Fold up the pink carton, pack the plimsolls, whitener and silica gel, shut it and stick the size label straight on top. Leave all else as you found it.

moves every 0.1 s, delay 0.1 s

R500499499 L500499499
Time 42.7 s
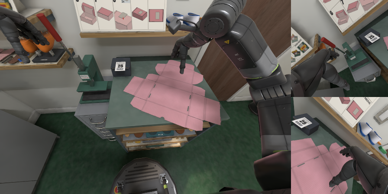C553 R534569345503600499491501600096t515488623i521606624m504606625r487607622l472604602e600561294 L404547329501600502514502401096t515512623i521394624m504394625r487393622l472396602e377558265 E493543

E506492
E519477
E531463
E530464
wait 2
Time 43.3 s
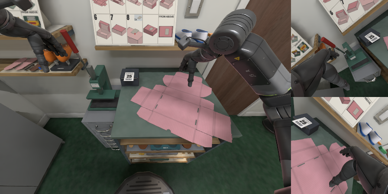C546 R546572339503600499501501600096t515488623i521606624m504606625r487607622l472604602e606564282 L415550337501600502504502400096t515512623i521394624m504394625r487393622l472396602e381561276 E499536

hold
hold
hold
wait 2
B498496499
B494485498
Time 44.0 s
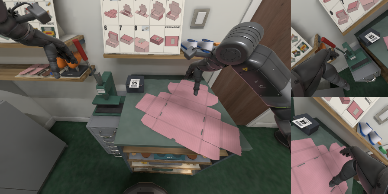C544 R548573338503600499503501600096t515488623i521606624m504606625r487607622l472604602e608564279 L418550339501600502502502400096t515512623i521394624m504394625r487393622l472396602e383561278 E500534

B487471496
B481458495
B477449493
L504497497 B476445493
B476446493
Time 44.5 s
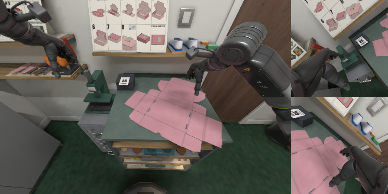C544 R549572337503600499503501600096t515488623i521606624m504606625r487607622l472604602e608564279 L418550338501600502502502400096t515512623i521394624m504394625r487393622l472396602e382561278 E500534

B479453494
B483462495
B489476497
hold
hold
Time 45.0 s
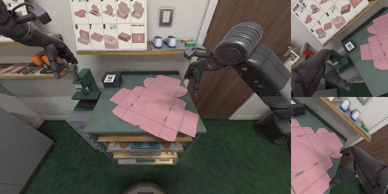C544 R547573338502600499503501600096t515488623i521606624m504606625r487607622l472604602e605564281 L417550339501600502502502400096t515512623i521394624m504394625r487393622l472396602e380561279 E500534

hold
R500499499
hold
hold
hold
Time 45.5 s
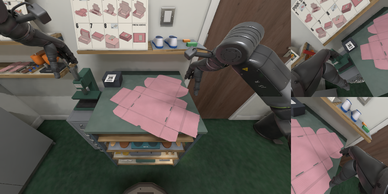C544 R548573337503600499503501600096t515488623i521606624m504606625r487607622l472604602e607564279 L418550338501600502502502400096t515512623i521394624m504394625r487393622l472396602e382561278 E500534

hold
hold
R500499499 Lm500503500
Li498500500m500520498r500513502l500503502
Li496500500m500547483r501546492l502524507
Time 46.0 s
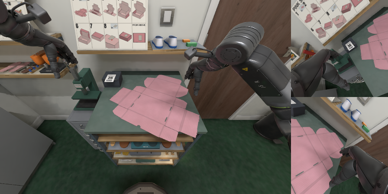C544 R548573338503600499503501600096t515488623i521606624m504606625r487607622l472604602e607564279 L418550339501600502502502400096t515512623i521394624m504395625r487393622l472396602e382561278 E500534

Li495500500m502556459r502562468l506556494
Li496500500m502541454r502551450l507562465
Lm502517466r501522456l505540454
Lr501505477l502511463
Lm500501495l500500487
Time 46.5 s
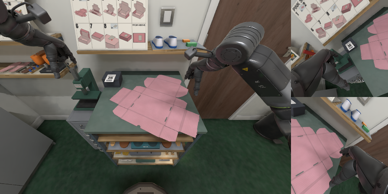C544 R548573338503600499503501600096t515488623i521606624m504606625r487607622l472604602e607564279 L418550338501600502502502400071t515512623i515395624m506456576r489460571l479462565e382561278 E500534

Lr501500498l501500497
Rm500497500 Lr500500498l500500498
Ri498500500m500480498r500487501l500497502 Lr500500498l500499497
Ri496500500m500453483r500460494l502476507 Lr500500498
Ri495500500m502444459r502439468l506444494 Lr500500498
Ri496500500m502459454r503448451l507438465 Lr500500498
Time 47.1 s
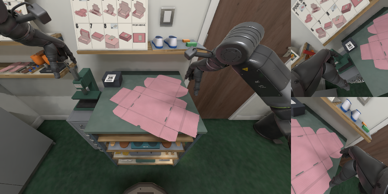C544 R548573338503600499503501600092t515488623i519606624m504584622r487591622l472598605e607564279 L418550338501600502502502400071t515512623i515395624m506457574r490460568l479461560e382561278 E500534

Rm502483466r502474452l505460454
Rr501494473l502489463
Rm500499495l500500487
Rl501500497
R500499499r500500499l501500498
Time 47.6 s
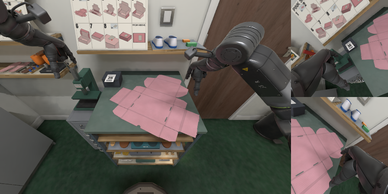C544 R548573338503600499503501600072t515488623i515605624m506544575r490540567l479538562e607564279 L418550338501600502502502400071t515512623i515395624m506457574r490460567l478461560e382561278 E500534

R498500499500499501500l500501497
R495501498499497502500
R491502498499495504500e501501499
R487503497498493506500e502501498
R484504496498491508500e502501498
R480505494497490510500e502503498
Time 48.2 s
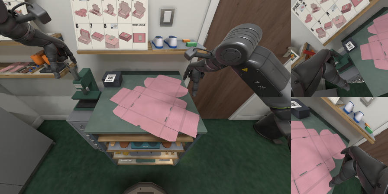C544 R545574337499600498498502600072t515488623i515605624m506543574r490540566l478539560e608565279 L418550339501600502502502400071t515512623i515395624m506457574r490460567l478461560e382561278 E500534

R476505493497489511500e502503498
R473504492496488514500e502503497
R470502490496486517500e503504496
R468499488495486520500e504505496
R467496487495487522500e504505496
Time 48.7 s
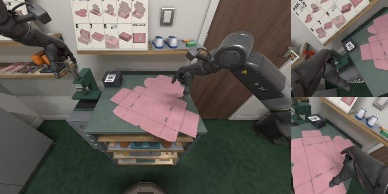C544 R532576334480597490478506597072t515488623i515605624m506543574r490540566l478539560e609566278 L418550339501600502502502400071t515512623i515395624m506457574r490460567l478461560e382561278 E500534

R466491486495488524500e503505496
R466486486495489527500e504506495
R468480487494490531500e504506494
R472475490493492533500e505507493
R476468494493496535500e505506493
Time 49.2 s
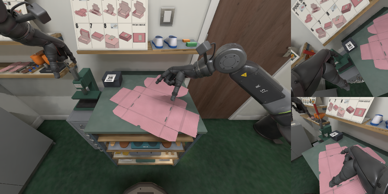C544 R514570327447581475458500591072t515488623i515605624m506543574r490540566l478539560e611568276 L418550338501600502502502400071t515512623i515395624m506457574r490460567l478461560e382561278 E500534

R482463499492500537500e505507493
R490460507490504538500e505507493
R500457516489508539500e505507493
R509459525488512538500e505507493
R519463534486516538500e505507493
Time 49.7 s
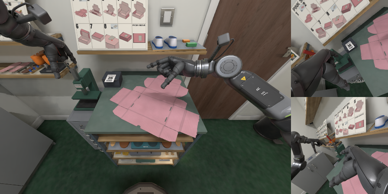C544 R506548329409528470465486593072t515488623i515605624m506543574r490540566l478539560e613571272 L418550339501600502502502400071t515512623i515395624m506457574r490460567l478461560e382561278 E500534

R529469543483520538500e504507493
R536478549478523537500e502508495
R538486552473523538500
R535496550467521539500e494511503
R528507547461518542500e489512508
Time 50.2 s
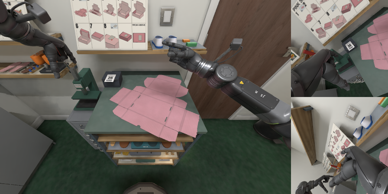C544 R521534353407464504501509600072t515488623i515605624m506543574r490540566l478539560e614575270 L418550338501600502502502400071t515512623i515395624m506457574r490460567l478461560e382561278 E500534

R519522542455515543500e485513512
R510538536452512543500e481515515
R502553528449511541500e480515515
R497565518448511537500e480514514
R495573508447511533500e482513512
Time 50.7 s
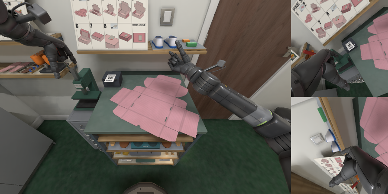C544 R531546373446438557495569572072t515488623i515605624m506543574r490540566l478539560e608580274 L418550338501600502502502400071t515512623i515395624m506457574r490460567l478461560e382561278 E500534

R499577500447511531500e486510508
R507573494449513530500e492505504
R518568491451516531500e499500501
R526560488454520531500e504496498
R531550486457522531500e508494496
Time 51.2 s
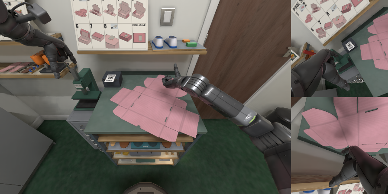C544 R536588375489495599452588499072t515488623i515605624m506543574r490540566l478539560e604584277 L418550338501600502502502400071t515512623i515395624m506457574r490460567l478461560e383561278 E500534

R531541483459524531500e509492495
R529534480461525529500e510493494
R525527477463525527500e509493495
R521520475464524526500e508493495
R516514475467523524500e508494495
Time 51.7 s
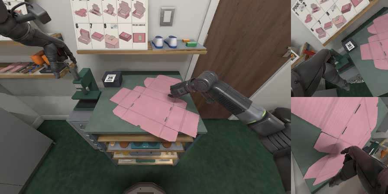C544 R550609364514558581413546482072t515488623i515605624m506543574r490540566l478539560e608581274 L418550338501600502502502400071t515512623i515395624m506457574r490460567l478461560e382561278 E500534

R513508475469522522500e507494495
R510505476471520520500e506495495
R508500478474518518500e506495496
R506496480476516516500e505496496
R504495482478514514500e504497497
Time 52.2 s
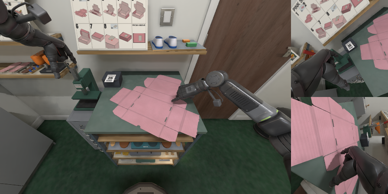C544 R554614352509590543401511499072t515488623i515605624m506543574r490540566l478539560e611579272 L418550339501600502502502400071t515512623i515395624m506457574r490460567l478461560e382561278 E500534

R504492486481512513500e503496497
R503492487484510511500e503497497
R503492489486509509500e503498498
R502493491489507508500e502499499
R502495494492505506500e501499499
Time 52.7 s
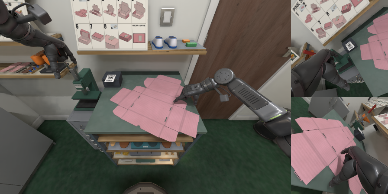C544 R554611344495599514402493518072t515488623i515605624m506543574r490540566l478539560e613577270 L418550339501600502502502400071t515512623i515395624m506457574r490460567l478461560e382561278 E500534

R501495496494503504500
hold
R500498498
L500499499
hold
hold
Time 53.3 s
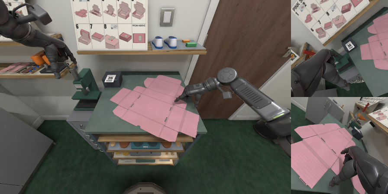C544 R555610342490599505403489524072t515488623i515605624m506543574r490540566l478539560e614577270 L418550339501600502502502400071t515512623i515395624m506457574r490460567l478461560e382561278 E500534

hold
hold
R500498498
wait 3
L505508500501508500500t500496501i500509501e495504495
L510516502501515499500t500490501i500515501e490507489
L513522502501520499500t500489501i500516497e488508486
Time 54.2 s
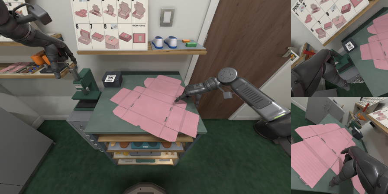C544 R555610342490599505403489524072t515488623i515605624m506543574r490540566l478539560e614577269 L418551339501600502500502400070t515512623i515397624m506457574r490460567l478461560e382562278 E500534

L514521501501521498500t500488500i500513490e489506487
L515521500501521498500t500490495i501513483e493509491
L516522502501521498500t500488488i501509486
L516522503501521498500t500488483i500503492
L516523502501521498500t500493489i500501498
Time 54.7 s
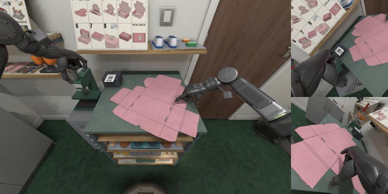C544 R555609342490599505403489524072t515488623i515605624m506543574r490540566l478539560e614577269 L426563340504600503463504407036t516490617i516422608m506457574r490460567l478461560e378567273 E500534

L515523502502520498500t500495493
L514523502502520498500t499499501i500503500r500500499
L514523502501520498500t500496500i501506499m500500498r500500498l500500498
L514523502501521499500t500500499i500501500m500499500r500500499l501500500
L515522503501521499500t501499497i500498500
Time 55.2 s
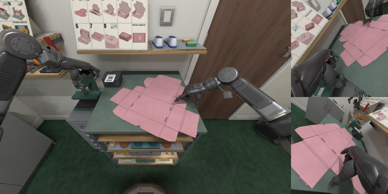C544 R555609342490599505403489524072t515488623i515605624m506543574r490540566l478539560e614577269 L433573342508600503437507422028t515484609i516425607m506457574r490460566l478461559e379573272 E500534

L515522504501521499500m500500501r500500501
L515521504501520498500l500500501
L515522503501520498500
L516522503502521498500
L516522502501521499500
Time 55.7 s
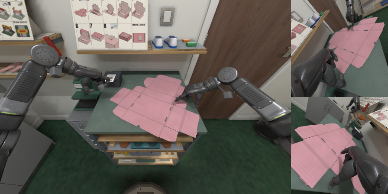C544 R555609342490599505403489524072t515488623i515605624m506543574r490540566l478539560e614577269 L440584344511599501415510448028t516483607i516423607m506457574r490460566l479461560e384579276 E500534

L516522502501521499500
L516522502501520499500
L514522502502520499500
L514521502501520499500
L514521502501521499500
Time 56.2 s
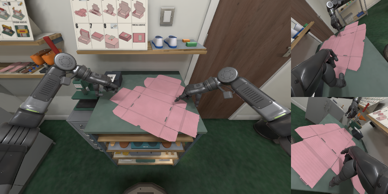C544 R555609341490599505403489524072t515488623i515605624m506543574r490540566l478539560e614577269 L449596346513599499402512483028t516483607i516423607m506457574r490460566l479461560e393584282 E500534

L517521503501521498500
L517521503501521498500
L516519503501519499500
L510512501501513500500
L504504500501506500500
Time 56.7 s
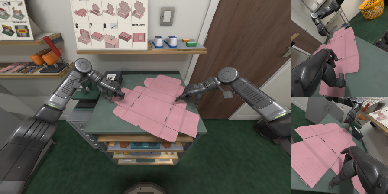C544 R555609341490599505403489524072t515488623i515605624m506543574r490540566l478539560e614577269 L456605347514599496402515513028t516483607i516423607m506457574r490460566l479461560e402585287 E500534

hold
hold
hold
L500499499
hold
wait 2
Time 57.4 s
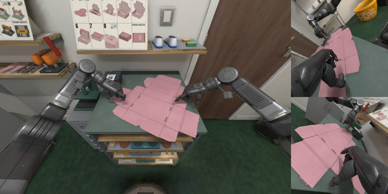C544 R555609341490599505403489524072t515488623i515605624m506543574r490540566l478539560e614577269 L457607347514599496403515519028t516483607i516423607m506457574r490460566l479461560e404585288 E500534

R498503499t500505501i500490501 L500503499
R497507499t500511501i500484500 L501507499
R496509499t500511501i500484497 L501510499
R497508500t500511500i500487489 L501510500
R497509500t500510495i501487484 L501511500
R498510501500501500500t500512488 L501512499
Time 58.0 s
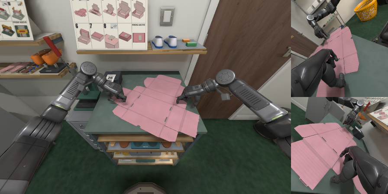C544 R554612341490599505403489523050t515500624i515586621m506543574r490540566l478539560e613578269 L458610347514599496403515519028t516483607i516423607m506457574r490460566l479461560e404587287 E500534

R498512500t500512483i500497492 L501513498
R499513499t500506489i500499498 L500513498
R499514498t500504493 L500513499
R499514499t499501501i500497500r500500499 L501513500e500502499
R497509499t500504500i501495499m500500498r500501498l501500498 L503509500
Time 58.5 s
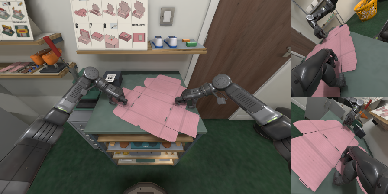C544 R553619342490599505404489524030t516515608i516577607m506543574r490540566l478539560e613581268 L458617347514599496403515519028t516483607i516423607m506457574r490460566l479461560e405590286 E500534

R495503498t501502498i500501500m500501500r500501500l501500500 L504503501
R493500497 L505499501
R492499497m500500501r500500501l500500501 L505498500
R494498497 L501498493
R495498497 L497498483
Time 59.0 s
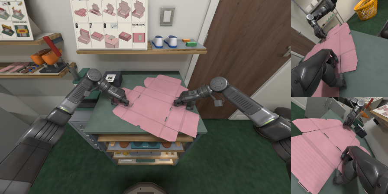C544 R551621341490599505404489524028t516517606i516577607m506544574r490541566l479539559e612582268 L460619348514599495403515519028t516483607i516423607m506457574r490460566l479461560e405590287 E500534

R496498496 L495499475
R496498496 L495499470
R495499496 L495499468
R494499497 L494498466
R492499497 L494499464
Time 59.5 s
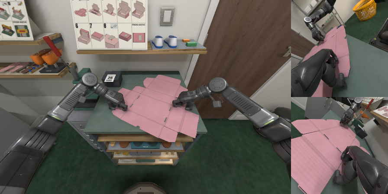C544 R549621340490599505404489524028t516517606i516577607m506543574r490541566l479539560e612582268 L458619336514599496403514519028t516483606i516423607m506457574r490460566l479461560e396595278 E500534

R491499496t499499500 L495500462
R491499496e499498502 L495500460
R490499495500499500500 L496500459500499500500
R490499495500496500500 L496498460500496500500
R489499494500493500500 L497498462499493500500
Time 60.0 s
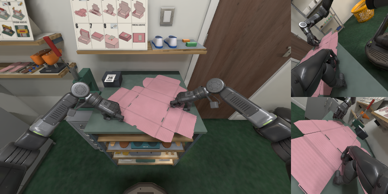C544 R545621339490599505404489524029t516517607i516577607m506543574r490541566l479539560e612582269 L456619320514599496403514518028t516483606i516423607m506457574r490460566l479461560e387597268 E500534

R490499494500491500500 L498498464499491499500
R490499494500491500500 L499499465499491499500
R489499494500491501500 L500500468500492500500
R488499495501492501500t500501500 L501501471500493500500
R489499495501493501500 L500500476500494500500e485490479
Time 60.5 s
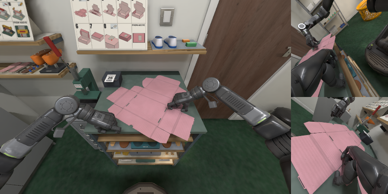C544 R541621336490599503401489511031t517515607i516577607m506543574r490541566l479539560e609583272 L455618303514599498401514505028t516483606i516423607m506457574r490460566l479461560e376597254 E500534

R489500496500494500500t498503499 L499499480499494499500
R491500497500496500500t497504499 L498499488
R494500500t496505498 L498500493
R500500508t495506498 L492499491500500500500
R506498515t494507497 L487497486
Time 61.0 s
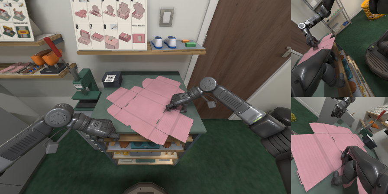C544 R539621335490599503401490504032t520513608i516577607m506543574r490541566l479539560e608583274 L455619296515599498401515498028t516483606i516423607m506457574r490460566l479461560e371593247 E500534

R505487515t492507497 L487487488
R500477509t492507497 L493479494
R495477504t493506496 L498481499
Rt493507496
Rt493506496 L499498500
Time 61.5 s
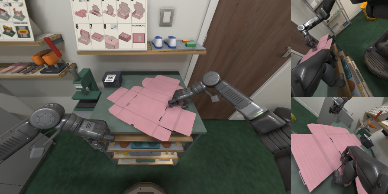C544 R542615339489599503401489504029t518516608i516577607m506543574r490541566l479539560e606581276 L451613292514599499401514498028t516483606i516423607m506457574r490460566l479461560e367588243 E500534

Rt493506496 L499499500
hold
hold
Rt495505496
R496499503 L501500512501499500500
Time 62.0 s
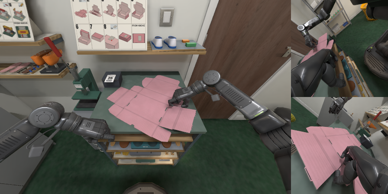C544 R542615339489599503401489504028t515518607i516577607m506543574r490541566l479539560e606581276 L452612292515599498401514498028t516483606i516423607m506457574r490460566l479461560e367588244 E500534

R498500506t495504496 L504500535503497500500
R501501509 L508500554505494501500
R502502511 L511500561506493501500
R503502510500503501500t496502498 L511500560506493501500
R502500507500509501500t496501498 L510499559507493501500
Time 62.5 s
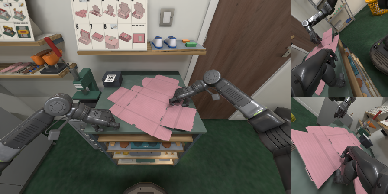C544 R544616341489599503401489504026t514520605i516577607m506543574r490540566l479539560e605581277 L455613311513599505401514492028t516483606i516423607m506457574r490460566l479461560e377595258 E500534

R505500502500515500500t501497501 L510499558507493501500
R508498499501518500500t504495502e517496485 L512499559507493501500
R509498500501518500500 L513499561507494501500
R508498501500518500500 L512498563507493502500
R507499502500518500500 L511498562507493502500
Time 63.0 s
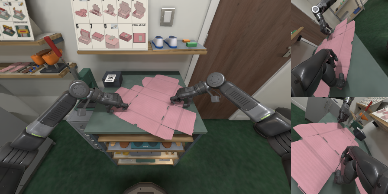C544 R546616343490599505404488526028t515518606i516577607m506543574r490540566l479539560e611580272 L460613337512598514402514484028t516483606i516423607m506457574r490460566l479461560e389596271 E500534

R507499501500518500500 L510499562507493501500
R507499501501518500500 L511500560507493501500
R506499500500518500500 L511500561507493501500
R504500499500516500500t501500500 L512499561507493501500
R502503499500514500500 L511498561508493501500
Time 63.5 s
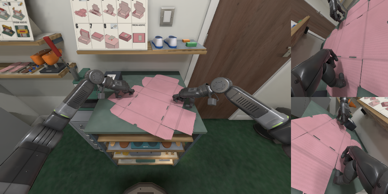C544 R549616344492599508416489553028t515517606i516577607m506543574r490540566l479539560e616579265 L466613366507597524404514474028t516483606i516423607m506457574r490460566l479461560e405592286 E500534

R500507497500510500500 L511497558507493501500
R499512494 L512497557507493501500
R498512493 L511503547506494501500
R499508495 L506516527
L500523508
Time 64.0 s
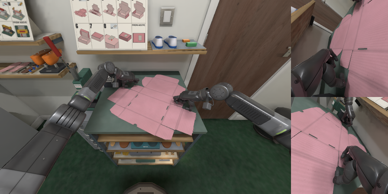C544 R550620343493599509424489564028t516517606i516577607m506543574r490540566l479539560e618580261 L472613395503594534407515466028t516483606i516423607m506457574r490460566l479461560e430579298 E500534

Rt500499500 L497518499
hold
hold
L499499499
hold
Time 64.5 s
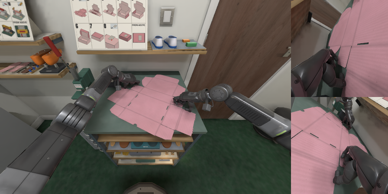C544 R550621343493599509424489564028t516517606i516577607m506543574r490540566l479539560e618580262 L472619396502594535408515465028t516483606i516423607m506457574r490460566l479461560e430581298 E500534

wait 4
Rt500498501 L498499498
hold
hold
hold
R501498502501498500500 L499498499
R503496505501496500500 L498498498501499500500t500501500
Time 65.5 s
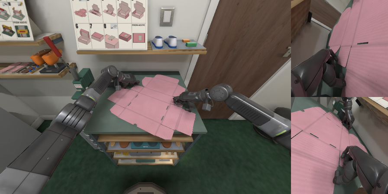C544 R550620343493599509424489564029t516517607i516577607m506543574r490540566l479539560e618580262 L472619396502594535408516465028t516483606i516423607m506457574r490460566l479461560e430581298 E500534

R504497507500496500500t500499500 L498498498501498500500
R502499507500498500500 L497498497500497500500
R500501503t500501499
R499502499 L498497496500498500500
R497502494500498500500 L494498490499500500500
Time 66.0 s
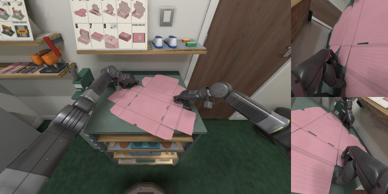C544 R551620345493599509421489561030t516516607i516577607m506543574r490540566l479539560e617580263 L471618395501593536409515462028t516483607i516423607m506457574r490460566l479461560e428583297 E500534

R494500492500496500500 L489498482498501499500e478509492
R493498492500494500500 L485498475497503498500
R492498493500493500500 L484498470497504498500
R493499494500492500500 L483499466496504498500
R494499494501491500500 L482499464495504498500
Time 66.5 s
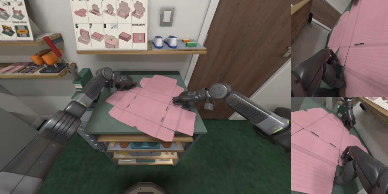C544 R549621342492599508417489554029t516517607i516577607m506543574r490540566l479539560e616581264 L466618386503595532408515465028t516483607i516423607m506457574r490460566l479461560e415589291 E500534

R494499493500491500500 L481500463494505498500
R493499493500490500500e497499505 L482501461494505498500
R493498493500490500500 L483501460494506498500
R493498493500490500500 L484500460494506498500
R493498494500490500500 L485500459493506498500t501500500
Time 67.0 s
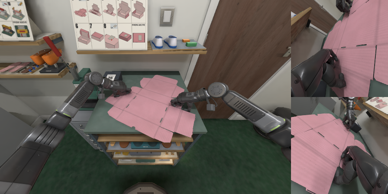C544 R546621339491599507409489541029t516517607i516577607m506543574r490540566l479539560e615581265 L458618368508597524406515471028t515483607i516423607m506457574r490460566l479461560e401594282 E500534

R493499494500490500500 L487500459494505498500
R494499494500491500500 L490500460494505499500
R495499493500491500500 L492499462494505499500
R495499493500492500500 L494499465494505499500e483500484
R495499494500492500500 L494499469495504498500
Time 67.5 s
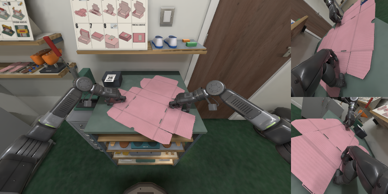C544 R543621337489599506404488526029t516517607i516577607m506543574r490540566l479539560e613582268 L453619349511598514404514477028t516483607i516423607m506457574r490460566l479461560e391597273 E500534

R495499495500493500500 L495498473496503499500
R496499496500494500500 L496498476497503499500
R498499497 L498498484
hold
L501499498499500500500
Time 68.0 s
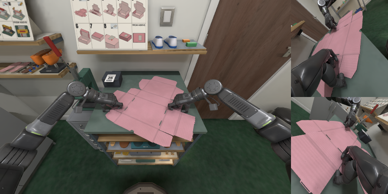C544 R542621335489599505402488517029t516517607i516577607m506543574r490540566l479539560e612582269 L451618339513599509403515481028t516483607i516423607m506457574r490460566l479461560e387597268 E500534

L501499500
hold
L501488502t499506506i499495506
L503468506t499510513i499489515
L508460518501500500500t499513516i499485517
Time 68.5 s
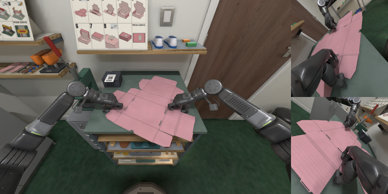C544 R542621335489599505402488517029t516517607i516577607m506543574r490540566l479539560e612582269 L451618339513599508403515481030t516484608i516422609m506457574r490460566l479461560e387597268 E500534

L515472533503500500500t497517512i500483511
L520489544504500501500t499516506i500488504
L523497550505500501500t501513501i500489499
L524498550505499501500t501508498
L525500549505499501500
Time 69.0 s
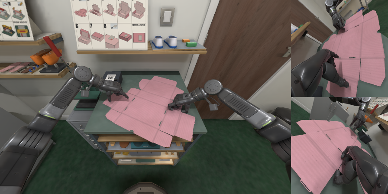C544 R542621335489599505402488517029t516517607i516577607m506543574r490540566l479539560e612582269 L459607357513598512403515482066t515509624i515398625m506457574r490460566l479461560e402589285 E500534

L526499549506499501500t500503499
L526498549506500501500
L523500544505500501500
L518505536504499501500
L512512525504499501500
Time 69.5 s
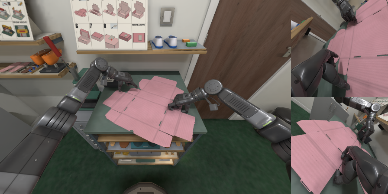C544 R542621335489599505402488517029t516517607i516577607m506543574r490540566l479539560e612582268 L471607379512598519403515482071t515512623i515396624m506457574r490460566l479461560e423579297 E500534

L506517513
L501517502
L497510494
L494503489500500500500
L493500486
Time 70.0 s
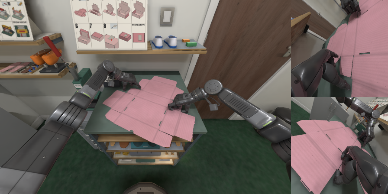C544 R542621335489599505402488517029t516517607i516577607m506543574r490540566l479539560e612582268 L473614383511597522403515482071t515512623i515396624m506457574r490460566l479461560e425581297 E500534

R499499500 L492500484498500499500
L491501481498501499500
L490500479497501499500e479509491
L490500477497501499500e478509490
L491500481
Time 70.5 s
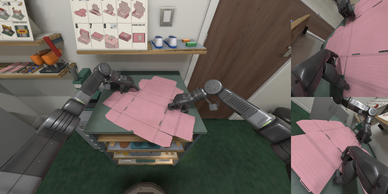C544 R542621335489599505402488517029t516517607i516577607m506543574r490540566l479539560e612582269 L470614376511597520403515483070t514512623i515396624m506457574r490460566l479461560e418585294 E500534

L495500489
hold
Lt503501500
hold
hold
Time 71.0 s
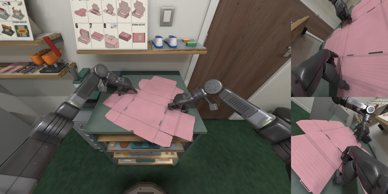C544 R542621335489599505402488517029t516517607i516577607m506543574r490540566l479539560e612582269 L468614372512598517403515483071t513512623i515396624m506457574r490460566l479461560e413587291 E500534

Lt503500500
L499499499t503500500
L500493500t504500500
L502488504
R500498499 L508488514t502500500
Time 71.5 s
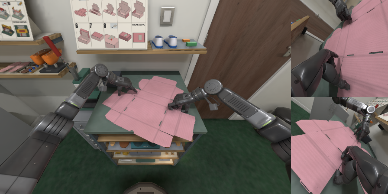C544 R542621335489599505402488517029t516517607i516577607m506543574r490540566l479539560e612582269 L468613372512598517403515483071t517512623i515396624m506457574r490460566l479461560e413587292 E500534

L512493525499500500500t498500500
L513497529498499500500
L510497527
L507498522
L504501513500500500500
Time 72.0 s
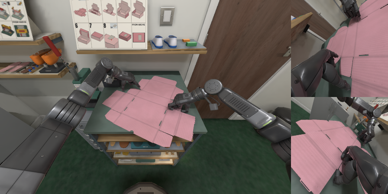C544 R542621335489599505402488517029t516517607i516577607m506543574r490540566l479539560e612582268 L473611384512598515403515482071t515512623i515396624m506457574r490460566l479461560e430573300 E500534

L502506504
L499509499
L498509498
L498505498
hold
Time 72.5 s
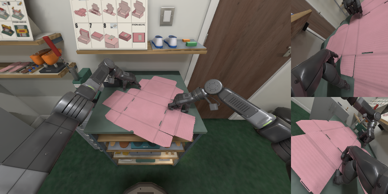C544 R542621335489599505402488517029t516517607i516577607m506543574r490540566l479539560e612582268 L474614386512598514403515482071t515512623i515396624m506457574r490460566l479461560e435570301 E500534

hold
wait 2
L499499497
hold
hold
L499499497
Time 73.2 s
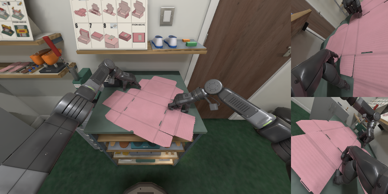C544 R542621335489599505402488517029t516517607i516577607m506543574r490540566l479539560e612582268 L474614386512598515403515482071t515512623i515396624m506457574r490460566l479461560e434571300 E500534

hold
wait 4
Lt501499500
hold
hold
hold
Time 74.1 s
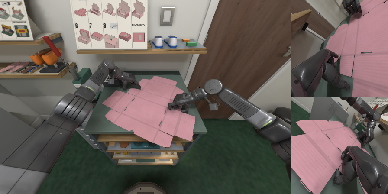C544 R542621335489599505402488517029t516517607i516577607m506543574r490540566l479539560e612582268 L474614385512598515403515482070t515512623i515396624m506457574r490460566l479461560e434572300 E500534

hold
Lt501498500
Lt501496500
hold
Lt500497501
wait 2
Lt500499500
hold
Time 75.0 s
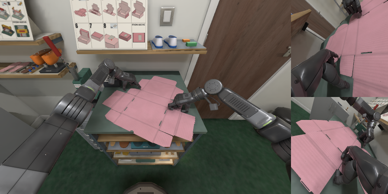C544 R542621335489599505402488517029t516517607i516577607m506543574r490540566l479539560e612582269 L474614385512598515403514482067t516509623i515396624m506457574r490460566l479461560e434572301 E500534

Lt500499500
Lt500498500
Lt500498501
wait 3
Lt500499499
hold
hold
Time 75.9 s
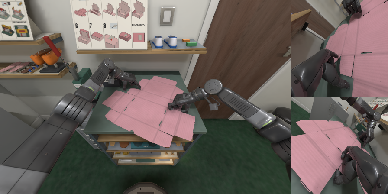C544 R542621335489599505402488517029t516517607i516577607m506543574r490540566l479539560e612582269 L474614385512598515403514482067t516509623i515396624m506457574r490460566l479461560e434572301 E500534

Lt500498501
hold
hold
hold
hold
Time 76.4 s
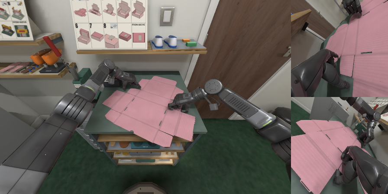C544 R542621335489599505402488517029t516517607i516577607m506543574r490540566l479539560e612582269 L474614385512598515403514482066t516508623i515396624m506457574r490460566l479461560e434572301 E500534

Lt500499500
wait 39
Lt500500499
hold
hold
hold
Lt501499500
hold
hold
hold
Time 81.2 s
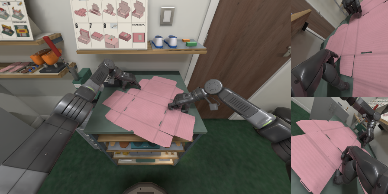C544 R542621335489599505402488517029t516517607i516577607m506543574r490540566l479539560e612582269 L474614385512598515403514482067t516509622i515396624m506457574r490460566l479461560e434572300 E500534

hold
hold
Lt501500501
hold
hold
Lt502499500
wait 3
Lt502500500
hold
hold
L498499496
L496499493
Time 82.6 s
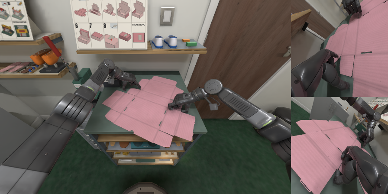C544 R542621335489599505402488517029t516517607i516577607m506543574r490540566l479539560e612582268 L474614385512598515403514482067t516509622i515396624m506457574r490460566l479461560e434571300 E500534

L494499491
L494499490
L494499489
L494500488
L493499486499500499500
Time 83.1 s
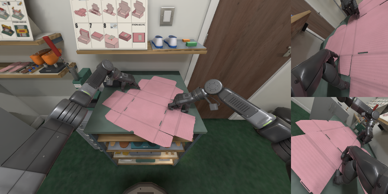C544 R542621335489599505402488517029t516517607i516577607m506543574r490540566l479539560e612582268 L472614382512598515403514482067t517508622i515396624m506457574r490460566l479461560e425579298 E500534

L493499484
L492500483
L492500482499500499500
L493500481498500499500
L494500482t501500500
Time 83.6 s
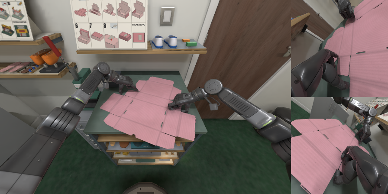C544 R542621335489599505402488517029t516517607i516577607m506543574r490540566l479539560e612582269 L469614375512598514403515482066t516508622i515396624m506457574r490460566l479461560e418584294 E500534

L496501488
hold
hold
hold
hold
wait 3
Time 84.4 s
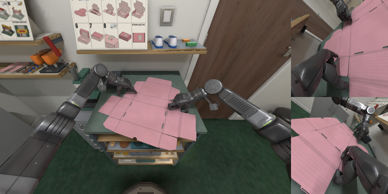C544 R542621335489599505402488517029t516517607i516577607m506543574r490540566l479539560e612582269 L467614371513598512403515481066t515508622i515396624m506457574r490460566l479461560e414587292 E500534

hold
Lt503501500
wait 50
L497500494
L495499488499500500500e489502494
L493499481
L493498477498500499500
L494498473t500501500
L495498471498500499500t499502500
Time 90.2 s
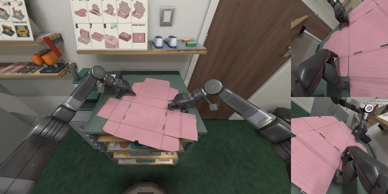C544 R542621335489599505402488517029t516517607i516577607m506543574r490540566l479539560e612582269 L465615365512599511403514481067t517508622i515396624m506457574r490460566l479461560e409589289 E500534

L495499470498500499500t498503500
L495499470498500499500
L495499471498500499500
L496499471497501500500
L497499471t500501500
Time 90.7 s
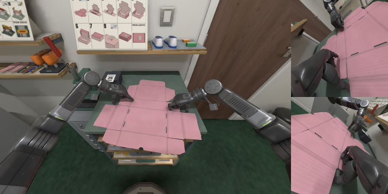C544 R542621335489599505402488517029t516517607i516577607m506543574r490540566l479539560e612582269 L463614352514599509403515481070t515511623i515396624m506457574r490460566l479461560e400594281 E500534

L498499472498500500500t500501501
L499499474498500499500
L499498477
L500498485t501500500
R501499500 L500498494
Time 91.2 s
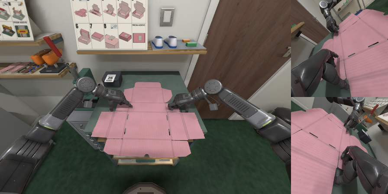C544 R542621335489599505402488517029t516517607i516577607m506543574r490540566l479539560e612582269 L462614339514599505403515481070t514512623i515396624m506457574r490460566l479461560e393597274 E500534

R505499505 L500495503
R510496509 L499491508499501500500
R510485508 L499482510498506500500
R506475502 L499477509497511500500
R502477499 L500480505497510500500
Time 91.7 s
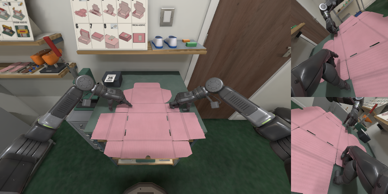C544 R545618338489599504402488517029t516517607i516577607m506543574r490540566l479539560e612580270 L462610341514599503402515485070t515512623i515396624m506457574r490460566l479461560e396593278 E500534

hold
L500498499
hold
R499498499
hold
hold
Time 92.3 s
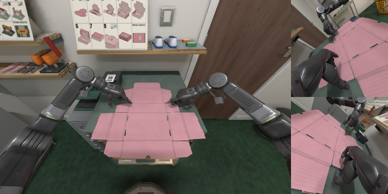C544 R545614338489599505402488517029t516517607i516577607m506543574r490540566l479539560e612580270 L462607342514599499401514491070t515512623i515396624m506457574r490460566l479461560e397592281 E500534

R500499499 L500499500
hold
hold
hold
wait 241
R481497489500498498500t499496504i499504504 L498501501t500490502i500504501
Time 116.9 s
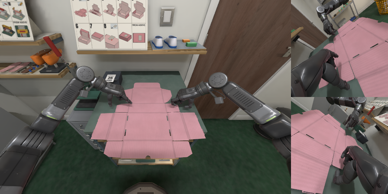C544 R545614338489599505402488517029t516517607i516577607m506543574r490540566l479539560e612580270 L462607342514599499401514491070t515512623i515396624m506457574r490460566l479461560e397592281 E500534

R461494479500496496500t499491511i499509512e492497510 L495503502500501500500t500485502i500509501
R448492472500494495500t499488515i499514517e488496514 L493505502500502500500t500484499i500512501
R449492472500494495500t500483514i500513513e486497516 L492505500500502501500t500488493i500507499
R449494471499494496500t500487508i500510506e482499518 L493505500t500489487
R448494469499494496500t502492503i500507501 L493505500500502501500t501490484i500505491
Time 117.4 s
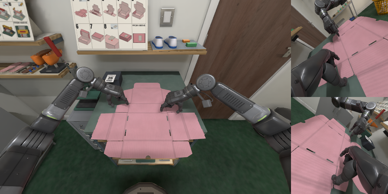C544 R525612327496600503401496509056t515498624i515595625m506543574r490540566l479539560e607578276 L460609343513599499401513493043t515491618i515410626m506457574r490460566l479461560e397592281 E500534

R451494470500495496500t500496500 L493504501t500495491i500510484
R456498472500495496500 L493504500501502501500t500495493i501511483
R471509482 L494504501t500496498i501503499
R487519491 L495505501500502502500t501488496i501506504m500500498r500499498l500500498
R499527498 L495505501t500498499i500500499m501500500r500499500l500500499
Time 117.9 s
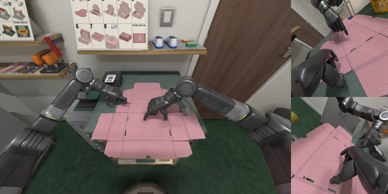C544 R508614317501600503400501503062t515494624i515600625m506543574r490540566l479539560e599580283 L457612344512599499401512496027t516481607i516421615m506457574r490460566l479461560e397592280 E500534

R501526500500500500500 L497506501500502501500t501494499i501508493m500500499r500500498l500500499
R501517500 L500516499t501493498i502511491m500500497r500500497l501500498
R502514499 L504527499t500505501i500498497m500500501r500500501l500500501
L509524500t499506501i499496499
Rt499503500i501500500 L511510502t499509502i499492501r500500502l500500502
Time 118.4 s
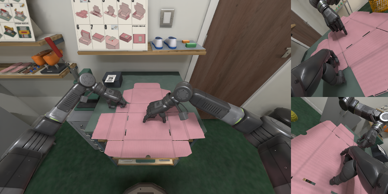C544 R508618318500600504400500503064t515492624i514599625m506543574r490540566l479539560e598582283 L457620345511599499401511498023t517479606i517426607m506457573r490460565l479461559e398595281 E500534

Rt499503501 L511501501r500500501
Rt499504501 L511500501500500499500
L508495501500500492500t499501500
Rt499505501 L504489501500500485500
L503483501500500479500
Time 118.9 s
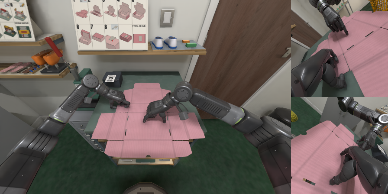C544 R508618318500600503400500503064t516492624i515599625m506543574r490540566l479539560e598582283 L461619345516599499401516497031t516486608i516423608m506457574r490460566l479461560e400596281 E500534

L504478501500500478500t499497499e497507493
Rt498506501i501501500 L507476501500501479500t499496498
Rt498507501 L511475501500501483500
L518476500500501489500t499495498
Rt498508501 L525478499500500496500t499496498
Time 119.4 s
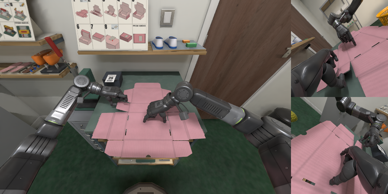C544 R508618318500600503400500503064t516492624i515599625m506543574r490540566l479539560e599583283 L463609345545589499411545497029t516484607i516423608m506457574r490460566l479461560e399599278 E500534

Rt498508502 L536484498500500505500
Rt498509502 L546492498499500511500t499498499
Ri502501500 L549498500500500513500
Rt498509502 L545503501500500512500
L542513501500500512500t500501500
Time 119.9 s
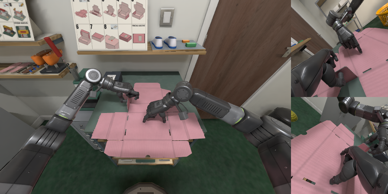C544 R508618318501600503400501504064t516493624i515600625m506543574r490540566l479539560e598582283 L479604345534594499406534497026t516481606i516423608m506457574r490460566l479461560e405596284 E500534

Ri502500501 L539521501500500511500t500502500
Rt497508501 L533529501501500511500
Ri502499501 L523528501501500510500
Rt498505501i501499501 L504502501t500502500
Rt499506501i500494501m500500499r500500499l500500499 L487470500500500502500e491482506
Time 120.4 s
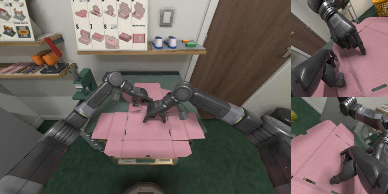C544 R508618318501600503400501504063t516494625i515600626m506543574r490540566l479539560e598582283 L494615345516599498401516498027t515482606i516423608m506457574r490460566l479461560e418595290 E500534

Rt499511502i500489502m500500497r500500497l501500497 L476451494
Rt499515503i500484503 L473453486
Rt500514502i501487502m501500497r500500497 L466467476
Rt500513502i501489502m501500497r500500497l501500497 L458482469
Rt500516502i501486502m500500497 L453497462499500499500t501500500
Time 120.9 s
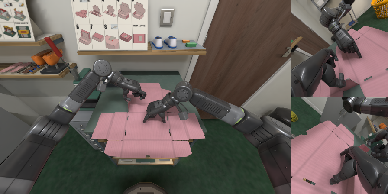C544 R508618318500600503400500503064t516493624i514599626m507544570r490540562l479539556e598582283 L480597337516599499401516498028t515483607i516423608m506457574r490460566l479461560e405589288 E500534

Rt500517502i501484502m500500497r500500497 L454505458499500497500
Rt500515502i501487502m500500497r500500497l500500498 L455511453499500495500
Rt500513502i501489502m500500497l500500498 L457514450499500495500
Rt500511502i501491502m500500497r500501497l500501498 L467515446499501494500
Rt500510502i501493502 L479516443499501493500
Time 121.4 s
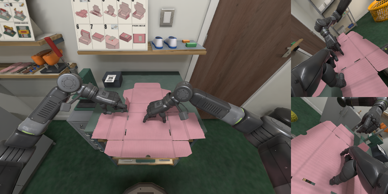C544 R508618318500600504400500503064t516492624i514598626m506544565r490540558l479539553e598582283 L460601315523597499403523497028t516483607i516423608m506457574r490460566l479461560e383595265 E500534

Rt500508502i501494501m500501499 L487516441499501493500e462498437
Ri501495501m500501500r499502500l500501500 L489517440499500493500e463489432
Rt500510502i501492501 L491521441500500491500e463474429
Rt500511502l500501500 L495525446499500489500e466457434
Rt500510502m500500499r500501499 L498519465499500492500e477461458
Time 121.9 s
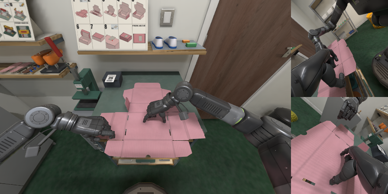C544 R508618318500600504400500503064t516492624i514598626m506544565r490542558l479541552e598582283 L455609290535594500406535498028t516483607i516423608m506457574r490460566l479461560e368591240 E500534

Rt500509502i501493502 Le491479484
Rt500508502i501494502m500500501r501500500
Rt500507501i501495501r500499501l500500501 L501500502
Rt500509501i501493501
Rt500514502i501489502 L501511501500501496500
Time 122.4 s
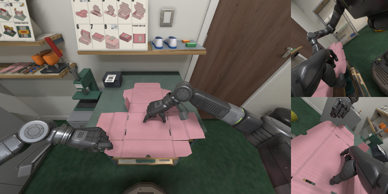C544 R508618318500600504400500503065t515492624i514598625m506544565r490542558l478541553e598582283 L455612284540592499408540497028t516483607i516423608m506457574r490460566l479461560e363581230 E500534

Ri501488502m500500499r500501499l500500499 L501530501500501488500
Rt500511502i501491502m500500498 L508536501500500484500
Rt500509502i501494502 L521522502500500485500
Rt500508502i501495501m500500501l501500501 L528496502500500492500
Rt500507502i501496501r500499501 L524473502500500499500
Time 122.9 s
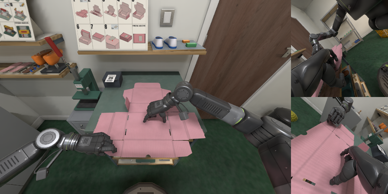C544 R508618318500600504400500503064t515492624i514598626m506545564r490543557l478541552e599582283 L462621284557582498418557498028t516483607i516423608m506457574r490460566l479461560e368595227 E500534

Rt500509502i501494501m500500503r500499502l501499502 L519462501500500506500
Rt500513502i501490502m500500501r500500501l500500501 L520461501500500510500
Rt500512502m500500499r500501499l500500499 L527468501499500513500
Ri501491502m500500497r500501498 L536476502499500515500
Rt500511502l500501498 L542487503500500515500t499500500
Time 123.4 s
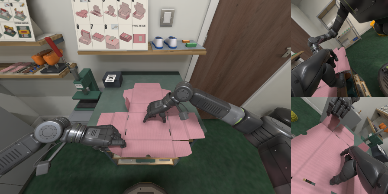C544 R508618318500600504400500503064t515492624i514598626m506545565r490543558l478541552e598582283 L472606284542590498409542498028t516483607i516423608m506457574r490460566l479461560e371594244 E500534

Ri501492502 L545496504500499514500
L543507503500499512500
Ri501491502r499500499 L539517501500499511500
Rt500515502i501488502 L533528499500500510500
Rt500519502i501484502 L527535499500500510500
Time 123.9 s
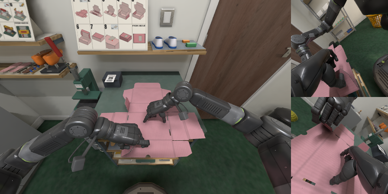C544 R508618318500600504400500503064t515493624i514598626m506544563r490543556l478542551e598582283 L491611284523597498403523498028t516484607i516423608m506457574r490460566l479461560e390602268 E500534

Rt500520502i501483502 L513521499500500508500t500499500
Rt500518502i501484502m500501499 L496489500
Rt500515502i501487502 L484461502
Rt500512502i501490502 L482450505
Rt500510502i501493502 L480458514
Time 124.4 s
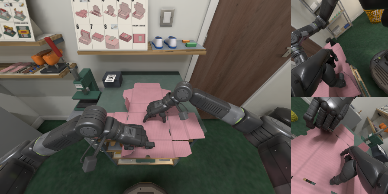C544 R508618318500600504400500503064t515493624i514598626m506545563r489543556l478542551e598582283 L490608284516599499401516498028t516483607i516423608m506457574r490460566l479461560e393601272 E500534

Rt500508502i501495501m500499501r500500501 L474469529500500502500
Rt500506502i501496501m500499503r500499502l501499502 L468479540
Rt500509502i501494501 L466483543499500503500
Rt500515502i501490501 L473487533
Rt500522503i502483502r500500499l500500499 L485492519
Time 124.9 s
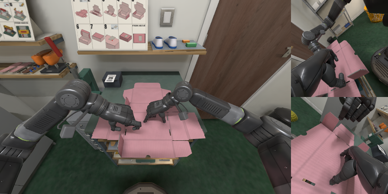C544 R508618318500600504400500503063t515492624i514596626m506544565r490542558l478541553e598582283 L477595299514599499401514498028t516483607i516423608m506457574r490460566l479461560e387590274 E500534

Rt500524503i502481502m500500499r500501498
Ri502483501m500500498
Rt500522502i501485501l500501499
Ri501487501
hold
L502501501
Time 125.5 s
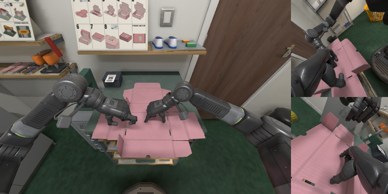C544 R508617318500600504400500503058t515494625i514591627m506544563r490543556l478542551e598582283 L475594301513599498401513498028t516483607i516423608m506457574r490460566l479461560e386588274 E500534

Rt500518502i501489501m500501499 L502501502
Rt500517502i501490501
Rt500516502i501491501
Ri501492501
Rt500515502
R504513499t501518502i502489500 Lt500502500i499498500
R504500499t501531501i502476499m500499501 Lt500508508i499493508
R505485498t501541499i503465497 Lt500511514i499488517
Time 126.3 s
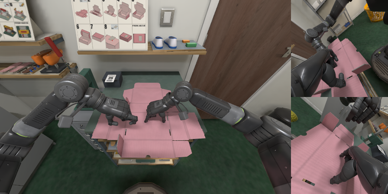C544 R508617318500600504400500503059t515495625i514592627m506545563r490543556l478542551e598582283 L475594302513599498401513498028t516483607i516423608m506457574r490460566l479461560e387589275 E500534

R515482490499500501500t502536498e515489492 Lt499515516i499485516
R527483479500500503500t502524492i503479492 L502499501t500515510i500485508
R539493468500501505500i502490493m500501499 L511504513501500501500t501511505i500491502
R544498466500500505500t499469499i498529495m500499511r500497510l501497508 L522511530501500502500t502505501
R546502466500500507500t498469496i497527490 L531518541500500504500t499503500
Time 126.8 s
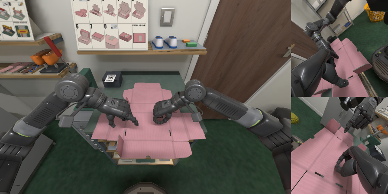C544 R518612309496600503400496504000t517540620i518553620m506545563r490543557l478542551e612579271 L477595305513599499401513498060t516504625i515400625m506457574r490460566l479461560e391589278 E500534

R545502466500500508500t499479486i498520487l501498507 L534522540500500505500
R542503461500500512500t500498485i499506493 L532529530500500507500
R539503456499499516500t499501491i500499495 L527536520501500507500
R536505454499499519500t499500500i500499499 L517538510501500505500
R533506457499500519500t500508501i502490496m500500498r500501498l500500499 L508536504
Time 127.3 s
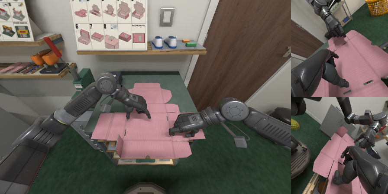C544 R535613293481598503402481503030t516516608i515579610m506543574r490540566l479539559e627575246 L490606319504600498400504498062t515506624i515400625m506457574r490460566l479461560e404591286 E500534

R522505472500501513500t500502498i500499499m499500500r500501500l500500501 L501531500
Rt501500497i500501500m500500501 L499526499
Ri499505501m500500501r500500501l500500501 L498518500
R499501501 Lt501498501
hold
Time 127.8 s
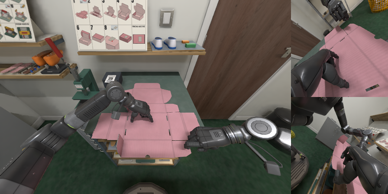C544 R544615282463593504407463504028t516517607i516576608m506543574r490541566l478539560e633564229 L493616321503600500400503498064t514508624i514401626m506457574r490460566l479461560e406596286 E500534

Rl501500500 Lt501497501
Lt501498500
Lt500494501i500504501m500500499r500500499l500500499
Lt500489502i500509502m500500497r500500497l501500497
R498500504 Lt500490502
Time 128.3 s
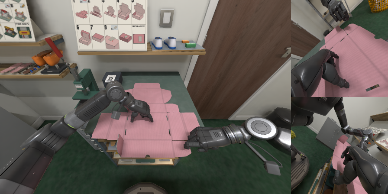C544 R544615282463593504407463503029t516517607i516577608m506543574r490540566l479539560e633564228 L493616321503600500400503498064t515508624i515401626m506457574r490460566l479461560e406596286 E500534

R498500505 Lt500491502i500507501m500500497r500500497
Lt501490502i501508501m500500497r500500497l501500497
Lt501488502i501509501m500500497
Lt500489502m500500497r500500497
Lt500491502i500507502m500500497r500500497l500500498
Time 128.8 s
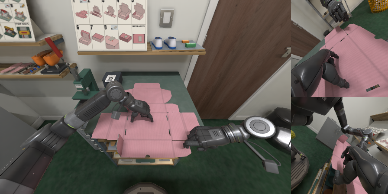C544 R544615283463593504407463503029t516517607i516577608m506543574r490540566l479539560e633564229 L493616321503600500400503498064t515508624i515402625m506456569r490460561l479461555e406596286 E500534

R499502501500500501500 Lt500493501i500504501m500500497r500499498l500499499
R499517501500500507500 Lt500494501i500503501m500499499
R497534501499500514500 Lt500493502i500505501m500500501r499499501l500499501
R486532501499500516500 Li500505501
R473514502500500513500 Lt500494501i500504501
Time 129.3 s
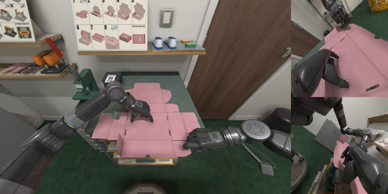C544 R543622283453588503412453504029t516517607i516577608m506543574r490540566l479539560e632569230 L493616321503600500400503498064t515508624i514401626m506456567r490459560l479460554e406596286 E500534

R471487501 Lt500492501i500506501
R478469502500500498500 L496518500t501487502i501510502m500499499r500499499l500500499
R482459503500500492500e500490510 Lt500487502m500499498r500499498l500499498
R478460503500500488500e497493520 Lt500489502i500508501m500500497r500499497
R469468503500500486500e493503532 Lt500491502i500507501m500500498l500499498
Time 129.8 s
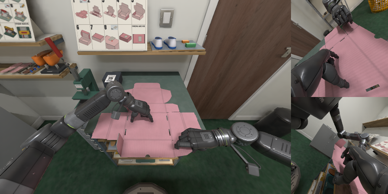C544 R532613283451587503413451503029t516516607i516577608m506543574r490540566l479539560e631570235 L493616321503600500400503498064t515508624i515401626m506456566r490458559l478459553e406596286 E500534

R463477503500500485500 Lt501492502i501506501
R458488503499501486500t499501500 Lt501493501i501505501m500500501r500500501l500500501
R455498503499501487500 Lt501495501i501504501m500500502r500500502l501501502
R455511502500501488500 Lt500495501i500503501m500500503r500501503l501501503
R459521502500500489500 Li500502501m500500503r500501503
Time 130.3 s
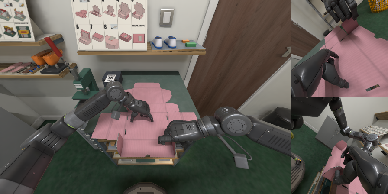C544 R515607283472596503404472503029t516517607i516577608m506543574r490540566l479539560e621577260 L493616321503600500400503498064t515508624i515401625m506456566r490458559l478459553e406595286 E500534

R467531501500500490500 Lt500496501m500501503r500501503l500501502
R477534500500500490500 Lm500501503l500501502
R495509499 Lt500494501i500504500
R512476501 Lt500492502i500506501m500499500
R523453504t501500500 Lm500499498r500499498l501499499
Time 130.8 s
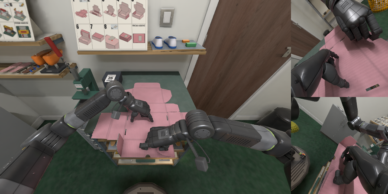C544 R505616283486599503401486503028t515517607i516577608m506543574r490540566l479539560e612581270 L493616321503600500400503498063t515507624i515401625m506457570r490459562l478461556e407595286 E500534

R526453506 Lt500493501i500505501l501499498
R535466512499500501500 Lt500494501i500504501
R546481519499500502500
R556496521499500504500
R557504520500500505500e528487448 Lt500496501i500503501m500500501r500500501l500500501
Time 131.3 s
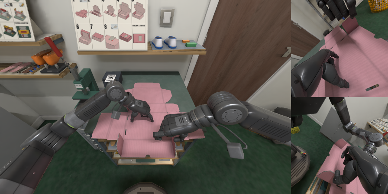C544 R519600287485599503401485503028t516517607i516577608m506543574r490540566l479539560e621572262 L493616321503600500400503498064t515507624i515401625m506456568r490458560l479460555e407595286 E500534

R558508519500500506500 Lr500501502l500501502
R556510519500500506500 Li500502501m500501502
R555515517499500506500 Lr500501502
R554520515499500506500 Lt500493502i500504501
R551529511499500507500 Lt501489502i501508501m500500499r500499499l500499499
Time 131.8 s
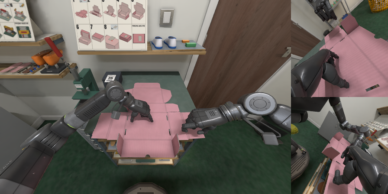C544 R546603295475597504403475504028t516517607i516577608m506543574r490540566l479539560e631567240 L493616321503600500400503498063t515508624i514401626m506457570r490459562l479461556e406595286 E500534

R546534509500500507500 Lt501485503i501513502m500500497r500500497l500499498
R531528506 Lt501481502i501516502
Lt501484502i501514502m500500497r500500497l501499498
R501503502500499500500 Lt501486502i501512502m500500497r500499497l501499498
Lt500487502i500510502m500500497l500499498
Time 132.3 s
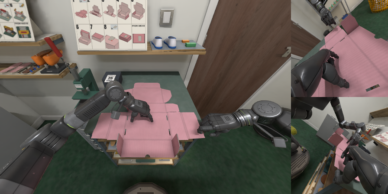C544 R564615298467594503406466504028t516517607i516577608m506543574r490540566l479539560e632565232 L493616321503600500400503498064t515508624i515401626m506457567r490459559l479459554e406595286 E500534

Lt500490502i500508502m500499498r500499498l500500498
R499500501 Lt500492501i500506501r499499499l500500499
Lt500493501i500505501m500499501r499499500
R499502501 Lm500500502r500500501l500500501
R499515502500500505500 Lr500500502l500501502
R497530502500500511500 Lt501494502i501503501m500500502r500501502
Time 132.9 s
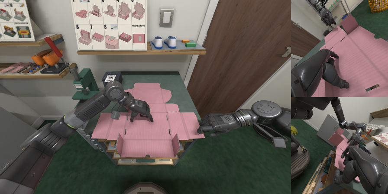C544 R564615298466594503406466503028t516517607i516577608m506543574r490540566l479539560e632566233 L493616321503600500400503498064t515508624i514401625m506456566r490458558l478459552e406595286 E500534

R485528503500500513500 Lt501495502m500500503r500501503l501501502
R472512504500500512500 Lt501496501i501502500m500500503l501501502
R469485505 Lt500495501i500503501m500500503r500500503l501500502
R477464507 Lt500490501i500507501m500500501r500500501
R483451511500501497500e500490508 Lt500491502m500500498r500499498l500499499
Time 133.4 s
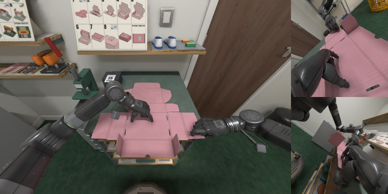C544 R555621298451587503413451503028t516517607i516577608m506543574r490540566l479539560e631572236 L493616321503600500400503498064t515508624i515401625m506456569r490459561l479460555e406595286 E500534

R482448514499501496500e498492514 Lm500500497
R475451514499500495500t499499500e495496522 Lt500492502i500506502l500500498
R468454512500500495500 Lt501494501i501504501
R462461509500500496500 Lm500500501
R457467507 Lt501490502i501507501r500500501l500500501
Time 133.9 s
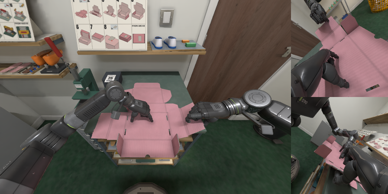C544 R545599303457590503410457503029t516516607i516577608m506543574r490540566l479539560e629569243 L493616321503600500400503498064t515508624i514402626m506456567r490458560l479460554e406595286 E500534

R452475505500500501500t499501499 Lt501485503i501511502m500500499r499500500l501500500
R448481502500500503500 Lt501482503i501513502m500500498r500500498l500499499
R446487501500500505500e483505532 Lt500482503m500500497l500499498
R450490501500500505500 Lt500480503i501514502m500500497r500499497
R481492504500500497500 Lt500479503i501515502m500499498l500499498
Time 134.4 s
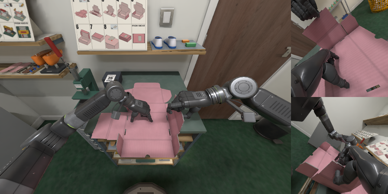C544 R523587305456590503411455503029t515517607i516577608m506543574r490540566l479539560e623571259 L493616321503600500400503498063t515509624i515404626m506456566r490458558l478459553e406595286 E500534

R519493506500500488500 Lm500499498
R543492503500501482500 Lr500499499
R542493495500500483500
R523502478500500487500t501500500
R502516461500500492500e513493477
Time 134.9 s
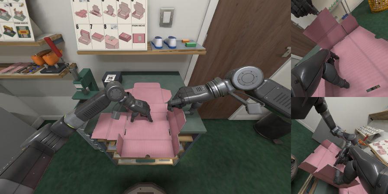C544 R529584305470595503405470504028t515517606i516577608m506543574r490540566l479539560e623566260 L493616321503600500400503498063t515509624i515405627m506455563r490457556l478458551e406595286 E500534

R488527449499500495500e513496475
R486529450499500496500
R490520466
R495509485
R498502498
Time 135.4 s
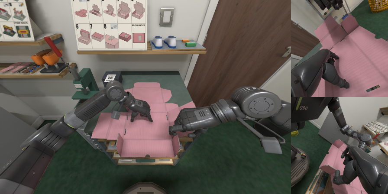C544 R528594284480598503402480504028t516517607i516577608m506543574r490540566l479539560e628564250 L493616321503600500400503498063t515508624i514405627m506455563r490457556l478458551e406595286 E500534

hold
hold
hold
R499513502
R499526501
R499535500
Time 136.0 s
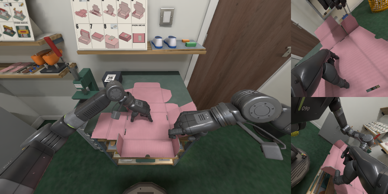C544 R528595284480598503402479504028t516517607i516577608m506543574r490540566l479539560e628564250 L493616321503600500400503498063t515508624i514405627m506455563r490457556l478458551e406595286 E500534

R499534500
R499523501
hold
hold
hold
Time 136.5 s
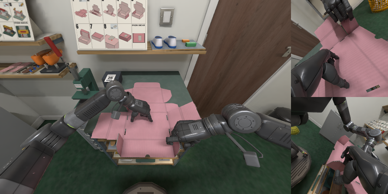C544 R528607283479598503402479504028t516517607i516577608m506543574r490540566l479539560e628568248 L493616321503600500400503498063t515508624i514405627m506455563r490457556l478458551e406595286 E500534

hold
Rt500503500i500497500
Rt501505500i501495500
Ri501495500
Ri501495500
Rt500502500i501495500
Ri500495500
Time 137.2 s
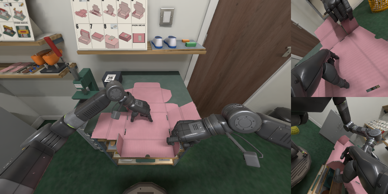C544 R528607284480598503402479504020t517522607i517571608m506543574r490540566l479539560e628568248 L493616321503600500400503498063t515508624i514405627m506455563r490457556l478458551e406595286 E500534

Ri500495500
Rt500503500i500495500
Rt500504500i500495500
Rt501504500i501495500
Rt501504500i501495500
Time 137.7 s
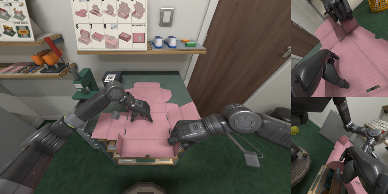C544 R528607284480598503402479504013t517526607i518564608m506543574r490540566l479539560e628568248 L493616321503600500400503498063t515508624i514405627m506455563r490457556l478458551e406595286 E500534

Rt501504500i501495500
Rt500504500i500495500
Rt500504500i500495500
Rt500504500i501495500
Rt500504500i501495500
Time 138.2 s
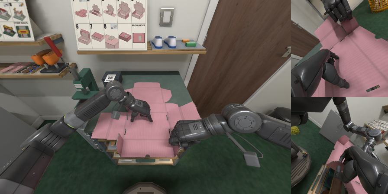C544 R528607284480598503402479504003t518532607i518556608m506543574r490540566l479539560e628568248 L493616321503600500400503498063t515508624i514405627m506455563r490457556l478458551e406595286 E500534

Rt500504500i501495500
Rt500504499
Rt500504499i500498499
Rt500499499
Rt500506496i501492495m500500499r500500498l500500498
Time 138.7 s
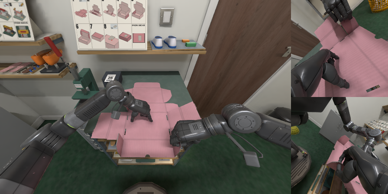C544 R528607284480598503402479504000t518536607i519552608m506543574r490540566l479539560e628568248 L493616321503600500400503498063t515508624i514405627m506455563r490457556l478458551e406595286 E500534

Rt502513492i503486490m500500497r500500497l500500497
R498499503t503519488i504483486l501500497
R498494512i503484487m500500497r500500497l501501497
R498489523t503520488i504482486m500500497r500500497
R498488532m500500497l500500498
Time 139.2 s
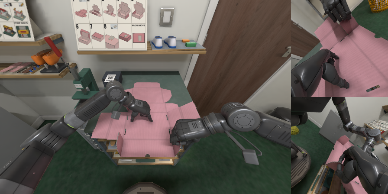C544 R527606286479598503402479504000t518536606i519550608m506543571r490540563l479540556e628568249 L493616321503600500400503498063t515508624i514405627m506455563r490457556l478458551e406595286 E500534

R497491535m500500497r500500497l500500498
R497497537m500500497l500500498
R497503538e488503521
R497510537m500500497r500501497l500501498
R497515534
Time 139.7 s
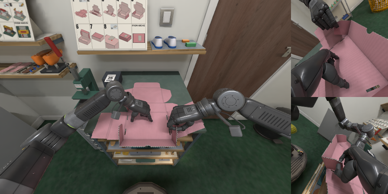C544 R527605300480598502402480504000t521537607i519550608m506544566r490540559l479540553e623571259 L493616321503600500400503498063t514508624i514405627m506455563r490457556l478458551e406596286 E500534

R497520530
R498520524t498519487m500501498r500501499l500501499
R499508509501500500500
R501492493
R501483480i504482484m500501499r500501499
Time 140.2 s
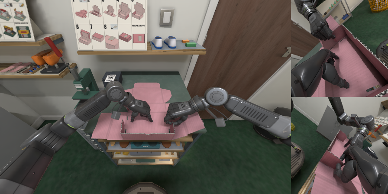C544 R526610309480598502402480504000t521537606i519550608m507545563r490542557l478542551e619574264 L493616321503600500400503498063t515508624i514405627m506455563r490457556l478458551e406595286 E500534

R501484477
R500491483
hold
hold
hold
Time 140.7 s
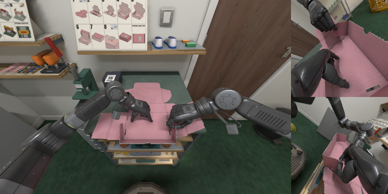C544 R527605302480598504402480504000t518537606i519550608m506545562r490542556l478542551e622571260 L493616321503600500400503498063t515508624i514405627m506455563r490457556l478458551e406595286 E500534

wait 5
Rt500510495i502489493
Rt500501500i500499500
Rt500499500i500501500
Rt500498500
Rt500497500i500502500
Rt500497500i500502500
Rt500491500i499512500m500499504r500499502l500499501
Rt499489501i498516499m500498507r500498506l501497503
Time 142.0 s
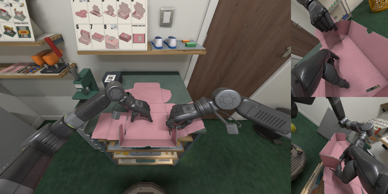C544 R527605302480598503402480503000t518534606i519553609m506545562r490542556l478542551e622571260 L493616321503600500400503498063t515508624i514405627m506455563r490457556l478458551e406595286 E500534

Rt498485501i497519499m500499508l501498505
Rt498486502i498515499m500499507l500499503
Rt498492500m500500505r500500502l500500502
Rt499498499r500500502l500500502
Rr500500502
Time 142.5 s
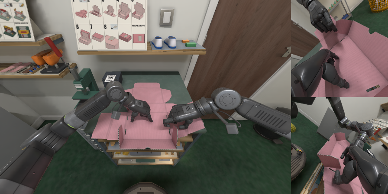C544 R527605302480598503402479503029t516516608i516576608m506543572r490540562l478539556e622571260 L493616321503600500400503498063t515508624i514405627m506455563r490457556l478458551e406595286 E500534

Rr500500502
R499490501m500500501r500500502l501500502
R499473501r500500502
R502461509500500499500e497485509
R506464524500500497500l500500501e493485516
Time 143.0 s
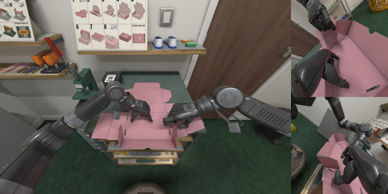C544 R527599302480598503402479503029t516517607i516577608m506543574r490540566l479539559e622568261 L493616321503600500400503498063t515508624i514405627m506455563r490457556l478458551e406595286 E500534

R512471539499500496500e489488521
R516477548499500495500e485491524
R519484551500500495500e483492524
R520494551500500495500e483496522
R520505552500500496500e482499522
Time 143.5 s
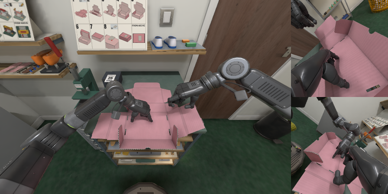C544 R533588318485599503401485504029t516517607i516577608m506543574r490540566l479539559e617564269 L493616321503600500400503498063t515508624i514405627m506455563r490457556l478458551e406595286 E500534

R521513553500500496500e480501522
R518523548e481504519
R512537536501500497500
R506539521501500497500
R501525509
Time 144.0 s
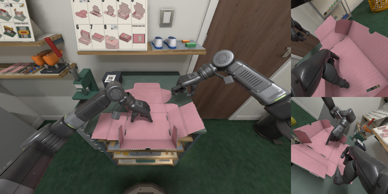C544 R543595340490599503401490503029t515517607i516577608m506543574r490540566l479539559e608566279 L493616321503600500400503498063t515508624i515405627m506455563r490457556l478458551e406595286 E500534

R500507504
R499500501
hold
hold
hold
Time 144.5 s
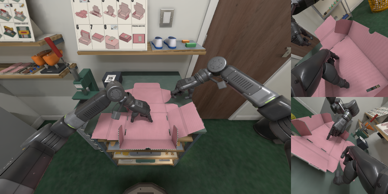C544 R544602342492600503400492503029t516517607i516577608m506543574r490540566l479539559e607568280 L493616321503600500400503498063t515508624i515405627m506455563r490457556l478458551e406595286 E500534

R499516502
R499532503
R498543503
R496540503e497515500
R495535502e497512500
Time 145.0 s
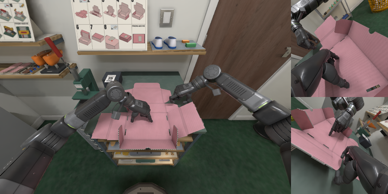C544 R543615343492600503400492503029t516517607i516577608m506543574r490540566l479539559e606574279 L493616321503600500400503498063t515508624i515405627m506455563r490457556l478458551e406595286 E500534

R495528501
R493516501
R490507500
R488502501t501500500
R488501501499500501500
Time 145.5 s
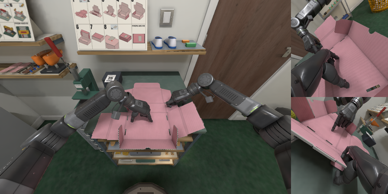C544 R540622343492600503400492503029t515517607i516577608m506543574r490540566l479539559e605577280 L493616321503600500400503498063t515508624i514405627m506455563r490457556l478458551e406595286 E500534

R492495501499500507500
R495489501499500515500
R496484501500500521500
R495482500500499522500t500502499
R493479500500500520500t500503499
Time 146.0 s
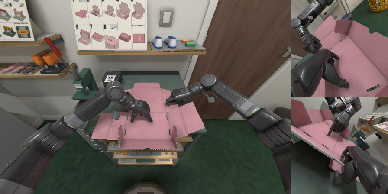C544 R538618343474596503404473504030t517515607i516577608m506543574r490540566l479539559e605579278 L493616321503600500400503498063t515508624i515405627m506455563r490457556l478458551e406595286 E500534

R489477500500500517500t499503499
R482477500500500511500t499503499e499500501
R474479500t499503499
R463484500500499495500t499503499
R454493500499499488500
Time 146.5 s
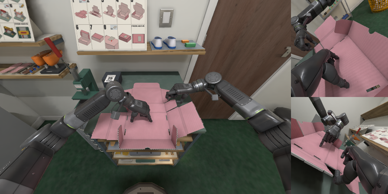C544 R530606344458591504409458503027t516518606i516577608m506543574r490540566l479539559e604580279 L492616321503600500400503498063t515508624i514405627m506455563r490457556l478458551e406596286 E500534

R452499501500500486500
R455505502500500488500e477488521
R458515501500500489500
R460523501500500489500
R467533501500500489500t500499501
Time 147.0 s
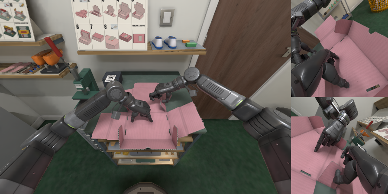C544 R510611344478597503403477503027t516519606i516577608m506543574r490540566l479539559e593576288 L493616321503600500400503498062t515508624i515405627m506455563r490457556l478458551e406595286 E500534

R476534501500500490500
R494509501
R509477500t501499500e507484500
R515456500
R515452500501500499500
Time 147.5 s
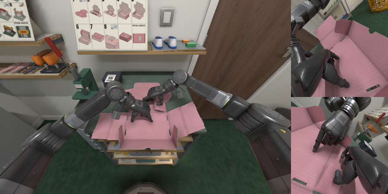C544 R508613344486599503401486503028t516517607i516577608m506543574r490540566l479539559e589575291 L493616321503600500400503498062t515508624i515405627m506455563r490457556l478458551e407595286 E500534

R522464502506501498500
R535478505511502497500
R545489507514502496500
R545492507515501496500e532493478
R530495506510501497500
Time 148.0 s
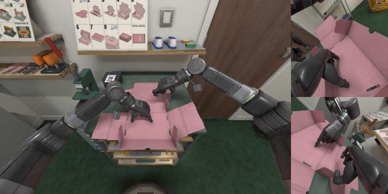C544 R525600346491598520401491503028t517517607i516577608m506543574r490540566l479539559e602567284 L493616321503600500400503498062t515508624i515405627m506455563r490457556l478458551e406595286 E500534

R513498503
R501500501
R499500501500500500500
hold
hold
R499510501
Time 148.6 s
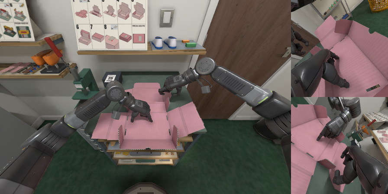C544 R528599347492597524400491504028t517517607i516577608m506543574r490540566l479539559e605566282 L493616321503600500400503498062t515508624i515405627m506455563r490457556l478458551e406595286 E500534

R499520500
R499528500
R499526500
R499517501
hold
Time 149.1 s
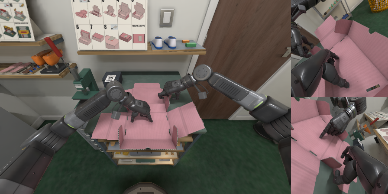C544 R528607347492597524400491504028t517517607i516577608m506543574r490540566l479539559e605570281 L493616321503600500400503498062t515508624i515405627m506455563r490457556l478458551e406595286 E500534

R499501501
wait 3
Rt500503500i500497500
Rt500505500i500495500
Rt500505500i500495500
Ri500495500
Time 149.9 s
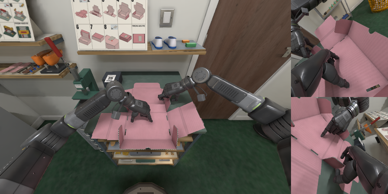C544 R528609347492597524400491504022t516521607i517572608m506543574r490540566l479539559e605571281 L493616321503600500400503498062t515508624i515405627m506455563r490457556l478458551e406595286 E500534

Rt500502500i500495500
Ri501495500
Ri501495500
Rt501503500i501495500
Rt501504500i501495500
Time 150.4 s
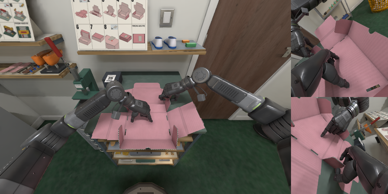C544 R528609347492597524400491504016t517524607i518565608m506543574r490540566l479539559e605571281 L493616321503600500400503498062t515508624i515405627m506455563r490457556l478458551e406595286 E500534

Rt501504500i500495500
Rt500504500i500495500
Rt500504500i500495500
Rt500504500i501495500
Rt500504500i500495500
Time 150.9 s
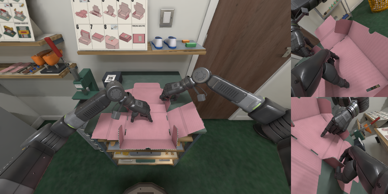C544 R528609347492597524400491504007t517529607i518559608m507543574r490540566l479539559e605571281 L493616321503600500400503498062t515508624i515405627m506455563r490457556l478458551e406595286 E500534

Rt500504500i500495500
Rt500504500i500495500
Rt500504500
Rt500504499
R499499499t501501498i501498498
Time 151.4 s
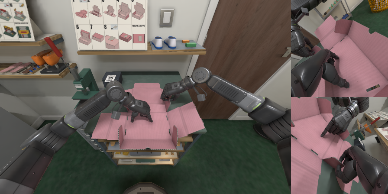C544 R528609347492597524400491504000t517535607i519552608m507543574r490540566l479539559e605571281 L493616321503600500400503498062t515508624i515405627m506455563r490457556l478458551e406595286 E500534

R499495492t501507495i501493495m500500497r500500498l500500498
R498490484t502514491i503487491r500500497
R498488478t503518489i504485489m500500497l501500497
R497490475m500500497r500500497l501501497e513493490
R497494474t503520488i504483487m500500497r500500497e513494489
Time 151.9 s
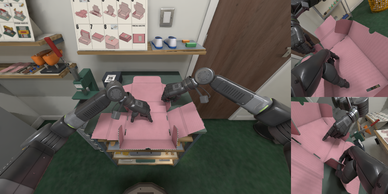C544 R528606341493597524400491504000t517536606i519550607m507544571r490540563l479539557e607570279 L493616321503600500400503498062t515508624i515405627m506455563r490457556l478458551e406595286 E500534

R497498473t503521487m500500497l500500498e513495488
R497504473m500500497r500500497l500500498
R495509472i504482486m500500497l500500498
R496515473
R497519475i504482485m500500497r500501497l500501498
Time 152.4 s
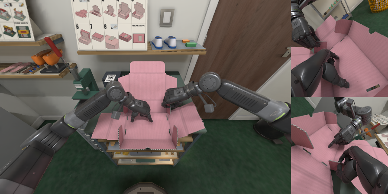C544 R526605329492597525400491504000t516537606i519550608m507544567r490540559l479540553e613568274 L493616321503600500400503498062t515507624i515405627m506455563r490457556l478458551e406595286 E500534

R498523478
R498524482
R498519489t504519488m500501498r499501499l500501499
hold
hold
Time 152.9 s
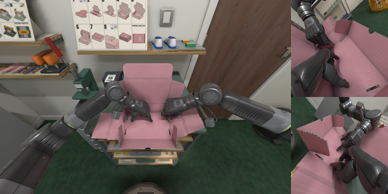C544 R526612320492597525400491504000t517537606i519551608m507546563r490542557l478541551e616571269 L493616321503600500400503498062t514507624i514405627m506455563r490457556l478458551e406595286 E500534

Rt504519489i505481484r500501499
hold
L497507500
L498487501
L499466501
L499448502i501505499
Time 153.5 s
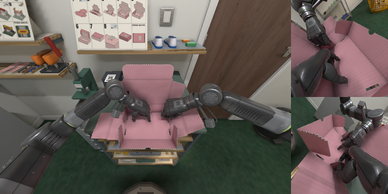C544 R526612320492597525400491504000t517537606i519550608m507546562r490543556l478542551e617570268 L493611320502600499400502498037t515490627i516419629m506455563r490457556l478458551e407593287 E500534

L494445497500500499500t500499500i500498499
L484453490499500497500t500517498i499480497m500502512r500503510l501503508
L472467481498500495500i499481497
L461480474497500492500l501502507
L453489469496500491500r500500502l500500502e453506465
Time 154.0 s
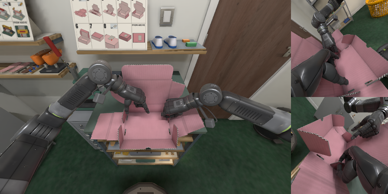C544 R525612320492597525400491504000t517537606i519550608m507546562r490543556l478542551e616570268 L486592316507600498400507498057t515502625i515404627m506457573r490460565l479461558e404585288 E500534

L449492468495500490500t500502499m500499500r500500501l500500501e449506457
L456501466496500490500
Ri505481482r500501500 L471515462498500489500
L485529458500500489500
R500503499499499500500 L493536455502500489500
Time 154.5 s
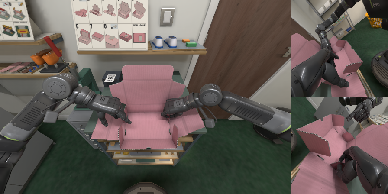C544 R526612320492597524400491504000t517537606i519550608m507546562r490543556l478542551e617571268 L468595298525597494403525497060t515506624i515405627m506456574r490460566l479461560e379591263 E500534

L496531463502500491500
L499518478
hold
hold
hold
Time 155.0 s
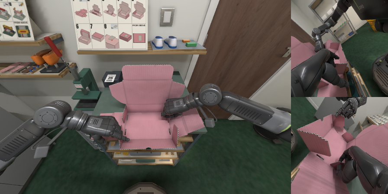C544 R526612320492597524400491503000t517537606i519550608m507546562r490543556l478542551e617571268 L467603289533594496406533497060t515506624i515405627m506456574r490460566l479461560e373594249 E500534

hold
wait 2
L499500499
hold
Rt504519490
L500499499
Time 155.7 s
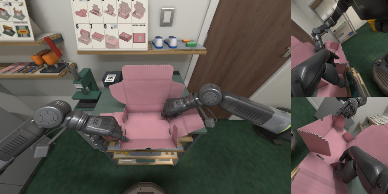C544 R526612320492597524400491503000t517537606i519550608m507546562r490543556l478542551e617571268 L467603289533594495405533497060t515506624i515405627m506456574r490460566l479461560e373594249 E500534

hold
Li500495499
Lt517490502i501490497m499500505r500500501
Lt545466496i504472489m498490532r500502514l500500504
Lt558437480i508462479m497447551r496477546l497492530
Lt541418460i509462475m498402530r493426548l487458544
Lt503421453i508473477m498401497r492395515l478424526
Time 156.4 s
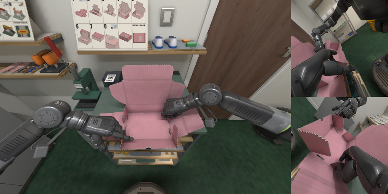C544 R526612320492597524400491503000t517537606i519550608m507546562r490543556l478542551e617571268 L467603289533594495405533497045t576450608i522370610m503410626r487440612l477454589e373594249 E500534

Lt482448468i505488487m501436475l483424497
Lt480475485r499461478l493456484
Ri505480481 Lt489491496i501498497r500491491l500486488
Lt494496499r500497496l501495495
hold
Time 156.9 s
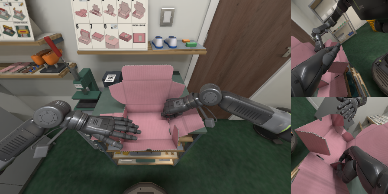C544 R526612320492597524400491503000t517537606i519550608m507546562r490543556l478542551e617571268 L467603289533594495405533497029t558398575i526360601m504347602r482356599l459380588e373594249 E500534

hold
hold
hold
hold
L499511496500499500500t500500499
Rt504518491 L499522492500497500500t499499499
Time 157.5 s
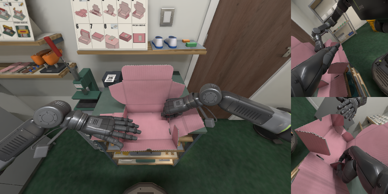C544 R526612320492597524400491503000t517537606i519550608m507546562r490543556l478542551e617571268 L467603289533594495405533497029t556397575i526359601m504347602r482355597l460377585e373594249 E500534

L499527493t500499500
L499521498
L500512508500500499500t499500500
L500505515t501500500
L500500520500500499500t499500500
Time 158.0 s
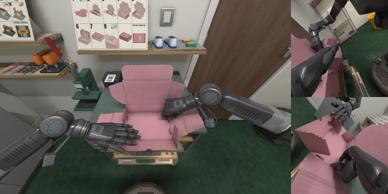C544 R526612320492597524400491503000t517537606i519550608m507546562r490543556l478542551e617571268 L466612288533594496406533495028t556396574i526359601m504347602r482355597l460377585e372596244 E500534

L500499521
L500499521
L500501521501500499500
L500504520
Rt505518491i506480480 L500506519500500499500t499500500
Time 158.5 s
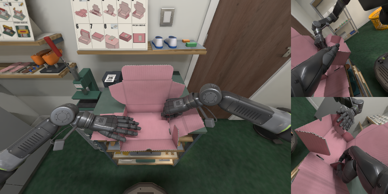C544 R526612320492597524400491503000t517537606i519550608m507546562r490543556l478542551e617571268 L466613298534594496406534495028t555396574i526359601m504347602r482355597l460377585e376599250 E500534

L499509519t499500501
L498512520500499500500
L498514520t501502503
L499516518t498501504
L500516516501500501500
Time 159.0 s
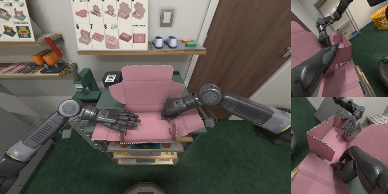C544 R526612321492597525400491503000t517536606i519550608m507546562r490543556l478542551e617571269 L466615309537593495407537494026t555394570i526359601m504347602r482355597l460377585e381602256 E500534

L500516514501501501500t499503506
L501515508500502500500t502504507
L502513501498503498500t502505507
L503512496496503497500t505505506
L503510495496503497500t508506505l500501501
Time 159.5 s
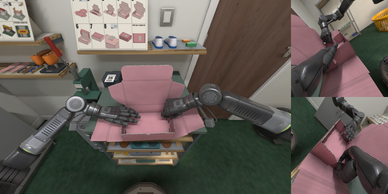C544 R525612320492597524400491503000t517536606i519550608m507546562r490543556l478542551e617571268 L467618313540591492408540494025t550393573i526359600m504347602r482355597l460377585e384604258 E500534

L502510495497502499500t508506504l500501501
Ll499501501
Lt506505504l499500500
Lt509506504
Lt509506504l499501500
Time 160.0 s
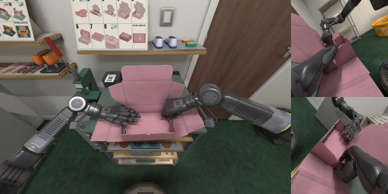C544 R526613320492597524400491503000t517536606i519550608m507546562r490543556l478542551e617571268 L467618313544589486410544494027t551395574i526359600m504347602r482355597l461376584e385605258 E500534

Rt503509497i503489491 Lt510506504l499501500
Rt500500501i500499500 Ll499501501
Rt500499500i500501500 Lt509506504l499502501
Rt500498500i500502501 L501510495502501502500t508507505l499501501
Rt500497500i500503501 Lt508507505l499502502
Rt500497500i499503501 Lt509507505
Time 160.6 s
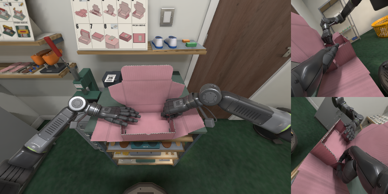C544 R525613320492597524400491503000t517535607i519551609m507546562r490543556l478542551e617571268 L467618313544588486410544493027t554395574i526359600m504347602r482355597l460378585e385605258 E500534

Rt500492500i498512499m500498504r500500503l501498502 Lt507505504
Rt500487500i498516499m500498509r500498506l501498505 Lt507505504l499502502
Rt499486501i498519498m499497511r500499504l500499504 Lt507506504
Rt498489503i498515499m499500513r500498505l500499503 Lt507507505
Rt499493501m499501510r500499504l500500502
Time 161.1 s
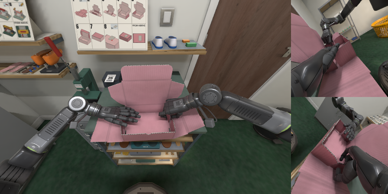C544 R525613320492597524400491503022t516520607i517570608m507543568r490542561l479540555e617571268 L467619313544589486410544495032t560400577i526359600m504347602r482355597l460377584e385606258 E500534

Rm499502512r500498503 L500507498t496497497l500502503
Rt501499498r500500502l500500502 Lt495495496
Rt501501499m500501506r500500502 Lt496495496l501503504
R501494499m500501504l500500502 Lt497497498l501502503
R502480497m500499502r500500503 Lt497498499
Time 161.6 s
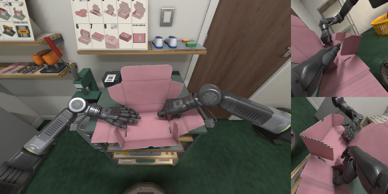C544 R525613320492597524400491503030t516516607i516577607m505544580r490540564l478539558e617571268 L467619313544589489410544496030t558398575i526359600m504347602r482355597l459377584e385605257 E500534

R504466496499500501500m500499498 Ll501502503
R509459494497499502500r499500500l501500501
R517460492494498504500m501499494r500500499 Ll501503504
R528461490490497507500m501500495 Ll501503505
R535462488488496509500e514489480
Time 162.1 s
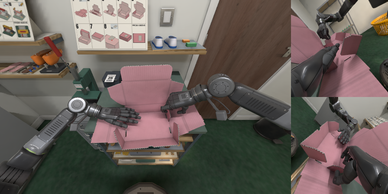C544 R529599318490597520401489502029t516516607i516577607m506544579r490540566l479539559e619566267 L467619313544589489410544496028t555396574i526359600m504347602r482355597l460376584e385605257 E500534

R537462487486495510500m500500498
R530469490489495508500 Ll501506507
R517482494493497504500 Ll500503504
hold
Ll500502501
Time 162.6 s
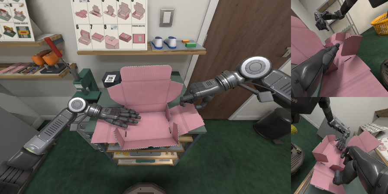C544 R542584312476597503403476499029t516516607i516577607m506543574r490540566l479539560e623563259 L467619313544589490410544496028t555396574i526359600m504347602r482355597l461378587e385605258 E500534

Ll500502502
R499500500 Ll500502502
hold
Ll500502502
R500500499
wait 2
Ll500503503
R499499499
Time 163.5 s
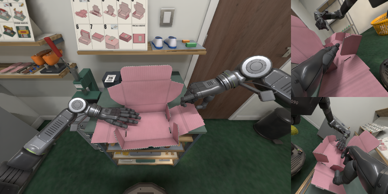C544 R542584312477597502403477499029t516516607i516577607m506543574r490540566l479539560e623563259 L467619313544589489410544496028t555396574i526359600m504347602r482355597l461378585e385606257 E500534

hold
Rt500499503i500503505m500500504 Ll500503504
Rt501492512i501513514m499505522
Rt501482516i503522516m498527543
Rt497475512i505524510m499552545 Ll499502502
Rt499480505i505512504m500553528
Ri505503501m502539509 Ll499501502
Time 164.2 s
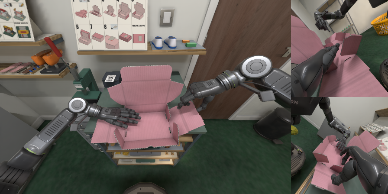C544 R542584312477597502403477499080t516495624i519602624m504578622r490540566l479539560e623563259 L467619313544589490410544496028t555396574i526359600m504347602r482355597l460378586e385606258 E500534

Rt500495499i503502500m502519500
Rm501508500 Ll500502503
hold
Ll501505505
Ll501505506
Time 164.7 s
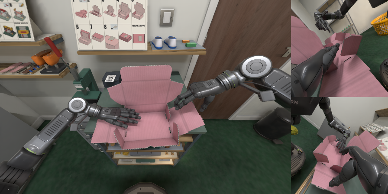C544 R542584312477597502403477499096t515488623i523605624m506606625r490540566l479539560e623563259 L467619313544589490410544496028t555396574i526359600m504347602r482355597l459376584e385605258 E500534

Ll501506506
Ll500502501
hold
Ll500500499
Ll500500499
Ll499500499
Ll499500498
Ll499500498
Ll499500498
Ll499500498
Ll499500497
Ll499500497
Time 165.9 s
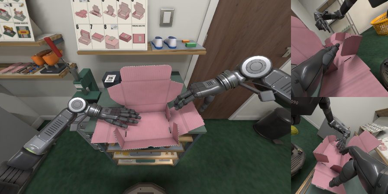C544 R542584312477597502403477499096t515487623i523605624m506606625r490540566l479539560e623563259 L467619313544589490410543496028t555396574i526359600m504347602r482355597l460376584e385605258 E500534

Ll500501499
Ll500500498
hold
Ll500501500
Ll500501502
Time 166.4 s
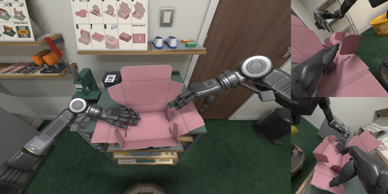C544 R542584312477597502403477499096t515487623i523605624m506606625r490540566l479539560e623563259 L467620313543589488410543496028t555396574i526359600m504347602r482355597l460375580e385606257 E500534

Ll500501503
Ll500501504
Ll500502504
hold
Ll500503504
hold
Ll499503504
Ll499503504
Ll499503505
hold
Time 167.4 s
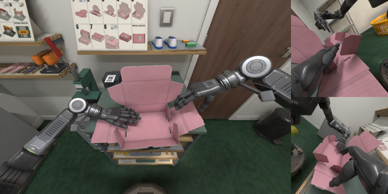C544 R542584312477597502403477499096t515487623i523605624m506606625r490540566l479539560e623563259 L467619313544589489410543496028t555396574i526358600m504347602r482355597l460376583e385606257 E500534

Ll500503505
hold
Li500499499l501504505
Ll501504505
hold
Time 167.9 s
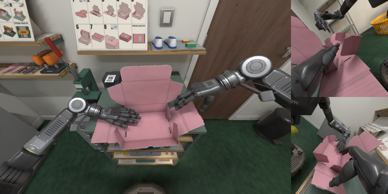C544 R542584312477597502403477499096t515487623i523605624m506606625r490540566l479539560e623563259 L467619313544589490410544496028t555396574i526358599m504347602r482355597l460377585e385606258 E500534

Li500499498l500504504
Ll500503503
hold
Li500500499l500502502
Ll500502502
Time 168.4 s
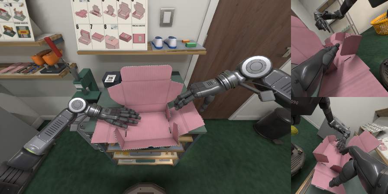C544 R542584312477597502403477499096t515487623i523605624m506606625r490540566l479539560e623563259 L467619313544589490410543496028t555396574i526359601m504347602r482355597l461378586e385606258 E500534

Li500499499
Li501496495l499502501
hold
Ll499502502
Li500497496l499500501
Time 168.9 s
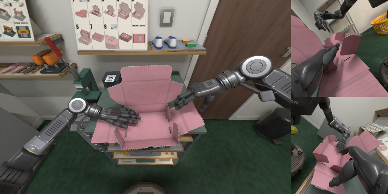C544 R542584312477597502403477499096t515487623i523605624m506606625r490540566l479539560e623563259 L467619313544589489410543496028t555396574i527360601m504347602r482355597l460377584e385606257 E500534

Ll499500501
Ll500502502
Ll500503504
Ll500503504
Ll500503504
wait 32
Ll500502502
hold
hold
hold
Ll500503503
hold
hold
hold
Ll500501502
hold
hold
hold
hold
Ll500503504
hold
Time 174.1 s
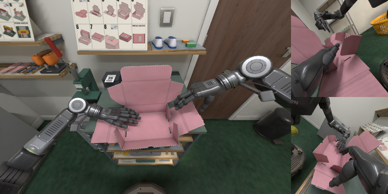C544 R542584312477597502403477499096t515487623i523605624m506606625r490540566l479539560e623563259 L467619313544589490410543496028t555396574i526359601m504347602r482355597l460377585e385606258 E500534

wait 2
Ll500504504
hold
Ll499504504
Ll499502502
Ll499501501
Ll499501501
Ll499501501
hold
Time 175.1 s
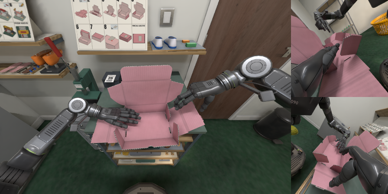C544 R542584312477597502403477499096t515487623i523605624m506606625r490540566l479539560e623563259 L467619313544589490410543496028t555396574i526359601m504347602r482355597l460378585e385606257 E500534

hold
hold
hold
Ll500502502
hold
hold
Ll500502503
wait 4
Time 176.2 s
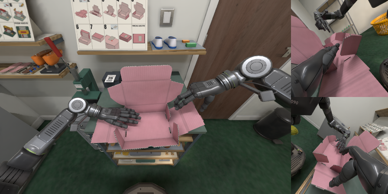C544 R542584312477597502403477499096t515487623i523605624m506606625r490540566l479539560e623563259 L467619313544589490410543496028t555396574i526359600m504347602r482355597l460377585e385606258 E500534

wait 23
Ll500503502
hold
Ll500503502
hold
Ll500500501
hold
hold
Ll500503503
Ll500504504
Ll500504504
Ll500503504
Ll499503503
hold
Ll499503504
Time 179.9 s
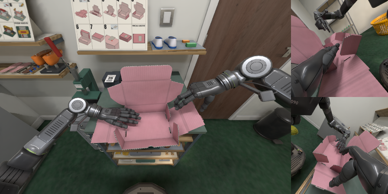C544 R542584312477597502403477499096t515487623i523605624m506606625r490540566l479539560e623563259 L467619313544589489410543496028t555396574i526359600m504347602r482355597l460379586e385606257 E500534

hold
hold
Ll500502503
Ll500501502
hold
Ll500503503
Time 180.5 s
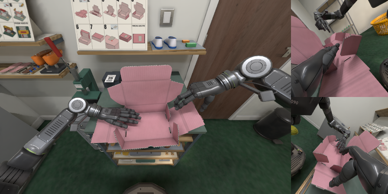C544 R542584312477597502403477499096t515487623i523605624m506606625r490540566l479539560e623563259 L467619313544589490410543496028t555396574i526359600m504347602r482355597l460376585e385606258 E500534

R498500501t500508502i501493501m500497500 Ll500505505
R491505504503500498500t500514502i501488501m500492500 Ll500504504
R483511509507500496500t500517501i500485501m500488500 Ll499501501
R477515511509500494500t500513500i500487500m500488500
R477516512510500493500t500510500i500488500m500488500 Ll499500500
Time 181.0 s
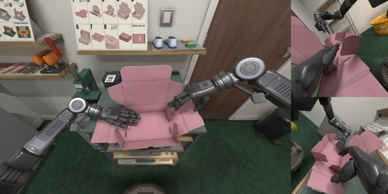C544 R539587314480598507402480498077t515502625i524592625m506597625r490540566l479539560e622564261 L467619313544589490410543496028t555396574i526359600m504347602r482355597l460378586e385606258 E500534

R477515513510500493500t500511500i500488500m500488500
R478515513510500494500i500495500m500488500
R482517511508500495500i500495500m500489500
R487519507506500497500t500503500i500497500m500495500e494502508
R493522503503500498500t500501500i500498500m500499500
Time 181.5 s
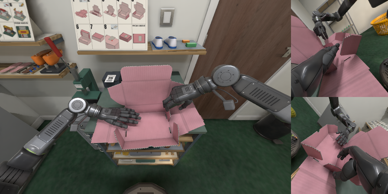C544 R530595321490597521401491495050t515515624i524579625m506579625r490540566l479539560e617565269 L467619313544589490410543496028t555396574i526359600m504347602r482355597l460376584e385606257 E500534

R497523501t500511499i499494500m500496499r500500498l500500498
R499524501t500501500i500499500m500499500r499500500l500499500 Ll500503503
R500524502t500508499i500495499m500494499r500500499l500500499
R500516501t500496500i501502500m500501500r500500501l500500501 Ll500503503
R500507500i500502500 Ll500503504
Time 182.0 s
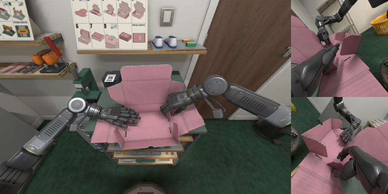C544 R528606322491597523400492495039t515521624i524574625m506575625r490540565l479539559e616568269 L467619313544589490410543496028t555396574i526359600m504347602r482355597l460377585e385605257 E500534

Ll499502503
hold
hold
Ll500503503
hold
R500498500
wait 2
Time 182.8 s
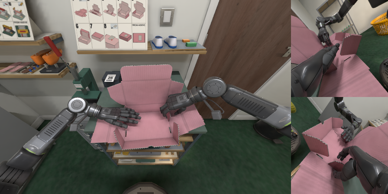C544 R528607322491597523400492495045t515517624i523577625m506577625r490540566l479539559e616569269 L467619313544589490410543496028t555396574i526359600m504347602r482355597l460378586e385605257 E500534

hold
Rt500503500i500498500m500498500
Rt500505500i500495500m500496500
hold
Rt500504500i500495500m500496500
Rt500503500i500496500m500496500
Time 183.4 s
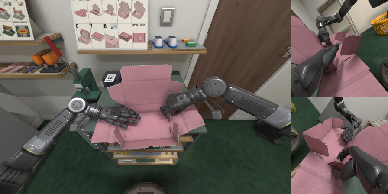C544 R528607322491597523400492495036t515522624i523572625m506573625r490540566l479539559e616569269 L467619313544589490410543496028t555396574i526359600m504347602r482355597l460378586e385605257 E500534

Rt500503500i500496500m500496500
Rt500503500i500496500m500496500
Rt500503500i500496500m500496500
Rt500503500i500495500m500496500
Rt500503500i500495500m500496500
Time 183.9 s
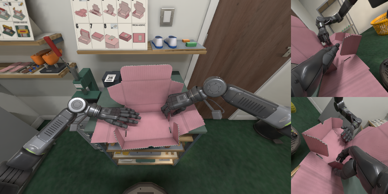C544 R528607322491597523400492495025t515526624i523565625m506567625r490540566l479539559e616569269 L467619313544589490410543496028t555396574i526359600m504347602r482355597l460378586e385605257 E500534

Rt500504500i500495500m500496500 Ll500501502
Ri500495500m500496500
Rt500504500i500495500m500496500
Rt500504500i500495500m500496500 Ll500501502
Ri500495500m500496500 Ll499501502
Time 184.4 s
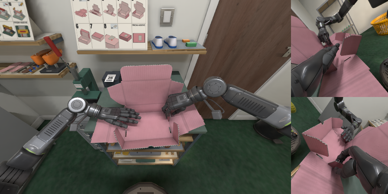C544 R528607322491597523400492495014t516531624i524559626m506561625r490540566l479539559e616569269 L467619313544589490410544496028t555396574i526359600m504347602r482355597l460376584e385605257 E500534

Rt499504500i500500499m500496500
Rt499504500i500501499m500496500 Ll499503504
Rt500504500m500501500 Ll499502502
Rt500504500m500501500
Rt500504500i500501500 Ll500504504
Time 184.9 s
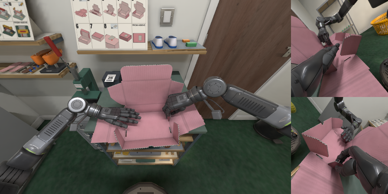C544 R528607322491597523400492495008t515536624i524559625m506559625r490540566l479539559e616569269 L467618313544589490410544496028t555396574i526359600m504347602r482355597l460376584e385605257 E500534

Rt500504500 Ll500504504
Rt500504500 Ll500502502
Rt500504500i500501500
Rt501506497i499497499m500496498r500500499 Ll500501500
Rt502517492i498491497m500490495r500500497l500500498
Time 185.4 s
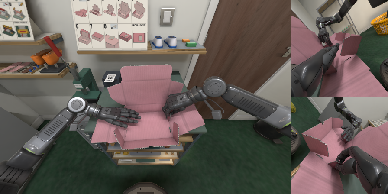C544 R528607322491597523400492495003t515542624i524560625m506560625r490540566l479539559e616569269 L467618313544589490410544497028t555396574i526359600m504347602r482355597l460379588e385605258 E500534

Rt504527484i497485494m499485492l501500497 Ll499500499
Rt504529484i498485494m499484492r500500497 Ll499500499
Rt504527485r500500497l501501497 Ll499500498
Rr500500497 Ll499500498
Ri497486494r500500497l500500498 Ll499499497
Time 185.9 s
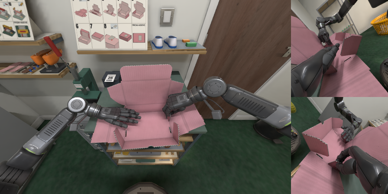C544 R528607322491597523400492495000t516545622i524557624m508558624r490540561l479540555e616569269 L467618313544589490410544497028t555396574i526359600m504347602r482355597l460378587e385605257 E500534

Rr500500497l500500498 Ll499498496
R500501500 Ll499498495
R500503500r500501498l500501498 L499506497l498498495
L497495497l498498495
L494481496l498498495
Rr499501498l500501499 L487466496497500502500l499498495
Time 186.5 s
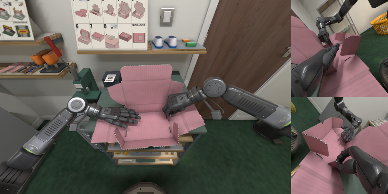C544 R528607322491597523400491495000t516545622i524557624m508558624r491541558l479541552e616569269 L467618312543590489410543496028t555396574i526359600m504347602r482355597l459376583e384605257 E500534

L481457493500499504500l500498496e484475502
L476463486503498509500l501499499e477470495
Rm497484492r500502499 L474472478506498514500l501500500
L474479473507497518500
L474480471507497519500
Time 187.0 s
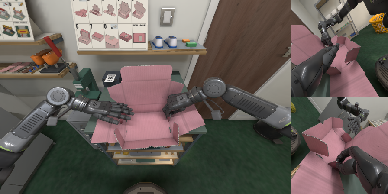C544 R528607322491597523400491495000t516545622i524557624m507558624r490542556l478542551e616569269 L458603308534594492406533495028t555396574i526359600m504347602r482355597l459375583e376594256 E500534

L475480470507497519500l501502502
L474479469508497519500
L475479470508497519500
L476482472507497518500
L482494479505498515500
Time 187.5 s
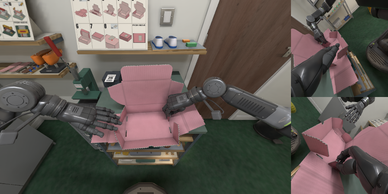C544 R528607322491597523400491495000t515545622i524557624m505558624r490543556l478542551e617569269 L443593294500600507400501492028t555396574i526359600m504347602r482355597l460377585e365576246 E500534

L488510485504499511500
L494529493
L500537498
L512525505
L524507509
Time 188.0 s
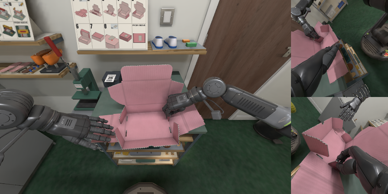C544 R528607322491597523400491495000t515545622i524557624m505557624r490543556l478542551e617569269 L438600289488598512401489490030t555396574i526359600m504343598r482355597l460377585e362573240 E500534

L533499511m502508511
L536501508m502509512
L536506501m502509512
L530508496m501509511
L508505497
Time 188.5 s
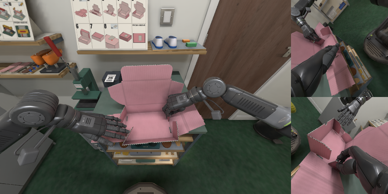C544 R528607322491597523400491495000t515545622i524557624m505557624r490543556l478542551e616569269 L452602292490599512401491490030t555396574i526359600m505342597r482355597l460377585e372585256 E500534

L485498500m499503503
L468493502i500498496m499498498
Rt504526486i497485494m500485492l500500499 L465489501i500500499m499497496
L471474499
L482459497i500500499
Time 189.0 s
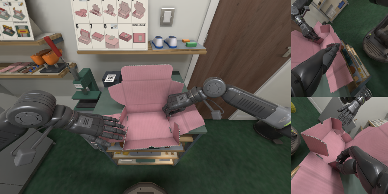C544 R528607322491597523400492495000t515545622i523557624m506557624r490543556l478542551e617569269 L445601292488599512401489490027t555396574i526360601m504348603r482355597l460377585e367579249 E500534

L498463497499500496500i501496495
L513481497497500491500
L525502496495500485500
L533514496494500483500
L536519496494501481500
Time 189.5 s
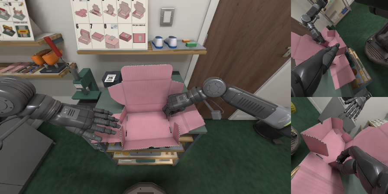C544 R528607322491597523400491495000t515545622i523557624m506557624r490543556l478542551e616569269 L447590291498600509400499490028t555396574i527360601m504347602r482355597l460377585e367578251 E500534

L538520497494501481500
L538521497495501480500
L536521496495500481500
L523514497497500487500
L510505498
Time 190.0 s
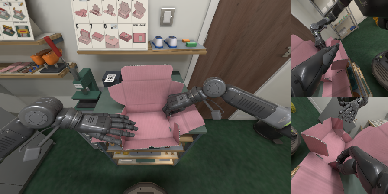C544 R528607322491597523400491495000t515545622i523557624m506557624r490543556l478542551e616569269 L465600289528596499405528490028t555396574i527359601m504347602r482355597l460377585e371591249 E500534

hold
L500499499
hold
L493496504499500504500
L481489511498499511500
L470483518497498518500
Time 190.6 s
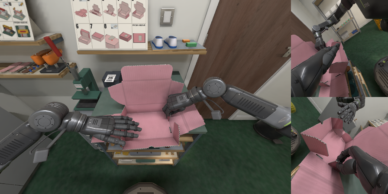C544 R528607322491597523400491495000t515545622i523557624m506557624r490543556l478542551e616569269 L467602289532595497406532490028t555396574i527359601m504347602r482355597l460377585e372593248 E500534

L464482521497497521500
L463482522496497521500
L463483522496497521500
Rt503525486i497485492 L464483522496497521500
L464484523497498521500
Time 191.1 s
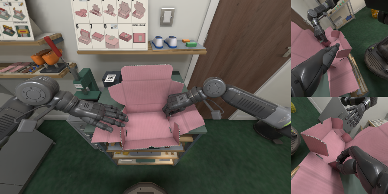C544 R528607322491597523400492495000t515545622i523557624m506557624r490543556l478542551e616569269 L450594299502600493401501485028t555396574i527359601m504347602r482355597l460377585e373583259 E500534

L465494525497497518500
L467512525498496512500
L477531521499496506500
L491542512
L510536504500498501500
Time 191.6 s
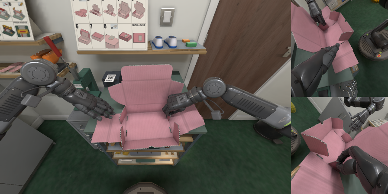C544 R528607322491597523400492495000t515545622i521557624m506557624r490543556l478542551e617569269 L433598311479597487405476479028t555396574i527359601m504347602r482355597l460377585e375580264 E500534

L526520500501497500500
L536504499501495500500
L539497499501494500500
L538496500500492500500
L538496500500491500500m500501501
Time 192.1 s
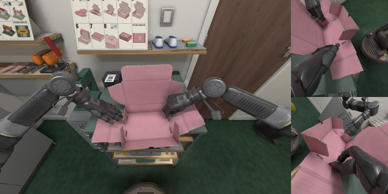C544 R528607322491597523400492495000t515545622i521557624m506557624r490543556l478542551e616569269 L444605311479597486407476474028t555396574i527359601m504347602r482355597l460377585e379584268 E500534

L521496499m500501501
L490495498501502499500m500499500
L466488498501507499500
L462476497500509499500m500499499
L475467496500508499500
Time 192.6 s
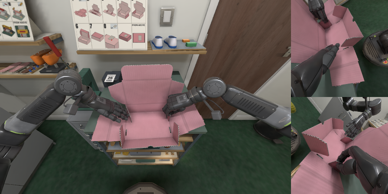C544 R528607322491597523400491495000t515545622i521557624m506557624r490543556l478542551e616569269 L447603311480597486407476470028t555396574i527359601m504347602r482355597l460377585e381584270 E500534

L490462495500507497500
L506472489502506493500
L520491480503505487500e493504489
L529509473503504483500
L531515471503503480500
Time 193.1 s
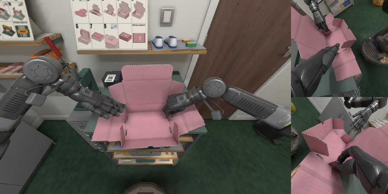C544 R528607322491597523400491495000t515545622i521557623m506557624r490543556l478542551e616569269 L445591308487599491403486481028t555396574i527359601m504347602r482355597l460377585e378580268 E500534

L532515472504503480500
Rt503525487m499485492 L533516472504503479500
L534516472504504480500
L534516470504504479500
L527512475503503484500
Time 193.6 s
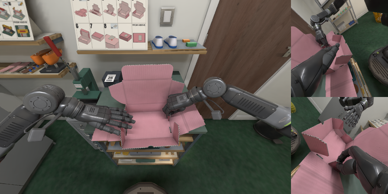C544 R528607322491597523400492495000t515545622i521557623m508557624r490543556l478542551e617569269 L463599293522597497403521487028t555396574i527359601m504347602r482355597l460377585e373592252 E500534

L515506485502501491500
hold
L501500500500500499500
hold
L500499499
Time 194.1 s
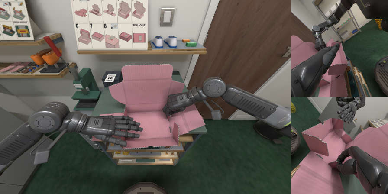C544 R528607322491597523400492495000t515545622i521557623m508557624r490543556l478542551e616569269 L469601288533594498406533490028t555396574i527359601m504347602r482355597l460377585e373594249 E500534

L500501499
Ri500485494m497484491 L499511501500501500500
L499522504500502500500
L499526505
Ri497488495 L499523505
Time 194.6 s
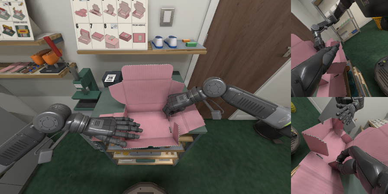C544 R528607322491597523400492495000t516545622i524556624m508556624r490543556l478542551e616569269 L468605289533594498406533491028t555396574i527359601m504347602r482355597l460377585e373596247 E500534

L499514509
L499506514
L500502519500500499500
L500503520
L499504518500500499500
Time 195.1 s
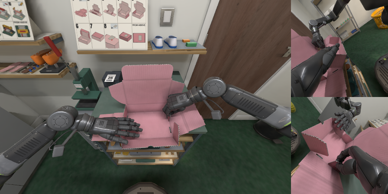C544 R528607322491597523400492495000t516545622i524557624m508556624r490543556l478542551e616569269 L468612295534594497406533491028t555396574i527359601m504347602r482355597l460377585e375599248 E500534

L498505517
L499506517501500499500
L500508518
L499510518500500499500
L499512517499500499500t499501503
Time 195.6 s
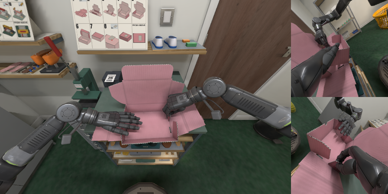C544 R528607322491597523400492495000t516545622i524557624m508556624r490543556l478542551e616569269 L468614304536593497407536492027t556395572i527359601m504347602r482355597l460377585e379602252 E500534

L500514517498501498500
L502515515498502497500
L502513508496502497500
L502510500495503498500t501503504
L502508495495503499500
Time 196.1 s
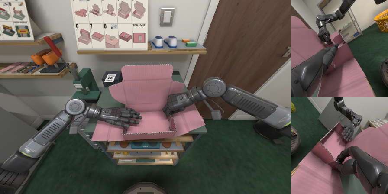C544 R528607322491597523400492495000t516545622i524557624m508556624r490543556l478542551e616569269 L468617311541591492409541491025t553394572i527359601m504347602r482355597l460377585e384605256 E500534

L503507494495504499500t502504505
L503507494t505505505
Lt506505505l500500501
Lt507505504
Rt503525487m497484491
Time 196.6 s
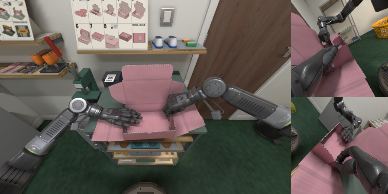C544 R528607322491597523400492495000t516545622i524557624m508556624r490543556l478542551e616569269 L469618311544588484410543491027t553395574i527359600m504347602r482355597l460376584e386606257 E500534

Ll500502502
Lt505504503l500503503
Rt502513494i499493497m503492496
Rt501500500i501500500m504499500 Ll499500499
Rt501499500i500501500m504501500 Lt504503503
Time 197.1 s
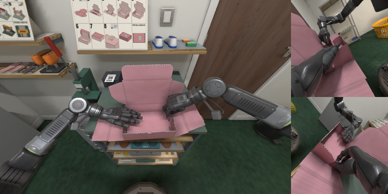C544 R528607322491597523400492495000t515544622i524557624m504557624r490543556l478542551e616569269 L469618311544588484410543491028t555396575i527359600m504347602r482355597l460379587e386606258 E500534

Rt500499500i500502500m501502500 Lt503503503l499499498
Rt500498500i500502500m501502500 Lt503503503l499500500
Rt500498500i500503500m501503500 L500508496501500501500t503504504l500501501
Rt500486501i500510501m500509501r500498504l500499503 Ll500500501
Rt500481501i500515501m500514501
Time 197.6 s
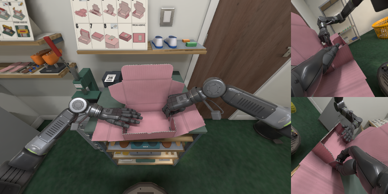C544 R528608322491597523400492495005t515541623i524560624m507560624r490543556l478542551e616569269 L469618310544588484410543491028t555396574i527359600m504347602r482355597l460377585e385606257 E500534

Rt500477501i500519501m500518501r500498507l501498506
Rt500483500m500513500r500500504l501499503 Lt503503503
Rt500490500i500507500m500507500r500500504
Ri500501500r500500502l500500502
Rr500500502 Ll501500500
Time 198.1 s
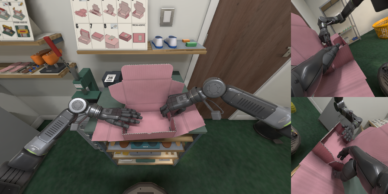C544 R528608322491597523400492495049t515516624i524580625m507579625r490541563l478540556e616569269 L469617310545588484410544491028t556397575i527359600m504347602r482355597l460376584e385606257 E500534

Rr500500502 Lt502502502
Rl500500502
Rr500499501 Ll500502502
R500491499r500499501l501500501
R499476497l501500501
R502464496499500501500
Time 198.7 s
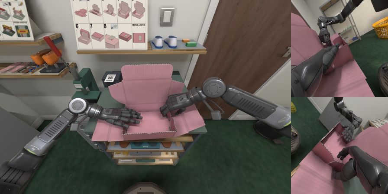C544 R528607322491597523400492495050t515515624i524580625m507579625r490540566l478539559e616569269 L469618310544588484410544491028t556396574i527359600m504347602r482355597l461377585e385606257 E500534

R508462494497500503500 Ll500501501
R521468492494500506500
R534473487490499510500e518494475 Ll500501502
R544478483487498512500e521496468 Lt502503503
R547480482486498513500 Ll499501501
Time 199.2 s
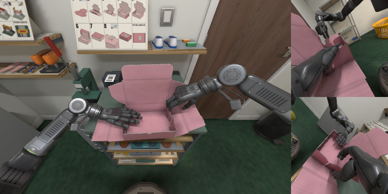C544 R535592318484597516401484496050t515515624i524580625m507579625r490540566l479539560e620565264 L469618310545588484410544491028t556396574i527359600m504347602r482355597l461377585e386606257 E500534

R537485485488499511500 Ll499502501
R520492491 Lt501502503l499502501
R505497497 L500508497t503503503l499500500
Ll500499500
Lt501502503
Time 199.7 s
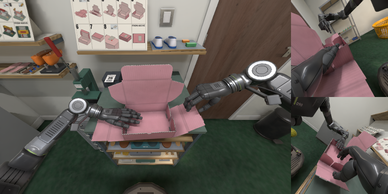C544 R548586312470595502405470498050t515515624i524580625m507579625r490540566l479539560e625565255 L469618311544588484410543491028t555396574i527359600m504347602r482355597l460379586e385606257 E500534

Lt500502503
Ll501500500
Ll500501501
R499500499
Ll499500500
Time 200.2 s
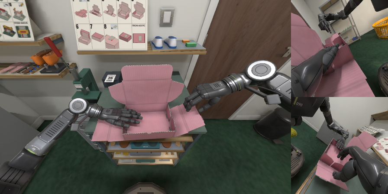C544 R548586312470595502405470498050t515515624i524580625m507579625r490540566l479539560e625565255 L469618311544588484410543491027t553395574i527359600m504347602r482355597l460377585e385606257 E500534

Lt502502503
R500499499 Lt501502503l500501501
hold
hold
Lt501502503l500501500
R503498498500500501500 Lt502503503
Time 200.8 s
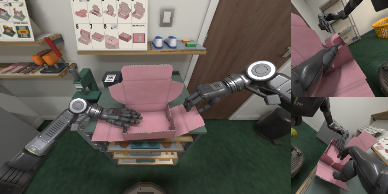C544 R548586312470595502405470498050t515515624i524580625m507579625r490540566l479539560e625565255 L469618311544588484410543491027t551395574i527359600m504347602r482355597l460377585e385606257 E500534

R521496492499500507500
R542496487499500514500 Lt502502503l501501501
R556505486499500519500 Lt501502503l501501501
R556519488499500520500
R546536491499499520500 Lt503503503
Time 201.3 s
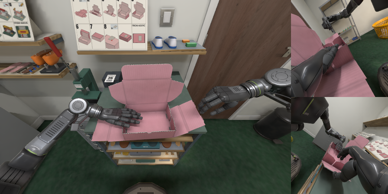C544 R563587308453588501412453498050t515515624i524580625m507579625r490540566l479539560e630565244 L469618311544588484410543491027t551395575i527359600m504347602r482355597l461378585e385606257 E500534

R531545492499499518500 Lt504503502l499500500
R509547493499499515500e499512497 Lt505503502
R490540494499500511500e498513501 Ll499499500
R473523498499500506500e497512505 Lt504503502
R465506501499500501500 Li500500499l500500501
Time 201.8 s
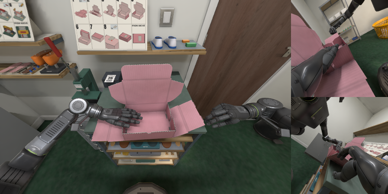C544 R569605304432574500426432498050t515515624i524580625m507579625r490540566l479539560e631569238 L469618311544588484410543491027t552395575i527359600m504347602r482355597l460377584e385606257 E500534

R462488505500500495500 Lt503502502
R462478507501500491500 Lt502502502
R463473510501500489500 Li500496495
R464473512501500488500 Lt500501502
R462476511501500489500 Lt500501502l501501501
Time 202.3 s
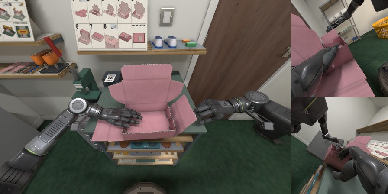C544 R553599308440580499420440498050t515515624i524580625m507579625r490540566l479539560e629571243 L469618311544588484410543491026t551395574i526360602m504347602r482355597l460377585e385606257 E500534

R459479509501500490500 Lt500501502
R456486506501501493500e489498527 Lt500501502
R457492504501501496500m499501500
R461502501
R467510500500500499500
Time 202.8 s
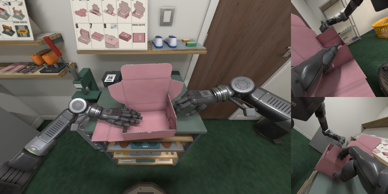C544 R533593312451587500413451498049t515515624i524578625m506579625r490540566l479539560e623571257 L469618310544588484410543491026t549394574i526359601m504347602r482355597l461377585e385606257 E500534

R474516500501500496500m500501500 Ll499501501
R479517499502500492500 Lt502502502
R485517499504501486500i500504500
R490516498505502482500
R494516498506502479500i499502501e494484513
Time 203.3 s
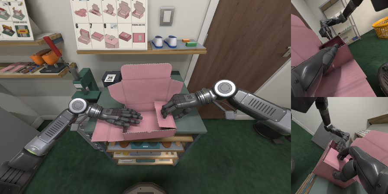C544 R524601312465594504406465497050t515515624i524580625m506579625r490540566l479539560e620571264 L469618310544588485410543491026t549394574i526359601m504347602r482355597l460377585e385606257 E500534

R497516498506502479500i500500501
R502514498508501480500i500499500m501501501 Lt502502503
R507511498510501481500
R509508497513501483500
R507506497516501484500i500498500
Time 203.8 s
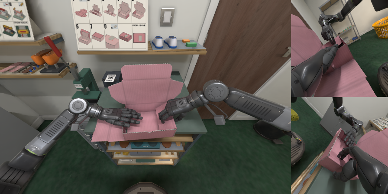C544 R527607312493599516400494497052t515515624i524582625m507582626r490540566l479539560e618566268 L469618311544588484410543491026t550394574i526359601m504347602r482355597l460377585e386606257 E500534

R503507496517500486500i500497500m500498500
R500509496517499486500i500496500m500498500
R497512496517497486500
R496513497515497486500i500496500 Lt502503503
R497509498510498491500 Lt503503503
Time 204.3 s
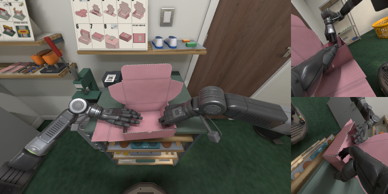C544 R528612312517588544402520497050t515515624i524580625m507580626r490540566l479539560e616564271 L469618311544588484410543491026t550394574i526359601m504347602r482355597l460377585e386606257 E500534

R499504499505499496500
Lt504503503
Ll501500501
Lt504503502
R501500501t500505500i500499500m499494499
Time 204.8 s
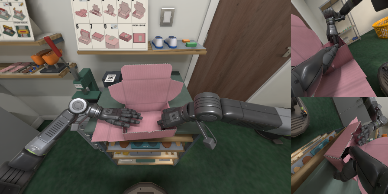C544 R528613312520586548403524497049t515515624i524578625m507580626r490540566l479539560e615564271 L469618311544588485410544491027t551395575i526359601m504347602r482355597l461376585e386606257 E500534

R501500503499499500500i500500501 Ll500501501
R501500504500498500500i500500501m500494499 Lt502502502
Rt500503500i500499500m500495500 Ll499501501
Rt500503500i500499499m500501500 Lt501501502
Rm500501500
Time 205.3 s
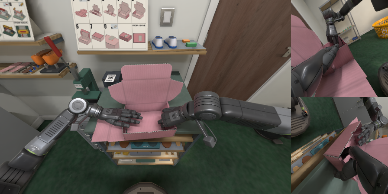C544 R528613313519585548403524495041t515520624i524579626m506574625r490540566l479539560e615564272 L469618311544588485410544491027t551395575i526359600m504347602r482355597l461378587e386606257 E500534

Rt500503500 Lt500501501
Rt500503500i500499500 Lt499501501l499499499
Ri499500500
R500498500t499503500 Lt501501502l499499499
R500497500499500500500 Ll500500499
R500496501t500502500 Lt503502502l500500499
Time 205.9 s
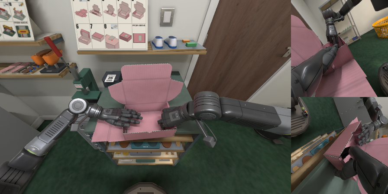C544 R528613313519585548403524495039t515524624i523580625m506575625r490540566l479539560e615564272 L469618311544588485410543491026t549395574i526359600m504347602r482355597l460376585e386606257 E500534

R501496501t500502500i501500500 Lt501501502
Rt500502500m500499500 Ll500500499
Rt500502500m500499500
Rt500502500m500499500 Ll500500498
Rt500502500 Lt500501502l500499498
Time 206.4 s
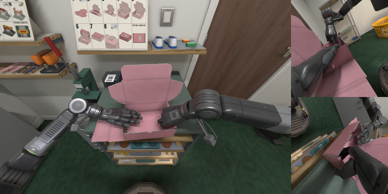C544 R528612313519586548403524495037t515527624i524581625m506576625r490540566l479539560e615563272 L469618311544588485410543492026t550394574i526359600m504347602r482355597l460377586e386606257 E500534

Rm500499500 Ll500499497
Rt500502500 Lt501502502l499498496
Lt502502502l499498495
Rt500502500 Ll499497494
Lt502501502l499497494
Rt500502500 Ll499498494
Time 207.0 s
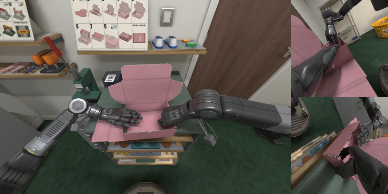C544 R528612313519586548403524495034t515530624i524581625m506577626r490540566l479539560e615563272 L469618311544588485410543492026t550394574i526359600m504347602r482355597l460376584e386606257 E500534

Lt502502502l499498494
Ll499498494
Rt500501500 Ll500502500
Lt505504502l499501501
Lt504503502l500501503
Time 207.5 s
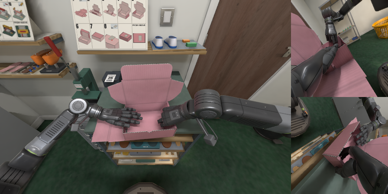C544 R528612313519586548403524495032t516532624i524581625m506577626r490540566l479539560e615563272 L469618310544588484410543491026t550394574i526359600m504347602r482355597l459374578e386606257 E500534

Rt499501500 Ll500500502
Lt503502503l500501503
Ll500502503
Rt501504499i499496500m500496499r500500499l500500499 Lt501502503l500502503
Rr500500498l500500498 Lt500502502l500502503
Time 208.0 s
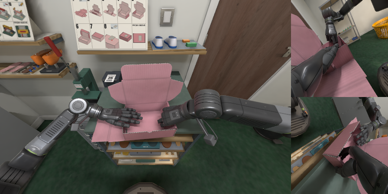C544 R528612313519586548403524495031t515533624i524581625m506577626r490540566l479539560e615563272 L469618310544588484410543491027t552395574i526359600m504347602r482355597l459375581e386606257 E500534

Ri499496500m500495499r500500497l500500497 Lt502503503
Rt500505498i500496500m500495499r500500497 Lt503502503l500501503
Rt500506498i500496500l500500498 Lt503502503
Rt500507498i500496500m500495499r500501498l500501498 Lt501502502l501502503
Rt501508498 Lt501502502l501501501
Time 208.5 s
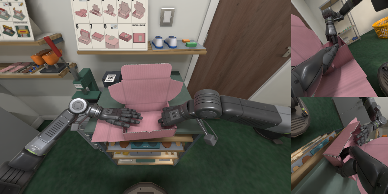C544 R528612313519586548403524495026t515535623i524578625m507573625r490540563l479539557e615563272 L469618311544588484410543491027t552395575i526359600m504347602r482355597l459375583e386606257 E500534

Rt501509497i500496499m500495499r500501498
Rt501511497i500495499m499494499l501500499 Ll500501501
Rt501512496i500494499r500501498 Lt502502502l500502502
R499498499501500501500t501513496m499493498l500500499
R500497499t501514495i499494499m500492498l500500499 Lt501501502l500502502
R500496499501499502500t501516494i499493499r499500499 Lt501501502l500502502
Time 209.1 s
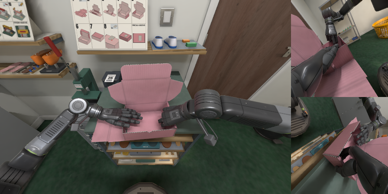C544 R528612313518586548403523495023t515536623i524576625m506572625r490542560l479540554e615563271 L469618311544588484410543491027t550395574i526359600m504347602r482355597l460377585e385606257 E500534

R500496498501499502500t501516494m500491497r499500499l500501499 Lt500501501l500502502
R499497498501499502500t501517494i499492499r500501498l500501499 Lt501501501l500501501
Rt501518493m500490497l500501499
R499499499t502519493i500492499l500500499
Rt502521492i500492499m500490497 Ll500500501
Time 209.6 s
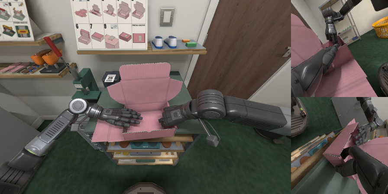C544 R528611313515586549402521494021t515536623i523574625m506571625r490543558l478541553e616563270 L469618310544588485410543491026t550394574i526359600m504347602r482355597l460378586e385606257 E500534

Rt502522491i499491498
Rt502523490m500489496 Li500500499
Rt502524490i499490498m500488496l501500500 Lt501502502
Rt502525489i499490498 Ll500501501
Ri499489498m499487495 Li501496495
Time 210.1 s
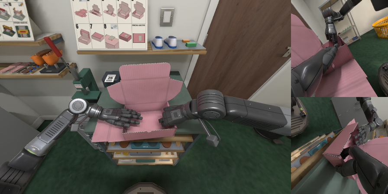C544 R528611313515586549402520494020t515537623i523574625m506571625r490543557l478541552e616563270 L469618311544588485410543491025t549394574i526361602m504347602r482355597l460377586e385606257 E500534

R499499499t502526488
Rt502527487i499489498m499486495 Lt501501502
Rt503529486i499488497
Li500497496l499500500
Rt503530485i499489497m500487495r499500499l500500499 Lt501502502
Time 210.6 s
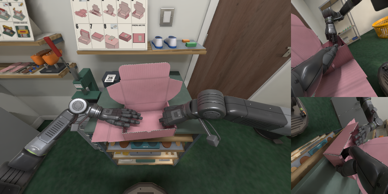C544 R528611313515586549402521495015t515539623i523570624m506567624r490543557l479541552e616563270 L469618310544588485410543491026t549394574i527359601m504347602r482355597l460378586e385606257 E500534

R498499499500500500500t504530485i499488497m500486495
hold
Rt503525487i499491498m500489496
Rt503525487m500488496r500500499 Lt502502502
Rt503526486 Lt502501502
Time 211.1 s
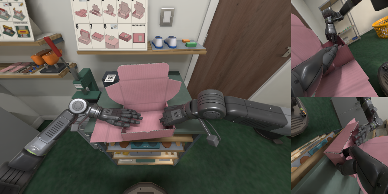C544 R528611313515586549402521495005t515545622i523565624m506563624r490543556l478541551e616563270 L469618310544588485410543491026t548395574i526359601m504347602r482355597l460377585e385606257 E500534

R498499499500500502500i499491498m499487495 Lt503502502l501500500
R499500499500500504500t502527486 Lt502501502
R499500499499500505500l500501500
R499500499499500506500
R499499499499500506500e506499492
R500498499500500507500 Lt501502502l499501501
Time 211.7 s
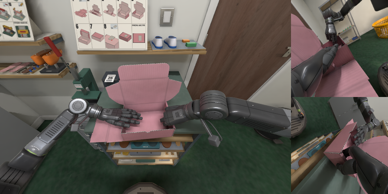C544 R528611313510587549401514494004t515545622i523565624m506563624r490543556l478542551e619564266 L469618310544588485410543491026t550394574i526359601m504347602r482355597l461377585e385606257 E500534

hold
hold
hold
Lt501501502
hold
hold
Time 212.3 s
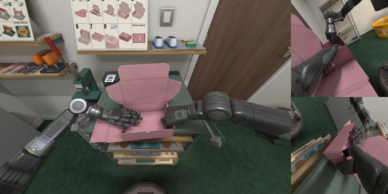C544 R528611313506587549401510494004t515545622i523564624m506563624r490543556l478542551e620564265 L469618310544588485410543491026t549394574i526359601m504347602r482355597l460377585e385606257 E500534

Lt502502502
R499499500499500501500
R498501501494501500500
R497502502490501499500
R496503502487502498500 Lt501501501
R496503502486501497500
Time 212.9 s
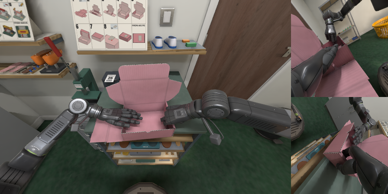C544 R528612313507591542401510494004t515544622i522564624m506563624r490543555l478542551e618564268 L469618310544588485410543491026t549394574i526359601m504347602r482355597l460377585e385606257 E500534

R495505502485502497500i500492497
R495508502485501497500t503528484
R495510502485502497500t503529484i500494498r500500501
R495512502485501497500t506530483i499492497
R496512502488501497500t506531483
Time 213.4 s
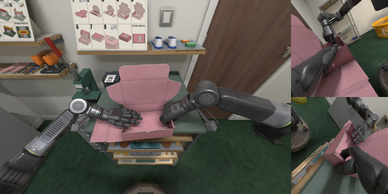C544 R527612314511596525401513494004t514542623i523561623m506560623r490543554l478542551e613564274 L469618311544589485410543491026t548394574i526359600m504347602r482355597l460377585e385607258 E500534

hold
hold
R498513501
R498515501t505528486i499498499m500494497
R498517501t504524489i500499500m500496498
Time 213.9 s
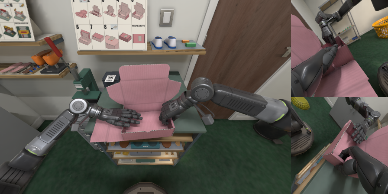C544 R527612314513597518401515493004t514540624i523560622m506559622r490543554l478542551e611563277 L469618311544588485410543491026t548394574i526359600m504347602r482355597l460377585e385607258 E500534

Rt503522491i500501501m500497499 Ll501501501
R499517501t503520492i500502501m500499500
Rt503519493i500503501
Rt503518493 Ll500501501
Rm501500500
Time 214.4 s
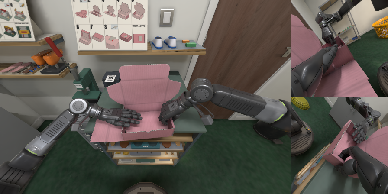C544 R526613314513597518401515493007t515538624i522562623m506558622r490543553l478542551e611564277 L469618311544588485410543491026t548394574i526359600m504347602r482355597l461378585e385607258 E500534

Rt502517493i500501500 Lt502502502l500501501
Rt502517494i500501500m500501500 Ll500501501
hold
Rt502517494
R500515500t502514495i500501500m500501500l501499501 Lt503502502l500500501
R500517500t501504498i501503501m500505502r500499507 Lt502501502
R500518500t500492500i501505502m500508503r500498512l502497505 Lt503502502l500499500
Rt500488500i501505502m500509503r500498512l501498505 Lt502501502
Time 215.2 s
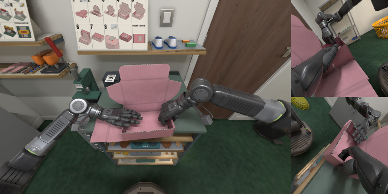C544 R526613314513598518401515493014t515535624i523565624m506562623r490542553l478541552e611564277 L469618311544588485410543491026t548394574i526359600m504347602r482355597l460378586e386607258 E500534

Rt500489500r500498513 Ll500499499
Rt500492500i500501500r500499513 Ll499500500
R507510500t500497500m500501500r500499514l500500502 Lt502502501
R505495501t500501500r500500507 Lt500501501
R504488500r500499504l500500502
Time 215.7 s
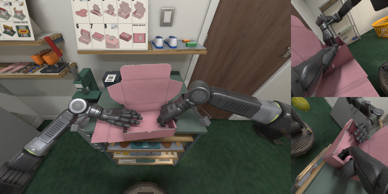C544 R526616313514598515401515493032t515523624i523569625m506569626r490542567l478539557e611565276 L470618310544589485410543492026t550394574i526359600m504347602r482355597l460376584e386606257 E500534

R502482501e501489500
R501483501r500500501l501500501 Lt499500501
Rr500499500l501500501
R500497499r500500499
Rr500500497
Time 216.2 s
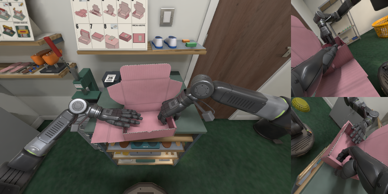C544 R526610313514598514401515493030t515524624i523569625m506569626r490540571l479539559e611562277 L469618310544589485410543492026t549394574i526359600m504347602r482355597l460376584e385606257 E500534

Lt500501502
R500500500500500501500r500500498
R502501501498500504500r500500498 Ll500501500
R504502502496500507500 Lt500501502l500501500
R506504502494500509500 Lt501501502l500502500
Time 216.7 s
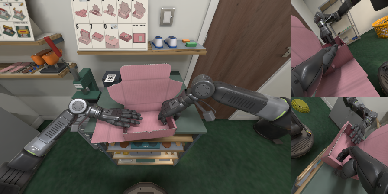C544 R527610313509599512401510493030t515524624i523569625m506569626r490541567l479539559e612563275 L469618310544589486410543492026t549394574i526359600m504347602r482355597l460377585e385606257 E500534

R506504502494500509500 L500505498
R505505501495500507500r500499500 L499496498t502502502l499500498
L497484498t501502502
L492466495500500502500t502502502l500499500
L487451490502498503500t504501500
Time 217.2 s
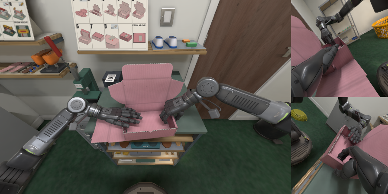C544 R528610314500600507400500492030t515524624i523569625m506569626r490540564l479539559e614565273 L468613309543589484410542491028t551396576i526359600m504347602r482355597l459377584e384604258 E500534

Rr500499503 L481446483507495505500t504500499i500500499l501500501
L476450479510493507500t503500498
Rr500499504 L472462478510493508500e467465476
Rr500500504 L468477480508494507500i501496495
Rr500500505 L461500482
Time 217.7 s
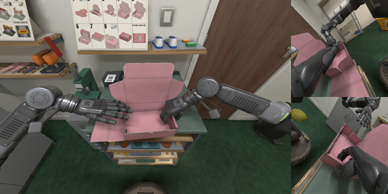C544 R528610314500600507400500492030t515524624i523569625m506569626r490540564l479539559e614565273 L456592302534594501407534488027t555396574i526361602m504347602r482355597l460377585e371589250 E500534

L458516485
L469518490500500500500
Li500497496
Rr500500504
hold
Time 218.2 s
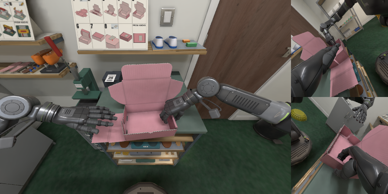C544 R528610314500600508400500492030t515524624i523569625m506569626r490540565l479539559e614565273 L444597298533594503407534487028t556396574i527360601m504347602r482355597l460377585e364582236 E500534

hold
hold
hold
Lt511508505i500502502m500502503r500502502
Lt523533521i499513512m501513512r501520516l500508508
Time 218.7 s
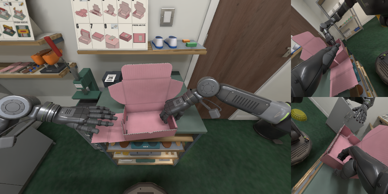C544 R528610314500600508400500492030t515524624i523569625m506569626r490540566l479539559e614565273 L444597298533594503407533487028t556396574i526360601m504347602r482355597l460377585e364582236 E500534

Lt514563539i498523518m502530520r504572519l505540520
Lt480586545i498525516m502537519r507599486l515575503
Lt442587531i499519511m501533512r507580456l518574470
Lt449557513i499514506m500520504r504536450l508546460
Lt465531499l506512469
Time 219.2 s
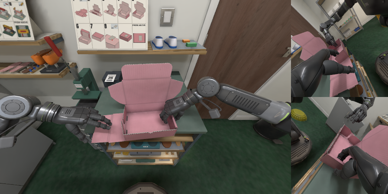C544 R528610314500600508400500492030t515524624i523569625m506569626r490540566l479539559e614565273 L444597298533594503407533487089t539493626i524388622m506388625r489458582l473459580e364582236 E500534

Lt488512497m500503500r500501491l504500491
Rr499501504 Lt494506498l502499496
Lt496502499l501499498
Ll501500498
Lt499500500l500500499
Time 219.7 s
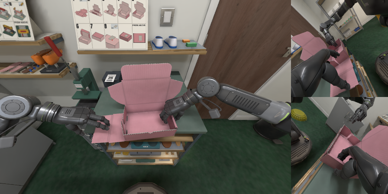C544 R528610314500600508400500492030t515524624i523569625m506569626r490540566l479539559e614565273 L444597298533594503407533487096t515512623i524395624m506394625r490460566l479461560e364582236 E500534

hold
Rr500500503
hold
hold
hold
Rr501500503
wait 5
Rr499499503
hold
hold
hold
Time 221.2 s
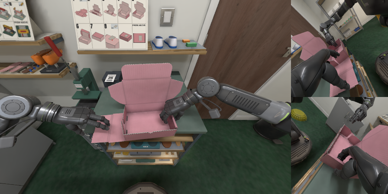C544 R528610314500600508400500492030t515524624i523569625m506569626r490540566l479539559e614565273 L444597298533594503407533487096t515512623i524395624m506394625r490460566l479461560e364582236 E500534

hold
hold
hold
hold
Rr500500504
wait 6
Rr501501503
hold
hold
hold
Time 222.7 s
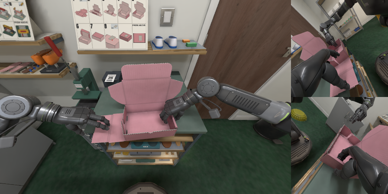C544 R528610314500600508400500492030t515524624i523569625m506569626r491540565l479539559e614565273 L444597298533594503407533487096t515512623i524395624m506394625r490460566l479461560e364582236 E500534

hold
hold
Rr499500504
hold
hold
Rr499499504
hold
hold
hold
Rr500500503
hold
Rr501500503
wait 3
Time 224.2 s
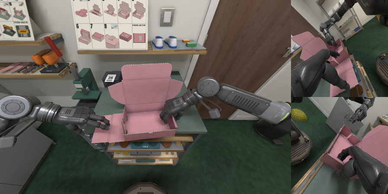C544 R528610314500600508400500492030t515524624i523569625m506569626r490540566l479539559e614565273 L444597298533594503407533487096t515512623i524395624m506394625r490460566l479461560e364582236 E500534

hold
hold
hold
hold
hold
Rr499500503
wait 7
Rr500501503
hold
hold
hold
hold
Rr501500503
hold
hold
hold
Rr500499504
hold
Rr499499504
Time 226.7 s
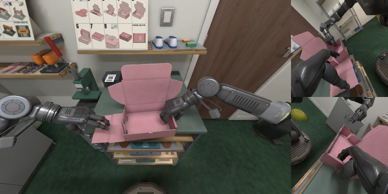C544 R528610314500600508400500492030t515524624i523569625m506569626r491540566l479539559e614565273 L444597298533594503407533487096t515512623i524395624m506394625r490460566l479461560e364582236 E500534

hold
hold
hold
Rr500500503
hold
hold
hold
hold
hold
hold
hold
Rr500501503
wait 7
Rr499500503
hold
hold
hold
hold
Rr501499504
hold
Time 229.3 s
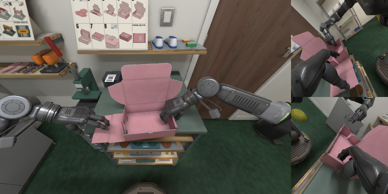C544 R528610314500600508400500492030t515524624i523569625m506569626r489540566l479539559e614565273 L444597298533594503407533487096t515512623i524395624m506394625r490460566l479461560e364582236 E500534

hold
hold
Rr500500503
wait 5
Rr499501503
hold
hold
hold
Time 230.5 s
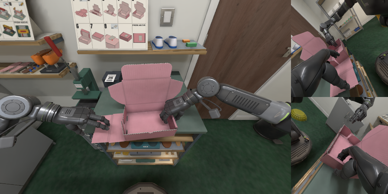C544 R528610314500600508400500492030t515524624i523569625m506569626r490540566l479539559e614565273 L444597298533594503407533487096t515512623i524395624m506394625r490460566l479461560e364582236 E500534

hold
hold
hold
hold
hold
Rr500500504
hold
Rr501500504
hold
hold
hold
hold
hold
Rr499500503
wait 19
Rt500501500i500499500m500498500 L510503506499500506500t500496501i500502501m500502500
Rt500505500i500495500m500494500r500500501 L521505511498500511500t500488501i500512501m500507500
L529507516498500515500t500483501i500516501m500513500
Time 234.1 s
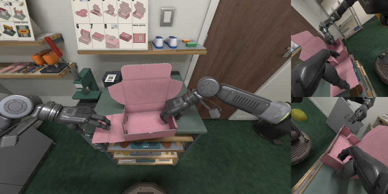C544 R528610314500600508400500492027t515525624i524568625m506567626r490540566l479539559e614565273 L447599300527596501405527487096t515508624i524398625m506396625r490460566l479461560e367585243 E500534

Rt500505500i500495500m500494500 L529508515499500515500t500485500i500514500m500513500
Rt500505500i500495500m500494500r500500501 L528510513499500514500t500487500i500511500m500513500
Rt500504500i500495500m500494500r500500502 L527511510499500512500t500488500i500512500m500512500
Rt500505500i500495500m500494500 L529508509499500510500t500493500i500506500m500512500
Rt500499500i500494500m500494500 L533503508500500507500t500495500i500505500m500505500
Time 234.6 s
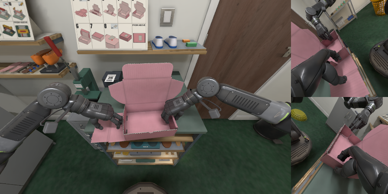C544 R528610314500600508400500492013t515531625i524560626m506558626r490540564l479539559e614565273 L459603305506600499401506487054t515487624i524419625m506417625r490460566l479461560e379590263 E500534

Rt500499500i500495500m500494500 L537500503500500504500i500502500m500505500
Ri500494500m500494500 L532499498t500497500i500503500m500501500l500500499
Ri500494499m500499499 L504499496501500497500t500490499i500506499m500505499r500499498l500500498
Rt501515496i499494498m500493496r500500501l500500499 L472498496501500494500t501483497i499509499m500508498r500500497l501500497
Rt503529489i497490494m499488492r500501499l500500497 L449499491502500489500t500502500i500499500m500501500r500500501l501500500
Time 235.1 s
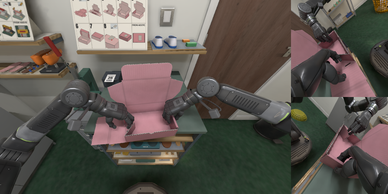C544 R527610314499600507400500492007t515531625i524552625m506553625r490540564l479539559e614565272 L465603305505600499401505487037t516477623i523426624m506424624r490460565l478461558e382592267 E500534

Rt505538482i496486492m499483490r500501497 L444500485502500485500r500500502
Rm498485491 L449502481502500483500t499511502i501494501r500500502e455477425
Rr500501498l501501498 L456503481501500484500l500500501e463466431
Ri498486493m499484491r500501497l501501498 L463504483501500485500
Rt505535483l501501498 L467508488501500485500
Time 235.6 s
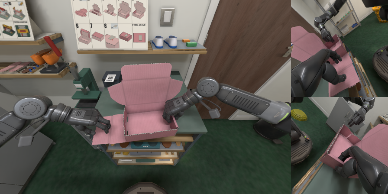C544 R528610314500600507400501492003t515534624i522552624m508552625r490542560l479540556e614565273 L445604299528596502405528487048t515485624i524422625m506422625r490460566l479461560e366584241 E500534

Rr500501497l500500498 L469513492502500486500
L473514495501500487500
Rt504535483i495487494r500500498l500500498 L483509497501500492500e497486488
hold
hold
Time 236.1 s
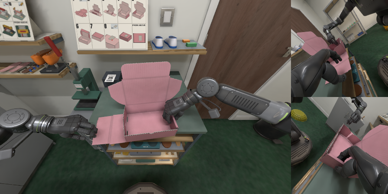C544 R528611314500600507400500492003t515534624i524552624m507552625r490543557l479540553e614566273 L434609297546589504412546487048t515485625i524422625m506422625r490460566l479461560e360571225 E500534

Ri496486493l500501499
hold
hold
Ri501484493
L501499499
hold
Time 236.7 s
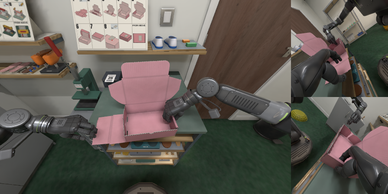C544 R528611314500600507400500492003t514534624i518552624m506552625r490543556l478541551e614566273 L434609297546589504412546488048t515485625i524422625m506422625r490460566l479461560e360570225 E500534

L501499499
hold
hold
L505517496501499494500
L510532494501498489500
L521530494501498486500
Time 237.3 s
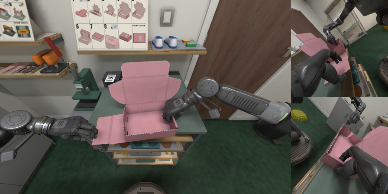C544 R528611314500600507400500492003t514534624i519552624m507552625r490543556l478541551e614566273 L435612296549587505414550487048t515485625i524422625m506422625r490460566l479461560e360571224 E500534

L529509499502499490500
L530482503501500499500e501503512
L524464504499500508500
Rt504535483r499501499 L518453509499500511500
L518451512499500509500
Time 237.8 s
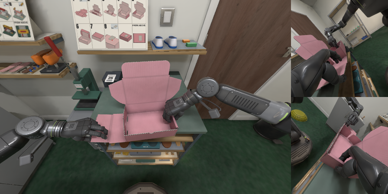C544 R528611314500600507400500492003t514534624i519552624m507552625r490543556l478541551e614566273 L447607296551586505415552486050t515487625i524422625m506422625r490460566l479461560e362579228 E500534

L523453515499500506500t500497500
L528455514499499505500t500496500
L535459511
L539464508500500502500t500496500
L542472505
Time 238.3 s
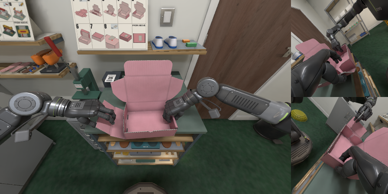C544 R528611314500600507400500492003t514534624i519552624m507552625r489543556l478541551e614566273 L458589302545589504412545485049t515486625i524422625m506422625r490460566l479461560e366583243 E500534

L544478505501500499500t499496499
L546484506501499496500
Rt502535483 L543487507501499494500
L521489506500500501500
L492490504499500511500
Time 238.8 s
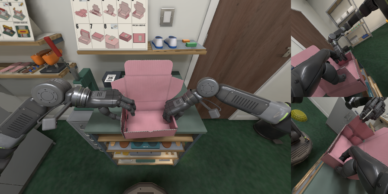C544 R528611314500600506400500492003t514534624i519552624m507552625r489543556l478541551e614566273 L479580305548588505414548486047t515483624i524422625m506422625r490460566l479461560e378588264 E500534

L465488500498500516500t499499500
L451487495498500515500
L443492491499500507500t500500501e470479464
L440501487500500499500t500501501
L438510484501500494500t501502500
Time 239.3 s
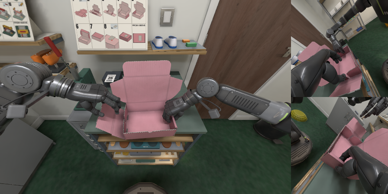C544 R528611314500600506400500492003t514534624i519552624m507552625r489543556l478541551e614566272 L460577304531595503406532485046t514483624i524422625m506422625r490460566l479461560e373579262 E500534

L441514483501500492500
L451518483501501489500e474444423
L462520486501501486500e483426436
L476517490502500488500e494436459
L487511495502499492500e500465481
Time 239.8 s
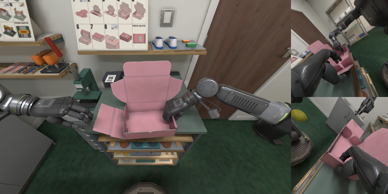C544 R528611314500600507400500493003t514534624i519552624m507552625r489543556l478541551e614566273 L436585297549587505414549486048t515485624i524422625m506422625r490460566l479461560e359554225 E500534

L494506496501500495500
Rt501535483i501483492 L494505497500500496500
L494505496500500496500e500499494
L495505496501500496500e500505495
L495505496501500496500e499508492
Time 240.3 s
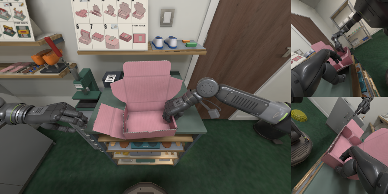C544 R528611314500600507400500493003t514534624i519552624m507552625r489543556l478541551e614566273 L433588295556583506418556486048t515485624i524422625m506422625r490460566l479461560e359550221 E500534

L494505496501500496500e499510493
L495505496500500496500e498513492
L497504497500501497500e499512497
Le500507498
hold
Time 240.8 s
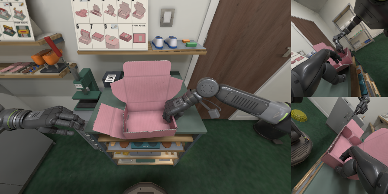C544 R528611314500600507400500493003t514534624i519552624m507552625r489543556l478541551e614566273 L431590294560580506421561487048t515485624i524422625m506422625r490460566l479461560e359554219 E500534

L501499499500500500500
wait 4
L501499500
L501499501
hold
Rt500535483
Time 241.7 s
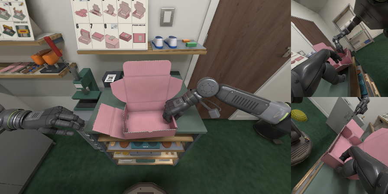C544 R528611314500600507400500493003t514534624i519552624m507552625r489543556l478541551e614566273 L431590294560580506422561487048t515485624i524422625m506422625r490460566l479461560e359554219 E500534

hold
hold
L496520508500503499500t500501500i500499500m500499500
L495539516500505499500
L507544516500505498500
L524529511
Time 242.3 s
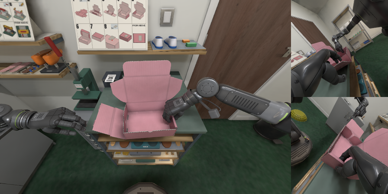C544 R528611314500600507400500493003t513534624i519552624m507552625r489543556l478541551e614566273 L429599298562579504422562490049t515485624i524421625m506421625r490460566l479461560e359559227 E500534

L535507508
L537491510501500501500
L535480512501500502500
L532478512500500503500e504502522
L531477513500499505500m501499501
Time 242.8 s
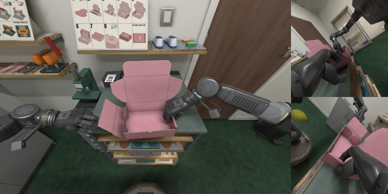C544 R528611314500600506400500493003t513534624i519552624m507552625r489543556l478541551e614566273 L443601302562579503422562491049t515485624i524421625m506421625r490460566l479461560e360563235 E500534

L532479513500499506500
L536482512500500507500
L539486511499500506500
L540491510500500505500
L539497509m499499500e514500533
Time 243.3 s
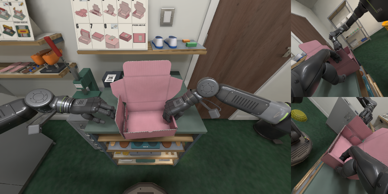C544 R528611314500600506400500493003t513534624i519552624m507552625r489543556l478541551e614566273 L461592308553585502416553491049t515486624i524421625m507421626r490460566l479461560e365564252 E500534

L536506507e513501529
L531513506500500501500
L524517503500499506500
L517516502501499512500i500497500
L511514500502499517500i500498500m500498500
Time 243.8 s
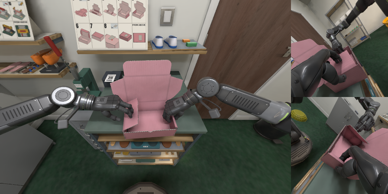C544 R528610314500600506400500493003t513534624i519552624m507552625r489543556l478541551e614565272 L475596311548588503413548490049t515486624i524421625m506422625r490460566l479461560e371563264 E500534

L507514500503499520500
L504514500503498521500i500501500m500498500
L501514500504498521500i500501500m500498501e514476518
L498512498506498520500e512476514
L494510497508499519500
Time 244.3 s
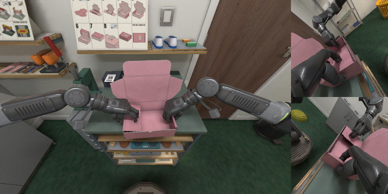C544 R528611314500600506400500493003t513534624i519552625m507552625r489543556l478541551e614565273 L476603312519598508402519490051t515486624i524420625m506419625r490460566l479461560e377553272 E500534

L493508497511499518500m500501500
Rt499535483 L494507497512500517500
L498507497514500516500m500502499
L501509497514501516500i499502500
L504511497514502516500m500501500
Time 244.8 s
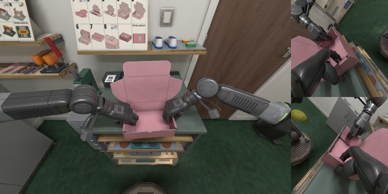C544 R528611314500600506400500493003t513534624i519552625m507552625r489543556l478541551e614566273 L473607311491596527401494490051t515486624i524419625m506420625r490460566l479461560e382547277 E500534

L504511498513503515500i500503500
L503508499509502510500e516494514
L501503499
L499500499501500501500
L499499499
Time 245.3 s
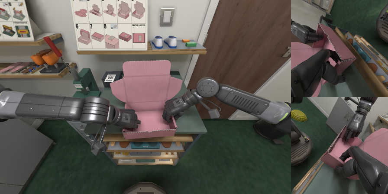C544 R528611314500600506400500493003t513534624i519552625m507552625r489543556l478541551e614565273 L474610311477588541403479491049t515486624i524421625m506421625r490460566l479461560e387544282 E500534

hold
Li500501501
Lt500495500i500500501m500505500
Li501500500
Li500500499m500505500
Lt500496500m500505500
L499498499t500497500m500501500
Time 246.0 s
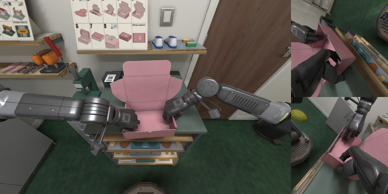C544 R528611314500600506400500493003t513534624i519552625m507552625r489543556l478541551e614565273 L474610311477588541403479491043t515481624i524420625m506425626r490460566l479461560e387544282 E500534

L499497499t500497500
L500496500t500497500
L500496500t500497500
L500496499501500499500t500497500
L499496499501500498500t500497500
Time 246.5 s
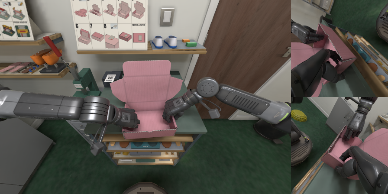C544 R528611314500600506400500493003t513534624i519552625m507552625r489543556l478541551e614565272 L474609311477588541403479491040t515477624i524420625m506424626r490460566l479461560e387544282 E500534

L499496499501501497500t500497500
L498496499502501496500
L499497499502500496500t500498500
L498498499501500495500t500498500i500500501
L499499499500500495500t500498500
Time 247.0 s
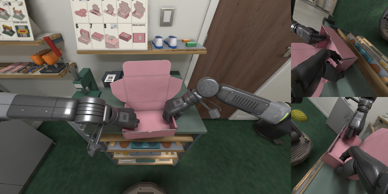C544 R528611314500600506400500493003t513534624i519552625m507552625r489543556l478541551e614565272 L474608311482588543402485491036t515473624i524420625m506424626r490460566l479461560e384545279 E500534

L498500499500500495500t500498500
L498501499501500495500t499498500
L499501499501500495500t499498500i500500499
L499500499500500496500t500498500
Lt500498500
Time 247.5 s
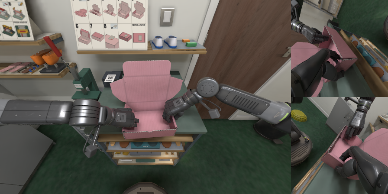C544 R528611314500600506400500493003t513534624i519552625m507552625r489543556l478541551e614565273 L474608311489589544401492491033t515470624i524419626m506425626r490460566l479461560e381548276 E500534

L499499500500500499500t500498500
hold
Lt500498500
hold
Lt500497499i500503500m500504499
Lt502484495i499510500m500511497r500500497l500499498
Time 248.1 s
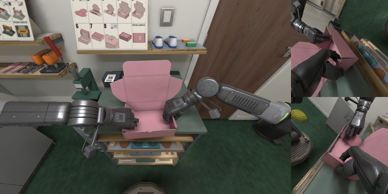C544 R528611314500600506400500493003t513534624i519552625m507552625r489543556l478541551e614565273 L474608311491589544401495491032t515468624i524419625m506424626r490460566l479461560e380548275 E500534

Lt503472488i499517498m500517494l501500497
L500500499t504469485i499517497m500518494r500500497
Rt499536482 Lt503469485i499513497m499515495r500500497l501499497
Lr500500497l501500497
hold
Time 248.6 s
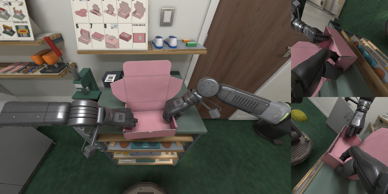C544 R528611314500600506400500493003t513534624i519552624m507552625r489543556l478541551e614565272 L473608311491589544401495491016t516462623i523429624m506432624r490460563l479461557e380549275 E500534

L501499499t503470485r500500497l500500498
Ll500500498
hold
Lt503471485r500499498l500499498
hold
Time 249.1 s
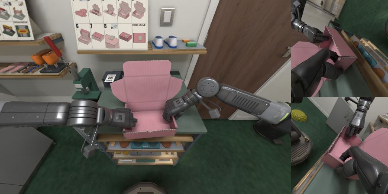C544 R528611314500600506400500493003t513534624i519552624m507552625r489543556l478541551e614565273 L473608311491589544401495491015t515461623i523430624m505432624r490460559l479461553e379549275 E500534

hold
Lr500499499l500499499
hold
hold
Lr499499499
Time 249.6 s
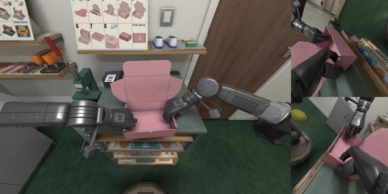C544 R528611314500600506400500493003t513534624i519552624m507552625r489543556l478541551e614565273 L473608311491589544401495491014t515461623i523430624m505433624r490459557l478459551e379549275 E500534

hold
hold
hold
hold
hold
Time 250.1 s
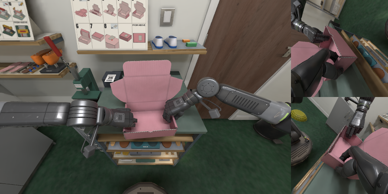C544 R528611314500600506400500493003t513534624i519552624m507552625r489543556l478541551e614565273 L473608311491589544401495491014t515461622i523431624m505433624r490458556l478459551e379549275 E500534

hold
hold
Lt502472486m500512496r500499499
hold
hold
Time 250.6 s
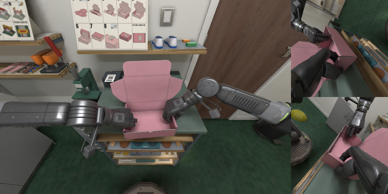C544 R528611314500600506400500493003t513534624i519552624m507552625r489543556l478541551e614565273 L473608311491589544401495491013t515461622i523431624m505433624r490458556l478459551e379549275 E500534

L503499499501500498500
L502498499502500496500
L502498498502500495500
L502497498502500495500
L502497498502500495500
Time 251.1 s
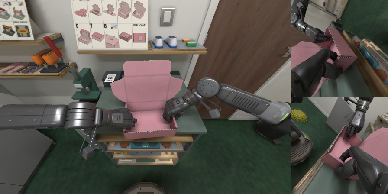C544 R528611314500600506400500493003t512534624i519552624m507552625r489543556l478541551e614565272 L473608311496589546400500490012t515459622i523432624m506434624r490457556l478459551e377551272 E500534

L503497498502501495500
L503497499502501496500t502474487
hold
L503498499
hold
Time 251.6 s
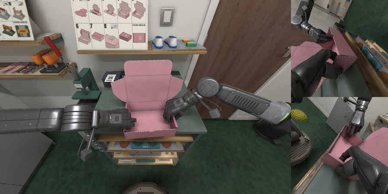C544 R528611314500600506400500493003t512533624i519552624m506551625r489543556l478541551e614565272 L473608311500588547401505491011t514459622i523432624m506434624r490457556l478459551e375552270 E500534

hold
Lt501487494i500504499m500506498
Lt500501500i500499500m500501500
Rt501537481i501484492 Lm500499500
Lt500501500i500498500m500498500
Lt500500499i500497500m500497500
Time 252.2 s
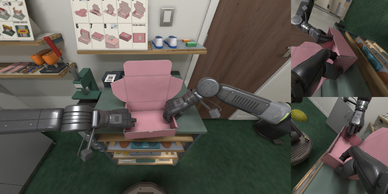C544 R528611314500600506400500493003t512533624i519552624m506552625r489543556l478541551e614565272 L473608311500588547401505491015t514463623i523432624m506433624r490457556l478459551e375552270 E500534

Lt500500499i500497500m500497500
Lt499500499i500496500m500496500
hold
Lm500499500
Lt499498499m500501500
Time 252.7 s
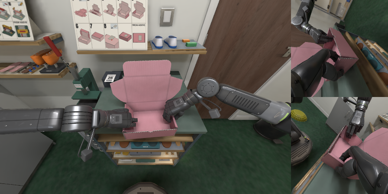C544 R528611314500600507400500493003t512534624i519552624m506552625r489543556l478541551e614565272 L474607311500588548401505491024t514466623i523426624m506428624r490457556l478459551e375552270 E500534

L500499500500500503500t499497499m500503500
L501499500499500507500
L503499500498500511500i500501501
L503499500498499512500t500496498i500502500
L503499500498499512500m500502499
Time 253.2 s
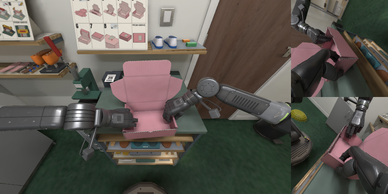C544 R528611314500600507400500493003t512534624i519552624m506552625r489543556l478541551e614565272 L474607311494588547400498491024t514467623i523425624m506430625r490457556l478459551e378550274 E500534

L503498500498500512500
L502498499499500510500e517485514
L501498499500500506500t499495499
hold
Lt499494499
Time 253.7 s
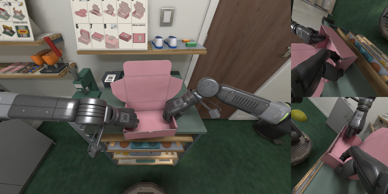C544 R528611314500600506400500493003t512534624i519552624m507552625r489543556l478541551e614566272 L474607311479587545402481491022t514466622i523427624m506431624r490457556l478459551e386544281 E500534

hold
Lt501500501i500500501m500500501r500503510l501502509
Lt502492497i500505500m500504499r500502508l501502507
Lt503481493i500510499m500509497r500501504l500501503
Lt502483494i500509499m500508498r500500497l500500498
Lt501488496i500504499m500503499r500500497
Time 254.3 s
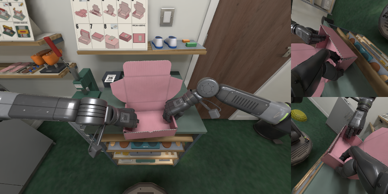C544 R528611314500600506400500493003t512534624i519552624m506552625r489543556l478541551e614566272 L474607311479587545402481491018t515465623i523429625m506434623r490459563l479461557e386544281 E500534

Lt501486495i499503499m500504499r500500497l501499498
Lt501482493i499505499m500505499r500499497l501499498
L501499499500500498500t501479491i499507499m500507498l501499498
L501499499500500496500t502476489i499509498m500509497r500499498l500499498
L501499499500500494500t502473487i499510497m500510496r500499498l500499498
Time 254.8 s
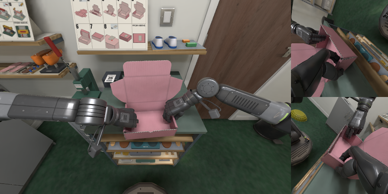C544 R528611314500600507400500493003t512534624i519552624m506552625r489543556l478541551e614566272 L474607311480587545402482491015t516464622i523432624m506435624r490459558l479459553e386544280 E500534

L501498499501500494500
L501498499501500494500t503470486i499512497m499513495r500499499l500499499
L501499499501501494500r500499499
L501499500500501493500
L502499500500501493500m500511496
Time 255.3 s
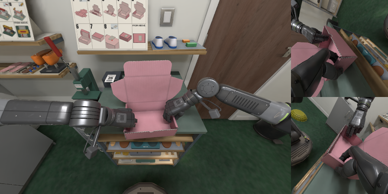C544 R528611314500600507400501493003t512533624i519551624m506551624r489543556l478541551e614566272 L474608311488588545401491491006t515460622i522438623m505440623r490457556l478458551e382547277 E500534

Lt503472486i500507498m500510497
L503499499501500498500
L504498499m500510496
hold
Lm500511495
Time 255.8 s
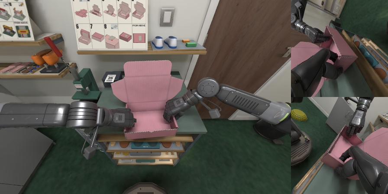C544 R529611314500600507400501493003t512533624i519551624m506551624r489543556l478541551e614566272 L474608311492589546401496490004t515459622i523440623m506440624r490457556l478458551e379549275 E500534

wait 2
L503501500494500500500m499510495
L503503501489499500500t503471485
Rt503538481i501485493 L503505502485499501500
L503507503485499501500
L502510503485499501500t505472486i499509497m500511495
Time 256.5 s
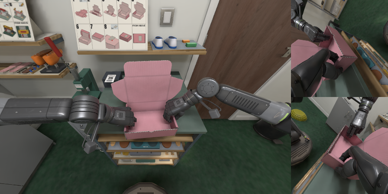C544 R529611314500600507400501493003t512533624i519551624m506551624r489543556l478541551e614566273 L474608312491594534401494490004t514459622i523440623m506441623r490457556l478458551e381547277 E500534

Ri500487494 L502512503484498501500
L501514503484498502500
Ri500488495 L500515502484498502500e511501511
Ri499490496 L500514501489499502500e507502508
Ri498492496
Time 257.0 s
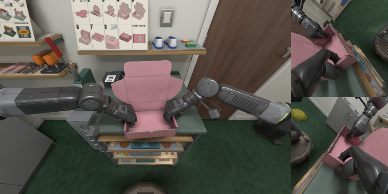C544 R528611315500600507400501493003t513533624i524551625m507551624r489543556l478541551e614566273 L474610313489599512401490489003t514461623i523442623m506442621r490457556l478458551e385546280 E500534

Rt503538481i497494497m498486492 L499513500497500501500
Ri498493497
Ri498491496
hold
L499514499t504475489i499503499m499506499
Rt504538481 L499517499t504479491i500501500m500504500
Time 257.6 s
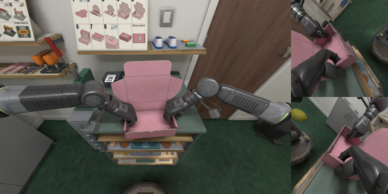C544 R528611315500600507400501493004t512533624i523552625m507551625r489543556l478541551e614566273 L474610313488599510401489490004t514461623i522442622m506442621r490457555l478458551e385546281 E500534

L499518499t503481492i500499500m500503500
Lt503483493m500502500
Lt502484494i500498500m500501500
Lt502485495i500498501
Lm500500501
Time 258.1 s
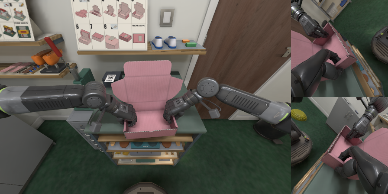C544 R528611314500600507400500493004t513533624i523552625m507551625r489543556l478541551e614566273 L474611313488599511401489490007t515463623i523439623m506443622r490457553l478458551e385546281 E500534

Rt505538481 Lt502485495
Lt502486495
Li500499500
hold
Lt501489497r500500502
L498514498t500496499i500501500r500500501
Rt506538480 L498515498t500501500i500501500m500499500
L498516497t500501500i500499500m500498500r500500501
L497515497t500500499i500497500m500497500
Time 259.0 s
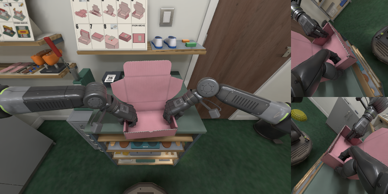C544 R528611314500600507400500493003t514534623i524553625m507552625r489543556l478541551e613566273 L475612313487599511401489490013t514468624i523439624m506442623r490457551l478458551e385547281 E500534

Lt500499499i500496500m500497500r500500501
Ri497489495m498484491 Lt501503499i500493501m500494501r500500503l500501501
Lt501504499i501494501m500493501r500502508l500500503
L494509498t501505500i501496501m500493502r500502513l500501504
Ri498487494m499485492 L494503498t501505500i501499501r499500515l501502506
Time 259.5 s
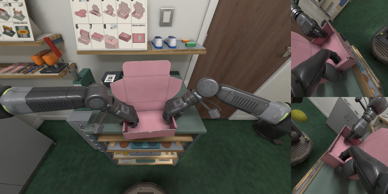C544 R528611314499600507400500492003t513535623i523553625m505553625r489543556l478541551e613566273 L475612312487599510401488490027t515474624i523431624m506434624r490459552l478458553e386547282 E500534

R499502500500500499500 L494497499t500502501r499501517
L495491500m500499501r499500519l501501502
R499502499t506537481i497489495m498483490 L497488501r500499514l501500502
L498490500t500499500m500499500r500499511
Lr500499503
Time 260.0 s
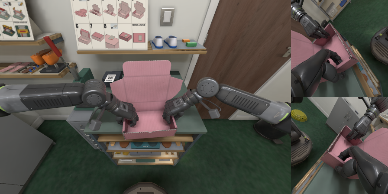C544 R528611313500600507400500493003t514535623i525553625m505553625r489543556l478541551e614565272 L474608312487599509401488490030t515476625i524431625m506431626r490458573l479460559e386545280 E500534

Rm500485492 Lr500501497l500501501
Lr500501494
Ri496488495m501487493 Lr500501494
R499501499t506532485i497490496m502491496 Lt500495500i500505500m500505500r500501495
R499500499t505528488i498492497
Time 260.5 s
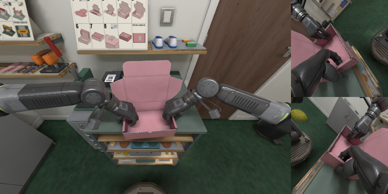C544 R528611314500600507400500493003t514535623i524554625m505553625r489543556l478541551e614565272 L474608312488599508401489490030t515476624i524431625m506431625r490459569l479461560e385545280 E500534

Rt504525490m499488494 Lt500495500i500505500
R499499498t503523491m500489495 Lt500496500i500505500m500505500
R499499501t503521492i498492497m500490495 L499499504500501500500t500496500i500505500m500505500
R499499507500501500500t503520492 L499499511t500496500i500505500
R499499516500502500500t503520493i498493498 L500499521500502500500t500501500i500505500m500505500
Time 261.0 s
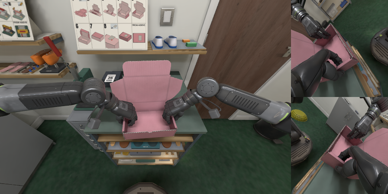C544 R528611314500600507400501493004t515535624i525554625m505554626r489543556l478541551e613565273 L474608314488599508401489490014t515469625i524440625m506440625r490460567l479461560e386546281 E500534

R499499523500503500500t503519493m500491496 L500498528500503500500i500505500m500505500e510501509
R499499526500504500500 L500498532500504500500i500505500m500505500e511501510
R500499526500504500500m500492496 L498499532500504500500i500506500m500505500
R500499523500504499500 L498501529500504500500i500505500m500505500
R499499520501503499500t502518494m500491496 L499501526501503500500t500497500i500501500m500501500
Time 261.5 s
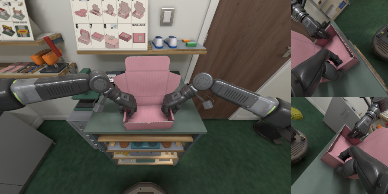C544 R528611325500600506400500498005t515535624i525554626m506554626r489543556l478541551e610566276 L474607326488599508401489495010t515471625i524446626m506446625r490460567l479461560e390547284 E500534

R499499514501503500500 L500500519501502500500t500490498i499503498m500502498r500500498l500499499
Lt501484496i498506497m500504497r500500497l501500497
R500499501500501500500t503518493 L500500502t501481494i498508496m499506496
Lt502483495r500500497l501499497
Lt502483495i498509497m499507497r500500497l501499497
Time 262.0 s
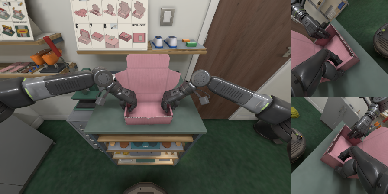C544 R528611330501600506400501501005t515534624i525554626m507553626r489543556l478541551e607566279 L474608333488599509401489498005t515468624i524448625m506448624r490460564l479461557e393549287 E500534

Rt502514496i498495498m499493497 Lt501487496i498507498m500505498r500500498l500500498
Rt501505499i499498499m500498499 Lt500496499i499502499m500502499r500500501l500501501
Rt500499500i500501500m500501500 Lt500501500i500499500m500499500
Rt500499500m500502500 Lt500501500i500498500m500498500
Rt500499500i500502500m500502500 Lt500501500i500498500m500498500r500500501
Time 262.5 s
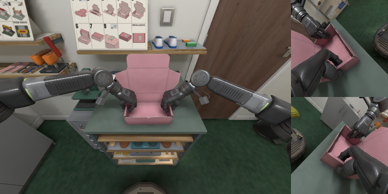C544 R527610330501600506400501501008t515532624i525555626m507555626r489543556l478541551e607566279 L474608333489599509401489498008t515470625i524447625m506447624r490460563l479461556e393549287 E500534

Rt500498500i500503500m500503500 Lt500502500i500497500m500497500
Rt500495500i501508500m500507500r500499501l500499501 Lt500505500i501491500m500492500l500500501
Rt500489500i500513500m500513500r500500503l500499504 L500499499t500511500i500485500m500485501r500500501l500500502
Rt500486500i499516500m500517499r500499505l500499503 Lt500514500i500481500m500481501r500500502
Rt500484500i499517500m500518499r501497505l501499506 Lt500514500i499483500m500482501
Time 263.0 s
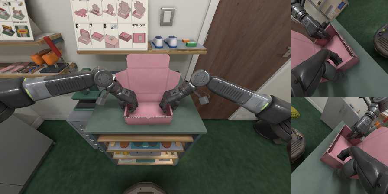C544 R527611330501600506400501501031t515522625i525568626m507567626r490543559l478540554e607566279 L474608333488599509401489498032t515479625i524432625m506432625r490460565l478461558e393549287 E500534

Rt500490500r500498506l501499504 Lt500508500l501500501
Rt500496500r500500504l501499504 Lt500502500
Rt500501500r500501504 Li500498500
Rr500500504 Ll500500501
R500498500r500499505 L499496499
R500484500 L498481500m501500500
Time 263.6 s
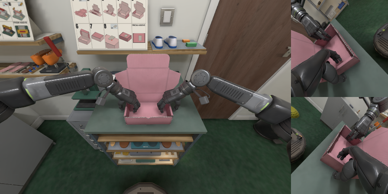C544 R527610330501600507400501501051t515514625i524579626m507580625r490541564l479539559e607566279 L474608333488599509401489498050t515486625i524421625m506421625r490460566l479461559e393549287 E500534

R501468501r500500504e499484503 L497464500e499484497
R504457500502502501500r500500501e503479499 L496458499501498498500e496481494
R509459498503505501500r500500499 L495463496501495497500
R518467496506509502500r500500498 L492473493502490494500
R525474495509513503500 L489480491502486491500
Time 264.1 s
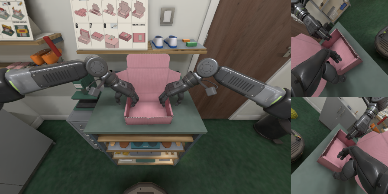C544 R529597330500600508400500504050t515514625i524579626m507580625r490540568l479539559e609559278 L473595332490599510401491495050t515486625i524421625m507421625r490460566l479461560e391543284 E500534

R529479495511516504500 L486486489503484490500
R528480494511516504500 L485488489503483490500
R528481494510516504500 L484489490504483490500
R528480494510516504500 L484490490503483489500
R527480495511516504500 L484490489503483489500
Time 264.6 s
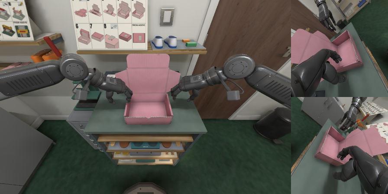C544 R541587329499597524404492527050t515514625i524579626m507580625r490540566l479539559e621557263 L467587329502599514405506470050t515486625i524421625m507421625r490460566l479461560e379543273 E500534

R525480495510515504500 L484491488503483489500e477504468
R517486496507510503500e510496478 L483490489504483490500e481503467
L484490489504483490500e481505468
L485488489503483490500e484506470
L486490489503484489500e485508470
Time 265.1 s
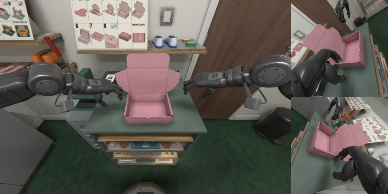C544 R551579328499593537411482543050t515514625i524579626m507580625r490540566l479539559e628556251 L458582324516596523421526444050t515486625i524421625m507421625r490460566l479461560e367546256 E500534

L485489489503484489500
L484490488503483489500
L484489488503483490500
L486489489503484491500
L491492493502490494500
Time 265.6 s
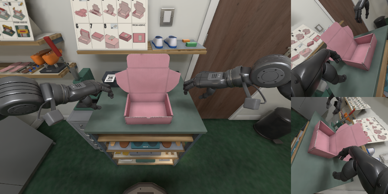C544 R551580328500593537411483543050t515514625i524579626m507580625r490540566l479539559e628556251 L452578319524592532443540428050t515486625i524421625m507421625r490460566l479461560e362550244 E500534

L496496496501495497500
hold
hold
L500499500
hold
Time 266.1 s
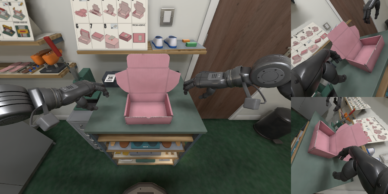C544 R551580328500593537411483543050t515514625i524579626m507580625r490540566l479539559e628556251 L450576318526590536452544424050t515486625i524421625m507421625r490460566l479461560e361551240 E500534

hold
hold
R501498499
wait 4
R498496499e499499501 L501496499e500498500
R498490498e498497501 L501490498e501495500
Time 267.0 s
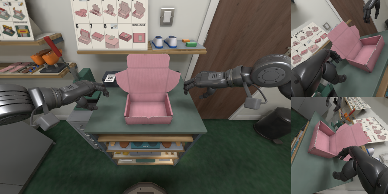C544 R551579328500593537411483543050t515514625i524579626m507580625r490540566l479539559e628556251 L450576318526590536452544424050t515486625i524421625m507421625r490460566l479461560e361551240 E500534

R498482497501500500500e497493501 L501483498501500500500e501490499
R500477497e497489500 L500477498e501486499
R500472498e496488502 L500472498e502485500
R500474499e496486501 L500474499e502484500
R500476500e496485500 L500477499e502483499
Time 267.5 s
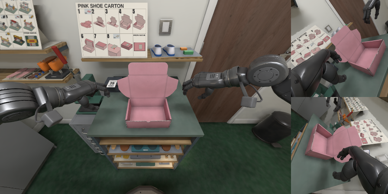C542 R550578333500593538411482543050t515514625i524579626m507580625r490540566l479539559e627561256 L450575322526589537452545425050t515486625i524421625m507421625r490460566l479461560e361555244 E500534

R500477500e496482499 L500477499e502480498
R500475500e496480499 L500475499e502478498
R499476499e496480499 L500475500e502478498
R500476499e497479498 L500475500e502478499
R500475500e497480499 L500475500e502478499
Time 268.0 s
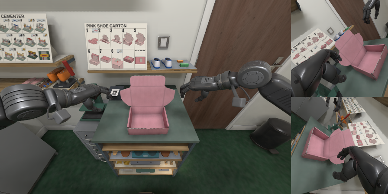C539 R550581340500593538411482543050t515514625i524579626m507580625r490540566l479539559e625566263 L450578330526589537452545425050t515486625i524421625m507421625r490460566l479461560e362560251 E500534

R500477500e497481499 L500477500e501480499
R500479500e497482499 L500478500e501481499
R500477500e497482499 L500478500e501481499
R500477500e497482500 L500477499e501481499
R500479499e497483500 L500480499e501483499
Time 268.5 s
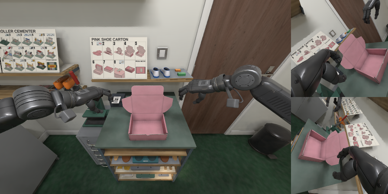C537 R550582345500593538411482543050t515514625i524579626m507580625r490540566l479539559e623569267 L450579335526589537452545425050t515486625i524421625m507421625r490460566l479461560e363562256 E500534

R500480499e497484500 L500480500e501483500
R500479500e497484500 L500479500e502483500
R500478500e497483501 L500477500e502483500
R500479500e497483501 L500479500e501483500
R500481500e497485501 L500481500499500500500e501485501
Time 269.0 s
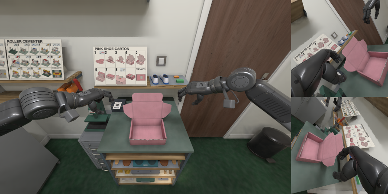C535 R550583348500593538411482543050t515514625i524579626m507580625r490540566l479539559e622572270 L450580338526589537452545425050t515486625i524421625m507421625r490460566l479461560e364565258 E500534

R500481500e496486502 L500481500e502486501
R500481500e496486501 L500480500e502486500
R500484499e497487500 L500484500e501486499
R500490499499500500500e497493501 L500490499e501493500
Re498500502 Le501500499
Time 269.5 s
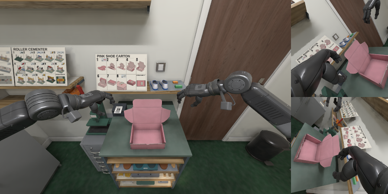C535 R550586350500593537411482543050t515514625i524579626m507580625r490540566l479539559e621576272 L450583340526590536452544424050t515486625i524421625m507421625r490460566l479461560e364568260 E500534

hold
hold
hold
hold
B501497505
B502492516
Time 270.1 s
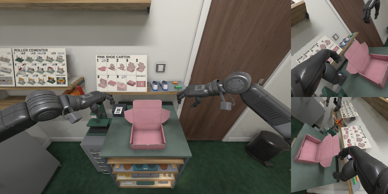C535 R551586350500593537411483543050t515514625i524579626m507580625r490540566l479539559e620577273 L450583340526590536452544424050t515486625i524421625m507421625r490460566l479461560e364569260 E500534

B504484530
B506477543
B508471555
B510466565
B512462573
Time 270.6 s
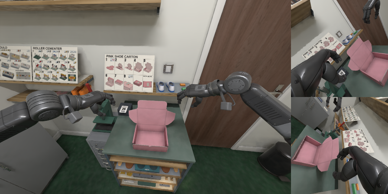C535 R551586350500593537411483543050t515514625i524579626m507580625r490540566l479539559e621577273 L451583340526590536452544424050t515486625i524421625m507421625r490460566l479461560e365569261 E500534

B513460578
B513459580
B513459581
B512461577
R500499500 L500499500 B511463572
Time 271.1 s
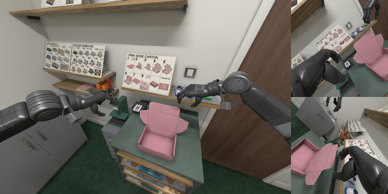C535 R550586350500593537411483543050t515514625i524579626m507580625r490540566l479539559e620577273 L450583340526590536452544424050t515486625i524421625m507421625r490460566l479461560e364569260 E500534

B510466565
B508471555
B506478543
B504484530
B502492516
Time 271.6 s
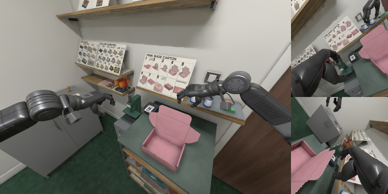C535 R550587350499593537411482543050t515514625i524579626m507580625r490540566l479539559e619577274 L450583340526590536452544424050t515486625i524421625m507421625r490460566l479461560e363569259 E500534

hold
hold
hold
hold
hold
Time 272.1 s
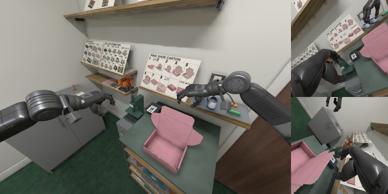C535 R551586350500593537411483543050t515514625i524579626m507580625r490540566l479539559e620577273 L450583340526590536452544424050t515486625i524421625m507421625r490460566l479461560e365569261 E500534

R516500513500502501500t500497500i500503500m500503500
R529500526501503501500t500493500i500507500m500507500
R539498536501504502500
R539497537501504502500
R539498538501505502500
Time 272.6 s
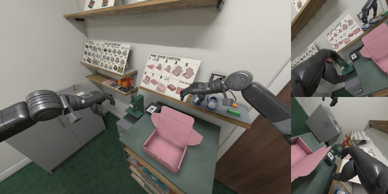C535 R559586358500593537413481546061t515509625i524585626m507585625r490540566l479539559e619577273 L450583340526590536452544424050t515486625i524421625m507421625r490460566l479461560e364569260 E500534

R539500538502505501500
R538500539502505501500
R537500540502504501500
R534502541501504501500
R532504541501504501500
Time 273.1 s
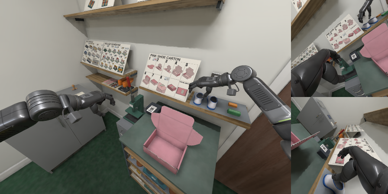C535 R577587377499592539417478551064t515508625i524586626m507586625r490540566l479539559e614576280 L450583340526590536452544424050t515486625i524421625m507421625r490460566l479461560e364569260 E500534

R531506541501504500500
R529507538502503500500
R519505525
hold
hold
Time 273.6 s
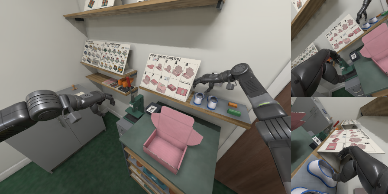C535 R591590394499592540420476555064t515508625i524586626m507587625r490540566l479539559e602570293 L450583339526590536452544424050t515486625i524421625m507421625r490460566l479461560e364569260 E500534

hold
R500499498500501500500
hold
hold
hold
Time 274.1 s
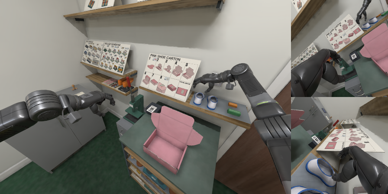C535 R592590395500592540420476556064t515508625i524586626m507587625r490540566l479539559e602570294 L450583339526590536452544424050t515486625i524421625m507421625r490460566l479461560e364569260 E500534

R500498499
R500500498
R503511497
R505523495
R506529494
R504527495
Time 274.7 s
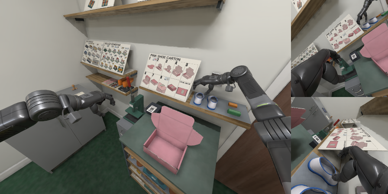C535 R593596394500592540420476556064t515508625i524586626m507587625r490540566l479539559e604574292 L450583339526590536452544424050t515486625i524421625m507421625r490460566l479461560e364569260 E500534

R502523497
R501519499e501507496
R500512499
hold
hold
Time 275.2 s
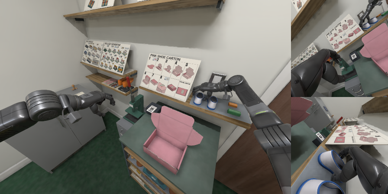C535 R594605393500592540420476556064t515508625i524586626m507587625r490540566l479539559e604578290 L450583339526590536452544424050t515486625i524421625m507421625r490460566l479461560e364569260 E500534

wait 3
Rt500506500i500495500m500494500
Rt500512500i500490500m500489500
Rt500512500i500489500m500488500
Rt500511500i500488500m500488500
Rt500501500i499499500m500499500
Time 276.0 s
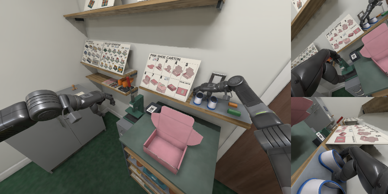C535 R594605393500592540420476556047t515516625i524577626m507578625r490540566l479539559e604578290 L450583339526590536452544424050t515486625i524421625m507421625r490460566l479461560e364569260 E500534

Rt501509498i499498499m500496498r500500498l500500499
Rt502518496i499495498m499493497r500500497l501500497
Rt502520496i499493498m499492497
R500489499t501520496i499489499m499488498r500500497
R499472499r500500497l501500498
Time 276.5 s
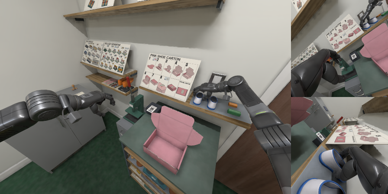C535 R594605393500592540420476556044t515518624i524576625m506577625r490540563l479539556e604577290 L450583339526590536452544424050t515486625i524421625m507421625r490460566l479461560e364569260 E500534

R496456496500502500500l500500498
R491450490500504500500i499490498m500489497r500500497l500500498
R485459481500507500500t500520496r500500497l500500498
R478477472500510500500
R471494465500513500500r500501497l500501498
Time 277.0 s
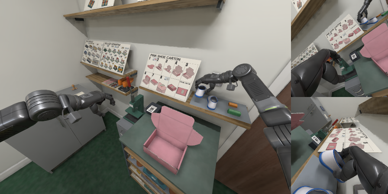C535 R590588389503592540424476561043t515517624i523575625m506576625r490540560l479539554e608573288 L450583339526590536452544424050t515486625i524421625m507421625r490460566l479461560e364569260 E500534

R465500460500515500500e528507465
R459499456500517500500
R455498452500519501500
R453498451500519501500r499501499l500501499
R453499452500519501500
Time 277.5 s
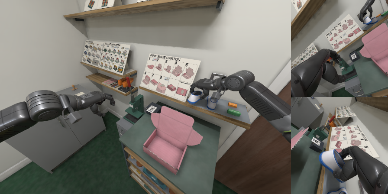C535 R573588370514592538443476579043t515517624i523575625m506576625r490541557l479540552e620576273 L450583340526590536452544424050t515486625i524421625m507421625r490460566l479461560e364569260 E500534

R452499452500519500500
R453500453500519500500r500502499l500501500
R454499453499519500500
R455499453499520501500
R456501454499520501500
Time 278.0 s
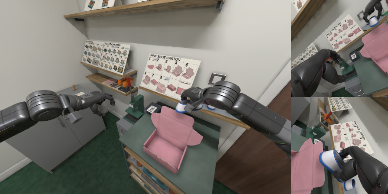C535 R552588348525591532470476592043t515517624i523575625m506576625r490543556l478542551e617577277 L450583340526590536452544424050t515486625i524421625m507421625r490460566l479461560e364569260 E500534

R460501459500517500500e460495542
R467500466499514499500e464483537
R472499472499512499500e470463531
R476507478499513500500e474446525
R481522487499517500500e473443522
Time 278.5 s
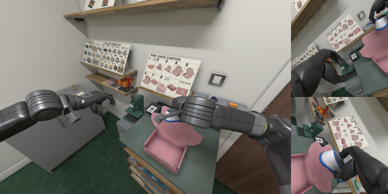C535 R534589331532592525496475597043t515517624i523575625m506576625r490543556l478542551e599567296 L450583340526590536452544424050t515486625i524421625m507421625r490460566l479461560e365569260 E500534

R486536496499521500500e467450519
R487542502499522500500e460466520
R488545504499522500500e456479519
R489543505500522500500t499520496e457492518
R491546505500522500500e457504516
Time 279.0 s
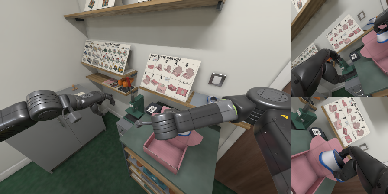C535 R528609331539592512529476593043t514517624i523575625m506576625r490543556l478542551e581552305 L450583340526590536452544424050t515486625i524421625m507421625r490460566l479461560e365569260 E500534

R491545505500522500500e458511513 Le500500500
R492538503500518500500e466514510
R495522501500510500500e480510505
hold
hold
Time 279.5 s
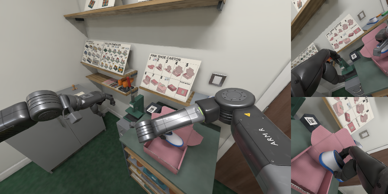C535 R525623332541591502550476583043t513517624i523574625m506576625r490543556l478542551e569556309 L450583340526590536452544424050t515486625i524421625m507421625r490460566l479461560e365569260 E500534

R501498499501500501500t502521496i500492499
hold
hold
R504516505500502500500e494498501
R507532511499504500500e491506502
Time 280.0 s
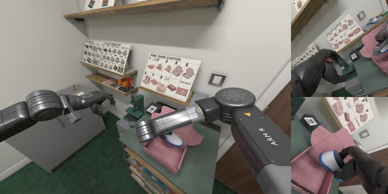C535 R525623333540592503550476583043t513517624i524575625m506576625r490543556l478542551e569556310 L450583340526590536452544424050t515486625i524421625m507421625r490460566l479461560e365569260 E500534

R511544516500505500500e491516502
R511546518500505500500
R512546518500505500500
R511545517500505500500
R510545514
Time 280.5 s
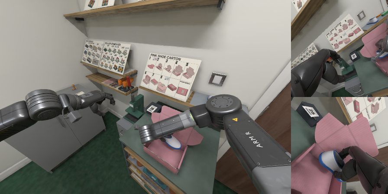C535 R530646341541591498558476578043t513517624i524575625m506576625r490543556l478542551e565566310 L450583340526590536452544424050t515486625i524421625m507421625r490460566l479461560e365568260 E500534

R507546511
R504541506
R502533502501500501500
R501527500
R502524500t503520496i499491498
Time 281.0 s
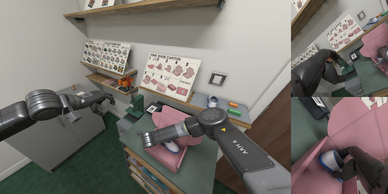C535 R532663345540592498559476577043t513517624i524575625m506576625r490543556l478542551e563577309 L450583339526590536452544424050t515486625i524421625m507421625r490460566l479461560e365568260 E500534

R501515500
hold
R500500499
hold
hold
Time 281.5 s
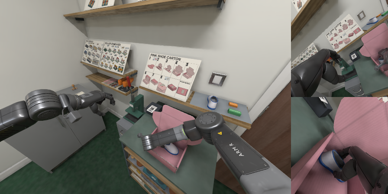C535 R532668345540592498559476577043t514517624i524574625m506576625r490543556l478542551e561582308 L450583339526590536452544424050t515486625i524421625m507421625r490460566l479461560e365568260 E500534

R500498497t501511499i499496500m500494499
R499497495t501500500i500499500m500499500
R499496494t500499500i500501500m500501500
R499493493t500499500i500502500m500502500
R499478494t500499500i500503500m500503500
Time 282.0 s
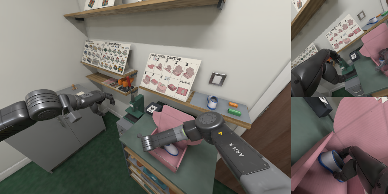C535 R532668343540592498559476577047t515515625i524575626m506577625r490543556l478542551e561582308 L450583339526590536452544424050t515486625i524421625m507421625r490460566l479461560e365568260 E500534

R499460494t500498500i500503500m500503500e508475504
R497447494498498501500t500493500i500508500m500508500r500498503l501498502e511463505
R496442493496496502500t500493500i500509500r500497504l500499503e513458504
R494441491494493503500r500498506l501498506
R493439490493491504500l500500504
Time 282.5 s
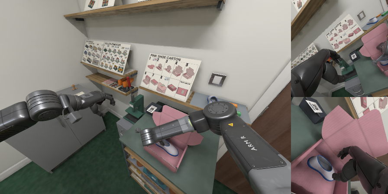C535 R529645340538593497556480581063t514508625i524586626m506586626r490540560l478540554e568566310 L450583339526590536452544424050t515486625i524421625m507421625r490460566l479461560e365569260 E500534

R493438488492490504500r500500502e515448496
R494439488492489504500r500500502l500500502e516445493
R500446490494485502500r500500502e520451489
R507455492497481501500e529466486
R513460493499479500500r500500502l500500501e535470482
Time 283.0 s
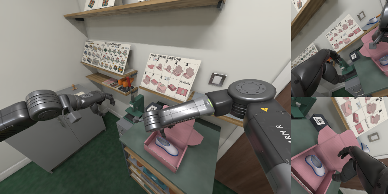C535 R527621336534594494540491591064t514507625i524586626m506586625r490540564l478540558e574548307 L450583340526590536452544424050t515486625i524421625m507421625r490460566l479461560e365568260 E500534

R515460493500479500500r500500502
R515461493500479500500
R514460493500478500500l501499501
R513460493500478500500
R516463495500479500500
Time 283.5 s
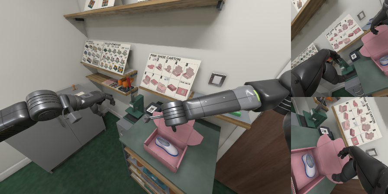C535 R533601333534594508502491600064t514507625i524586626m506586625r490540566l479539559e595534294 L450583340526590536452544424050t515486625i524421625m507421625r490460566l479461560e365569260 E500534

R528471504500480500500
R541480515499482500500
R552487523499483500500
R557490526500483500500
R558492527500483500500
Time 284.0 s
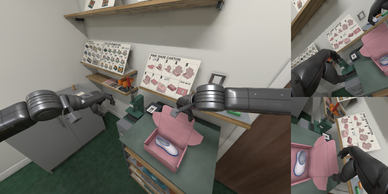C535 R549592339531594516475492596064t514507625i524586626m506586625r490540566l479539560e613537278 L450583340526590536452544424050t515486625i524421625m507421625r490460566l479461560e364569260 E500534

R559492529500483500500
R557492532500483500500
R555493533500483500500
R553493532500483500500e507507487
R554493530500483499500e504505493
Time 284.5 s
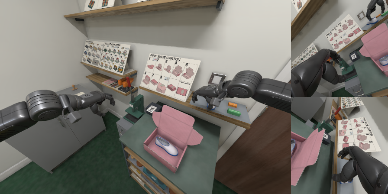C535 R575589353525594523449493586064t514507625i524586626m506586625r490540566l479539560e626547261 L450583340526590536452544424050t515486625i524421625m507421625r490460566l479461560e364569261 E500534

R556493529501483499500e501503499
R556495529501483499500
R552497536501484500500
R544500542500485499500
R534503542500488499500
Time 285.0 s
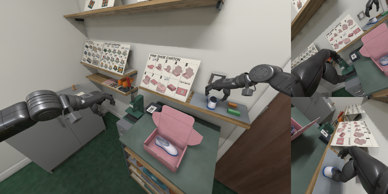C535 R600587368518594529429492570064t514507625i524586626m506586625r490540566l479539560e625549263 L450583340526590536452544424050t515486625i524421625m507421625r490460566l479461560e364569261 E500534

R527504538500490499500
R523504532501492499500
R515502521501494499500
R507500508
hold
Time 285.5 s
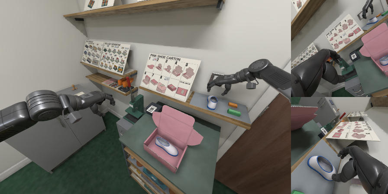C535 R611589383514594531419493558064t514507625i524586626m506586625r490540566l479539560e613551283 L450583339526590536452544424050t515486625i524421625m507421625r490460566l479461560e364569260 E500534

hold
hold
R500515498497500495500
R500530498494500491500
R500538499494499492500e495506505
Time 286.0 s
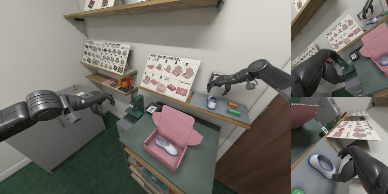C535 R612592383517594529419497558064t514507625i524586626m506586625r490540566l479539560e612551284 L450583340526590536452544424050t515486625i524421625m507421625r490460566l479461560e364569260 E500534

R500530500e498508502
R501517499500500499500
hold
hold
hold
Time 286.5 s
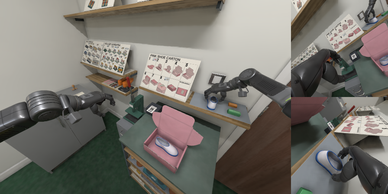C535 R612603383522594526419503558064t514507625i524586626m506586625r490540566l479539560e612555285 L450583339526590536452544424050t515486625i524421625m507421625r490460566l479461560e364569260 E500534

R499499499
hold
hold
R498499499
hold
hold
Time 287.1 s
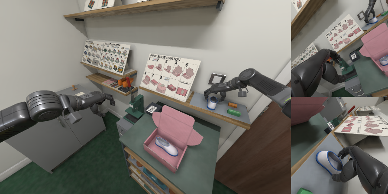C535 R612603383522594526419503558064t514507625i524586626m506586625r490540566l479539560e612555285 L450584340526590536452544424050t515486625i524421625m507421625r490460566l479461560e364569260 E500534

hold
Rt501502500i499498500m500497500
Rt501508500i499492500m500491500
Rt500511500i500489500m500488500
Rt500511500i500489500m500488500
Rt500510500i500488500
Rt500497500i500494500m500499500
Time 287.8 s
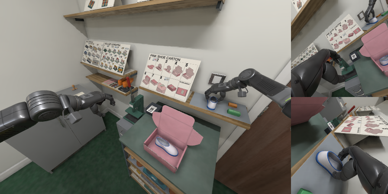C535 R612603383522594526419503558045t515516625i524576626m506575626r490540566l479539560e612555285 L450584340526590536452544424050t515486625i524421625m507421625r490460566l479461560e364569260 E500534

R499496499t500502499i500498499m500497499
R499482500t501511498i499496499m500494498r500500498l500500498
R498466499t502521496i499494498m500491497r500500497
R494454497500501500500t502521496i499492498m500491497l501500497
R489455493500504500500t501521496i499488498m500490497r500500497l501501497
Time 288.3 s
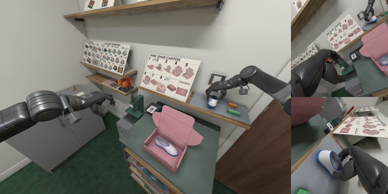C535 R611596383522594526419503558040t516518624i524574625m506572625r490540564l479539558e611551285 L450584339526590536452544424050t515486625i524421625m507421625r490460566l479461560e364569260 E500534

R479469486500508500500m500489497r500500497e512480482
R470485478500511500500l500500498
R461498470500514500500r500500497l500500498
R455500467500516500500
R450501465500517501500r500501497l500501498
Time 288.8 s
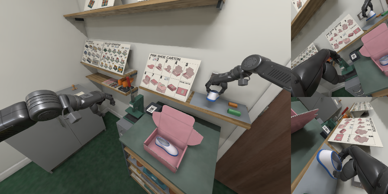C535 R599585374527594522429504570040t515518624i524573626m506571625r490540560l479540554e619544273 L450583339526590536452544424050t515486625i524421625m507421625r490460566l479461560e364569260 E500534

R448500464500518501500
R448500464500518501500e503486488
R448499465500519500500r500501498l500501498
R448499465500519500500
R448500465500519501500
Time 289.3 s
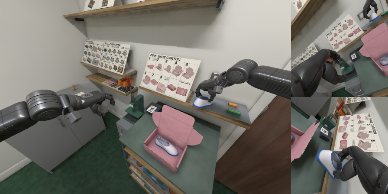C535 R575586358532594514452503588040t515518624i524573626m506571625r490541557l478541552e620537268 L450583340526590536452544424050t515486625i524421625m507421625r490460566l479461560e364569260 E500534

R447500465499518501500r499501499e482479515
R447499467499518501500e475475521
R448498467499519500500e468472524
R448499466500519500500e463474527
R449500464500519500500e457474527
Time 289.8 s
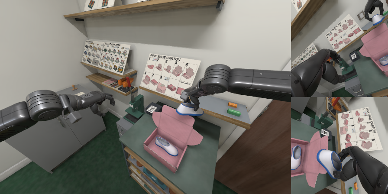C535 R553586344534594505477503597040t515518624i524573626m506571625r490542556l478541551e612529275 L450583340526590536452544424050t515486625i524421625m507421625r490460566l479461560e364569260 E500534

R450500464500519500500e452474527
R456508471500519501500e450480527
R467523483500520501500
R478538495499521501500
R485545502499521500500
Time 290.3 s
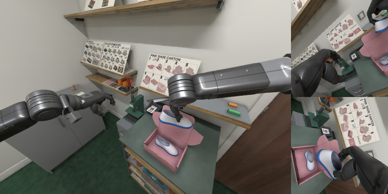C535 R532590330533594495508503600040t515518624i524573626m506571625r490542556l478541551e591519289 L450583340526590536452544424050t515486625i524421625m507421625r490460566l479461560e365569261 E500534

R487544504499521500500
R486542503500521500500e462521525
R485542500500521500500e462524523
R485542498501520500500e464526520
R488536497500517500500e472525516
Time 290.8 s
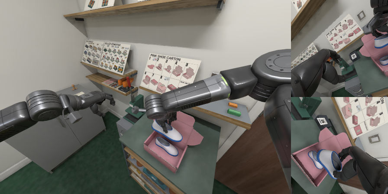C535 R523613331529594481545504589039t515518624i524573626m506571625r490542556l478541551e569531304 L450583340526590536452544424050t515486625i524421625m507421625r490460566l479461560e365569260 E500534

R494520498500510500500e484514508
hold
R502499499
R502498499501500501500
hold
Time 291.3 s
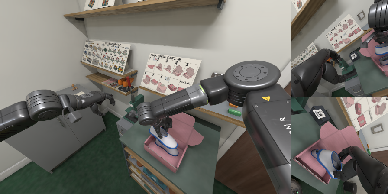C535 R521620330527594478556504583039t515518624i524573626m506571625r490542556l478541551e565535306 L450583339526590536452544424050t515486625i524421625m507421625r490460566l479461560e365569260 E500534

hold
hold
hold
hold
R503499499
Rt503521496r500501500
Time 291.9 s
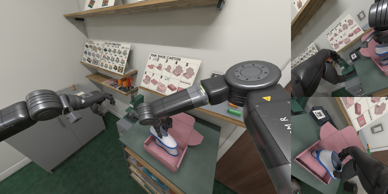C535 R521620331526594479556503583039t515518624i524573626m506571625r490542556l478541551e565535306 L450583340526590536452544424050t515486625i524421625m507421625r490460566l479461560e365569260 E500534

hold
hold
R502520499497503498500
R504541500494506496500
R506557501491508494500e487550514
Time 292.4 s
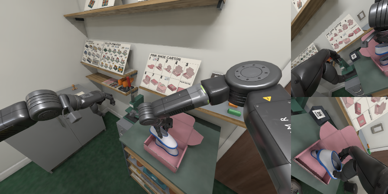C535 R521622331526594478557504582039t516518624i524573626m506571625r490543556l478541551e565536306 L450583340526590536452544424050t515486625i524421625m507421625r490460566l479461560e365569260 E500534

R506557502492508494500e488553511
R504558501493507495500e485550508
R502555499496505496500e485549504
R500548499498503497500e489546501
R500541499499501498500t500521496
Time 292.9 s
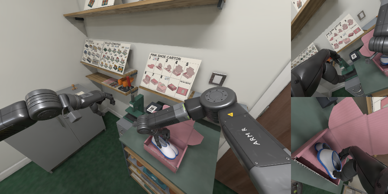C535 R524651330531587462567508574039t516518624i524573626m506571625r490543556l478541551e557564311 L450583339526590536452544424050t515486625i524421625m507421625r490460566l479461560e365568260 E500534

R500534500
R501526500e497524497
R503516502501499500500e502519497
R505508504502498499500e503513498
R507504506503496498500e502506499
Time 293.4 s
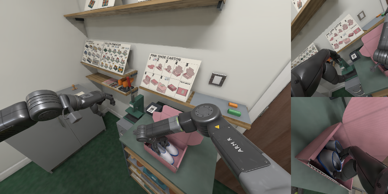C535 R524665331532586462567508574039t515517624i524572626m506570625r490543556l478541551e556574310 L450583340526590536452544424050t515486625i524421625m507421625r490460566l479461560e365569260 E500534

R507504506503496498500
R504506503504497497500
R501507500504499497500
R499507498503500497500m500493497
hold
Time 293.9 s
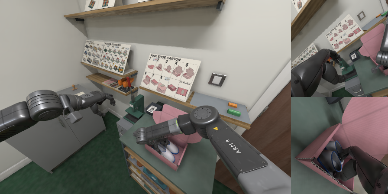C535 R525666334539587470564498577039t515516625i523571626m506569625r490543556l478541551e554577311 L451583340526590536452544424050t515486625i524421625m507421625r490460566l479461560e365569261 E500534

hold
hold
hold
Rt504521496m500491498
R503500499t502511499i499495499m500495499
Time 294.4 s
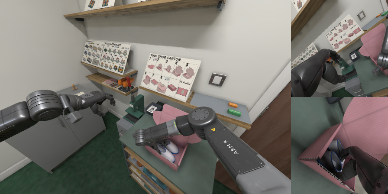C535 R525667333539587470564498577039t513517624i524572626m506570625r490543556l478541551e553577310 L451583340526590536452544424050t515486625i524421625m507421625r490460566l479461560e365569261 E500534

R503499500t499500500i499500500m500499500
R504493501t500499500i500501500m500501500
R504482501t500499500i500502500m500502500
R503469500t500498500i500502500m500503500
R501459499i500504500m500505500r500499501l500499501e509472503
R502456498502498502500t501501500r500500503l501498503e515468502
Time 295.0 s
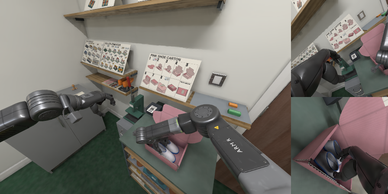C535 R526659334539587470564498577044t513515625i524574626m506573625r490543556l478541551e557571310 L450583340526590536452544424050t515486625i524421625m507421625r490460566l479461560e365569260 E500534

R505456498504495506500m500503500r500499504l501498505e521466501
R510460498507492509500r500497505
R515463498509490511500m500501500r500498506
R518463499511489513500t501501500r500500504l500500502
R519464500511489514500i500499500r500501503
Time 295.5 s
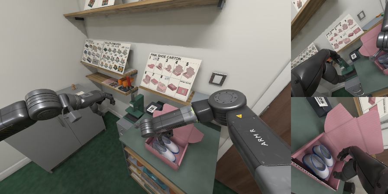C535 R529639334531594483556497583046t514516625i524577626m506576625r490540563l479539556e573554308 L450582339526590536452544424050t515486625i524421625m507421625r490460566l479461560e365568260 E500534

R518464500511489514500r500500502l500500502
R519464500511489514500e551478475
R519463499510488513500l500500502e552477470
R519459499508488511500r500500501
R519453500505487507500
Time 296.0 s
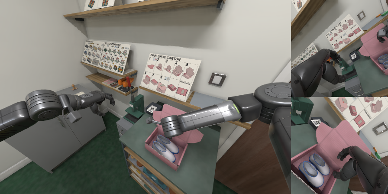C535 R535625335513599503542492590045t515516625i524577626m506577625r490540565l478539558e593546299 L450583340526590536452544424050t515486625i524421625m507421625r490460566l479461560e365569260 E500534

R519445503503486503500l501500501
R518440505501486501500e535476459
R518440506500486500500e530479460
R523450509500491500500e525487465
R533467515500499500500e522497472
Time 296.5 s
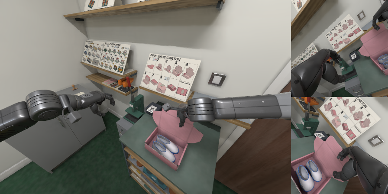C535 R543600337505599509521490597045t515516625i524576626m506577625r490540566l479539560e611536281 L450583340526590536452544424050t515486625i524421625m507421625r490460566l479461560e364569260 E500534

R544483522500507500500e518504478
R551492526500512500500e514509484
R554496528500514500500e512509487
R556498528500514500500e510509489
R556499525500513500500e508507490
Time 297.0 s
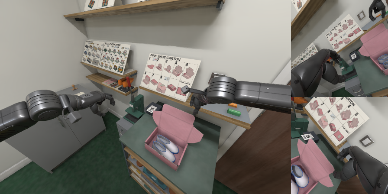C535 R565591348505599508532490594045t515516625i524576626m506577625r490540566l479539560e620538269 L450583340526590536452544424050t515486625i524421625m507421625r490460566l479461560e364569260 E500534

R557501521500512500500e509509489
R558502516501510500500e510511487
R561505511500508499500e512513484
R563506507500506499500e513513480
R563505505500505500500e512512480
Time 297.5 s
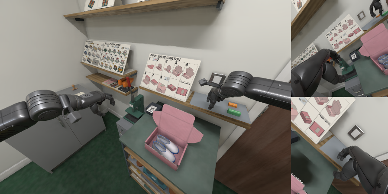C535 R593592357507600507548491587045t515516625i524576626m506577625r490540566l479539560e625544262 L450583340526590536452544424050t515486625i524421625m507421625r490460566l479461560e364569260 E500534

R560505504501505500500e510511482
R558505504501505500500
R557506503501506499500
R557506502500506499500
R546505501
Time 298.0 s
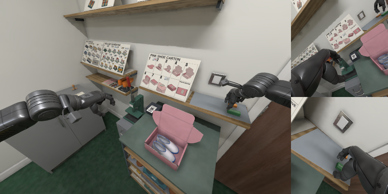C535 R619595359507600507554491584045t515516625i524576626m506577625r490540566l479539560e628548257 L450583340526590536452544424050t515486625i524421625m507421625r490460566l479461560e364569260 E500534

R526503500500502500500
R507500500501501500500
hold
hold
hold
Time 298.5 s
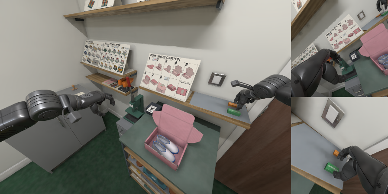C535 R631597359507600507557490581045t515516625i524576626m506577625r490540566l479539560e629550255 L450583340526590536452544424050t515486625i524421625m507421625r490460566l479461560e364569260 E500534

hold
R499499499
R498499500
hold
hold
R499498499
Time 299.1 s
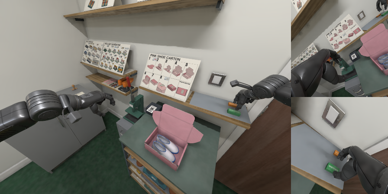C535 R631597359507600507558490581045t515516625i524576626m506577625r490540566l479539560e629550256 L450583340526590536452544424050t515486625i524421625m507421625r490460566l479461560e364569260 E500534

hold
R499501499
R499512498
R500524497500501500500e501503499
R500529497
R500525498
R500516499
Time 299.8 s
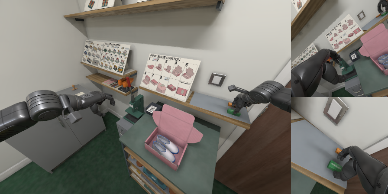C535 R631604359508600507558490581045t515516625i524576626m506577625r490540566l479539560e629551255 L450583340526590536452544424050t515486625i524421625m507421625r490460566l479461560e364569260 E500534

hold
hold
hold
hold
Rt500503500i500496500m500497500
Rt500509500i500490500m500492500
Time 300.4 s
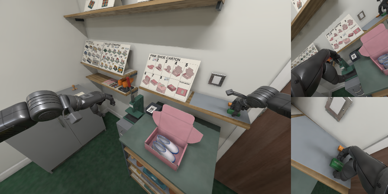C535 R631609359507600506558490581044t515517625i524576626m506576625r490540566l479539560e629552256 L450583340526590536452544424050t515486625i524421625m507421625r490460566l479461560e364569260 E500534

Rt500512500i500486500m500488500
Rt500512500i500493499m500488500
Rt500504500i500494499m500495500
Rt500503499i499495499m500499499
Rt501511497i499491498m500496498r500500498l500500498
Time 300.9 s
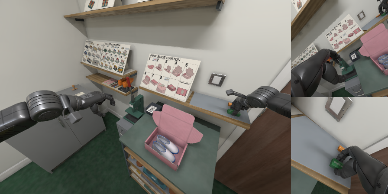C535 R631608359507600507558490581025t515525625i524565626m507566626r490540566l479539560e629552256 L450583340526590536452544424050t515486625i524421625m507421625r490460566l479461560e364569260 E500534

Rt502519494i498489497m499493497r500500497
R499496499t503522494i499489497m499492497l501500497
R499483499t503521494i498488497m499491497r500500497l501501497
R498466498r500500497
R495455497i498487496l500500498
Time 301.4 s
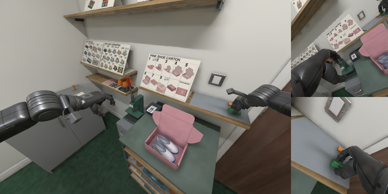C535 R631603359508599507558490581023t515527624i524564626m506565625r490540562l479540556e629551255 L450583340526590536452544424050t515486625i524421625m507421625r490460566l479461560e364569260 E500534

R489453497500499500500i499488496r500500497l500500498
R472467498499497500500t502519494m500492497l500500498e496487505
R454483500499495500500i498489496r500501497l500501498e494487510
R442495499499495499500t502518495i498490497m500493497r500501497l500501498e494489510
R440499497500495500500l500501498e494493512
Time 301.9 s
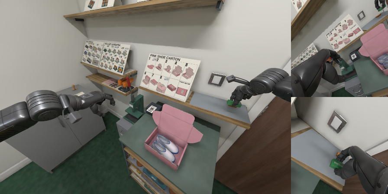C535 R616590358507600506554491584023t514526624i524563626m506565625r490541558l479541553e627546257 L450583340526590536452544424050t515486625i524421625m507421625r490460566l479461560e364569260 E500534

R440499495500495500500t503520494r500501498e493491513
R440499495500494500500e491490516
R439497495500494500500e488487519
R439496495500494500500i498489496m499492497r499501499l500501499e486487521
R442497488500494501500e487488518
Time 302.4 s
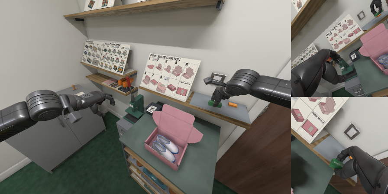C535 R588589356507599507547490588023t515527624i524564626m506565625r490542556l478541551e623541265 L450583340526590536452544424050t515486625i524421625m507421625r490460566l479461560e364569260 E500534

R444499481500493501500e489490514
R447501475499493500500e491490511
R448501473500493500500t503521494i499488497r500501500e488490513
R446500470500493500500e486488515
R445501469500493501500e483488518
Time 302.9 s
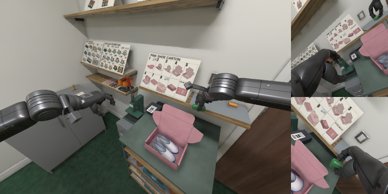C535 R562590346506599508536490593023t515527624i524564626m506565625r490543556l478542551e617536272 L450583340526590536452544424050t515486625i524421625m507421625r490460566l479461560e364569260 E500534

R446504470499493500500i498488496e479488522
R450511473499495500500e476490525
R463528479499500500500t503520494m500492497e475498528
R478544486500505501500e477510529
R489558491500509501500e477521531
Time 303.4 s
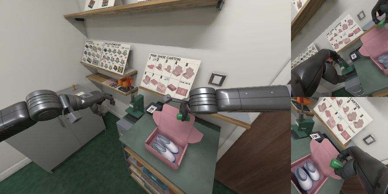C535 R542599335506599508533490594023t515526624i524563626m506565625r490543556l478542551e607534284 L450583340526590536452544424050t515486625i524421625m507421625r490460566l479461560e365569261 E500534

R491561492500510501500e475527532
R491560492500510500500e473530532
R490553492500509500500e473530528
R493534494500506500500
R497515497
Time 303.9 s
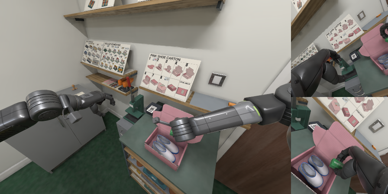C535 R537625331507600507547491588023t515526624i524563626m506565625r490543556l478542551e596546297 L450583340526590536452544424050t515486625i524421625m507421625r490460566l479461560e365569260 E500534

hold
hold
hold
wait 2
R502499499
R503499499
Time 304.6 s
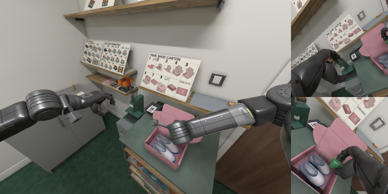C535 R537626332507600507547491588023t515526624i524563626m506565625r490543556l478542551e595546297 L450583340526590536452544424050t515486625i524421625m507421625r490460566l479461560e365569260 E500534

hold
hold
hold
R502519499501504502500
R503540499503507504500e496528508
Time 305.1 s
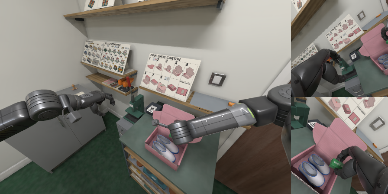C535 R537626332507600507547491588023t515526624i524563626m506565625r490543556l478542551e596546297 L450583340526590536452544424050t515486625i524421625m507421625r490460566l479461560e365569260 E500534

R505554499504509506500e493538509
R504553500504508506500e498545504
R503552500504508506500e502552499
R503549500504508506500e503553495
R503539500504506505500e502543493
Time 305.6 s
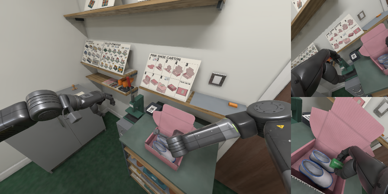C535 R538648332500599511558491581023t515526624i524563626m506565625r490543556l478542551e595565299 L450583340526590536452544424050t515486625i524421625m507421625r490460566l479461560e365569260 E500534

R502530499503503504500e503531493
R501524499502501503500
R501521499e502520494
R502514499501500501500
R501506499
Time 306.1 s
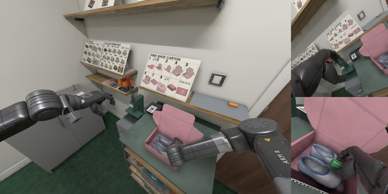C535 R539663333495599516563491577023t515526624i524563626m506565625r490543556l478542551e595580297 L450583340526590536452544424050t515486625i524421625m507421625r490460566l479461560e365569260 E500534

hold
hold
hold
R500499499t501510497i499494498m500496498
R500495499t501500500i500499500m500499500
R499479499t500499500i500501500m500501500
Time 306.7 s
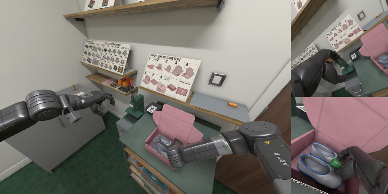C535 R539664333494599516563491577024t515526624i524564626m506566625r490543556l478542551e596581296 L450583340526590536452544424050t515486625i524421625m507421625r490460566l479461560e365569260 E500534

R498461500t500499500i500502500m500502500e507478501
R498447500499497498500t500499500i500502500m500503500e509469501
R498443501498493496500t500498500i500503500m500503500e509462501
R497441504497488494500t500492500i500510500m500508500r500498503l500498503e507459500
R495440507496485492500i499510500m500508500r500499503l500499503e504455500
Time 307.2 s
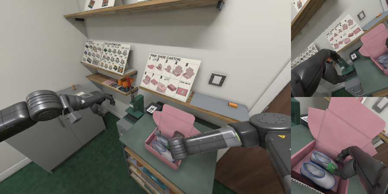C535 R538645333497599514559490580030t515523624i525568626m506569625r490543556l478542551e599572296 L450583340526590536452544424050t515486625i524421625m507421625r490460566l479461560e365569260 E500534

R495437508495483491500m500507500r500498507l501498506
R498435507495483491500t500498500r500500504l501499503
R506436505497484494500r500499503
R513439504498485497500r500500502l500500502e525466473
R519442503499486500500r500500502l500500503e531471465
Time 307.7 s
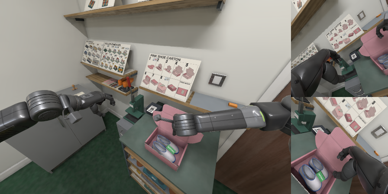C535 R538616336506599508534490593045t515517624i524577626m506577625r490541562l478540556e603552293 L450584340526590536452544424050t515486625i524421625m507421625r490460566l479461560e365569260 E500534

R522445504500486501500r500500502l500500502e530477462
R527452507r500500502l500500502
R533460512500496500500
R542475518500504500500r500499501l501500501
R549486524500509500500r500499501
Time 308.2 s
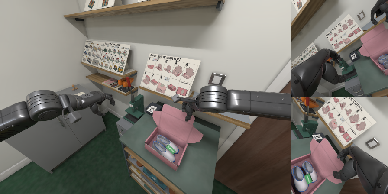C535 R550593340504600509520491598046t515517624i524577626m506577625r490541565l478540559e616542277 L450583340526590536452544424050t515486625i524421625m507421625r490460566l479461560e364569261 E500534

R554494528500514500500
R555496530500515500500e508504489
R556497530500514499500e505502492
R556497528501513499500e504501493
R557500522501511499500
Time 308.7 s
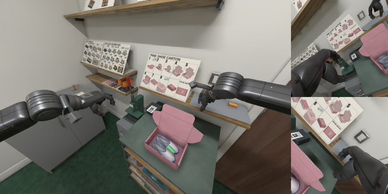C535 R575590353506600507540491591046t515517624i524577626m506577625r490540566l479540559e622544269 L450583340526590536452544424050t515486625i524421625m507421625r490460566l479461560e364568260 E500534

R558504516501509500500
R559507513500508500500
R560506514500507500500
R560504514501507499500
R560503514501507499500e503503495
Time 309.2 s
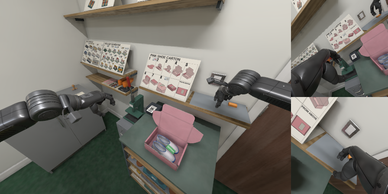C535 R603593361507600506552491585046t515517624i524577626m506577625r490540566l479540559e625548264 L450583340526590536452544424050t515486625i524421625m507421625r490460566l479461560e364569260 E500534

R559503514501507499500
R558504516500507500500
R555505517500506500500
R550506518501505500500
R542505520501503499500
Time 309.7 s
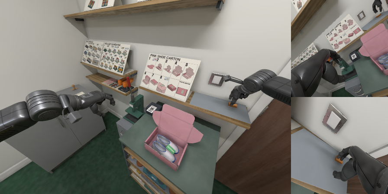C535 R631595369507600505561491579046t515517624i524577626m506577625r490540566l479540559e625550265 L450583340526590536452544424050t515486625i524421625m507421625r490460566l479461560e364569260 E500534

R534505521
R519502515
R507500507
hold
hold
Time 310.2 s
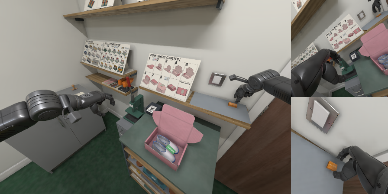C535 R643597375508600505563491577046t515517624i524577626m506577625r490540566l479540559e621551272 L450583340526590536452544424050t515486625i524421625m507421625r490460566l479461560e364569260 E500534

hold
hold
hold
R497499499
hold
hold
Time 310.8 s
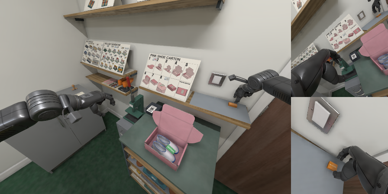C535 R642597375508600506562490577046t515517624i524577626m506577625r490540566l479540559e621551272 L450583340526590536452544424050t515486625i524421625m507421625r490460566l479461560e364569260 E500534

hold
R502509502500498500500e498499504
R504519505500496500500
R504523505
R502518502
R500515500
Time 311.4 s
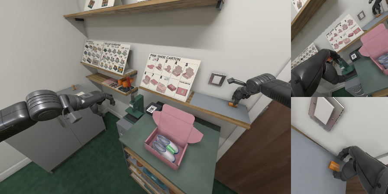C535 R644603377508600506560491580046t515517624i524577626m506577625r490540566l479540559e620552273 L450583340526590536452544424050t515486625i524421625m507421625r490460566l479461560e364569260 E500534

R499513498
R499508498
hold
R500501499
hold
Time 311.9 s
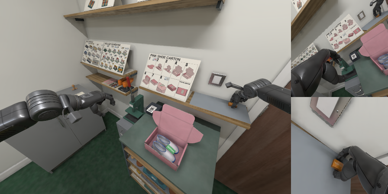C535 R644608377508600506560490580045t515517624i524577626m506577625r490540566l479540559e621555274 L450583340526590536452544424050t515486625i524421625m507421625r490460566l479461560e364569260 E500534

hold
Rt500505500i500493499m500494500
Rt500511500i500487499m500489500
Rt500512500m500488500
Rt500512500i500495500m500494500
Rt500500499
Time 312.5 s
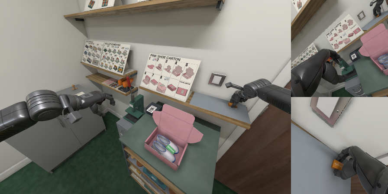C535 R644608377508600506560491580028t515523625i524566625m506567626r490540566l479540559e621555274 L450583340526590536452544424050t515486625i524421625m507421625r490460566l479461560e364569261 E500534

Rt501507498i500498499m500497498r500500499
Rt501515496i499493498m499493497r500500497l500500497
Rt502521494i499491497m499491496
R499492497i499492498r500500497
R497478494i499491498m500491497r500500497l501501498
R491461488l501501498
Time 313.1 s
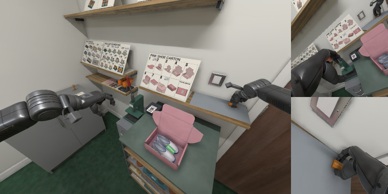C535 R644608377508600506560491580025t515526624i524565625m506566625r490540563l479540557e621555273 L450583340526590536452544424050t515486625i524421625m507421625r490460566l479461560e364569260 E500534

R484449481r500500497l501501498
R471455477500499500500r500500497l500500498
R456472479500497500500e508490481
R443490481500495500500r500501497l500500498e506494486
R438498482499494500500e504496490
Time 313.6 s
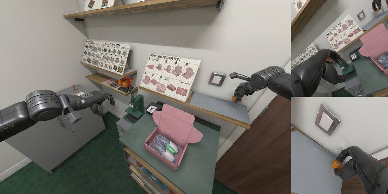C535 R631591369508599507558490581025t515526624i524565625m506566625r490540559l479540553e625549264 L450583340526590536452544424050t515486625i524421625m507421625r490460566l479461560e364569261 E500534

R438500482499494500500e502498495
R438500482499494501500r500501499l500501499e500497499
R438500482499494501500e498497503
R438499482499494501500e495495508
R436499484500494500500t501518495r499501499l500500499e492493513
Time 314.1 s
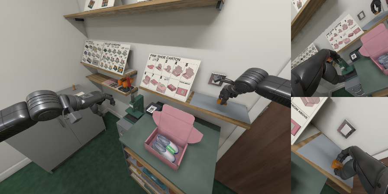C535 R605591362507599507551490585025t515526624i524565625m506566625r490541557l478541552e626548263 L450583340526590536452544424050t515486625i524421625m507421625r490460566l479461560e364569260 E500534

R437499484500495500500e490491516
R437500485500494500500e487489519
R437500485499494500500
R435500486499493501500
R436500488499494501500
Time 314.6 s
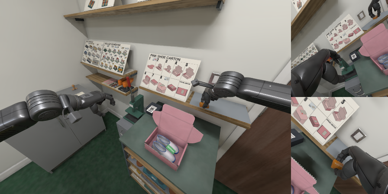C535 R575591355507599508543490590025t515526624i524565625m506566625r490542556l478542551e621544271 L450583340526590536452544424050t515486625i524421625m507421625r490460566l479461560e364569260 E500534

R436500489500493501500
R437500488500493500500e469487531
R438498485500493500500e467485529
R439496483500494500500e464484528
R449508483
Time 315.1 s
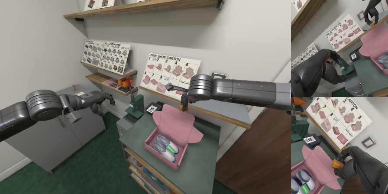C535 R542591348506599508532490594025t515526624i524565625m506566625r490542556l478542551e604537287 L450583340526590536452544424050t515486625i524421625m507421625r490460566l479461560e364569260 E500534

R467530486500502500500
R481551489500508501500
R486561491500510501500e473526525
R487564491500511501500e470531525
R489564490500511500500e472532522
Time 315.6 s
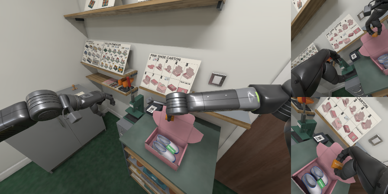C535 R528609343506600508539490592025t515526624i524565625m506566625r490542556l478542551e592545299 L450583340526590536452544424050t515486625i524421625m507421625r490460566l479461560e365569260 E500534

R492551491500509500500
R496528494
hold
hold
R502499499
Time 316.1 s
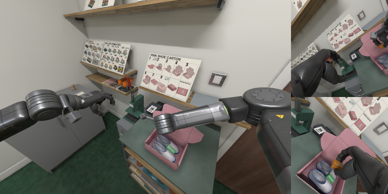C535 R525626341507600507548490587025t515526624i524565625m506566625r490542556l478542551e586553303 L450583339526590536452544424050t515486625i524421625m507421625r490460566l479461560e365568260 E500534

R501502499
R501517501501503501500
R501533501502507503500
R503546501502509504500e491530505
R504549500502509504500i498490497r500501500
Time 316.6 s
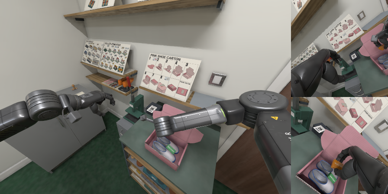C535 R525634341505600508552490585025t515526624i524565625m506566625r490542556l478542551e584560305 L450583340526590536452544424050t515486625i524421625m507421625r490460566l479461560e365569260 E500534

R504548499503509504500
R504546498503508504500
R503537499502505503500e495526499
R503528500501502502500e496517499
R502521500e495510500
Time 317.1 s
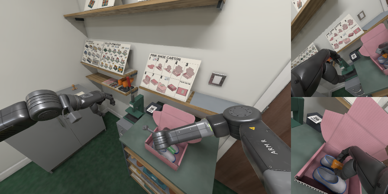C535 R526654342501599511562491578025t515526624i523565625m506566625r490543556l478542551e582572305 L450583340526590536452544424050t515486625i524421625m507421625r490460566l479461560e365569260 E500534

R501518499501500501500
R501511499
R501505499
hold
hold
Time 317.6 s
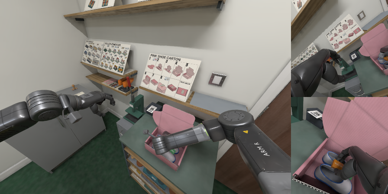C535 R526662342500599512563491577025t515526624i523565625m506566625r490543556l478542551e580577305 L450583340526590536452544424050t515486625i524421625m507421625r490460566l479461560e365569260 E500534

hold
hold
R502499499
R503499499
hold
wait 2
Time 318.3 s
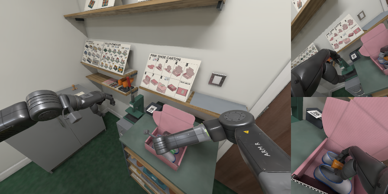C535 R527662342500599512563491577025t515526624i523565625m506566625r490543556l478542551e581577305 L450583340526590536452544424050t515486625i524421625m507421625r490460566l479461560e365569260 E500534

R501497498t500513497i499492498m500493498
R501493498t500505499i500497499m500498499
R500478497t500499500i500501500m500501500
R500464496t500499500i500502500
R501452493500498499500t500499500i500502500m500502500e510471500
R504450489499496498500t500498500i500502500m500502500e514467498
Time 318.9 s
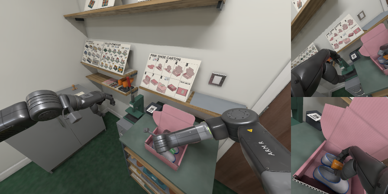C535 R527655341500599512563491577028t515524624i523566625m506567625r490543556l478542551e582573305 L450583340526590536452544424050t515486625i524421625m507421625r490460566l479461560e365569260 E500534

R507448483498492497500t500495500i500507500m500507500r500499501l500499501e517462495
R510447479497489495500m500506500r500500503
R511445476497487494500t501497500r500499504l501498505
R511449477497488495500r500500505l501499504
R507466485497492497500r500498506l501498504e512475490
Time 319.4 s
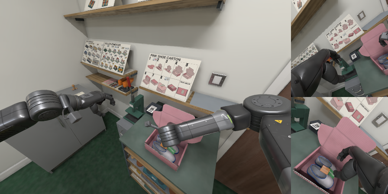C535 R530630333504599509551490585040t515519624i523573625m506574625r490542559l478540552e591556302 L450583340526590536452544424050t515486625i524421625m507421625r490460566l479461560e365569260 E500534

R504484493r500500503l500500504
R501497499499499499500r500500502l500500504
Rr500500502
Rr500499503
Rr500499501
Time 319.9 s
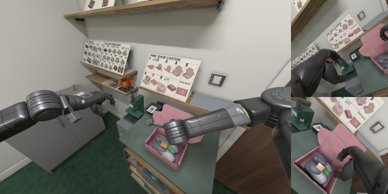C535 R531622330507600507544490589041t515519624i523574625m506574625r490541565l478539559e594550299 L450583340526590536452544424050t515486625i524421625m507421625r490460566l479461560e365569260 E500534

Rr500499501
B500503493
B501508482
B502514468
B503520455
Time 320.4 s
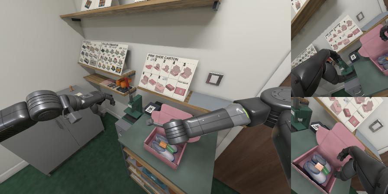C535 R531622330507600507544491589041t515519624i523574625m506574625r490540566l478539559e593550301 L450583340526590536452544424050t515486625i524421625m507421625r490460566l479461560e364569259 E500534

B504525443
B506529434
B506532427
B506534422
B507535419
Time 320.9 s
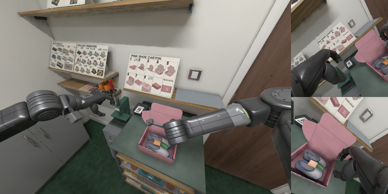C535 R531622330507600507544490589041t515519624i523574625m506574625r490540566l478539559e594550299 L450583340526590536452544424050t515486625i524421625m507421625r490460566l479461560e365569260 E500534

B507535420
B507533423
B506532427
B505528435
B504524445
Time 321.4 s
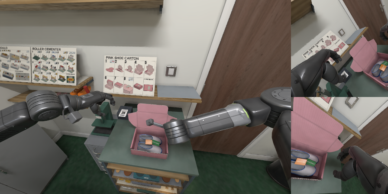C535 R531622330507600507544490589041t515519624i523574625m506574625r490540566l478539559e594550301 L450583340526590536452544424050t515486625i524421625m507421625r490460566l479461560e366569257 E500534

B503519457
B502514469
B501507483
hold
hold
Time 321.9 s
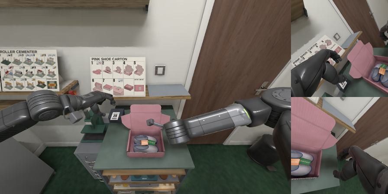C535 R532622330507599507544490589041t515519624i523574625m506574625r490540566l478539559e595550299 L451583340526590536452544424050t515486625i524421625m507421625r490460566l479461560e366569260 E500534

hold
hold
R499499499
hold
hold
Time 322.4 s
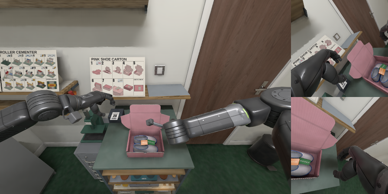C535 R531622330507600507544490589041t515519624i523574625m506574625r490540566l478539559e594550299 L450583340526590536452544424050t515486625i524421625m507421625r490460566l479461560e365569260 E500534

hold
hold
Ri500502501m500499500
Rt500493502i499510502m499491497
Rt500482501i496520501m498478480
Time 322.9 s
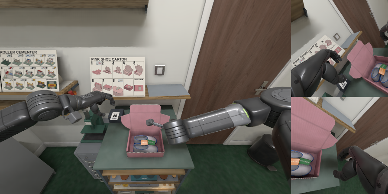C535 R531622330507600507544490589041t515519624i523575626m506574625r490540566l478539559e594550299 L450583340526590536452544424050t515486625i524421625m507421625r490460566l479461560e365569260 E500534

Rt500475500i494523499m499471460
Rt500476498i494522497m501479455
Ri495513497
Rt500493498m501498490
Rm500500496
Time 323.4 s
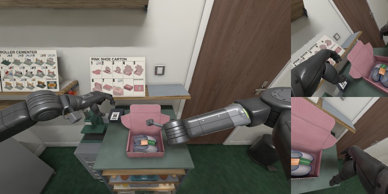C535 R531622330507600507544490589070t515489624i516605624m506543577r490540566l478539559e594550299 L450583340526590536452544424050t515486625i524421625m507421625r490460566l479461560e365569260 E500534

hold
Lt500501500i499498500
Lt500506500i498492501m499511495
Lt500515501i495483501m498526480
Lt500522499i494481500m499533461
Lt501520498i494482497m501523457
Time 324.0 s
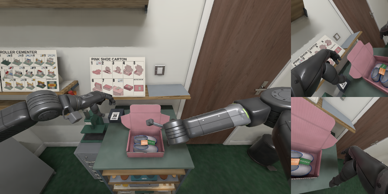C535 R531622330507600507544490589072t515488623i515605624m506544574r490540566l478539559e594550299 L450583340526590536452544424056t515496626i521408627m505440613r490460566l479461560e365569260 E500534

Li496490497m501510470
Lm501501488
Lt500502499m500501495
hold
hold
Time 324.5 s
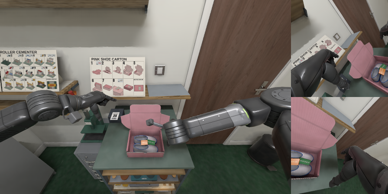C535 R531622330507600507544490589072t515488623i515605624m506544574r490540566l478539559e594550299 L450583340526590536452544424070t515511623i515398625m506456576r490460566l479461560e365569260 E500534

hold
hold
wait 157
R488485509500495502500t500508501i500497501 L497508504496498493500t500490502i500504501
R476471519500491505500t500514502i500491502 L494518508492497487500t500484502i500509501
R468461527501487506500t500516501i500489501 L490525510489496482500t500483502i500512501
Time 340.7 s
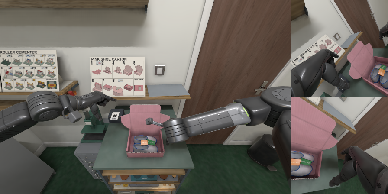C535 R528619332505600508541491591067t515492624i515604624m506544574r490540566l478539559e593549299 L449585341530589534455544422064t515508624i515400625m506457574r490460566l479461560e364569260 E500534

R469461527501487506500t500513500i500488500e497481498 L491526509488496482500t500487500
R470461527501487506500t500510500i500489500 L491526509488495482500t500489500
R471461528500487507500t500512500i500488500 L492526509489495482500t500488500i500505499
R472465529500487507500t500509500i500487500 L492525510489495482500t500488500i500509500
R474470532501488506500t500505500i500488500 L492526510489496481500t500490500i500510500
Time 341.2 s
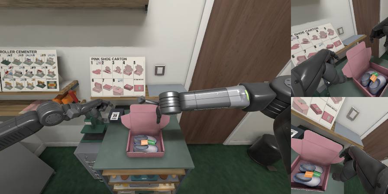C535 R512599347492599507520494598034t515514625i515582625m506544574r490540566l478539559e590541299 L446599345556581519475538411034t515484625i515414626m506457574r490460566l479461560e364573255 E500534

R475482539501490506500t500503500i500495500e484500508 L492526510489496481500t500498500i500510500
R476492546501491505500i500496500e480505511 L492526510489495482500t500499500i500511500
R476499550501491505500t500502500e477510513 L492525510489495482500t500498500i500505500
R478502548501492504500t500499500i500499500e476514513 L492526509488495482500t500501499i500502499
R485510532501495503500t500506499i500493499m500500499r500500499e482515510 L492526508488496482500t500493499i500508499m500500499r500500499l500500499
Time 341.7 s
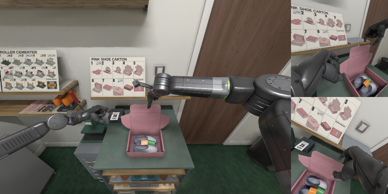C535 R499595368484599506505495600028t515517625i515575625m506543574r490540566l478539559e581544304 L442612350577563510492525403023t515480625i516426626m506457574r490460566l479461560e365580255 E500534

R492520513501497502500t500502500i500499500m501500500r500501500e491514506 L493525507489496482500t500499500i500502500m500499500r500499500l501500500
R499528499t500505499i500495499 L493525507489496482500t500494499i500506499l500500499
R502528495t500500501i500502500m500500501r500500501 L493524507490495483500t499501500i499498500m500500501r500500501l500500501
R503520496 L495517505493497488500
Ri500503501 Lt500503501
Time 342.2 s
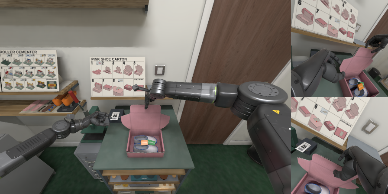C535 R497606371482598506502494600024t515520625i515573625m506543574r490540566l478539560e579550306 L439623353591541506503508400019t515477624i515429625m506456574r490460566l478461560e370594255 E500534

hold
R501499498t500500499
hold
hold
hold
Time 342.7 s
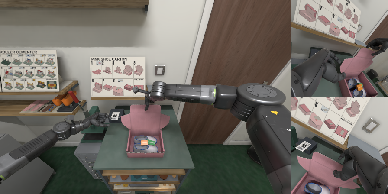C535 R497606370482598506502494600025t515520624i515575626m506543574r490540567l478539560e579550306 L439624354591540506503508400021t515479625i515428625m506457575r490460566l478461560e370594255 E500534

L502498499
L503497499
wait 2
L501499499
hold
Rt500504501i500494500 L500505501497499496500
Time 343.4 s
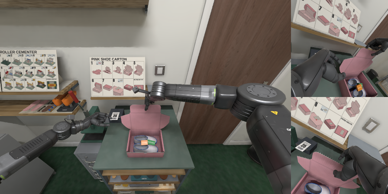C535 R497606370482598506502494600025t515519624i515575626m506543574r490540567l478539560e579550306 L440623354591540506503508400021t515479625i515428625m506457575r490460566l478461560e370594255 E500534

L499514506493497490500
R502500497504500500500t500504500i500494500 L500519514490496485500e519530507
R502501493511500500500t500506500i500494500 L504518523489496482500e527536514
R502501489517500500500t500506500i500494500 L509513529489496481500e531534521
R501501488520500500500t500505500i500494500 L512510531489495481500e532527524
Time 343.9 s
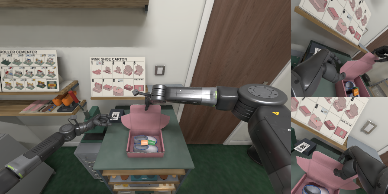C535 R498607369483597518502483598013t515526625i516566626m506543574r490540567l478539560e582551305 L441630361598519506508492401021t515479625i515428625m506457575r490460566l478461560e379606260 E500534

R500501488521500501500t500505500i500494500 L511505525491496486500e526519520
R500501488521500501500t499505500i500493500 L507502513495498493500
R500502487520500500500t500505500i501493500 L502500504498499498500
R500502487520500500500t500505500i501493500e500517500 L501499499
R500504487520500500500t500506499i500498499e499518501
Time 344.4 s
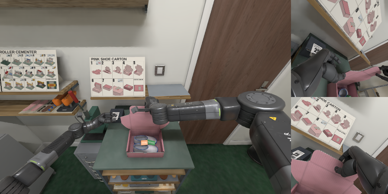C535 R497607365483586548502451587002t515534625i516557626m506543574r490540567l478539560e584558305 L443631368599507509510482402021t515479625i515428625m506457575r490460566l478461560e386611265 E500534

R500507486521500500500t500506499i500500499e496520502
R501509486521500500500t500501499i500497499
R501510486520500500500t501512496i503482494m500500498r500500498l501500499
R501510487520500500500t503522490i506467485m500500497r500500497l501500497
R501512487520500500500t504532484i508460478m500500497e489525501
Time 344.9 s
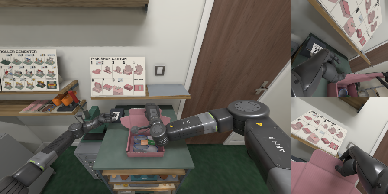C535 R497608360482565574502425566000t515538624i516553625m506543573r490540565l479539558e582568306 L444631368599507509510482402021t515479625i515428625m506457575r490460566l478461560e385611265 E500534

R501515490520500500500t504533483i507466480m500500497r500500497e487525501
R501517492520500500500i507469481m500500497r500500497l501500498e484525501
R501520494521500500500m500500497l501501498e486533498
R501521493521501499500t504530484m500500497r500500497l501501498e489537495
R502524494520501499500t504529485i507467480m500500497r500500497l500500498e490543491
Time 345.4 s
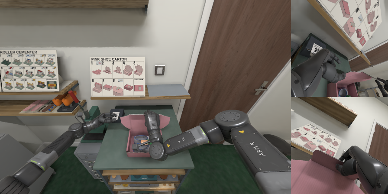C535 R497612357481539590503409541000t515541623i517552625m506543569r490540561l479540555e578578306 L444631368599507509510482402021t515479625i515428625m506457575r490460566l478461560e386611266 E500534

R502527495520501499500e489544488
R501530499515500499500t504528485m500500497r500501497l500500498e491542486
R501532504506500499500e495535486
R501527507e498525489
R501518505t505530484m500501498r500501499l500501499
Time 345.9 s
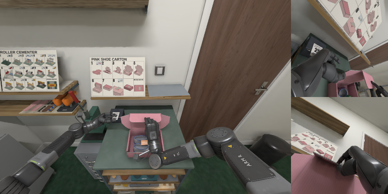C535 R497622357482516597504402517000t515540623i517553625m506544565r490541558l479540552e574598300 L444631368599507509510482402021t515479625i515428625m506457575r490460566l478461560e386611266 E500534

hold
R501510501
Rr499501499l500501499
hold
hold
L500500501
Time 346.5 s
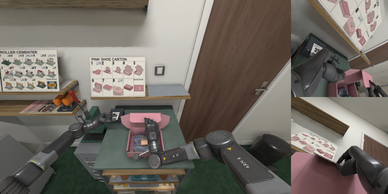C534 R497623357481515597504401516000t514540623i517554626m506545563r490542556l478542551e573599300 L444631369599507509510482402021t515479625i515428625m506457575r490460566l478461560e386611266 E500534

hold
L500500502
hold
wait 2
Rt504522490i505473486r500501500
Rt502508497i502490496
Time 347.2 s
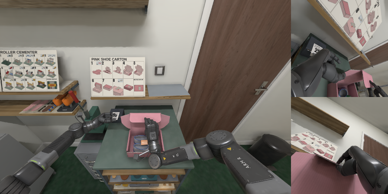C534 R497623357481515597504401516000t514540623i517554626m506545563r490542556l478542551e573599300 L443632369599507509510482402021t515479625i515428625m506457575r490460566l478461560e386611266 E500534

Rt500499500i500501500r500499500
Rt500499500r500499500
Rt500497500i500499499
Rt500497500i500498499 L501499499
Rt500494500i500501498m500500502r500500501l500499501
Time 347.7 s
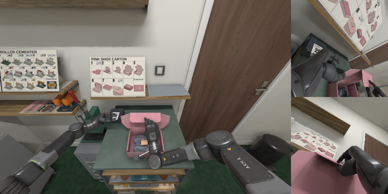C535 R497625357482518597503402519000t514539623i516561627m506545563r490542556l478542551e574599299 L443632369599507509510482402021t515479625i515428625m506457575r490460566l478461560e386611266 E500534

Rt500488501i499507498m500499505r500498503
R502501501t500485501i499512497m500499504r500499506l501498505
Rt501489501i500511498m500499507l501499504
Rt501494501r500500503l501498504
Rm500500506r500500502l501498503
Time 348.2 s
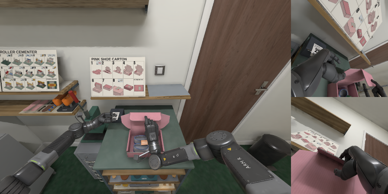C535 R497625357482519596502402520023t515523624i515578624m506543571r490540562l479540556e574599299 L444632369599507509510482402021t515479625i515428625m506457575r490460566l478461560e386611266 E500534

R503500498t500499500r500500502
R505497486i499496500r500500502l500500502
R509495473499500501500i499494501r500500502e518508489
R516494470496498503500i499493501r500500502e527507486
R524495477493496507500i500493500l500501501e533501486
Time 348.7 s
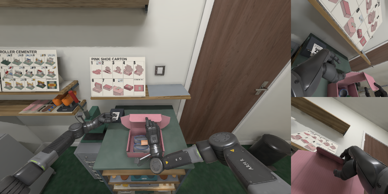C535 R499625351482520596503402521023t515522624i515577625m506543574r490540565l479538558e577600297 L444632368599507509510482402021t515479625i515428625m506457575r490460566l478461560e386611265 E500534

R530497486490494510500i500493500e536491488
R534498492488493512500e540486487
R536500495486492513500i500494500e542483484
R537501495486492513500e542481482
R537501495486492513500e540480480
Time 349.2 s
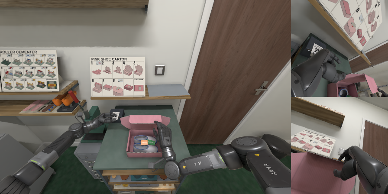C535 R512624345467533589516409539021t515522624i515572626m506543574r490540566l478539559e594597291 L443632369599507509510482402021t515479625i515428625m506457575r490460566l478461560e386611266 E500534

R536502495486492513500i500497499e539479478
R536502495486491514500e536479476
R534501496487491514500i501500500e536481471
R531501502487491513500i500503500e532484470
R526501508487492512500e525487474
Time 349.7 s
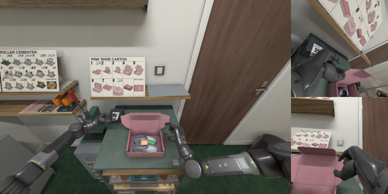C535 R527626343447542574527426561019t515522624i515569625m506543574r490540566l478539559e611587280 L443632369599507509510482402021t515479625i515428625m506457575r490460566l478461560e386611266 E500534

R519501510489494510500e517491481
R514501508491495508500e512496484
R507501505493496507500e510509479
R506500505494496506500e509523469
R508500505495497505500e508532461
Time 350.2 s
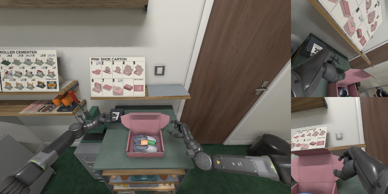C535 R534627346433543561531442575021t515522624i515571625m506543574r490540566l478539559e621587266 L443632369599507509510482402021t515479625i515428625m506457575r490460566l478461560e386611266 E500534

R510499506495497505500e504535460
R512500506495497505500e500535461
R511500507495496505500e495535465
R511500507495497505500e491533469
R513500508494497506500e487533471
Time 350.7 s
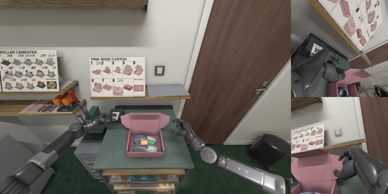C535 R538627349427543553530451581021t515522624i515571625m506543574r490540566l478539559e621600252 L443632369599507509510482402021t515479625i515428625m506457575r490460566l478461560e386611266 E500534

R519500511491495509500e483533474
R524501514488493511500e482530481
R526500515486493513500
R524500516486492513500
R519501517486492513500
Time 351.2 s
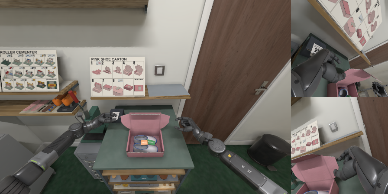C535 R548628355415538537528474592021t515522624i515571625m506543574r490540566l478539559e613614243 L443632369599507509510482402021t515479625i515428625m506457575r490460566l478461560e386611266 E500534

R513502518487492513500
R505502518486492513500
R499503519486492513500
R498503518486492513500
R498504518486492513500
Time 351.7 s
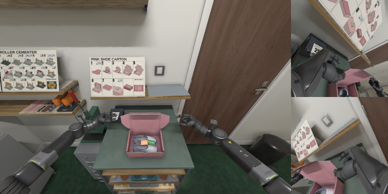C535 R551629362405525519519498598021t515522624i515571625m506543574r490540566l478539559e612612252 L443632369599507509510482402021t515479625i515428625m506457575r490460566l478461560e386611266 E500534

R498504517486492513500
R498503515488493511500
R499501509
hold
R500499499500500500500
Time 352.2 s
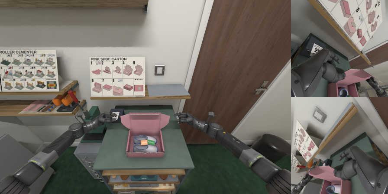C535 R550630368401511506507518598021t515522624i515571625m506543574r490540566l478539559e610606266 L443632368599507509510482402021t515479625i515428625m506457575r490460566l478461560e386611265 E500534

R500499498
hold
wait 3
R499499499
R499499499
hold
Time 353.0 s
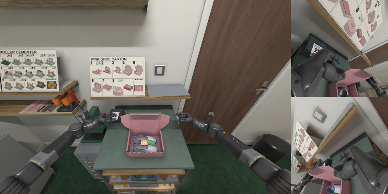C535 R550630369401511506507518598021t515522624i515571625m506543574r490540566l478539559e610606266 L443632369599507509510482402021t515479625i515428625m506457575r490460566l478461560e386611266 E500534

hold
R487499499 L512499500
R476499499 L524499500
R469499499e497496509 L531499500
R472498500e498494510 L527498499
R475498499e498494509 L525498499
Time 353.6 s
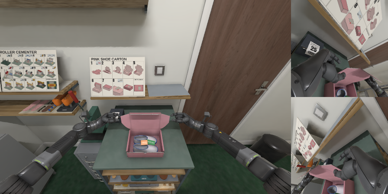C535 R543630369401510505507518598021t515522624i515571625m506543574r490540566l478539559e609606268 L450632369599507509510482402021t515479625i515428625m506457575r490460566l478461560e387612267 E500534

R477499499e496497508 L522497499
R485500499 L515498500
R493500499
hold
hold
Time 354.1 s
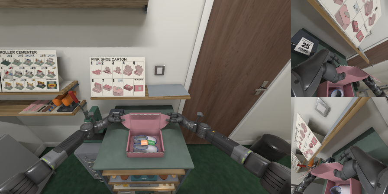C535 R534630369401511506507518598021t515522624i515571625m506543574r490540566l478539559e608605271 L459632369599507509510482402021t515479625i515428625m506457575r490460566l478461560e390613268 E500534

hold
hold
hold
L499499498
hold
L499498498
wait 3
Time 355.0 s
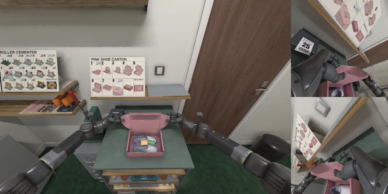C535 R534631369401511506507518598021t515522624i515571625m506543574r490540566l478539559e608605271 L458632369599507509510482402021t515479625i515428625m506457575r490460566l478461560e389613268 E500534

Rt500505500i500497500 Lt500493500i500505500
hold
Li500505500
Rt500504500i500497500 Lt500494500i500505500
Rt500503500 Lt500495500i500505500
Rt500503500i500497500 Li500505500
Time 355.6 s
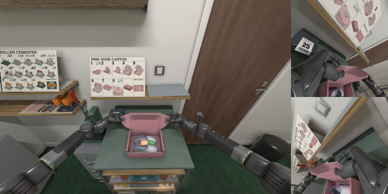C535 R534631369401511506507518598012t515528624i515568625m506543574r490540566l478539559e608605271 L458632369599507509510482402008t515469625i515435626m506457574r490460566l478461560e389613268 E500534

Rt500503500i500497500 Lt500495500i501505500
Rt500503500i500497500 Lt500495500i501505500
Rt500503500i500497500 Lt500495500i501505500
Rt500503500i500497500 Lt499494500i500505500
Rt500503500i500497500 Lt499494500i500505500
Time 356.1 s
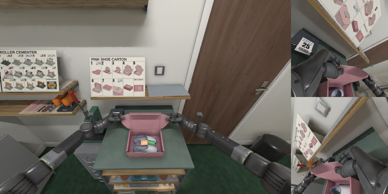C535 R534631369401511506507518598007t515532624i516564625m506543574r490540566l478539559e608605271 L458632369599507509510482402000t515464625i516442626m506457574r490460566l478461560e389613268 E500534

Rt500503500i500497500 Lt499494500i500505500
Rt500503500i500497500 Lt500497499i501505500
Rt499504500i500496500 Lt502485494i503513494m500500498r500500498l501500498
Lt503472486i505526486m500500497r500500497l501500497
Rt499504500i500496500 Lt505463480i507533479m500500497
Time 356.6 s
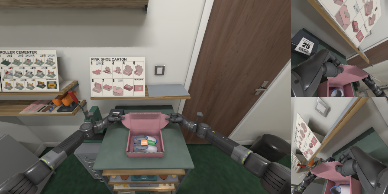C535 R534631369401511506507518598000t515537624i516560625m506543574r490540566l478539559e608605271 L458632369599507509510482402000t515459625i517446626m506457573r490460565l479461559e389613268 E500534

Rt500504500i500496500 Lm500500497r500500497l501500497
Rt500504500i500496500 Lt505466481m500500497r500500497
Rt500499500i500496500 Lm500500497l501499497
Rt500501500 Lm500500497r500500497
Rt502514495i502487495m500500499r500500499l500500499
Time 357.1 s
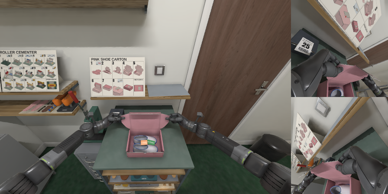C535 R534631369401511506507518598000t515539625i516555626m506543574r490540566l478539559e608605271 L458632369599507509510482402000t515457624i516446625m506456568r490460561l480460555e389613268 E500534

Rt504528488i505476488m500500497r500500497l501500497 Lm500500497r500499497l500500498
Rt505536480i507468480
Ri507469481m500500497r500500497 Lm500500497r500499498l500500498
R500498498499503500500t505535481i507469481m500500497r500500497l501500498 L500500497500496500500
R500497495499510500500m500500497l500500498 L501500494499490500500m500499498r499499498l500499499
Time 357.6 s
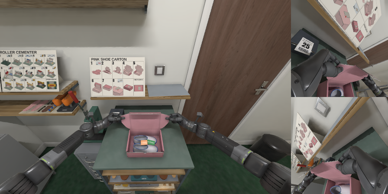C535 R534631369401511506508518598000t515542624i516553625m506544570r490540562l479539556e608605270 L458632369599507510511482402000t515457624i516446625m506456565r491459558l479460552e389613268 E500534

R499497491498516499500i507468481m500500497r500500497l500500498 L501500490498484500500
R498497489498519499500m500500497r500500497l500500498 L502499488497482501500
R498497489498519500500 L503499488497481501500
R497498490498518500500m500500497r500501497l500501498e497519479 L503498489497481500500m500500499r500498499l500499499
R497498491497518500500e490526478 L503499490498481500500
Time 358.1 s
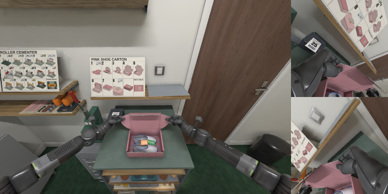C535 R534630366407512534535521591000t514543624i516554625m506544566r490540558l479540553e611609261 L459631365593509537538478410000t514457624i516446625m506455564r490458556l479459551e380605265 E500534

R496498491497518500500e483532476 L503499490497482500500
R495498490497518500500t507532482m500501498r500501499l500501499e477536476 L504499489497482500500
R494498489497517500500e472535478 L506499488496483499500t507468482
R493498489496517501500e470533481 L508499488495483499500
R491498489495517502500i507467480r499501499l500501499e468529485 L510499488494484499500
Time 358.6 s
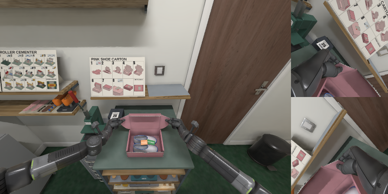C535 R533630363420516557559526576000t513544623i516555625m506545563r490542557l478541551e601624251 L460631362578511561562474426000t513456623i516445625m506455563r490457556l478458550e379601268 E500534

R490497489495516502500e467526488 L511499488494484499500
R489497488495515501500e466523491 L511499488495485499500
R487498488495515502500e464522493 L513500488495485498500t508470484
R484498489496515502500t509530484m500500499r500501500e461521496 L516500489495486498500
R481499489496515503500e458519497 L518500489495486497500
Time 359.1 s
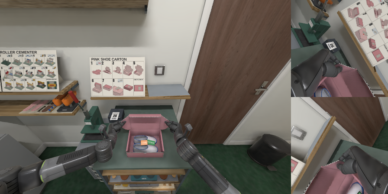C535 R531630359435519574575533557000t512545623i517555626m506545563r490542556l478542551e590632247 L462631358562515577577468445000t513455623i516445625m506455563r490457556l478458550e384605271 E500534

R479499490496514503500e456517498 L519501490495486497500
R478501490497513503500 L520502490495487497500t509469483
R477502490498511502500 L522503488497488498500
R479505485500508501500t510533482 L520507484499492499500
R483510478 L516513480
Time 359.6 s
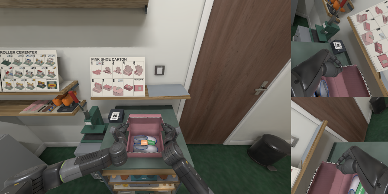C535 R525631354454522586585538535000t513543624i517555625m506545563r490543556l478542551e568641244 L469632352542518589587462467000t514457624i517446625m506455563r490457556l478458550e399616276 E500534

R487515473501500500500e498504477 L512519476499501500500
R490518473 L510524473499502500500t506466481
R492522476501497499500e502502471 L509528473499503501500
R493526479e494502465 L508531475500504501500
R493530482501496499500t513531483e495501467 L507532479499504501500
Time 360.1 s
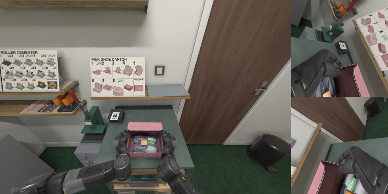C534 R524639343458520588587535534000t510544623i518555625m506545562r490543556l478542551e567642231 L469640342539515591588465468000t510456623i518446625m506455563r490457556l478458550e400621270 E500534

R494532485e500500475 L507533483499504501500
R496536487500496499500t509533482e506499482 L505537485498503501500
R499535491500496499500e508498487 L504535489499504501500
R500528495 L503529493498504501500
R500520498i505468481 L503520496
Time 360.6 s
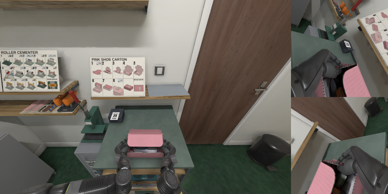C534 R524649338458516589588532536000t508541623i518553625m506545562r490543556l479542550e566642223 L470650337539513591589468467000t507458623i518447625m506455563r490457556l479458550e402625267 E500534

hold
hold
Rt509527488i503475487 L503507500t509472488i503524487
Rt503510497i501491497 Lt503490497i501509497
Rt500499500i500501500 Lt500501500i500499500
Rt500499500i499502500 Lt500501500
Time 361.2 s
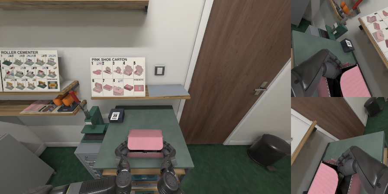C534 R524652337458517589588532536000t507540623i518553625m506545562r490543556l478542550e566642222 L470653336539514591589468466000t507460623i518448624m506455563r490457556l478458550e402625265 E500534

Rt501500500i499503500 Lt501501500i499498500
Rt501500500i499503500 Lt501500500i500498500
Rt502496500i499506500m500500502r500499502l500499501 Lt502504500i499494500m500500502r500501502l500500501
Rt506488500i499514500r500499504l501497503 Lt506512500i498486500r500501504l500501503
Rt508483499i498515500m500499507r500498509l500499504 Lt508518500i497480500m500501507r500502509l501502506
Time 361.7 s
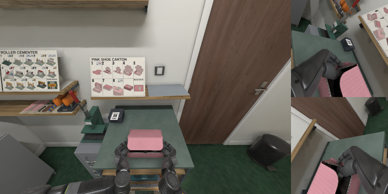C534 R524652337456519588587533537000t507536624i517557625m506545563r490543555l478542550e568642222 L470653336542516589588468465000t507464624i518444625m506455563r490457555l478458550e400625265 E500534

Rt506487500m500499504r500498510l501499506 Lt506512500i498487500m500501504r499501509l500501504
Rt503494500m500500506r499499508l501499505 Lt503505500i499495500m500501508r499502509l500501502
Rt501500501m500500506r499500507l500500503 Lr499501508l501502503
Ri500500501r499500508l500500502 Lm500500505r499500509
Rr499500509l500500502 Lr499500509
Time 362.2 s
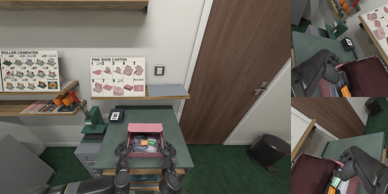C534 R524652337455519587587533537022t515521624i515572625m507544571r490540562l479539557e568642223 L470653336542517589588468465021t515479624i515428625m506457572r490461562l478461556e400625266 E500534

R497505502r499501509 L503505502r499499510l500500502
R497504495r499502508 L501505493r499498509
R498503486e496498479 L500504485l500499501
R499503479r500502505e492496469 L499504478r500498506l500499501
R502502475501499499500r500502503e495494467 L497503475501501500500r500498505
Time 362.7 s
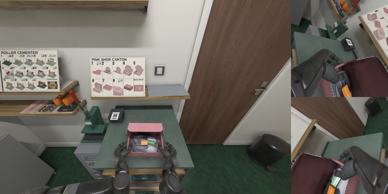C534 R524652334455519587587533537021t515522624i515572626m507544574r489540571l478539559e568641220 L469653333542517589588467465021t515479624i515428625m506457574r489461571l479462559e399625264 E500534

R511496480500495494500r500502502e508492471 L487500481501506502500r500499503
R522488487498490489500r500500499e522489477 L475493492502513504500r501500498
R529484492497486486500r500499496e536486485 L467492497501517505500r501500493
R529483493496485485500r500499495 L465491499500519506500
R522481496496485484500 L468493502499519506500r500500495
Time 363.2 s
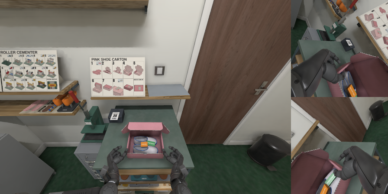C534 R531649325449527582586524545021t515522624i515572626m507544574r490541572l479539559e574637207 L462652325553518583584471453021t515479624i515428625m506457574r490460572l479461560e386617258 E500534

R514479499496486484500 L473494506500519506500
R504477502496486484500r500500498 L482497512500519506500r500500498
R498477503496486485500 L488499517499519507500
R495476504496485484500e535483536 L492499520499519507500r500500499
R495477503495485484500r500499498e533482538 L492499520499519506500
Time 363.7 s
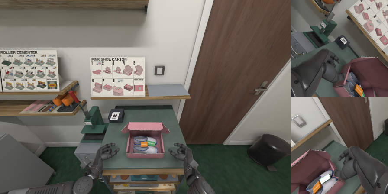C534 R535639323441549564575505566021t515522624i515572626m507544574r490541567l478539559e599628218 L451650328575526561566480428021t515479624i515428625m506457574r490459567l479461560e370596255 E500534

R495476503495486484500e529481540 L493499520499519506500
R495476503495486485500e523483539 L493499520499519506500
R494476503496486485500e519482539 L494498520499519506500
R494478503496486485500 L494499519500518506500
R495482502497489488500 L496498515500514505500
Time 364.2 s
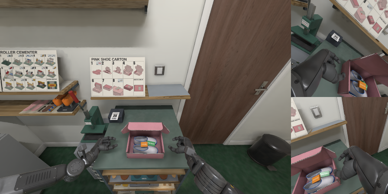C534 R532630323442566548560494580021t515522624i515572626m507544574r490540566l478539559e609621233 L448650336586533538545484412021t515479624i515428625m506457574r490459566l479461560e367590256 E500534

R497487502497492491500 L497499510500510504500
R498490501498493494500 L498497507500508503500e501500502
R498491501498494494500 L499497506500508502500e501501502
R498492501499495494500 L498499507499507502500e501502501
R498494501499496496500 L497501506499505502500e501503501
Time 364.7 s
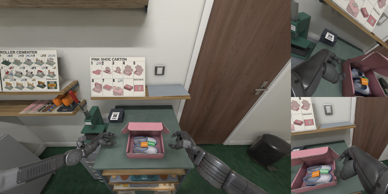C534 R530624323448577536546490588021t515522624i515572626m507544574r490540566l478539559e612616245 L446649341590539520527486405021t515479624i515428625m506457574r490459566l479461560e368590257 E500534

Le501502500
hold
hold
hold
hold
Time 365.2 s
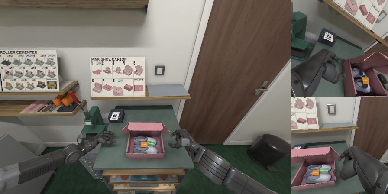C535 R530623323449579534543489590021t515522624i515572626m507544574r490540566l478539559e612615246 L446650342590540517525486404021t515479624i515428625m506457574r490459566l479461560e368590257 E500534

hold
R501500501 L501500501
hold
L501500501500500501500
R501499500
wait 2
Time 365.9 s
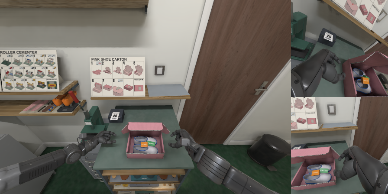C535 R530623323449579534543489590021t515522624i515572626m507544574r490540566l478539559e612615246 L446650342589541517525486404021t515479624i515428625m506457574r490459566l479461560e368591256 E500534

hold
hold
Le500503497
hold
Le501507495
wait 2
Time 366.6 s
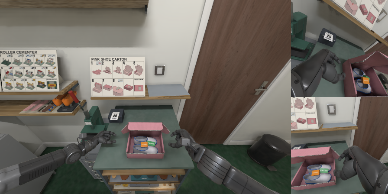C535 R530623323449579534543489590021t515522624i515572626m507544574r490540566l478539559e612615246 L446650342589541517525486404021t515479624i515428625m506457574r490459566l479461560e368592255 E500534

R503502502500502503500 L503497499500497498500
R505505504501505508500 L504495497500494496500e507528475
R508508505502507512500 L505494494500490495500e511538464
R509509506502509516500 L503493493500488495500e517542460
R510511507502509517500 L503492493500486494500
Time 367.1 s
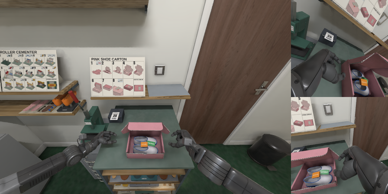C535 R532625325443573539549493587021t515522624i515572626m507544574r490540566l478539559e613616240 L447648341590537524532484406021t515479624i515428625m506457574r490459566l479461560e372604244 E500534

R510513509503510518500 L503492494500485493500
R510514509503510518500 L503492495500485493500
R510514509503510519500 L504493496500485492500
R511514509502510519500 L504493496500485492500
R510514509502510518500e482516476 L505493496500485493500
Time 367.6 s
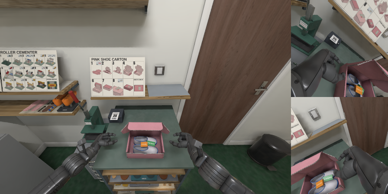C534 R536630330431551551563506578021t515522624i515572626m507544574r490540566l478539559e608621227 L448645339585527545551479417021t515479624i515428625m506457574r490459566l479461560e388624226 E500534

R509513509502511518500e478517478 L506493495500486493500
R508514509503511518500 L506493495500486493500
R507514509503510518500 L506492495500486493500
R507515509502510518500 L505492495500485493500
R506513511502510517500 L506492496500486493500e555516483
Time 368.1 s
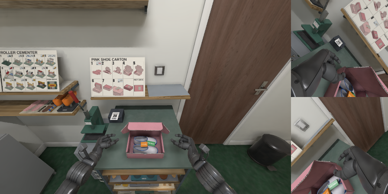C534 R540636334429528565570523567021t515522624i515572626m507544574r490540566l478539559e595630217 L450641337575518564566472430021t515479624i515428625m506457574r490459566l479461560e413637214 E500534

R497505514502507511500 L512493504500490496500e539511498
R486497518501503505500 L518492514500496498500e520508514
R479491521 L520492521e511507523
R480492520 L518494521e506506524
R481493518 L516495519e502504523
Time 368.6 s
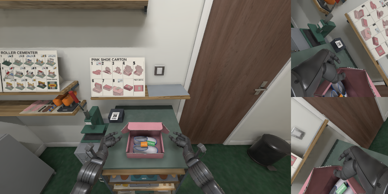C534 R538636341431517570572531563021t515522624i515572626m507544574r490540566l478539559e586636221 L456638340568515572572469438021t515479624i515428625m506457574r490459566l479461560e424641217 E500534

R482492516 L515494516e498502522
R487495511 L510496511e498501515
Le499501507
R499500501
hold
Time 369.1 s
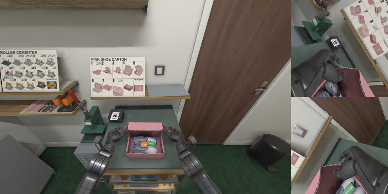C535 R531634347431518570572531562021t515522624i515572626m507544574r490540566l478539559e581638228 L462636346568515572572469438021t515479624i515428625m506457574r490459566l479461560e424642225 E500534

hold
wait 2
R500500501 L499500501
L498501501
R500500501
hold
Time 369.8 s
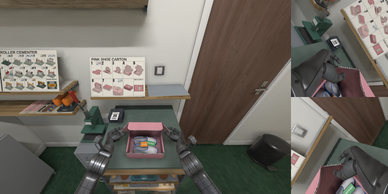C534 R531633347431518570572531562021t515522624i515572626m507544574r490540566l478539559e581638228 L462636346568515571572469438021t515479624i515428625m506457574r490459566l479461560e424642225 E500534

hold
Rt500503500i500496500 Lt501498500i500501500
Rt500505500i500494500 Lt501496500i500503500
Rt500505500i500493500 Lt500496500
Rt500505500i500493500 Lt500496500i500503500
Rt500505500i500493500 Lt500497500i500503500
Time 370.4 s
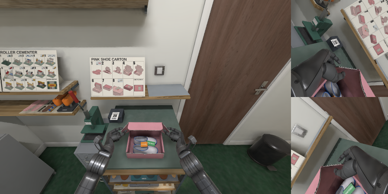C534 R531633347431518570572531562012t515527624i515565626m507544574r490540566l478539559e581638228 L462636346568515571572469438016t515474624i515431625m506457574r490459566l479461560e424642225 E500534

Rt500504500i500493500 L500499501t500497500i500503500
Rt500504500i501493500 Lt500497500i500503500
Rt500505500i501493500 Lt500497500i500503500
Rt500505500i501493500 Lt500497500i500503500
Rt500505500i501494499 Lt500497500i500503500
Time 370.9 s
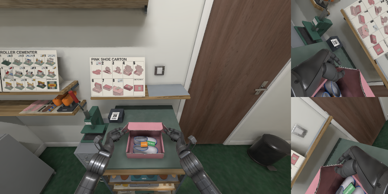C534 R531633347431518570572531562002t515533625i516556626m507544574r490540566l478539559e581638228 L462636346568515571572469438010t515471624i516434625m506457574r490459566l479461560e424642225 E500534

Rt500505500 Lt500497500i500503500
R499500501t500503500i500498500 Lt500497500i500503500
Rt502514495i502487495m500500499r500501499 Lt500497500i500504500
Rt504527488i505474487m500500497r500500497l501500497 Lt499497500i500504500
Rt504531485i506468483 Lt499497500i500504500
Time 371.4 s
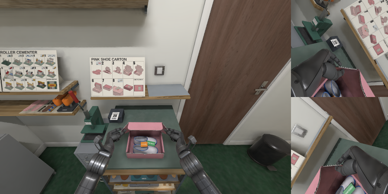C534 R531634347431518570572531562000t515537625i517551626m507544573r490540565l478539559e581638228 L462636346568515571572469438003t516466624i516439625m506457574r490459566l479461560e424642225 E500534

Rt504522490i505476488m500500497r500500497 Lt499497500i500504500
Rt504515494i503484493m500500497r500500497l501501498 Lt500497500i500504500
Rm500500497l501501498 Lt500496500i500504500
Rm500500497r500500497l500500498 Lt500496500i500504500
Rm500500497r500501497l500500498 Lt500498500
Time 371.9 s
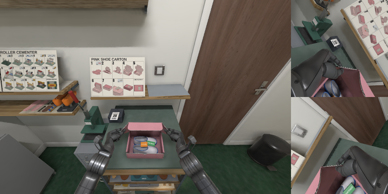C534 R531634347431518570572531562000t514537624i517550625m507544568r490540561l479540555e581638228 L462636346568515571572469438000t515462624i516444626m506457574r490459566l479461560e424642225 E500534

Lt501488496i502512495m500500499r500500498l500500499
Rm500500497r500501497l500501498 Lt504476489i505524488m500500497r500500497l501500497
Lt505466481i507533480
Li507530481m500500497r500500497e487497504
Rt505517494i503485494m500501498r500501499l500501499 L500500500i507531482m500500497r500500497l501500497e473493508
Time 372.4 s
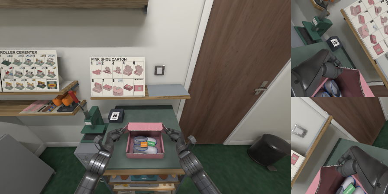C534 R531634347431518570572531562000t514537624i517550625m507544564r490541557l478541552e580638228 L462636346568515572572469438000t513459623i517447625m506457571r490460563l479461557e423641225 E500534

Lt507469483m500500497e463490513
Rt505518493i503483492l500501499 Lm500500497r500500497e462488515
Rt506517494i503485494r500501499 Li507531481m500500497r500500497l500500498e462487517
Le464485518
R496499499499504501500r500501499 L504500499499496499500t508468483m500500497r500499497l500499498e486494512
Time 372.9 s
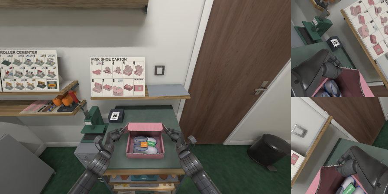C534 R531634347431518570572531562000t514537624i517550625m507545563r490542556l478542551e581638228 L462636346568515572572469438000t513459623i517448625m506456567r491460559l479461553e406636232 E500534

R491500497497510502500t506518493i503484493 L511500496497490499500e516506504
R487500495495514502500t506520493i503483493e458512495 L516500495495486498500
R485500494495516502500t506523490i504480490e460509499 L517500495495485498500i507530482m500499498r499499499l500499499
R482502494496516502500t507527488i505476488e458508500 L520500495496485497500e550515498
R478504494497516503500t507529486i506472485e449506495 L524501494497485498500e551512499
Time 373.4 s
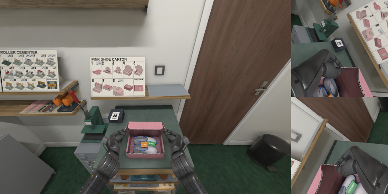C534 R528634346445520581581535547000t515537624i517550625m507545563r490543556l478542551e568642227 L466636344554517582581465454000t514459623i517448625m506456564r490459557l479459552e415640233 E500534

R479510491498511502500t507532484i506468482e457503489 L523506491498489499500r500499499l500499499e540508494
R484516487499505500500t508534482i508466479e477500484 L518513487500495500500e522503488
R489522485500500499500e495498479 L512520485501500500500e505500481
R493527484501498499500i507465479e503498478 L508525484501503500500t508470484i507533481m500500499r500499499e497499479
R495530485501497499500e506497478 L505528487501503500500e494498481
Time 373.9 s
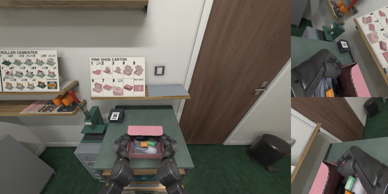C534 R524640340458519589587535534000t512538623i517551625m507545563r490543556l478542551e553643220 L470642339541517590588465467000t513458623i517445625m506455563r490458556l478458551e429643226 E500534

R496531487501497499500e507497481 L504529489
R496524492 L503522493500503500500t510469484
R496515497 L504513498
Rt513534482
Lt511469483
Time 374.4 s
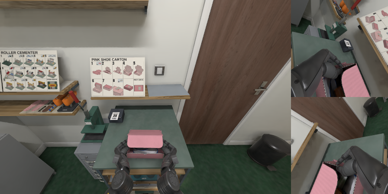C534 R524647336458517589588533535000t511538623i518550625m507545563r490543556l478542551e555642215 L470649335541515590588467466000t512459623i517446625m507455562r490457556l479458551e428642222 E500534

hold
R495505501t509523490i503477488 Lt512468483
Rt502506498i500494498
Rt500499500i500501500
Rt500499500i499502500
Rt500499500i500502500
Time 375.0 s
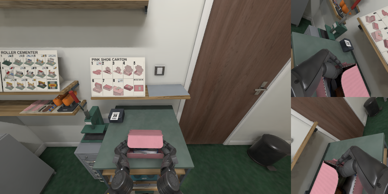C534 R524648336457518589587534535000t511535624i518551626m507545563r490543556l478542551e555642215 L470650335541515590588467466000t512459623i517446625m507455562r490457556l479458551e428642222 E500534

Rt501500499i500504500 Lt513468482
Rt502496499i499514500m500499503r500499502l500499501
Rt503490499i497520499m500499507r500498506l501498505
Rt503484500i497526496m500498507r500499505l500498504
Rt502488501i497527495m500498505r500499503l501497505
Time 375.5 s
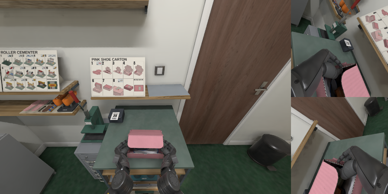C534 R523648336456519588587534536017t513524623i516569625m507544569r490541560l479540554e556642214 L471649335541515590588467465000t512459623i517447625m507455562r490457556l478458551e428642222 E500534

Rt501495501i499509500m500500505r500500502l500499507
Ri500498502l500499507 Lt514468482
R501502498t501501500i501491503r500500502l499501507
R502501490m500500502r500500502 L504502500
R503501481
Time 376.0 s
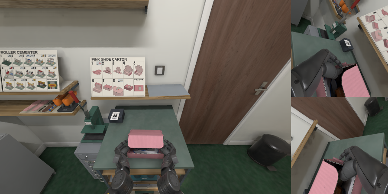C534 R523648335456519588587534536026t515519624i515576625m507543573r490541563l479539562e556642214 L471649335541515590588467465000t513459623i517447625m507455562r490457556l478458551e428642222 E500534

R503499475r500500502
R506498476500499498500l500499500 Lt514466481i506529483
R517495484498494494500l501499498e531493488
R528494492497489488500l501499497e553491498
R534495497496486486500l501500498e565488505
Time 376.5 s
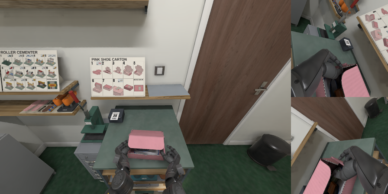C534 R527647326453523585587530540025t515519624i515575625m507543575r490541565l479538562e560639205 L471649335542515589587467464000t513460623i517448624m507455562r490457556l479458551e428642222 E500534

R533495498496486485500l500500498e564483508
R526492499496486485500e561481513
R517487500496486484500l500501499e555479518
R507482502496486484500e547481525
R500479503496486485500
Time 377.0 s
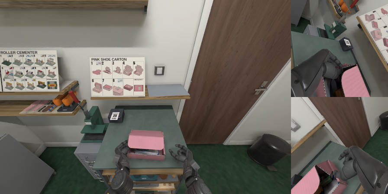C534 R538644324443541571581512558025t515519624i515575625m507543575r490541565l479539560e589632209 L471650335542516589587467464000t513460623i517448624m507455562r490457556l478458551e427642222 E500534

R496478504496486485500 Lt515466481i506528484
R495479505495486485500
R495479505495486485500
R495479504496486485500
R495479504496486485500
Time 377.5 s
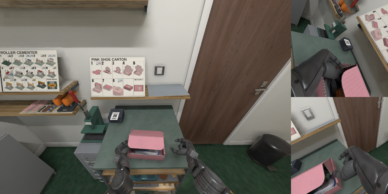C534 R536635324441560554567499574025t515519624i515575625m507543575r490541565l479539560e605624224 L471650335542516589587467464000t514460624i517448624m507455562r490457556l479458551e427642222 E500534

R494479504496486484500
R494478505495486484500 Lt516465480
R492481505495486485500e511481539
R485485507496486485500
R478491508496486485500
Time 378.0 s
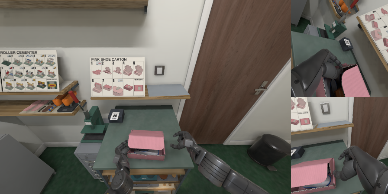C534 R533627325448577536547490588025t515519624i515575625m507543575r490541565l479539560e613615241 L471650335542516589587467464000t514460624i517448624m507455562r490457556l479458551e427642222 E500534

R471493509496485485500
R469494509495486485500
R467496509496486485500
R467498509496486485500
R467498509496486485500
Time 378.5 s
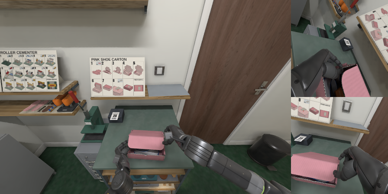C534 R519625328464592519520488597025t515519624i515575625m507543575r490541565l479539560e601616266 L471650335542516589587467464000t514460624i517448624m507455562r490457556l479458551e427642221 E500534

R467498508495486485500
R465498507495486484500e465490544
R465498507496486485500
R465498507496486485500
R466499508496486485500
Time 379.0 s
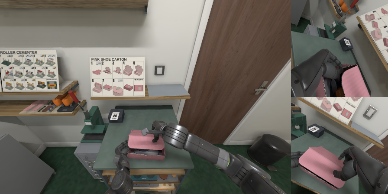C534 R505625330483598507498493600025t515519624i515575625m507543575r490541565l479539560e588613282 L471650335542516589587467464000t514461624i517448624m507455562r490457556l479458551e428642221 E500534

R467499509496486485500
R471499508496488487500
R482499505498492492500
R493499502
hold
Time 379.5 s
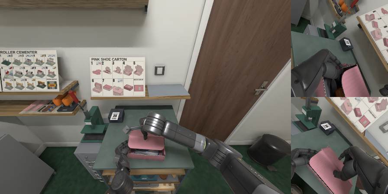C535 R494625333503600500478501598025t515519624i515575625m507543575r490541565l479539560e573607295 L471650335542516589587467464000t514461624i517449624m507455562r490457556l479458551e428642221 E500534

hold
hold
hold
R502511497500503500500t500496500i500504500
R504522494500506500500t500493500i500507500
R503526494501505500500t500493500
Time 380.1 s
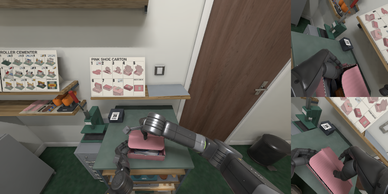C535 R494626332503600500479500598026t515519624i515575626m507543575r490541565l479539560e573608294 L471650335543516589587467464000t514461624i517449624m507455562r490457556l479458551e428642221 E500534

R501519497503503500500 Lt516465480i506527485
R499510499
R499504500502500500500
hold
hold
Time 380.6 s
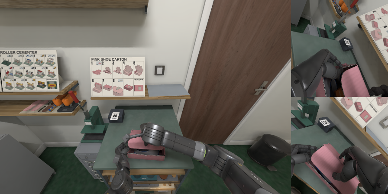C534 R495634331503600503484497599036t515512624i515581625m507543575r490541565l479539560e574612291 L471650335543516589587467464000t514461624i517448624m507455562r490457556l479458551e428642221 E500534

hold
Lt509481492i502514493
Lt500501500i500501500
Li500499500
Lt501501500i500498500
Lt501501500i500498500
R501499500 Lt501502500i500497500
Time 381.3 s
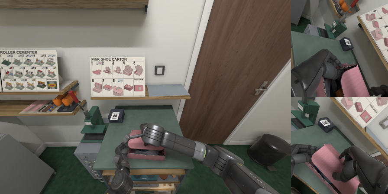C535 R495634331503600503484497599036t515512624i515582625m507543575r490541565l479539560e574612291 L471650335543516589587466464000t514464624i517446625m507455562r490457556l479458551e428642221 E500534

Lt501508500i499490500m500501504r500502504l501502502
Lt501514500i499482500r500501503l500502506
L501500500500500500500t501515500i499482501m500501508r500502507
Li499488501r500500504l500501505
Lt500505500m500500506r500501503l500501504
Lm500500504r500500502l500500505
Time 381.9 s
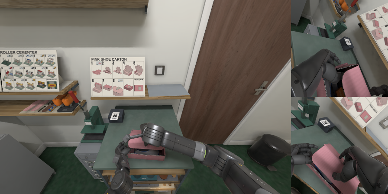C535 R495634331503600503484497599036t515512624i515582625m507543575r490541565l479539560e574612291 L471650334543517589587466464022t515479624i515427625m507457570r490459562l479460556e427642221 E500534

Lr500500502l500500505
Lr500500502l500500505
L499499495r500500502
L496497484m500500501
L493497474
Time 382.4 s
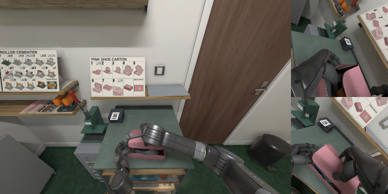C535 R495634331503600503484497599036t515512624i515582625m507543575r490541565l479539560e574612291 L471650334543517589587466464024t515481624i515426626m507457574r490459565l479461562e427642221 E500534

L491497469l500500499
L486498475500504501500l500500498e487490470
L476497487500511503500e474487476
L468496497500517506500l500500498e459483484
L465496501500519507500e448480493
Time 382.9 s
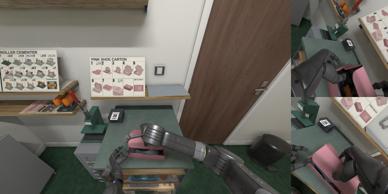C534 R495634331503600503484497599036t515511624i515582625m507543575r490541565l479539560e574612291 L464649323550518585584468457024t515481624i515426626m507457574r490459566l478461561e416636207 E500534

L467497502500520506500e444476500
L471497505500520506500e440473510
L478497510501520506500e439470524
L487499516500520507500e444470537
L493501521500520507500e451470545
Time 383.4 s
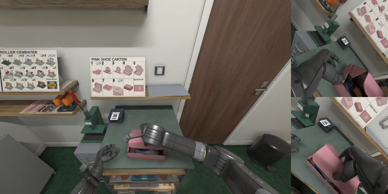C534 R495634331503600503484497599036t515511624i515582625m507543575r490541565l479539560e574612291 L452648324571523567571476434024t515481624i515426626m507457574r490459566l478461560e395626210 E500534

L495501523500520507500e458468548
L496502523500520507500
L497502522499520507500
L497502522499520507500
L497502522500520507500
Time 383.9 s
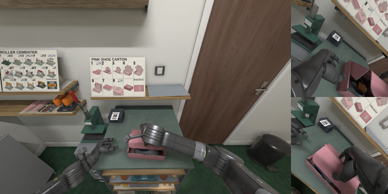C535 R495634331503600503484497599036t515511624i515582625m507543575r490541565l479539560e574612290 L450650333586531541548482414024t515481624i515426626m507457574r490459566l478461560e376612232 E500534

L498501521500519506500
L499501521500518506500
L500500521500517506500
L504502522500518507500
L508504522500519507500
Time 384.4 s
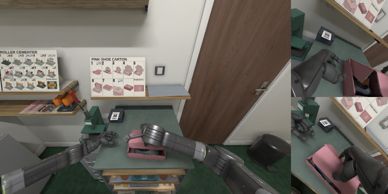C535 R495634331503600503484497599036t515511624i515582625m507543575r490541565l479539560e574612290 L449651343591540514521486403024t515481624i515426626m507457574r490459566l478461560e371596256 E500534

Rt500501501 L512506522500520508500
L513507521500520508500
L512507521500520508500
L511508521499520507500
Rt500500499 L512508522500520507500
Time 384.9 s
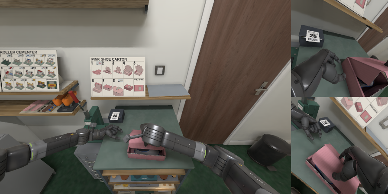C535 R495634331503600503484497599036t515511625i515582625m507543575r490541565l479539560e574612290 L453655353584551483488486402024t515481624i515426626m507457574r490459566l478461560e382586282 E500534

Rt500503499i500496500m500500499l500500499 L513507522500520507500
Rt500508499i500491499m500500497r500500498l500500498 L513506521500520507500
R501499499500500500500r499500497l500500497 L512505518500518506500
Rt500505500i500494500m500500497 L508502511500511504500
Rt500504500i501494500m500500497r500500497l501500498 L504500503
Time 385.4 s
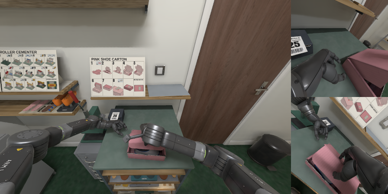C535 R495634331503600503484497599030t515516624i515578625m507543572r490541564l479539558e574612290 L458658362571558460462484409024t515481624i515426626m507457574r490459566l478461560e399588295 E500534

Rt500502500i501496500m500500497r500500497l501501498
Rt500501500r500501498l500501498
Rt500499500i500498500l500500499
Ri500499500m500500501r500500501l500500501
Rt500498500r500500502
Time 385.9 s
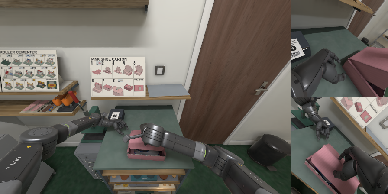C535 R495634331503600503484497599027t515518624i515576625m507543569r490541561l479540556e574612290 L458659363569559457459483411024t515481624i515426626m507457574r490459566l478461560e402588297 E500534

Rm500500502r500499503l500499502 L503498498
Rm500500502
Ri499500500l500499502
Rm500500502r500500501
Rt500499500
Ri501500500r500500501
Lt500505500i500495500
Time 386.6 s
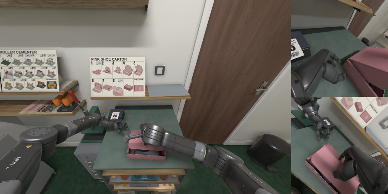C535 R495634331503600503484497599028t515517624i515576625m507543572r490540564l478539558e574612290 L459659363569559457459483410024t515481624i515426626m507457574r490459566l478461560e402588297 E500534

Lt500510500i500489500
Lt500515500i500485500
Lt500516500i500485500
hold
hold
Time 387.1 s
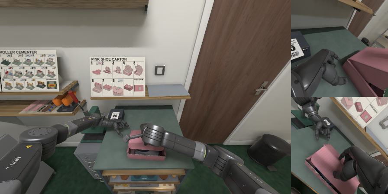C535 R495634331503600503484497599029t515516624i515576625m507543572r490540564l478539558e574612290 L459659363569559457459483410051t515499624i515407626m507457574r490459566l478461560e402588297 E500534

hold
Li500499500
L506500498
L517503495
L526505492
L527506489
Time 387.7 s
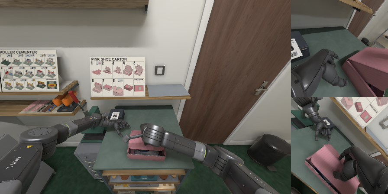C535 R495634331503600503484497599029t515516624i515576625m507543572r490540564l478539558e574612290 L462659362569559457459483411054t515501624i515406626m507457574r490459566l478461560e403589297 E500534

R501503498503500500500 L522506487
R501511495510500499500e507505494 L516506483
R502518494517500499500 L510504484
R502520494520500498500 L504501489
R503520498519500499500 L502499496
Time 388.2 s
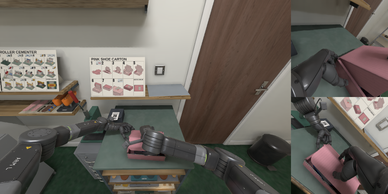C535 R495638330504598517484484597030t516515624i516576625m507543572r490540564l478539558e577615287 L471662356569559457459483410055t515501624i515405626m507457574r490459566l478461560e400589296 E500534

R502520501517500499500
R503521502514500499500 Li500503500
R502521502511500499500 L501499499
R502522499508500500500e504507491
R502521496507500500500 Li501503500
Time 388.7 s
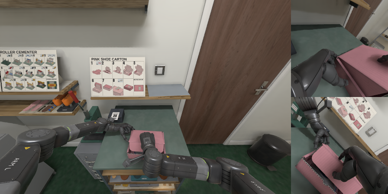C535 R495647331506592539483462591031t516514624i516576625m507543572r490540564l478539558e579619281 L470662356569559457459483410055t515501624i514404625m507457574r490459566l478461560e400589296 E500534

R502518494
R503511496 Li501504501
Ri500499500
hold
Li501505501
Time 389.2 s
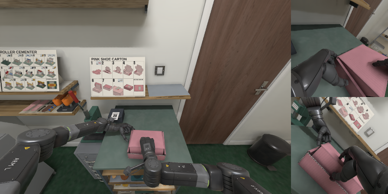C535 R495652330506590544483458589034t516512624i515578625m507543572r490540564l478539558e579621279 L470662356569559457459483410055t515501624i515404625m507457574r490459566l478461560e400589296 E500534

L499498499
R502499501493500500500 L487493502
R502496501486500500500 L472487506501500500500
R501493501481500501500 L468484504506497502500i500504501
R500493499479499501500 L475486496511494504500i499500500
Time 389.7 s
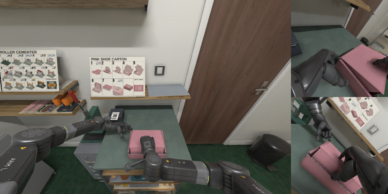C535 R495652330505594534483468593032t515514624i515579625m507543572r490540565l478539558e579620280 L464659357569559458459484410053t515501624i516409626m507457574r490459566l478461560e398588295 E500534

R501494499479499501500e498489513 L483488488515492505500i499497499
R501497498479499501500t500496500i500503500m500500502r500500502l501500501e498489512 L484489485517491505500i500497499
R501502498480500501500t500496500 L484489484517491505500
R501507498481500501500 L485489485517491505500
R501511498487500501500i501500500 L486489485517491505500
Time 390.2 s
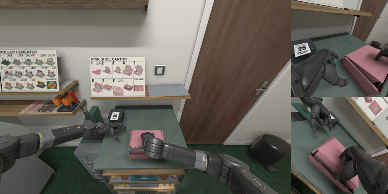C535 R495651328503600501483499599036t515513624i514583625m507543574r490540566l479539559e578616285 L455655353567572484472504404054t515501624i515406625m507457574r490459566l478461560e382582284 E500534

R502514497 L486490485517491505500
R502511497i501498500 L486490483517491505500
L486491483518491505500
Ri501496500 L487491483518491505500
L487492485516492505500
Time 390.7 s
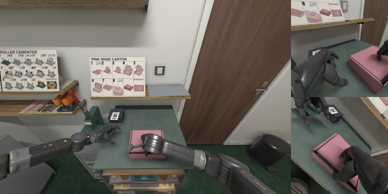C535 R496655327502600493483507598037t515511624i515584625m507543574r490540566l479539559e578617285 L447650347560578518486533406054t515501624i515406625m507457574r490459566l478461560e370587263 E500534

L491493490511494504500
Ri501497500
Ri500497500
hold
hold
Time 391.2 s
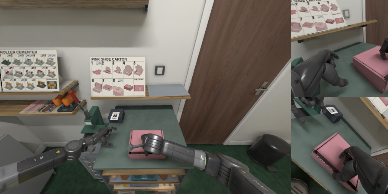C535 R496655327502600493483507598036t515511624i516582625m507543574r490540566l479539559e578617284 L444649345556577529490541409054t515501624i515406625m507457574r490459566l478461560e368590256 E500534

hold
R501488499499499500500t500502500i500496500 L497501510507497502500t500497500i500504500
R503477501499498500500t500508500i500492500 L494504520513493504500t500491500i500509500e511529493
R511475506499492499500t500512500i500488500 L491507527517490505500t500487500i500513500
R521485511499485498500t500511500i500489500 L491507527517490505500t500488500i500513500
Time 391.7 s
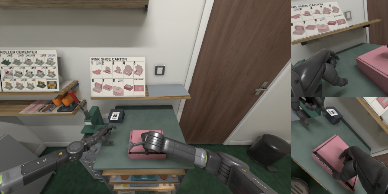C535 R496650328503600492481508598029t515515624i516576625m507543574r490540566l479539559e578615286 L442650350552576540493550414046t515496624i515412625m507457574r490459566l478461560e370595254 E500534

R527491513498481498500t500510500i500489500 L490507527517489506500t500489500i500513500
R527491514498480498500t500509500i500496500 L490505526517489506500t500489500i500512500e529543491
R526490514498480498500t500508500i500496500 L490505527517489506500t500491500i500505500e532540494
R526491515498480498500t500503500i500496500 L489507527517489506500t500492500i500504500e532534501
R526492515497480498500t500501500i500498500 L490509528517489506500t500499500i500505500m500500499l501500499
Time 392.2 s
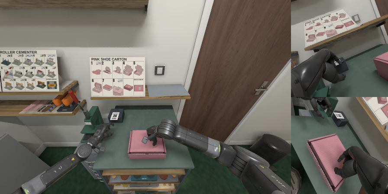C535 R509646334510599491450513585008t515530624i516564625m507543574r490540566l479539559e591605287 L435653365535563569502573432021t515478624i515428625m507457574r490459566l478461560e385618250 E500534

R527492515497480498500t500507498i500492498m500500499r500500499 L491509528518490506500t501488497i502517496m500500497r500500498l501500497
R528492514498480498500t500502500i500499500m500501500r500500499 L492508528518490506500t500499500i500501500m499500500r500501500l500500499
R529492514498480498500t500505499i500495499m500500499 L493507526516491506500t501490498i501507498m500500499r500500499l500500499
R528493514498480498500t501510497i502490497m500500497r500500497l500500498 L496504517511494504500t500504501i499492502m500500502r500500502l500500501
R526492515498480498500t500499501i500502501m499500500r500500501l500500501e508483504 L499501506505497502500t500503501i499495501
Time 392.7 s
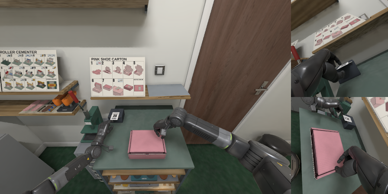C535 R522642341516598491425518564000t516536623i516556624m507543573r490540565l479539559e598597287 L431656378519545587504588453008t516470623i516437624m506457573r490460565l479461559e396624260 E500534

R526492514498480498500r500500501l500500501
R523491513498482498500t499493502m500500502
R516494508499488499500
hold
R502499500
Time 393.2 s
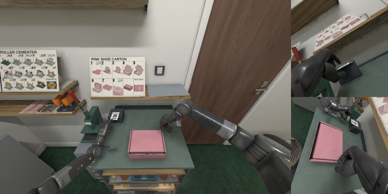C535 R532640346520598493413521544005t515532624i516561626m506543574r490540566l479539560e600592288 L431656378518544588504589454016t515476624i515431625m506457574r490459566l479461559e397624260 E500534

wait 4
R500498498 L499499499
R500498497
hold
hold
hold
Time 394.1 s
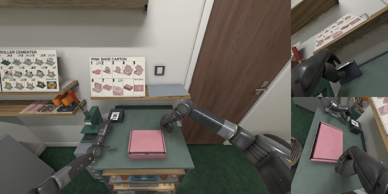C535 R532639345520598493413521544005t515532624i516561626m507543574r490540566l479539560e600592288 L431657378518544588504589454016t515476624i515431625m506457574r490459566l479461559e397624260 E500534

L499499514
L499500528
L500500532
L501500523
L501499511
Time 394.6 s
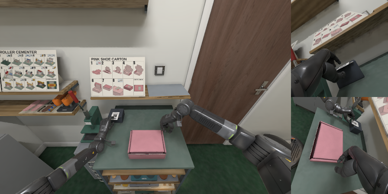C535 R532640345520598493413521544005t515532624i516561626m507543574r490540566l479539560e600592288 L431657388518544588504589454016t515476624i515431625m506457574r490459566l479461559e402622269 E500534

hold
hold
R500499499
hold
Lt500494500i500504500
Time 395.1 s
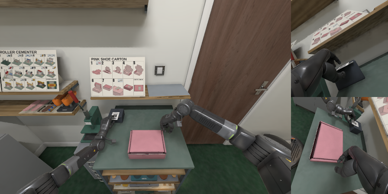C535 R532639345520598493413521544005t515532624i516561626m507543574r490540566l479539560e600592288 L431657389518544588504589454016t515476624i515431625m506457574r490459566l479461559e402622271 E500534

hold
Lt500494500i500504500
Lt500495500i500504500
Lt500496500i500504500
Lt500496500i500504500
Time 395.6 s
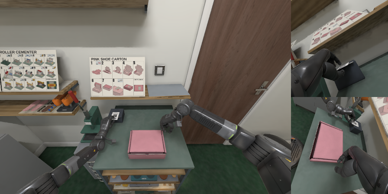C535 R532639345520598493413521544005t515532624i516561626m507543574r490540566l479539560e600592288 L431657389518544588504589454007t515468625i515436625m506457574r490459566l479461559e402622271 E500534

Lt499495500i500505500
Li500505500
Lt500495500i501505500
Lt500495500i500505500
Lt500495500i500505500
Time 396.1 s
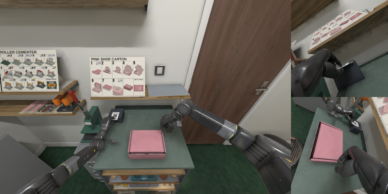C535 R532639345520598493413521544005t515532624i516561626m507543574r490540566l479539560e600592288 L431657389518544588504589454000t515461625i516444626m506457574r490459566l479461559e402622270 E500534

Lt500496500i500505500
L500497494t501493497i501507497r500500499
L500493485t503480491i504520491m500500497r500500497l500499498
L500485474t504468483i506531482l501500497
L500475465t505467482i508533480m500500497r500500497
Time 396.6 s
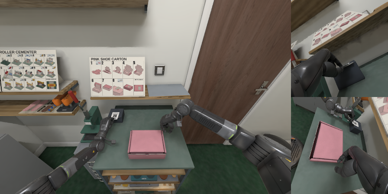C535 R532640345520598493413521544005t515532624i516561626m507543574r490540566l479539560e600592288 L431655384518545588504589454000t515454623i517449624m506457572r491459564l479461558e399623265 E500534

L506470461t505470483i507530481m500500497r500500497l501500498
L517473461500499499500m500500497l500500498e492511459
L530479461499499497500t510479488i504517489m500500497r499500497l500500498
L540484461498498496500i503514491m500500497r499500497l500500498
L546486461498498496500m500500497l500499498
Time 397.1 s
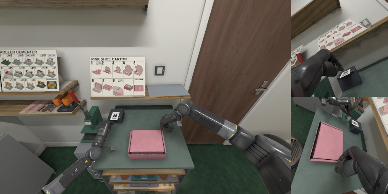C535 R532639346520598493413521544005t515532624i516561626m507543574r490540566l479539560e600592288 L438645368518545587506588453000t509446619i519462618m506455570r490460561l479461555e394626250 E500534

L550487461497498496500m500500497r500499497l500499498
L549487461497498496500i503515490m500500497l500499498
L545488461497498495500m500500497r500499498l500499498
L543489460498498495500m500500497r500499498e521511479
L543489460498498495500m500500497r500499499l500499499e523510480
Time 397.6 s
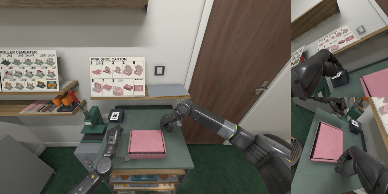C535 R531639346520598493413521544005t515532624i516561626m507543574r490540566l479539560e600592289 L459639350518548586515585449000t509446619i519462619m506454567r490459557l478459552e404635236 E500534

L545490462497498496500r500499499e528511481
L547492466497498496500r500498499e535513483
L550496477498498497500m500501498e540513491
L555501490e544511505
L558505502e541508523
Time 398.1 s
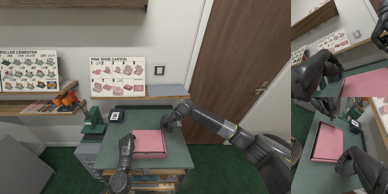C535 R531639346520598493413521544005t515532624i516561626m507543574r490540566l479539560e600592289 L484637335518551584522582446000t509446619i519462619m506454564r490457556l478458551e423642229 E500534

L561506508m500501498e542506529
L550505508
L528501504
hold
L498499499
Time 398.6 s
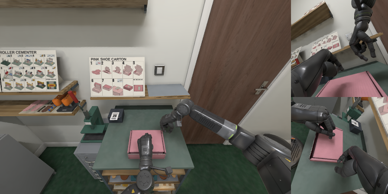C535 R531640346520598493413521544005t515532624i516561626m507543574r490540566l479539560e599592288 L503638337518551584522582447000t509446619i519462619m506454563r490457556l478458551e436643237 E500534

hold
L495499499i503514490
L478497496t508491495i501505496m500501501r500501502l500501501
L457494493t506512503i497485504m500503505r500502505l500501503
L441492490t504526506i496472507m500502509r500504507l501503506
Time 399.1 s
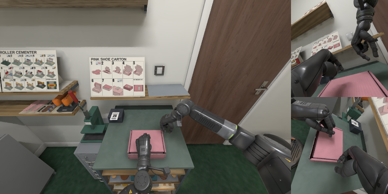C535 R531639346520598493413521544005t515532624i516561626m507543574r490540566l479539560e599592288 L498638336518551584522582446000t509447619i519461619m506455564r490457557l478459551e434643236 E500534

L439491492t504528506i496472507m500501505r500502508l501502507e445489486
L443496503501501501500t504526506i496473507m500500503
L448502518502501503500t505513502m500500502
L451508531503502504500r500500502l500500501
L454511537503502504500m500500502r500500501
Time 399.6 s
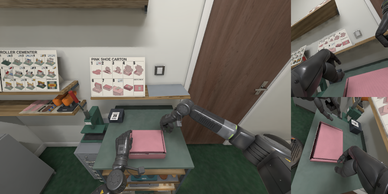C535 R532639346520598494413521544005t515532624i516561626m507543574r490540566l479539560e600592289 L470637340518549585518583448016t514475624i515431625m506457572r490460566l479461559e408637233 E500534

L454512539503502504500m500500502
L455510540503502504500e477486522
L455509539503502505500e479485523
L456509537503502505500e481485523
L455510536503502505500e483485523
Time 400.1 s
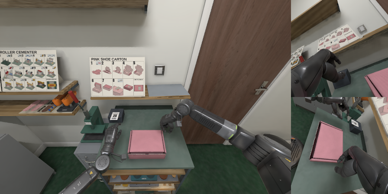C535 R532639346520598493413521544005t515532624i516561626m507543574r490540566l479539560e600592288 L449642359518546587510587451017t515476624i515430626m506457574r490460566l478461559e398630243 E500534

L456512535502502504500e485484525
L459513535502502504500
L464516534502501503500
L477523534
L490529533501500501500
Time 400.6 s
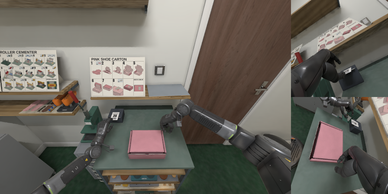C535 R532640346520598493413521544005t515532624i516561626m507543574r490540566l479539560e600592288 L432649375518544588504589454017t515476624i515430626m506457574r490460566l478461559e393624254 E500534

L500524532
L501513530
L500504524
L500502517
L500500509
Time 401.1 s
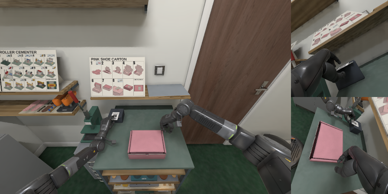C535 R531640345520598493413521544005t515532624i516561626m507543574r490540566l479539560e600592288 L431657389518544588503589455017t515476624i515430626m506457574r490460566l478461559e402622270 E500534

hold
hold
hold
L499499499t500495500i500506500
hold
Lt500495500i500506500
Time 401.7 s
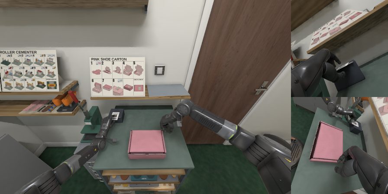C535 R532640345520598493413521544005t515532624i516561626m507543574r490540566l479539560e600592288 L431657391518544588504589455014t515474624i515433626m506457574r490460566l478461559e404621272 E500534

Lt500495500i501506500
Lt500496500i501506500
Lt500496500i501506500
Lt500496500i500506500
Lt500496500i500506500
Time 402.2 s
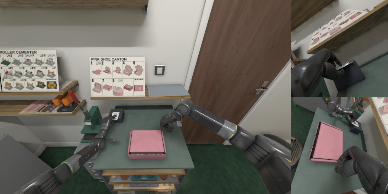C535 R532640345520598493413521544005t515532624i516561626m507543574r490540566l479539560e600592288 L431657391518544588504589455003t515467624i516442626m506457574r490460566l478461559e404621272 E500534

Lt500495500i501506500
Lt500495500i501505499
Lt499495500i500502499
Lt500494498i501509497
Lt502482492i504523490m500500498r500500498l501499498
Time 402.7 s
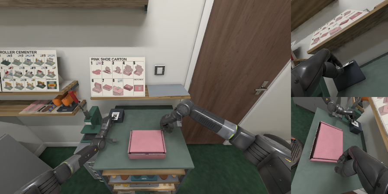C535 R532640345520598493413521544005t515532624i516561626m507543574r490540566l479539560e600592288 L431657391518544588504589455000t515462625i516446626m506457574r490460566l478461559e404621272 E500534

Lt504471485i507535481m500500497r500500497
Lt504469483i508537478m500500497l501499497
Lm500500497r500500497
Lm500500497r500500497l500500498
L501502496m500500497l500500498
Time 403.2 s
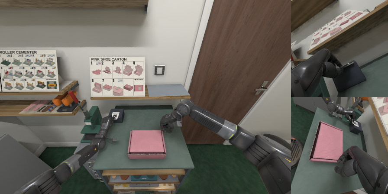C535 R532640345520598493413521544005t515532624i516561626m507543574r490540566l479539560e600592288 L430656391518543588504589455000t515458623i517448625m506457571r490460563l479460556e404621273 E500534

L501500489m500500497r500500497l500500498
L501497481
L502490471t505471484m500500497r500500497l500499498
L502483467
L504477465t504474486i508537477m500500497r500499498l500499498
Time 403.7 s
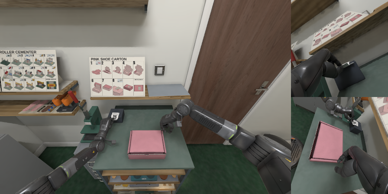C535 R531640345520598493413521544005t515532624i516561626m507543574r490540566l479539560e600592288 L431655385517544588504589455000t515456622i517448626m506457566r491460559l479460554e400622266 E500534

L509474462500500499500
L522477461499499498500
L535481460498499496500t506474486m500499499r499499499l500499499
L545485460497498496500
L547486461497498496500
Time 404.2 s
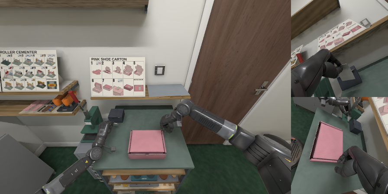C535 R532640346520598493413521544005t515532624i516561626m507543574r490540566l479539560e600592288 L438646368518545587506588453000t514456622i517449626m506456563r490459557l478459552e394626249 E500534

L546486461498498496500m500499500r500499499
L545487460498498495500
L544489460498498495500
L546491460497498495500
L545490461497498496500
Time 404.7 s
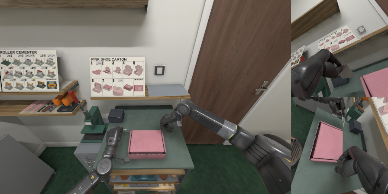C535 R532640346520598493413521544005t515532624i516561626m507543574r490540566l479539560e600592288 L459640349518548586515585449000t514456622i517449626m506455563r490458556l478458551e403634236 E500534

L545489464497498496500
L545490474498498497500
L547494485499499497500e538512499
L549499496e540510508
L549503503e541508513
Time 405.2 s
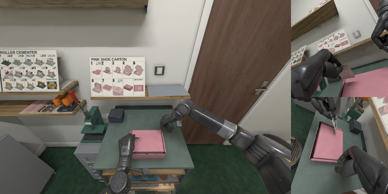C535 R531639346520598494413521544005t515532624i516561626m507543574r490540566l479539560e600592289 L481636335518551584521582446000t514456622i517449625m506455563r490458556l478458551e419641229 E500534

L550504506e543506515
L546504507
L531501504
L513500501
hold
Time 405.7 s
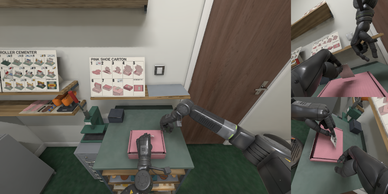C535 R531640346520598493413521544005t515532624i516561626m507543574r490540566l479539560e600592288 L502638337519550584522582447000t514456622i517449625m506455563r490458556l478458551e437643235 E500534

Lt507474486r500499500
hold
hold
hold
L498500500
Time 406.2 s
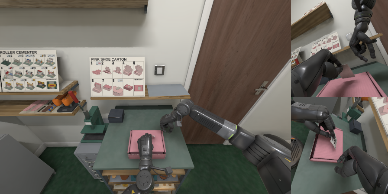C535 R531639346520598493413521544005t515532624i516561626m507543574r490540566l479539560e600592289 L503638337519550584522582446000t514456622i517449625m506455563r490457556l478458551e438643235 E500534

hold
hold
hold
L499503504500497500500
L500506508500495500500
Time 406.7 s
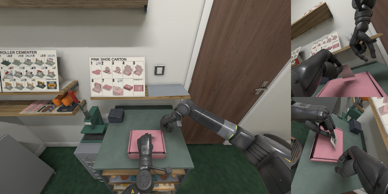C535 R531640346520598493413521544005t515532624i516561626m507543574r490540566l479539560e600592288 L503638337519550584522582446000t514457622i517449625m506455563r490457556l478458551e437643235 E500534

L500508511500494500500t508474486
L500508510500494500500
L499510504
L500511497
L500512492
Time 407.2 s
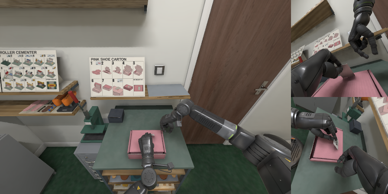C535 R531640346520598493413521544005t515532624i516561626m507543574r490540566l479539560e600592288 L503643341512551586526582448000t515457622i517449625m506455563r490457556l478458551e442643237 E500534

L499512491
L499512491
L499511492
L499510493
L499509495
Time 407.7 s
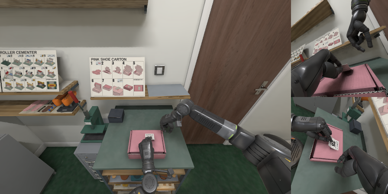C535 R531640346520598493413521544005t515532624i516561626m507543574r490540566l479539560e600592289 L503648337512551585526582448000t515457622i517449625m506455563r490457556l478458551e441643236 E500534

L499506496
L499502498
hold
Lt509474486
hold
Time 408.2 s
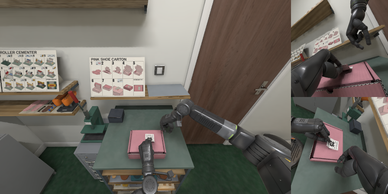C535 R531640346520598493413521544005t515532624i516561626m507543574r490540566l479539560e600592289 L503651336512551585526582448000t515457622i517450625m506455563r490457556l478458551e441643235 E500534

R488503502 L499499500500499500500
R468511505 L500499499500497500500
R450517508500499499500 L500499499500497500500
R444519509 L500499499500498500500
R452520507
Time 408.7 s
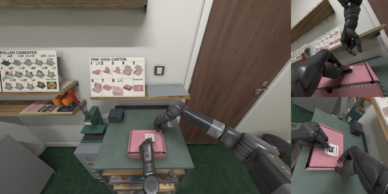C535 R519644348521598493413522544005t515532624i516561626m507543574r490540566l479539560e592594293 L503651336509551586527582449000t515458622i517450625m506455563r490457556l478458551e442643235 E500534

R465524503
R480524500
R491521498
R497514498
R500507499
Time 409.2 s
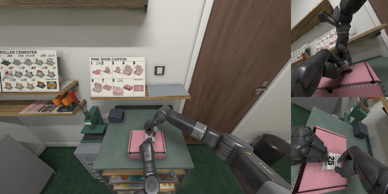C535 R507655350521598494413521544005t515532624i516560625m507543574r490540566l479539560e579600296 L503651336509551586527582449000t515458623i517450625m506455563r490457556l478458551e443643235 E500534

hold
R501502499500500500500i499502500
Ri499503500
Lt507479491i506528485
Ri499504501 Lt502493497i501510496
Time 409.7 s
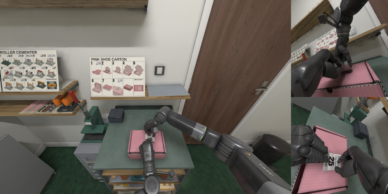C535 R507655350520598494412521544004t515532624i516559624m507543574r490540566l479539560e579600296 L503651336509551586527582449000t515458623i517450625m506455563r490457556l478458551e443643235 E500534

L500498500t500501500i500499500
Ri499505502 L500498500t500501500
L500497499t500502500i500498500
L499497494t501502500i500498500
Ri499506501 L499497489t501506500i499493499m500500502r500501501l500501501
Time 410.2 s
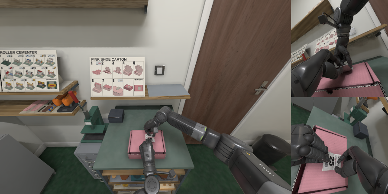C535 R507655350520598494412521544004t515532624i516559625m507543574r490540566l479539560e579600296 L503650336509551586527582449000t514461623i517448625m506455563r490457556l478458551e443643235 E500534

L500497484t501511500i498489500m500499504r500500503
Ri498508502 L501497481t501511500m500500505r500501504l501502505
Ri498509502 L500497480t501510500m500502507r500503505l500501503
L496496480i500497500r500502506l501501506
Ri498508502 L483492480t500502501m500501504
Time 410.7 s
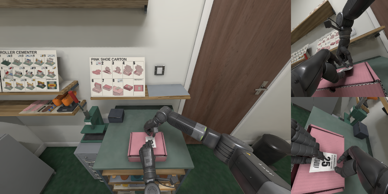C535 R507655350520598494412521543005t515532624i516560625m507543574r490540566l479539560e579600296 L503649328509551586527582449015t516476624i515437625m506456571r490460562l478460555e441643229 E500534

L470488479i500499500m500500502r500499503l501501504
Ri498508502 L458485482t500498501m500500502r500500502l500500502
L452484486t500497500m500500502
Ri498508501 L448484491
L448485493t499497500
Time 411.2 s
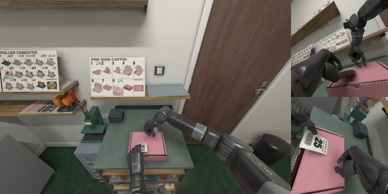C534 R507655350520598494412521544005t515532624i515561626m507543574r490540566l479539560e579600297 L487643321509551586527582449014t516475625i515436625m507457574r490460566l479461559e428642221 E500534

L446485495
L450486496t499498500e454483491
Ri498509501 L465490497
hold
L498499500
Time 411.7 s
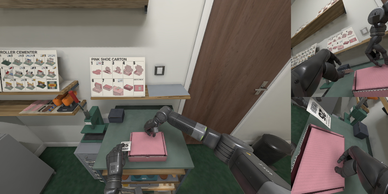C534 R507655350521598494413521544005t515532624i516560625m507543574r490540566l479539560e580600297 L466637318509551586527582449011t515472625i515436625m507456574r490460566l479461559e408635216 E500534

hold
Ri498509502
Ri498509502
hold
L500500502
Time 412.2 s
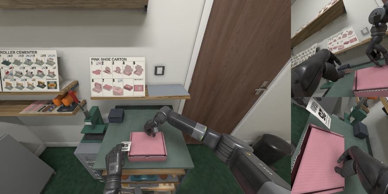C534 R507655350520598494412521544005t515532624i515561625m507543574r490540566l479539560e580600297 L466637318509551586527582449011t515472625i515436625m507456574r490460566l479461559e407635216 E500534

Lt501500500
hold
hold
hold
L500500500
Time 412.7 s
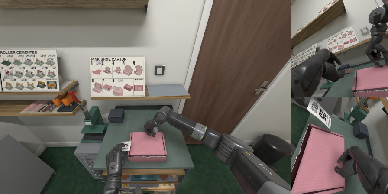C534 R507655350520598494412521544005t515532624i515561625m507543574r490540566l479539560e580600297 L466637319509550586527582449011t515472625i515436625m507456574r490460566l479461559e407635216 E500534

R501501500 L503499502499500500500t500499500i500502500
R505492499 L519490509493501499500i500504500
R511483498i498509502 L538480518487502499500i500504500e542519522
R519476496500499500500i499504501e520487498 L550479526484502499500t500496499i500502499e556521537
R527476494i501495499 L553487529484501500500t501486496i502511496m500500498r500500498l500500499e553516554
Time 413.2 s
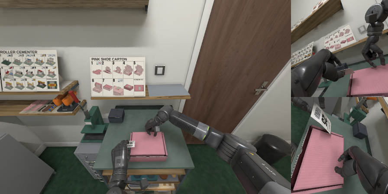C535 R510651349521598494413521544009t515532624i514570627m507543574r490540566l479539560e582599296 L475633322510559580528576441008t516471625i515439625m507456574r490460566l479461559e415638219 E500534

R533478492i501492498 L552497531485501500500t502475491i504521491m500500497r500500497l500500497e551509555
R537481492 L550503529486501500500t503469486i505528486m500500497l501500497e551504548
R538482492 L545508525489501500500t503477489i504520489m500500497r500500497e548500534
R536484492 L539508520492500500500t502482492i503518491m500500497r500500497l501499498e540498525
R524489493i500499500 L524506512i503517492m500500497l500500498
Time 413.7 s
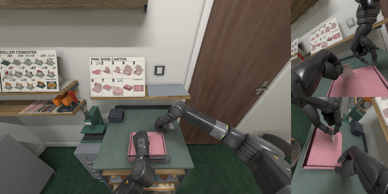C535 R527641345521598494412521543006t515532624i515562625m507543574r490540566l479539560e597593290 L499635336511576564526560425000t516458621i517449622m507456570r490460562l479460556e443643242 E500534

Lt502485494i503515493m500500497r500500497l500500498
Lt502488495i502512494m500500497l500500498
Lt502491497i502509496m500500497r500499497l500499498
Lt501494498i501506497m500500497l500499498
R500499500 Lt501496499i501504499m500500497l500499498
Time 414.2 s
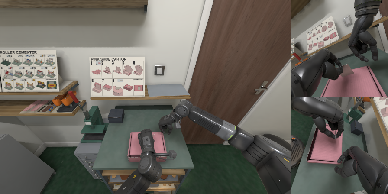C535 R530640344521598494412521543005t515532624i515561625m507543574r490540566l479539560e599592289 L502636337511577563527559424000t516459621i517449622m507456566r491459558l479460553e446642244 E500534

Lt500498499i500502499r499499498
R500499500 L500499498m500499498l500499499
Lt501497500i501504499r499499499l500499499
R499499500 Lt501496499r500498499
Lt501494498i501506498
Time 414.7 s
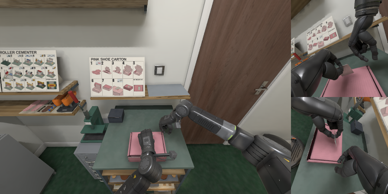C535 R530640344521598494412521543005t515532624i515561625m507543574r490540566l479539560e599592289 L502636337511577563527559424000t516460622i517448623m507455563r490458556l478458551e445642243 E500534

Lt501495498i500505498
Lt501497499i500503499
L499500500500502500500t501499500i500502500
L499502503500505500500i500501500r500500501
L499504505500508500500t501500501m500500501l500501501
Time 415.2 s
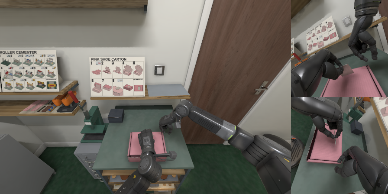C535 R530640344521598494412521543005t515532624i515561625m507543574r490540566l479539560e599592289 L502636337512577563525559423000t516460622i517448624m507455563r490457556l478458551e444642244 E500534

L499506507500509500500i500499500m500500502r500501502
L499507502500508500500t500501501m500501503r500501502l501501502
L499509495501504501500t500502501i500498501m500501504r500501503l501501503
L500510488502502500500t499502500i499497501m500501504r500501503l501501503
L500512486503500500500t499502500m500500504r500501504l500501503
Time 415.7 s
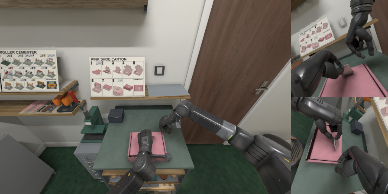C535 R530640344521598494412521543005t515532624i515561625m507543574r490540566l479539560e599592288 L503640338518576562517560422000t516462624i517446624m507456566r490458559l479459553e439642245 E500534

L499513487503500500500t499504501i499496501m499500506r500501505l500501504
L499515489t499504501r500501505l500501504
L499516492502500500500m500501504r500501503l501501504
L499516493i500499500m500500502r500500502l500500502
L499515495r500500501
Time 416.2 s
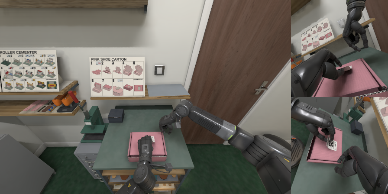C535 R530640344521598494412521543005t515532624i515561625m507543574r490540566l479539560e599592289 L503647333518574565517563424002t515466625i516442625m506457573r490460565l479461559e436643237 E500534

L500512496
L500509497
hold
L499501499
Lt501499500
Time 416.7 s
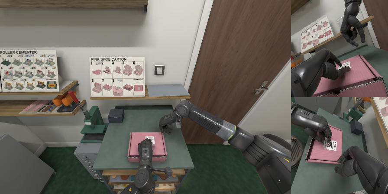C535 R530640344521598494412521543005t515532624i515561625m507543574r490540566l479539560e599592289 L503651332518574565517563424002t514467625i516441625m506456574r490460566l478461560e436643236 E500534

hold
hold
hold
L499499500
hold
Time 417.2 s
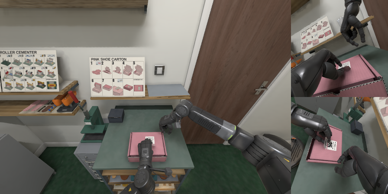C535 R530640344521598494412521543005t515532624i515561625m507543574r490540566l479539560e599592289 L503651332518574565517563424001t515465624i516441625m506456574r490460566l478461560e436643236 E500534

hold
R480506501493501503500 L499499500
R462512502487503506500
R447518504483504507500
R450518505485504506500 Lt501499500
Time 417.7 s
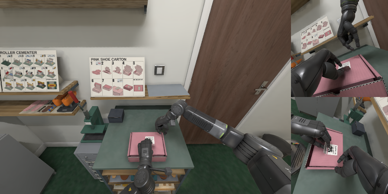C535 R521643345516597483412521542005t515532624i515561625m507543574r490540566l479539560e594594292 L503651332518574565517563424001t515466625i516441625m506456574r490460566l478461560e436643236 E500534

R462520503490502504500
R476521500
R489521498
R496518497
R500511498 Lt499501500
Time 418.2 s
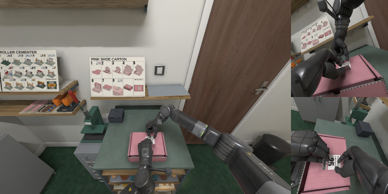C535 R508654345511595471412522542005t515532624i515561625m507543574r490540566l479539560e579601296 L503651332518574565517563424001t516465625i516441625m506456574r490460566l478461560e436643236 E500534

R500503499
R500494497
R500489493
R499489485
R499496479
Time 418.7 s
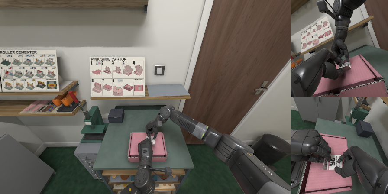C535 R508652343511595472412522542005t515532624i515561625m507543574r490540566l479539560e581601295 L503651332518574565517563424001t515465624i516441625m506456574r490460566l478461560e436643236 E500534

R499506481e510504493
R500513489e505504495
R499511496
R499505499
Lt499500499
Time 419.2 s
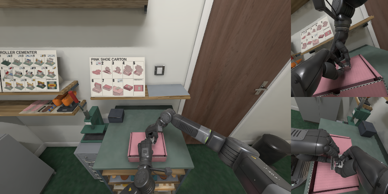C535 R507655338510596472412522542004t515532624i516559625m507543574r490540566l479539560e583602294 L503651332518574565517563424002t515466625i516441625m506456574r490460566l478461560e436643236 E500534

Ri500503501
hold
Ri499504501 L499499499t499499500
L500500497e497500501
Ri499504501 L500501494
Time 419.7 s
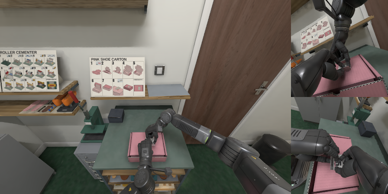C535 R507655338510596472412522542004t515532624i516559625m507543574r490540566l479539560e583602293 L503652332518574565517563424002t515466624i516441625m506456574r490460566l478461560e436643236 E500534

Ri499505501 L500500493t500498500
L500499494
hold
Ri499506502
Lt501498499
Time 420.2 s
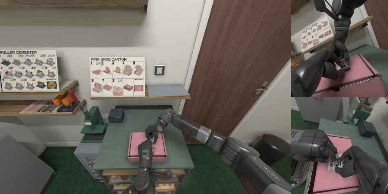C535 R507655338510595472412522542004t515532624i516559625m507543574r490540566l479539560e583602293 L503652330518574565517563424001t514466625i516441625m506456574r490460566l478461560e435643235 E500534

Ri499507502
L499498498
L499498497
Ri499508502 L499498495
L500498493
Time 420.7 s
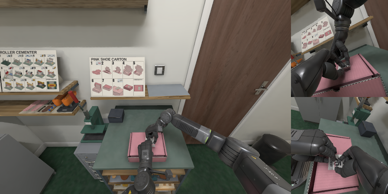C535 R507655338510595472412522542004t515532624i516559625m507543574r490540566l479539560e583602293 L503652330518574565517563424001t515465624i516441625m506456574r490460566l478461560e435643235 E500534

Ri498509501 L500498493
L500498494t501498500
Lt501500500
hold
Lt500501500
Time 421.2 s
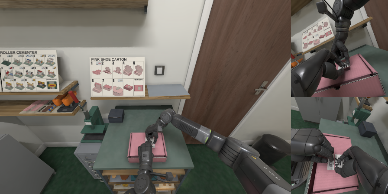C534 R507655338510596472412522542005t515532624i515561625m507543574r490540566l479539560e583602294 L503652328518574565517563424000t515464624i516441625m506456574r490460566l478461560e435643234 E500534

Ri498508502
hold
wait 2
L499500501
hold
hold
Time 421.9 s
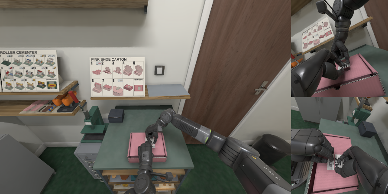C534 R507655338510595472412522542005t515532624i515561625m507543574r490540566l479539560e583602294 L503652328518574565517563424001t515465624i516441625m506456574r490460566l478461560e435643234 E500534

hold
L500499497
L500499493
L500499490
L497498490
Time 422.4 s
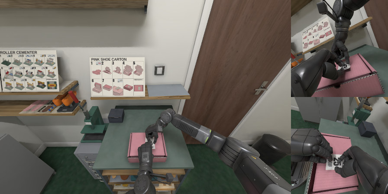C534 R507655338510595472412522542005t515532624i515561625m507543574r490540566l479539560e583602294 L503652326518574565517563424001t515465624i516441625m506456574r490460566l478461560e435643232 E500534

L488489486
L475480482
L461476484e464495486
L452479489e456491489
L447481493e450487490
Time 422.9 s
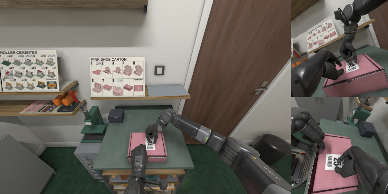C534 R507655338510596472412521542005t515532624i515561625m507543574r490540566l479539560e583602294 L493645320518574565517563424001t515465624i516441625m506456574r490460566l478461560e427642227 E500534

L445482492e448483488
L444482492e445479488
L448483493e448476490
Ri498509502 L465488496
L484494499
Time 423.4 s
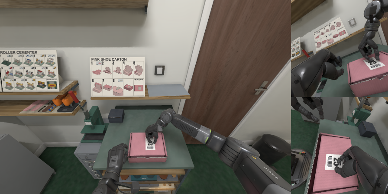C534 R507655338510595472412522542005t515532624i515561625m507543574r490540566l479539560e584602294 L468637316518574565517563424001t515465624i516441625m506456574r490460566l478461560e403634223 E500534

hold
hold
Ri498510501
hold
R500499499
R500492497
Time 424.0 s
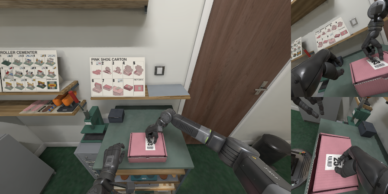C534 R507655338510595472412522542005t515532624i515561625m507543574r490540566l479539560e584602294 L466636316518574565517563424001t515465624i516441625m506456574r490460566l478461560e399632222 E500534

R500489489
R501491477i499500500
R501500473i501493499
R501510481i501492499
R501513492
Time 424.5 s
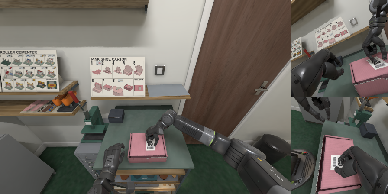C535 R508653331511595472412522542008t515532624i514568627m507543574r490540566l479539560e588602291 L466636316518574565517563424001t515465624i516441625m506456574r490460566l478461560e399632221 E500534

hold
hold
hold
hold
R501487499i500501500 L483493506t500507500i499493500
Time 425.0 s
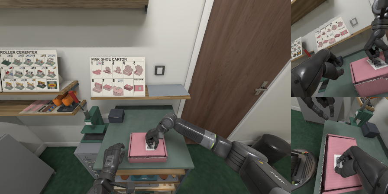C535 R508655329510596472412522542005t515532624i515561625m507543574r490540566l479539560e588604290 L466636316518574565517563424001t515465624i516441625m506456574r490460566l478461560e399632222 E500534

R503472498 L466486511t500512500i499488500
R510461497503499499500 L453480513t500517500i499483500
R518464495505499498500 L456481509t500518500i500482500e456464504
R517476495504499498500 L470486505t500516500i500485500e469473503
Le486487502
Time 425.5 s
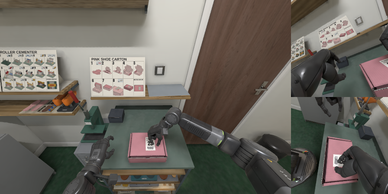C535 R513642328512596477412522542005t515532624i516561625m507543574r490540566l479539560e595598290 L449629320518574565517563424032t515486624i515420625m506456574r490460566l478461560e383619224 E500534

R502498499
hold
hold
hold
hold
L501499499
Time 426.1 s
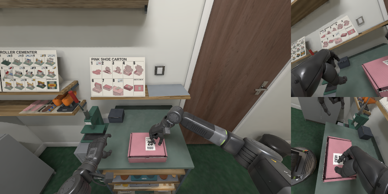C535 R513642327513596476412522542005t515532624i516561625m507543574r490540566l479539560e595598290 L449629320518574565517563424040t515491624i515416625m506456574r490460566l478461560e382619224 E500534

hold
L501500499
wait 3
R520490498503500499500t500494500i499506500
R539482495505499498500t500489500i499511500
R553475492506499497500t500484500i500516500
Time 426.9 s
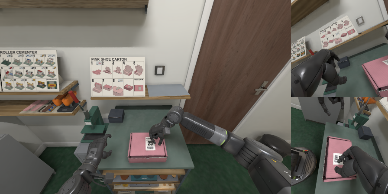C535 R517640327514597478412522543009t515530624i515564625m507543574r490540566l479539560e600596287 L449629320518574565517563424040t515491624i515416625m506456574r490460566l478461560e383619223 E500534

R552475490506498497500t500482500i500518500
R551475491506498497500e538476473
R551476491506498497500t500492500
R551478491506498497500
R547480491506499497500
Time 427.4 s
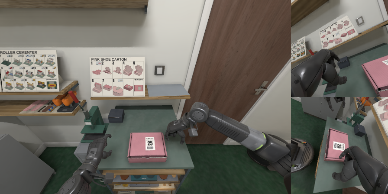C535 R539630324518598488412521542038t515511624i515583625m507543574r490540566l479539560e614587277 L449629320518574565517563424040t515491624i515416625m506456574r490460566l478461560e382619224 E500534

R531487494504499498500 L500499500
hold
hold
hold
hold
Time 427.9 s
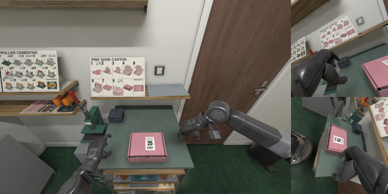C534 R552624322521598494412521542040t515509624i515584625m507543574r490540566l479539560e622582267 L449629320518574565517563424040t515491624i515416625m506456574r490460566l478461560e382619224 E500534

hold
hold
hold
hold
hold
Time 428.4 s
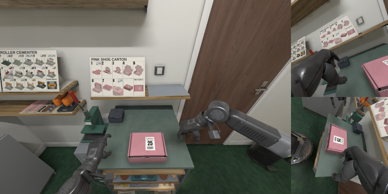C534 R552625322521598494412521542040t515509624i515584625m507543574r490540566l479539560e622582267 L449629320518574565517563424040t515491624i515416625m506456574r490460566l478461560e382619224 E500534

hold
hold
hold
hold
hold
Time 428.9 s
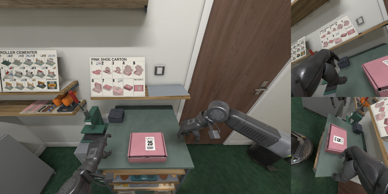C535 R552625322521598494412521542040t515509624i515584625m507543574r490540566l479539560e622582267 L449629320518574565517563424040t515491624i515416625m506456574r490460566l478461560e382619224 E500534

done
